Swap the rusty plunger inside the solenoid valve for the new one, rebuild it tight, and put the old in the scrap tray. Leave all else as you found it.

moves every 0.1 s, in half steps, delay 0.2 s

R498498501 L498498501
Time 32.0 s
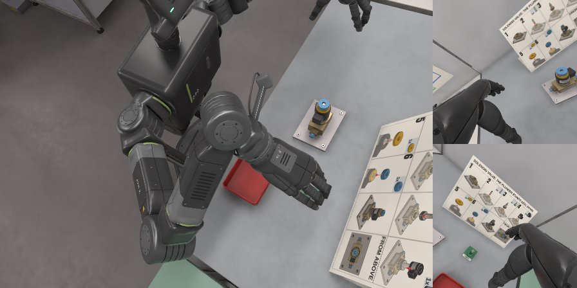C563 R508646295499600500588500453096t515488623i521606624m504606625r487607622l472604602e442650269 L545654397499600500411499546096t515512623i521394624m504394625r487393622l472396602e541653469

hold
Li501500500r500511501l500502501
Li502500500m501500500r500542494l502524507
Li502500500m502500500r502563467l506554496
Lr503550448l507561468
Ll505538455
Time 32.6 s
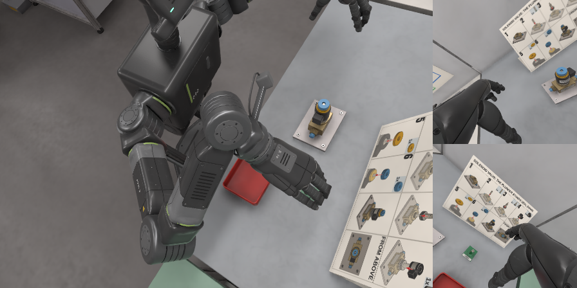C563 R508646295499600500588501453096t515488623i521606624m504606625r487607622l472604602e442650269 L545654397499600500411499546096t515512623i523395624m505394625r487424620l473412608e541653469

Ll501511465
Ll500500486
Lr500500498l501500496
Lr500499496l501499497 B498499494
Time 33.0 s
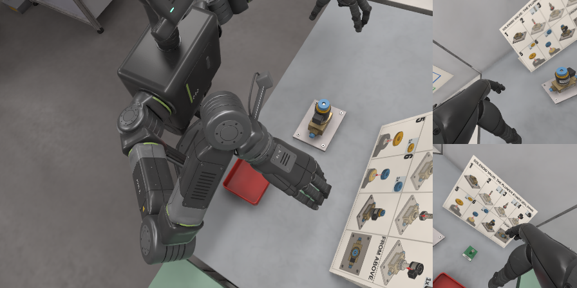C563 R508646295499600500588501453096t515488623i521606624m504606625r487607622l472604602e442650269 L545654397499600500411499546096t515512623i523394624m506394625r490460571l479463566e541653469

Ll500499497 B492496480
Lr500500498l500499498 B485492462
Lr500500499 B480489449
B478488444
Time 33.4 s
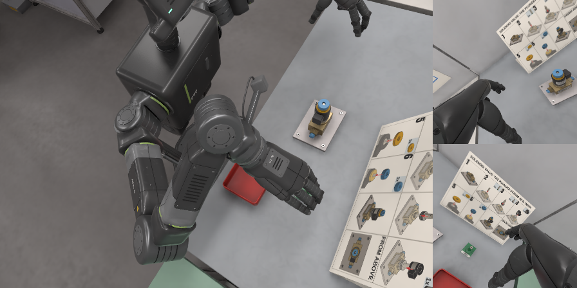C563 R502646292499600500586501449096t515488623i521606624m504606625r487607622l472604602e437650268 L543655393499600500413499550096t515512623i523394624m506394625r490460567l479461560e541653466

B479488446
B483490455
B489494472
hold
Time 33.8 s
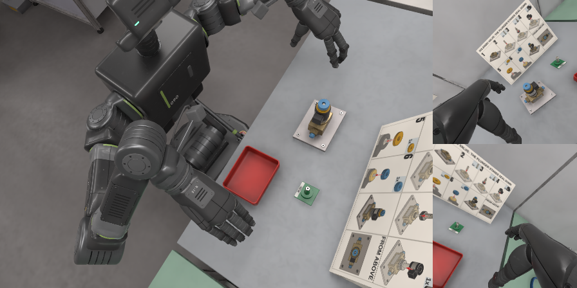C563 R470646281500600500577500436096t515488623i521606624m504606625r487607622l472604602e405650268 L528654373500600501423499564096t515512623i523394624m506394625r490460566l479461560e540653446

hold
hold
hold
hold
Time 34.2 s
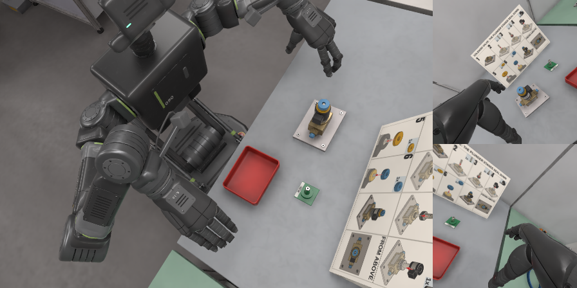C563 R466646280499600500575501434096t515488623i521606624m504606625r487607622l472604602e396650269 L526654370499600501425499566096t515512623i523394624m506394625r490460566l479461560e539653441

hold
hold
hold
R476498495e471496498 L502500494500522500500t500499500i500503501m500501500e498500520
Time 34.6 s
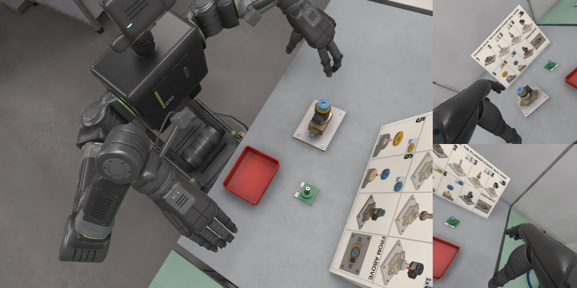C563 R465646279499600500575500434096t515488623i521606624m504606625r487607622l472604602e396650269 L526654370500600501425499566096t515512623i523394624m506394625r490460566l479461560e539653441

R449496488e438490497 L504504487500550500500t500494501i500510501m500507500e494498542
R419494479e401488499 L508506477500580500500t500488501i500514501m500512500e496512545
R405498475e382490506 L513508470500604500500t500485501i501512500m500512500e501532517
R417500477e397492510 L515510463498618499500t500488500i501511500m500512500e508540486
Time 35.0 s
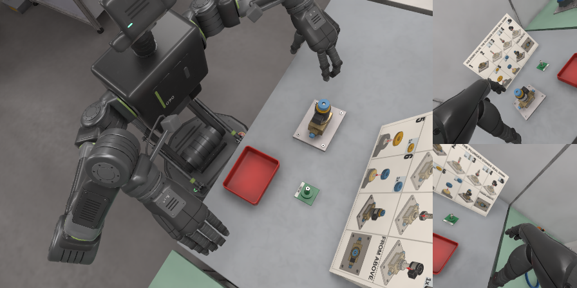C563 R459646278499600500575501434096t515488623i521606624m504606625r487607622l472604602e390649269 L527655368500600501442499581093t515508624i523402626m506398625r490460566l479461560e539652444

R444502484e428496511 L517512461498622501500t500489500i500504500m500512500
R473500492e465498507 L520514460498622501500t500494500i500504500m500505500
R490494499 L519510462498622499500t500496500i500503500m500505500
L515518463498620499500t500488500i500506500m500504500r500500499l500500499e500502392
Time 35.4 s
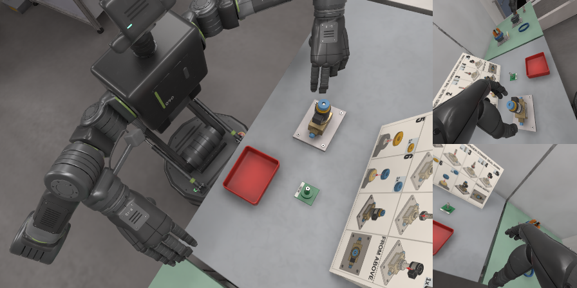C563 R445646273499600500575500434096t515488623i521606624m504606625r487607622l472604602e370648271 L530657361500600502520498598063t515492624i524414626m506414625r490460566l479461560e540659443

L512520466498616499500t500499500i500501500m500502500l500499500e492474402
L510530474498586499500t500490499i499505499m500506499l500500499e491470437
L506536485498554499500t500505500i500499500m500499500l500500501e495482467
L503528497501524498500e498498487
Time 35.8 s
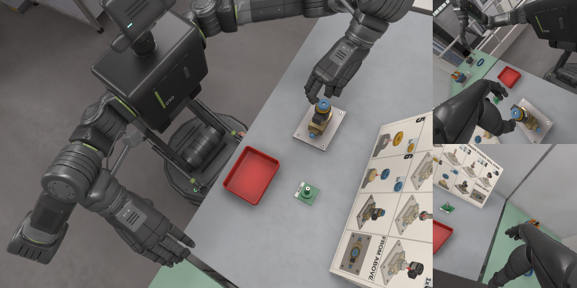C563 R444646273499600500575501434096t515488623i521606624m504606625r487607622l472604602e368647271 L534661352500600500585500553053t515486624i524418626m506418625r490460566l479461559e540659424

L502512501501508498500e499500496
hold
hold
hold
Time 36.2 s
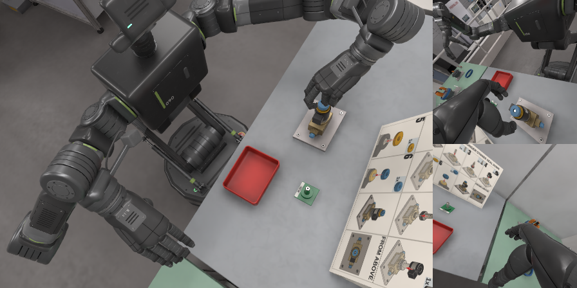C563 R444646273499600500575501434096t515488623i521606624m504606625r487607622l472604602e368647271 L534666351501600500592499538057t515489625i524417626m506417625r490460566l479461560e539656419

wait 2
R499496504 L499496504
hold
L499496504
R499498504
hold
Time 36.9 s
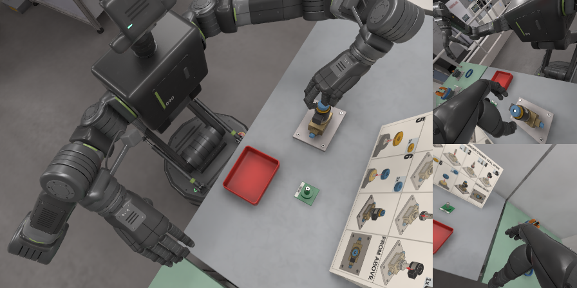C563 R444646273499600500575501434096t515488623i521606624m504606625r487607622l472604602e369647271 L534666351501600500592499539057t515489625i524417626m506417625r490460566l479461560e539656420

hold
L498512501t500495500i500505500m500505500e502502509
L497528503e503502518
L497538503t500499500i500500499m500501500e503510519
L497538503t501488498i499505499m500506498r500500499l500500499
L499534504t500499500i500501500m500501500r500500501l501500500
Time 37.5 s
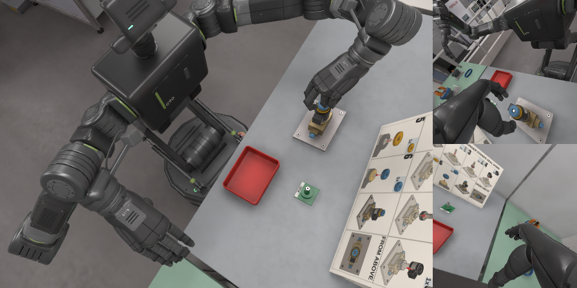C563 R444646273499600500575501434096t515488623i521606624m504606625r487607622l472604602e369648271 L534669351501600501592499539050t515486625i524421626m506420625r490460566l479461560e539656421

L501524502t500491499i500506500m500505499r500500499l500500499
L499510502t499504501i500499501m500499501r500500501l500500501
Li500499500
hold
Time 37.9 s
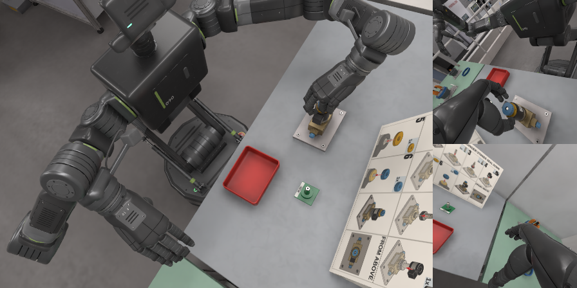C563 R444646274499600500575501434096t515488623i521606624m504606625r487607622l472604602e368647271 L534675351501600501592499539042t515481624i524424625m506423625r490460566l479461559e540659424

hold
Ll500500499
Lt500494500i500505500m500505500
hold
Lt500494500m500505500
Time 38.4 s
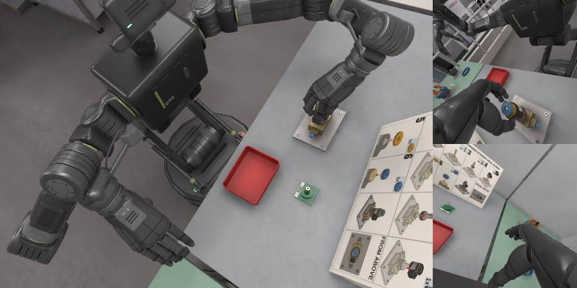C563 R444646274499600500575501434096t515488623i521606624m504606625r487607622l472604602e368647271 L534676351501600500592499539045t515483625i523423625m506423625r490460566l478461560e540660424

Lt500495500i500504500m500505500
Lt500495500i500504500m500505500
Lt500495500i500504500m500505500
Lt500494499i500504500m500505500
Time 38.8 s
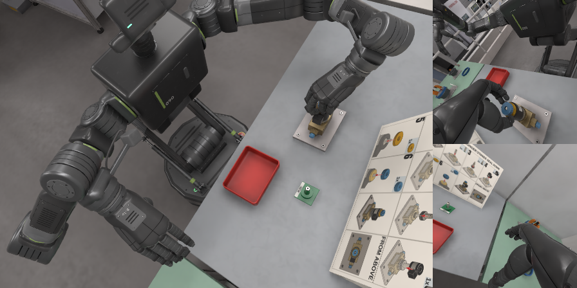C563 R444646274499600500575501434096t515488623i521606624m504606625r487607622l472604602e369647271 L534676351501600500592499539031t515476625i523429625m506430625r490460566l478461559e540660424

Lt500499499i500504500m501505500
Li500504500m501505500
Li500504500m500500499
L499498502500492500500i500505500
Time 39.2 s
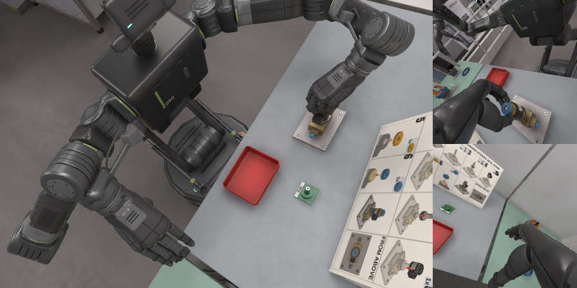C563 R444646274499600500575501434096t515488623i521606624m504606625r487607622l472604602e369647271 L534676351501600500592499539024t515473625i523434625m506435626r490460566l478461559e540660424

L499498502500476500500t501495499i500502499m500504498
L499498502500462500500t502484496i499506498m500510497r500500497l501500498
L499498502498458499500t502481495i499507497
L499498504498458499500t503479494i499508497m499510496r500500497l501500497
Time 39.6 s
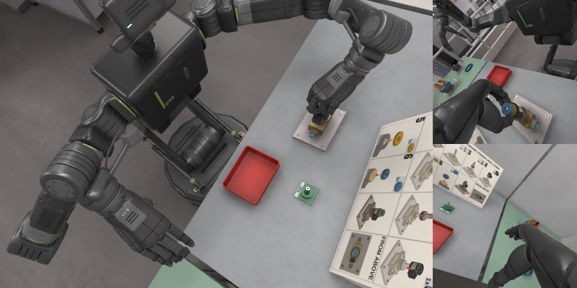C563 R444646273499600500575501434096t515488623i521606624m504606625r487607622l472604602e369647271 L534676351501600501588499548023t515474624i524437625m507436625r490460566l478461559e540660426

L499498502500458500500t504477493i498509497m499512495r500500497
L499498502500458500500t506475491i498510497m499514494r500500497l501500498e500494537
L499496502500458500500t506472490i498511497m499515494r500500497l500500498e498492537
L499496502500454500500t506471489i498512496m499516493r500500497l500500498e497492539
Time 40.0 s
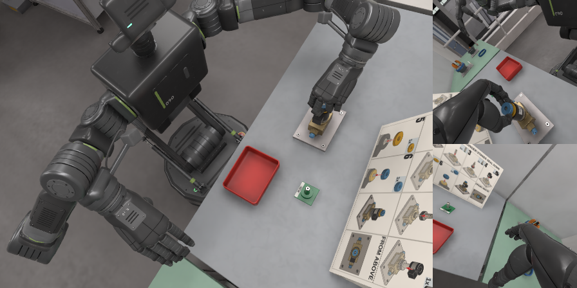C563 R444646274499600500575501434096t515488623i521606624m504606625r487607622l472604602e369647271 L534676351501600501570499572020t513472624i524438624m506436625r490460562l479461556e540661433

L499496502500446500500t506475491i498511496m499515494l500500498
L499496502498430499500t505480493i498508497m500512495r500499497l500499498
L499496504498412499500l500499498
L499496504500398500500i498509497
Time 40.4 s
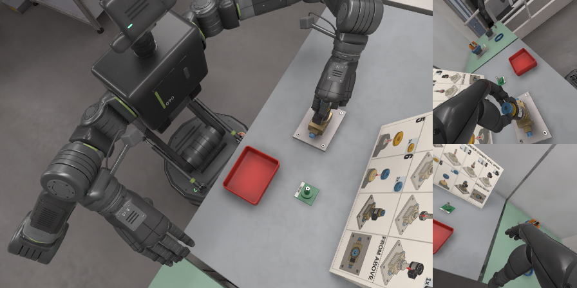C563 R444646274499600500575501434096t515488623i521606624m504606625r487607622l472604602e369647271 L534676351500600501541499591019t514471624i524437625m506437625r491460559l479461553e540659441

L497496503500392500500t503479493i498510497r499499499l500499499
L497496503500388500500t504476492i498512496m499514494e496462493
L497498503500388500500t504473490i498513495m499516493r499499499l500499499e499460468
L498498501500388500500t504472489i497514495r500498499e499456444
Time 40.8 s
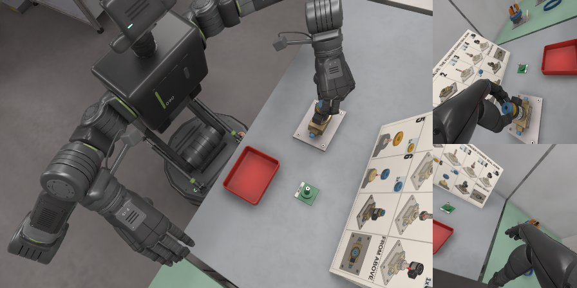C563 R444646274499600500575501434096t515488623i521606624m504606625r487607622l472604602e369647271 L534676352500600501471499596020t515471624i524437625m507436625r490459557l479459552e539656448

L499498502500388500500i497514495e497456422
L499498502502388499500e494448413
L498498501504386499500e478420410
L498498501504386501500e459396416
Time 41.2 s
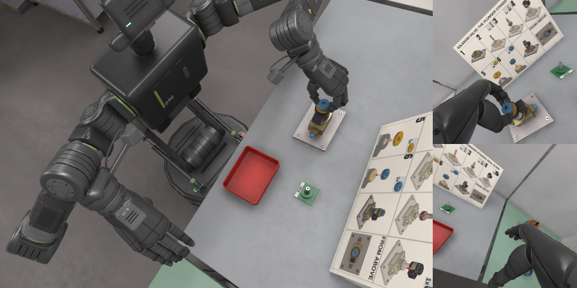C563 R444645274499600500575501434096t515488623i521606624m504606625r487607622l472604602e368647271 L533676352499600499412499548019t515471624i524437625m507437625r490457556l478459551e538647439

L497498503502388501500e444388420
L499498504502386499500e431394420
L499498504504386499500e423406418
L499498504502388501500e419422419
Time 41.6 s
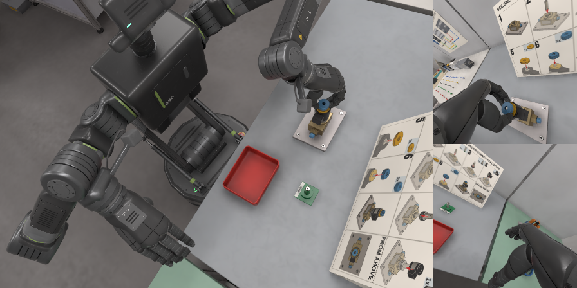C563 R444646274499600500575501434096t515488623i521606624m504606625r487607622l472604602e369647271 L533676351499600499404499473019t515471624i524437625m507437625r490457556l478459551e532629423

L499498504500388500500e433450423
L499498504500396500500e462488437
L501496504500410500500e488514453
L501496504500436500500e498518470
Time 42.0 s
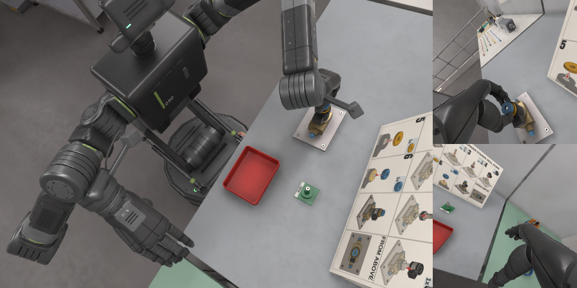C563 R444646273499600500575501434096t515488623i521606624m504606625r487607622l472604602e369647271 L533676351500600499452499412019t515471624i524437625m507437625r490457556l478459551e517614407

L499496504500468500500
Lm498516492
Lt503479493i499510497m499513494
Lt503478492m499513494
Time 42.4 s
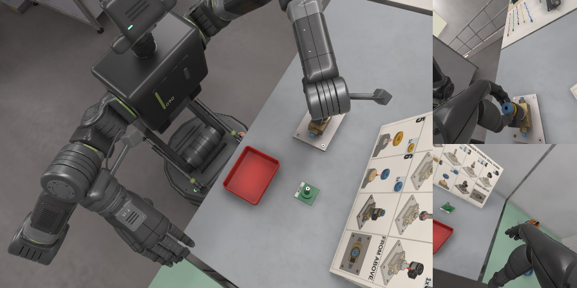C563 R444646273499600500575501434096t515488623i521606624m504606625r487607622l472604602e369647271 L533676351500600500488500401019t515471624i524437625m507437625r490457556l478459551e515616400

Lt502482495i499508498m500510496
Lt500493499i499503500m500504499
L501498502t499500500i499500500m500499500
L501498502500502500500t500501500i499499500
L499498502500508500500t500501499i500498499m499498499
L499498502500532500500t500501499i500497499m500498499
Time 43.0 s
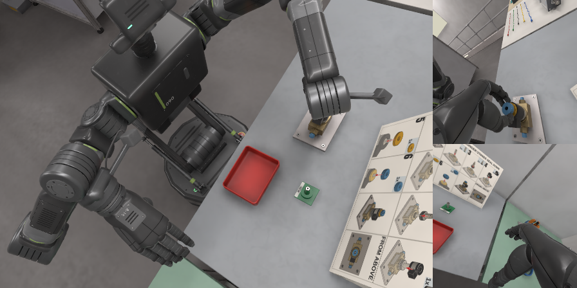C563 R444646273499600500575501434096t515488623i521606624m504606625r487607622l472604602e369647271 L533676351500600499487499401022t515473624i524436625m506436625r490457556l478459551e515616401

L499498502500564500500t500505500i500494500m500494500r500501501l500501501
L499498502498590499500t500506500i500492500m501492500r500501502l501503503e503478542
L499498502498606499500t500504501i500495501m500494501r500502506l500501504e506476558
L499496504500614500500r500501504l500501503e515482573
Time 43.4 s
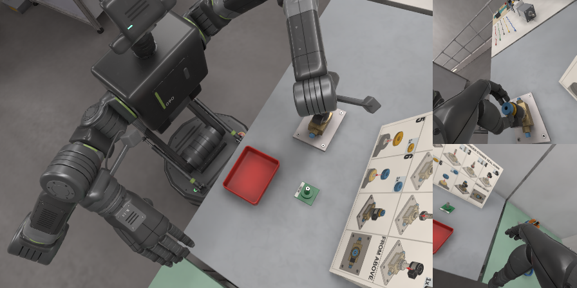C563 R444646273499600500575501434096t515488623i521606624m504606625r487607622l472604602e369647271 L533676351500600500458500409030t515477624i524431625m506431625r490458556l478459551e515615403

L499498504500616500500m500499500r500503504l500500505e522494583
L499498504500612500500r500502503e528508591
L499498502500612500500r500501503l501500504e532522599
L499498504500612500500e535534604
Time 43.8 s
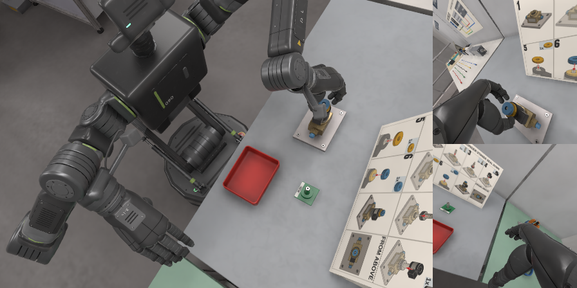C563 R444646274499600500575500434096t515488623i521606624m504606625r487607622l472604602e368647271 L533676351499600500410499457037t515480625i524427626m506427625r490460561l478461556e518611417

L499498504500614500500r500499501e536548606
L499498504499612502500r500499501e536560600
L501500502499612502500r500499501e533570588
L501500502498608501500r500499501e528570570
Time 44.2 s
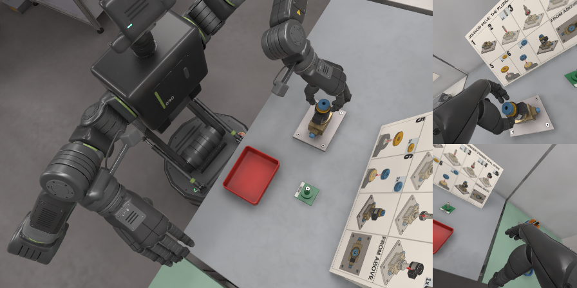C563 R444646274499600500575501434096t515488623i521606624m504606625r487607622l472604602e369647271 L533675351500600501410499544037t515480625i524427626m506427625r490460565l479461559e525617437

L501500502498604501500e523566550
L501498502498600501500e528574527
L502498501499598502500e535588500
L501500502499600502500e539596474
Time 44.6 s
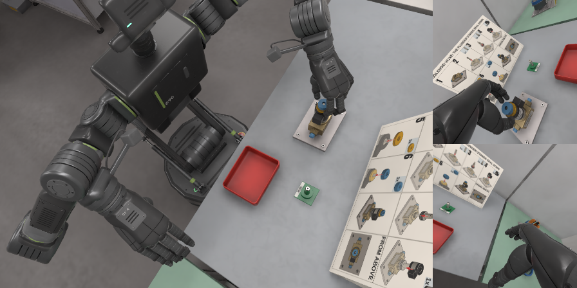C563 R444646274499600500575501434096t515488623i521606624m504606625r487607622l472604602e369647271 L533676352501600501465499594037t515480625i524427626m506427625r490460566l479461560e530630452

L501502502501606502500e530578452
L499500504499614502500e522546436
L498496501499616502500
L496498501500608500500
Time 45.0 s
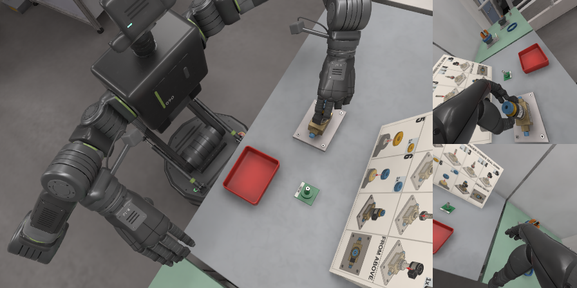C563 R444646274499600500575501434096t515488623i521606624m504606625r487607622l472604602e369647271 L534676352501600501535499594037t515480625i524427626m506427625r490460566l479461560e537648448

L496498499500596500500
L498498499500570500500
L498500501500538500500
hold
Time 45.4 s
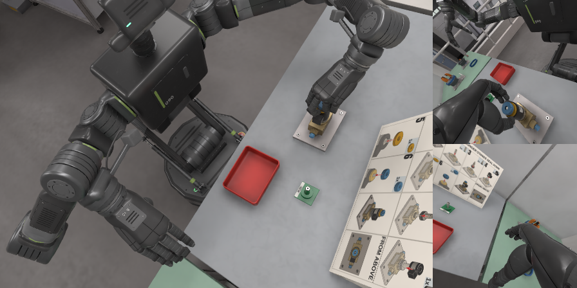C563 R444646273499600500575501434096t515488623i521606624m504606625r487607622l472604602e368647271 L534676351501600500588500547037t515480625i524427626m506427625r490460566l479461560e539651432

L499498504
hold
Lt500497500i500503500m500501501
Lt500494500i500506500m500504501
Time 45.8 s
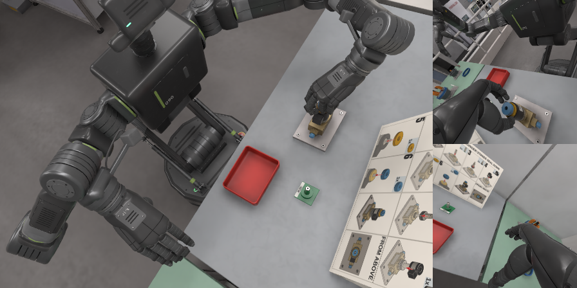C563 R444645274499600500575500434096t515488623i521606624m504606625r487607622l472604602e368647271 L534676351501600500592500538037t515480625i524427626m506427625r490460566l479461560e539652427

Lt500494500i500506500m500505500
Lt500494500i500506500m500506500
Lt500495500i500506500m500506500
Lt500500499i500506500m500505500
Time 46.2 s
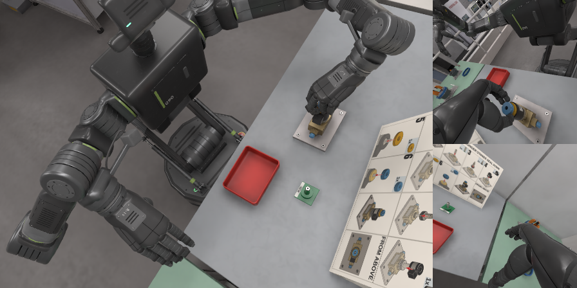C563 R444646273499600500575501434096t515488623i521606624m504606625r487607622l472604602e368647271 L534676351501600500592499538027t515474625i524433626m506431625r490460566l479461560e539652427

L499498502500496500500i500501499m500506499
L499498502500470500500t500495499i499504499m500502499e501494527
L499498504500440500500t501486497i499507498m500504498r500500498l500500498e500492558
L501498504500412500500t502479494i498510497m500506497r500500497e497490582
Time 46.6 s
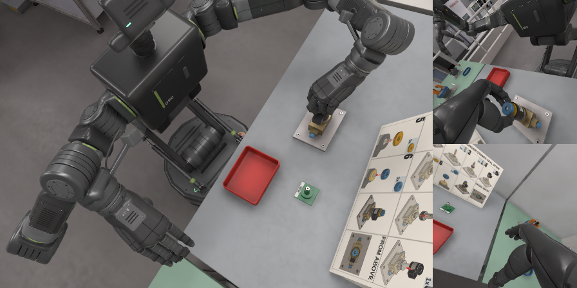C563 R444646273499600500575501434096t515488623i521606624m504606625r487607622l472604602e368647271 L534676351501600500591499541023t515474624i524436626m506436626r490460566l479461560e539652427

L499498504500394500500t503478493i498512496m500508496l501500497e492488587
Re502500501 L499498502500388500500m500509496r500500497e487484582
L499496502498390499500t504480494r500500497l501499497e483476566
L499498502498392499500
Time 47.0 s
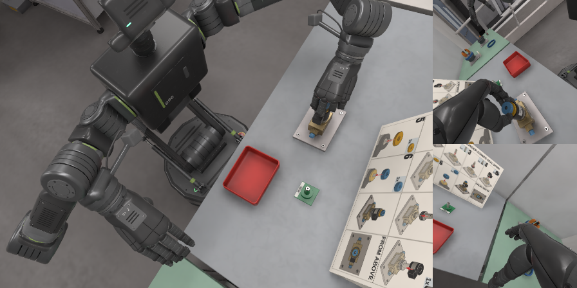C563 R444645274499600500575501434096t515488623i521606624m504606625r487607622l472604602e368647271 L534676351501600502549498587019t514471624i524437626m506436625r491460563l479461557e539650441

L499496502498394499500r499500497l500500498
L498498501498394499500l500500498
L498498501500394500500r500499497l500500498e490452478
L498498499500392500500e490444456
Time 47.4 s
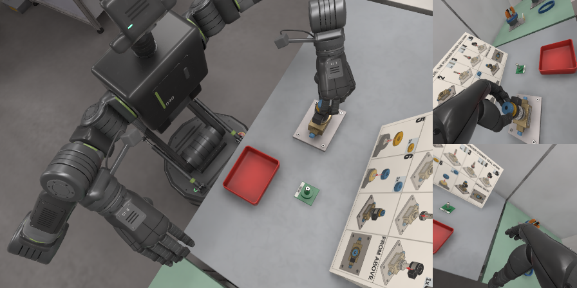C563 R444646274499600500575501434096t515488623i521606624m504606625r487607622l472604602e369647271 L534676352500600501477499597019t514471624i525437626m506436625r490460559l479460554e536644451

L498498499500390500500t504480494r500499498l500499498e489442435
L500498500501386498500e487442415
L500498500502384499500e482446401
L500498500502384501500t505479493m499508497r499498499l500499499e476452395
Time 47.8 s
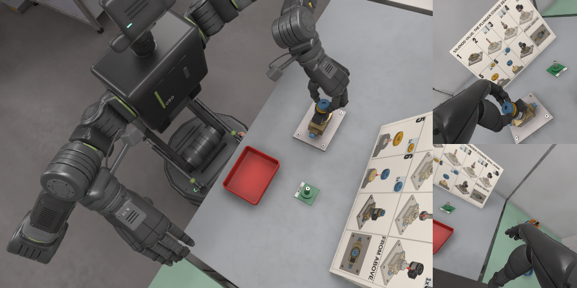C563 R444645274499600500575501434096t515488623i521606624m504606625r487607622l472604602e369647271 L533676352499600500416499555019t514471624i524437626m506436625r490459557l479459552e534634444

L500500500502384501500e459440397
L499500502502386501500e436422403
L499498502502384499500e429430405
L499498502502382501500e438456410
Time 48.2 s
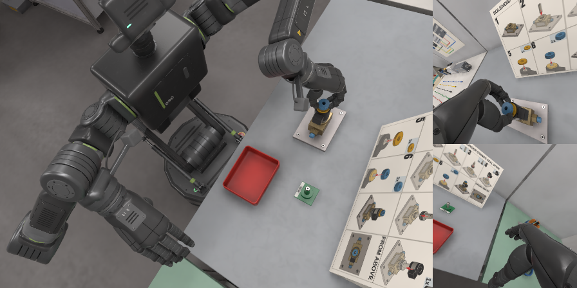C563 R444646273499600500575501434096t515488623i521606624m504606625r487607622l472604602e369647271 L533676351499600499401499488019t514471624i524438625m506437625r490457556l478458551e529623425

L501500502502382501500e455484417
L501500502500390500500e464494429
L499500504500406500500e480506446
L499498504499430502500e493514465
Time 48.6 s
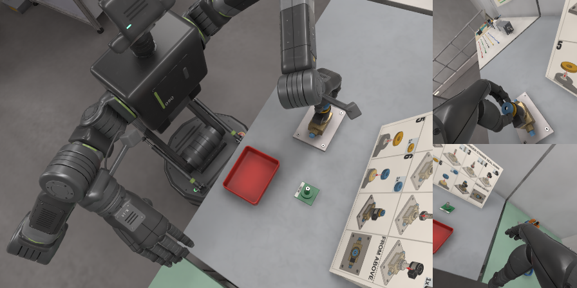C563 R444646273499600500575501434096t515488623i521606624m504606625r487607622l472604602e369647271 L533676351500600500449500414019t514471624i524438625m505437625r490457556l478458551e517613407

L499500502499462502500e499512481
hold
L499500504499498502500
hold
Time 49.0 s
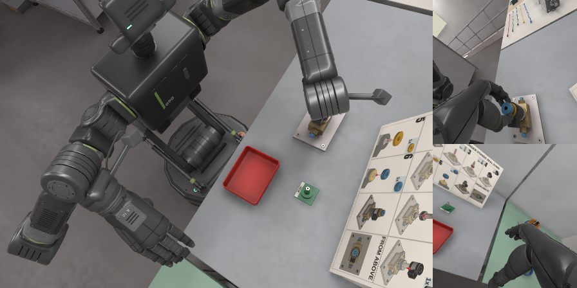C563 R444646273499600500575501434096t515488623i521606624m504606625r487607622l472604602e369647271 L533676351501600500487500401019t514471624i524437625m505437625r490457556l478458551e514615400

L499500502t505483495i498509497m500506498
Lt502493498i499504499m500502499
L499500502499502502500t500501500i500499500m500499500
Lt500501500i500499500m500499500
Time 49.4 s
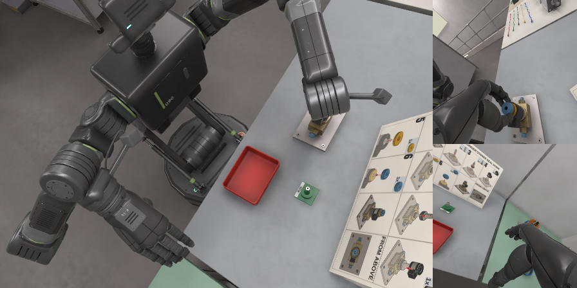C563 R444646273499600500575501434096t515488623i521606624m504606625r487607622l472604602e369647271 L533676351501600500487500401019t515471624i524437625m505437625r490457556l478458551e514615400

L499500502499506502500t500501500i500498500m500498500
L499500502499530502500t500502500i500498500m500497500
L499498504499560502500t500504500i500494500m500494500r500500501l500500501
L497498503500588500500t501507500i500492500m500492500r500502504l500502504
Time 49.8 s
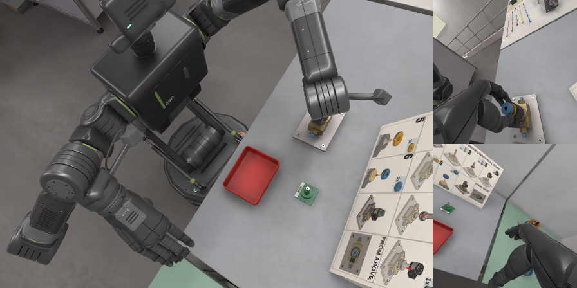C563 R444646273499600500575501434096t515488623i521606624m504606625r487607622l472604602e369647271 L534676351500600499483499401024t514474624i524435626m505435625r490457556l478458551e514615400

L499496504500604500500t501505500m501495500r500501503l500501503e505476557
L499496502500612500500t501502500r500502506l501502505e509480569
L499496502498612499500r500500504l501500503e518490582
L499498502500614500500r500500504l500500503e528504591
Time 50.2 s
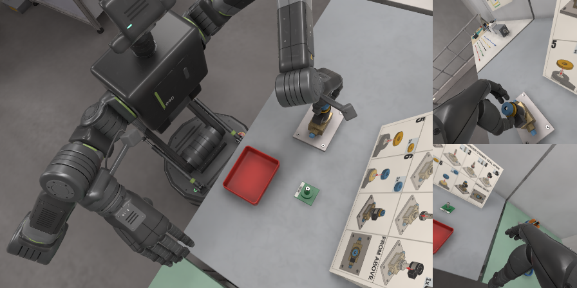C563 R444646273499600500575501434096t515488623i521606624m504606625r487607622l472604602e369647271 L533676351499600500428499430037t515480624i524427626m506427625r490458559l478460554e515611408

L499500502500614500500r500500502l500500502e546534600
L499500502500614500500r500500502e554554605
L501500504499614502500r500500502l501500501e549564605
L499496504498614501500l501500501e536562602
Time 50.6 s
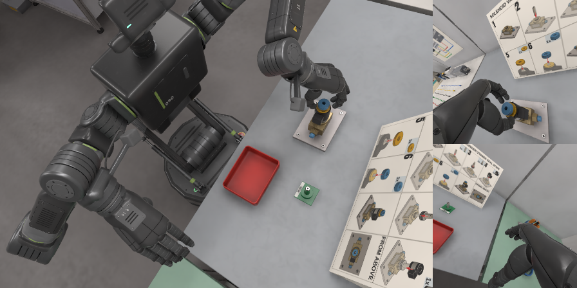C563 R444646273499600500575501434096t515488623i521606624m504606625r487607622l472604602e369647271 L533675351499600501400499493037t515479624i524427626m506427625r490459564l478460557e521612426

L499498504498612501500r500501501e531568590
L499498504498606499500e524568569
L501498502500602500500l500501501e521562550
L502500501499600502500e521564527
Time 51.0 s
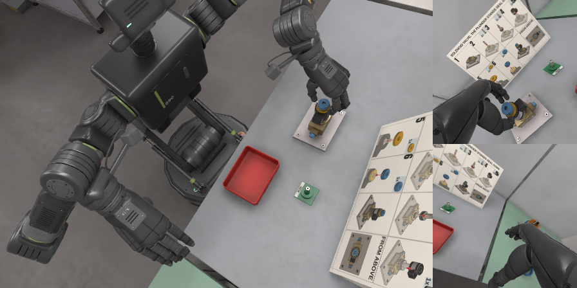C563 R444645274499600500575500434096t515488623i521606624m504606625r487607622l472604602e368647271 L533676352500600501433499574037t515479624i524427626m506427625r490459566l479460559e529625446

L502498501499600502500e530576504
L501500502499600502500e535586481
L501498504499602502500e530568461
L499502504501608502500e523548442
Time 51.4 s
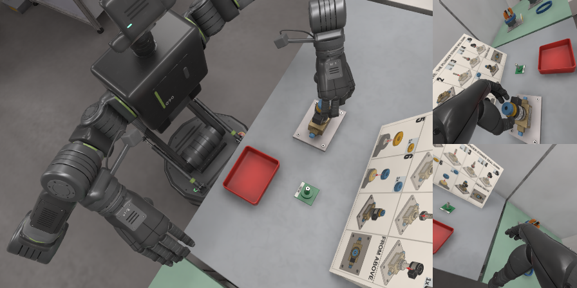C563 R444646274499600500575501434096t515488623i521606624m504606625r487607622l472604602e369647271 L534676351501600501488499599037t515479624i524427626m506427625r490460566l478461560e534639452

L498498499499612502500e516522423
L496496499499610502500
L496496501500598500500
L497500503500576500500
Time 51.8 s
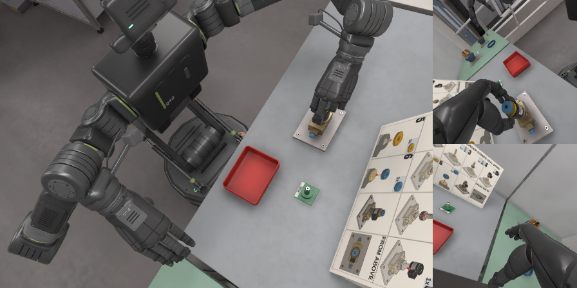C563 R444645273499600500575501434096t515488623i521606624m504606625r487607622l472604602e369647271 L535676351501600501566499575037t515479624i524427626m506427625r490460566l478461560e538649442

L499500502500544500500
hold
hold
hold
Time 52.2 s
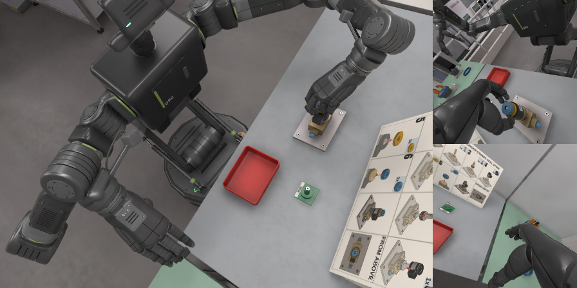C563 R444646273499600500575501434096t515488623i521606624m504606625r487607622l472604602e368647271 L534676351500600500592500539037t515479624i524427626m506427625r490460566l478461560e539651428

Lt500499500i499502499
Lt500495500i499506499m500504500
Li500505500
Lt500496500m500504500
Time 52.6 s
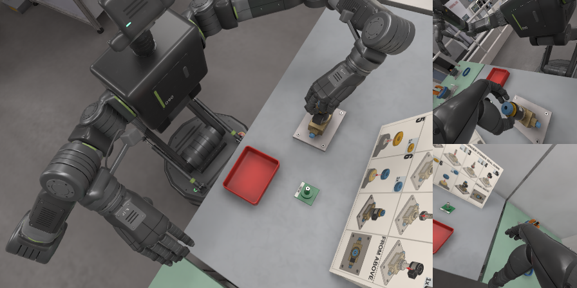C563 R444646274499600500575501434096t515488623i521606624m504606625r487607622l472604602e368647271 L534676351500600500592500539037t515479624i524428625m506427625r490460566l478461560e539650428

Lt500496500i500503500m500504500
Li500505500m500504500
Lt500496500m500504500
Lt500499500i500499500m500504500
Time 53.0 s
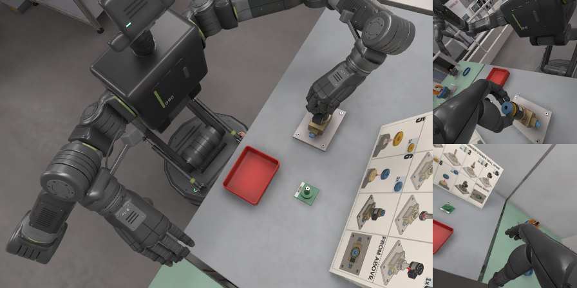C563 R444646274499600500575501434096t515488623i521606624m504606625r487607622l472604602e368647271 L534676351501600500592499539026t515474624i524433625m506432625r490460566l478461560e539650428

Lt500496499i499502499m500501499
Lt501488497i499506498m500504498r500499498l501499498
Lt501484495i499508498m500506497r500500497
L499498502500478500500t501487496i499506498m500506498l501499497
L498496501500446500500t501487496i499507498r500500497e500492552
L497496503500416500500m499507498r500500497l501500498e497486578
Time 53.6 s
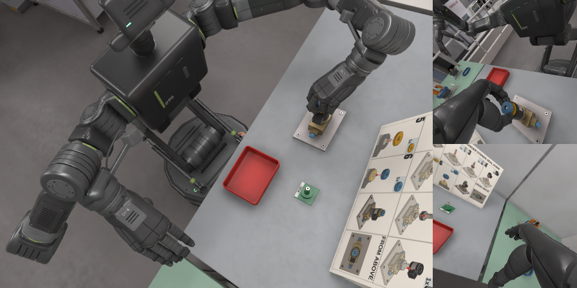C563 R444646273499600500575501434096t515488623i521606624m504606625r487607622l472604602e368647271 L534676351501600500592499540020t515471624i524436625m506435625r490460564l479460558e539650428

L499496502500398500500t501486496r500500497l500500498
L499496502498390499500t502485496i499508498r500500497l500500498
L499498502498390499500t502483495i499509498m500508497l500500498
L499498502498392499500t502482495r500499497l500499498e482470549
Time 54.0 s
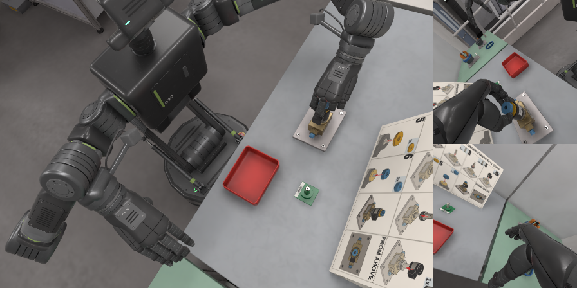C563 R444645274499600500575501434096t515488623i521606624m504606625r487607622l472604602e368646271 L534676352500600501553499585020t515471624i524436625m506436625r490460560l479460555e538648441

Re505504497 L500498500500394500500t502482494i498510497m500509496l500499498e484462529
L499498502500394500500r500499498l500499498e486458506
L499498502500394500500t502481494m500509497r500499499e488452484
L499498502500392500500e490450462
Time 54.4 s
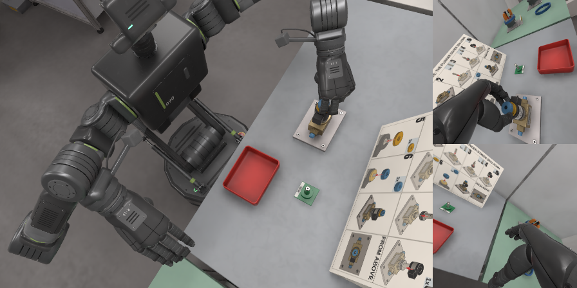C563 R444646274499600500575501434096t515488623i521606624m504606625r487607622l472604602e369648271 L534676352500600501481499598019t515471624i524436625m506436624r490459557l478459552e535644452

L499498502500390500500e488444438
L499498502500386500500r500499499l500499499e485440421
L500498500500386500500e481444405
L502498501501384498500e478452396
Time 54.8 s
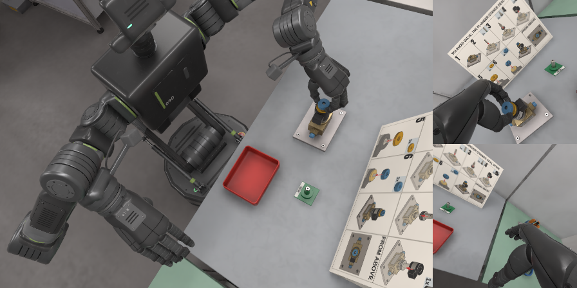C563 R444646273499600500575501434096t515488623i521606624m504606625r487607622l472604602e369647271 L533676352499600501418499558019t515471624i524436625m506436625r490458557l478459551e533633445

L502498501501384498500e467452395
L501500502500386500500e449438402
L501500502500384500500e433434406
L501498502500384500500e442458411
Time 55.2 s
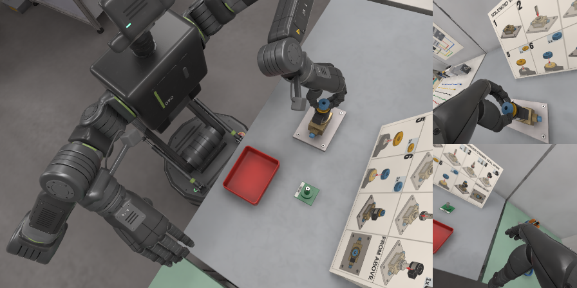C563 R444646273499600500575501434096t515488623i521606624m504606625r487607622l472604602e369647271 L533676351499600500402499482019t515471624i524437625m506437625r490458556l478458551e528623426

L501500502500386500500e453480418
L501500504499388502500e466496428
L499500504499402502500e482510445
L499500502499422502500
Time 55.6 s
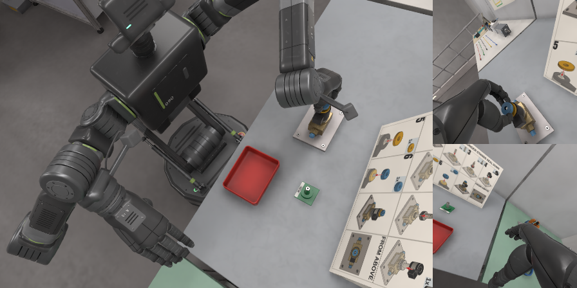C563 R444646273499600500575501434096t515488623i521606624m504606625r487607622l472604602e369647271 L533676351500600500437500422019t514471624i524437625m506436625r490458556l478458551e517614408

L499500502499456502500
Lt504480494
hold
hold
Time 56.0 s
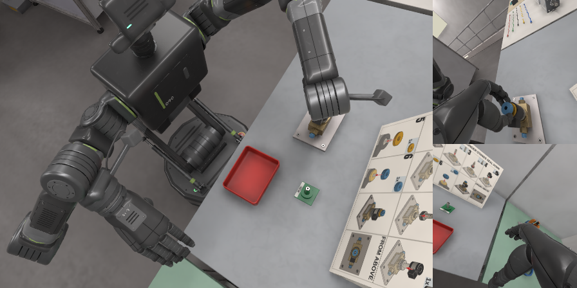C563 R444646273499600500575501434096t515488623i521606624m504606625r487607622l472604602e369647271 L533675351500600500487500401019t514471624i524437625m506436625r490458556l478458551e515616400

L501498502t503482494i498508498m500507497
Lt501492498i499504499m500503499
Lt500501500i500500499m500499500
L499498502498506499500t500501500i500499500
L499498502498534499500t500502500i500498500m500499500
L499498504500564500500t500502500i500498500m500498500
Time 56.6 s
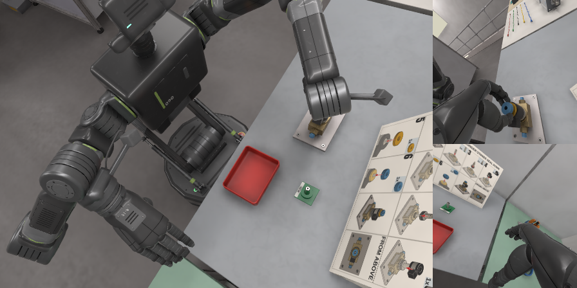C563 R444646273499600500575501434096t515488623i521606624m504606625r487607622l472604602e369647271 L533675351500600500487500401021t515472624i524436625m506435625r490458556l478458551e515616400

L499498504500590500500t500504500i500497500m500496500e500478544
L499496504500604500500t500506500i500494500m500493500r500500503l501502503e505476557
L499496502500614500500i500494500r500501504l500501503e514482575
L499496502500614500500r500502507l501502506e522492585
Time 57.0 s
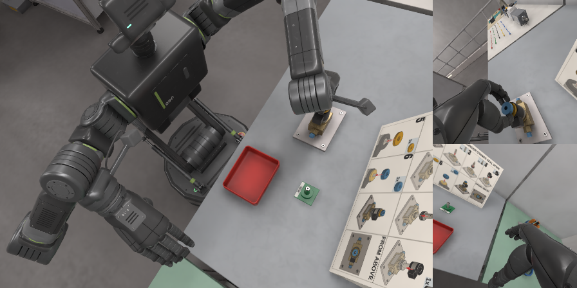C563 R444646273499600500575501434096t515488623i521606624m504606625r487607622l472604602e369647271 L533676351499600500450499413027t515475624i524433625m506433625r490458556l478458551e515613405

L499498504500614500500r500500504l500501503e528506591
L499498504500614500500r500500504e534520601
L499498504498612501500l500500502e537536604
L499498504499612502500e537550604
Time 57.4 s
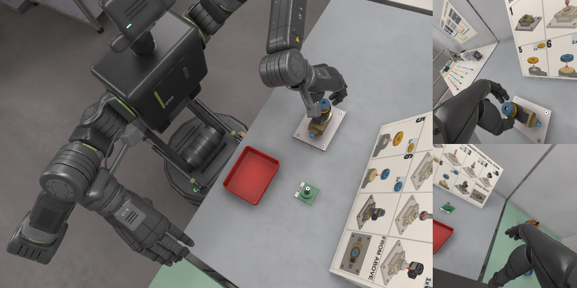C563 R444646274499600500575501434096t515488623i521606624m504606625r487607622l472604602e369647271 L533675351499600500406499466037t515479624i524427625m506427625r490459562l478460555e519611422

L499498502500614500500r500500502e536562600
L499500502498612499500l500500502e532570586
L501500502498608501500r500501501e528570570
L501498502499602502500r500501501l501500501
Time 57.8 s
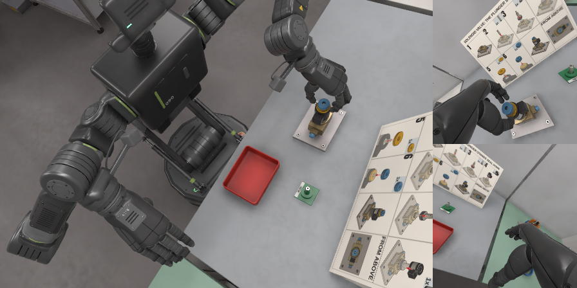C563 R444646274499600500575501434096t515488623i521606624m504606625r487607622l472604602e369647271 L533675351500600501415499553038t515480624i524427625m506427625r490459565l478460558e526620442

L501496502499600502500e529574523
L499500502499602502500l501501500e538594498
L501500502499604502500e541600474
L501500502499608502500e530574452
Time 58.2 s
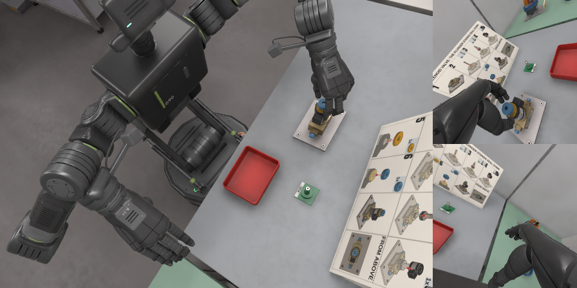C563 R444646274499600500575500434096t515488623i521606624m504606625r487607622l472604602e369647271 L533675351501600501473499596038t515480624i524427625m506427625r490460566l479460559e532634452

L499500502499614502500e521542433
L498498501499616502500
L498498501500608500500
L498500501500596500500
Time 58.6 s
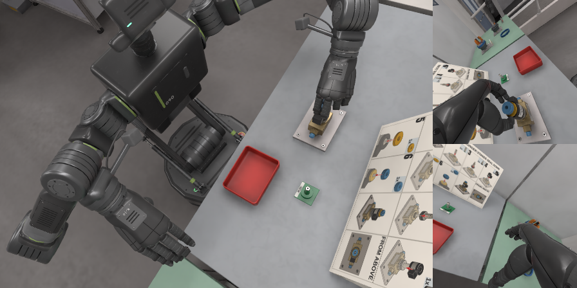C563 R444645274499600500575501434096t515488623i521606624m504606625r487607622l472604602e368647271 L534675352501600501546499589038t515480624i524427625m506427625r490460566l479461559e538649444

L498498501500568500500
L498498501502534501500
hold
hold
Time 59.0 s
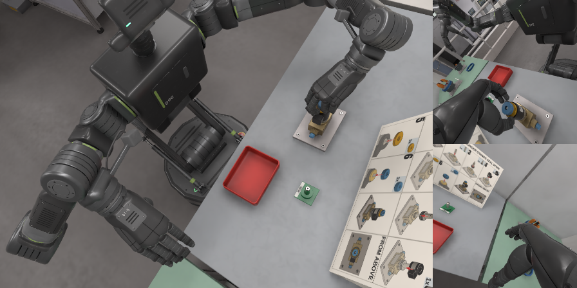C563 R444646273499600500575501434096t515488623i521606624m504606625r487607622l472604602e368647271 L534675351500600499591500542038t515480624i524427625m506427625r490460566l479461559e539651429

hold
Lt500497500i500501500m500502500
Lt500495500i500504500m500505500
hold
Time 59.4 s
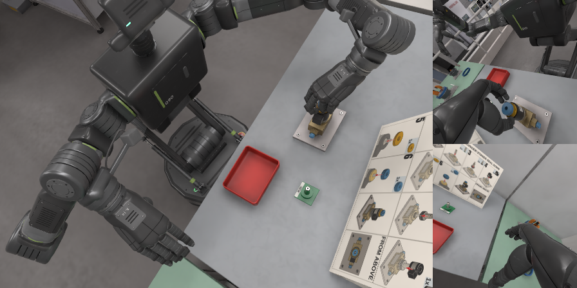C563 R444646274499600500575500434096t515488623i521606624m504606625r487607622l472604602e368647271 L534675351500600500592499539038t515480624i524427625m506427625r490460566l479461559e539651427

Lt500496500i500504500m500505500
Lt500496500i500504500m500505500
Lm500505500
Lt500496500i500504500m500505500
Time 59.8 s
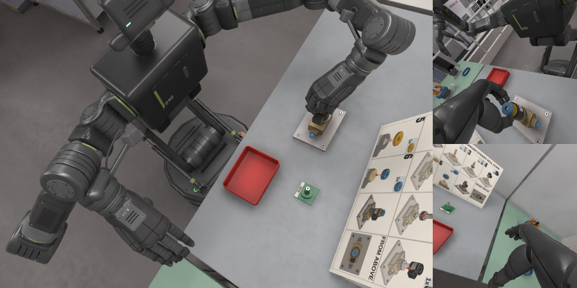C563 R444646274499600500575501434096t515488623i521606624m504606625r487607622l472604602e368647271 L534675351501600501592499539027t515474624i524432625m506433625r490460566l479461559e539651427

Lt500501500i500504500m501500500
L499498502500496500500m500499500e498494506
L499500502500468500500t500496499i499500500m500503499e501494534
L499500504500436500500t501488497i499503499m499507498r500500498l500499498e501496563
L501500504500408500500t501487497i499504499r500500497l500500497e499498585
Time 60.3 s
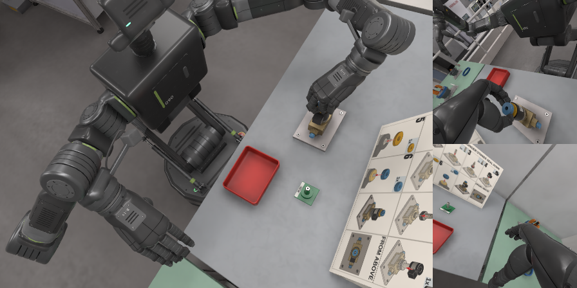C563 R444646273499600500575501434096t515488623i521606624m504606625r487607622l472604602e368647271 L534675351500600501592499540024t515474624i524436625m507435626r490460566l479461559e539651427

L501496504498396499500t503486497i499506498m500507498e492488587
L499498504498390499500t503485497i499507498m500508497r500500497l501500497e488484580
L499496502498388499500t503483495i499509497m500510496r500500497e483476566
L499498502498390499500t502481494i498510497m499511495l501499498e483470545
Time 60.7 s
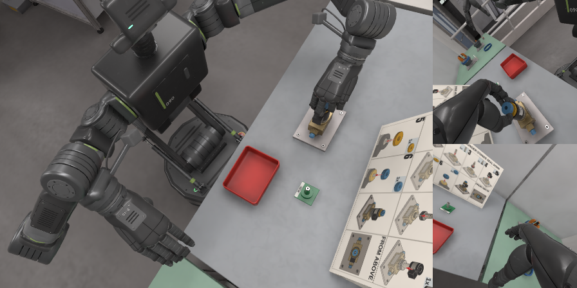C563 R444646274499600500575501434096t515488623i521606624m504606625r487607622l472604602e369648271 L534675351500600501556499583021t514471624i524435625m506436625r491460564l479461557e539649442

Re496498501 L499498502498396499500i498510497r500500497l500500498
L498498501500394500500l500500498e488458499
L498498501500394500500m500510496r499500497l500500498
L498498499500392500500
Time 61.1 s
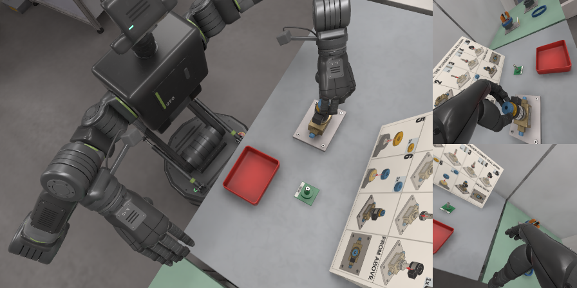C563 R444646274499600500575501434096t515488623i521606624m504606625r487607622l472604602e369648271 L534675352500600501484499599020t515471624i524436625m506437625r491460560l479460554e535643452

L498498499501390498500
L498498499501386498500r500499499l500499499e483440412
L498498499501384498500e478442400
L500498500502384501500e474448395
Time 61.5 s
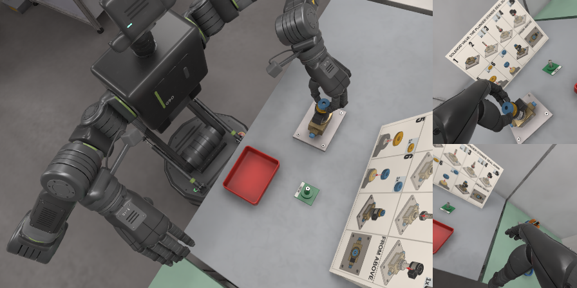C563 R444646274499600500575501434096t515488623i521606624m504606625r487607622l472604602e368647271 L533675352499600501421499562020t515471624i523436625m506437625r490460558l479460552e534634444

L498500499502386501500r500499499l500499499e456438398
L498500501502384501500e434422402
L499498502502384499500e435438407
L499498502502384501500r500498499e442460411
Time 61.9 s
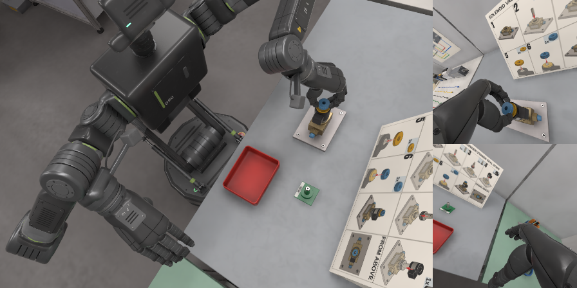C563 R444645274499600500575501434096t515488623i521606624m504606625r487607622l472604602e368647271 L533675351498600500400498496020t514472624i523436625m506437625r490459557l478459551e528623424

L499498502502384501500e453482418
L499498502500394500500e461494431
L499498502500404500500e480508446
L499498502500432500500e493512465
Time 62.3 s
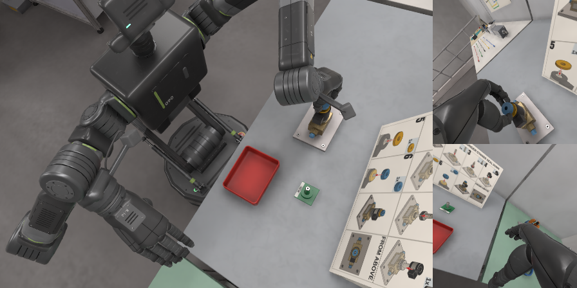C563 R444646273499600500575501434096t515488623i521606624m504606625r487607622l472604602e368647271 L533675351500600500442499419020t513471624i523436625m506437625r490457556l478459551e516613407

L499498502499466502500
L499498502499490502500
hold
hold
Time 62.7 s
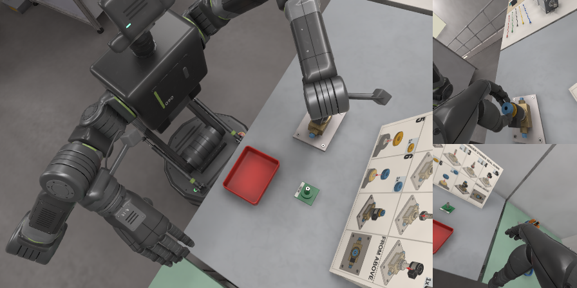C563 R444646273499600500575501434096t515488623i521606624m504606625r487607622l472604602e368647271 L534675351501600500485500401020t513471624i523436625m506437625r490457556l478459551e514614400

Lt502490498i499504499m500505498
Lt500501500i500501500m500501500
L499498502500502500500i500499500m500499500
L499498502500508500500t500501500i500499500m500499500
L498498501500534500500t500502500i500498500m500498500
L499498502499564502500t500503500i500497500m500497500
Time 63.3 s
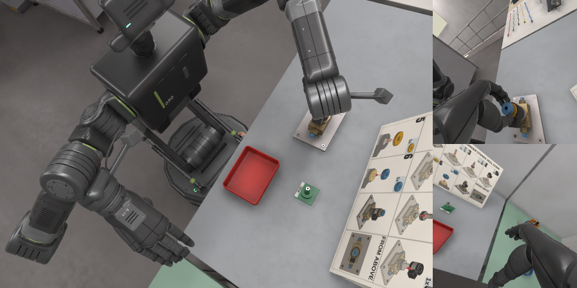C563 R444646273499600500575501434096t515488623i521606624m504606625r487607622l472604602e368647271 L533675351500600500487500401023t513473624i524435625m506436626r490457556l478459551e514614400

L499498504498590501500t501506500i500493500m500492500r500501504l500501503e501478546
L501498504498606499500m500491499e505476562
L499498504500612500500m500495500r500502507l501502506e512482574
L499496504500612500500t501501500m500499500l500501503e522494583
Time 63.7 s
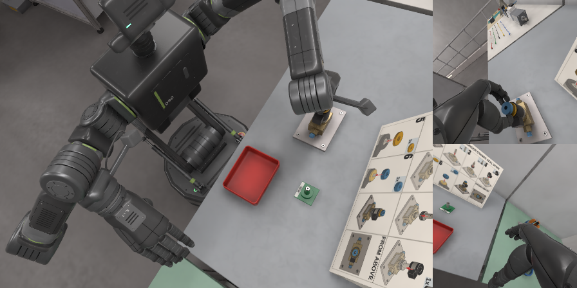C563 R444646273499600500575501434096t515488623i521606624m504606625r487607622l472604602e368647271 L533675351499600499450499413030t513476624i524431625m506431626r490457557l478459551e514612405

L499500504500612500500m500501500r499500503l500500502e534512593
L499500502500614500500r500500502l500500502e552540602
L499500502500614500500r500500502e554554605
L501498502498614499500e545560606
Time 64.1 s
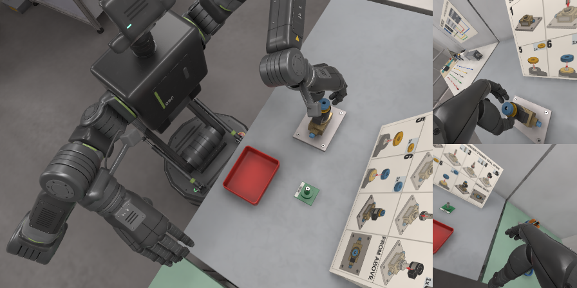C563 R444646273499600500575501434096t515488623i521606624m504606625r487607622l472604602e368647271 L533675351499600500403499475038t515479624i524427625m506426625r490459563l478460556e518610422

L499498504498612501500r500500502l501500502e534562599
L499500504499612502500e529568587
L499498504500608500500e524566569
L501500502500602500500e520562547
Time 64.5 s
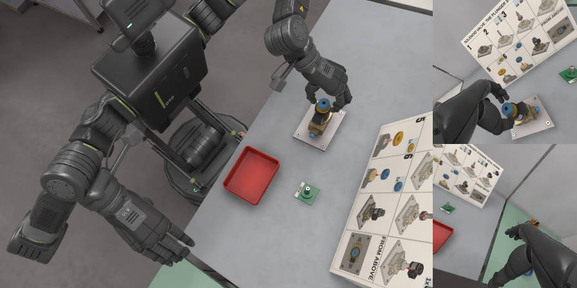C563 R444646274499600500575501434096t515488623i521606624m504606625r487607622l472604602e368647271 L533675351499600501415499553038t515480624i524427625m506426625r490459565l478461558e527622442

L502498501499600502500e524566526
L500498500499598504500e531578500
L499496502499600502500e535584479
L499500504499606502500
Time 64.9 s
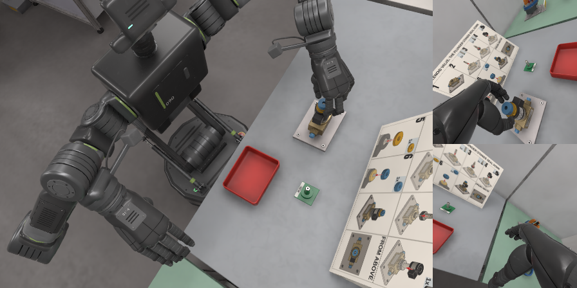C563 R444646274499600500575501434096t515488623i521606624m504606625r487607622l472604602e369648271 L534675352501600502473499596038t515480624i524427625m506426625r490459566l479461559e532635452

L499500502499610502500
L500500500499610502500
L498498499500608500500
L498498499500598500500e504506414
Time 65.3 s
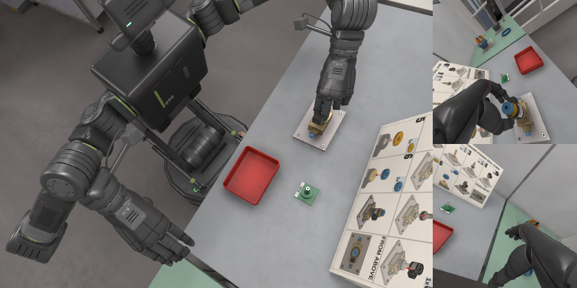C563 R444645274499600500575501434096t515488623i521606624m504606625r487607622l472604602e368647271 L534675352500600501543499590038t515480624i524427625m506426625r490459566l479461559e538648445

L498498501500576500500e499496429
L499498502500540500500
hold
hold
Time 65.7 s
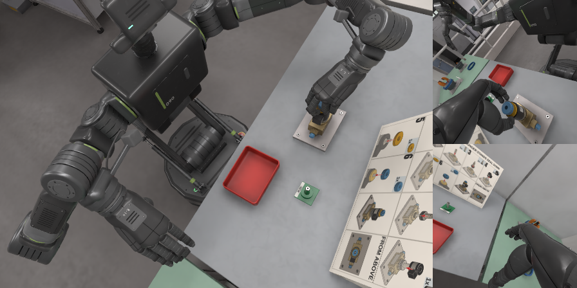C563 R444646273499600500575501434096t515488623i521606624m504606625r487607622l472604602e369648271 L534675351500600500588500548038t515480624i524427625m506426625r490459566l479461559e539650429

L499498504
Lt500498500i500502500m500501500
Lt500495500i500505500m500505500
hold
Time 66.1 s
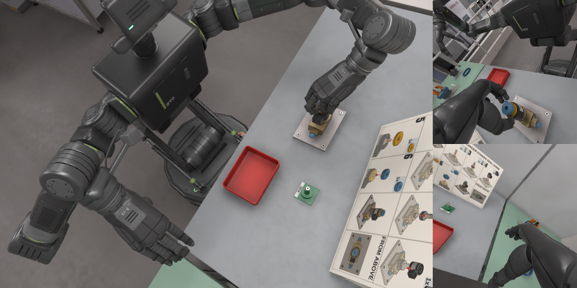C563 R444645274499600500575500434096t515488623i521606624m504606625r487607622l472604602e369648271 L534675351500600500592500539038t515480624i524427625m506426625r490459566l479461559e539650428

Lt500496500i500505500m500505500
Lt500496500i500505500m500505500
Lt500496500i500505500m500505500
Lt500496500i500505500m500505500
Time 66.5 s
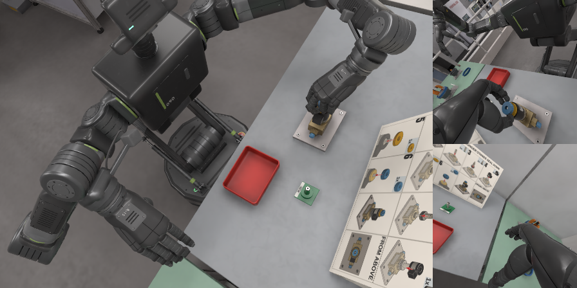C563 R444646273499600500575501434096t515488623i521606624m504606625r487607622l472604602e369648271 L534675351500600500592500539028t515475624i524432625m506432625r490459566l479461559e539649427

Lt500501500i500500499m500502500
Lt501493499i499504499m500502499r500500499
Lt501485496i499507498m500505497r500500497l500500497
L499498502500498500500t502479493i499511497m500509496
L499498502500474500500r500500497
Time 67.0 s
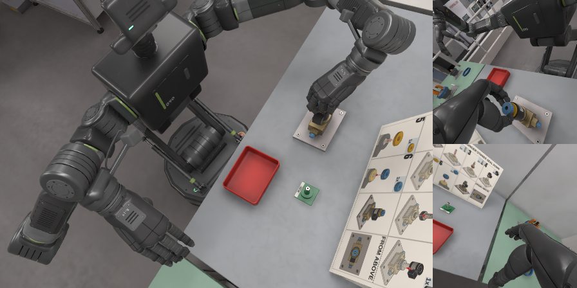C563 R444646273499600500575501434096t515488623i521606624m504606625r487607622l472604602e369648271 L534675351500600500592500539023t515473625i524435625m506436626r490459566l479461559e539649427

L499498502500444500500i498512497m500510497r500500497l501499498
L499498504501414498500t502481494l501499498e497492578
L499498502501396498500r500500497l501499498e491486589
L499500502498390499500r500500497l500500498e487482584
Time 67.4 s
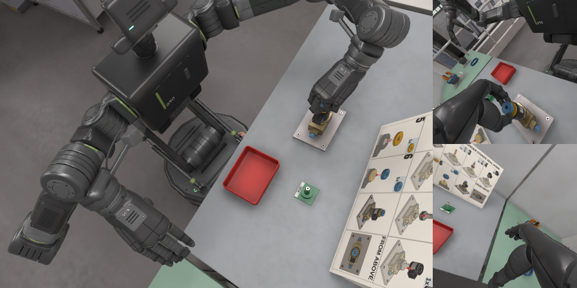C563 R444646273499600500575501434096t515488623i521606624m504606625r487607622l472604602e369648271 L534675351500600501584499555020t515471624i525436625m507436625r490459562l479460556e539650432

L499500502498388499500e485480568
L499498502498392499500t503480494m499509496r500499497l500500498e483470547
L499500502498394499500e484466527
L499500502500396500500e487460502
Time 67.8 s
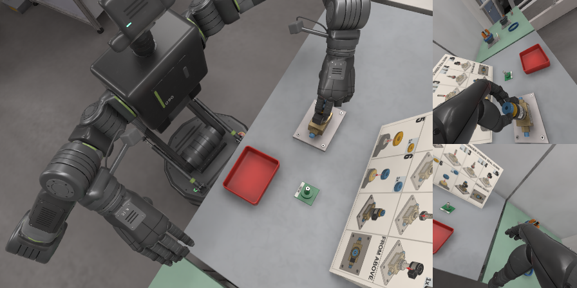C563 R444645274499600500575500434096t515488623i521606624m504606625r487607622l472604602e368647271 L534675351501600501515499599020t514471624i524437626m507437625r491459559l479460553e537646448

L499498502500396500500r499499498l500499499e489452480
L498500501500392500500e489448457
L498500499500390500500e487444436
L498500499500386500500e484442417
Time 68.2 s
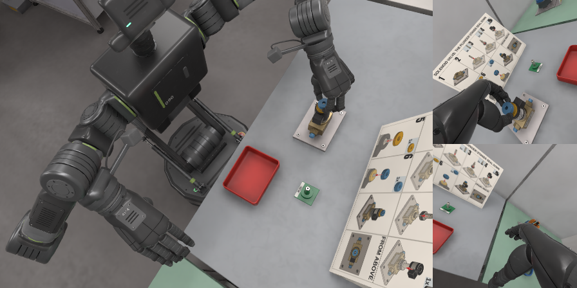C563 R444645274499600500575501434096t515488623i521606624m504606625r487607622l472604602e368647271 L534675352500600501445499584020t515471624i524437626m506437625r490458556l479459552e534638450

L498498499500384500500e480442403
L498498501500384500500e476450395
L498500501502384501500e465450395
L498500501502384501500e444436397
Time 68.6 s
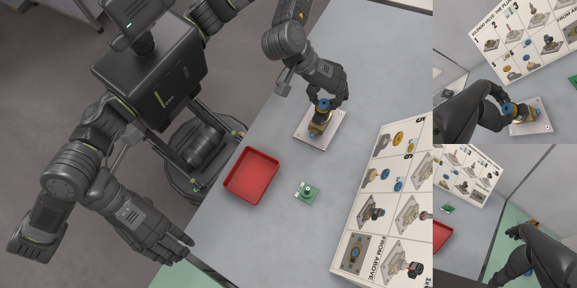C563 R444645274499600500575501434096t515488623i521606624m504606625r487607622l472604602e368647271 L533675351499600500402499520020t514472624i524437626m506437625r490458556l478459551e531627436

L498498501502384501500e430434403
L499496502502384501500e442462411
L499496502501382502500e451480415
L499496502499390502500e466498428
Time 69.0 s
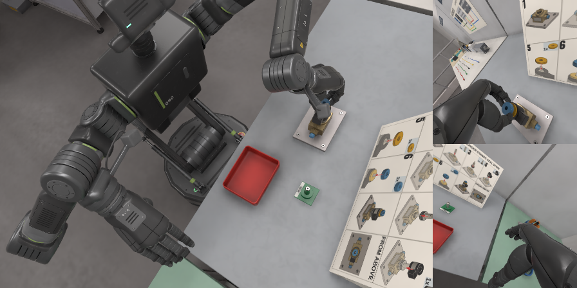C563 R444646273499600500575501434096t515488623i521606624m504606625r487607622l472604602e368647271 L533675351500600499418500443019t515472624i524437626m506437625r490458556l478459551e521615416

L498494501500402500500e482510445
L499492502499426502500e494514463
L499480502499460502500e487498480
L499470504e480486490
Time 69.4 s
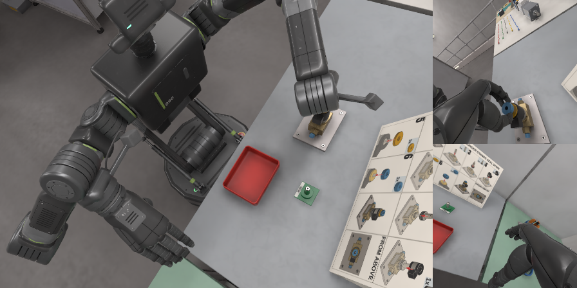C563 R444646273499600500575501434096t515488623i521606624m504606625r487607622l472604602e369647271 L533674351501600500477500403019t515472624i524437626m506437625r490458556l478459551e514614402

L497464503e474478495
L496472501e478482496
L498484501
hold
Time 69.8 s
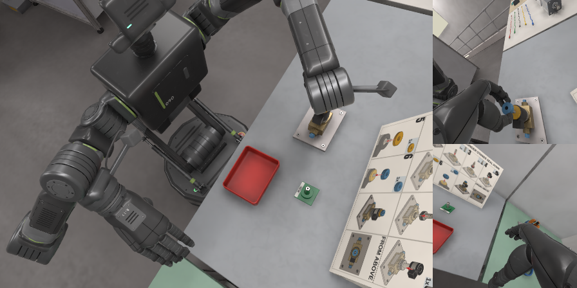C563 R444646273499600500575501434096t515488623i521606624m504606625r487607622l472604602e368647271 L534669351500600500488500401019t515472624i524437626m506437625r490458556l478459551e511612400

hold
hold
L499480510500510500500
L498464522500526500500t503483495i498509497m500506498r500499500e487474530
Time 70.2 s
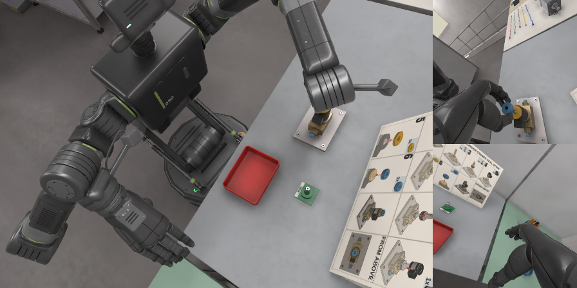C563 R444646273499600500575501434096t515488623i521606624m504606625r487607622l472604602e368647271 L533668351500600500487500401019t515472624i524437626m506437625r490458556l478459551e509610400

L498470549498554499500t503485496i498508497m500505499e492460571
L502486573498582499500t502487497m500504499e505460614
L505496593499602502500t501488497i499507498m500503499e522476650
L506502597502612501500t500489497e543512672
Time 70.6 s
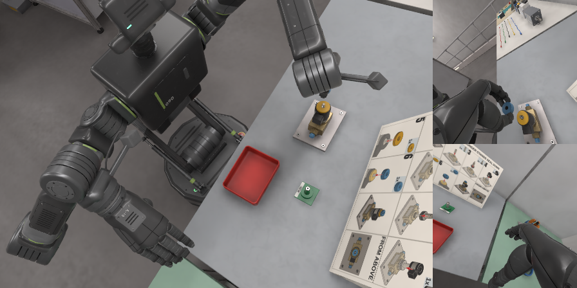C563 R444646273499600500575501434096t515488623i521606624m504606625r487607622l472604602e368647271 L533663355500600500469500405020t516472624i524436626m506437625r490457556l478459551e508606407

L506524597500612500500i499507498
L508548590500606500500t500490498
L506574573502586501500e553604642
L504592553502564501500i499506498m500503499e558626604
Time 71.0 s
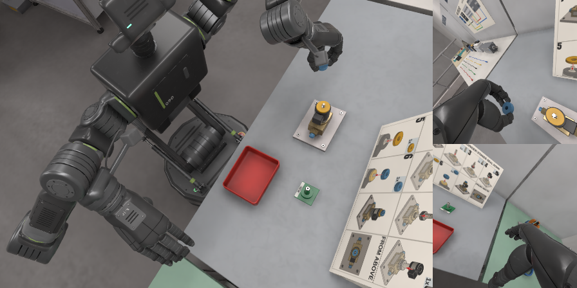C563 R444646274499600500575501434096t515488623i521606624m504606625r487607622l472604602e369647271 L534665374499600499412499452020t516472624i524436626m506437625r490457556l478459551e515607440

L503600534500542500500e550622566
L500598521500524500500t500490497e533592538
L499594512500512500500e520560516
L498586508t500491498e516538502
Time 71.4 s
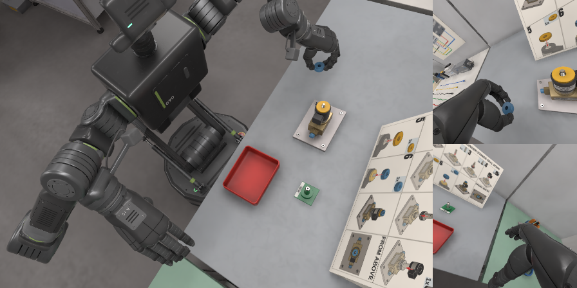C563 R444646274499600500575501434096t515488623i521606624m504606625r487607622l472604602e368647271 L536682386499600500400499500021t516472625i524436625m506437625r490457556l478459551e526630463

L496568505500502500500
L497546503
L499528504e509524498
L499518502e508524500
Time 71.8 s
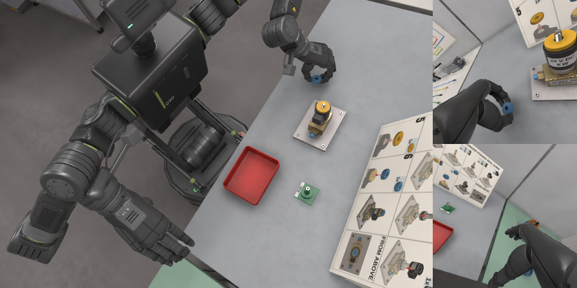C563 R444645274499600500575501434096t515488623i521606624m504606625r487607622l472604602e369647271 L536701388499600501400499506021t515472624i524436625m506436625r490457556l478459551e529639465

hold
hold
hold
hold
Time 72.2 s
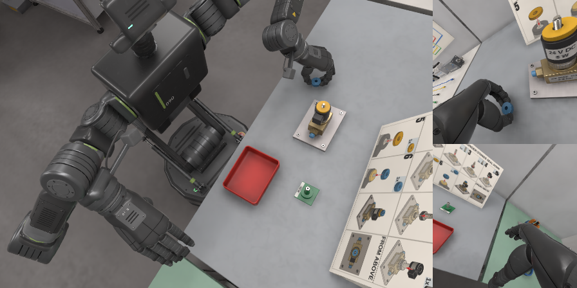C563 R444646274499600500575501434096t515488623i521606624m504606625r487607622l472604602e369648271 L536704388499600500400499506020t515472625i524436625m506437625r490457556l478459551e531643465

L499502502500500500500t501495499i499503500m500501500
Lt500499500i500500501m500501500
L498502499500502500500t500501500i500499500m500499500
L498498499t500502500i500498499m500498500
L500474500t500502500i500498499m500497500
L500444500t500503500i500497500m500497500
L501418498t500507500i500492500m500491500r500501502l500501502
L500402494500502500500t500512500i500487500m500487500r500502506l500502505e487462502
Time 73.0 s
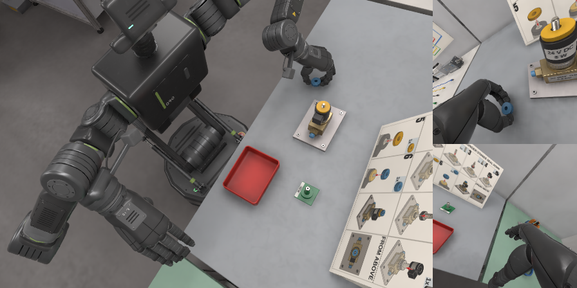C563 R444646274499600500575501434096t515488623i521606624m504606625r487607622l472604602e369648271 L536703387499600500400499507025t515475625i524434625m506434625r490457556l478459551e531643465

L499396483500506500500t500514500i500485500m500485500r500501505e486454492
L496394470500510500500e487450480
L494400446500520500500r500500502l500500502e491450464
L495408422500532500500t501501500r500500502
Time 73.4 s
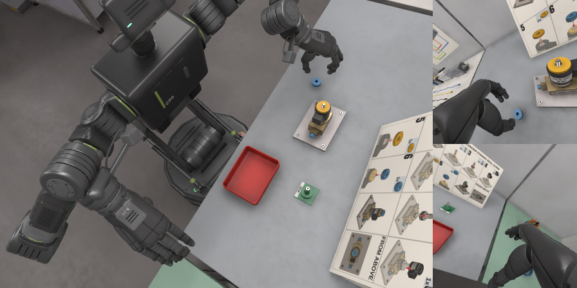C563 R444645274499600500575501434096t515488623i521606624m504606625r487607622l472604602e368647271 L536687386499600500400499508045t515483625i524424625m506423625r490459560l478460555e528636465

L495440395500544500500r500500502l501500502
L493478377500552500500r500500502
L495514380498550499500l501500502e516492423
L494542405498540499500r500500501
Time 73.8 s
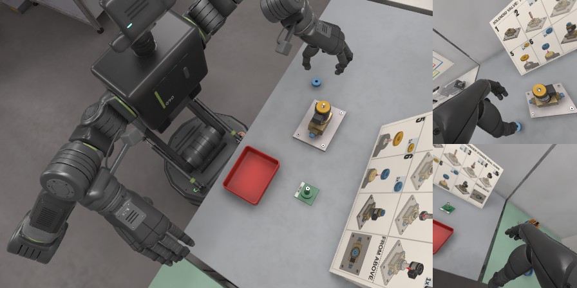C563 R444645274499600500575500434096t515488623i521606624m504606625r487607622l472604602e369647271 L535668374499600501403499524059t515491625i524416625m506416625r490459563l478461557e527627455

L496564449498524499500r500501501
L498574487
L499562504r500501501
L496540505
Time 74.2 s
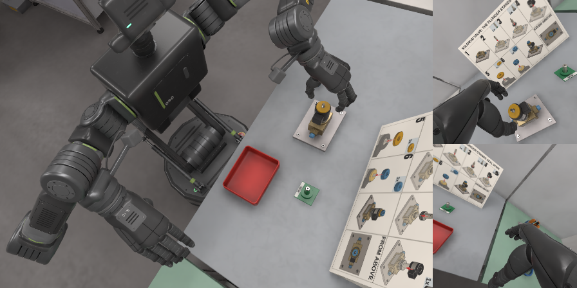C563 R444646273499600500575501434096t515488623i521606624m504606625r487607622l472604602e368647271 L534674351499600502416499554059t515490625i524416625m506416625r490459565l479461559e530627442

L497518503
hold
L499500502
hold
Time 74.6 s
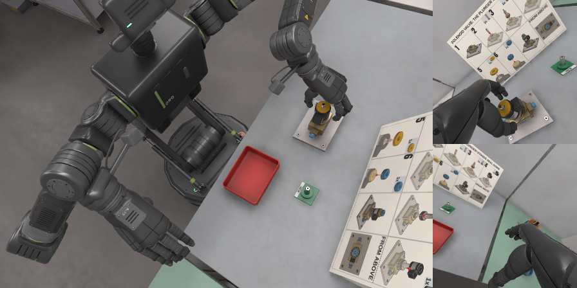C563 R444646274499600500575501434096t515488623i521606624m504606625r487607622l472604602e368647271 L534683351499600501416499555059t515490625i524416625m506416625r490460566l479461560e532631442

hold
Lt500496500i500505500m501505500
hold
Lt500496500i500505500m500505500
Lt500496500i500505500m500505500
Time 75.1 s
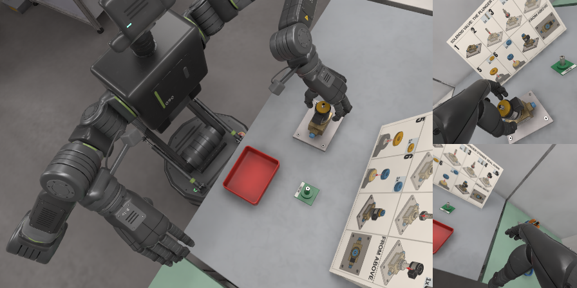C563 R444646274499600500575501434096t515488623i521606624m504606625r487607622l472604602e368647271 L534684351499600501416499555055t515488625i524419625m506419625r490460566l479461560e532631442

Lt499496500i500505500m500505500
Lt499496500i500505500m500505500
Lt500496500i500505500m500505500
Lt500495500i500505500m500505500
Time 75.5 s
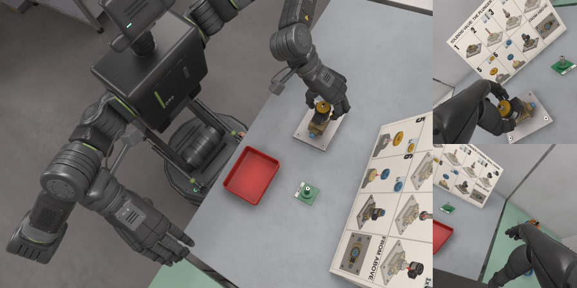C563 R444646274499600500575501434096t515488623i521606624m504606625r487607622l472604602e368647271 L534684351499600501416499555045t515484625i524424625m506424625r490460566l479461560e532631442

Lt500499500i500505500m500505500
Li500505500m500505500
Li500502500m500501500
Lt501488498i499503499m500504498r500500499l500500499
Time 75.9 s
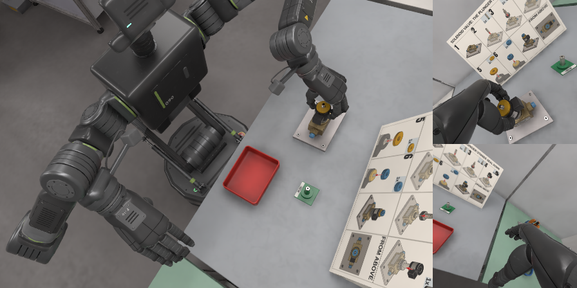C563 R444646274499600500575501434096t515488623i521606624m504606625r487607622l472604602e368647271 L534683351500600501416499555036t515482625i524431626m506431626r490460566l479461560e533631442

Lt502477495i499507498m500507497r500500497l500500497
Lt502471492i498511497m499511496
Li498512497m499512496r500500497l501500497
Lt502473492i498513496m499513495r500500497l501499498
L499490502l501499498
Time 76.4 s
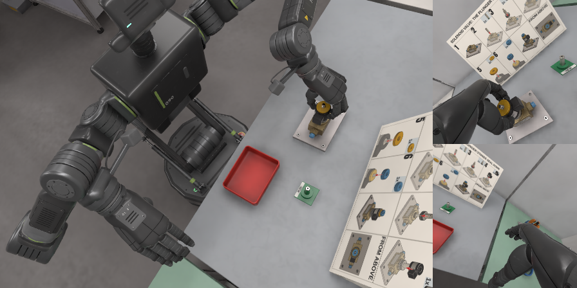C563 R444646274499600500575501434096t515488623i521606624m504606625r487607622l472604602e368647271 L534684351499600501416499555032t515479624i524432625m506431625r490460563l479461557e533631442

L499480502r500500497l500500498
L499464502e491482504
L499452502r500499497l500500498e489478503
L499446502e489478503
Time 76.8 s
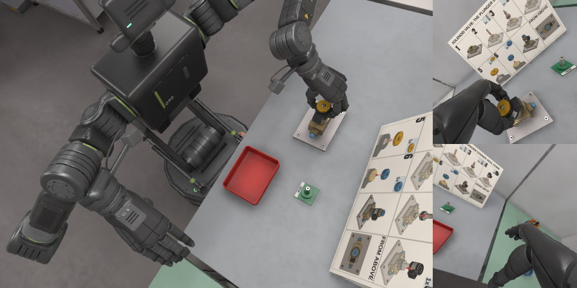C563 R444646273499600500575501434096t515488623i521606624m504606625r487607622l472604602e368647271 L534682351499600501416499555032t515479624i523432625m506432625r490460560l479460554e532631442

L499446502
L499448502r499499499l500499498
L498454501
L497468503
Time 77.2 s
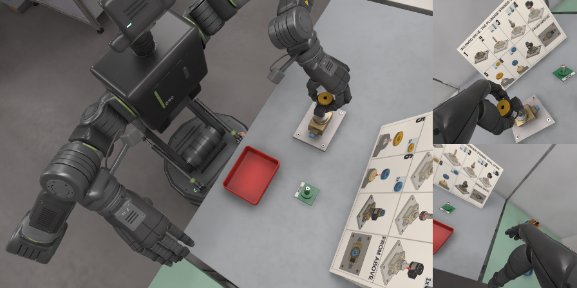C563 R444646274499600500575501434096t515488623i521606624m504606625r487607622l472604602e368647271 L534673351500600501416499555032t515479624i523432625m506431625r490459558l479460553e530626442

L497482503t501474493r500499499l500499499
hold
hold
hold
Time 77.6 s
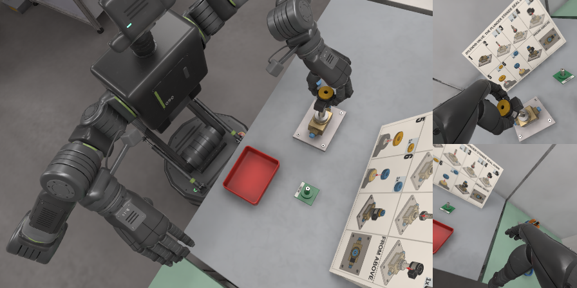C563 R444646273499600500575501434096t515488623i521606624m504606625r487607622l472604602e368647271 L533666351499600501416499555032t515479624i523432625m506431625r490458556l478458551e529625442

L507480512
L517462528
L538466563
L555486592e498536589
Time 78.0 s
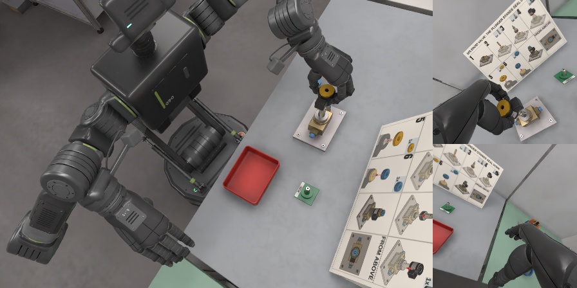C563 R444646273499600500575501434096t515488623i521606624m504606625r487607622l472604602e368647271 L535664352500600501416499555032t514479624i523432625m506431625r490458556l478458551e529624443

L563512607e496552601
L557532599e495562592
L545560575e496564574
L531580550e497560553
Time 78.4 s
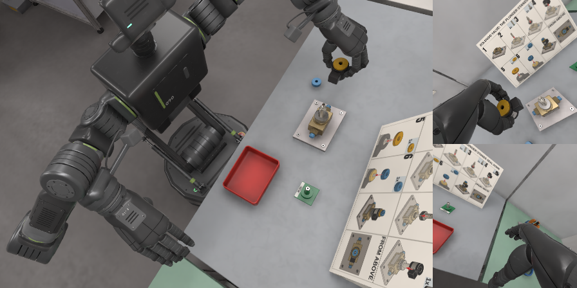C563 R444645274499600500575501434096t515488623i521606624m504606625r487607622l472604602e368647271 L545663370499600500416499555032t514479624i523432625m506431625r490458556l478458551e528631459

L517592530e500552537
L507594519e501544527
L501594511e501538519
L500586508e501530513
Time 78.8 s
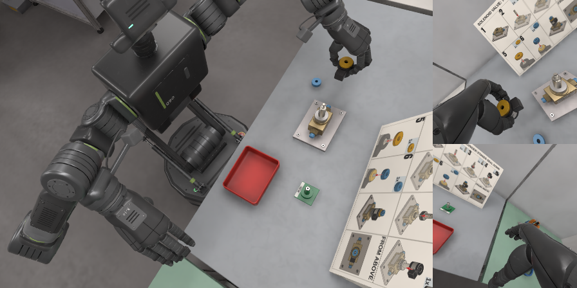C563 R444645274499600500575501434096t515488623i521606624m504606625r487607622l472604602e369647271 L552680380499600501416499555032t514479624i523432625m506431625r490458556l478458551e528643471

L499566504
L498540501
L498526501
L498514499
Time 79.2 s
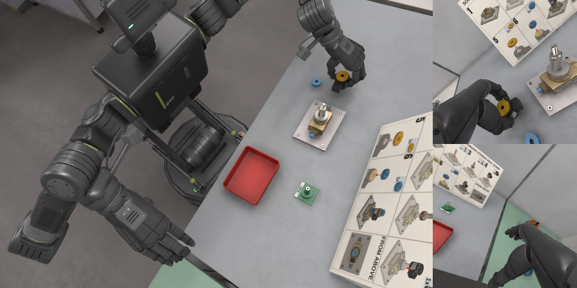C563 R444645274499600500575501434096t515488623i521606624m504606625r487607622l472604602e369647271 L552696381499600501416499555032t514479624i523432625m506431625r490458556l478458551e528650474

L498506499
hold
hold
L499496502
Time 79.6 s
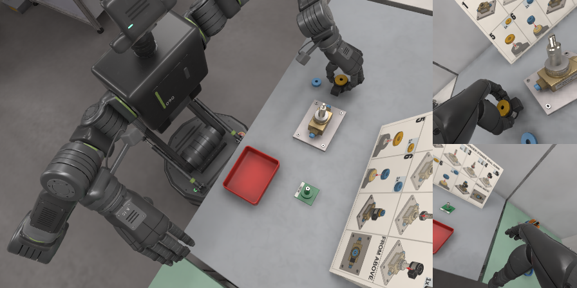C563 R444646274499600500575501434096t515488623i521606624m504606625r487607622l472604602e369647271 L552700381499600501416499555032t514479624i523432625m506431625r490458556l478458551e528651474

hold
L498498501t501486497i499506499m500507498
L498498501500502500500t501500500i500501500m500501500
Lt500501500i500499500m500499500
Lt500501500i500498500m500498500
L498484499t500501500i500498500m500498500
L500462500t500502500i500497500m500497500
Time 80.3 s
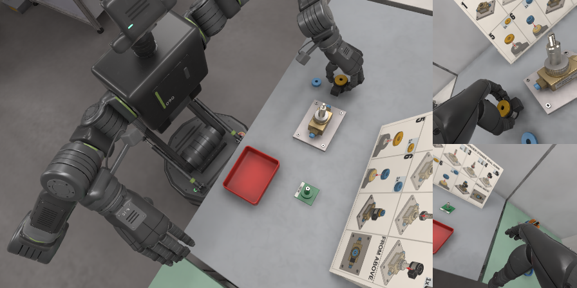C563 R444646274499600500575501434096t515488623i521606624m504606625r487607622l472604602e369647271 L552700381499600501417499555035t514481625i523431625m506431625r490458556l478458551e528651474

L498436499500502500500t500507500i500492500m500492500r500500503l500501503
L496416499t500509499i500490500m500490500r500501504
L493400494500512500500t501505500i500492500r500503505l501502506
L489394488500528500500m501496500r500501505l500501503e495466495
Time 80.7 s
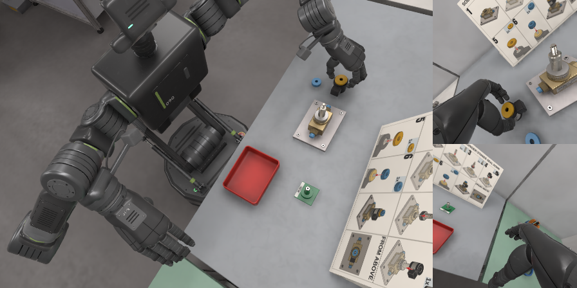C563 R444646274499600500575501434096t515488623i521606624m504606625r487607622l472604602e369647271 L552693381499600501417499556043t514484625i523427625m506426625r490458557l478458551e528650474

L482404476500556500500r500500504l500500503e496470491
L472422461500586500500t500499500i500499500r500499503l500500502e503478482
L466452451500606500500r500500502e513490470
L465476448500614500500r500500502l501500501e520494458
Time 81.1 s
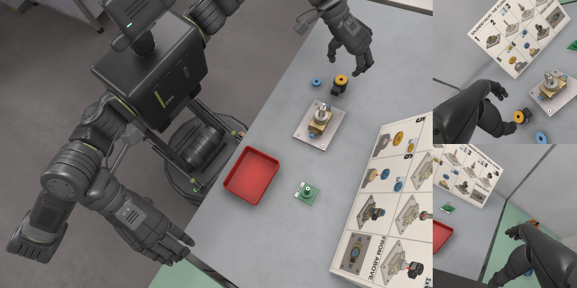C563 R444645274499600500575500434096t515488623i521606624m504606625r487607622l472604602e368647271 L550673378500600501430499571056t515489625i523419625m506418625r490460563l478460556e527643472

L464494450498616499500l501500501e525498443
L464500450498618501500r500500501e530500423
L465500448499618502500e532500401
L463498446499616502500l500501501e529496383
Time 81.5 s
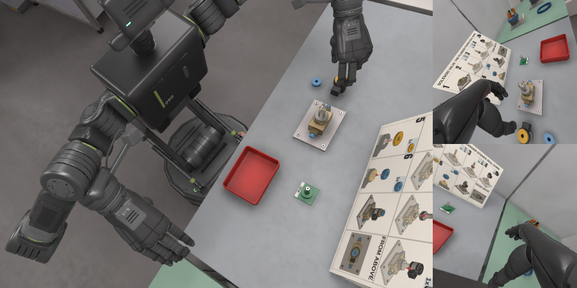C563 R444645274499600500575500434096t515488623i521606624m504606625r487607622l472604602e368647271 L544667368500600502499498600055t515489625i523418625m507418625r490459566l478460558e531642464

L463508448500612500500e521500375
L466516453498606499500e513504375
L474540466498582499500
L488566482500542500500
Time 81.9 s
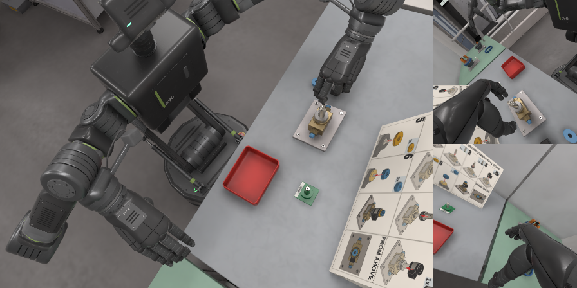C563 R444645274499600500575500434096t515488623i521606624m504606625r487607622l472604602e368647271 L537667357501600501572499570055t515489625i523418625m507418625r490460566l478461559e536641442

L498584499500512500500
L498584506e509536511
L498568506e506526510
L498548501500500500500e503518503
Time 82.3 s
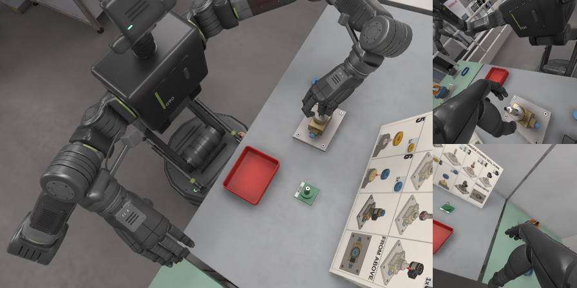C563 R444646273499600500575501434096t515488623i521606624m504606625r487607622l472604602e369647271 L534680351501600501592499538055t515489624i523418625m507418625r490460566l478461559e538647430

L498524499
L498514499
L500500500
hold
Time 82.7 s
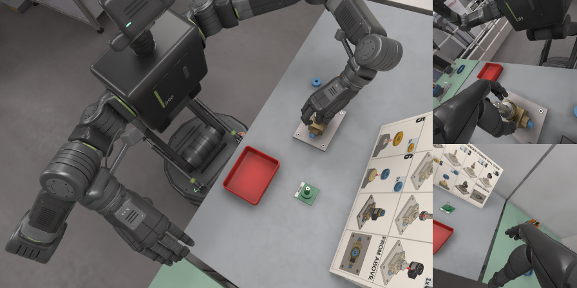C563 R444646274499600500575501434096t515488623i521606624m504606625r487607622l472604602e368647271 L533691352501600501592499538055t515489624i523418625m507418625r490460566l478461559e539651431

hold
Lt500495500i500505500m500505500
hold
Lt500495500i500505500m500505500
Lt500496500i500505500m500505500
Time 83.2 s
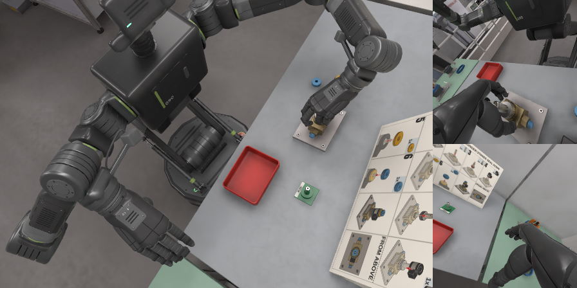C563 R444646274499600500575501434096t515488623i521606624m504606625r487607622l472604602e368647271 L534691352501600500592499538053t515488625i523419625m507419626r490460566l478461559e539651431

Lt500496500i500505500m500505500
Lt500496500i500505500m500505500
Lt500496500i500505500m500505500
Lt500496500i500505500m500505500
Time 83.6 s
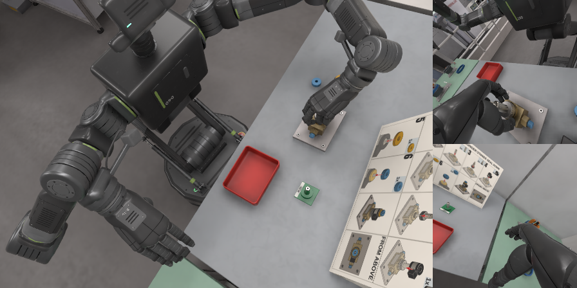C563 R444646274499600500575501434096t515488623i521606624m504606625r487607622l472604602e368647271 L534691352501600500592499538040t515482625i523426625m507426625r490460566l478461559e539651431

Lt500495500i500505500m500506500
Lt500499500i500505500m500501500
L499498502500492500500i500503500
L499498502500476500500t501486497i499505498m499507497r500500499l501500499
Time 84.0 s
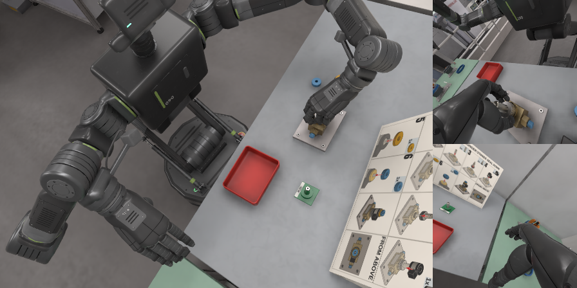C563 R444646274499600500575501434096t515488623i521606624m504606625r487607622l472604602e368647271 L534691352501600500592499538031t515478625i523432625m507431626r490460566l478461559e539651431

L499498502500462500500t502475493i499509497m499512495r500500497l501500497
L500498500498458499500t502478494
L500498500498458499500t503476493i499510497m500513495r500500497l501500497
L501498498500458500500t505473491i498511496m499515494r500500497l501499497e496492534
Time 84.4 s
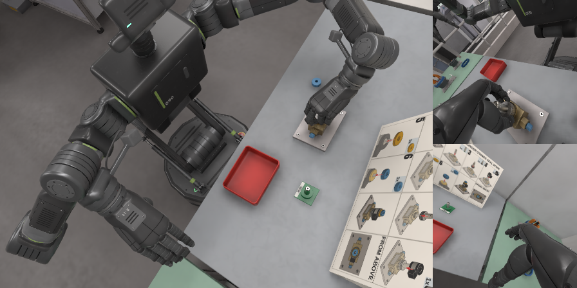C563 R444646274499600500575501434096t515488623i521606624m504606625r487607622l472604602e368647271 L533691352501600501586499551028t514476624i524434625m506432625r490460565l479461558e539651435

L502498499500456500500t507470490i497512496m499517493e495486534
L503496497500456500500t509467488i497513496m498519493r500500497l500500498
L503496497498452499500t510467488m499519492l500500498
L505496497498444499500t510467488r500499497l500500498
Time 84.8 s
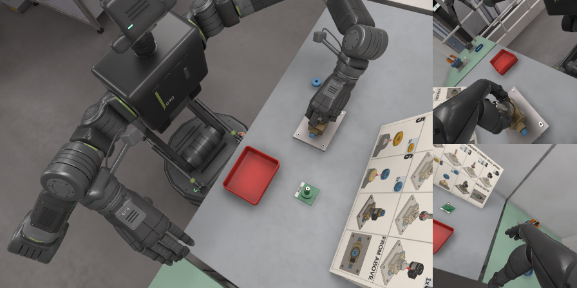C563 R444646274499600500575501434096t515488623i521606624m504606625r487607622l472604602e369648271 L533692352500600501570499571026t511475624i524436624m507431625r490460561l479460555e539650442

L505498497499432498500l500499498
L502498499501420498500e483462537
L500498500500412500500t502468488i498516495m498517494r499499498l500499499e479450529
L499498502498412499500e481450515
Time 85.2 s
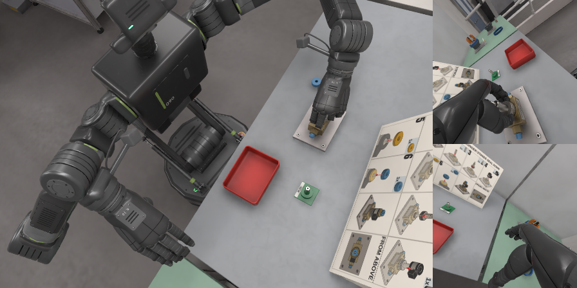C563 R444646274499600500575501434096t515488623i521606624m504606625r487607622l472604602e369648271 L533691351500600501536499593026t518475624i524434625m507433625r490459558l479460552e537648449

L500498500498412499500t499471490i498514495m499514494r500499499l500499499e485458500
L502498501500414500500t499468488i497516494m500516493r500498499e490460483
L502498501500410500500i497515495e502482465
L502498501500406500500e505484447
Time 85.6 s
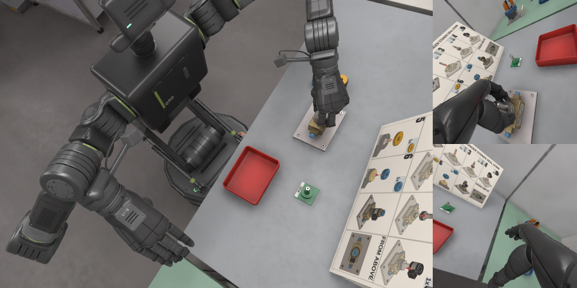C563 R444646273499600500575501434096t515488623i521606624m504606625r487607622l472604602e368647271 L533691351500600501484499599025t519475624i524435625m505433625r490458556l478459551e533638453

L501498502500398500500t499468488m501516493e498468427
L501498502500390500500e489454407
L503498503501388498500e484456396
L501498502502388499500t498471490i498513496m500515494e479462392
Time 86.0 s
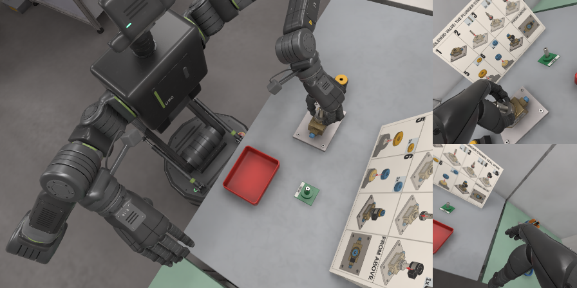C563 R444646273499600500575501434096t515488623i521606624m504606625r487607622l472604602e368647271 L533691351499600500422499562025t519475624i524435625m505433625r490457556l478458550e533633443

L501500504502390501500t499468488i498515495m500516493e472464394
L501500504500388500500t499472490i498512496m500515494e470476400
L500500506500388500500t499476493i498510497m500514495e475492412
L500500506500390500500m499514495e475498420
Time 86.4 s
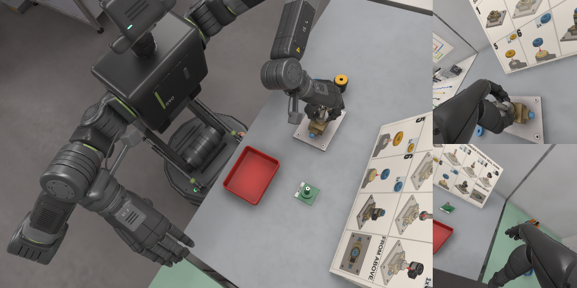C563 R444646273499600500575501434096t515488623i521606624m504606625r487607622l472604602e369647271 L533691350499600500401499489026t516475624i524435625m506432625r490457556l478458550e529625422

L500500506500390500500t500473491i497512496m499516494e466488428
L498500506500392500500t502469488i497514495m499517493e468492437
L496500505500404500500t502468488e472496451
L496500505499424502500m499518493e485504467
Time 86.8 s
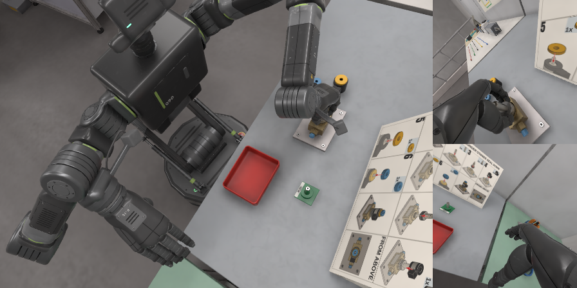C563 R444646273499600500575501434096t515488623i521606624m504606625r487607622l472604602e368647271 L534691350500600499437499422026t515475624i524435625m506432625r490457556l478458550e523623406

L496498505499456502500
L495500503
L495500503
hold
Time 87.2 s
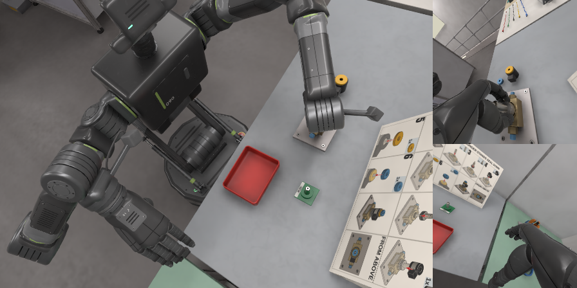C563 R444646273499600500575501434096t515488623i521606624m504606625r487607622l472604602e368647271 L534691351500600500487500401026t515475624i524435625m506432625r490457556l478458550e520623399

Lt501470489m500517493
Lt500485496i499507498m500508497
L495498503t499500500i500499500m500500501
Lt500501500m500499500
L496498501498504501500t499501500i500499500m500498500
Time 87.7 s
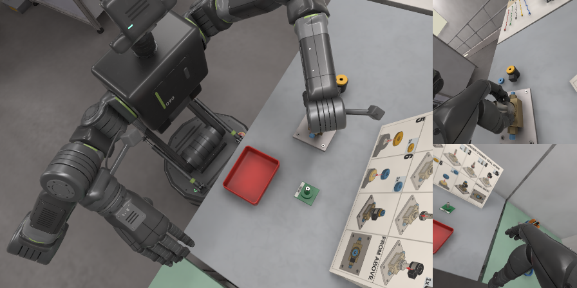C563 R444646273499600500575501434096t515488623i521606624m504606625r487607622l472604602e368647271 L534691351500600500488500401026t516475624i524435625m506432625r490457556l478458550e519623399

L498498501498524501500t499501500i500499500
L499498502498554501500t499503500i499498500m500497500
L499498502498582499500t499508500i499491500m500492500r500501502l500501501
L501498502500602500500t499508500i499489500r500502506l500502505e502474544
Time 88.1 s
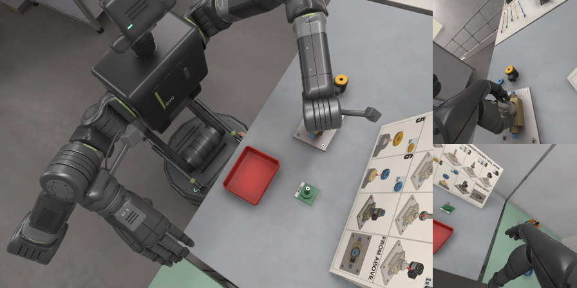C563 R444646273499600500575501434096t515488623i521606624m504606625r487607622l472604602e368647271 L534691351500600500477500403032t516478624i524431625m506430626r490457556l478458550e519622399

L501498502500610500500t499504500i500493500r500502504l500502504e506474558
L499498502500614500500r500503504l501501506e513482572
L499498502498614499500i500501500r500502504e522494585
L501498502500614500500l501500504e527506595
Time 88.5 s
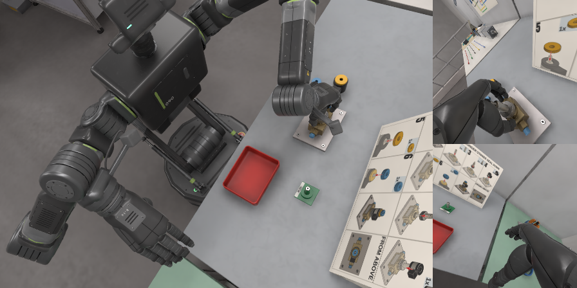C563 R444646273499600500575501434096t515488623i521606624m504606625r487607622l472604602e368647271 L534691351499600500426499433048t515485624i523421625m506422626r490459560l478460554e520618408

L499496502500612500500e529516602
L497498503500612500500r500500502e530532608
L497498503498612501500r500499501e529546610
L499498504498612501500r500499501e526556605
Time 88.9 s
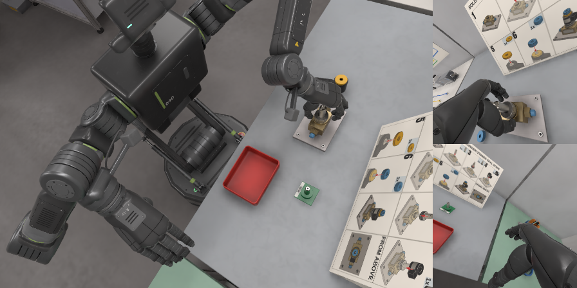C563 R444646274499600500575501434096t515488623i521606624m504606625r487607622l472604602e369647271 L534691351499600501402499518047t515485624i523422625m506422626r490461564l479461559e525618426

L501498504498608501500r500499501e521556589
L501500504500598500500
L500500500500590500500
L501500498498588501500e521572527
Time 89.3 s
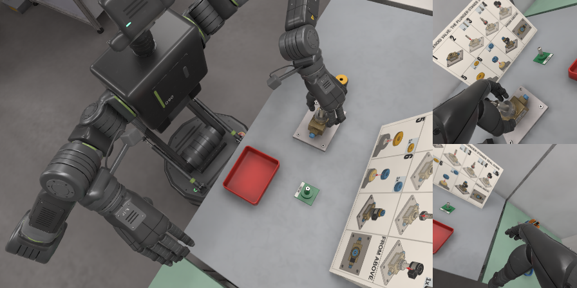C563 R444645274499600500575500434096t515488623i521606624m504606625r487607622l472604602e368647271 L534691352500600501442499581047t515485624i523422625m506422626r490460566l479461559e530628447

L502498501498586501500e528588512
L503498503499588502500e531594492
L501496504499594502500e528588468
L499502504499602502500
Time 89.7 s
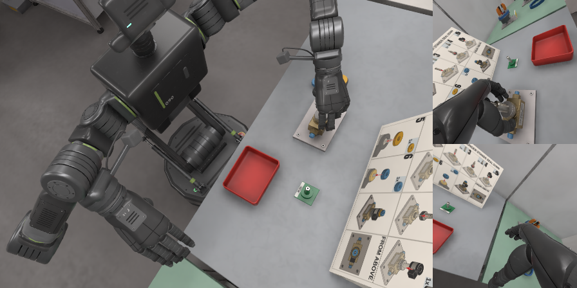C563 R444646273499600500575501434096t515488623i521606624m504606625r487607622l472604602e368647271 L534691351501600501500499600047t515485624i523422625m506422626r490460566l479461559e534642453

L499498502500610500500
L498498499500610500500
L496498499500598500500
L498498501500576500500e502500428
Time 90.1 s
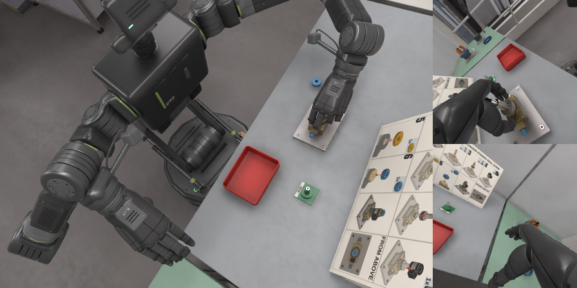C563 R444645274499600500575501434096t515488623i521606624m504606625r487607622l472604602e369647271 L535691351501600501567499575047t515485624i523422625m506422626r490460566l479461559e539655444

L498498501500544500500
hold
L499500504
hold
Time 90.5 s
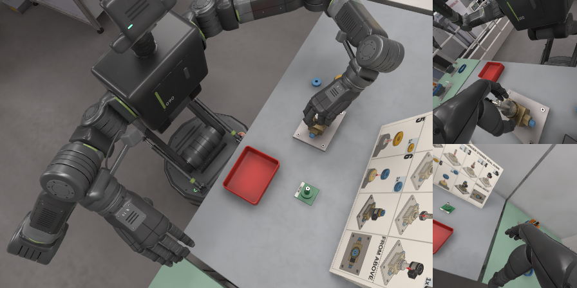C563 R444646273499600500575501434096t515488623i521606624m504606625r487607622l472604602e368647271 L534691351500600499592500538047t515485624i523422625m506422626r490460566l479461559e540656431

hold
hold
Lt500496500i500504500m501505500
Lt500495500i500505500m501506500
Lt500495500i500505500m500506500
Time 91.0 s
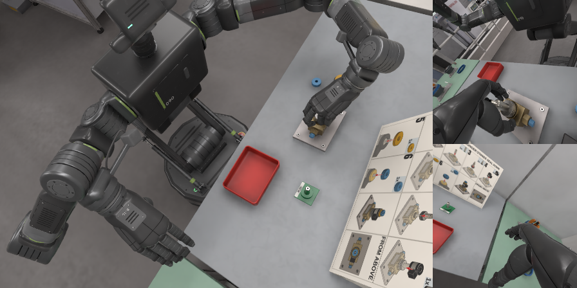C563 R444646273499600500575501434096t515488623i521606624m504606625r487607622l472604602e368647271 L534691351500600500592500538047t515484624i523422625m506422626r490460566l479461559e540656430

Lt500495500i500505500m500506500
Lt500496500i500505500m500506500
Lt500496500i500505500m500506500
Lt500495500i500505500m500501499
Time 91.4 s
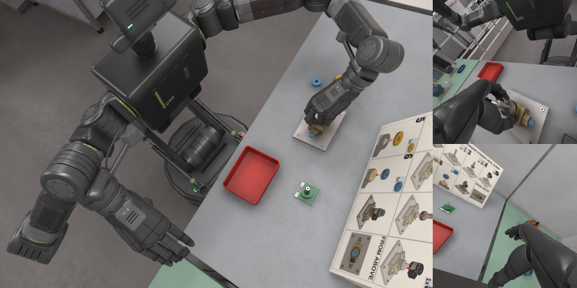C563 R444646274499600500575501434096t515488623i521606624m504606625r487607622l472604602e368647271 L534691351500600500592500538034t515478625i523429625m506430626r490460566l479461559e540656430

Lt500494499i500502499m500504498
Lt501487497i499505498m500507497r500500497l500500498
Lt501480494i499509497m499511496
L499498502500490500500r500500497l501500497
L499498502500462500500t501480495i499511498m499512496r500500497
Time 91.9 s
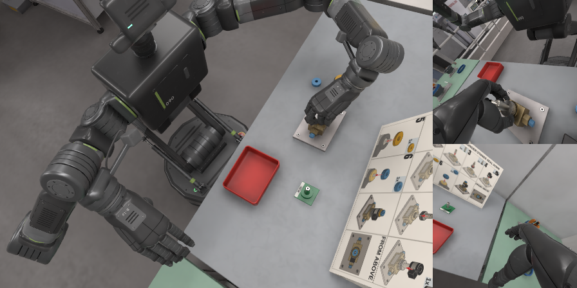C563 R444646273499600500575501434096t515488623i521606624m504606625r487607622l472604602e368647271 L534691351501600500592500538029t515476624i524431625m507431626r490460564l479461558e540656430

L499498502500430500500r500500497l501499498
L499498504500404500500t502481495r500500497l500500498e493488583
L499500504500394500500e489482584
L499498502498394499500r500500497l500500498e484472572
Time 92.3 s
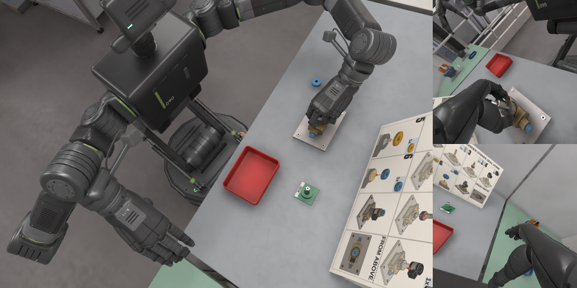C563 R444646274499600500575501434096t515488623i521606624m504606625r487607622l472604602e368647271 L534691351501600501575499567028t514475624i524432625m506432625r490460561l479460555e540656437

Re500500500 L499498502498398499500e485468554
L499498502498402499500r500499498l500499498e486462535
L499500502500406500500
L499498502500406500500
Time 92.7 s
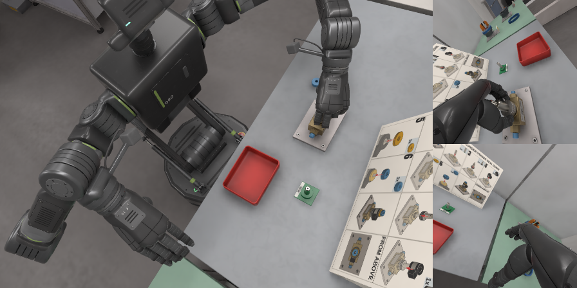C563 R444645274499600500575500434096t515488623i521606624m504606625r487607622l472604602e368646271 L534691351500600501519499598028t515475624i524432625m505433625r490460558l479460553e537651451

L498500501500406500500t503480494r499499499l500499499
L498500501500404500500e498460456
L498500501500396500500e498454433
L500500500500388500500r500499499e496452412
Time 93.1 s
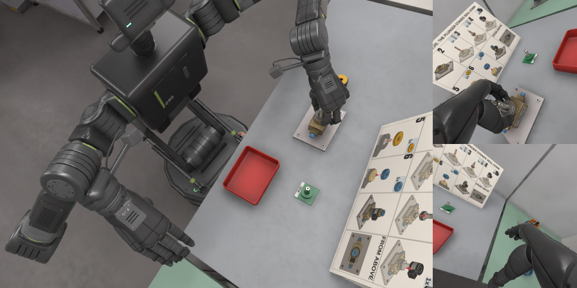C563 R444646274499600500575501434096t515488623i521606624m504606625r487607622l472604602e368647271 L534691352499600501448499586028t515475624i524433625m505433625r490459557l478459552e536645451

L500500500502386501500e492454396
L500500500502384501500e482450387
L499498502502384501500m501509497r500499499l500500499e476458387
Re502504499 L499500502502384499500e466456393
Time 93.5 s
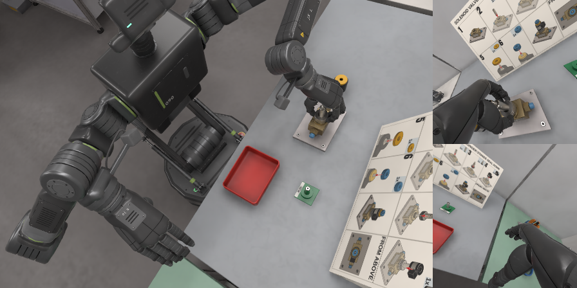C563 R444645274499600500575501434096t515488623i521606624m504606625r487607622l472604602e368647271 L533691351499600500403499526028t514476624i524433625m505433625r490458556l478458551e535636436

L500500500502384501500e454452400
L500500500502384501500e445450408
L499500502502384501500t506479495e453470418
L499498502500388500500e461486431
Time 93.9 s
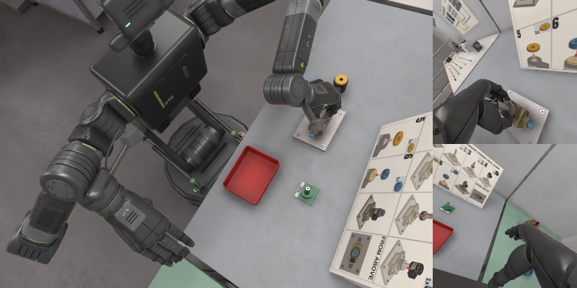C563 R444646273499600500575501434096t515488623i521606624m504606625r487607622l472604602e369647271 L533691351500600499415499448028t513476624i524434625m506433625r490457555l478458551e528626415

L500500500499400502500e477504448
L500500500499418502500e486508463
L500500500499450502500e492504477
L500500500499478502500t507479494i498509497
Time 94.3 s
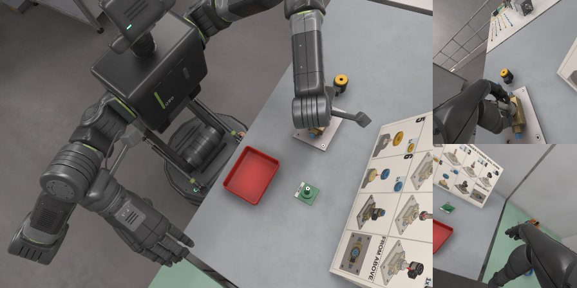C563 R444646273499600500575501434096t515488623i521606624m504606625r487607622l472604602e369648271 L533691351500600500472500404028t514476624i524434625m506433625r490457555l478458551e521622401

hold
hold
hold
Lt503490498i499505499m500505499
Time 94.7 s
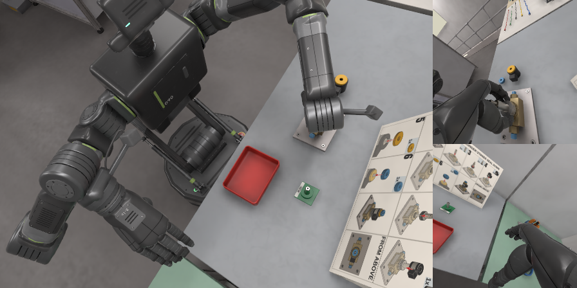C563 R444646273499600500575500434096t515488623i521606624m504606625r487607622l472604602e369647271 L533691351500600500487500401028t515476624i524433625m506432626r490457555l478458551e520622399

L500498500498502501500t499500500i500501500m500501500
Lt500501500i500499500m500499500
L500500500499508502500t500501500i500498500m500499500
L499500502499534502500t501502500i500498500m500498500
L498500501499564502500t500503500i500497500m500498500
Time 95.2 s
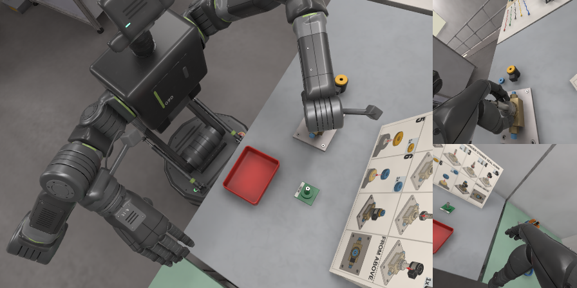C563 R444646273499600500575501434096t515488623i521606624m504606625r487607622l472604602e369647271 L534691351501600500487500401031t514477624i524432625m506431626r490457555l478458551e520622399

L498498501499590502500t500508500i500492500m500491499r500502504l501501503e500476535
L498496501500606500500t500506500m500493499r500501503l500501503e502474551
L497496503500612500500r500502507l501502506e511478565
L499498504500614500500r500501504l500501503e519488580
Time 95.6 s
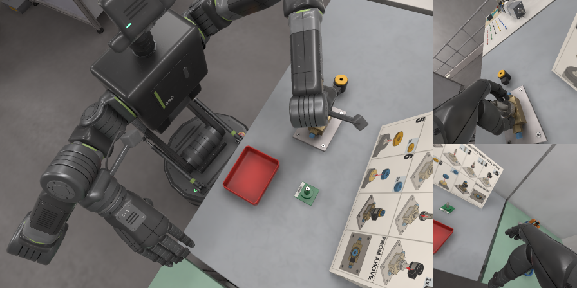C563 R444646273499600500575501434096t515488623i521606624m504606625r487607622l472604602e369647271 L534691351499600500450500414039t515481624i524428625m506427626r490458556l478459551e520620403

L499496504499614502500e522496590
L499498504499612502500r500500502l500500502e528510599
L499496502498612499500t500499500e530524606
L499498502498614499500r500500502e531538611
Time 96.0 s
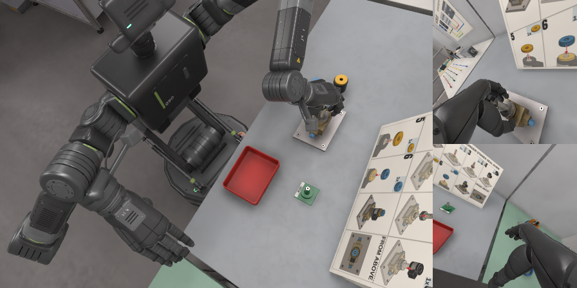C563 R444646273499600500575501434096t515488623i521606624m504606625r487607622l472604602e369648271 L533691351499600501403499476047t515485624i524423625m506422625r490459562l478460556e523617418

L499500504500614500500r500500502l501500502e527552610
Re498498501 L501498504500612500500r500500502e524558600
L501500502498604501500e518558582
L502496501498594501500
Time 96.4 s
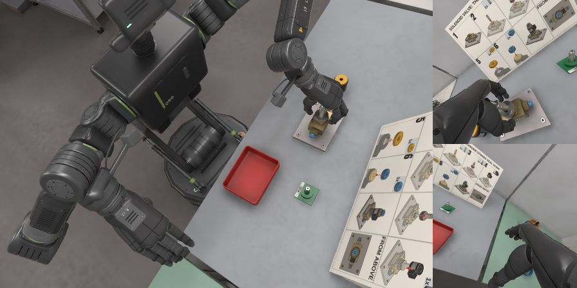C563 R444646273499600500575501434096t515488623i521606624m504606625r487607622l472604602e369648271 L533691351499600501410499544047t515484624i524423625m506422625r490460564l478461558e529623440

L499500502499588502500
L502498501499588502500e525578522
L502500501499586502500e530590504
Re505502497 L501500502499592502500e532596484
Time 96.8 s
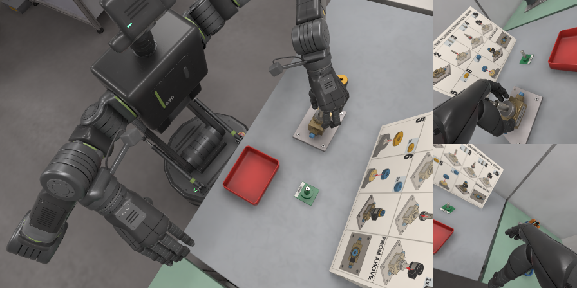C563 R444646274499600500575501434096t515488623i521606624m504606625r487607622l472604602e368647271 L533691352500600501461499592046t515484624i524423625m506422625r490459566l479461559e532634452

L501498502500598500500e527582462
Re493496502 L499498504500604500500e521554441
L498502501499610502500e516530421
L498494499498606501500e509512415
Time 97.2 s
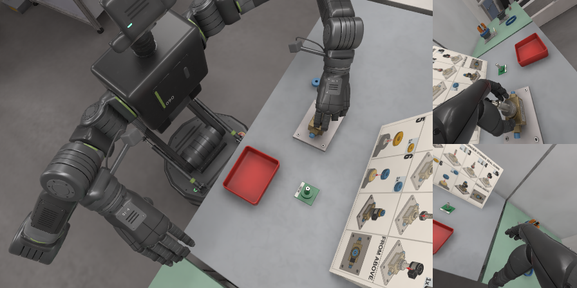C563 R444645274499600500575500434096t515488623i521606624m504606625r487607622l472604602e369648271 L534691351501600501532499595046t515484624i524423625m506422625r490459566l479461559e538652449

L498498499500594500500e505508416
L498498499500564500500e501502438
L498498501500530500500
hold
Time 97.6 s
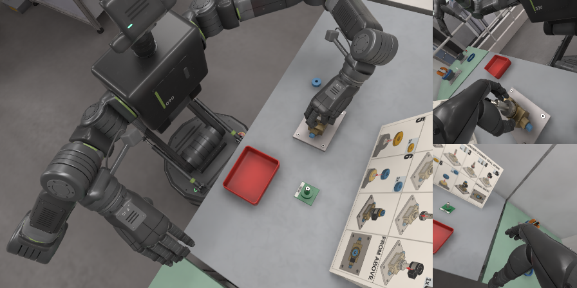C563 R444646274499600500575501434096t515488623i521606624m504606625r487607622l472604602e368647271 L534691351500600500582500557046t515484624i524423625m506422625r490459566l479461559e540656434

hold
L499500502
hold
hold
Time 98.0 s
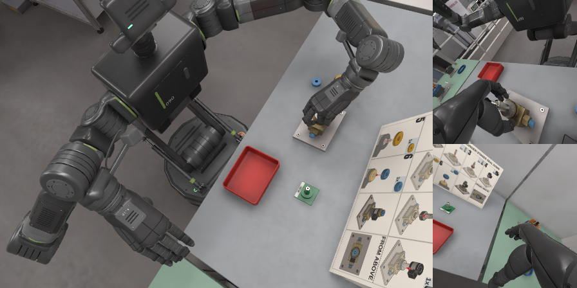C563 R444646274499600500575501434096t515488623i521606624m504606625r487607622l472604602e368647271 L534691351500600500592500538046t515484624i524423625m506422625r490459566l479461559e540656430

L499500502
L499500502
hold
hold
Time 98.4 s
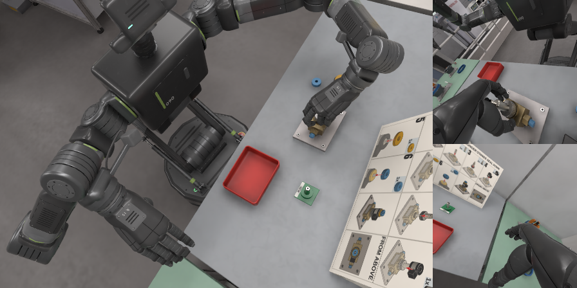C563 R444646273499600500575501434096t515488623i521606624m504606625r487607622l472604602e368647271 L534691351500600500592500539046t515484624i524423625m506422625r490459566l479461559e540656430

Lt500497500i499503500m500503500
Lt500495500i499505500m500505500
Lt500495500i500505500
Lt500496500i500505500m500505500
Lt500496500i500505500m500505500
Lt500496500i500505500m500505500
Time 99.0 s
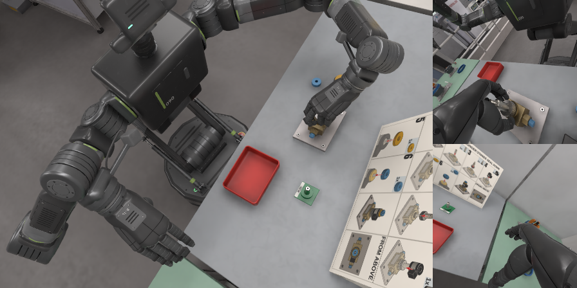C563 R444646274499600500575501434096t515488623i521606624m504606625r487607622l472604602e368647271 L534691351500600500592500539038t515480624i523427625m506426625r490459566l479461559e540656430

Lt500496500i500501500m500505500
Lt500501500m500502500
Lt501492498i499505499m500503499r500500499l500500499
Lt501485496i499508498m500506497r500500497l500500497
L499498502500492500500i499508498
L499498502500466500500t501486497i499508498m500506498r500500497l501500497
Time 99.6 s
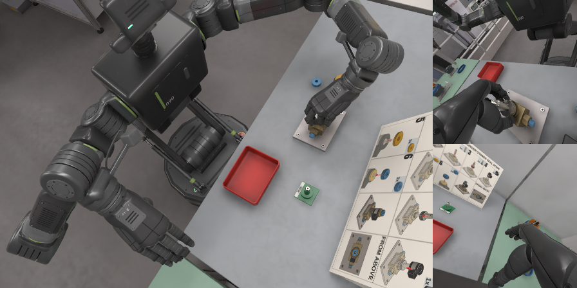C563 R444646274499600500575501434096t515488623i521606624m504606625r487607622l472604602e368647271 L534691351500600500592500539031t515477624i524431626m506432626r490459566l479461559e540656430

L499498502501434498500r500500497l501499498
L499498502501408498500l501499498e494490579
L499498502500394500500r500500497l500500498e489482584
L499498502498394501500t502484496i499509498m499507498l500500498e486476573
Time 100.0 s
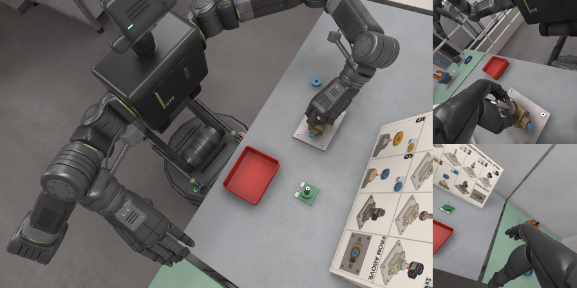C563 R444646273499600500575501434096t515488623i521606624m504606625r487607622l472604602e368647271 L534691351501600501581499558029t515476624i524432625m506432625r490460562l479460556e540656436

L499498502498400499500t503481495i499510497m499508497r500499497l500500498e484468558
L499498502498404499500t503480494i499511497m500509497l500499498e485466537
L499498502500406500500e488466520
L499498502500406500500t503480495r499499498l500499499e492468498
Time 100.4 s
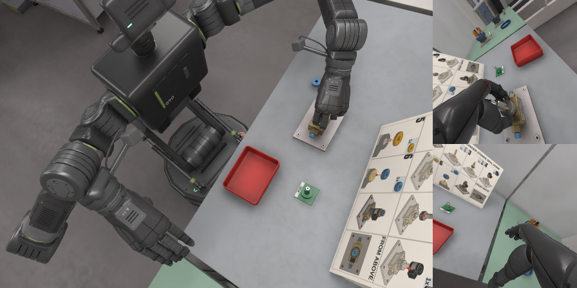C563 R444646274499600500575501434096t515488623i521606624m504606625r487607622l472604602e368647271 L534691351500600501522499597028t514475624i524432625m506433625r490459559l479460553e537651451

L498498499500406500500l500499499e497466481
L498498499500404500500e499464460
L498498499500398500500e499456439
L500500500500390500500e497456416
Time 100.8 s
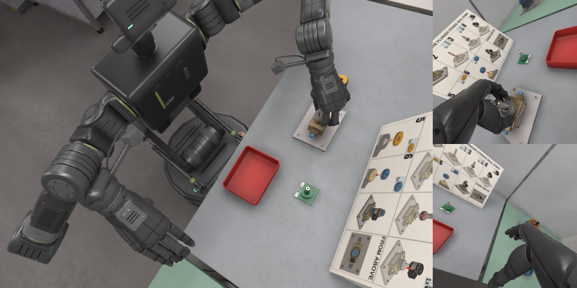C563 R444646273499600500575501434096t515488623i521606624m504606625r487607622l472604602e369647271 L534691352500600501459499591028t514475624i525433625m507433625r490458556l478459551e536645452

L500498500501386498500e493454398
L498498499502384499500e484450387
L498498499502384501500t505479494i498509498r500499500e476456385
L500500500502382501500e467458391
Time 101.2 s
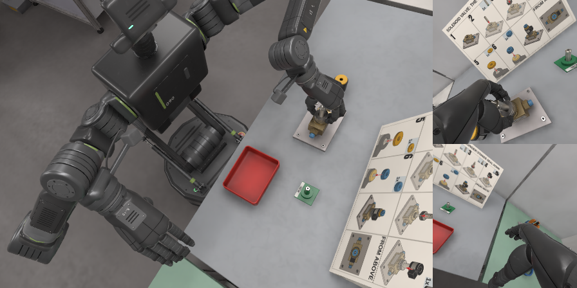C563 R444645274499600500575501434096t515488623i521606624m504606625r487607622l472604602e369647271 L534691351499600500408499539028t513476624i525433625m507433625r490458556l478458551e535636437

L500500500502384501500e454450398
L500498500502384499500e450454405
L500498500502384501500t507479495e454468414
L500500500502384501500e457480423
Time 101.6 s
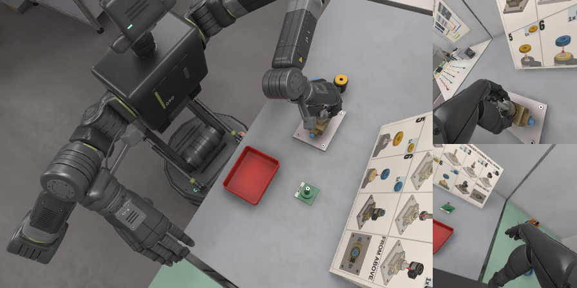C563 R444646274499600500575501434096t515488623i521606624m504606625r487607622l472604602e369647271 L533691351499600499408499460027t513476624i524434625m506433625r490457556l478458551e529627416

L500498500500394500500e471496442
L500498500500410500500e483506458
L500498500499442502500e491506474
hold
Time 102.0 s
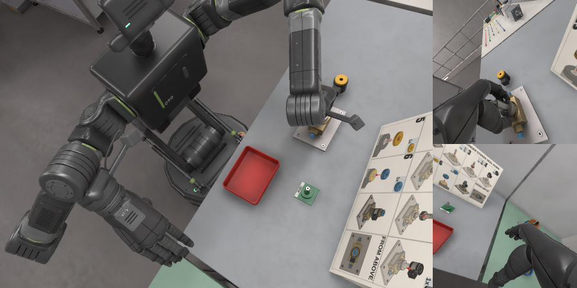C563 R444646273499600500575501433096t515488623i521606624m504606625r487607622l472604602e368647271 L533691351501600500463500407027t514475624i524433625m506433625r490457556l478458551e521622402

hold
Lt507480494i497510497
hold
Lt504488497i499507498m500506498
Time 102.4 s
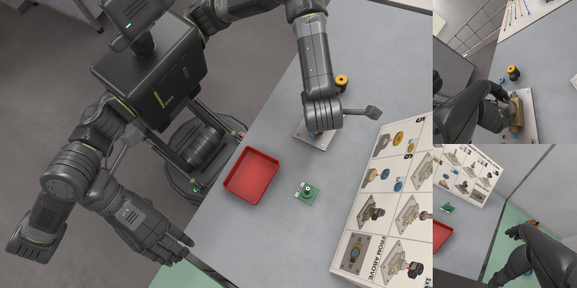C563 R444646273499600500575501434096t515488623i521606624m504606625r487607622l472604602e368647271 L533691351501600500487500401027t514475624i525433625m506432625r490457556l478458551e519622399

Lt500498500i501502500m500501500
Lt499501500i501500500m500499500
L502498501499502502500t499501500i500499500m500498500
L500498500499514502500t500502500i500498500m500498500
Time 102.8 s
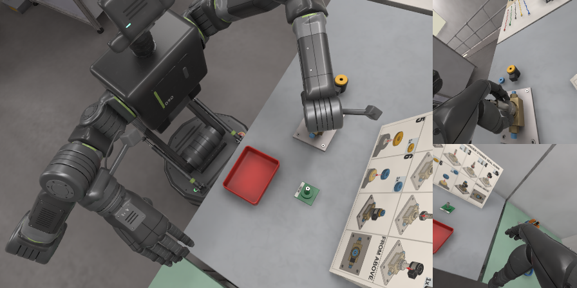C563 R444646273499600500575501434096t515488623i521606624m504606625r487607622l472604602e368647271 L533691351501600500487500401030t514476624i524432626m506432625r490457556l478458551e519622399

L499498502499542502500t500502500i500497500m500498500
L499498502499572502500t501507500i500492500m500493500r500501502l500501502
L497496503499596502500i500492500m500492500r500501504l501502503e501476540
L497498503500608500500i499495500m500495500r500503505l501502506e504474553
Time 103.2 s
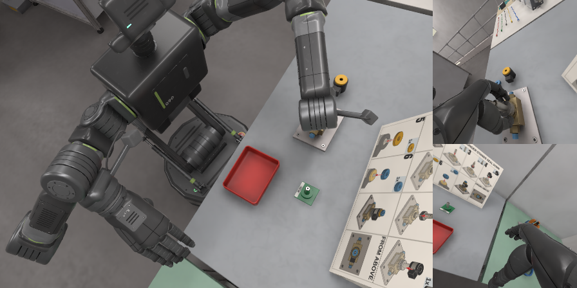C563 R444646273499600500575501434096t515488623i521606624m504606625r487607622l472604602e368647271 L534691351500600499468499405035t513479624i525429626m506428625r490457556l478458551e520622400

L499498502500614500500t501502500r500501506l500501504e512480568
L499498502500614500500e519490578
L499498502500612500500r500499503l500500502e524502590
L498498501500612500500r500500502e528514599
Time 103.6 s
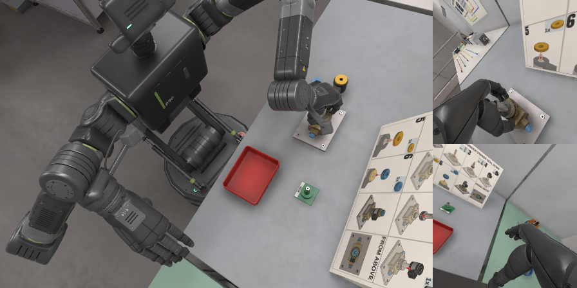C563 R444645273499600500575500434096t515488623i521606624m504606625r487607622l472604602e368647271 L534691351499600500411499453047t515484624i524423626m506422625r490460563l478460557e521617411

L499498502498614499500r500500502l501500502e532528609
L499496504498614499500e531540611
L499498504499612502500e528552608
L501498504499608502500e521558593
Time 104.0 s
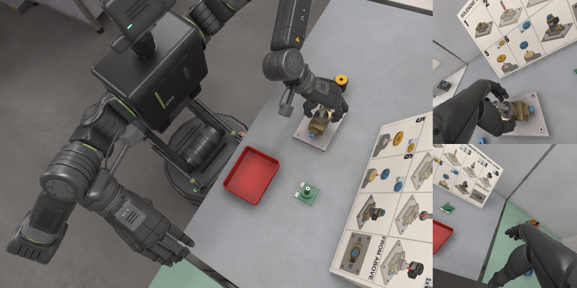C563 R444645273499600500575501434096t515488623i521606624m504606625r487607622l472604602e368647271 L534691351500600501405499531047t515484624i524423626m506422625r490459565l479461559e526619430

L501500502499600502500e517558573
L502498501498592501500e514554554
L502498501498588501500e519564535
L501496502498586501500e526580518
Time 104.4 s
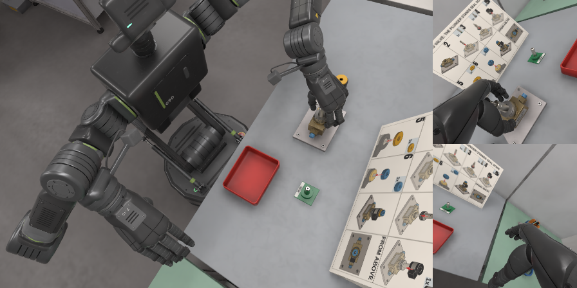C563 R444646274499600500575501434096t515488623i521606624m504606625r487607622l472604602e368647271 L534691351500600502451498587047t515484624i524423626m506422625r490459566l479460559e531630449

L501498502499588502500e532592497
L499502502500594500500e530596473
L499502502500600500500e526574453
L499502502499608502500e519546435
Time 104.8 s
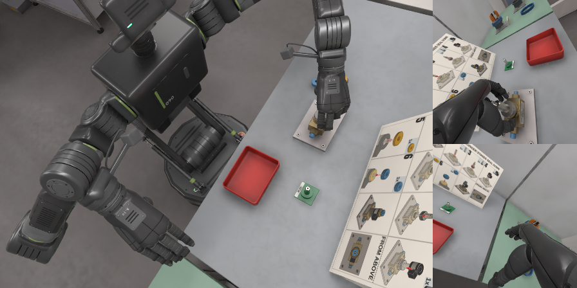C563 R444645274499600500575500434096t515488623i521606624m504606625r487607622l472604602e368647271 L534691351500600501511499599047t515484624i524423626m506422625r490459566l479460559e535645452

L500496500499610502500e513520418
L498494501500604500500e508510413
L496502501500586500500e505508418
L498498499500554500500
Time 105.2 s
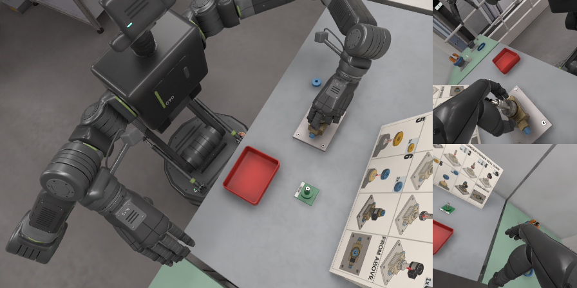C563 R444645274499600500575500434096t515488623i521606624m504606625r487607622l472604602e368647271 L535691351500600500569500573047t515484624i524423626m506422625r490459566l479460559e540655441

hold
hold
hold
hold
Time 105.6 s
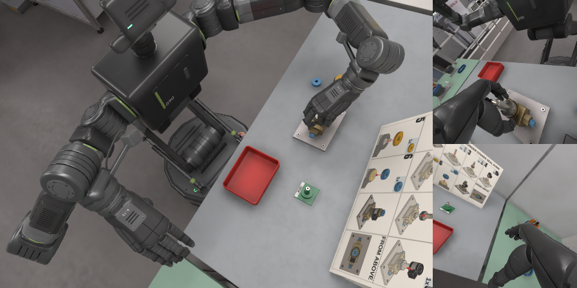C563 R444646273499600500575501434096t515488623i521606624m504606625r487607622l472604602e368647271 L534691351500600500592500539047t515484624i524423626m506422625r490459566l479460559e540656430

Lt500495500i500505500m500505500
hold
Lt500495500i500506500m500505500
L499498502500502500500t500496500i500506500m500505500
Lt500496500i500506500m500505500
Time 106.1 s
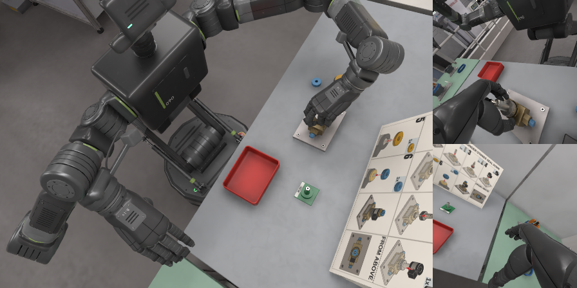C563 R444646273499600500575501434096t515488623i521606624m504606625r487607622l472604602e368647271 L534691351500600500592500539040t515481624i524426626m506426625r490459566l479460559e540656430

Lt500496500i500501500m500505500
Lt500495500m500505500
Lt500501500m500505500
L499498504500484500500t500496499i500505499m500502499
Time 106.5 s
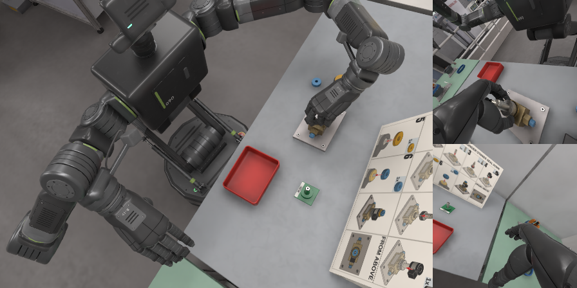C563 R444646273499600500575501434096t515488623i521606624m504606625r487607622l472604602e368647271 L534691351500600500592500538031t515477625i524430626m506431625r490459566l479460559e540656429

L499498504500454500500t501489497i499509498m500505497r500500498l500500499
L499498504501424498500t501483496i499510498m500506497r500500497l500500497
L499496504500402500500t503482496i499510498m500508497e492486585
L499496504498392499500t503481495i499510497m500509497r500500497l501499498e487476584
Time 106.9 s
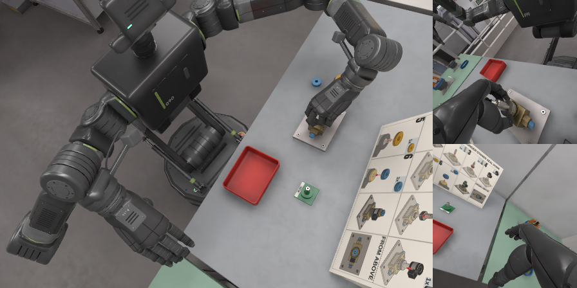C563 R444646273499600500575501434096t515488623i521606624m504606625r487607622l472604602e368647271 L534691351501600501587499550029t514476624i524431626m506433625r490459565l479460559e540656433

L499496502498394499500t504480495i498511497r500500497l501499498e484468572
L498496501498402499500l501499498e486468550
L498498501498404499500r500500497l500500498e487468532
L498496501498408499500e490468514
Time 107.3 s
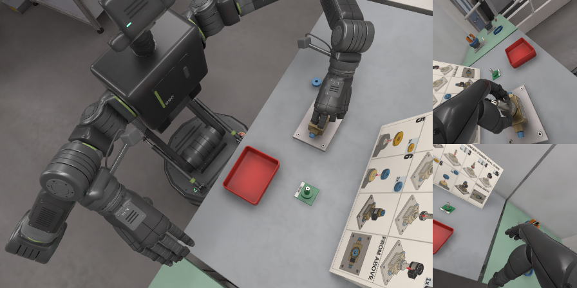C563 R444645274499600500575500434096t515488623i521606624m504606625r487607622l472604602e368647271 L534691351501600502534498594028t513475624i524432625m506433625r490459562l479460556e538652449

L498496501498406499500t505480494r500499497l500500498e492464498
L496498499498406499500e497464474
L498498499500402500500e499462452
L498498499500396500500t505480495r500499498l500499498e497456429
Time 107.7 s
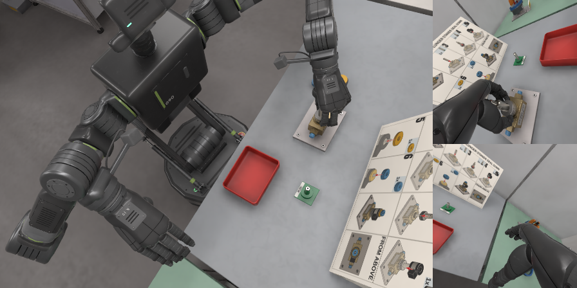C563 R444645274499600500575500434096t515488623i521606624m504606625r487607622l472604602e368647271 L534691352500600501469499595028t514475624i524432625m506433625r490459559l479459553e536646453

L496498499501388498500e495452407
L497498497501386498500e491452393
L499498498502384499500e481450384
L499498498502386499500e476460387
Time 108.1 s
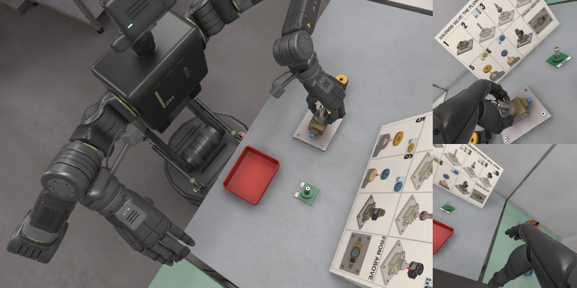C563 R444646274499600500575501434096t515488623i521606624m504606625r487607622l472604602e369647271 L534691352499600500414499552028t514476624i524432625m506434625r490458556l478459551e535638441

L499500498502384499500t507479494i499509498r499499500e464456392
L499500498500384500500e452450399
L499498498501382498500e448454406
L499498498502384499500e451470415
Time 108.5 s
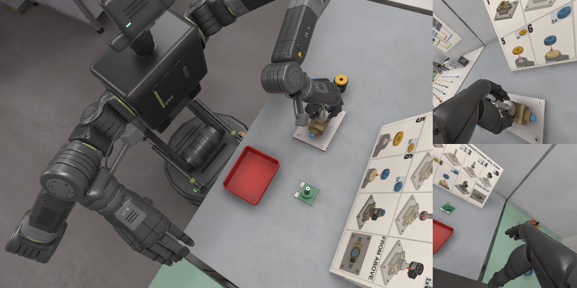C563 R444646274499600500575501434096t515488623i521606624m504606625r487607622l472604602e368647271 L533691351499600500403499475028t513476624i524433625m506434625r490458556l478458551e531629419

L501498498500388500500e460484428
L501498498500400500500e475502447
L502498499500418500500e485506465
L502498499500452500500t508481495i498512497m499510496e491504479
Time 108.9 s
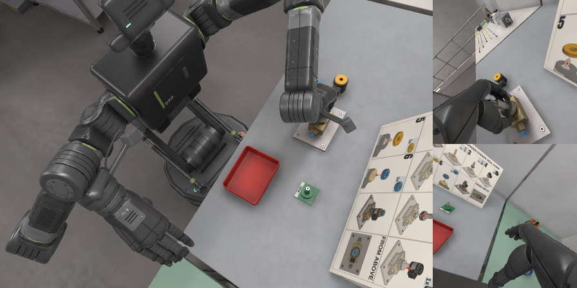C563 R444646274499600500575500434096t515488623i521606624m504606625r487607622l472604602e368647271 L533691351500600500443500418028t514475624i524432626m506433625r490457556l478458551e521622403

Le494500492
hold
hold
Lt505482495i499512497m500509497
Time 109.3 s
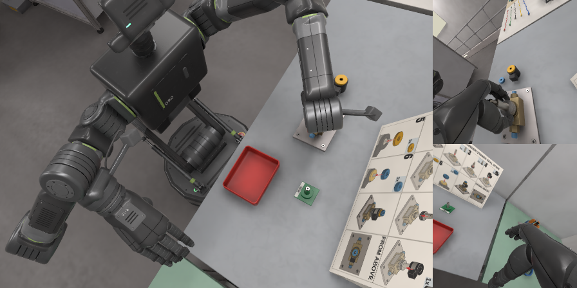C563 R444645273499600500575500434096t515488623i521606624m504606625r487607622l472604602e368647271 L533691351500600500487500401028t515475624i524431626m506433625r490457556l478458551e519623398

Lt502491498i499506499m500504499
L502496501t500501500i499500500m501500500
Li500499500m500499500
L504498501498506501500t501502500i500499500m500499500
L501498502498534501500t501502500i500499500m500499500
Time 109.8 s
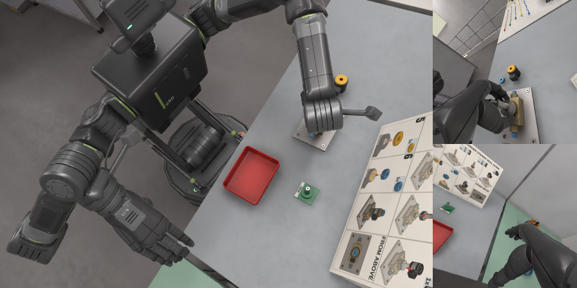C563 R444646273499600500575501434096t515488623i521606624m504606625r487607622l472604602e369647271 L533691351500600500487500401030t515476624i523429626m505432625r490457556l478458551e519623398

L499498502500564500500t500503500i500497500m500498500
L499498502500590500500t499507500i500492499m501492499r500501502l500501501e499476533
L499498502500606500500i500494499m501491499r500502506l501502505e505474549
L499498502500612500500m501494499r500501504l500501504e511478565
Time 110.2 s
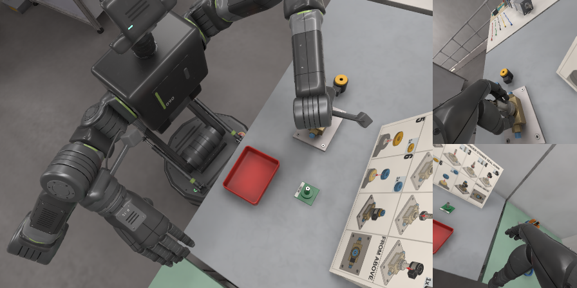C563 R444646273499600500575501434096t515488623i521606624m504606625r487607622l472604602e369647271 L534691350500600500458500409036t516479624i523427626m505429626r490457556l478458551e520621401

L499498502500614500500m501499500l501501506e518486576
L499498504500614500500r501502504e523498588
L499496502498612499500l501501504e528508599
L499498504500614500500r500501503l500500502e532524607
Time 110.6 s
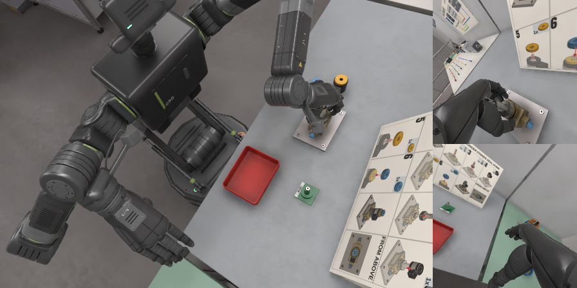C563 R444646273499600500575501434096t515488623i521606624m504606625r487607622l472604602e368647271 L533691351499600500406499466047t515484624i523422625m506422625r490459561l478460557e521617413

L499498502500614500500r500500502l500500501e531538611
L499498504499612502500e528550608
L499500504499610502500r500499501e524558600
L499496502498602501500e519556580
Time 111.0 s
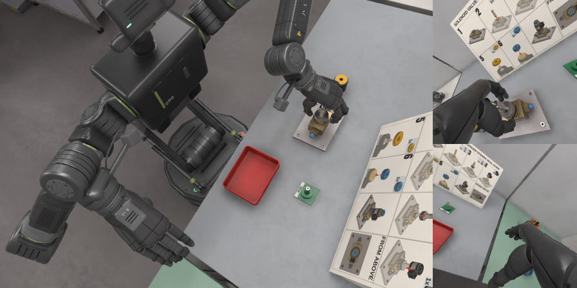C563 R444646274499600500575501434096t515488623i521606624m504606625r487607622l472604602e368647271 L533691351500600501410499544047t515484624i523422625m507422625r490461565l479461559e527621434

L501498502498594501500e515554558
L502498501498588501500e518558538
L502500501499586502500e526578520
L501498502499588502500e530590504
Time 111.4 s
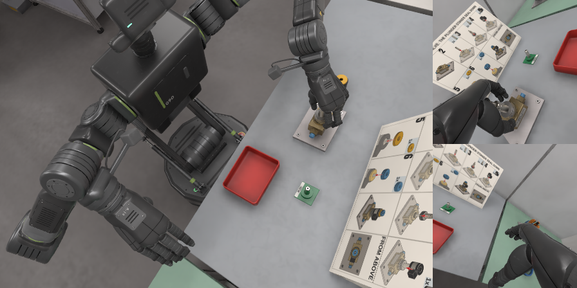C563 R444646274499600500575501434096t515488623i521606624m504606625r487607622l472604602e368647271 L533691351500600501461499592047t515484624i523422625m507422625r490460566l479461559e531631450

Re500500500 L501502504500594500500e530594482
L501498502498600499500e525580461
Re500500500 L499500502499606502500
L498498501499610502500
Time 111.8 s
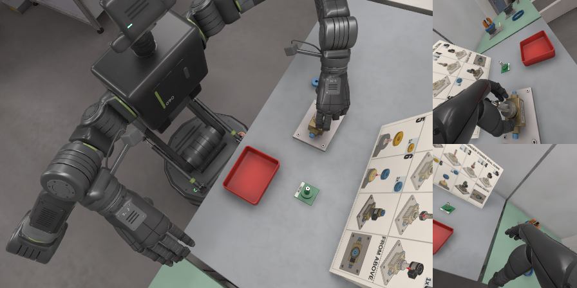C563 R444646274499600500575501434096t515488623i521606624m504606625r487607622l472604602e368647271 L534691351501600501523499597047t515484624i523422625m507422625r490460566l479461559e536648451

L498500501500606500500
L498496499500594500500e503502416
L498496501500564500500
L498496501500530500500
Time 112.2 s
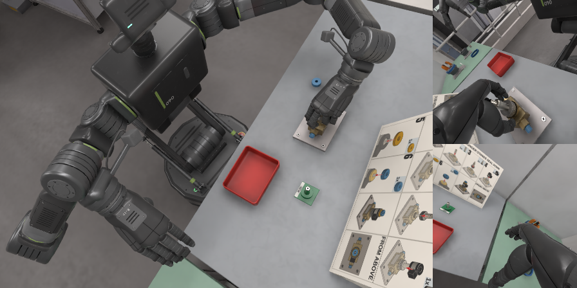C563 R444646273499600500575501434096t515488623i521606624m504606625r487607622l472604602e368647271 L534691351500600500582500557047t515484624i523422625m507422625r490460566l479461559e540657438

hold
hold
hold
Lt500497500i501503500m500503500
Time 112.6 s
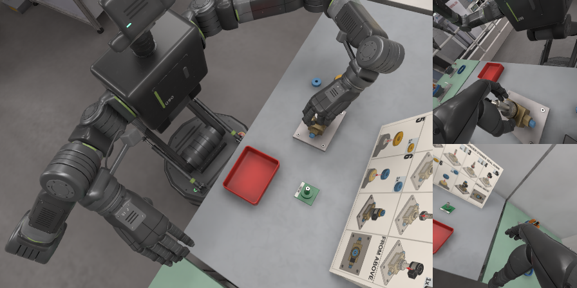C563 R444646274499600500575501434096t515488623i521606624m504606625r487607622l472604602e368647271 L534691351500600500592500538047t515484624i523422625m507422625r490460566l479461559e540656430

Lt500495500i501505500m500504500
Lm500504500
Lt500496500i500505500m500504500
Lt500497500i500505500m500504500
Lt500497500i500505500m500504500
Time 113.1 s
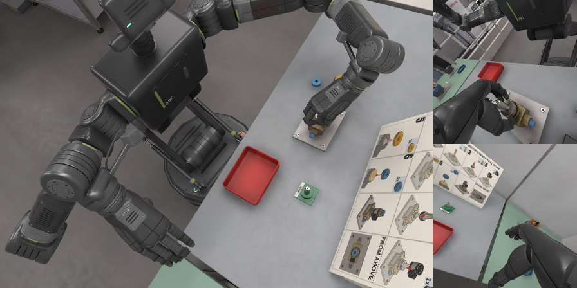C563 R444646273499600500575501434096t515488623i521606624m504606625r487607622l472604602e368647271 L534691351500600500592500538039t515480624i524426625m507426625r490460566l479461559e540656430

Lt500497500i500505500m500504500
Lt500499500i499500500m500504500
L499498502501492498500t500501500m500504500
L499498502501464498500t500499500i499502500m499500500
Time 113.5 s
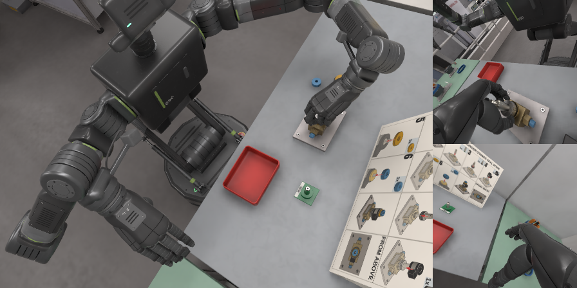C563 R444646274499600500575501434096t515488623i521606624m504606625r487607622l472604602e368647271 L534691351500600500592500538032t515478624i524431625m507431625r490460566l479461559e540656430

L499498504500434500500t500490498i500506499m500502499r500500499l500500499
L501498504498408499500t501484497i499509498m500506498r500500497l501500497e495490582
L501498504498394499500t503479495i499510497m500509497e490482587
L499498504498394499500t504481495i499510497r500500497l501499497e485476575
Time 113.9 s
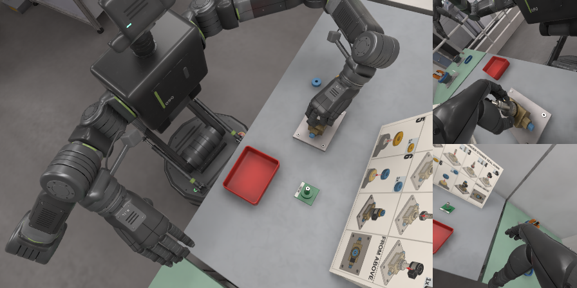C563 R444646273499600500575501434096t515488623i521606624m504606625r487607622l472604602e368647271 L534691351501600501585499553031t515478624i523431626m506432625r490460566l479461559e540656436

L498498501499398502500t504481495i499512497m499510496r500500497l500500498e484468556
L498498501498402499500l500500498e485464537
L496498501498406499500r500500497l500500498e489466518
L496498501500408500500
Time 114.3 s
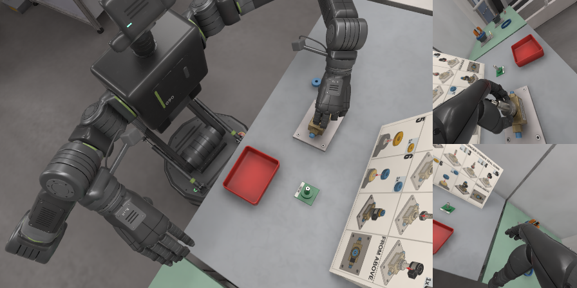C563 R444645274499600500575500434096t515488623i521606624m504606625r487607622l472604602e368647271 L534691351500600501522499598028t514475624i524432625m506433625r490460562l479460556e537651451

L496498501500406500500t505481495m500509497r500499497l500499498
L496498501500402500500
L496498499501396498500e498456433
L496498499501388498500t506480495r499499499l500499498e496448412
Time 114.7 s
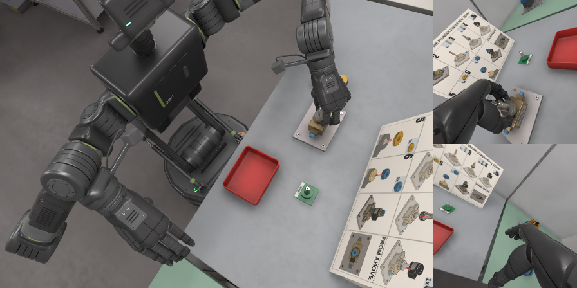C563 R444645274499600500575501434096t515488623i521606624m504606625r487607622l472604602e368647271 L534691352499600501465499594027t513475624i525433625m506433624r491460559l479460554e536645451

L496498499501384498500e490450395
L497498497501384498500e482448389
L497500497502384499500i497511497r500499499e476456385
L497498497502386499500e465454390
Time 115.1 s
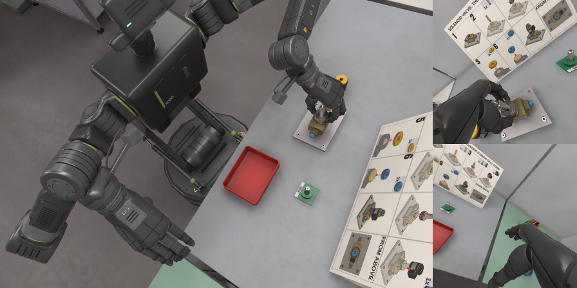C563 R444645274499600500575500434096t515488623i521606624m504606625r487607622l472604602e368647271 L534691352498600500407499537027t513476624i525433625m506434625r490458557l478459551e535636437

L497498497502384499500e452448397
L499498498502384499500e444448405
L501496498501384498500e451466417
L501494498501386498500e460482428
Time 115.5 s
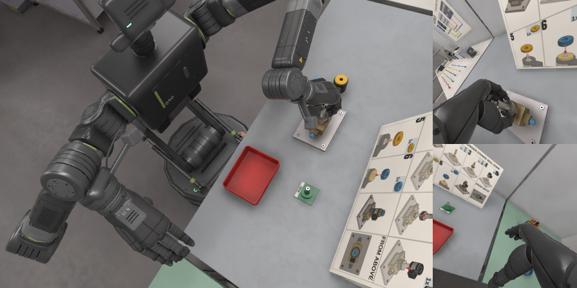C563 R444646274499600500575501434096t515488623i521606624m504606625r487607622l472604602e368647271 L533691351499600500409499459028t514476624i523433625m506434625r490458556l478459551e528626416

L501494498500398500500e474500445
L501492498500414500500e480502459
L502482501500446500500e480492476
L502464501e479478492
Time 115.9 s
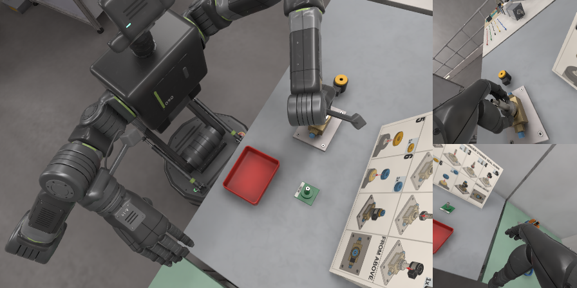C563 R444645273499600500575500434096t515488623i521606624m504606625r487607622l472604602e368647271 L533690351500600500464500407028t515475624i523432626m506433625r490458556l478459551e520622402

L501450502
L501446502
L499452502t502483495i499512497m500506498r500499500
L499458502i499511497
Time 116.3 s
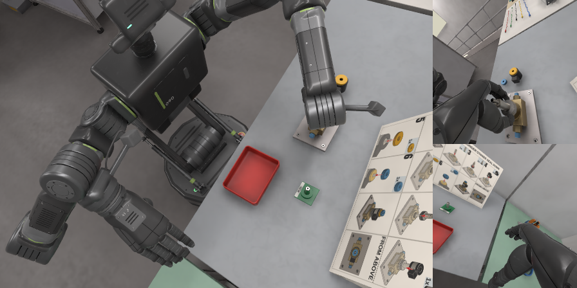C563 R444646273499600500575501434096t515488623i521606624m504606625r487607622l472604602e368647271 L533685350500600500487500401028t517476624i523432626m506434625r490458556l478459551e517619399

L499472502t500481495i499512497m500506498
Lt500480494i499513496
hold
hold
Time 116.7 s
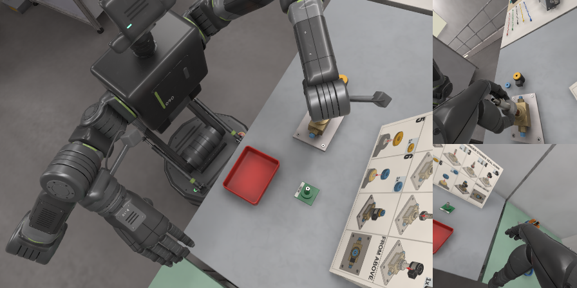C563 R444646273499600500575501434096t515488623i521606624m504606625r487607622l472604602e368647271 L534677350500600499487499401028t518476624i523432626m506434625r490457556l478459551e515616400

hold
hold
L498498506
hold
hold
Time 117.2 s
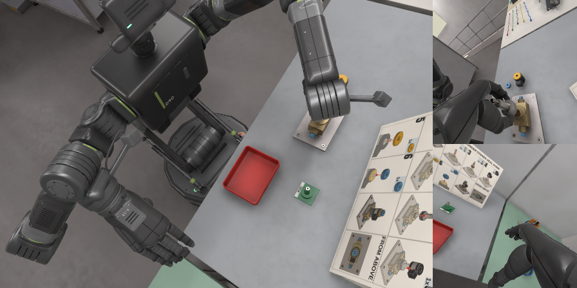C563 R444646273499600500575501434096t515488623i521606624m504606625r487607622l472604602e368647271 L533677350500600500487500401027t516476624i524432625m506434625r490457556l478459551e515616400

hold
L505476512500508500500t500480495i498512497
L513460527500522500500
L528466556498550499500
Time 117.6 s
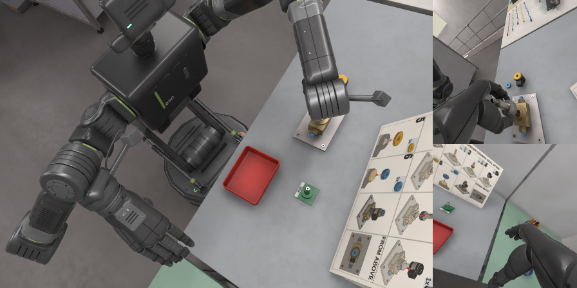C563 R444646273499600500575501434096t515488623i521606624m504606625r487607622l472604602e368647271 L533677351500600500487500401027t516476624i524432625m506434625r490457556l478459551e515616400

L539486582498576499500e520472614
L549496605500598500500e525484653
L554496617500608500500e527506684
L553496621500612500500e523538706
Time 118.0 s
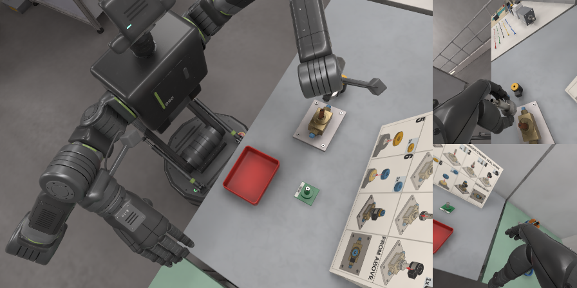C563 R444646273499600500575501434096t515488623i521606624m504606625r487607622l472604602e368647271 L538672360500600499456499410028t515476624i523432626m506434625r490457556l478459551e518612415

L548498617500610500500e513574712
L545516606501600498500e506608693
L543536591501590498500
L535560568502570499500e501648621
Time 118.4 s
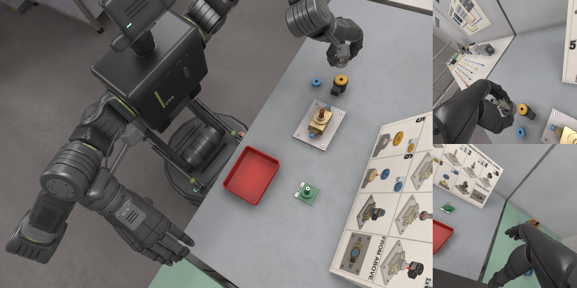C563 R444646274499600500575501434096t515488623i521606624m504606625r487607622l472604602e368647271 L548672381499600499410499457028t515476624i523432626m506434625r490457556l478459551e522618455

L524582548502550499500e500642581
L515596529500530500500e497614549
L506596514500514500500e498578530
L503578505500506500500
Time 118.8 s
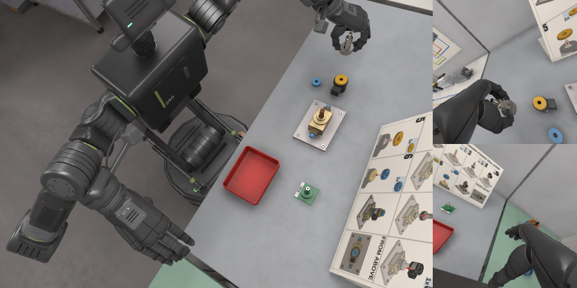C563 R444646274499600500575501434096t515488623i521606624m504606625r487607622l472604602e368647271 L556683399499600500401499516028t515476624i523432626m506434625r490457556l478459551e522646481

L499558502
L498538499
L498522499
L498512499
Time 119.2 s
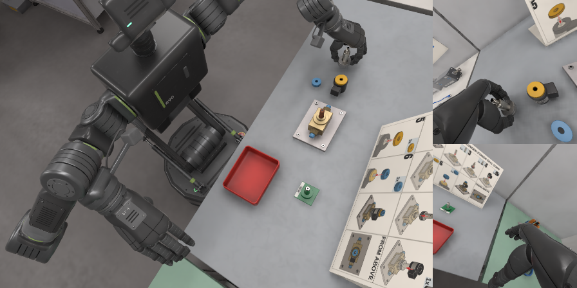C563 R444645274499600500575501434096t515488623i521606624m504606625r487607622l472604602e368647271 L558700401499600500403499524028t515475624i523432626m506434625r490457556l478459551e522657485

hold
hold
hold
hold
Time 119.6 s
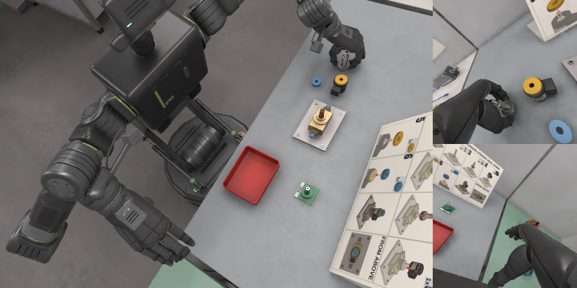C563 R444646274499600500575501434096t515488623i521606624m504606625r487607622l472604602e368647271 L558704401499600500403499524027t515476624i523432626m506434625r490457556l478459551e522658485

hold
L498498499
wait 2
Lt501481495
L498498499t500491498i499506499m500503499
Lt500501500i500499500m500499500
L500498500
L500494500500502500500t500501500i500498500m500499500
L499474502t500501500i500498500m500498500
L499450502t500503500i500497500m500496500
L499424502t501509500i500492500m500490500r500500503l501502502
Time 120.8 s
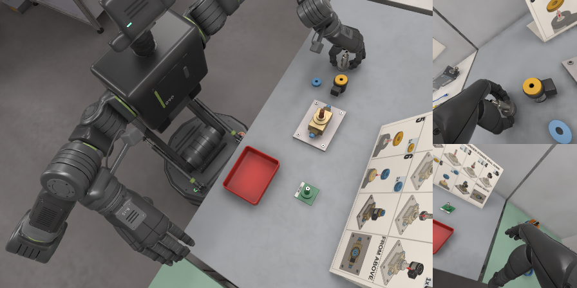C563 R444646274499600500575501434096t515488623i521606624m504606625r487607622l472604602e368647271 L558704400499600500403499524031t514478624i523431626m506432625r490457556l478459551e522658485

L498410499t501510500i500489500m500488500r500502506l500502505
L497402495r500501503l500501504
L494406486500504500500t500503500r500502505l500499504
L479420457500516500500r500501505l501500504
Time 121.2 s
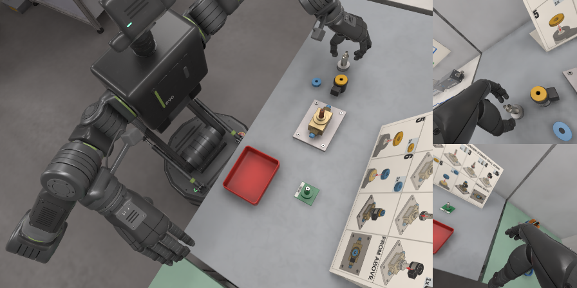C563 R444646274499600500575501434096t515488623i521606624m504606625r487607622l472604602e368647271 L558690401499600500403499524048t515485625i523422626m506423625r490458559l479460553e522655484

L461440426500530500500l501501504
L444464397500540500500
L436486382500546500500e522444429
L433496377500550500500e522448423
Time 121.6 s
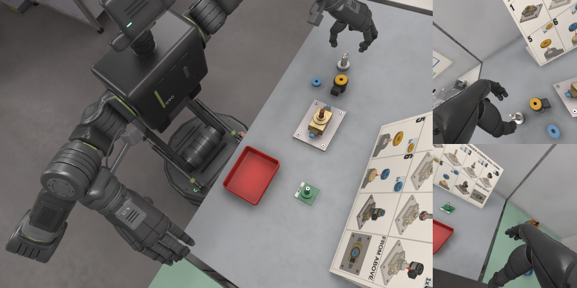C563 R444645274499600500575501434096t515488623i521606624m504606625r487607622l472604602e368647271 L555676395499600500405499531055t515488625i523418626m506419625r490459565l479460558e525647477

L436498382500550500500e520456422
L439498387498550499500e519466420
L444506397498544499500e516476423
L459522426498532501500
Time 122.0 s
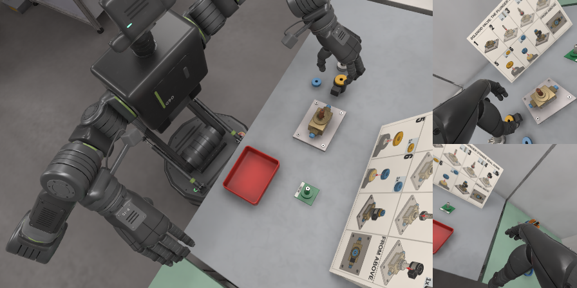C563 R444646274499600500575501434096t515488623i521606624m504606625r487607622l472604602e368647271 L543673371499600501420499560055t515488625i523418626m506419625r490459566l479461559e530636462

L477534456498518501500
L492526485
L498510499498502499500
hold
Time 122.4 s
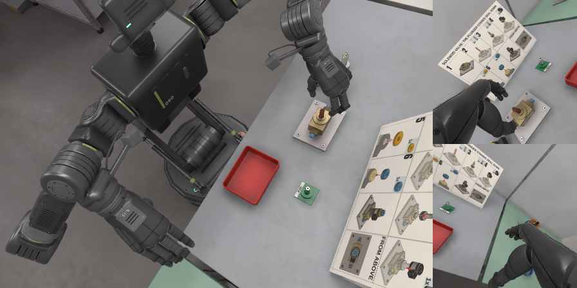C563 R444646273499600500575501434096t515488623i521606624m504606625r487607622l472604602e368647271 L533677352499600501440499580055t515488625i523418626m506418625r490459566l479461559e532633449

hold
hold
hold
hold
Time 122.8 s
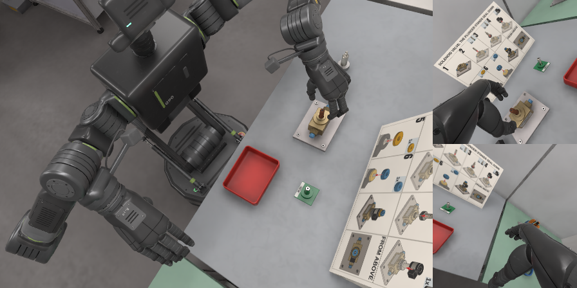C563 R444646274499600500575501434096t515488623i521606624m504606625r487607622l472604602e368647271 L533678351500600501440499580055t515488625i523418626m506418625r490459566l479461559e533634449

L501498502
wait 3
L499520504t500494500i501505500m500505500
L499540504t500489500i501511500m500511500
L501546504t500488500i500512500m500512500
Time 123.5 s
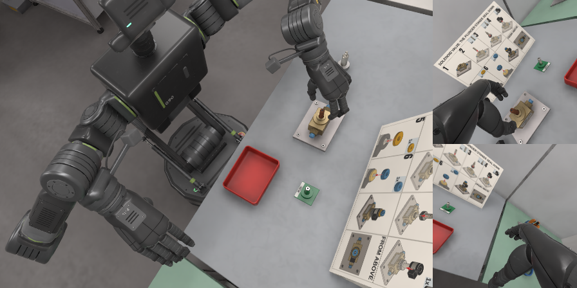C563 R444646274499600500575501434096t515488623i521606624m504606625r487607622l472604602e368647271 L533678351500600501440499580055t515488625i523418626m506419625r490459566l479461559e533634449

L501534502t500498500i500502500m500501500
L499520502t500492498i499504499m500503499r500500499l500500499
Lt500497500i500504500m500503500r500501500l500500501
Lt500497499i500504499m500502499l500499500
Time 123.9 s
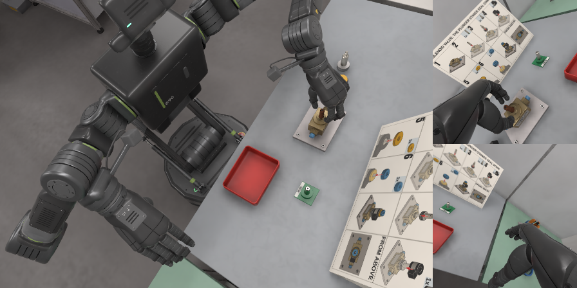C563 R444646274499600500575501434096t515488623i521606624m504606625r487607622l472604602e368647271 L534687352500600501440499580036t515479625i524427626m506428625r490459566l479461559e534638449

Lt501491498i500507499m500505499r500500498l500499498
Lt500499500i500501500m501500500r500500501l501500500
Lt500497500i500502500m500502500r500499499l500500499
Lt499502501i500502500m500502501r500500502l500501501
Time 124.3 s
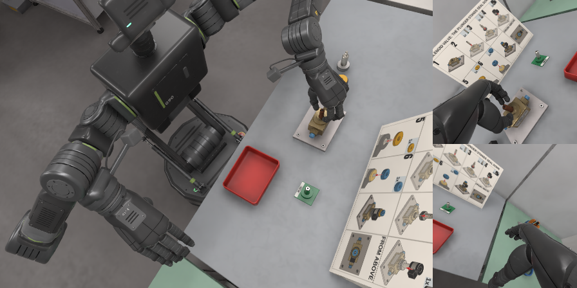C563 R444646274499600500575501434096t515488623i521606624m504606625r487607622l472604602e368647271 L533687352500600501440499580025t515473623i524433625m506431624r490460565l479460559e534638449

Lt500499501i500504500m500503501l500500501
Lt500498501m500503501
Lt500497500i500503500m500504500
Lt500496500i500504500m500505500
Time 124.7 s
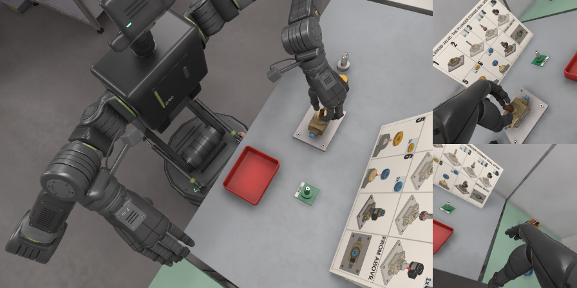C563 R444646274499600500575501434096t515488623i521606624m504606625r487607622l472604602e368647271 L534687352500600501440499580020t515471624i524437625m506435625r490460566l479461559e534638449

Lt500496500m500505500
Lt500496500i500504500m500505500
Lt500496500i500504500m500505500
Lt500496500i500504500m500505500
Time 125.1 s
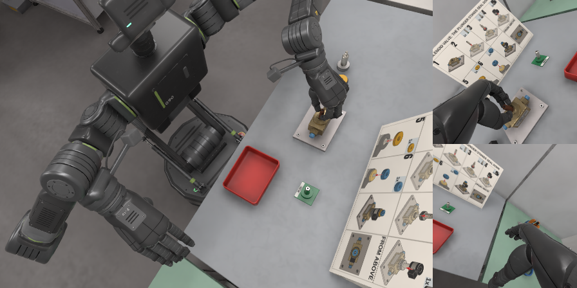C563 R444646274499600500575501434096t515488623i521606624m504606625r487607622l472604602e368647271 L534687352500600501440499580011t515466624i524441625m506440625r490460566l479461560e534638449

Lt500501500m500505500
Lt500499500i500501500m500501500
Lt500494498i499502499m500501498r500500499l500500499
Lt500490497i499502499m500502498r500500497l500500497
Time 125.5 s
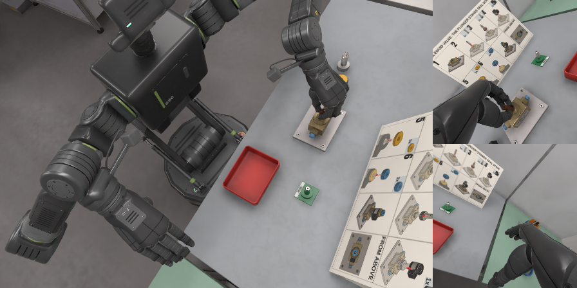C563 R444646274499600500575501434096t515488623i521606624m504606625r487607622l472604602e368647271 L534687352500600501440499580006t515466625i524444625m506445626r490460566l479461560e534638449

L499498502i499503499
Li499504499m500504499r500500497l501500497
Lr500500497l501499498
Lt501493498l501499498
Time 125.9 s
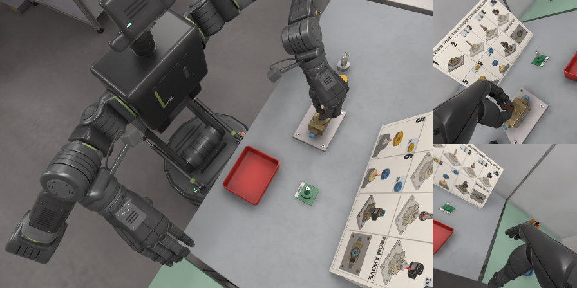C563 R444646274499600500575501434096t515488623i521606624m504606625r487607622l472604602e368647271 L534687352500600501440499580004t515463624i524444625m506445625r490460564l479461557e534638449

Lr500500497l500500498
hold
L499490502r500499498l500499498
L498476501
L497466503e492482500
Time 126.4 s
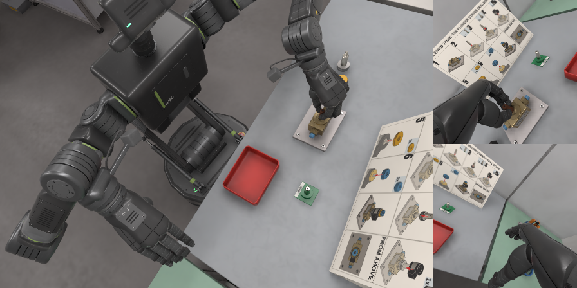C563 R444646274499600500575501434096t515488623i521606624m504606625r487607622l472604602e368647271 L534687352500600501440499580004t515464624i523444626m507445625r491460560l479460554e534638449

L497462503r499499499
L499470502
hold
hold
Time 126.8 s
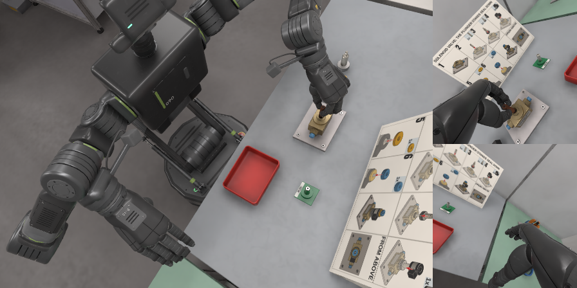C563 R444646274499600500575501434096t515488623i521606624m504606625r487607622l472604602e368647271 L533683352500600501440499580004t515464624i523444626m507445626r491459559l479459553e533635450

hold
L485480494500502500500
L468464482500504500500
L433466458500510500500
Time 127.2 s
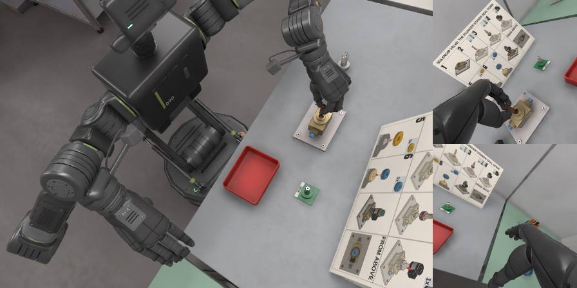C563 R444646274499600500575501434096t515488623i521606624m504606625r487607622l472604602e368647271 L534680352500600501440499580004t515464624i523444626m507445626r490458558l479459553e533635450

L402486435500514500500e491458421
L381496421500518500500e485454400
L377498419500518500500e478458394
L379500422500518500500e473466390
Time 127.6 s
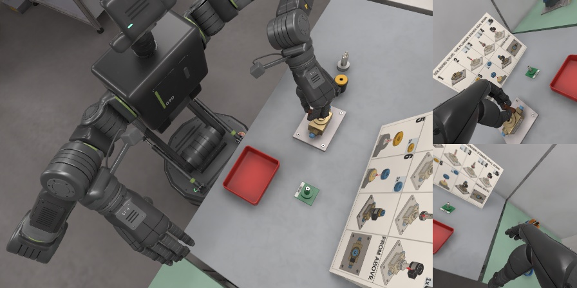C563 R444645274499600500575501434096t515488623i521606624m504606625r487607622l472604602e368647271 L522675344500600501445499584004t515464624i523444626m507445626r490458558l479459553e532629440

L383502423500516500500e467472391
L390514427498516501500e462482393
L400528434498516501500
L433546456
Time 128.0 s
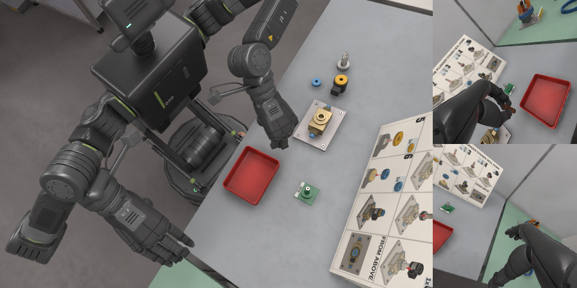C563 R444646273499600500575501434096t515488623i521606624m504606625r487607622l472604602e368647271 L497675327500600502456499590004t515464624i523444626m507445625r490458558l479459553e526621418

L467554478
L492538498498502499500
L499514504
hold
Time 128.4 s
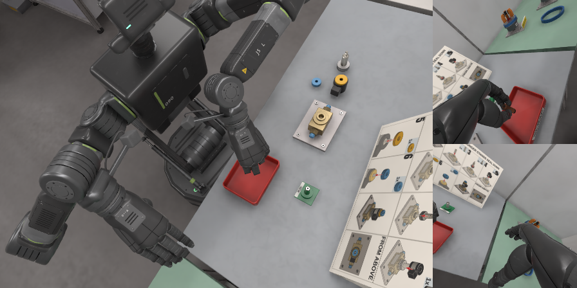C563 R444646273499600500575501434096t515488623i521606624m504606625r487607622l472604602e368647271 L482684317500600501462499593004t515464624i523444626m507445625r490458558l479459553e521622402

hold
hold
L502514501
L502532501
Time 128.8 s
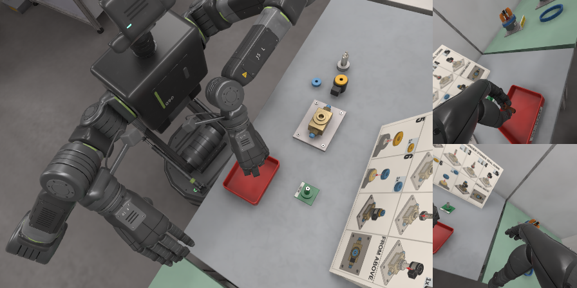C563 R444646274499600500575501434096t515488623i521606624m504606625r487607622l472604602e368647271 L482686317500600501463500593004t515464624i523444626m507445625r490458558l479459553e521623402

L501544502e504516487
L499544504e502514486
L499534504e503512490
L499522504
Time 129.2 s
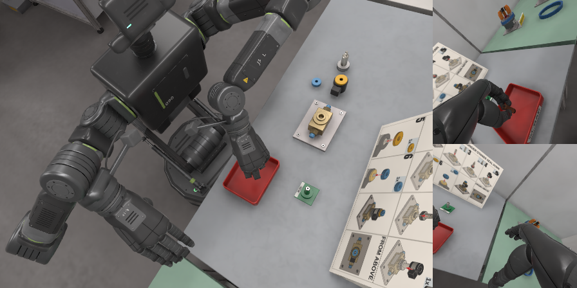C563 R444646273499600500575501434096t515488623i521606624m504606625r487607622l472604602e368647271 L483692316500600501463499593004t515464624i523444626m507445625r490458558l479459553e522625400

hold
hold
hold
Lt501495499m500503499r500499499
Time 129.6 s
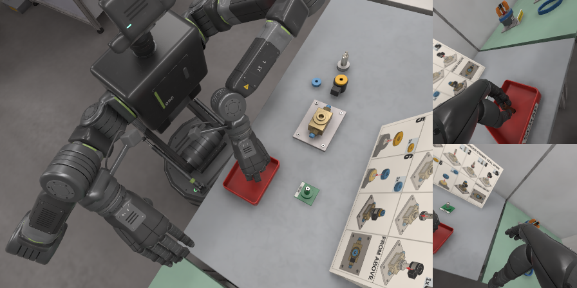C563 R444646273499600500575501434096t515488623i521606624m504606625r487607622l472604602e368647271 L482697317500600500463500593004t515464624i523444626m507445625r490458558l479459553e522627399

L501500502500498500500t500498500i500501500m500501500r500500499
Lt500501500i500499500m500499500r500501500
L501496502i500498500m500498500r500500501
L499474502t500501500i500498500m500497500
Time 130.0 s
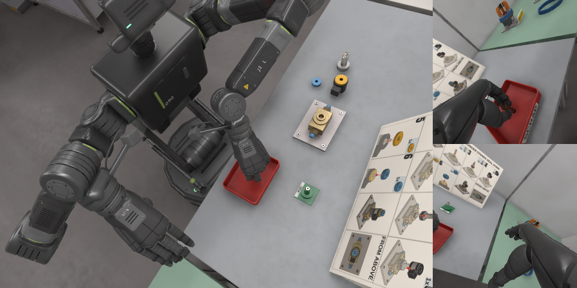C563 R444646273499600500575501434096t515488623i521606624m504606625r487607622l472604602e368647271 L483697317500600501463500593005t515464625i523444626m507445626r490458558l479459553e522627399

L504448501t500502500i500497500m500497500
L526430491t500506500i500494500m500493500r500500501l500500501
L554430478500498500500t500509500i500491500m500490500r500502503l500501504
L591450464499494502500t500507500r500501505e510504515
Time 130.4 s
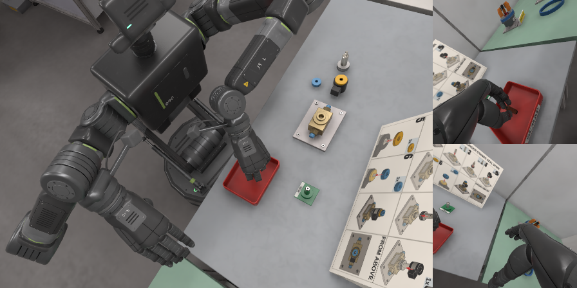C563 R444646273499600500575501434096t515488623i521606624m504606625r487607622l472604602e368647271 L483692316500600501463500593009t515466625i524441626m507442626r490458559l479459553e522625400

L619476455499492502500l500500503e515518506
L628496453500490500500r500499503l500500502
L617504454500492500500r500500502l500500502
L584520468498494499500r500500502
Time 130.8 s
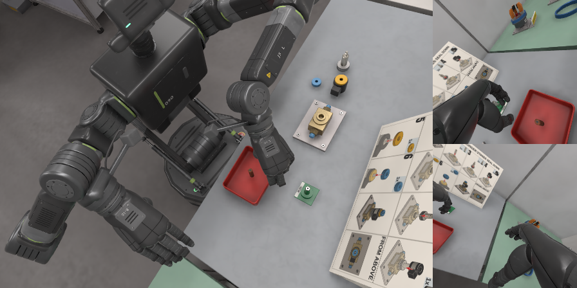C563 R444646273499600500575500434096t515488623i521606624m504606625r487607622l472604602e368647271 L496683311500600501460499592026t515474625i524433626m507433626r490460563l478460556e524626403

L549532483
L518526495499498498500l501501501
hold
hold
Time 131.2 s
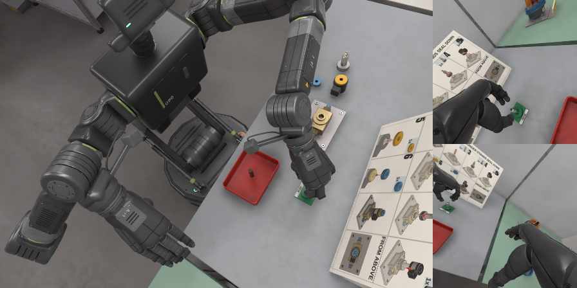C563 R444646273499600500575501434096t515488623i521606624m504606625r487607622l472604602e368647271 L518686302499600501456499590027t515475625i524432626m507432626r490459566l478460559e527633401

hold
hold
L501520502e501504498
L501540504
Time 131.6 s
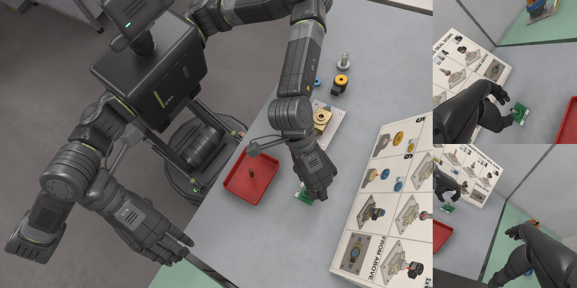C563 R444646273499600500575501434096t515488623i521606624m504606625r487607622l472604602e368647271 L518688302500600501455499589027t515475625i524432626m507432626r490459566l479461559e527634401

L501546504
L499536502
L499520502
hold
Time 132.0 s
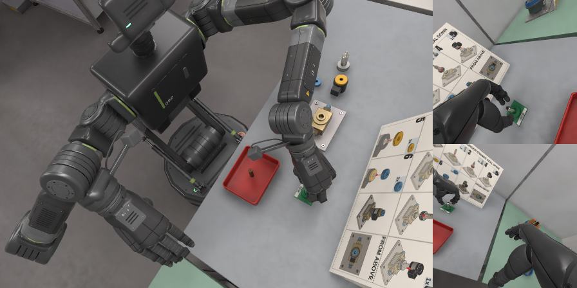C563 R444646273499600500575501434096t515488623i521606624m504606625r487607622l472604602e368647271 L518694302500600501455499589027t515475625i524432626m507432626r490459566l479461559e528636400

hold
hold
Lt500494500i500506500m500506500
hold
Lt500494500i500507500m500506500
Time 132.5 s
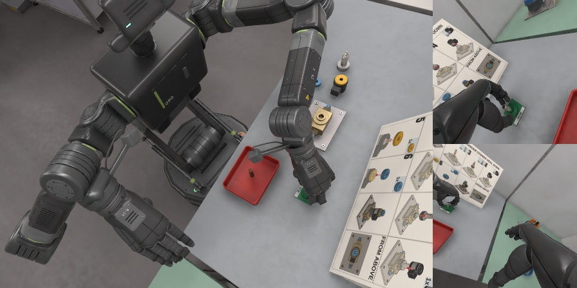C563 R444646273499600500575501434096t515488623i521606624m504606625r487607622l472604602e368647271 L518697302500600501455499589027t515475625i524432626m507432626r490459566l479461559e528637400

Lt500495500i500507500m500506500
Lt500495500i500507500m500506500
Lt500495500i500507500m500506500
Lt500495500i500507500m500506500
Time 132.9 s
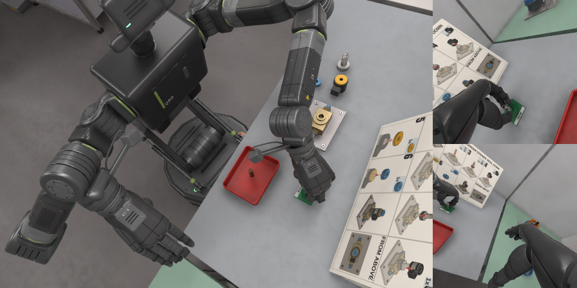C563 R444646273499600500575501434096t515488623i521606624m504606625r487607622l472604602e368647271 L518697302500600501455499589012t515468625i524440626m507440626r490459566l479461559e528637400

Lt500498499i500503499m500502499
Lt501493498i499503498m499503498r500500499l500500499
Lt501491497i499503498m499503497r500500497l500500497
Lt501490497i499504498m500505498
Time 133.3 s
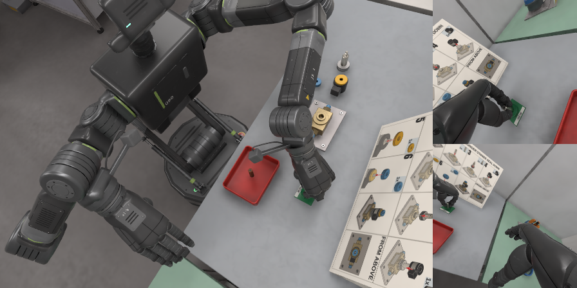C563 R444646273499600500575501434096t515488623i521606624m504606625r487607622l472604602e368647271 L518697302500600501455499589005t515465625i524447626m507445626r490459566l479461559e528637400

Lr500500497l501500497
Lt500492498m500505498r500500497l501499498
Ll501499498
Lr500500497l500500498
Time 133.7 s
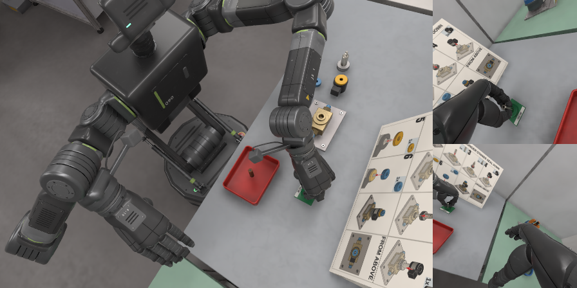C563 R444646273499600500575501434096t515488623i521606624m504606625r487607622l472604602e368647271 L518697302500600501455499589003t515464624i524447625m507444626r490460563l479461556e528637400

hold
L499488502r500499498l500499498
L499472504
L499458504
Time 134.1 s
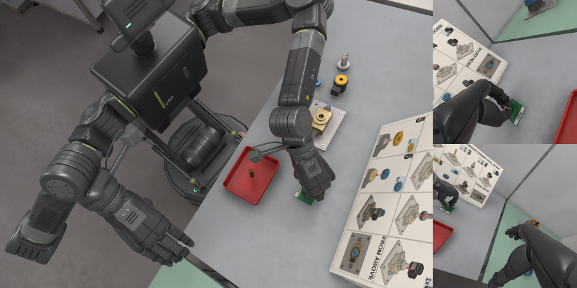C563 R444646273499600500575501434096t515488623i521606624m504606625r487607622l472604602e368647271 L518697302500600501455499589003t515464625i524447625m507445626r490460559l479460554e528637400

L501452504r499499499
L502446509e491474508
L503440518
L508438538500496500500
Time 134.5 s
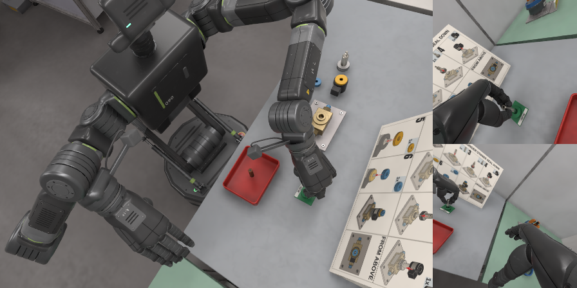C563 R444646273499600500575501434096t515488623i521606624m504606625r487607622l472604602e368647271 L518690302500600501455499589003t515464625i524447625m507445626r490458558l479459552e527635401

L516442563500494500500
L526458591500492500500
L537478612500488500500e523490602
L540490624500486500500e520496614
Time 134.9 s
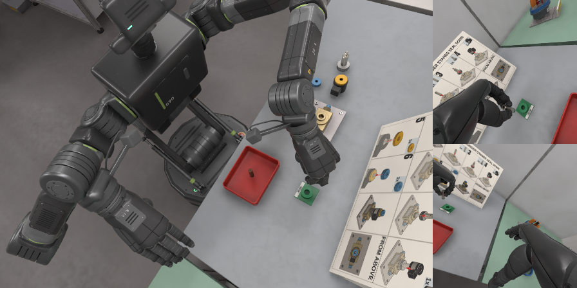C563 R444646273499600500575501434096t515488623i521606624m504606625r487607622l472604602e368647271 L520680307500600501454499589003t515464625i524447625m507445626r490458558l479459552e528629408

L540496632502488501500e515506623
L538500629502488501500e511518622
L536504622502488501500e505526616
L529516596502490501500e502528590
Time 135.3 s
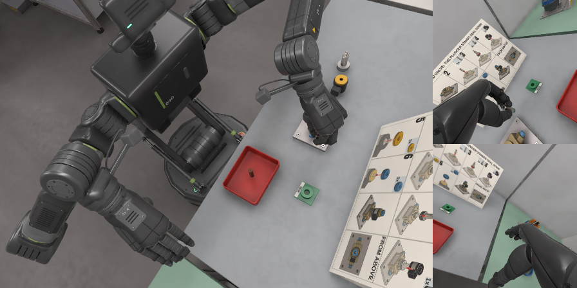C563 R444646274499600500575501434096t515488623i521606624m504606625r487607622l472604602e368647271 L528676332500600500446500584003t515464625i524447625m507445626r490458558l479459552e532628431

L515532556e504528553
L504532522e503516519
hold
L499502502
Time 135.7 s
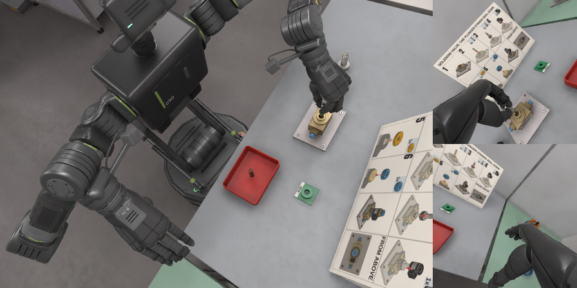C563 R444646274499600500575501434096t515488623i521606624m504606625r487607622l472604602e368647271 L533678351500600500441500580003t515464625i524447625m507445626r490458558l479459552e532634449

hold
hold
hold
hold
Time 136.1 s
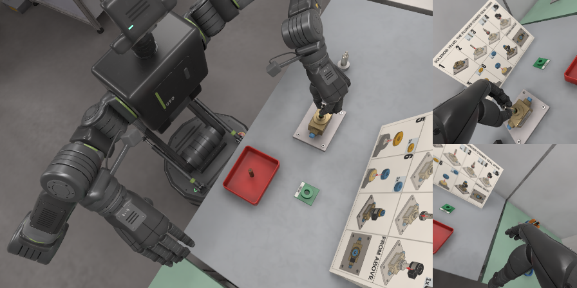C563 R444646273499600500575501434096t515488623i521606624m504606625r487607622l472604602e369647271 L534682352500600501441499580003t515464625i524447625m507445626r490458558l479459552e533635450

L498504501
L498508501
L499508502
L501504502
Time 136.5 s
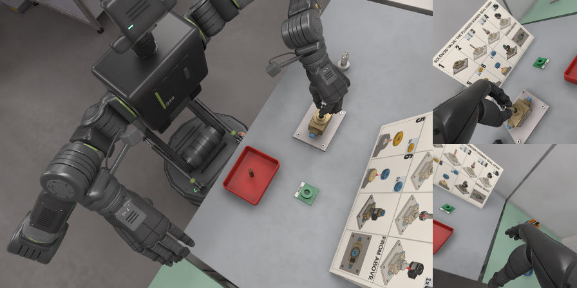C563 R444646274499600500575501434096t515488623i521606624m504606625r487607622l472604602e369647271 L533683352500600501441499580003t515464625i524447625m507445626r490458558l479459552e533635450

L501504502
L502504501
L500508500
L498512499
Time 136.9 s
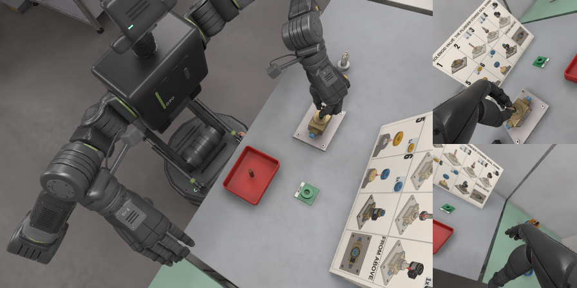C563 R444646274499600500575501434096t515488623i521606624m504606625r487607622l472604602e369647271 L534684352500600501441499580003t515464625i524447625m507445626r490458558l479459552e533636450

L498516501
L498514501
L499508502
hold
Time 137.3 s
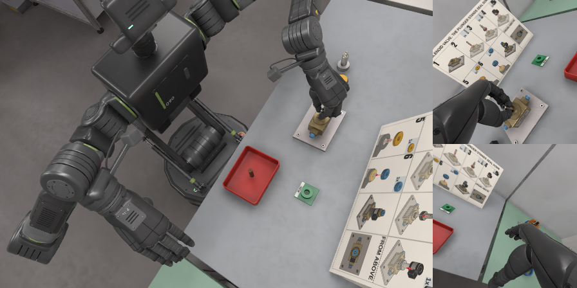C563 R444646274499600500575501434096t515488623i521606624m504606625r487607622l472604602e369647271 L534687352500600501441499580003t515464625i524447625m507445626r490458558l479459552e533637449

hold
hold
Lt500496499i499502500m500503499
L499502502500498500500t500499500i500499500m500500501
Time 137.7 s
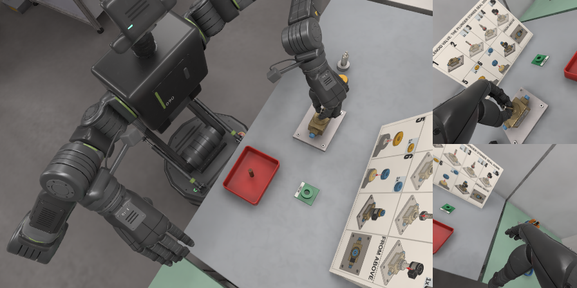C563 R444646274499600500575501434096t515488623i521606624m504606625r487607622l472604602e369647271 L534688352500600501441499580003t515464625i524447625m506445626r490458558l479459552e534637449

Lt500501500m500499500
L499496502t500502500i500498500m500498500
L499474502t500502500i500498500m500497500
L502448507t500503500i500497500m500497500
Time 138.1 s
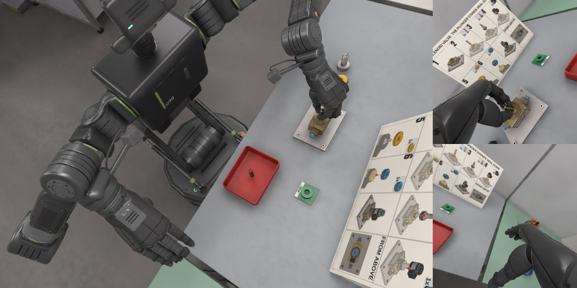C563 R444646273499600500575501434096t515488623i521606624m504606625r487607622l472604602e369647271 L534688352500600501440499580006t515465625i524446625m507444626r490458558l479459552e534637449

L514434531500492500500t500507500i500491500m500492500r500500502l500501502
L527438560500480500500t500512499i500486500m500488499l501502503e484490549
L544460594500468500500t500515499i500482500m500484499r501503504l500502505e481506576
L555484620500458500500t500517500i499482500m500483500r500503504e478528592
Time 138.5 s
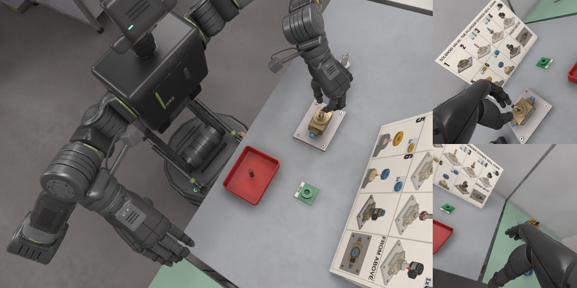C563 R444646273499600500575501434096t515488623i521606624m504606625r487607622l472604602e369647271 L536678355500600501437499578017t515471625i524439625m507437626r490458559l478460553e532635451

L566496635500452500500t500511500r500502503l500500503e475548595
L568496634500452500500r500500502e473554588
L564500626502454501500i500498500l501500502e472554575
L556508618502456501500r500499502e473554565
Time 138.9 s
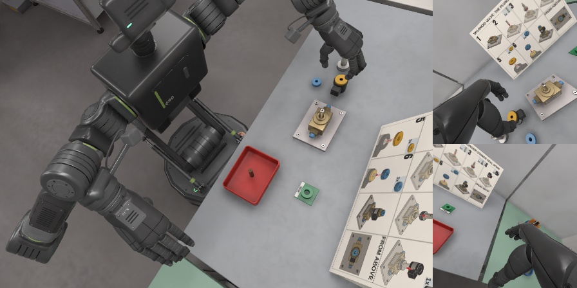C563 R444646274499600500575501434096t515488623i521606624m504606625r487607622l472604602e368647271 L547675379499600500417500556054t515488625i523419625m507419626r490461563l478461558e528640469

L539530584502470499500e481548546
L520542547501484498500
L505534518
L501514504502498501500r500500501
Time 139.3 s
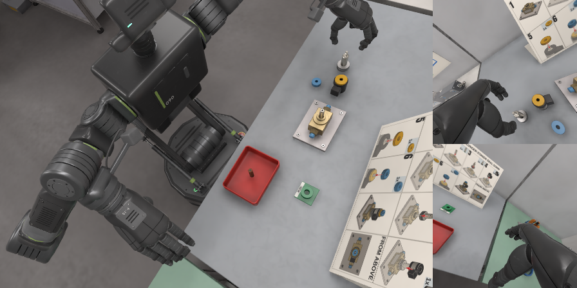C563 R444645274499600500575500434096t515488623i521606624m504606625r487607622l472604602e368647271 L557678399499600500406499533055t515489624i524418625m507418626r490460565l479461560e523651482

hold
hold
hold
hold
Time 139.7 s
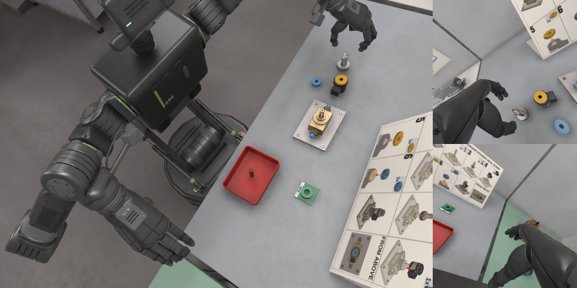C563 R444646274499600500575501434096t515488623i521606624m504606625r487607622l472604602e368647271 L558682400499600500405499532055t515489624i524418625m507418626r490460566l479461560e522654484

L498522499
L496548499
L496566499
L498568499
L499566502
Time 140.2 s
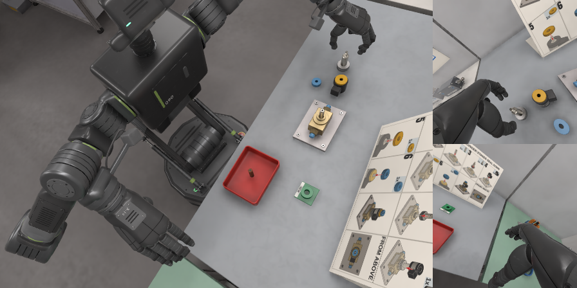C563 R444646274499600500575501434096t515488623i521606624m504606625r487607622l472604602e368647271 L558687400499600501405499532055t515489624i524418625m507418626r490460566l479461560e522655484

L499556502
L499540502
L498526499
L498512499
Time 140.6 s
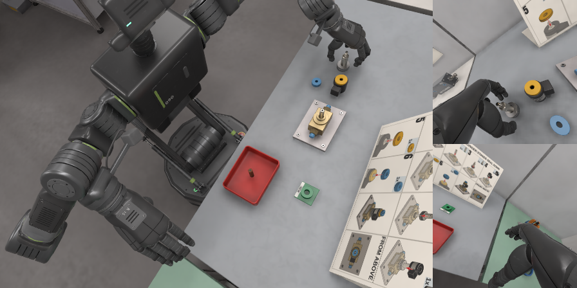C563 R444646274499600500575501434096t515488623i521606624m504606625r487607622l472604602e368647271 L558700400499600501405499532055t515489624i524418625m507418626r490460566l479461560e521659486

hold
hold
hold
hold
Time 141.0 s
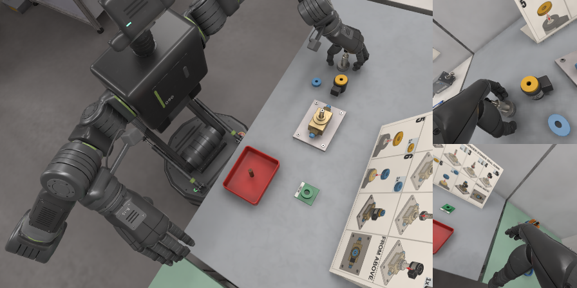C563 R444646274499600500575501434096t515488623i521606624m504606625r487607622l472604602e368647271 L558704400499600500405499532055t515489624i524418625m507418626r490460566l479461560e521660486

hold
L498498499
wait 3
Lt500495500i500505500m500506500
hold
Lt500495500i500505500m500506500
Lt500496500i500505500m500506500
Lt500496500i500505500m500506500
Lt500496500i500505500m500506500
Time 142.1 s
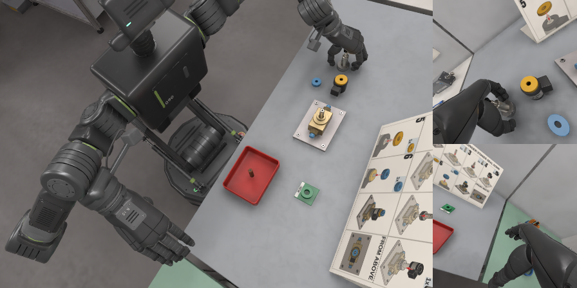C563 R444646274499600500575501434096t515488623i521606624m504606625r487607622l472604602e368647271 L558704400499600500405499532046t515484624i524423626m507424626r490460566l479461560e521660486

Lt500496500i500505500m500506500
Lt500496500i500505500m500506500
Lt500496500i500505500m500501499
Lt499500500i500506500
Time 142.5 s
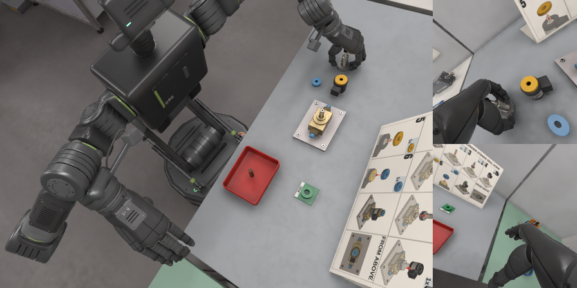C563 R444646274499600500575501434096t515488623i521606624m504606625r487607622l472604602e368647271 L558704400499600500405499532034t515480624i524429626m507431626r490460566l479461560e521660486

Lt500495499i500502499m500504498
Lt501488497i499505498m499508498r500499498l500500498
L498490501r500500497l501500497
L498476501t501486497i499506498m500507498r500500497
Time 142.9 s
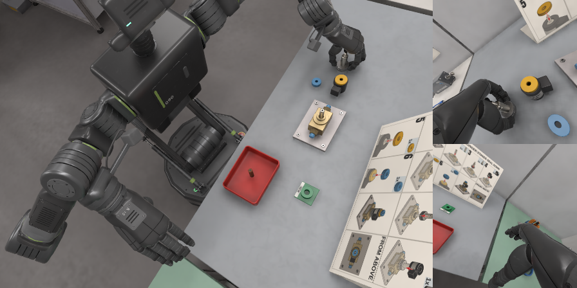C563 R444646274499600500575501434096t515488623i521606624m504606625r487607622l472604602e368647271 L558704400499600500405499532031t515479625i524433626m507433625r490460566l479461560e521660486

L498452499501498498500t501486497m500507498r500500497l501499497
L497424495501496498500r500500497
L494404486500490500500t501485497i499507499m500508498r500500497l500500498e513456475
L488394476500478500500t501483496i499508498m500509497r500500497l500500498e521432456
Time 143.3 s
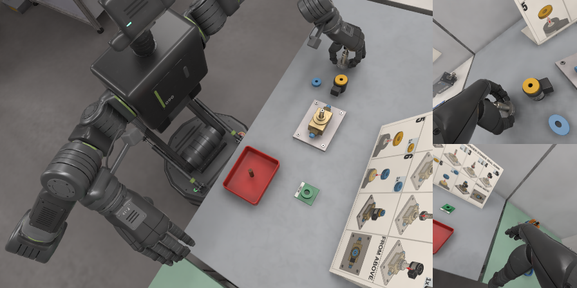C563 R444646274499600500575501434096t515488623i521606624m504606625r487607622l472604602e368647271 L558700400499600501405499531029t516477624i524433625m506434625r490460563l479461556e521659486

L477402456500454500500t501481495i499509498m500510496l500500498
L462422429500426500500t501480495r500499497l500499498
L451446403500402500500l500499498e533370324
L444472389502388501500e519386293
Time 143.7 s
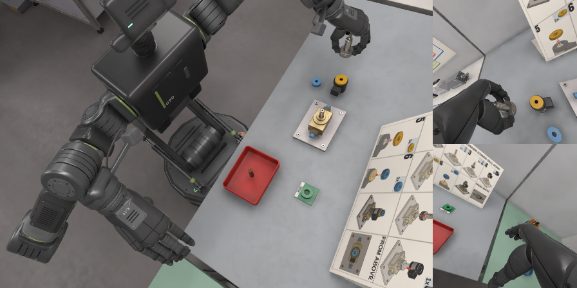C563 R444646274499600500575501434096t515488623i521606624m504606625r487607622l472604602e368647271 L555680395499600500401499515028t516477624i524433625m506434626r491460559l479460554e525647477

L443492386502384501500r499499499l500499499e489402283
L442502388502384501500e455412292
L446500397501388498500e427424309
L448494404499396498500r500499499e427460334
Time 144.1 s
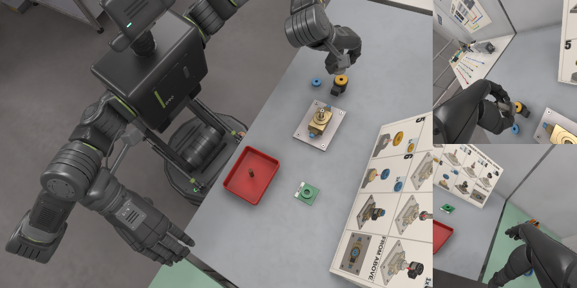C563 R444646273499600500575501434096t515488623i521606624m504606625r487607622l472604602e368647271 L545674374498600500417499445028t516477624i524433625m506435625r490459557l479459552e529623438

L458504422498414499500e453502372
L472524451498446499500
L488530478498472499500
L495520496
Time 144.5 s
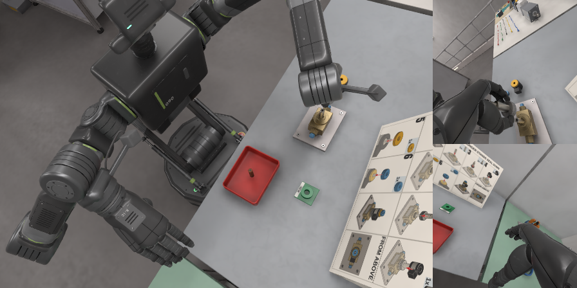C563 R444646273499600500575501434096t515488623i521606624m504606625r487607622l472604602e368647271 L536674355500600500469500405028t516477624i524433625m506435625r490458556l478459551e516615404

L498504501499498502500
hold
hold
hold
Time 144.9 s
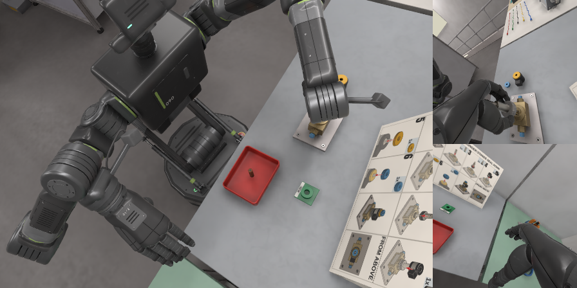C563 R444646274499600500575501434096t515488623i521606624m504606625r487607622l472604602e368647271 L533679350500600500487500401028t516477624i524433625m506435625r490458556l478459551e516617400

hold
L503498505
L502498507
hold
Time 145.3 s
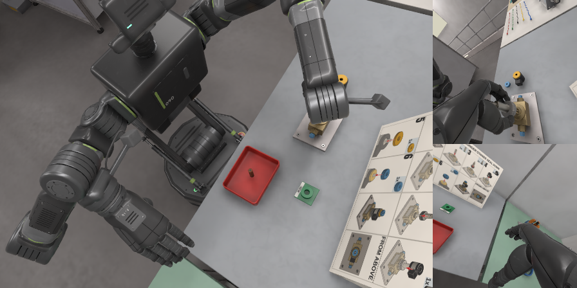C563 R444646273499600500575501434096t515488623i521606624m504606625r487607622l472604602e368647271 L533679350500600500487500401028t516477624i524433625m506435625r490458556l478459551e516617400

hold
hold
L498504506
L496512507t501481495m499511495r500499500
L498518506
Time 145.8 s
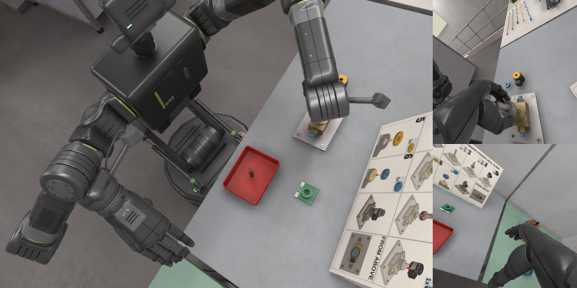C563 R444646273499600500575501434096t515488623i521606624m504606625r487607622l472604602e368647271 L533679351500600500487500401028t516477624i524433625m506435625r490458556l478459551e516617400

L501520504
L501522504
L501526504
L501530504
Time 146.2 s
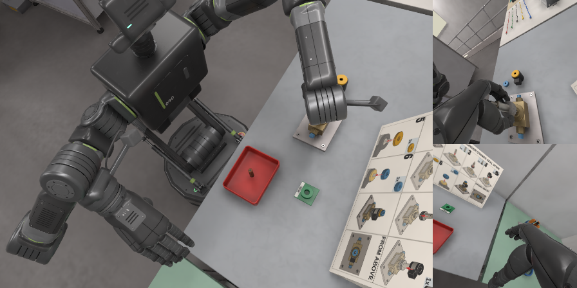C563 R444646273499600500575501434096t515488623i521606624m504606625r487607622l472604602e368647271 L533683351500600500487500401028t516477624i524433625m506435625r490457556l478459551e517619400

L499528504
L499520504
L499514504498504499500
L501506504498532499500e496492505
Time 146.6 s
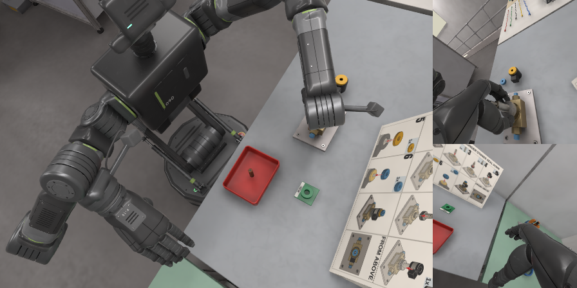C563 R444646273499600500575501434096t515488623i521606624m504606625r487607622l472604602e368647271 L533689351500600500487500401028t516477624i524433625m506435625r490457556l478459551e519621400

L501500504500564500500e495480517
L501498504500592500500e499476533
L503498503500604500500e507478550
L501500502500612500500e513484564
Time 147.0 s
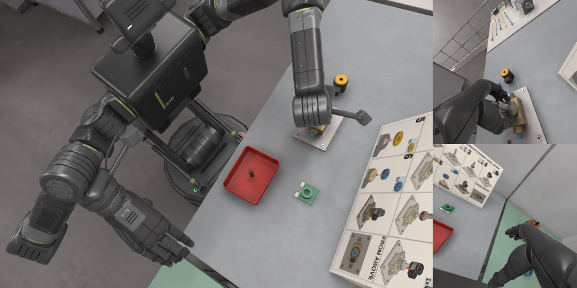C563 R444646273499600500575501434096t515488623i521606624m504606625r487607622l472604602e368647271 L533691351500600499466499406028t516477624i524434625m505436624r490457556l478459551e519619402

L501500502500614500500t499480495m501509497e518488576
L501500502500614500500e523498588
L499498502500614500500e528510597
L499500502500616500500
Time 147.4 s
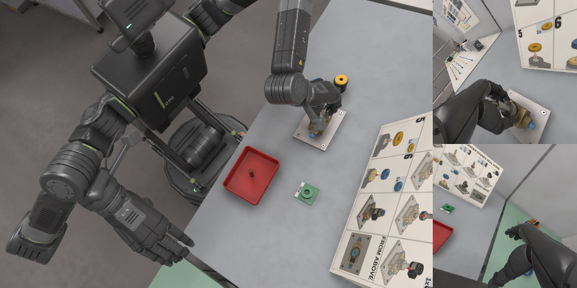C563 R444646273499600500575501434096t515488623i521606624m504606625r487607622l472604602e368647271 L534691352499600500406499465028t517477624i524434625m506436625r490457556l478459551e521616414

L499500502498614501500e543560614
L499500502498614501500
L499500502498614499500
L499498502500604500500t498481495
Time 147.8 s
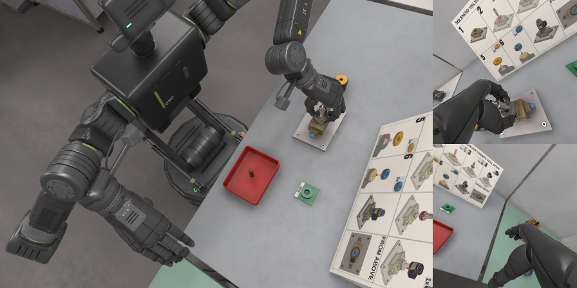C563 R444646273499600500575501434096t515488623i521606624m504606625r487607622l472604602e368647271 L534691352499600501410499543028t517477624i524433625m507435625r490457556l478459551e528621435

L499498504499594502500e511548555
L499498502499590502500e511546536
L499500502498588501500e519566520
L499500502498588501500e527582501
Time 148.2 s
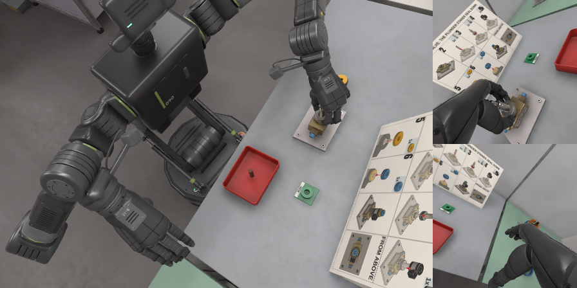C563 R444646273499600500575501434096t515488623i521606624m504606625r487607622l472604602e368647271 L534690352500600502453499589028t516476624i524433625m507434625r490457556l478459551e532634451

Re498496501 L499498502499592502500e528586481
L499500502501598502500e524568459
Re505506497 L499500502501606502500
L499500504501612502500
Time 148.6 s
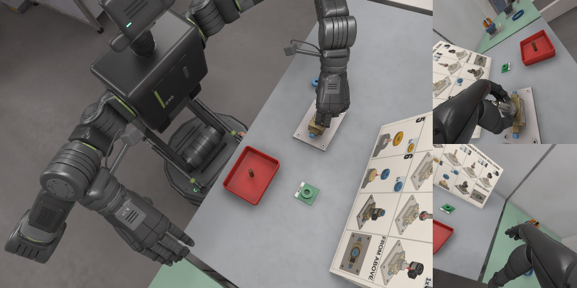C563 R444645274499600500575500434096t515488623i521606624m504606625r487607622l472604602e368647271 L534690351502600501514499599028t515476624i524433625m507434625r490457556l478459551e536648452

L499500504501606502500
L499500504501594502500i498510497m499512495
L499500502501564502500
L501500502501530502500
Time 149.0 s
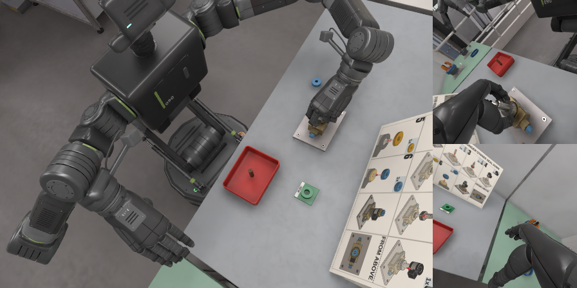C563 R444646273499600500575500434096t515488623i521606624m504606625r487607622l472604602e368647271 L534691351502600500578498563028t515476624i524433625m507434625r490457556l478459551e540655438

hold
hold
hold
L501500504t500487497i499507498m500508497
L501502504500494500500t500496499i500502499m500502499
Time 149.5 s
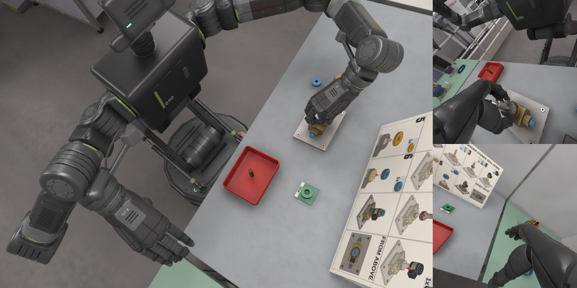C563 R444646274499600500575500434096t515488623i521606624m504606625r487607622l472604602e368647271 L534691351501600500592499538027t515476624i524433625m506434625r490457556l478459551e540656430

L501502504500466500500t500501500i500499500m500499500e500492531
L501500504502434501500t500501500i500499500m500499500e498490560
L501500504502408501500t500502500i500498500m500499500e494488579
L501500504499394502500t500502500i500498500m500499500e491488585
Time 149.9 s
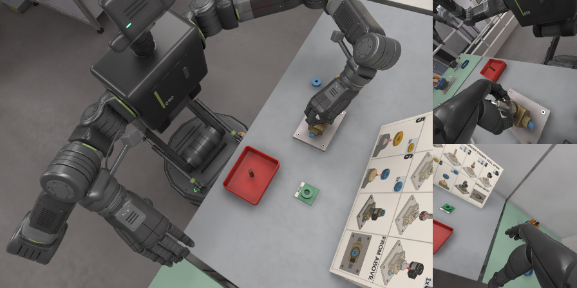C563 R444646273499600500575501434096t515488623i521606624m504606625r487607622l472604602e368647271 L534691351501600500586499551031t515477624i524431625m506432625r490457556l478459551e540656433

L501498502498392501500t500506500i499493500m500493500r500501502l500501501e486480577
L499496502498396501500i499492500m500490499e483468560
L498496501498402501500r500502506l500502505e485464539
L496496501498406501500i500498500m500497500r500501504e486462521
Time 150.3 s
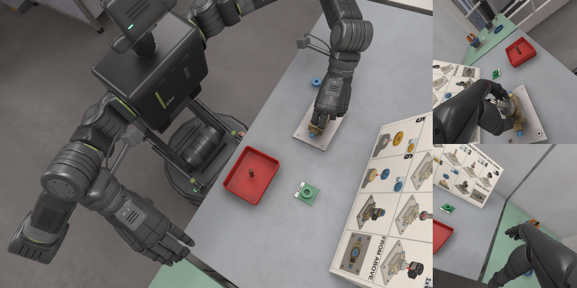C563 R444646274499600500575501434096t515488623i521606624m504606625r487607622l472604602e369648271 L535691352501600501541498591037t515480624i524428625m506429625r490457557l478459551e538653448

L496500501499408502500
L498498499500406500500r500500502l501500502
L500496500500404500500
L499496502500400500500r500500502l501500502
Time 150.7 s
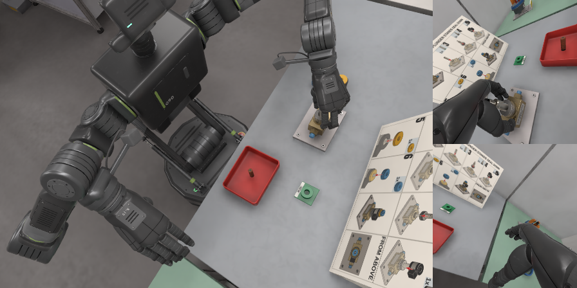C563 R444646274499600500575501434096t515488623i521606624m504606625r487607622l472604602e369647271 L534691352499600501467499595047t515484624i524422625m506422625r490459562l478461556e535645453

L499498502500392500500r500500502l500500502e496452420
L499498502501388498500r500500502e491448400
L499498502502384499500l500500501e482446389
L498498501502384501500r500501501e476454385
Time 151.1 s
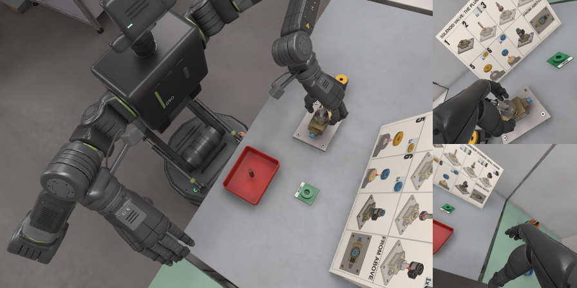C563 R444646274499600500575501434096t515488623i521606624m504606625r487607622l472604602e369647271 L534691352499600500413499550047t515484624i524422625m506422625r490459564l479461559e535638443

L498498501502386501500e471466390
L498496501502384501500e459458397
L499500504502384501500e453460403
L499496502502384501500e454468414
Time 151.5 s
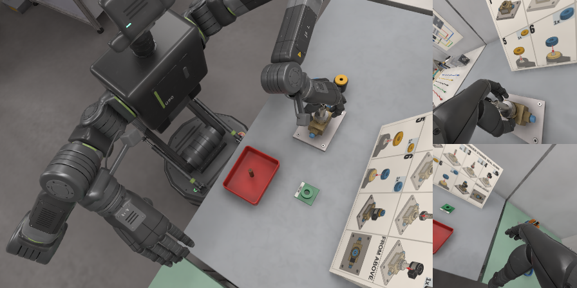C563 R444645273499600500575500434096t515488623i521606624m504606625r487607622l472604602e368647271 L533691351499600499402499482047t515484624i524422625m506422625r490460566l479461559e531628422

L499496504502386501500e464486428
L499498504502396501500e469494439
L499498502500412500500e477500456
L499498502500442500500e489504474
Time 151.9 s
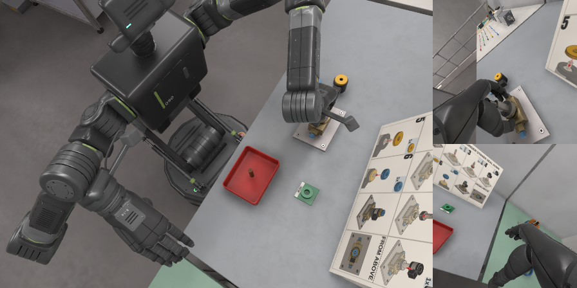C563 R444646273499600500575500434096t515488623i521606624m504606625r487607622l472604602e368647271 L533691351500600499454499411047t515484624i524422625m506422625r490460566l479461559e522622405

L499498502500474500500
L499498504
hold
hold
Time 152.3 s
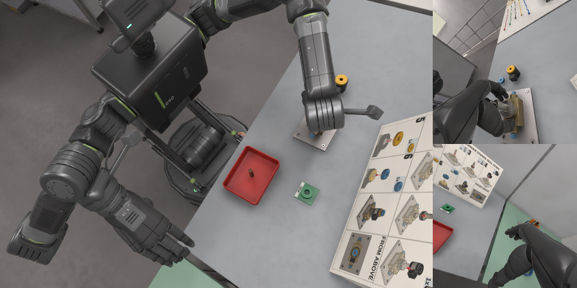C563 R444646273499600500575501434096t515488623i521606624m504606625r487607622l472604602e368647271 L534691351500600500487500401047t515484624i524422625m506422625r490460566l479461559e519622399

Lt500496500i500503500m500504500
Lt500495500i500505500m500505500
Lm500505500
Lt500496500i500504500m500505500
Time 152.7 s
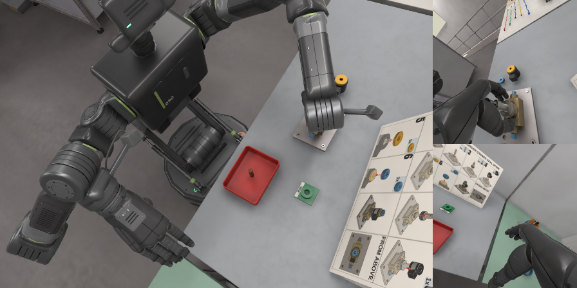C563 R444646273499600500575501434096t515488623i521606624m504606625r487607622l472604602e368647271 L533691351500600500487500401043t515482624i524424625m506424625r490460566l479461559e519622399

Lt500497500i500504500m500505500
Lt500497500i500504500m500505500
Lt500496500i500504500m500505500
Lt500501500i500504500m501500500
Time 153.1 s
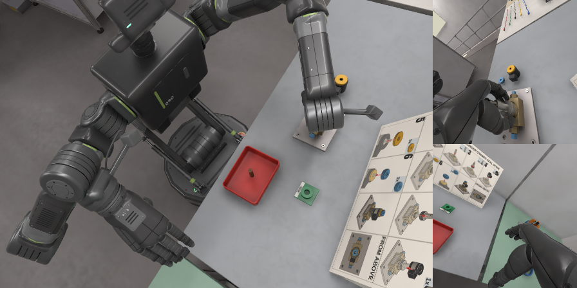C563 R444646273499600500575501434096t515488623i521606624m504606625r487607622l472604602e368647271 L533691351500600500487500401033t515478624i524429625m506430625r490460566l479461559e519622399

L499498502500508500500i500504500
L499498502500538500500t500494499i500502500m500503499
L499498502500570500500t501487498i499505499m499507498r500500498l500499498
L499498502498594499500r500500497l501500497
L499498504500606500500t500487497i499506498m500507498r500500497l501499497e506476554
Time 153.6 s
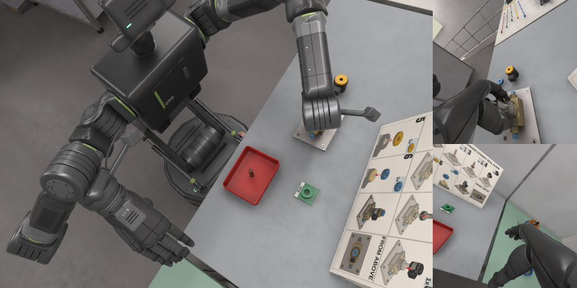C563 R444646273499600500575501434096t515488623i521606624m504606625r487607622l472604602e368647271 L533691351500600500482500402032t515479624i524432626m507431625r490460566l479461559e519622400

L501498504500614500500t499486497i499507498r500500497l501499498e510478567
L501498504500616500500t499484496i499508498m500508497r500500497l500500498e517488580
L499498504500614500500t499482495i499508498m500509497r500500497l500500498e524500592
L499498504500612500500t500481495i499509498r500500497l500500498e528512599
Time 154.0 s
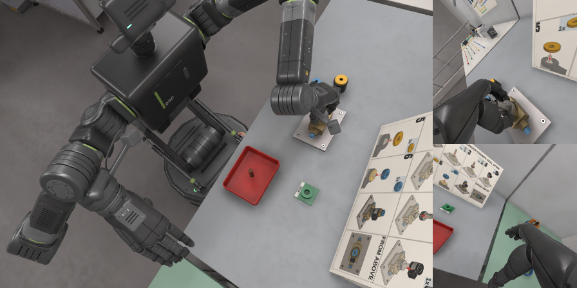C563 R444646273499600500575501434096t515488623i521606624m504606625r487607622l472604602e369647271 L533691351500600500419500442029t516476624i524433625m506432625r490460562l479460556e521617410

L499498504499612502500t499481495r500499497l500499498e530526606
L499498504499614502500m500510497l500499498e530540613
L499498504498614499500i499509497l500499498e527554610
L501498504498610499500r499499499e522558598
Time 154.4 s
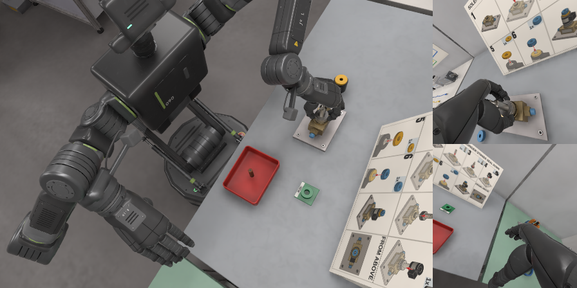C563 R444645273499600500575501434096t515488623i521606624m504606625r487607622l472604602e369647271 L533691351499600501402499519028t516476624i524433625m506432625r491460559l479460553e526619430

L501498504498600501500e517556578
L501498504499592502500
L499498502499590502500t499482495m499511496r500499499e519564537
L501498502499588502500e526582518
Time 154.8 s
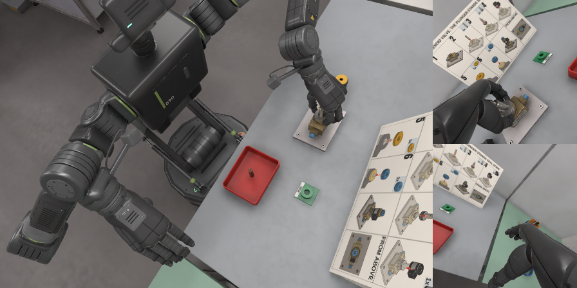C563 R444645274499600500575501434096t515488623i521606624m504606625r487607622l472604602e368647271 L533691352500600501436499577028t516475624i524432625m507432626r490459557l478459552e531629449

L501496502499588502500e529590500
Re504500499 L501496502499594502500t499484495i499508498m500510496r500499499e529590479
L501498502499600502500t499482495i499509498m500511496e527578458
Re498496501 L501498504499608502500e520550437
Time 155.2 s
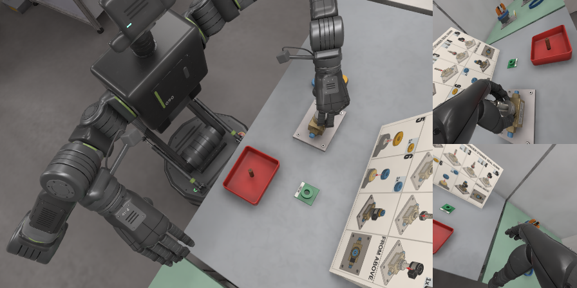C563 R444646274499600500575501434096t515488623i521606624m504606625r487607622l472604602e368647271 L534691352501600501493499600028t515475624i524432625m506432625r490458556l478459551e535644453

L501496504499610502500e515526419
L501496502499602502500e510512413
L501498502501588502500e505506416
L499498502502558501500
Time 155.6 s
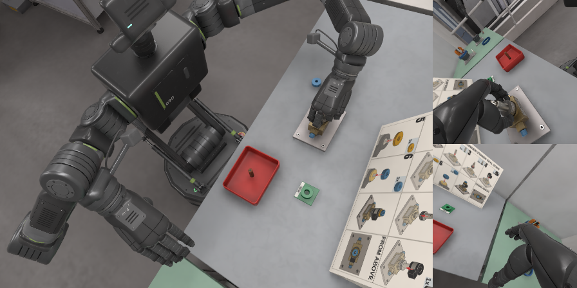C563 R444645273499600500575500434096t515488623i521606624m504606625r487607622l472604602e368647271 L534691351501600500568499574028t515475624i524432625m506431626r490457556l478459551e539655442

L499496502502526501500
hold
Lt499487497i498507498m500509497l500499499
Lt499489497i498506498
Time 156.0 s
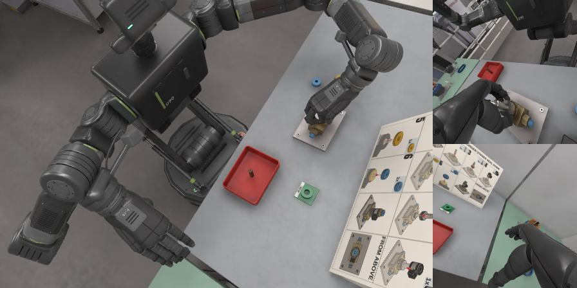C563 R444646273499600500575501434096t515488623i521606624m504606625r487607622l472604602e369647271 L534691351501600500592499539028t515475624i524432625m506432626r490457556l478459551e540656431

Lt499493498i499504499m500505498
L501498502500498500500t500498500i501501500m500501500l500501501
L501498502500486500500t501500500i501499500m500499500
L501498502500458500500t500501500i500499500m500499500
L501498502500428500500t500502500i500498500m500498500
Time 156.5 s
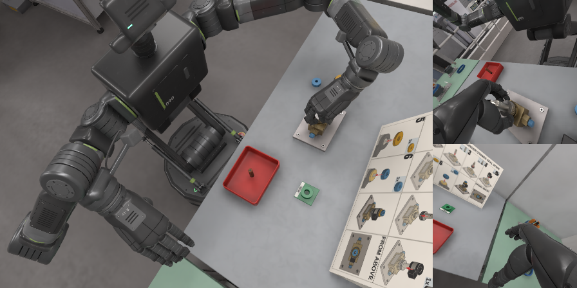C563 R444646273499600500575501434096t515488623i521606624m504606625r487607622l472604602e369647271 L534691351500600500592500539030t515476624i524431625m506430626r490457556l478458551e540656430

L501498502500404500500t500502500i500498500m500498500e493488583
L499500502500392500500t500507500i500493500m500493500r500502502l501501502e487478584
L498498501498396499500i499492499r500501503l501502503e484472570
L496496501498402499500i499494500m500496499r500500505l501501506e484468549
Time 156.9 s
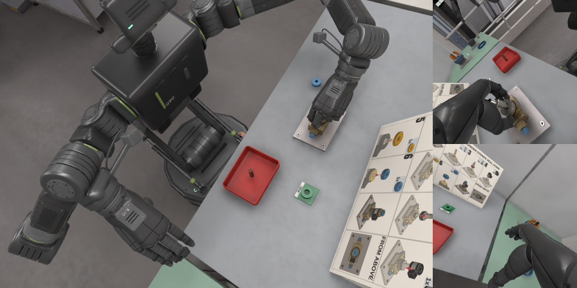C563 R444646274499600500575501434096t515488623i521606624m504606625r487607622l472604602e369648271 L535691351501600501567499574035t515478624i525429626m506428626r490457556l478459551e540655441

L498500501498404499500i499498500r500501506l501501504e488470534
L498494499498406499500i500501500r500501503l500500504e489466516
L498498501500408500500i500501500r500500502e493468494
L498496501500406500500r500500502l500500502e496464476
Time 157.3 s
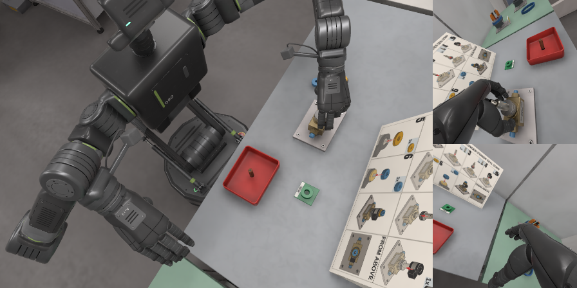C563 R444645274499600500575500434096t515488623i521606624m504606625r487607622l472604602e368647271 L534691352500600501502499600047t515484624i524421625m506423625r490459561l479461557e536649453

L499498502500404500500e499462460
L500496500498396499500r500500502e498456435
L498496499501390498500r500500502e497452410
L498500501502386499500e493456394
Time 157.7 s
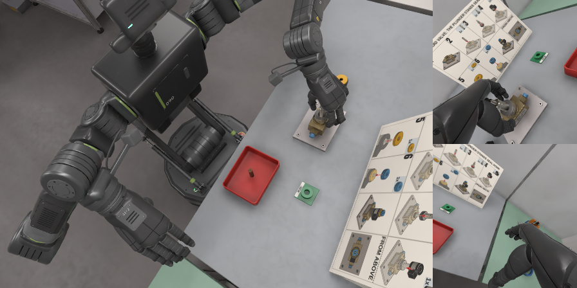C563 R444645274499600500575501434096t515488623i521606624m504606625r487607622l472604602e369647271 L534691352499600501434499575047t515484624i524422625m506423625r490459564l478461559e536642449

L500496500501384498500r500501501e482450389
L499500502500384500500e475460389
L498498501502384501500e466456393
L497498503504386501500e454450400
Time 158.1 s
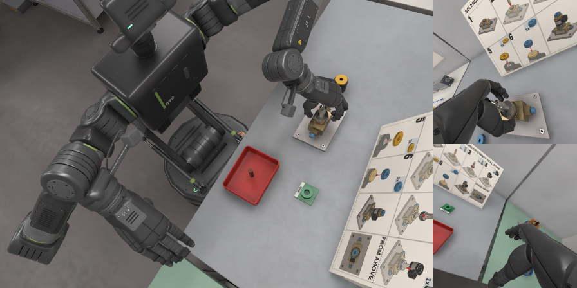C563 R444646273499600500575501434096t515488623i521606624m504606625r487607622l472604602e369648271 L534691352499600500401499516047t515484624i524422625m506423625r490459566l478461559e534633431

L495496503502386501500e449452409
L497498503502384501500e455470418
L499496502500386500500e460482428
L502498501500400500500e475500447
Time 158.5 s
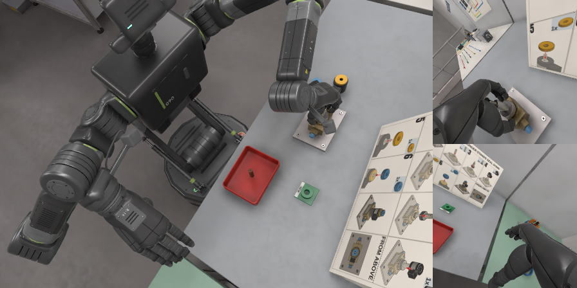C563 R444646273499600500575501434096t515488623i521606624m504606625r487607622l472604602e369648271 L533691351499600499427499432047t515484624i524422625m506422625r490460566l478461559e526624411

L502496501500418500500e486506463
L499498502500452500500e491504479
L499498504500482500500
hold
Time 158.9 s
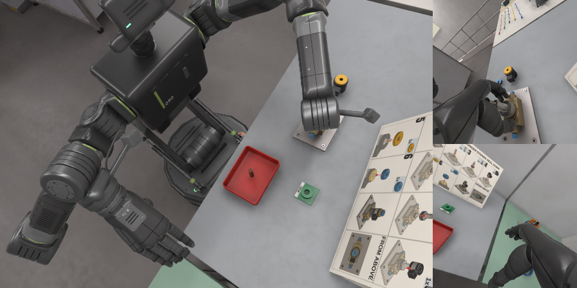C563 R444646273499600500575501434096t515488623i521606624m504606625r487607622l472604602e368647271 L534691351500600500484500401047t515484624i524422625m506422625r490460566l478461559e520622400

hold
hold
Lt500495500i500505500m500505500
hold
Li500505500m500505500
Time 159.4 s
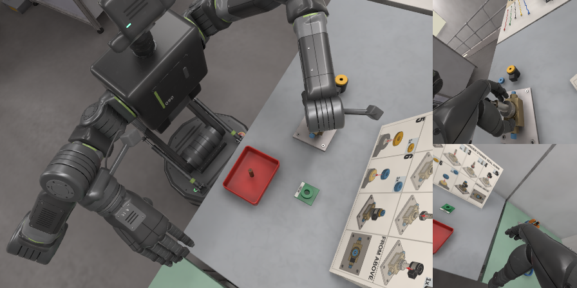C563 R444646273499600500575501434096t515488623i521606624m504606625r487607622l472604602e368647271 L534691351500600500487500401047t515484624i524422625m506422625r490460566l478461559e519622399

Lt500496500i500505500m500505500
Li500505500m500504500
Lt500497500i500505500m500505500
Lt500496500i500505500m500499500
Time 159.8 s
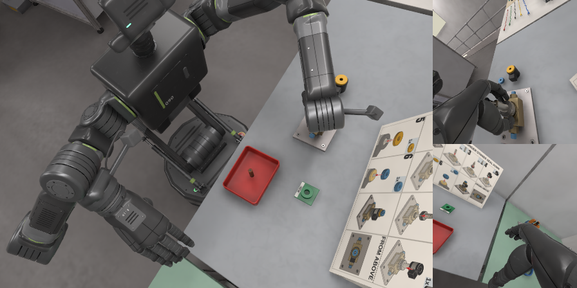C563 R444646273499600500575501434096t515488623i521606624m504606625r487607622l472604602e368647271 L534691351500600500487500401035t515479624i524428625m506429625r490460566l478461559e519622399

Lt500501500i500501500m500501500
Lt501493499i499503499m500504499r500500499
Lt501487497i499506498m500507498r500500497l501500497
L499498502500516500500t501488497m500506498
L499498502500546500500t501487497m500506498r500500497
L499498504498578499500r500500497l501499498
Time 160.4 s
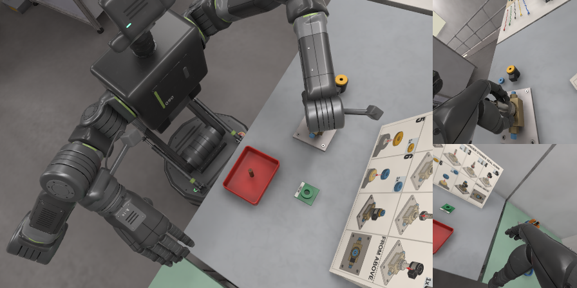C563 R444646273499600500575501434096t515488623i521606624m504606625r487607622l472604602e368647271 L534691351500600500487500401029t515476624i524433625m506431625r490460565l479461559e519622399

L499496504498600499500r500500497l501499498e501474546
L499498504500612500500t500487497i499507498r500500497l500500498e506474558
L499498502500616500500t499485496i499508498m499507497r500500497l500500498e513482570
L499496502500614500500t499483495m499508497l500500498e520492583
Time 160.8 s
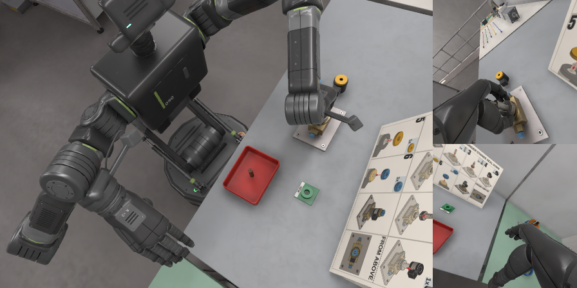C563 R444646273499600500575501434096t515488623i521606624m504606625r487607622l472604602e369647271 L533691351500600499443499418029t516476624i524433625m506432625r490460561l479460555e520619405

L499498504500614500500t500482495i499509498r500499498l500499498e526504593
L499498504500612500500l500499498e529516604
L501498504500614500500r499499498e530530613
L501498504499616502500e530546614
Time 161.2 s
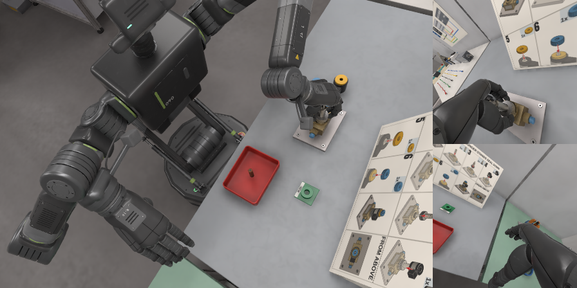C563 R444646273499600500575501434096t515488623i521606624m504606625r487607622l472604602e369647271 L533691351499600500401499485028t516476624i524433625m506432625r491460558l479460553e523617420

L501498504498614501500e527556610
L500498506498608501500t499482495r500498499l500499499e521560593
L502498507498598499500e515556571
L503498505499590502500
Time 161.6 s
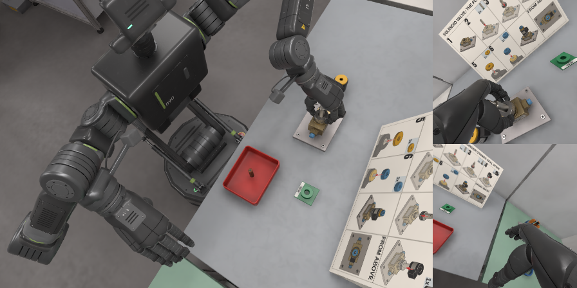C563 R444646273499600500575501434096t515488623i521606624m504606625r487607622l472604602e369647271 L533691351499600502415498553028t516475624i524433625m506432625r490459557l478459551e529625442

L503498503499588502500t498483495e522568531
L503498503498586501500e527584514
L503498503498590501500e531592494
L503498503499596502500e529592471
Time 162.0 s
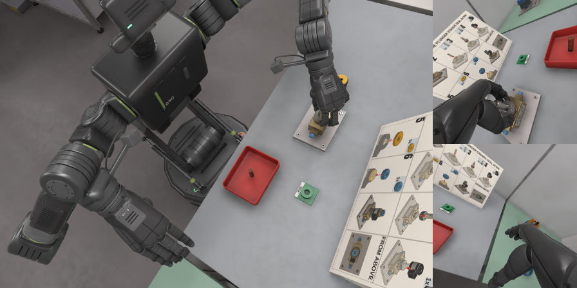C563 R444646273499600500575501434096t515488623i521606624m504606625r487607622l472604602e369647271 L533691352501600502475498597028t516475624i524432625m506431625r490457556l478458550e533636453

L503498503501602502500e524568451
L503498503501606502500e520544431
L501498502501608502500e514522415
L502498501499600502500e508512413
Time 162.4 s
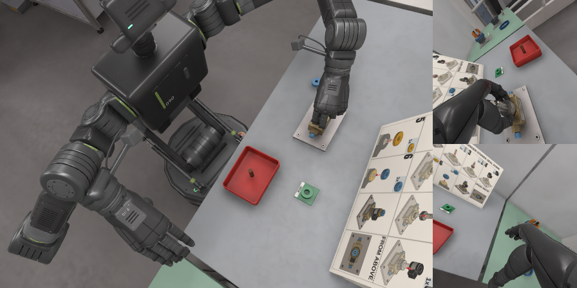C563 R444646274499600500575501434096t515488623i521606624m504606625r487607622l472604602e369648271 L534691352502600501541499591028t516475624i524432625m506431625r490457556l478458550e538653448

L502498501499582502500e503504422
L500498500501548502500
L500498500
hold
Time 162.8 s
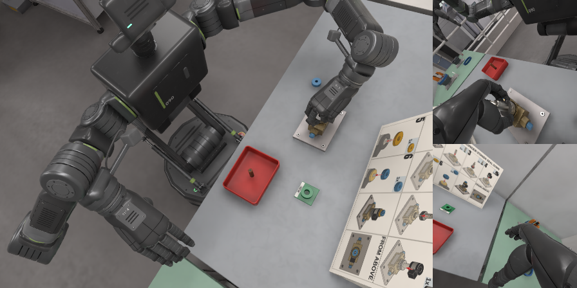C563 R444645274499600500575500434096t515488623i521606624m504606625r487607622l472604602e369647271 L534691351502600500586499551028t515475624i524432625m506431625r490457556l478458550e540656433

Lt498484496i498510497m501509497
hold
Lt499492499i499505499m500504499
Lt501500500i500499500m499500500
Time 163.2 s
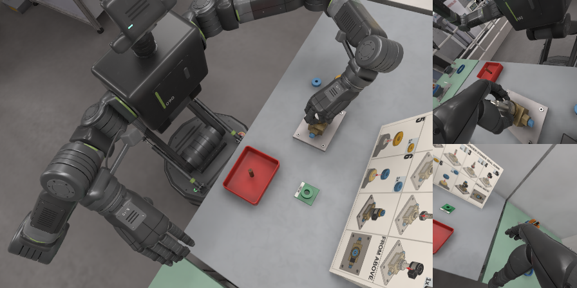C563 R444646274499600500575501434096t515488623i521606624m504606625r487607622l472604602e369648271 L534691351501600500592499538028t515475624i524432625m506431625r490457556l478458550e540656430

L502500501500478500500t500501500m499499500
L501500502500446500500i500498500m499498500
L501500502499416502500t500501500i500498500m500498500e496494574
L499498504499398502500t500503500i500497500m500496500e491486585
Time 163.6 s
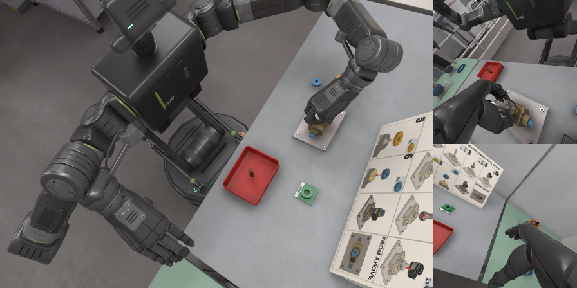C563 R444646273499600500575501434096t515488623i521606624m504606625r487607622l472604602e369648271 L534691351501600500591499542031t516477624i524431625m506430625r490457556l478458550e540656431

L499496502499394502500t500507500i500492500m500494500r500502503l500501501e486480577
L498498501499398502500m500495500r500502506l501502505e485474560
L498498499498402499500i500496500r500502506l500502504e485466546
L498500501498406499500r500500503l501501506e487468530
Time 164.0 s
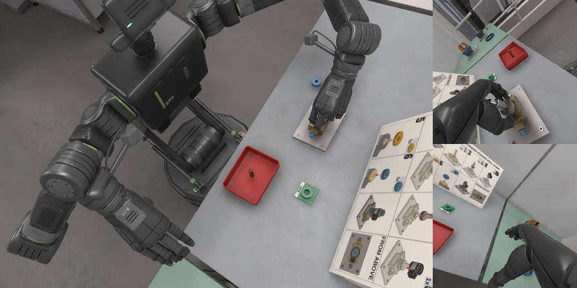C563 R444646274499600500575501434096t515488623i521606624m504606625r487607622l472604602e368647271 L534692352501600501547499588039t515480624i524426626m506426625r490458557l478458551e539654447

L498498501500408500500m501499500r500500502e491470508
L498494501500406500500r500500502l501501504e494466490
L498496501500406500500r500500502l500500502e498466470
L500496500498402499500r500500502l500500501e499460452
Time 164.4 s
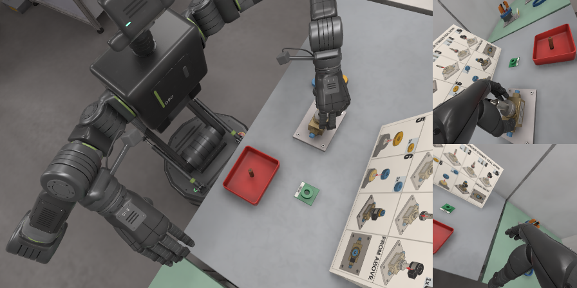C563 R444646274499600500575501434096t515488623i521606624m504606625r487607622l472604602e368647271 L534692352500600501481499598046t515484624i524422626m506423625r490460562l479460557e536647453

L498498499500394500500r500500502e498452427
L498498501500388500500e494452405
L499498502502384501500e487452390
L500496500502384499500e480452388
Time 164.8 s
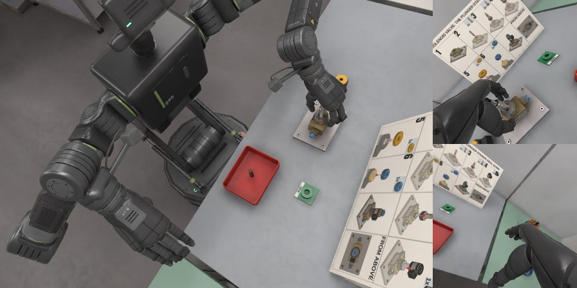C563 R444645274499600500575500434096t515488623i521606624m504606625r487607622l472604602e368647271 L534691352499600500430499571047t515484624i524422626m507422625r490460565l479461559e535639444

L498498501502384499500e473458389
L498500501502386501500e462456393
L499496502502386501500e453452403
L499498504502384501500e448458411
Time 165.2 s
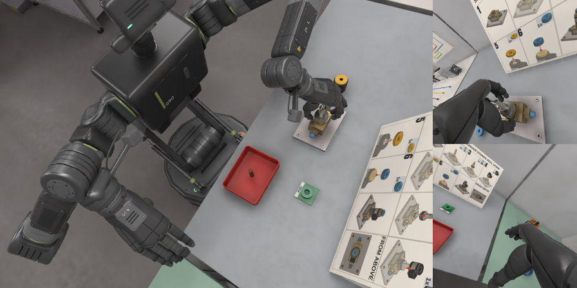C563 R444646273499600500575501434096t515488623i521606624m504606625r487607622l472604602e369648271 L533691351499600499401499489047t515484624i524422626m507422625r490460566l479461559e532630423

L499498504502386501500e454472420
L499496502500390500500e465488434
L499496502500404500500e482506453
L499500504500428500500e496516470
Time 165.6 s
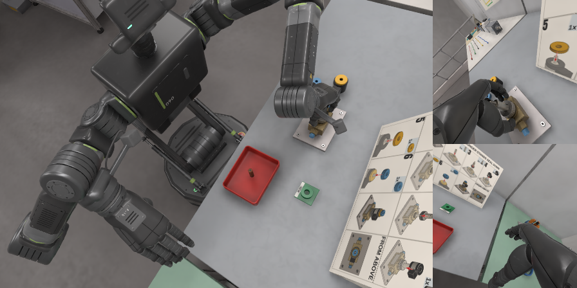C563 R444646273499600500575501434096t515488623i521606624m504606625r487607622l472604602e369647271 L533691351499600500439499421047t515484624i524422626m507422625r490460566l479461559e523622406

L501498504500462500500
L501498504500488500500
hold
hold
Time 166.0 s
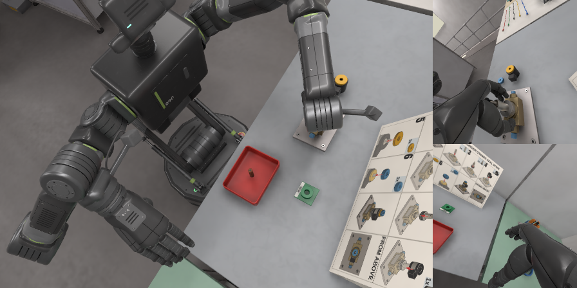C563 R444646273499600500575501434096t515488623i521606624m504606625r487607622l472604602e369647271 L533691351500600499487499401047t515484624i524422626m507422625r490460566l479461559e520623400

Lt500499500i500502500m500502500
Lt500495500i500505500m500505500
Li500505500
Lt500496500i500506500m500505500
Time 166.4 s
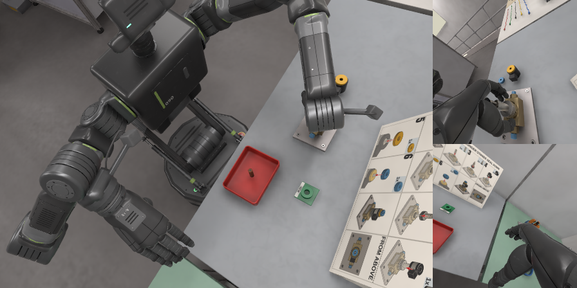C563 R444646273499600500575501434096t515488623i521606624m504606625r487607622l472604602e368647271 L533691351500600499487499401046t515484624i524422626m507423625r490460566l479461559e520623399

Lt500497500i500506500m500505500
L499498502t500497500i500506500m500505500
Lt500497500i500506500m500505500
Lt500496500i500503500m499500500
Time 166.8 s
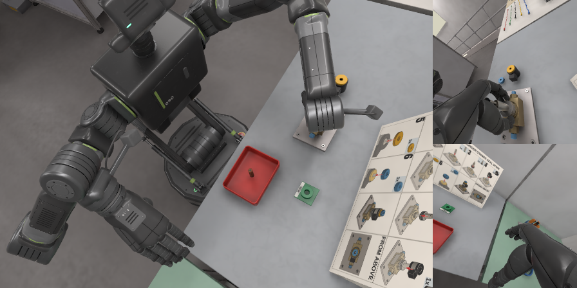C563 R444646273499600500575501434096t515488623i521606624m504606625r487607622l472604602e368647271 L534691351500600499487499401033t515478624i524431626m507430625r490460566l479461559e521623399

Lt500495499i499503499m500503499
Lt501488498i499507498m500506498r500500497l500500498
L499498502500502500500t501481495i498511497m500510496
L499498504500526500500r500500497l501500497
L499498504500558500500t501481495i498512497m499511497r500500497
L499498504500586500500r500500497l501499498
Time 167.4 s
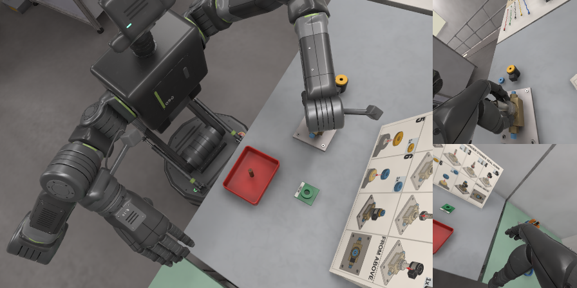C563 R444646273499600500575501434096t515488623i521606624m504606625r487607622l472604602e368647271 L534691351500600500487500401028t516476624i524433626m506432625r490460564l478461558e520623399

L499498502500602500500r500500497l500500498e503476547
L499498502499612502500r500500497l500500498e508476560
L499498504500616500500e516484575
L499498504500616500500t500480495r500499498l500499498e523496588
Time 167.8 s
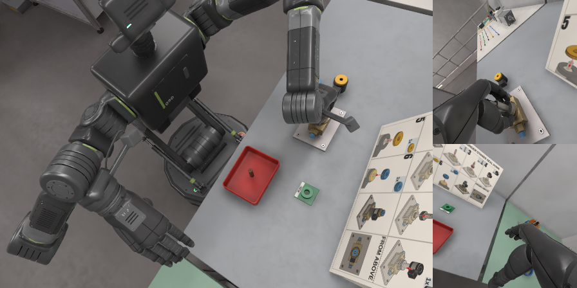C563 R444646273499600500575501434096t515488623i521606624m504606625r487607622l472604602e369647271 L534691351500600500446500416028t516476624i524433626m506433625r490460561l479460555e521620405

L499500504500614500500e527508597
L499500504500616500500e530522606
L499498504499614502500t499480495r499499499l500499498e529536612
L499498504499614502500e527548611
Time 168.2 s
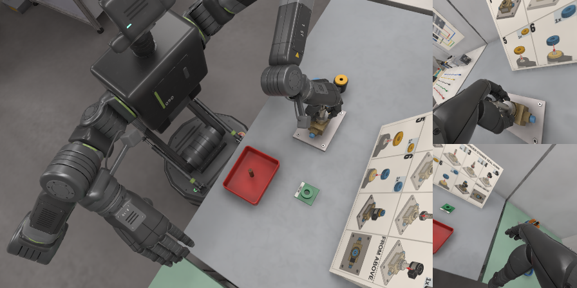C563 R444646273499600500575501434096t515488623i521606624m504606625r487607622l472604602e369647271 L533691351499600501400499491028t516476624i524434626m506433625r490459558l479460553e525619422

L499500504498614501500e522558604
L501500504498606499500t498480494r500499499e517556586
L500498506498596499500e513552564
L501498504499590502500
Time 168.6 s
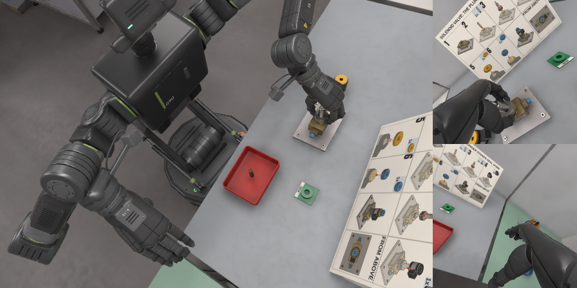C563 R444646273499600500575501434096t515488623i521606624m504606625r487607622l472604602e369647271 L533691351499600502424498565028t516476624i524433626m506433626r490458557l478459551e530627444

L501498504499586502500e518562526
L503498503498584501500e524578509
Re502500499 L503498503499588502500e528588489
L503498503499596502500e528586466
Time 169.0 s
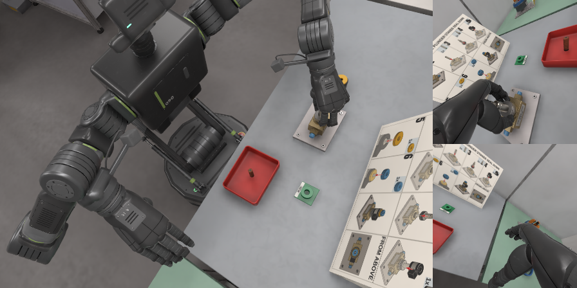C563 R444646273499600500575500434096t515488623i521606624m504606625r487607622l472604602e369648271 L533691351501600502472498596028t515476624i524433626m506432626r490458556l478459551e533638453

L503500503499602502500e524570446
L503500503499608502500
L503500503501608502500
L503500503501598502500
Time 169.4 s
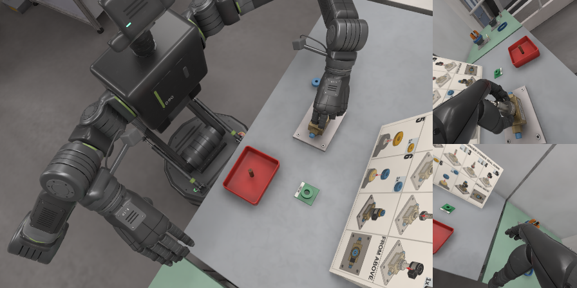C563 R444646274499600500575501434096t515488623i521606624m504606625r487607622l472604602e369647271 L534691351501600501535499594028t515476624i524433626m506432626r490458556l478459551e538653448

L502498501501576502500
L502498501501540502500
hold
L501498502500502500500
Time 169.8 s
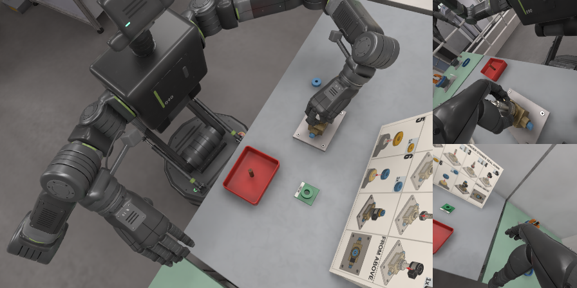C563 R444646273499600500575501434096t515488623i521606624m504606625r487607622l472604602e369647271 L534691351501600500590499544028t515476624i524433626m506432626r490458556l478459551e540658432

hold
hold
L502500501t499484496i499510497m500509496r500499500
L502500501502492501500t499493499i499504499m500504499
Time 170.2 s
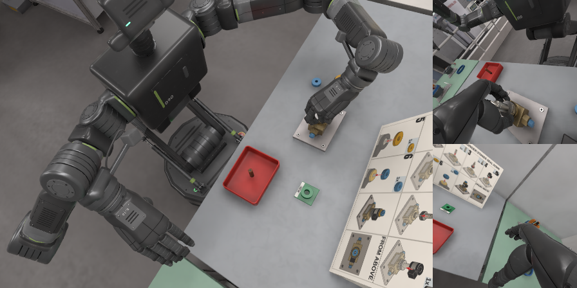C563 R444646274499600500575501434096t515488623i521606624m504606625r487607622l472604602e369647271 L534691351501600500593499538028t515476624i524433626m506432626r490458556l478459551e540658430

L502498501502464501500t500501500i500499500m500499500r500501500e500492529
L502498501500432500500t500501500r500501500e500490560
L502500501500406500500t500501500i500498500m500498500e495488584
L501500502499392502500t500502500i499498500m500498500e490486587
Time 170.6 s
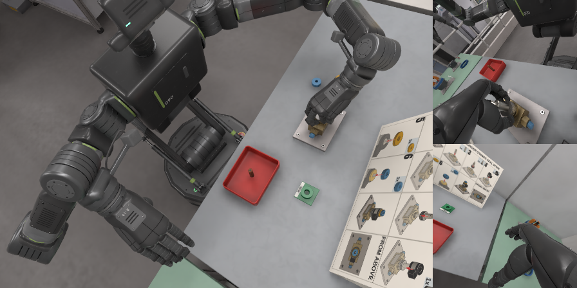C563 R444646273499600500575501434096t515488623i521606624m504606625r487607622l472604602e369647271 L534691351501600501589499546030t515477624i524432626m506431626r490457556l478459551e540657432

L499496504498390501500t500504500i499496500m500495500e484474577
L497496503498396501500t500508500i499490499m500492500r500502503l500501501e484468558
L498496501498400501500t500505500r500501506l500502505
L498500499499404502500i500496499r500501505l500501504
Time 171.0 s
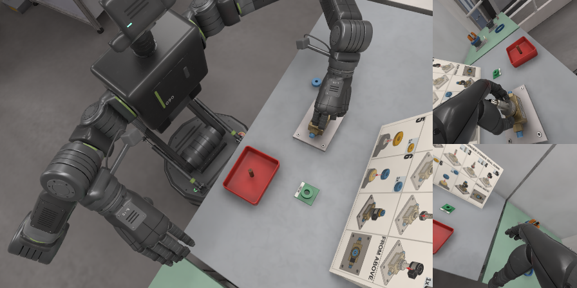C563 R444645274499600500575501434096t515488623i521606624m504606625r487607622l472604602e369647271 L534691351501600501531499595038t515480624i524427626m506427626r490458556l478459551e538654448

L500498500500406500500l501501506
L498498499500404500500i500502500m501500499r500500502e496460478
L498496499500402500500r500500502l501501504e495448459
Re498498501 L500496500501396498500r500500502l500500502e496446434
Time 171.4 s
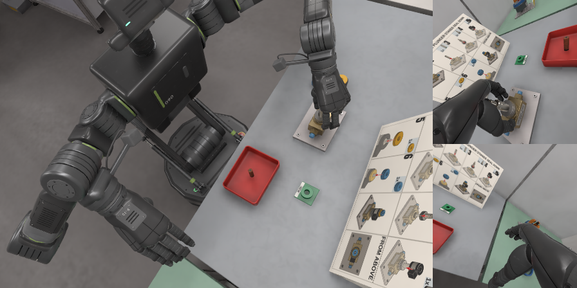C563 R444646274499600500575501434096t515488623i521606624m504606625r487607622l472604602e369647271 L534692352500600501473499596047t515484624i523421625m506422626r490460562l478460556e536648453

L500496500501388498500r500500502e495450413
L499496502501386498500r500500502e492452398
L499498502500382500500e486460388
L499498502502382501500e482470389
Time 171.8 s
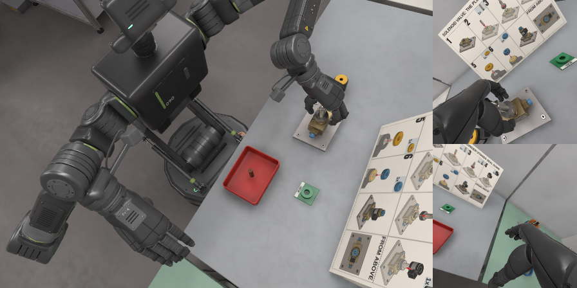C563 R444646274499600500575501434096t515488623i521606624m504606625r487607622l472604602e368647271 L534691351499600500411499545047t515484624i523423625m507422625r490460565l478461559e535638441

L499502504504382501500e467460391
L498498501502394501500e454444406
L497496503502406499500e450444421
L497494503502438499500e467468449
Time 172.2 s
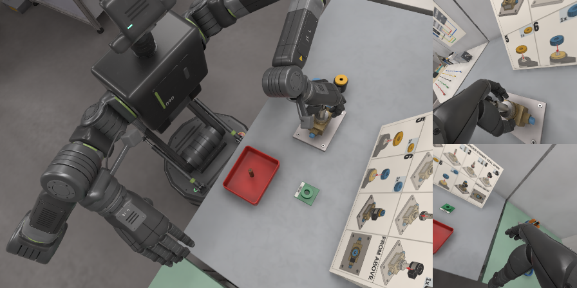C563 R444646273499600500575501434096t515488623i521606624m504606625r487607622l472604602e368647271 L534692351499600499406499467047t515484624i523423625m507422625r490460566l478461560e531630420

L499498504500472500500e486492475
hold
hold
L499498502500500500500
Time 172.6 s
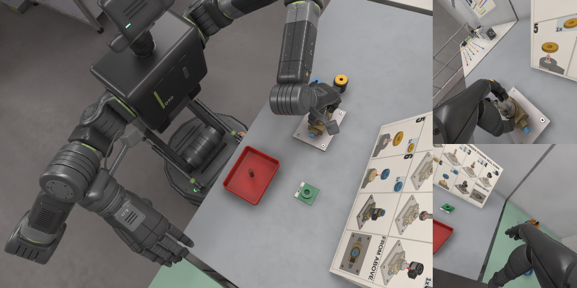C563 R444646273499600500575501434096t515488623i521606624m504606625r487607622l472604602e368647271 L533691351500600500424500435047t515484624i523423625m507422625r490460566l478461560e525623409

Lt500496500i500503500m500504500
Lt500495500i500504500m500505500
Lt500495500i500504500
Lt500496500i500504500m500505500
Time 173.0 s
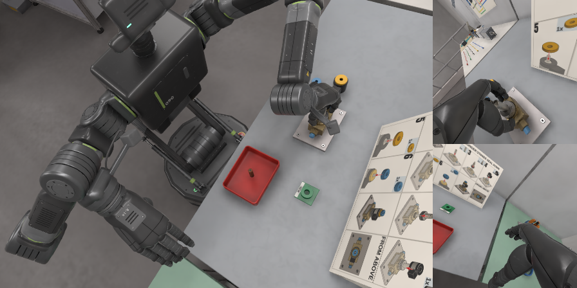C563 R444646273499600500575501434096t515488623i521606624m504606625r487607622l472604602e368647271 L533691351500600500424500435045t515483624i523423625m507423625r490460566l478461560e525623409

Lt500496500i500504500m500504500
Lt500496500i500504500m500504500
Lt500496500i500504500m500505500
Lt500501500i500504500m499500500
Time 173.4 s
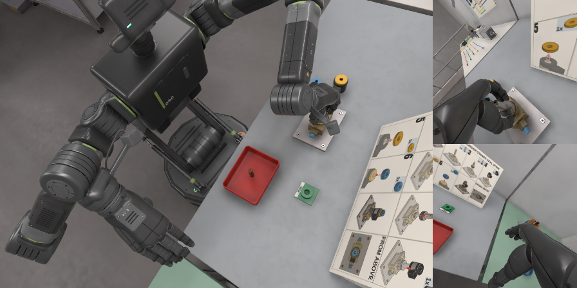C563 R444646273499600500575501434096t515488623i521606624m504606625r487607622l472604602e368647271 L533691351500600500424500435033t515478624i523429625m507430625r490460566l478461560e525623409

L499498502500508500500t500497499i501500500m500501499
L499498502500536500500t501483496i499506499m500507498r500500499l501500499
L499498502500564500500t503474492i499510497m500512496r500500497l501500497
L501496504500588500500t502476493e516498569
L503498505499600502500t502476493i499511497m499513496r500500497l501500497e520504585
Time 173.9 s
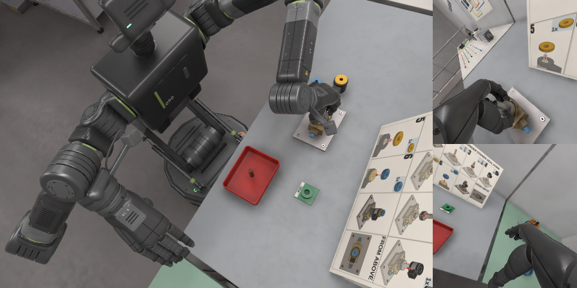C563 R444646273499600500575501434096t515488623i521606624m504606625r487607622l472604602e368647271 L533691351500600500418500443029t515476624i524432625m506430625r490460565l479461559e525623411

L503498503499604502500t502473491i498512497m499514495r500500497l501500498e523516596
L501498502498606499500t502469489i498513496m500515494l500500498e523528602
L501498502498608499500t502466487i498514496m500515494r500500497l500500498e522540604
L501496502498608499500t501466487l500500498e519548601
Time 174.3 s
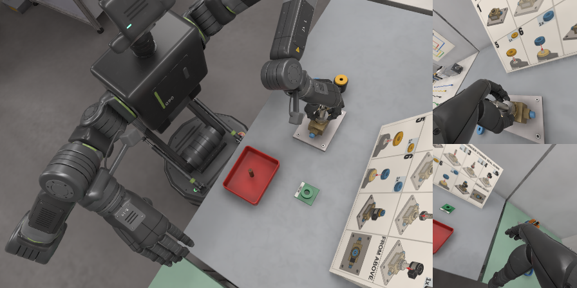C563 R444645273499600500575500434096t515488623i521606624m504606625r487607622l472604602e368647271 L533691351499600501400499506027t516475624i524433625m505433625r490460562l479461556e529624427

L501498502498602499500r500499497l500499498e513550587
L503498503498594499500l500499498e508548569
L504498501498578499500
L504498501498560501500r499499499l500499499
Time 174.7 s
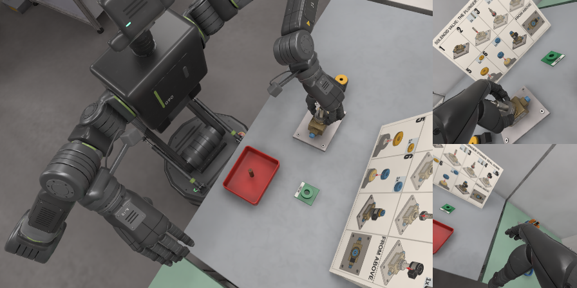C563 R444646274499600500575501434096t515488623i521606624m504606625r487607622l472604602e368647271 L533691351500600501430499572027t516475624i524433625m505433625r491460558l479460553e533632446

L502498501499548502500
L502498501499542502500
L502498501500540500500t500467487r500499499l500499499
L502498501500538500500
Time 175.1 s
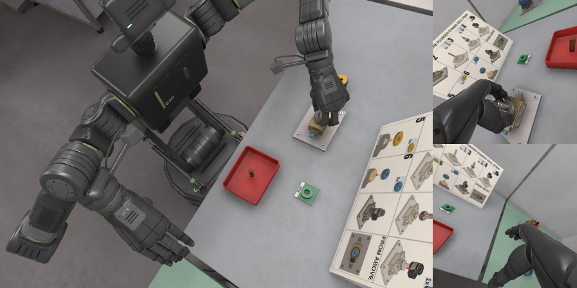C563 R444645274499600500575500434096t515488623i521606624m504606625r487607622l472604602e368647271 L534691352500600501470499595027t516475624i524433625m505433625r490459557l478459552e534639453

L502498501499540502500
L502498501499540502500e505512495
L502498501499540502500
L500498500500536500500t497468487i498516495r500499500
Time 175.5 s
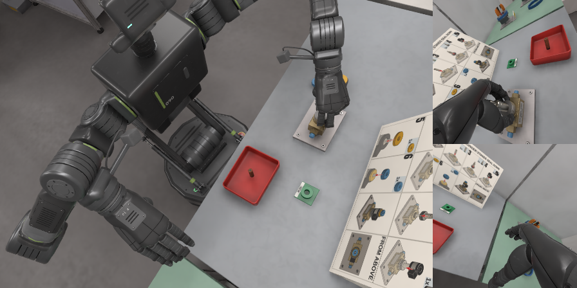C563 R444646274499600500575501434096t515488623i521606624m504606625r487607622l472604602e368647271 L534691352501600501494499600026t517474624i524433625m505433625r490458556l478458551e535643453

L500498500499522502500
Lt494468487m501514494
hold
hold
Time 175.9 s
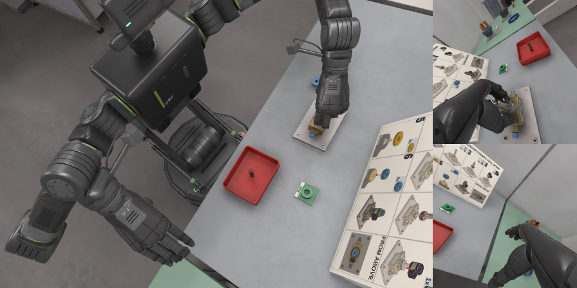C563 R444646274499600500575501434096t515488623i521606624m504606625r487607622l472604602e368647271 L534691351501600501520499598026t519474624i524432625m505433625r490457556l478458551e536645452

L500498500500514500500
L500498500500528500500t493468488
L498498499500536500500
L498498499500536500500
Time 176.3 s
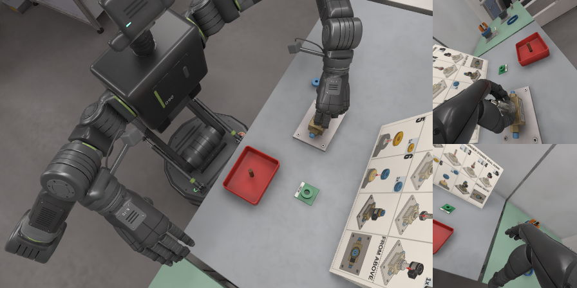C563 R444646274499600500575501434096t515488623i521606624m504606625r487607622l472604602e368647271 L534691351500600500521500598026t519474624i524432625m506433625r490457556l478458551e536646451

L498496499500524500500t492467487m500513495
hold
hold
L500498500500512500500t491467487
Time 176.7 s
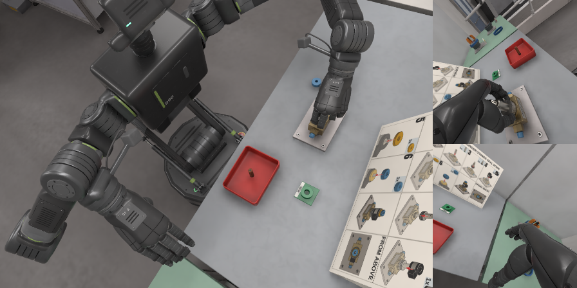C563 R444646274499600500575501434096t515488623i521606624m504606625r487607622l472604602e368647271 L534691351501600500542499591027t519475624i524433625m506433625r490457556l478458551e537648448

L500498500500522500500
L500496500500526500500t490467487e504500480
L500496500500526500500e504500480
L499498502500518500500t488467487e502500486
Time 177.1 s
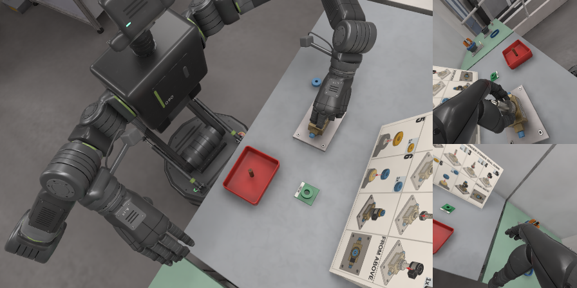C563 R444645274499600500575501434096t515488623i521606624m504606625r487607622l472604602e368647271 L534691351501600500549499587027t519475624i524432625m506433625r490457556l478458551e538649447

hold
hold
L502498499
Lt487469487m501515494
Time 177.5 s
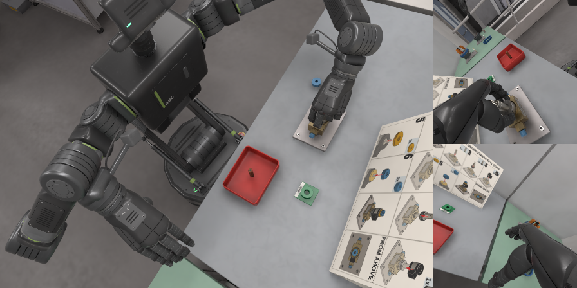C563 R444645274499600500575500434096t515488623i521606624m504606625r487607622l472604602e368646271 L534691352501600500559499581026t519474624i524432625m505432625r490457556l478458551e538648445

Lt493484495i499508497m501508497
Lt500499500i499500500m499500500
Lt500501500i500499500m499499500
L500498500500500500500t498501500i500499500m500498500
L498486499t498501500i500499500m500498500
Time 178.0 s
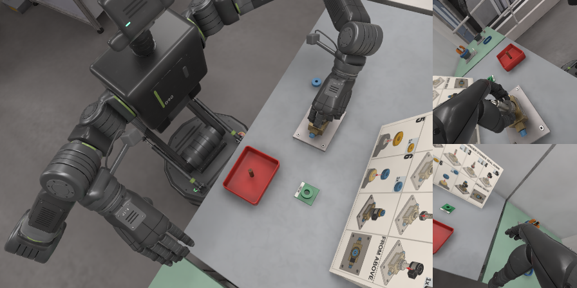C563 R444646274499600500575501434096t515488623i521606624m504606625r487607622l472604602e368647271 L534691351501600500559499581028t521475624i525431625m505432625r490457556l478458551e538649445

L498462501t498502500i500498500m500497500
L498434501t497508499i499492500m500492500r500502503l500501503
L499416504t496513499i499487500m501487500r500503504
L502408509502494501500t497512500m501488500r500502506l501502506e490464497
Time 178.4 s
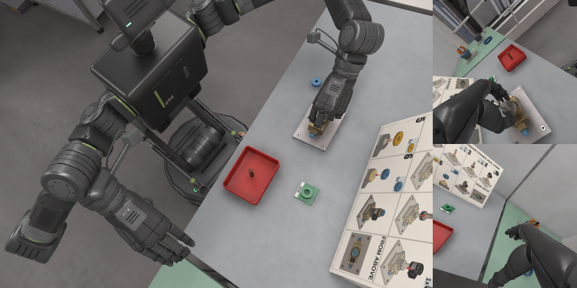C563 R444646273499600500575501434096t515488623i521606624m504606625r487607622l472604602e368647271 L534690351501600500559499581033t520477625i525429625m505430625r490457556l478458551e538648444

Re505504497 L506408516502480501500t498507500m501494500l500501503e485458510
L515430533500452500500t499502500r500500502l500500503e481466545
L532464555500418500500t499500500r500500502l500500502e475484587
L542484572498392499500r500500502e468494605
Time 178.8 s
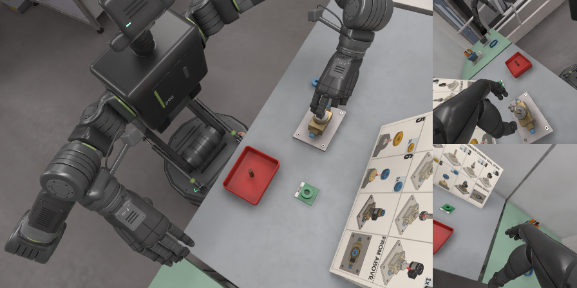C563 R444646274499600500575500434096t515488623i521606624m504606625r487607622l472604602e368647271 L535671352501600501554499584059t516490624i524417625m506416625r490460562l478460556e536640444

L546496580500384500500r500500502e466502598
L545506577500384500500r500500502l501500501e470506577
L544514573500382500500r500500502e475506559
L539542567500392500500e484514543
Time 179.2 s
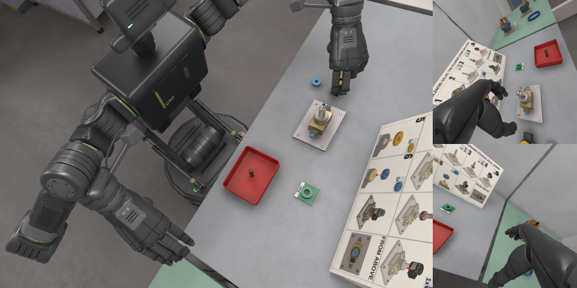C563 R444646274499600500575501434096t515488623i521606624m504606625r487607622l472604602e368647271 L542666366500600501489499599059t515490624i524416625m506416625r490460564l478460558e530639463

L532578557500412500500l500501501e492524529
L521594537501442498500
L509588519502468499500
L502564507
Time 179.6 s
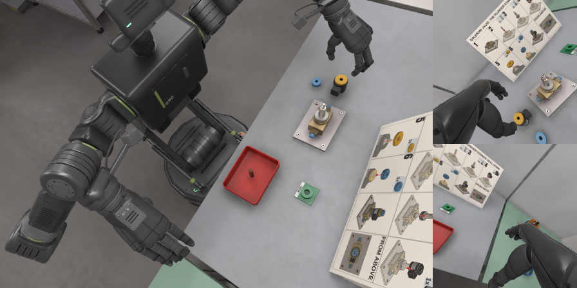C563 R444646274499600500575501434096t515488623i521606624m504606625r487607622l472604602e368647271 L550675379499600500425499566059t515490624i524416625m506416625r490460566l479460559e526642473

L498530501
L496506499500500500500
L498498501
hold
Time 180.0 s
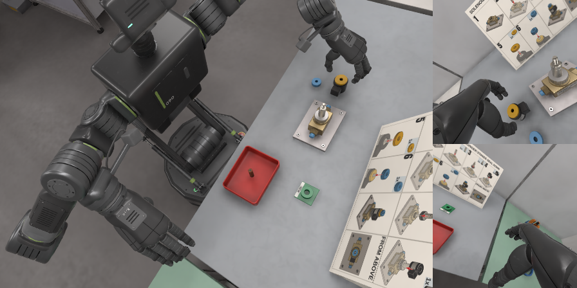C563 R444646274499600500575501434096t515488623i521606624m504606625r487607622l472604602e368647271 L552688381499600501417499555059t515490624i524416625m506416625r490460566l479461560e527646474

L499502502
L499518502
L499536502
L499542504
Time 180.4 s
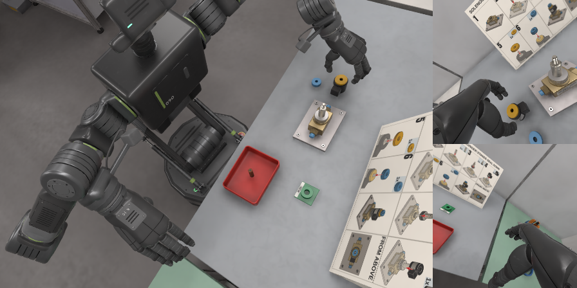C563 R444646274499600500575501434096t515488623i521606624m504606625r487607622l472604602e368647271 L552689381499600500417499555059t515490624i524416625m506416625r490460566l479461560e527646474

L499538502
L499528502
L498520501
L498510499
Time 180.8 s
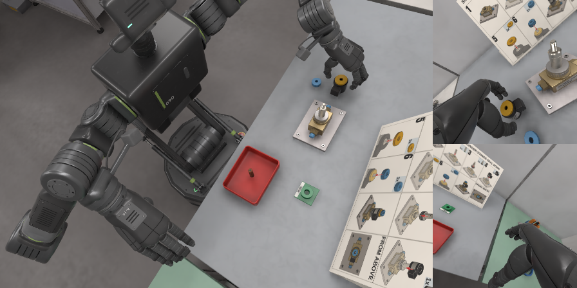C563 R444646274499600500575501434096t515488623i521606624m504606625r487607622l472604602e368647271 L552697382499600501417499555059t515490624i524416625m506416625r490460566l479461560e527649474

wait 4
L498498501
hold
L496498501
hold
hold
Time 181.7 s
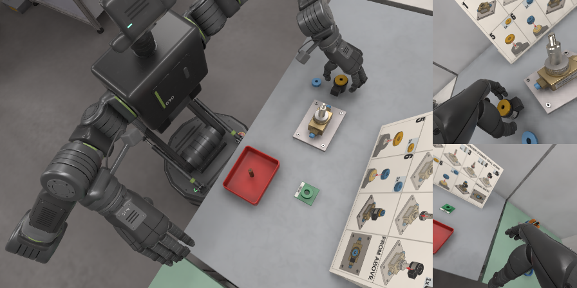C563 R444646274499600500575501434096t515488623i521606624m504606625r487607622l472604602e368647271 L552700381499600501417499555059t515490624i524416625m506416625r490460566l479461560e528650474

hold
Lt500494500i500505500m500505500
hold
Li500505500m500505500
Lt500496500i500505500m500505500
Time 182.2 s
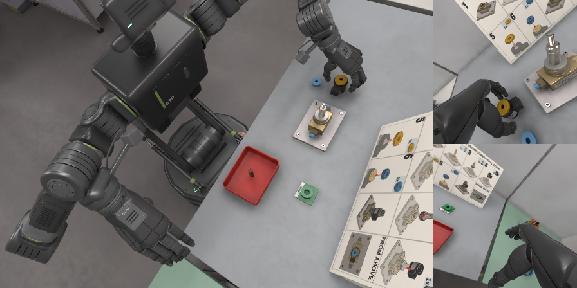C563 R444646274499600500575501434096t515488623i521606624m504606625r487607622l472604602e368647271 L552700381499600501417499555054t515488624i524419625m506419625r490460566l479461560e528650474

Lt500496500i500505500m500505500
Lt500496500i500505500m500505500
Lt500496500i500505500m500505500
Lt500496500i500505500m500505500
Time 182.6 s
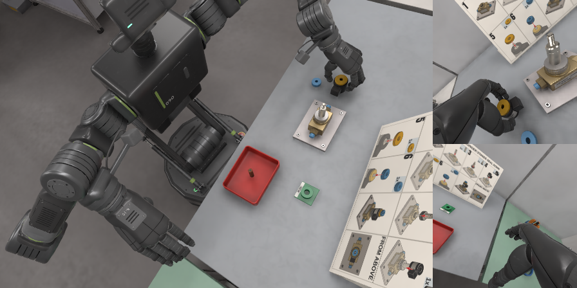C563 R444646274499600500575501434096t515488623i521606624m504606625r487607622l472604602e368647271 L552700381499600501417499555042t515482624i524425625m506425625r490460566l479461560e528650474

Lt500496500i500505500m500505500
Lt500501500i500505500m500499500
Lt500495499i500503499m500502499
Lt501484497i499506498m500507497r500500497l500499498
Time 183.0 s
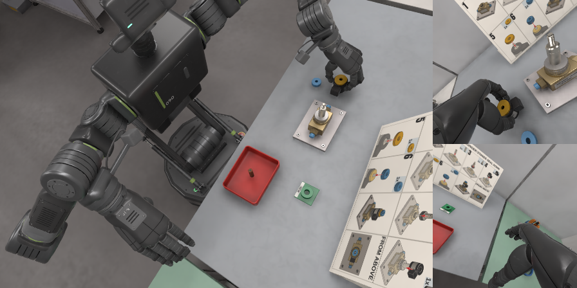C563 R444646274499600500575501434096t515488623i521606624m504606625r487607622l472604602e368647271 L552700381499600501417499555035t515480625i524430626m506429626r490460566l479461560e528650474

L500490500t502476494i499509497m500511496l501500497
L500478500t501482496i499508498m500508498r500500497l501499497e498486499
Re502502499 L498454499t501481495i499510498m500510497r500500497l501499497
L496430499t501480495r500500497
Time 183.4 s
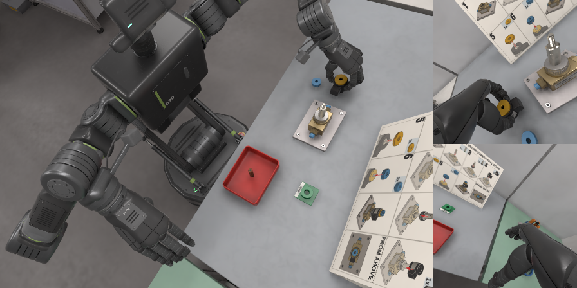C563 R444646274499600500575501434096t515488623i521606624m504606625r487607622l472604602e368647271 L552699381499600501417499555032t515478624i524431625m506430625r490460564l479461558e528650474

L497410497t502477494i498512497m499512496r500500497l500500498
L496398493t502475493i498513497m499513496r500500497l500500498
L488394484l500500498e496448476
L480394469t503475493r500499497l500499498e496436463
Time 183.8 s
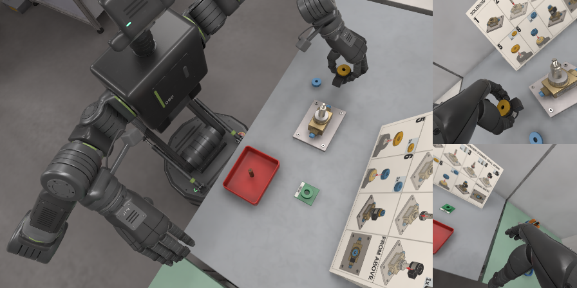C563 R444646274499600500575501434096t515488623i521606624m504606625r487607622l472604602e368647271 L552685381499600500417499555032t515478624i524432625m506430625r490460560l479460554e527646473

L467404447l500499498e497428443
L450430421e501428421
L436456403r499499499l500499499e500430406
L430482395e498438398
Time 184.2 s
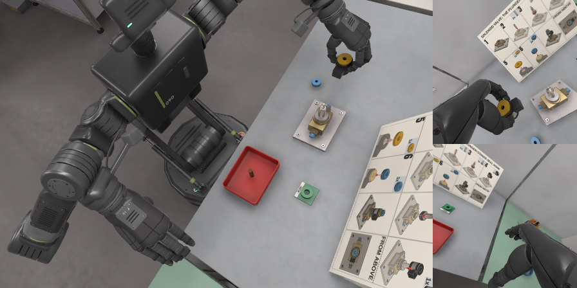C563 R444646274499600500575501434096t515488623i521606624m504606625r487607622l472604602e369647271 L548667375499600500417499555031t515478624i524432626m506431625r491459557l479459552e527634466

L438506412e498458412
L460524445r500498499
L480530476
L493518494
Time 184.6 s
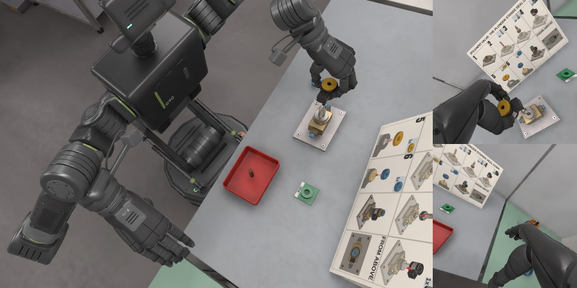C563 R444646273499600500575501434096t515488623i521606624m504606625r487607622l472604602e369647271 L534663353499600501417499555031t516478624i524432626m506431625r490458556l478458551e526621447

hold
hold
hold
L501508502
L503520503
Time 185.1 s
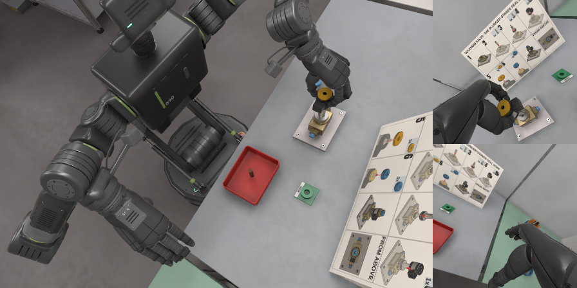C563 R444646274499600500575501434096t515488623i521606624m504606625r487607622l472604602e369647271 L533667351499600501417499555031t516478624i524432626m506431625r490457556l478458551e527621443

L501528502
L499526502
L502518501
L503510503
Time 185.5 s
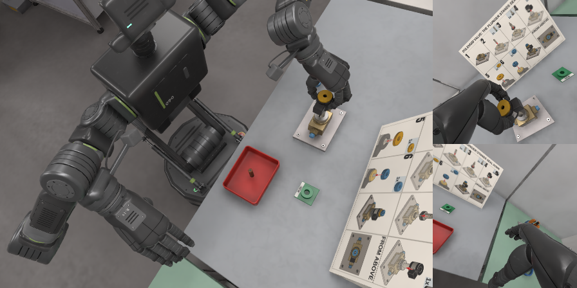C563 R444646273499600500575501434096t515488623i521606624m504606625r487607622l472604602e369647271 L533671351499600501417499555031t516478624i524432626m506431625r490457556l478458551e528623443

L503512503
L501520502
L501526502e503504497
L500522500
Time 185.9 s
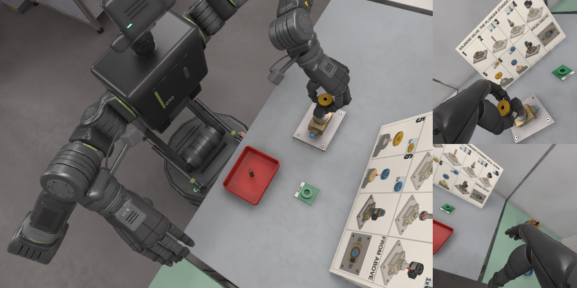C563 R444646273499600500575501434096t515488623i521606624m504606625r487607622l472604602e369647271 L534674351499600501417499555031t516478624i524432626m506431625r490457556l478458551e529624443

L499520502
L501522502t501474492m500511496
L501518502
L501514502
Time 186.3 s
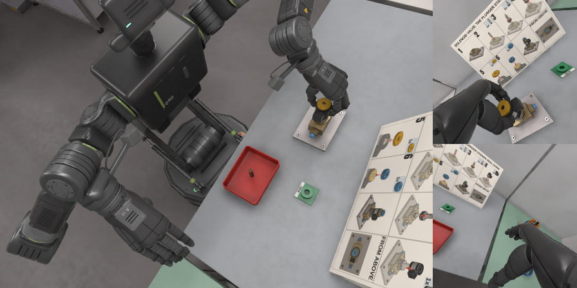C563 R444646274499600500575501434096t515488623i521606624m504606625r487607622l472604602e369647271 L534680351499600501417499555031t516478624i524432626m506431625r490457556l478458551e530626442

L501508502
hold
hold
Lt500480495i499509497m500508497
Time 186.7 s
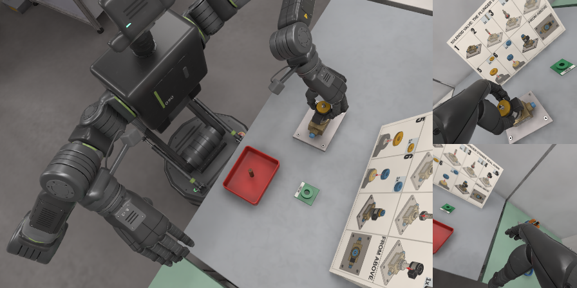C563 R444646273499600500575501434096t515488623i521606624m504606625r487607622l472604602e369647271 L534683351499600501417499555031t516478624i524432626m506431625r490457556l478458551e531627442

L501498502500498500500t500493499i499503499m500503499
Lt500501500i500499500m500499500
L501494502t500501500i500499500
L501470502t500501500i500498500m500498500
L502442507t500501500i500497500m500497500
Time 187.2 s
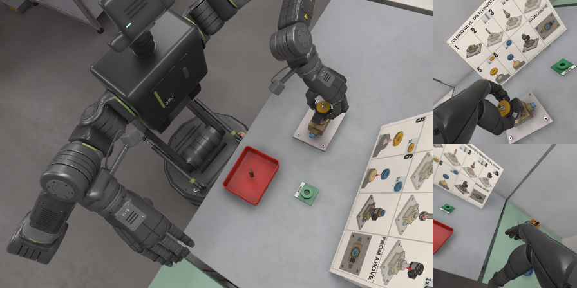C563 R444646273499600500575501434096t515488623i521606624m504606625r487607622l472604602e369647271 L534683351499600501416499555034t516480625i524432625m506431625r490457556l478458551e531627442

L501420519498498499500t500504500i500493500m500494500r500501501l500501501e481474522
L501418542500494500500t499504500i500492500m500494500r500501502l500500503
L503446586500484500500t499502500r500502506l500501504
L503486628500476500500m500498500r500501504l501502506
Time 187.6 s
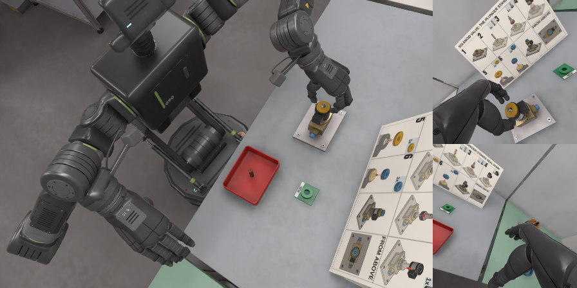C563 R444646273499600500575501434096t515488623i521606624m504606625r487607622l472604602e369647271 L534676352499600501416499554038t516482625i524429625m506428625r490457556l478458551e529624444

L506528641500472500500m500499500r500501506e499568608
L505558628502474501500t500499500r500501505l500500502
L505592593502480501500l500500502
L501612556502488501500
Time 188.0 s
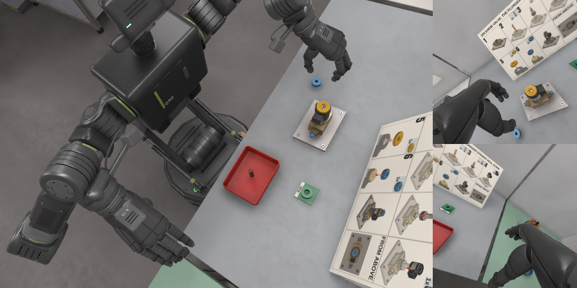C563 R444646274499600500575501434096t515488623i521606624m504606625r487607622l472604602e369647271 L535669373500600499409500542047t515485625i524422625m506423625r490459562l479460557e526630462

L497608526502494501500r500500501
L497590512l501501501e506532508
L496554505e503514503
L498520501
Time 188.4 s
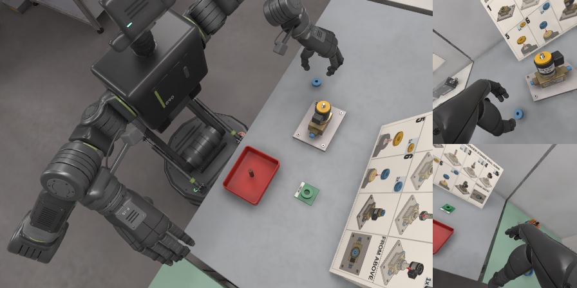C563 R444646274499600500575501434096t515488623i521606624m504606625r487607622l472604602e369647271 L536689387499600500405499532047t515484625i524422625m506422625r490460566l478460559e527644473

L498502501
hold
hold
L502512501
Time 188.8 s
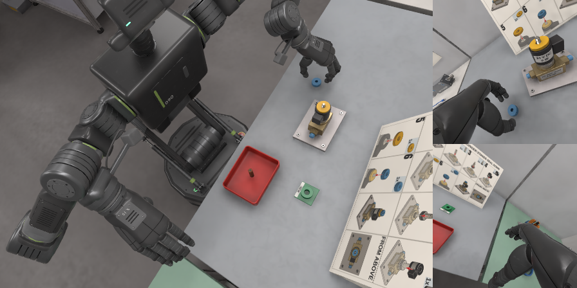C563 R444646274499600500575501434096t515488623i521606624m504606625r487607622l472604602e368647271 L535696388499600500405499532047t515484625i524422625m506422625r490460566l479461560e527646473

L502524499
L500528500
L500522500
L498518499
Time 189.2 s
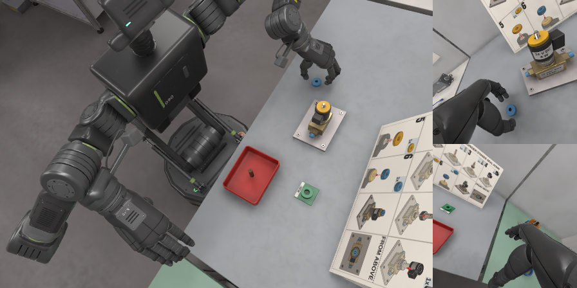C563 R444646274499600500575501434096t515488623i521606624m504606625r487607622l472604602e368647271 L536699387499600501405499532047t515484625i524422625m506422625r490460566l479461560e528647473

L498514499
hold
hold
hold
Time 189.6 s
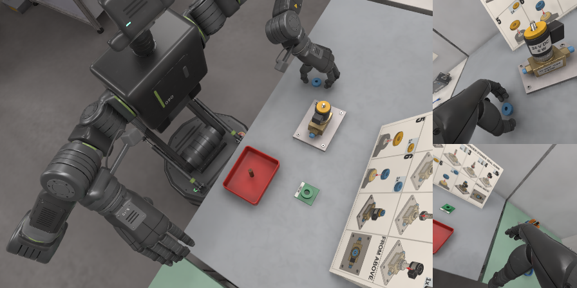C563 R444646274499600500575501434096t515488623i521606624m504606625r487607622l472604602e368647271 L536704387499600501405499532047t515484625i524422625m506422625r490460566l479461560e528648472

Lt500495500i500505500m500505500
hold
Lt500495500i500505500m500505500
Lt500495500i500505500m500505500
Li500505500m500505500
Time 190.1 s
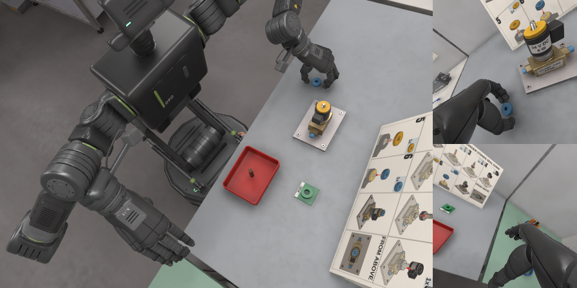C563 R444646274499600500575501434096t515488623i521606624m504606625r487607622l472604602e368647271 L536704387499600500405499532040t515481625i524426625m506426625r490460566l479461560e528648472

Lt499496500i500505500m500505500
Lt499495500i500505500m500505500
Lt500495500i500505500m500505500
Lt500495500i500505500m500505500
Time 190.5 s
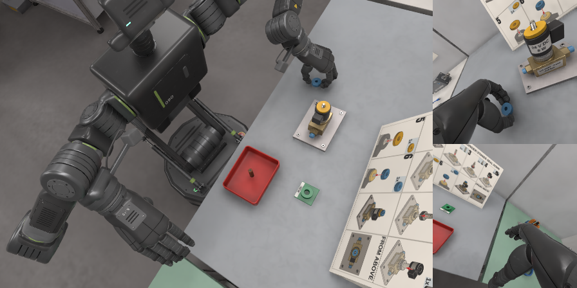C563 R444646274499600500575501434096t515488623i521606624m504606625r487607622l472604602e368647271 L536704387499600500405499532028t515475625i524432625m506433625r490460566l479461560e528648472

Lt500500499i500505500m500500499
hold
Lt501490498i499503499m500505499r500500499l500500499
L499492502t502482496i499505498m500508498r500500497l500500497
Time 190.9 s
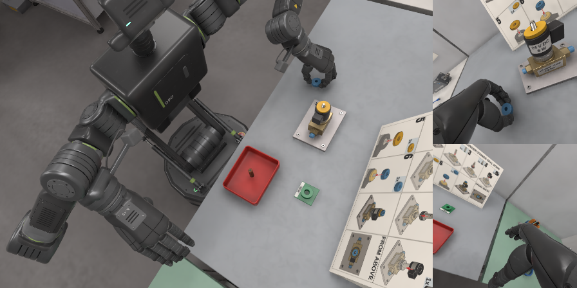C563 R444646274499600500575501434096t515488623i521606624m504606625r487607622l472604602e368647271 L536704387499600500405499532023t515474625i524437626m506435625r490460566l479461560e528648472

L499478502t501485497i499504498m500506498l501500497
L499454502500498500500t501486496i499506498m500508497r500500497
L500426500t501485496r500500497l501499497
L500404494500492500500r500500497e493454488
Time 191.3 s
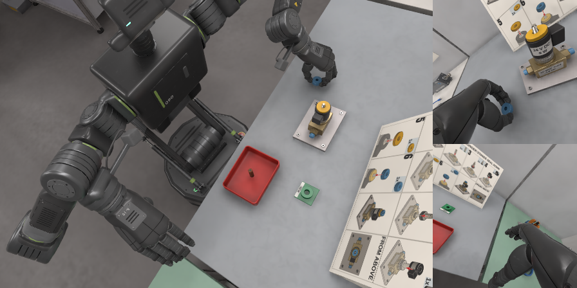C563 R444646274499600500575501434096t515488623i521606624m504606625r487607622l472604602e368647271 L536701387499600500405499532020t515472624i524437625m506435626r490460563l479461557e528648473

L498392487500482500500m499509497r500500497l500500498e494436469
L497390472500462500500i498507498r500500497l500500498e497412437
L497392453500436500500t501484495m499510496l500500498e496392395
L493410436500412500500t501482495i498508498r500499498l500499498e491384356
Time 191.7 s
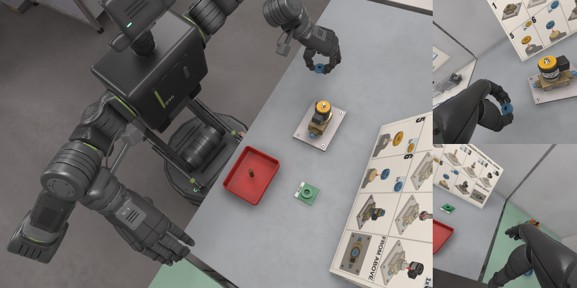C563 R444646274499600500575501434096t515488623i521606624m504606625r487607622l472604602e369647271 L536682385499600500403499523020t515471624i524437625m506435626r491460560l479460554e527640470

L490442424502392501500t501480493i499509497m500511495e476394329
L490470418502384501500t501480494r499499499l500499499e459412322
L492490417502380499500r499499499l500499499e444432324
L494496419501382498500e439458333
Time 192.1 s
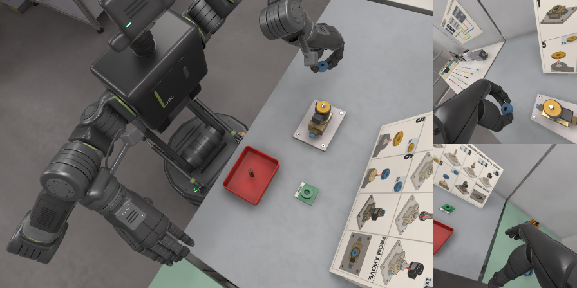C563 R444646274499600500575501434096t515488623i521606624m504606625r487607622l472604602e369647271 L535667372498600500409498460019t515471624i524438625m506436625r491459558l479460552e525618444

L493500423501384498500e442486344
L493510436499406498500r500498499e458508376
L494526457499438498500
L497530481498470499500
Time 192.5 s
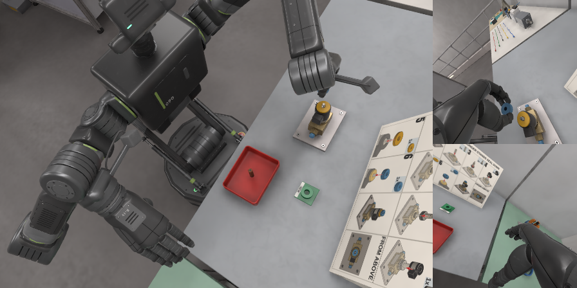C563 R444646273499600500575501434096t515488623i521606624m504606625r487607622l472604602e369647271 L533667355499600500467500406019t515471624i524438625m506436625r490459557l478459551e513609410

L499518496498488499500
Lt500483495i499506498m500510496
Lt500486496i499505499m500509497
hold
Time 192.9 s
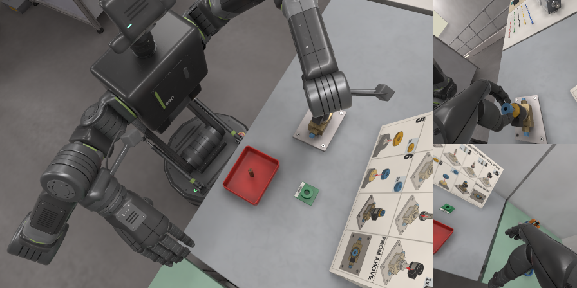C563 R444646274499600500575501434096t515488623i521606624m504606625r487607622l472604602e369647271 L533671350500600500488500401019t515471624i524438625m506436625r490457556l478459551e512612400

L501500502
L507502504m499509496
L511506505
L507508506
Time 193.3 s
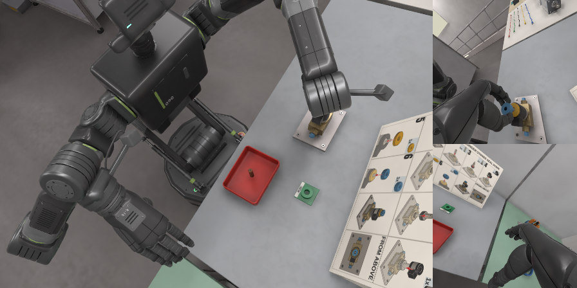C563 R444646273499600500575501434096t515488623i521606624m504606625r487607622l472604602e369647271 L533671350500600500487500401020t515471624i524438626m507435626r490457556l478459551e512613400

L502506507
L499506504
L499506502
L499510502
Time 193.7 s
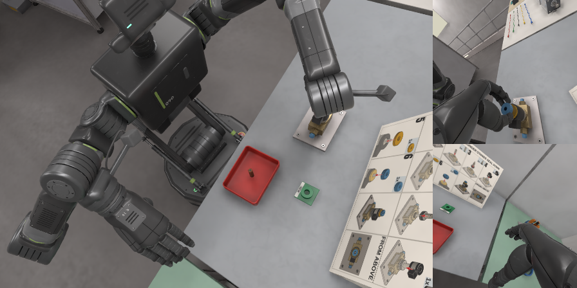C563 R444646273499600500575501434096t515488623i521606624m504606625r487607622l472604602e369647271 L534673351500600500487500401020t515471624i524438625m506436625r490457556l478459551e512613400

L501508502499506502500
L501506502499532502500
L501502502500564500500t500485496i499505498m500510496e497482524
L499502502498590499500t500483495i499506498e498474543
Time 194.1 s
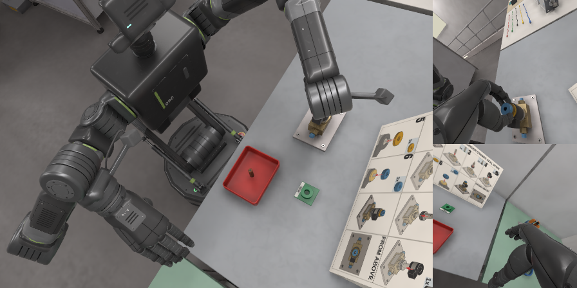C563 R444646273499600500575501434096t515488623i521606624m504606625r487607622l472604602e369647271 L534675351499600500483500401019t515471624i524438625m506436625r490457556l478459551e513614400

L500502500500606500500t500481494i499506498m500511496e504476559
L499500502500614500500t500480494i499507498e515484573
L499500502500616500500e528498585
L499500502500616500500e547522599
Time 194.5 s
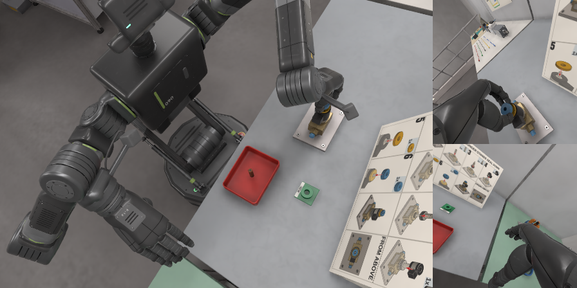C563 R444646273499600500575501434096t515488623i521606624m504606625r487607622l472604602e369647271 L534675350499600500428499431019t515472624i524439625m505436625r490457556l478459551e513610408

L501500504498614499500e550536602
L501500504498616499500e545544606
L499500504498616499500e538550607
L499500504500616500500e536562600
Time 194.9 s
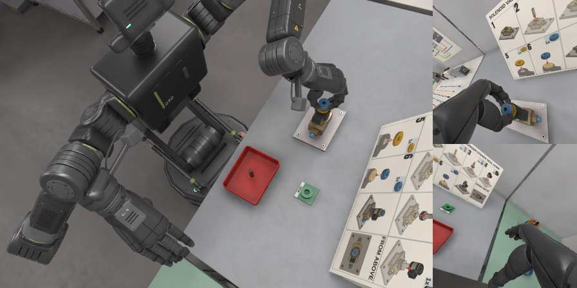C563 R444646273499600500575501434096t515488623i521606624m504606625r487607622l472604602e369647271 L534675351499600500400499504019t515472625i524440625m505437625r490457556l478459551e521612426

L499500504500614500500e533568588
L501500504498610499500e527570572
L501500504498606499500e525568553
L501500504498602499500e529578529
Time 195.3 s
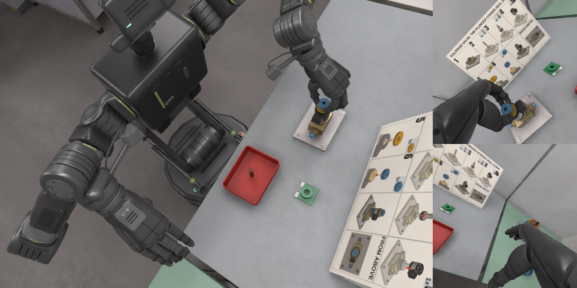C563 R444646273499600500575501434096t515488623i521606624m504606625r487607622l472604602e369647271 L533675351499600502426498567019t516472625i524440625m505437625r490457556l478459551e528623445

L503500505498604501500e536592504
L503500505499608502500e540600476
L503500505499612502500e532582455
L503502505499612502500t498480493m500511495e522548436
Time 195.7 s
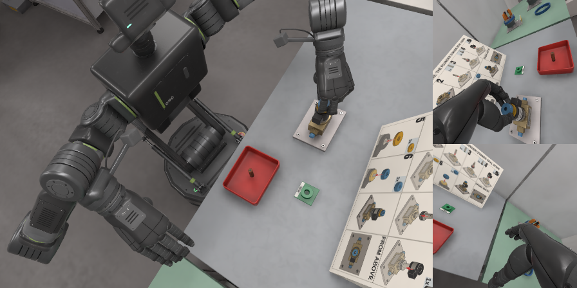C563 R444645274499600500575500434096t515488623i521606624m504606625r487607622l472604602e369647271 L533675351500600501499499600019t516472625i524439625m505437625r490457556l478459551e534639452

L503502503499616502500e514524421
L503502503499608502500e508512413
L501502502499596502500e504508414
L502502501500570500500t497481494m500512495
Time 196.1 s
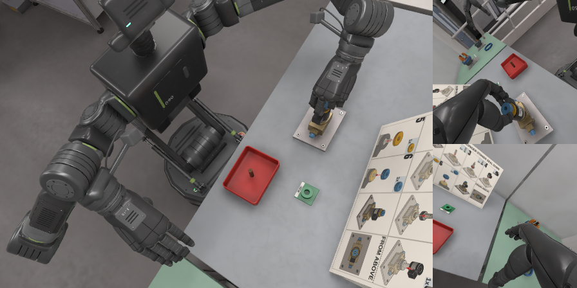C563 R444645274499600500575500434096t515488623i521606624m504606625r487607622l472604602e369647271 L534675352501600501570499571018t516471624i525439625m506436625r490457556l478459551e539650440

L502502501500534500500
hold
hold
hold
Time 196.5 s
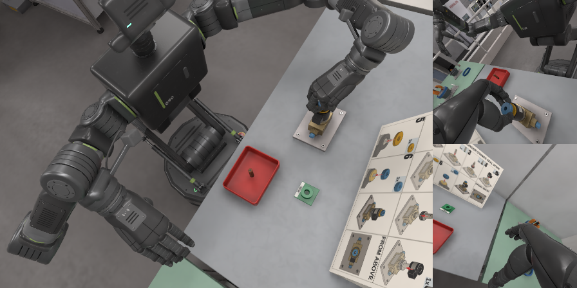C563 R444646273499600500575501434096t515488623i521606624m504606625r487607622l472604602e369647271 L534675352501600500592499539019t516471624i525439625m506436625r490457556l478459551e539651428

Lt497486496i498506498m500509496
L502502499500494500500t499495499i499502499m500503499
L502502499500468500500t500501500i500499500m500499500
L502502499500436500500t500501500i500499500m500499500
L502502501500408500500t499502500i500499500m500498500e498494580
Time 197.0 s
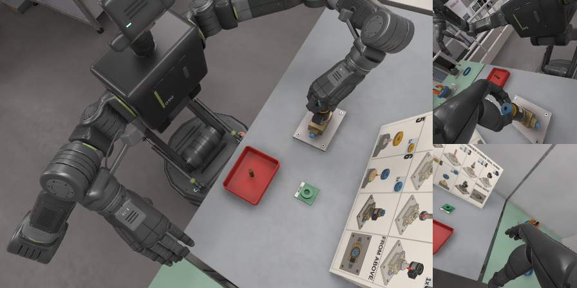C563 R444646274499600500575501434096t515488623i521606624m504606625r487607622l472604602e369647271 L534675351501600500591499542020t516472624i524438625m506435625r490457556l478459551e539651428

L500500500500392500500t499502500i500498500m500498500e491484589
L499498502500388500500t500505500i500494500m500495500r500501501l500501501e485478581
L497496503498390499500t500506500i499491500m500494501r500502504l501502503e483476566
L497496503498394499500l500502505e485472546
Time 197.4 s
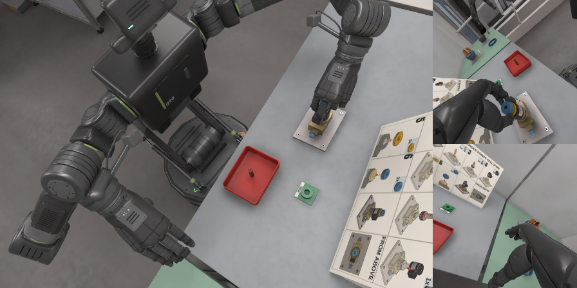C563 R444646273499600500575501434096t515488623i521606624m504606625r487607622l472604602e369648271 L534676351501600502547498588026t516474624i525434626m506433625r490457556l478459551e539650442

L497500503498394499500t499502500i499497500m500498500r500501507e487470523
L498496499498394499500l500500502e487458501
L498498499498396499500r500500504l501500502
L498496499500394500500r500500502
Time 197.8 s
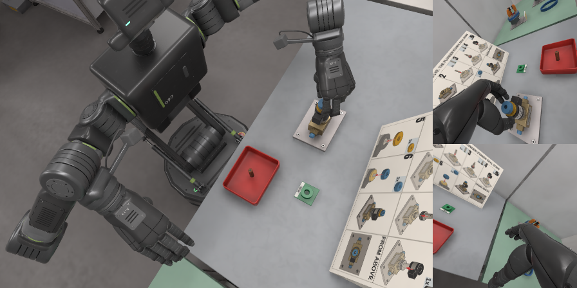C563 R444646274499600500575501434096t515488623i521606624m504606625r487607622l472604602e368647271 L534676352500600501474499597037t515479624i524426626m506428625r490460562l478461556e536644451

L498496499500388500500l500500502
L498496499500386500500r500500501l500500502e485440413
L499496498501386498500e480442401
L500498500502386499500e474450395
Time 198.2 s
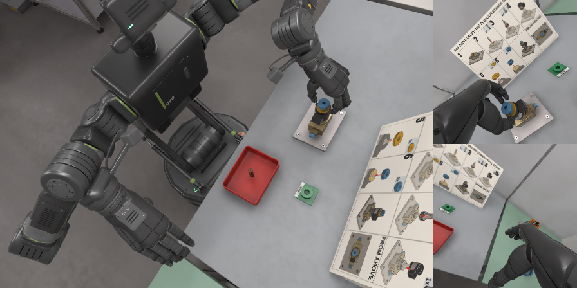C563 R444645274499600500575501434096t515488623i521606624m504606625r487607622l472604602e369648271 L534676351499600500415499552037t515479624i524427626m506428625r490460565l479461558e534635443

L498500501502386501500e456438398
L498500501502384501500e434422402
L499496504502382501500e429430405
L499496504502386501500e444462413
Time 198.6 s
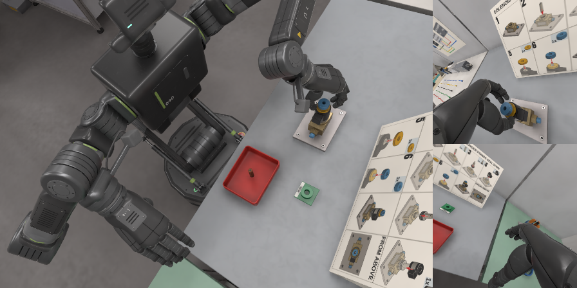C563 R444646273499600500575501434096t515488623i521606624m504606625r487607622l472604602e369648271 L533676351499600499403499476037t515479624i524427626m506428625r490459566l479461559e528623424

L499496504500386500500e458486422
L499498502500392500500e465498432
L499500502500406500500e480508446
L499498502500436500500
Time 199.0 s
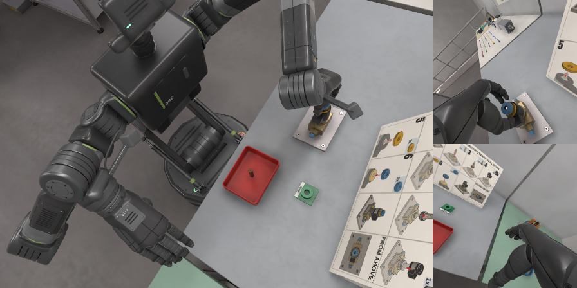C563 R444646273499600500575501434096t515488623i521606624m504606625r487607622l472604602e369647271 L533676351499600499451499413037t515479624i524427626m506428625r490459566l479461559e516613407

L499498504500470500500
hold
L499498504500500500500
hold
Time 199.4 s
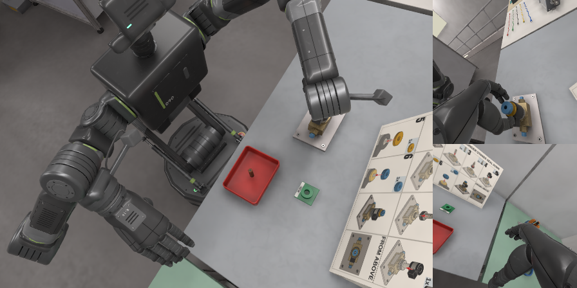C563 R444646273499600500575501434096t515488623i521606624m504606625r487607622l472604602e369647271 L533676350500600499487499401037t515479624i524427626m506428625r490459566l479461559e514615400

hold
hold
L501500504
L503500505
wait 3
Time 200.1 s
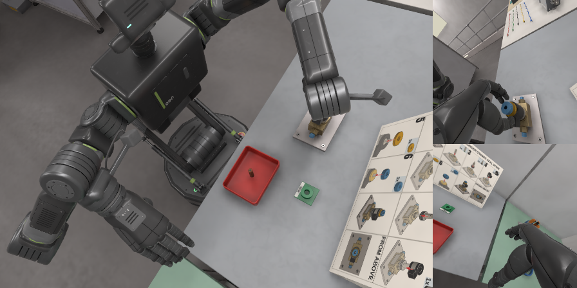C563 R444646273499600500575501434096t515488623i521606624m504606625r487607622l472604602e369647271 L533676351500600500487499401037t515479624i524427626m506428625r490459566l479461559e514615400

Lt500495500i500506500m500505500
hold
Lt500495500i500506500m500505500
Lt500495500i500506500m500505500
Lt500496500i500506500m500505500
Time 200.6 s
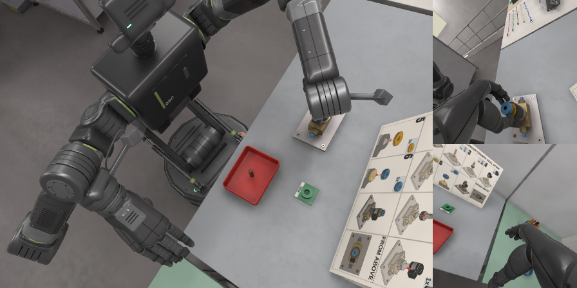C563 R444646273499600500575501434096t515488623i521606624m504606625r487607622l472604602e369647271 L534676351500600500487499401028t515475624i524432626m506432625r490459566l479461559e514615400

Lt500495500i500506500m500505500
Lt500496499i500503499m500501499
Lt501488497i499505498m500504498r500500498l500500499
Lt502481494i498508497m500508497r500500497l501500497
Lt502480493i498510496m500509496
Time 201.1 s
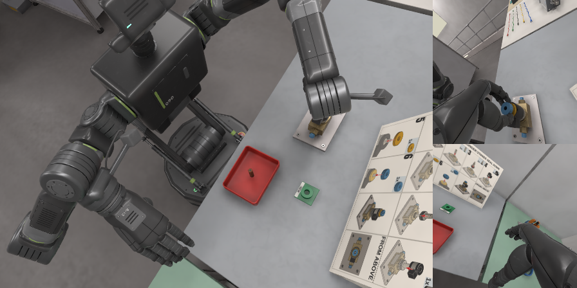C563 R444646273499600500575501434096t515488623i521606624m504606625r487607622l472604602e369647271 L534676351500600499487499401022t515473625i524437626m506435625r490459566l479461559e514615400

L499498504500516500500t502480493i498511496m500510496r500500497l501499497
L499498504500548500500t502480494r500500497
L499496502500578500500i498511497l500500498
L499496502500598500500r500500497l500500498e502476551
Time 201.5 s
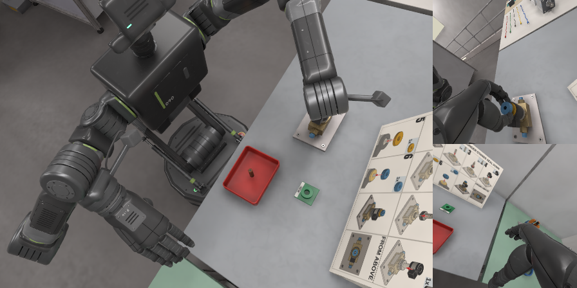C563 R444646273499600500575501434096t515488623i521606624m504606625r487607622l472604602e369647271 L534676351500600500479500402019t515471624i524437625m506436625r490460562l479460555e514615400

L499496502498610499500e508478567
L501498504498614499500r500499497l500499498e516486582
L501498502500612500500e525498588
L501498502500614500500e539520596
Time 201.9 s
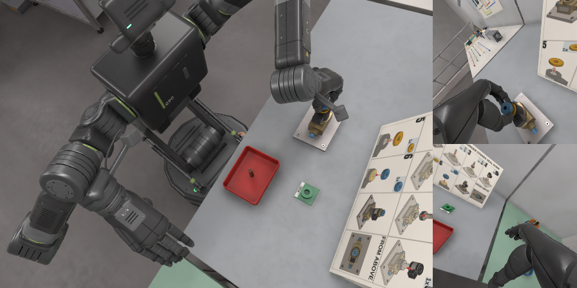C563 R444646273499600500575501434096t515488623i521606624m504606625r487607622l472604602e369647271 L533676351499600500421499439019t516471624i524437626m506436625r490460559l479460553e515611410

L501498502500616500500r499499498l500499499e554546605
L501498502500616500500e551560606
L501498502500612500500e540562601
L499498502500612500500e532566594
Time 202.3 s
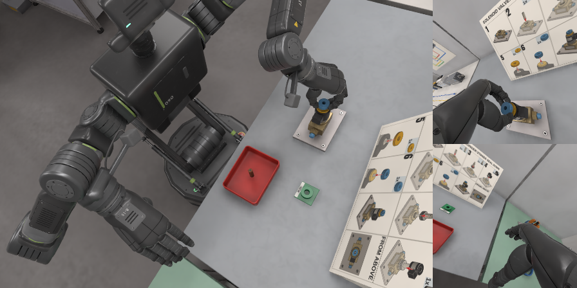C563 R444646274499600500575501434096t515488623i521606624m504606625r487607622l472604602e369647271 L533676351499600501401499516019t516471624i523437625m506437625r490458557l478459552e523614430

L501498502498610501500e525566580
L501498502498606501500
L501496502498600501500
L501496502500600500500t499479493i499510497m500508497r500499499e526572511
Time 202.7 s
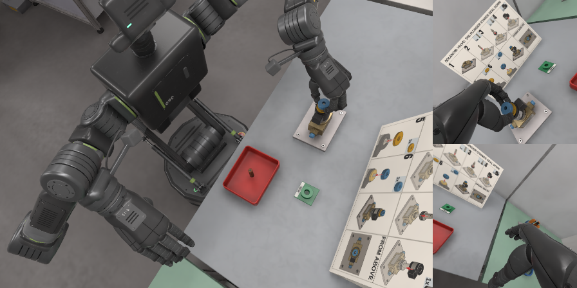C563 R444646274499600500575501434096t515488623i521606624m504606625r487607622l472604602e369647271 L534676351500600501441499581019t516472625i523437625m506437625r490458556l478459551e530627448

L500496500499600502500e532582488
L500498500499604502500e534580468
L501496502499606502500e525552449
L499498502501610502500e518530430
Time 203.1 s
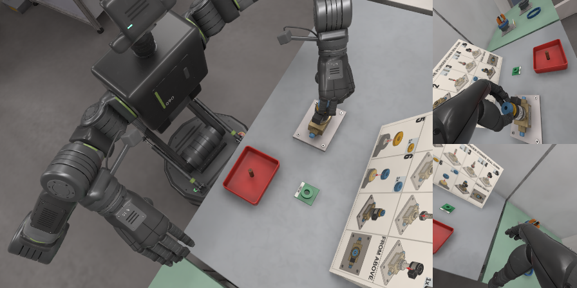C563 R444645274499600500575501434096t515488623i521606624m504606625r487607622l472604602e369648271 L534676351501600501507499600019t516472624i524437626m506437625r490457556l478458551e535641451

L500498500501614502500e512516412
L500498500501604502500
L499498502501590502500
L498498501501558502500
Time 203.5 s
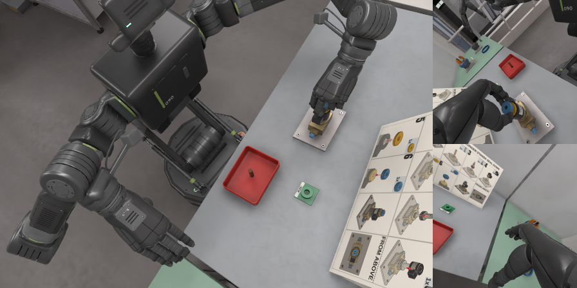C563 R444645273499600500575501434096t515488623i521606624m504606625r487607622l472604602e369647271 L534676351502600501567498574019t516471624i525436626m506436625r490457556l478458551e539649439

L498498499501526502500
hold
hold
hold
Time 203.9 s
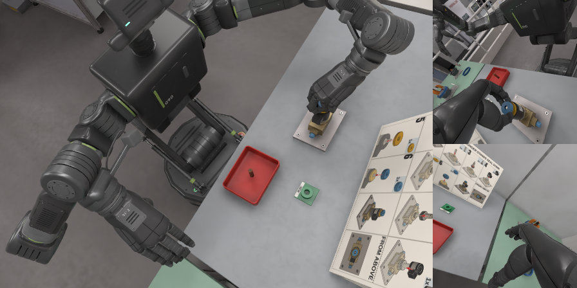C563 R444646273499600500575501434096t515488623i521606624m504606625r487607622l472604602e368647271 L534676351501600499592499539019t516470624i525436626m506436625r490457556l478458551e539650428

Lt499488497i498507498m500506498
L499498502502494501500t500498500i500501500m500501500
L499498502502468501500t500501500i500499500m500499500
L499498502501436502500t500501500i500499500m500498500e501494556
L499498502499410502500t500502500i500498500m500498500e496488580
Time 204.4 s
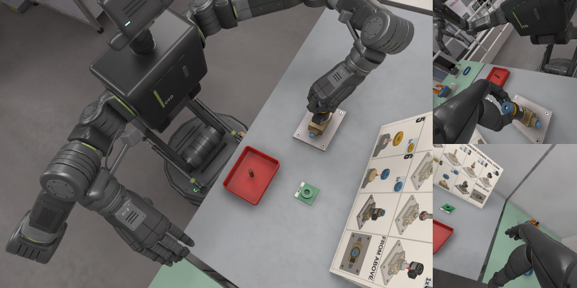C563 R444646273499600500575501434096t515488623i521606624m504606625r487607622l472604602e368647271 L534676351501600500591499542021t516472625i525436626m506435626r490457556l478458551e539650428

L499498502499394502500t500502500i500498500m500498500e492486587
L497496503500388500500t500507500i499492499m500494500r500501502l500501502e488482580
L497500503499390502500i499492499m500494500r500501503l501503503e485478560
L496494499498392499500i499495500r500502507l501502505e484468543
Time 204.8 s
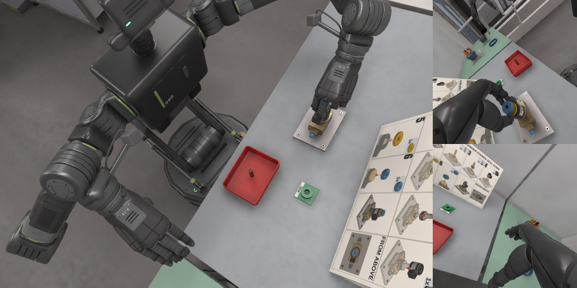C563 R444646274499600500575501434096t515488623i521606624m504606625r487607622l472604602e368647271 L535676351501600501547499588027t516474625i525432626m506433626r490457556l478459551e538648442

L496498501498396499500t500501500r500500505l500501503e486464521
L496500501500396500500i500501500r500500503l500500502e488460499
L498498499499396502500r500500502l500500502e488452476
L500498500500392500500r500500502l501501502
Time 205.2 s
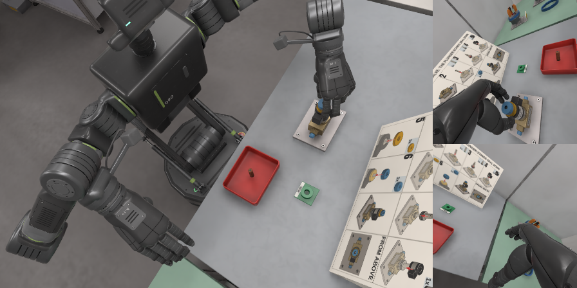C563 R444646274499600500575501434096t515488623i521606624m504606625r487607622l472604602e368647271 L534676352500600501483499599038t516480625i524426626m506427626r490459562l478461556e535643452

L500496500500388500500r500500502l501500502
L498496501501386498500r500500502l501500502e483440412
L499498502501386498500e478442400
L500496500502384499500r500501501e474452395
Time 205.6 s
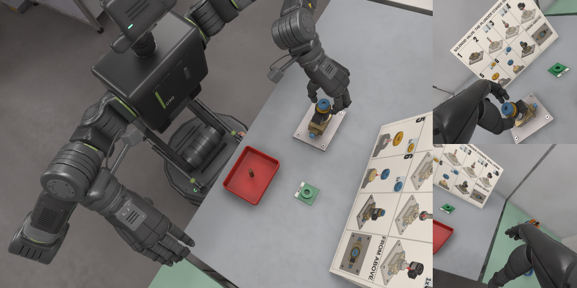C563 R444646274499600500575501434096t515488623i521606624m504606625r487607622l472604602e369648271 L534676351499600500415499553037t516479625i524427625m506427626r490459564l479461558e533633444

L498498499502384501500e462448393
L498502501502384501500e443436399
L499496504502382501500e432434404
L499498504502384501500e447466410
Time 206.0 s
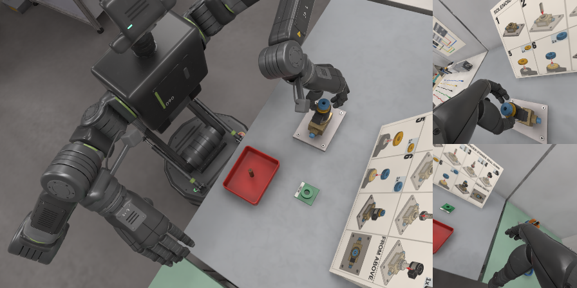C563 R444646273499600500575501434096t515488623i521606624m504606625r487607622l472604602e369648271 L534676351499600499403499476037t516479625i524427625m506427626r490460566l479461559e528622424

L499498502502386501500e456488419
L499500502500394500500e471504434
L499498504500408500500e486514453
L499496504500434500500
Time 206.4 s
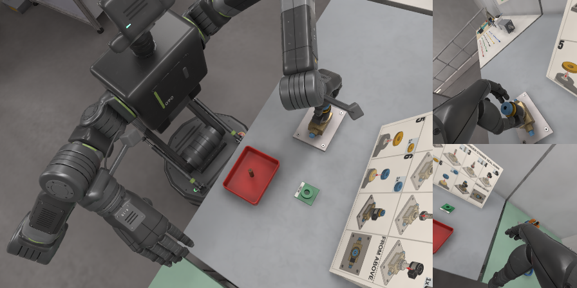C563 R444646273499600500575501434096t515488623i521606624m504606625r487607622l472604602e369647271 L533676350499600500451499413037t516479625i524427625m506427626r490460566l479461559e517614407

L499496504500468500500
hold
hold
hold
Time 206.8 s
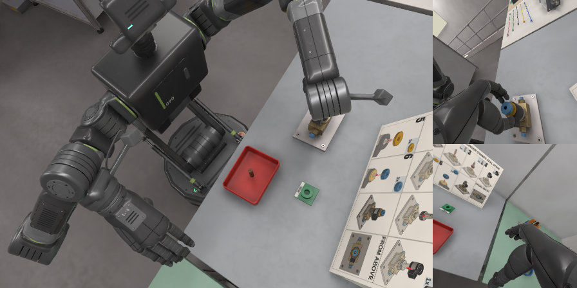C563 R444646273499600500575501434096t515488623i521606624m504606625r487607622l472604602e369647271 L534676350500600499487499401037t516479625i524427625m506427626r490460566l479461559e515616400

Lt499496500i500503500m500504500
Lt499494500i500505500m500506500
Li500506500m500506500
Lt500495500i500506500m500506500
Lt500495500i500506500m500506500
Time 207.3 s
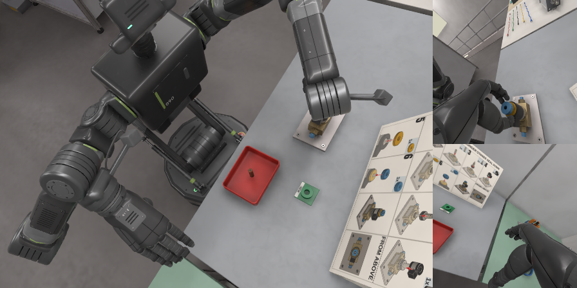C563 R444646273499600500575501434096t515488623i521606624m504606625r487607622l472604602e369648271 L533676350500600499487499401031t515476625i524429626m506430626r490460566l479461559e515616400

Lt500495500i500506500m500501500
L499500502500504500500t500498500i499501500m500503499
L499500502500532500500t501491497i499504498m500506497r500500499l500499499
L501500502500564500500t501485495i498507497m499509496r500500497l500500497
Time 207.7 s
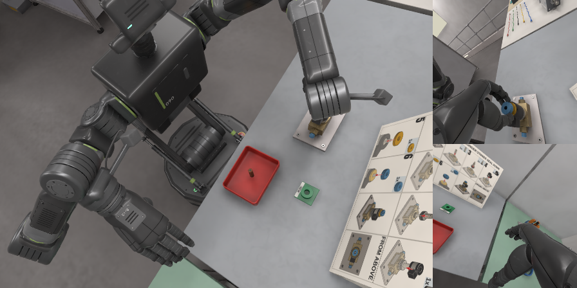C563 R444646273499600500575501434096t515488623i521606624m504606625r487607622l472604602e369648271 L533676351500600500487500401022t515472625i524435626m506434626r490460566l479461559e515616400

L501498504500590500500t501484494i499509497m499510496l501500497e502476544
L501498504500604500500t501486496i499507498m500508497r500500497l501499497e506476560
L501498502498612499500t501485496r500500497l501499497e515482573
L501498502500614500500t501483495i499507498m500508497e522494583
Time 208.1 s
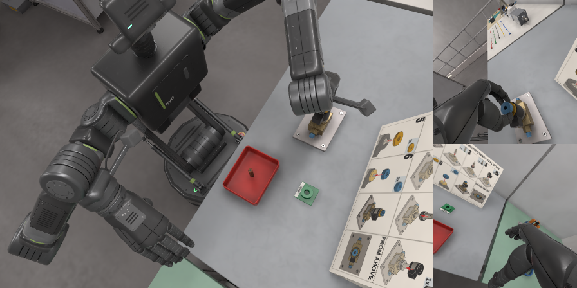C563 R444646273499600500575501434096t515488623i521606624m504606625r487607622l472604602e369647271 L533676351499600500450500413020t515471624i523436625m506435625r490460563l479461557e515613405

L501496502500614500500t501481494i499508498m500509497r500500497l500500498e528506593
L501498502500612500500t502479494l500500498e532520599
L501498502500614500500r500499497e536534606
L501496502498616501500l500499498e538548607
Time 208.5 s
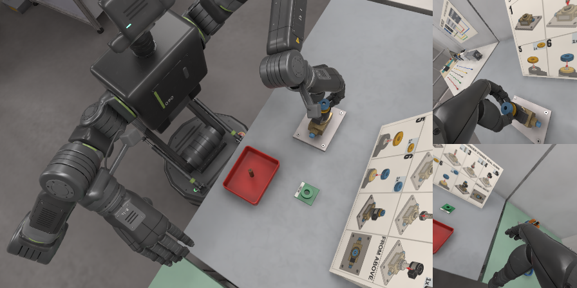C563 R444646274499600500575501434096t515488623i521606624m504606625r487607622l472604602e369648271 L533676351499600500403499475020t515472624i524437625m506436625r490460560l479460554e519612421

L501498502498614501500e536562602
L501498502498612501500r500499499e531568588
L501498502500608500500e527568568
L501498502500602500500
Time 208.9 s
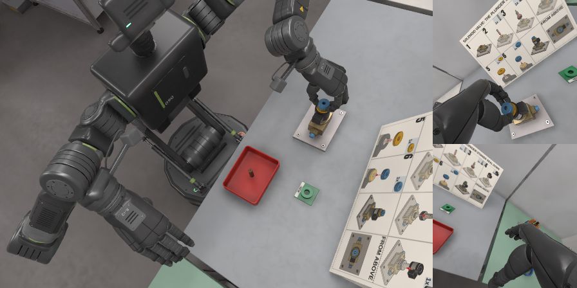C563 R444645274499600500575501434096t515488623i521606624m504606625r487607622l472604602e369647271 L533676351499600501410499544020t515471624i524437625m506436625r490459557l479460552e526620442

L500498500498600501500t500480493i498509497r499499499l500499499e530578525
L500496500499602502500e537592500
L502496501499606502500e539598474
L502498501499610504500e531578450
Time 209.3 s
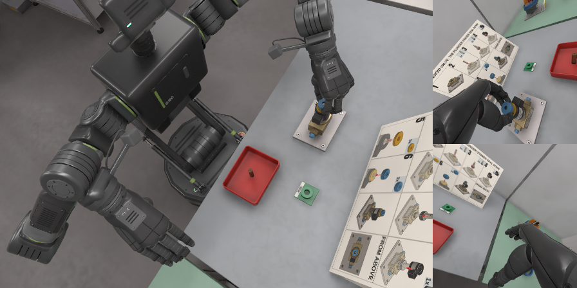C563 R444646274499600500575501434096t515488623i521606624m504606625r487607622l472604602e369647271 L534676352501600502473499596020t516471624i524437625m506436625r490458557l478459551e532634452

Re500498500 L500498500501614504500e523546434
L500496500501616502500e514520415
L498496499499606502500e509512411
L498498501501594504500e504510414
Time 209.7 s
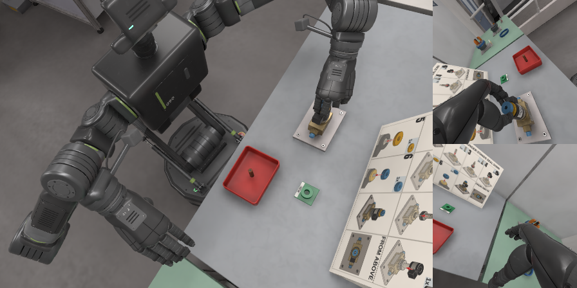C563 R444646274499600500575501434096t515488623i521606624m504606625r487607622l472604602e369648271 L534676351502600501538499593020t516471624i524436625m507436625r490458556l478458551e538649444

L498498501501568502500e501504432
L498496499501534502500e498498462
L498496501
hold
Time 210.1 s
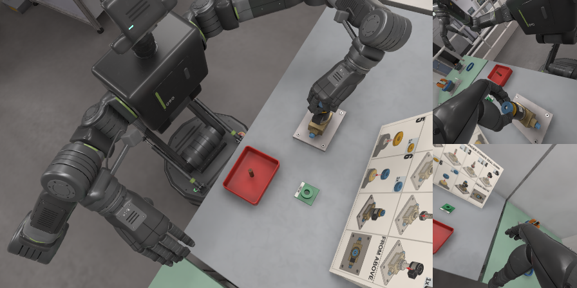C563 R444646274499600500575501434096t515488623i521606624m504606625r487607622l472604602e369648271 L534676351501600500589499546020t516470624i524436625m506436626r490458556l478458551e539651429

Lt498484495i499508498m499508497r500499500
Lt498487496i499507498m500507497
hold
Lt499493498i499503499m500503499
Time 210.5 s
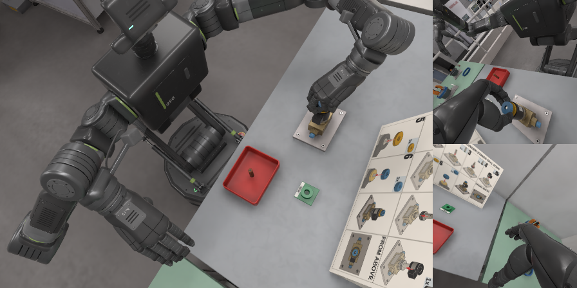C563 R444646274499600500575501434096t515488623i521606624m504606625r487607622l472604602e369647271 L534676351501600500592500539020t515471624i524436625m506436626r490458556l478458551e539651428

L499500502t501500500i499500500m499500500r500501500
L500500500500482500500t501500500i500499500m500499500
L500500500500452500500t500501500i500498500m500498500
L499500502500422500500t500501500i500498500m500498500
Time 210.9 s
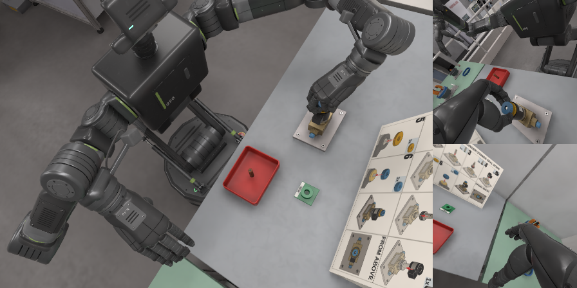C563 R444646274499600500575501434096t515488623i521606624m504606625r487607622l472604602e369647271 L534676351500600500592500539022t515472624i524435625m506435626r490457556l478458550e539651428

L499498504500400500500t500502500i500497500m500497500e494490586
L499498504500390500500t500507500i500493500m500493500r500500503l501502502e488480586
L497496503500388500500i500494500r500501504l501502505e483474574
L498498501498392499500t500504500i500497500r500503505l500501504e485474554
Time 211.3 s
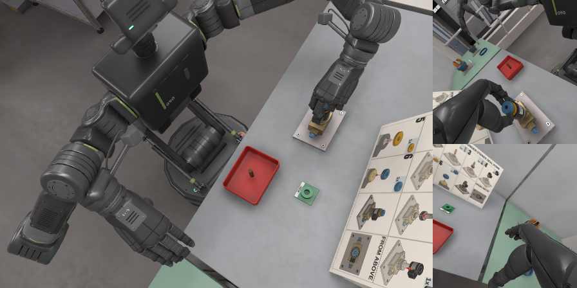C563 R444646273499600500575501434096t515488623i521606624m504606625r487607622l472604602e369647271 L535676351501600501564499577026t515474624i524432625m506433626r490458556l478458550e539651440

L498496501498394499500r500501506l500501503e484468533
L496498501498394499500l500501504e487462511
L498500501500394500500r500499503l501501504e491460487
L498494499500396500500r500500502l500500503e491452464
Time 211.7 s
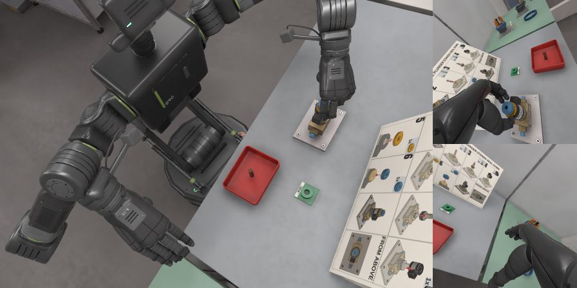C563 R444645274499600500575500434096t515488623i521606624m504606625r487607622l472604602e368647271 L534676351500600501493499600038t515480624i524427625m506427626r490460562l478460555e536645451

L498496501500392500500l500500502e489444443
L498500501500388500500r500500501e488444424
L500496500501386498500e483444408
L499498502502384499500l501500500e479450398
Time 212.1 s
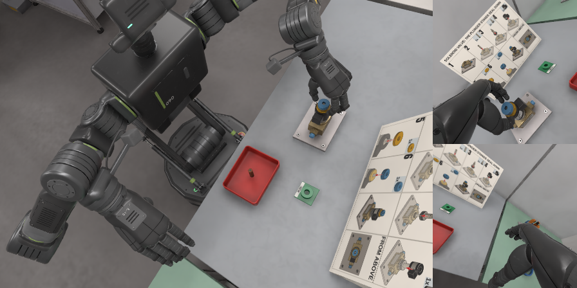C563 R444646274499600500575501434096t515488623i521606624m504606625r487607622l472604602e368647271 L534676352499600501427499569038t515480624i524427625m506427626r490460566l478461559e534636445

L499500504502384501500e469448396
L498498501502386501500e445426401
L497498503502384501500e434426404
L499496504502386499500e437450407
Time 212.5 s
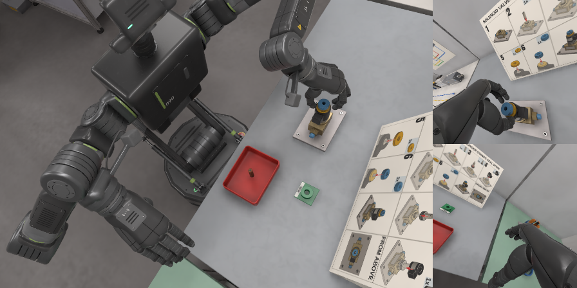C563 R444646273499600500575501434096t515488623i521606624m504606625r487607622l472604602e368647271 L534676351499600499400499495038t515480624i524427625m506426626r490460566l479461560e530625427

L499494502501386498500e451476417
L499498502500388500500e457490423
L501496502500400500500e471500440
L499496504500418500500e487510457
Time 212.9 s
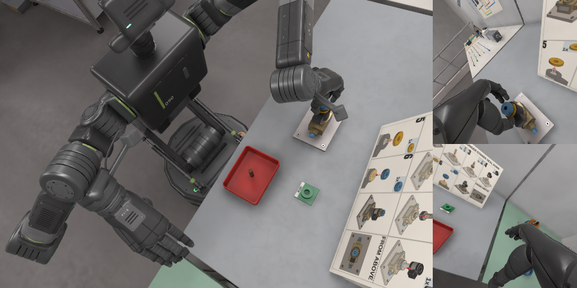C563 R444646273499600500575501434096t515488623i521606624m504606625r487607622l472604602e368647271 L533676351500600499434499425038t515480624i524427625m506426626r490460566l479461560e518614409

L499498504500450500500
L499500504
hold
hold
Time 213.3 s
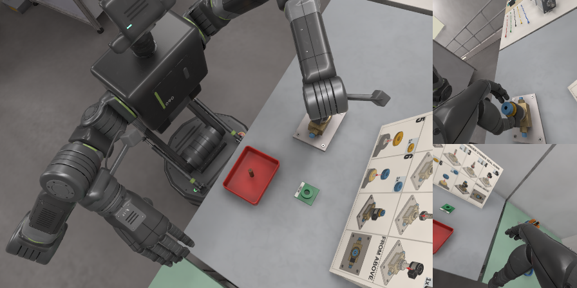C563 R444646273499600500575501434096t515488623i521606624m504606625r487607622l472604602e368647271 L533676351500600499484499401038t515480624i524427625m506426626r490460566l479461560e514615400

hold
Lt500495500i500505500m500506500
hold
Lt500495500i500506500m500506500
Lt500496500i500506500m500506500
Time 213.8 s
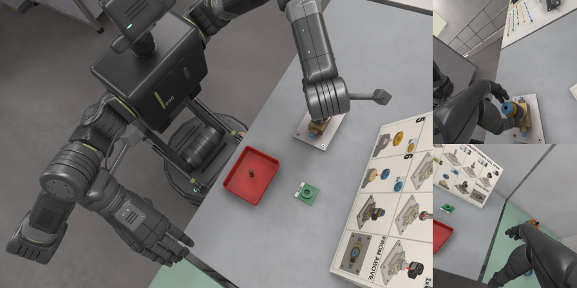C563 R444646273499600500575501434096t515488623i521606624m504606625r487607622l472604602e368647271 L533676351500600499487499401035t515479624i524428626m506428626r490460566l479461560e514615400

Lt500496500i500506500m500506500
Lt500496500i500506500m500506499
Lt500497499i499502499m500503498
Lt501489497i499505498m500506497r500500498l500499498
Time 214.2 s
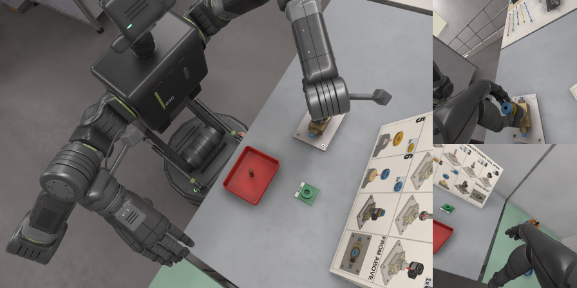C563 R444646273499600500575501434096t515488623i521606624m504606625r487607622l472604602e368647271 L533676351500600499487500401023t515473625i524436626m506435626r490460566l479461560e514615400

Lt501481494i498508497m500509496r500500497l500500497
Lt502480494i498510497m500510496r500500497l501500497
L499498502500516500500i498511497m499511496r500500497l501499497
L499498502500548500500t501481494r500500497l501499498
L499498502499578502500r500500497l500500498
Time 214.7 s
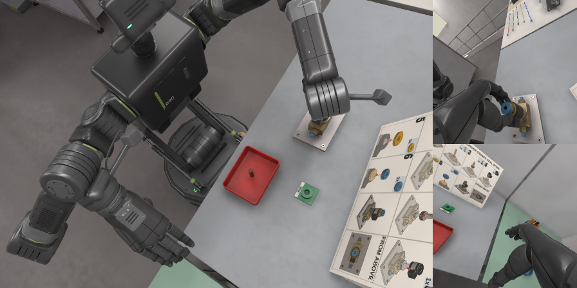C563 R444646273499600500575501434096t515488623i521606624m504606625r487607622l472604602e368647271 L533676351500600500486500401020t516471624i524437625m506436625r490460563l479461557e514615400

L501498502499600502500r500500497l500500498e504476551
L501498502500610500500e508476567
L499498504498614499500r500499497l500499498e517484580
L499498504498614499500e524500590
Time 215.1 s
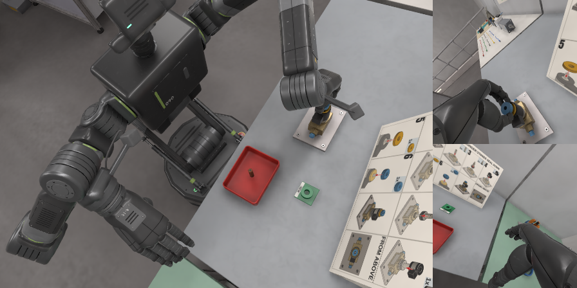C563 R444646273499600500575501434096t515488623i521606624m504606625r487607622l472604602e368647271 L533676351499600500443499418019t515471624i523437626m505437625r490460560l479460554e515612406

L499498502500616500500e539522598
L499498502500612500500r499499499l500499499e550548602
L499498502500612500500e550558603
L499498504500614500500t501484495i499508497m501508497r500499499l500499499e541562603
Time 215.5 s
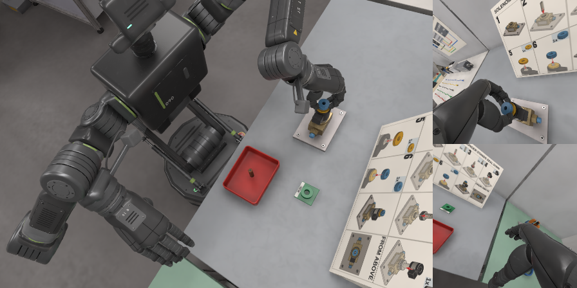C563 R444646273499600500575501434096t515488623i521606624m504606625r487607622l472604602e368647271 L533676351499600501400499495019t515471624i523437626m505437625r490459557l479459552e520612424

L499498504500616500500t501481495i499509497m501509497r500499499e533566597
L499498504499612502500t501480494i499510497m500509496e527568580
L499498502499604502500e521564558
L499498502498600501500r500499500e519558537
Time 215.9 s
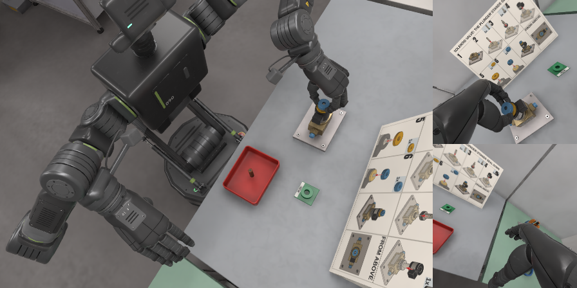C563 R444645274499600500575501434096t515488623i521606624m504606625r487607622l472604602e368647271 L533676351500600501421499561020t515472624i524437625m506437626r490458556l478458551e528624444

L499498502498600499500e527572514
L500496500500600500500e534584489
L502498501501604502500e533578466
L500498500501608502500
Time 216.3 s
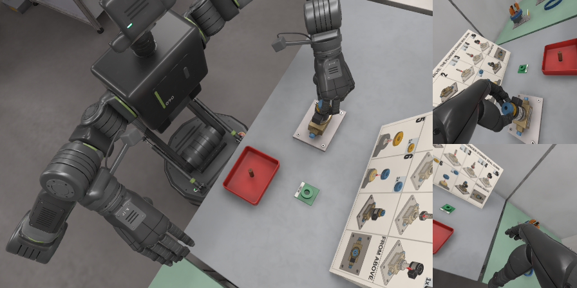C563 R444645274499600500575500434096t515488623i521606624m504606625r487607622l472604602e368647271 L534676351501600501489499599019t515472624i524437626m505437625r490457556l478458551e533637453

L499498502499610502500
L499498502499612502500
L499498502501602502500e507508410
L498498501501590502500e501500415
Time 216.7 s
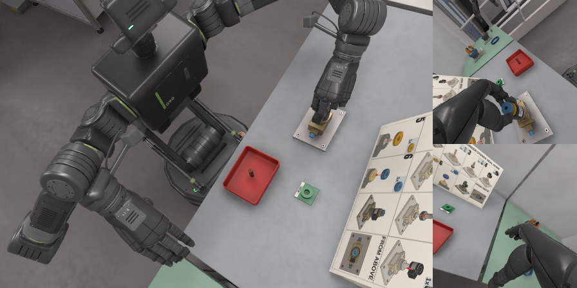C563 R444646273499600500575501434096t515488623i521606624m504606625r487607622l472604602e369647271 L534676351502600500560499580019t516471624i525437626m505437625r490457556l478458551e538649443

L498498501501558502500
L498498501501526502500t499481494i497512496
L498496501502506501500
hold
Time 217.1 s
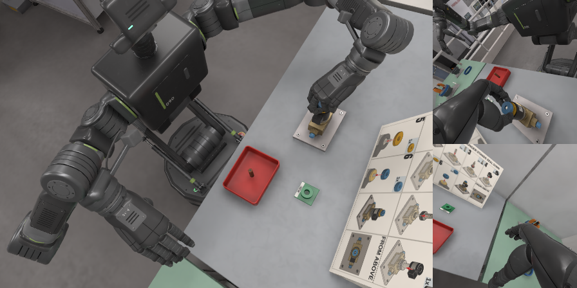C563 R444646273499600500575501434096t515488623i521606624m504606625r487607622l472604602e369647271 L534676351501600499592500540019t516471624i525436626m505437625r490457556l478458551e539650429

hold
L499498502t499489497i499507498m500505498
L499498502502494501500t500498500i500501500m500501500
L500500500502468501500t500501500i500499500m500499500
L500500500502436501500t500502500i500499500m500499500
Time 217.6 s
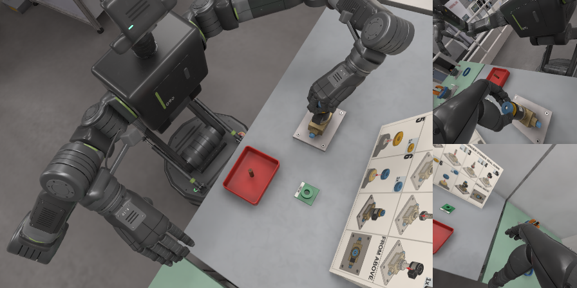C563 R444646274499600500575501434096t515488623i521606624m504606625r487607622l472604602e369647271 L534676351501600499592500539019t516471624i524436626m505437625r490457556l478458551e539650428

L499500502502408501500t500502500i500498500m500498500e497492578
L499498504500394500500t500502500i499498500m500497500e490484587
L497498503499390502500t500506500i499492499m500493500r500501502l500501502e486478579
L496496501499390502500i499492499m500493500r500503504l501502503e483472562
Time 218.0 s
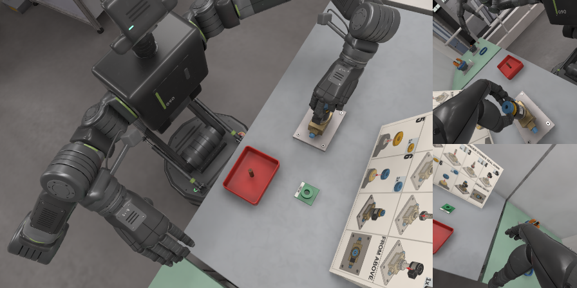C563 R444646273499600500575501434096t515488623i521606624m504606625r487607622l472604602e369647271 L535677351501600501563498577025t516474625i524433626m505434626r490457556l478458551e539650438

L496500501499394502500i500495499m501495500r500502507l501502506e484470541
L498500499498400499500i500499500l500501503e486466521
L498496499498398499500i500501500r500500504
L498496501500398500500l500500502
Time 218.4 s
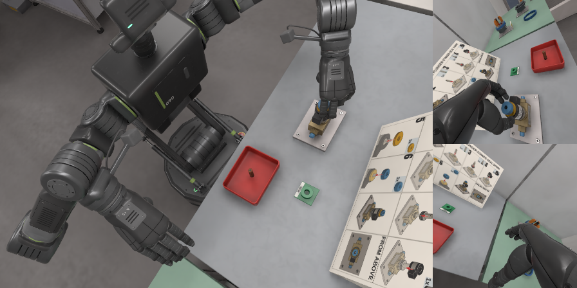C563 R444646274499600500575501434096t515488623i521606624m504606625r487607622l472604602e368647271 L534677351500600501493499600038t515479624i523426625m506427626r490459562l479460556e536645451

L499498502500394500500r500500502
L502498501500390500500r500500502e488442434
L500498500500386500500l500500502e482438416
L499498502502384499500e478442400
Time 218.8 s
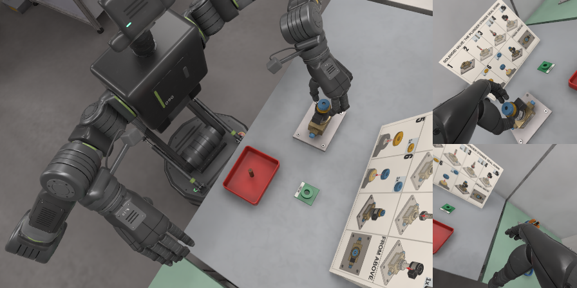C563 R444646274499600500575501434096t515488623i521606624m504606625r487607622l472604602e368647271 L534676351499600500429499570038t515479624i523426625m506427626r490459565l478460558e534636448

L499498502502384499500l501500501e476452393
L498496501502384499500e464448394
L497498503504386501500e445438399
L497500503504386501500e436440403
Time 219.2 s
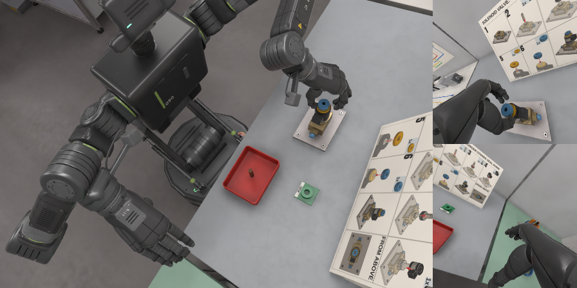C563 R444645273499600500575501434096t515488623i521606624m504606625r487607622l472604602e368647271 L534676351499600499400499497038t515479624i523426625m506427626r490459566l479460559e530625430

L499496504502384501500e444462411
L499496504500384500500e453480418
L499498504500392500500e468498431
L499496502500406500500e486512448
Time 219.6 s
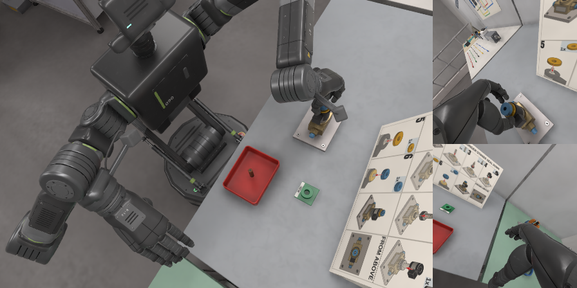C563 R444646273499600500575501434096t515488623i521606624m504606625r487607622l472604602e368647271 L534677351499600499433499426038t515479624i523426625m506427626r490459566l479460559e519615411

L499498504502430501500e497520466
L501498504500466500500
L501500504500490500500
hold
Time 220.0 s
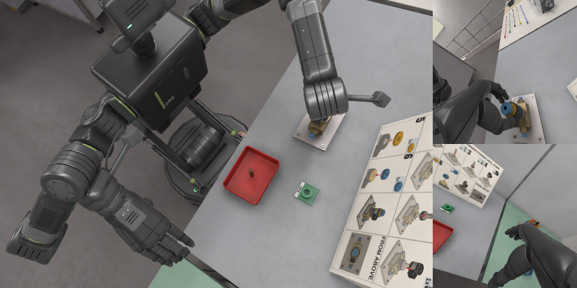C563 R444646273499600500575501434096t515488623i521606624m504606625r487607622l472604602e368647271 L534676350500600500486500401038t516479624i523426625m506427626r490459566l479460559e515616401

hold
L499498502t499497500i500502500m500503500
Lt499495500i500504500m500506500
Lt500495500i500504500
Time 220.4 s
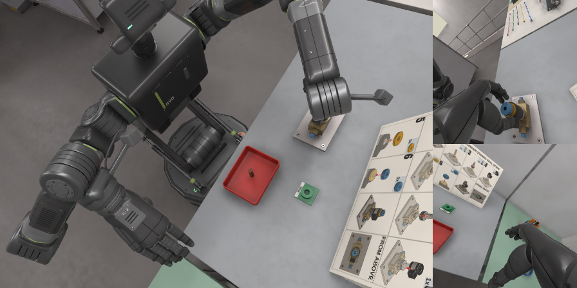C563 R444646274499600500575500434096t515488623i521606624m504606625r487607622l472604602e368647271 L534676351500600500487500401038t515479624i523426625m506427626r490459566l479460559e515616400

Lt500495500i500504500m500506500
Lt500496500i500504500m500506500
Lt500496500i500504500m500501500
L499498502500504500500t500500499i500504500m500500499
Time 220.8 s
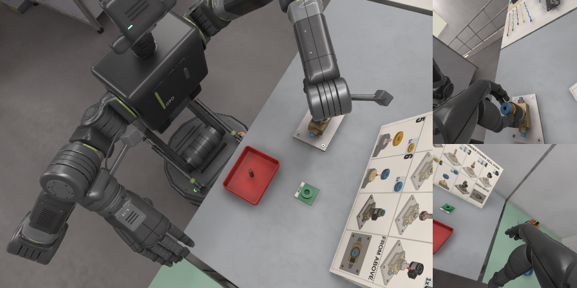C563 R444646273499600500575501434096t515488623i521606624m504606625r487607622l472604602e368647271 L534676351500600500487500401026t515473625i523431625m506434626r490459566l479460559e515616400

L499498502500530500500i500504500
L500498500500562500500i500505500
L499498502498590499500t500495499i500502499m500503499e503476542
L499498502498608499500t501483496i499506498m500509497r500500498l500500498e506474560
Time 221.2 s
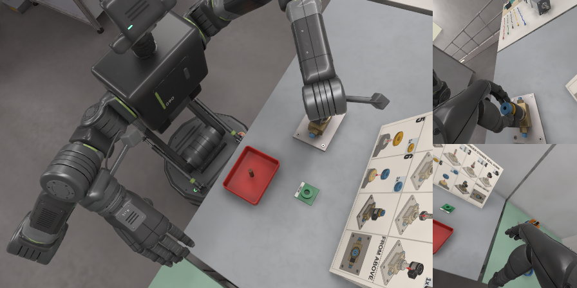C563 R444646273499600500575501434096t515488623i521606624m504606625r487607622l472604602e368647271 L534676350500600500474500403024t515473624i523435626m506433625r490459566l479460559e515616401

L499496502500616500500t502473491i498511496m499514495r500500497e514480575
L499498502500618500500t503470489i498513495m499515494l500500497e522494583
L499498502500618500500m499515494r500500497e529506596
L499498502500616500500i499513495r500500497l501499498e533520603
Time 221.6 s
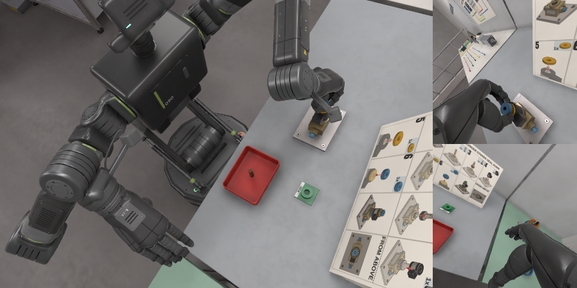C563 R444646273499600500575501434096t515488623i521606624m504606625r487607622l472604602e368647271 L534676350499600500421499439020t516471624i523437625m506435625r490459564l479460558e517611412

L499498502500612500500t501471489r500500497l501499498e537534604
L499498502498606501500t501470488r500500497l500499498e536544600
L499498502498586501500
L499498502498568499500i497512496r500499497l500500498
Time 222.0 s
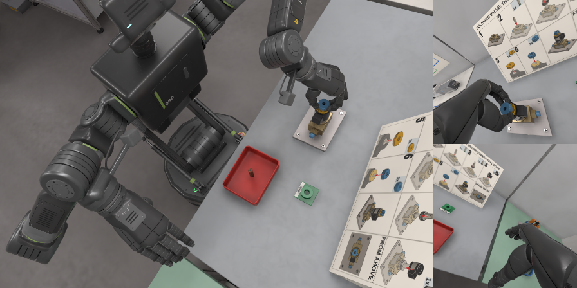C563 R444646274499600500575501434096t515488623i521606624m504606625r487607622l472604602e368647271 L533676351499600501401499517018t517471624i524438624m505436625r490460561l479460555e523615432

L501498502500554500500
L501498502500546500500t500470488l500499498
L501498502499542502500r499499498
L501498502499544502500
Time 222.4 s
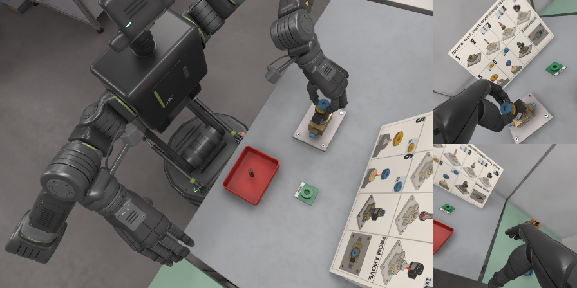C563 R444646274499600500575501434096t515488623i521606624m504606625r487607622l472604602e368647271 L533676351500600501426499567019t517471624i523438625m505436625r490459557l479459552e528623445

L502498501499544502500e506524523
L500498500499544502500e505522518
L500498500499542502500e508524515
L502498501499542502500e509526511
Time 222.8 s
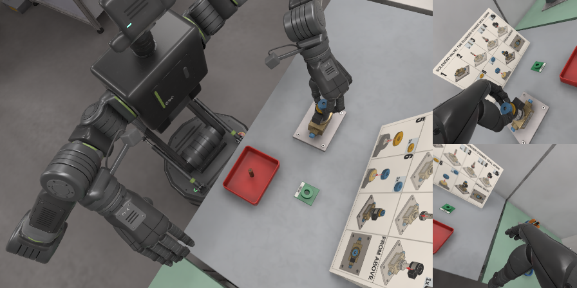C563 R444646274499600500575501434096t515488623i521606624m504606625r487607622l472604602e368647271 L533676351500600501450499587019t517471624i523438625m505436625r490458556l478458551e530629450

L502498501499544502500t499470488m501513494r500499500l500500499e510524507
L502498501499544502500
L502498501499544502500
L500498500499542502500
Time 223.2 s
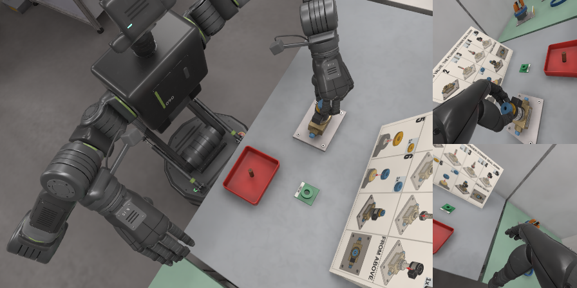C563 R444645274499600500575501434096t515488623i521606624m504606625r487607622l472604602e369647271 L533676351501600501479499598019t517471624i523438625m506436625r490458556l478458551e531633453

L500498500499544502500t497470488
L500498500499544502500
L500498500501544502500
L500498500501542502500e508510477
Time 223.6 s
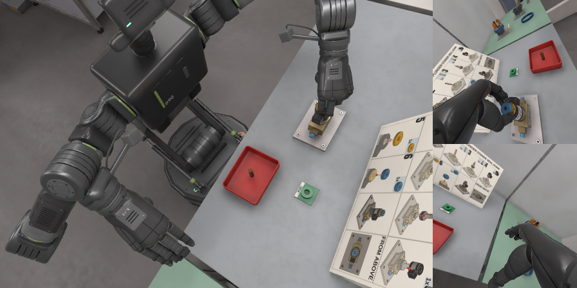C563 R444646274499600500575501434096t515488623i521606624m504606625r487607622l472604602e368647271 L533676351501600500509500600019t518471624i523438625m506436625r490457556l478458551e534638452

L500498500499530502500t494470488
hold
hold
hold
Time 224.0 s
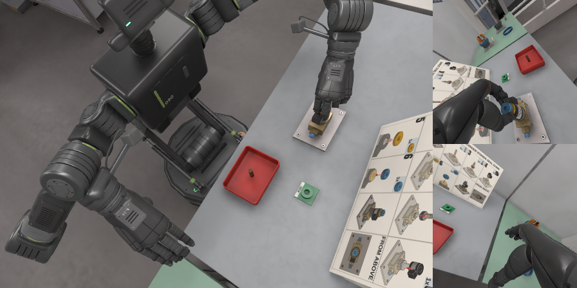C563 R444645274499600500575500434096t515488623i521606624m504606625r487607622l472604602e368647271 L533676351501600500532499595018t518471624i523438625m506436625r490457556l478458551e535641449

L500498500501512502500
L500498500501526502500
L500498500502532501500t493471488
L500498500500532500500
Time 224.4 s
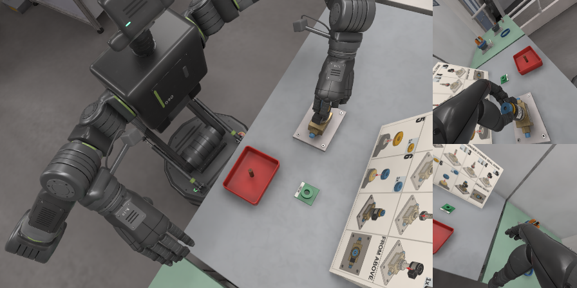C563 R444646274499600500575501434096t515488623i521606624m504606625r487607622l472604602e368647271 L533676352501600500538500592018t518470624i523438625m506436625r490457556l478458551e535641448

L500498500499534502500
L500498500501532502500
L500498500501520502500
Lt491471488i499512496m500513495
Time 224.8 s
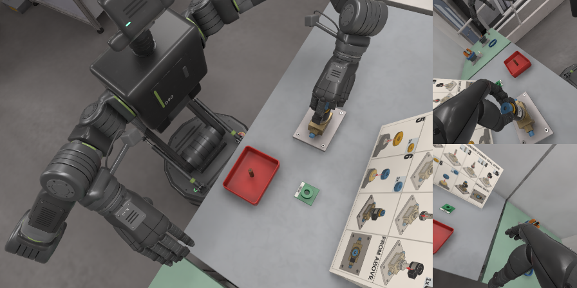C563 R444646274499600500575501434096t515488623i521606624m504606625r487607622l472604602e368647271 L534676352501600500556499583018t518470624i523438625m506436625r490457556l478458551e537643444

L498498499
Lt489471487
hold
L499498498502510501500e499494489
L500498500502524501500e500496477
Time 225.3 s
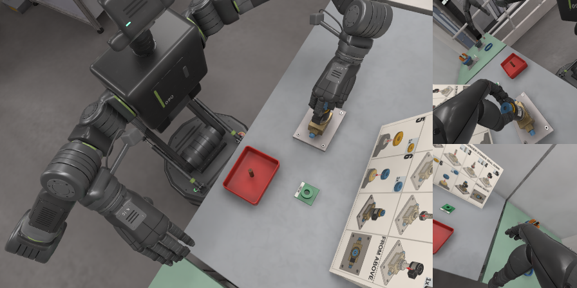C563 R444646274499600500575501434096t515488623i521606624m504606625r487607622l472604602e368647271 L534676352501600500563500578017t519469624i524438625m506436625r490457556l478458551e537644442

L500498500501534502500e503500468
L501498498501538502500t488472487i498511496m500514494
L501498498501532502500
hold
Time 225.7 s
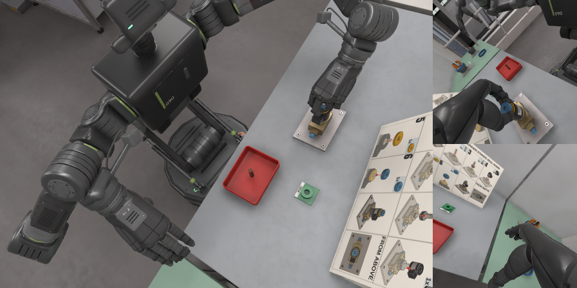C563 R444646274499600500575501434096t515488623i521606624m504606625r487607622l472604602e369648271 L534676352501600500574499567017t520469624i524438625m506436625r490457556l478458551e537644439

hold
hold
Lt493486495i499506498m500507497
Lt501500500i500500501m500501500
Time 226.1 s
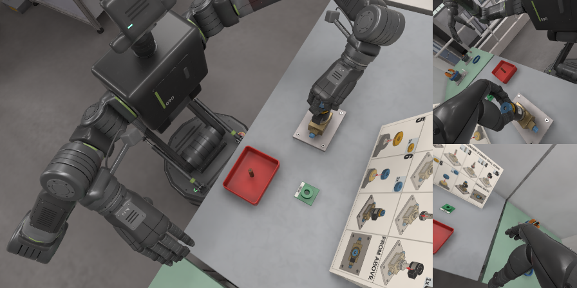C563 R444646274499600500575501434096t515488623i521606624m504606625r487607622l472604602e369647271 L534676352501600500581500559017t520469624i524438625m506436625r490457556l478458551e538644436

L499498498502500501500t500501500i500499500m500499500
L498494499t498501500i500499500m500498500
L498474499t497502500i500498499m500497500
L498450499499498502500t497502500i500498500m500497500
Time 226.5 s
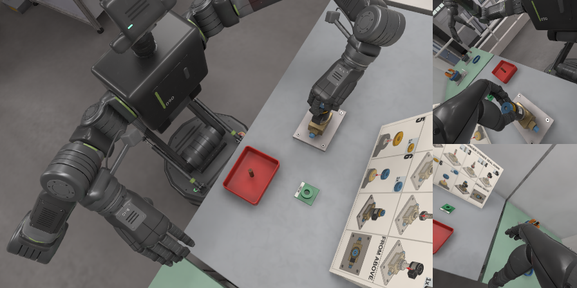C563 R444646273499600500575501434096t515488623i521606624m504606625r487607622l472604602e369647271 L534676351501600500581499559020t523471624i524436625m506435625r490457556l478458551e538644436

L496426501500486500500t496508500i500491500m500492500r500500503l501501503
L494416507500466500500t496513500i500486500m500488500r500501504l500501503e485456517
L488420513502432501500t497517500i500483500m500484500r500503505l501502506e479452552
L482430520500402500500t498513500i500488500r500502505l500501504e473454580
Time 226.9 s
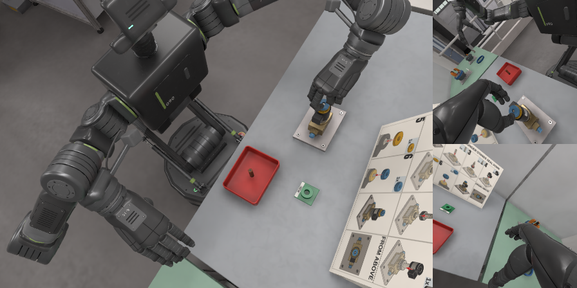C563 R444646273499600500575501434096t515488623i521606624m504606625r487607622l472604602e368647271 L534666351501600500577499564032t518476624i524430625m506428625r490457558l478459552e537641435

L475438522500388500500r500500504l500500503e468454584
L475446522498392499500t499503500r500499503l500500502e462452568
L481460515498414501500r500500502e467458543
L489476509499442502500r500500502
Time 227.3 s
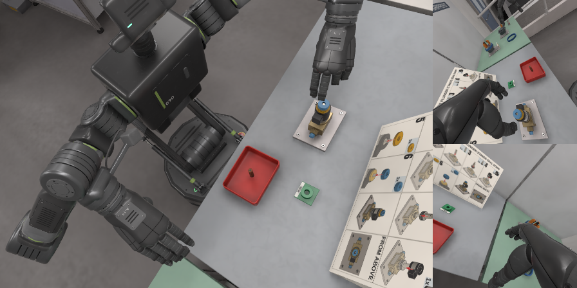C563 R444645274499600500575500434096t515488623i521606624m504606625r487607622l472604602e368647271 L530652355501600501521499598061t516491624i524415625m506415625r490459563l478460557e532631448

L496486505499470502500l501500501
L499494504500490500500r500500501
hold
Ll500501501
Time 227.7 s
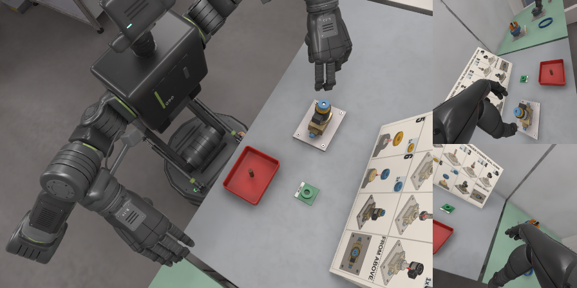C563 R444646273499600500575501434096t515488623i521606624m504606625r487607622l472604602e368647271 L528648356500600500485499599062t515492624i524415625m506415625r490459566l478460559e527625454

hold
hold
hold
L498498501
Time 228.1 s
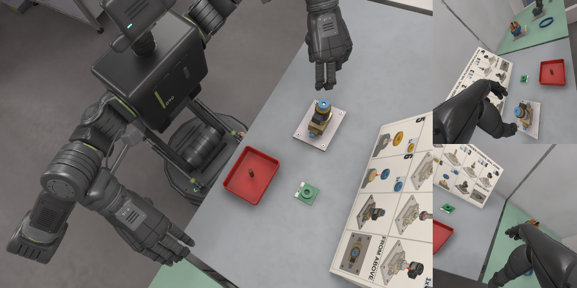C563 R444646274499600500575501434096t515488623i521606624m504606625r487607622l472604602e368647271 L528648357500600501485499599062t515492624i524415625m506415625r490459566l478461560e526625454

hold
hold
L498498501
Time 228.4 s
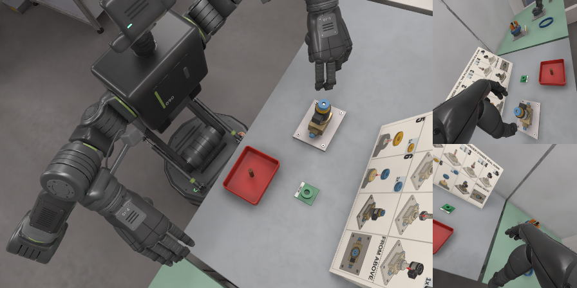C563 R444646274499600500575501434096t515488623i521606624m504606625r487607622l472604602e368647271 L528648357500600501485499599062t515492624i524415625m506415625r490459566l478461560e526625454

hold
hold
hold
hold
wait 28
done
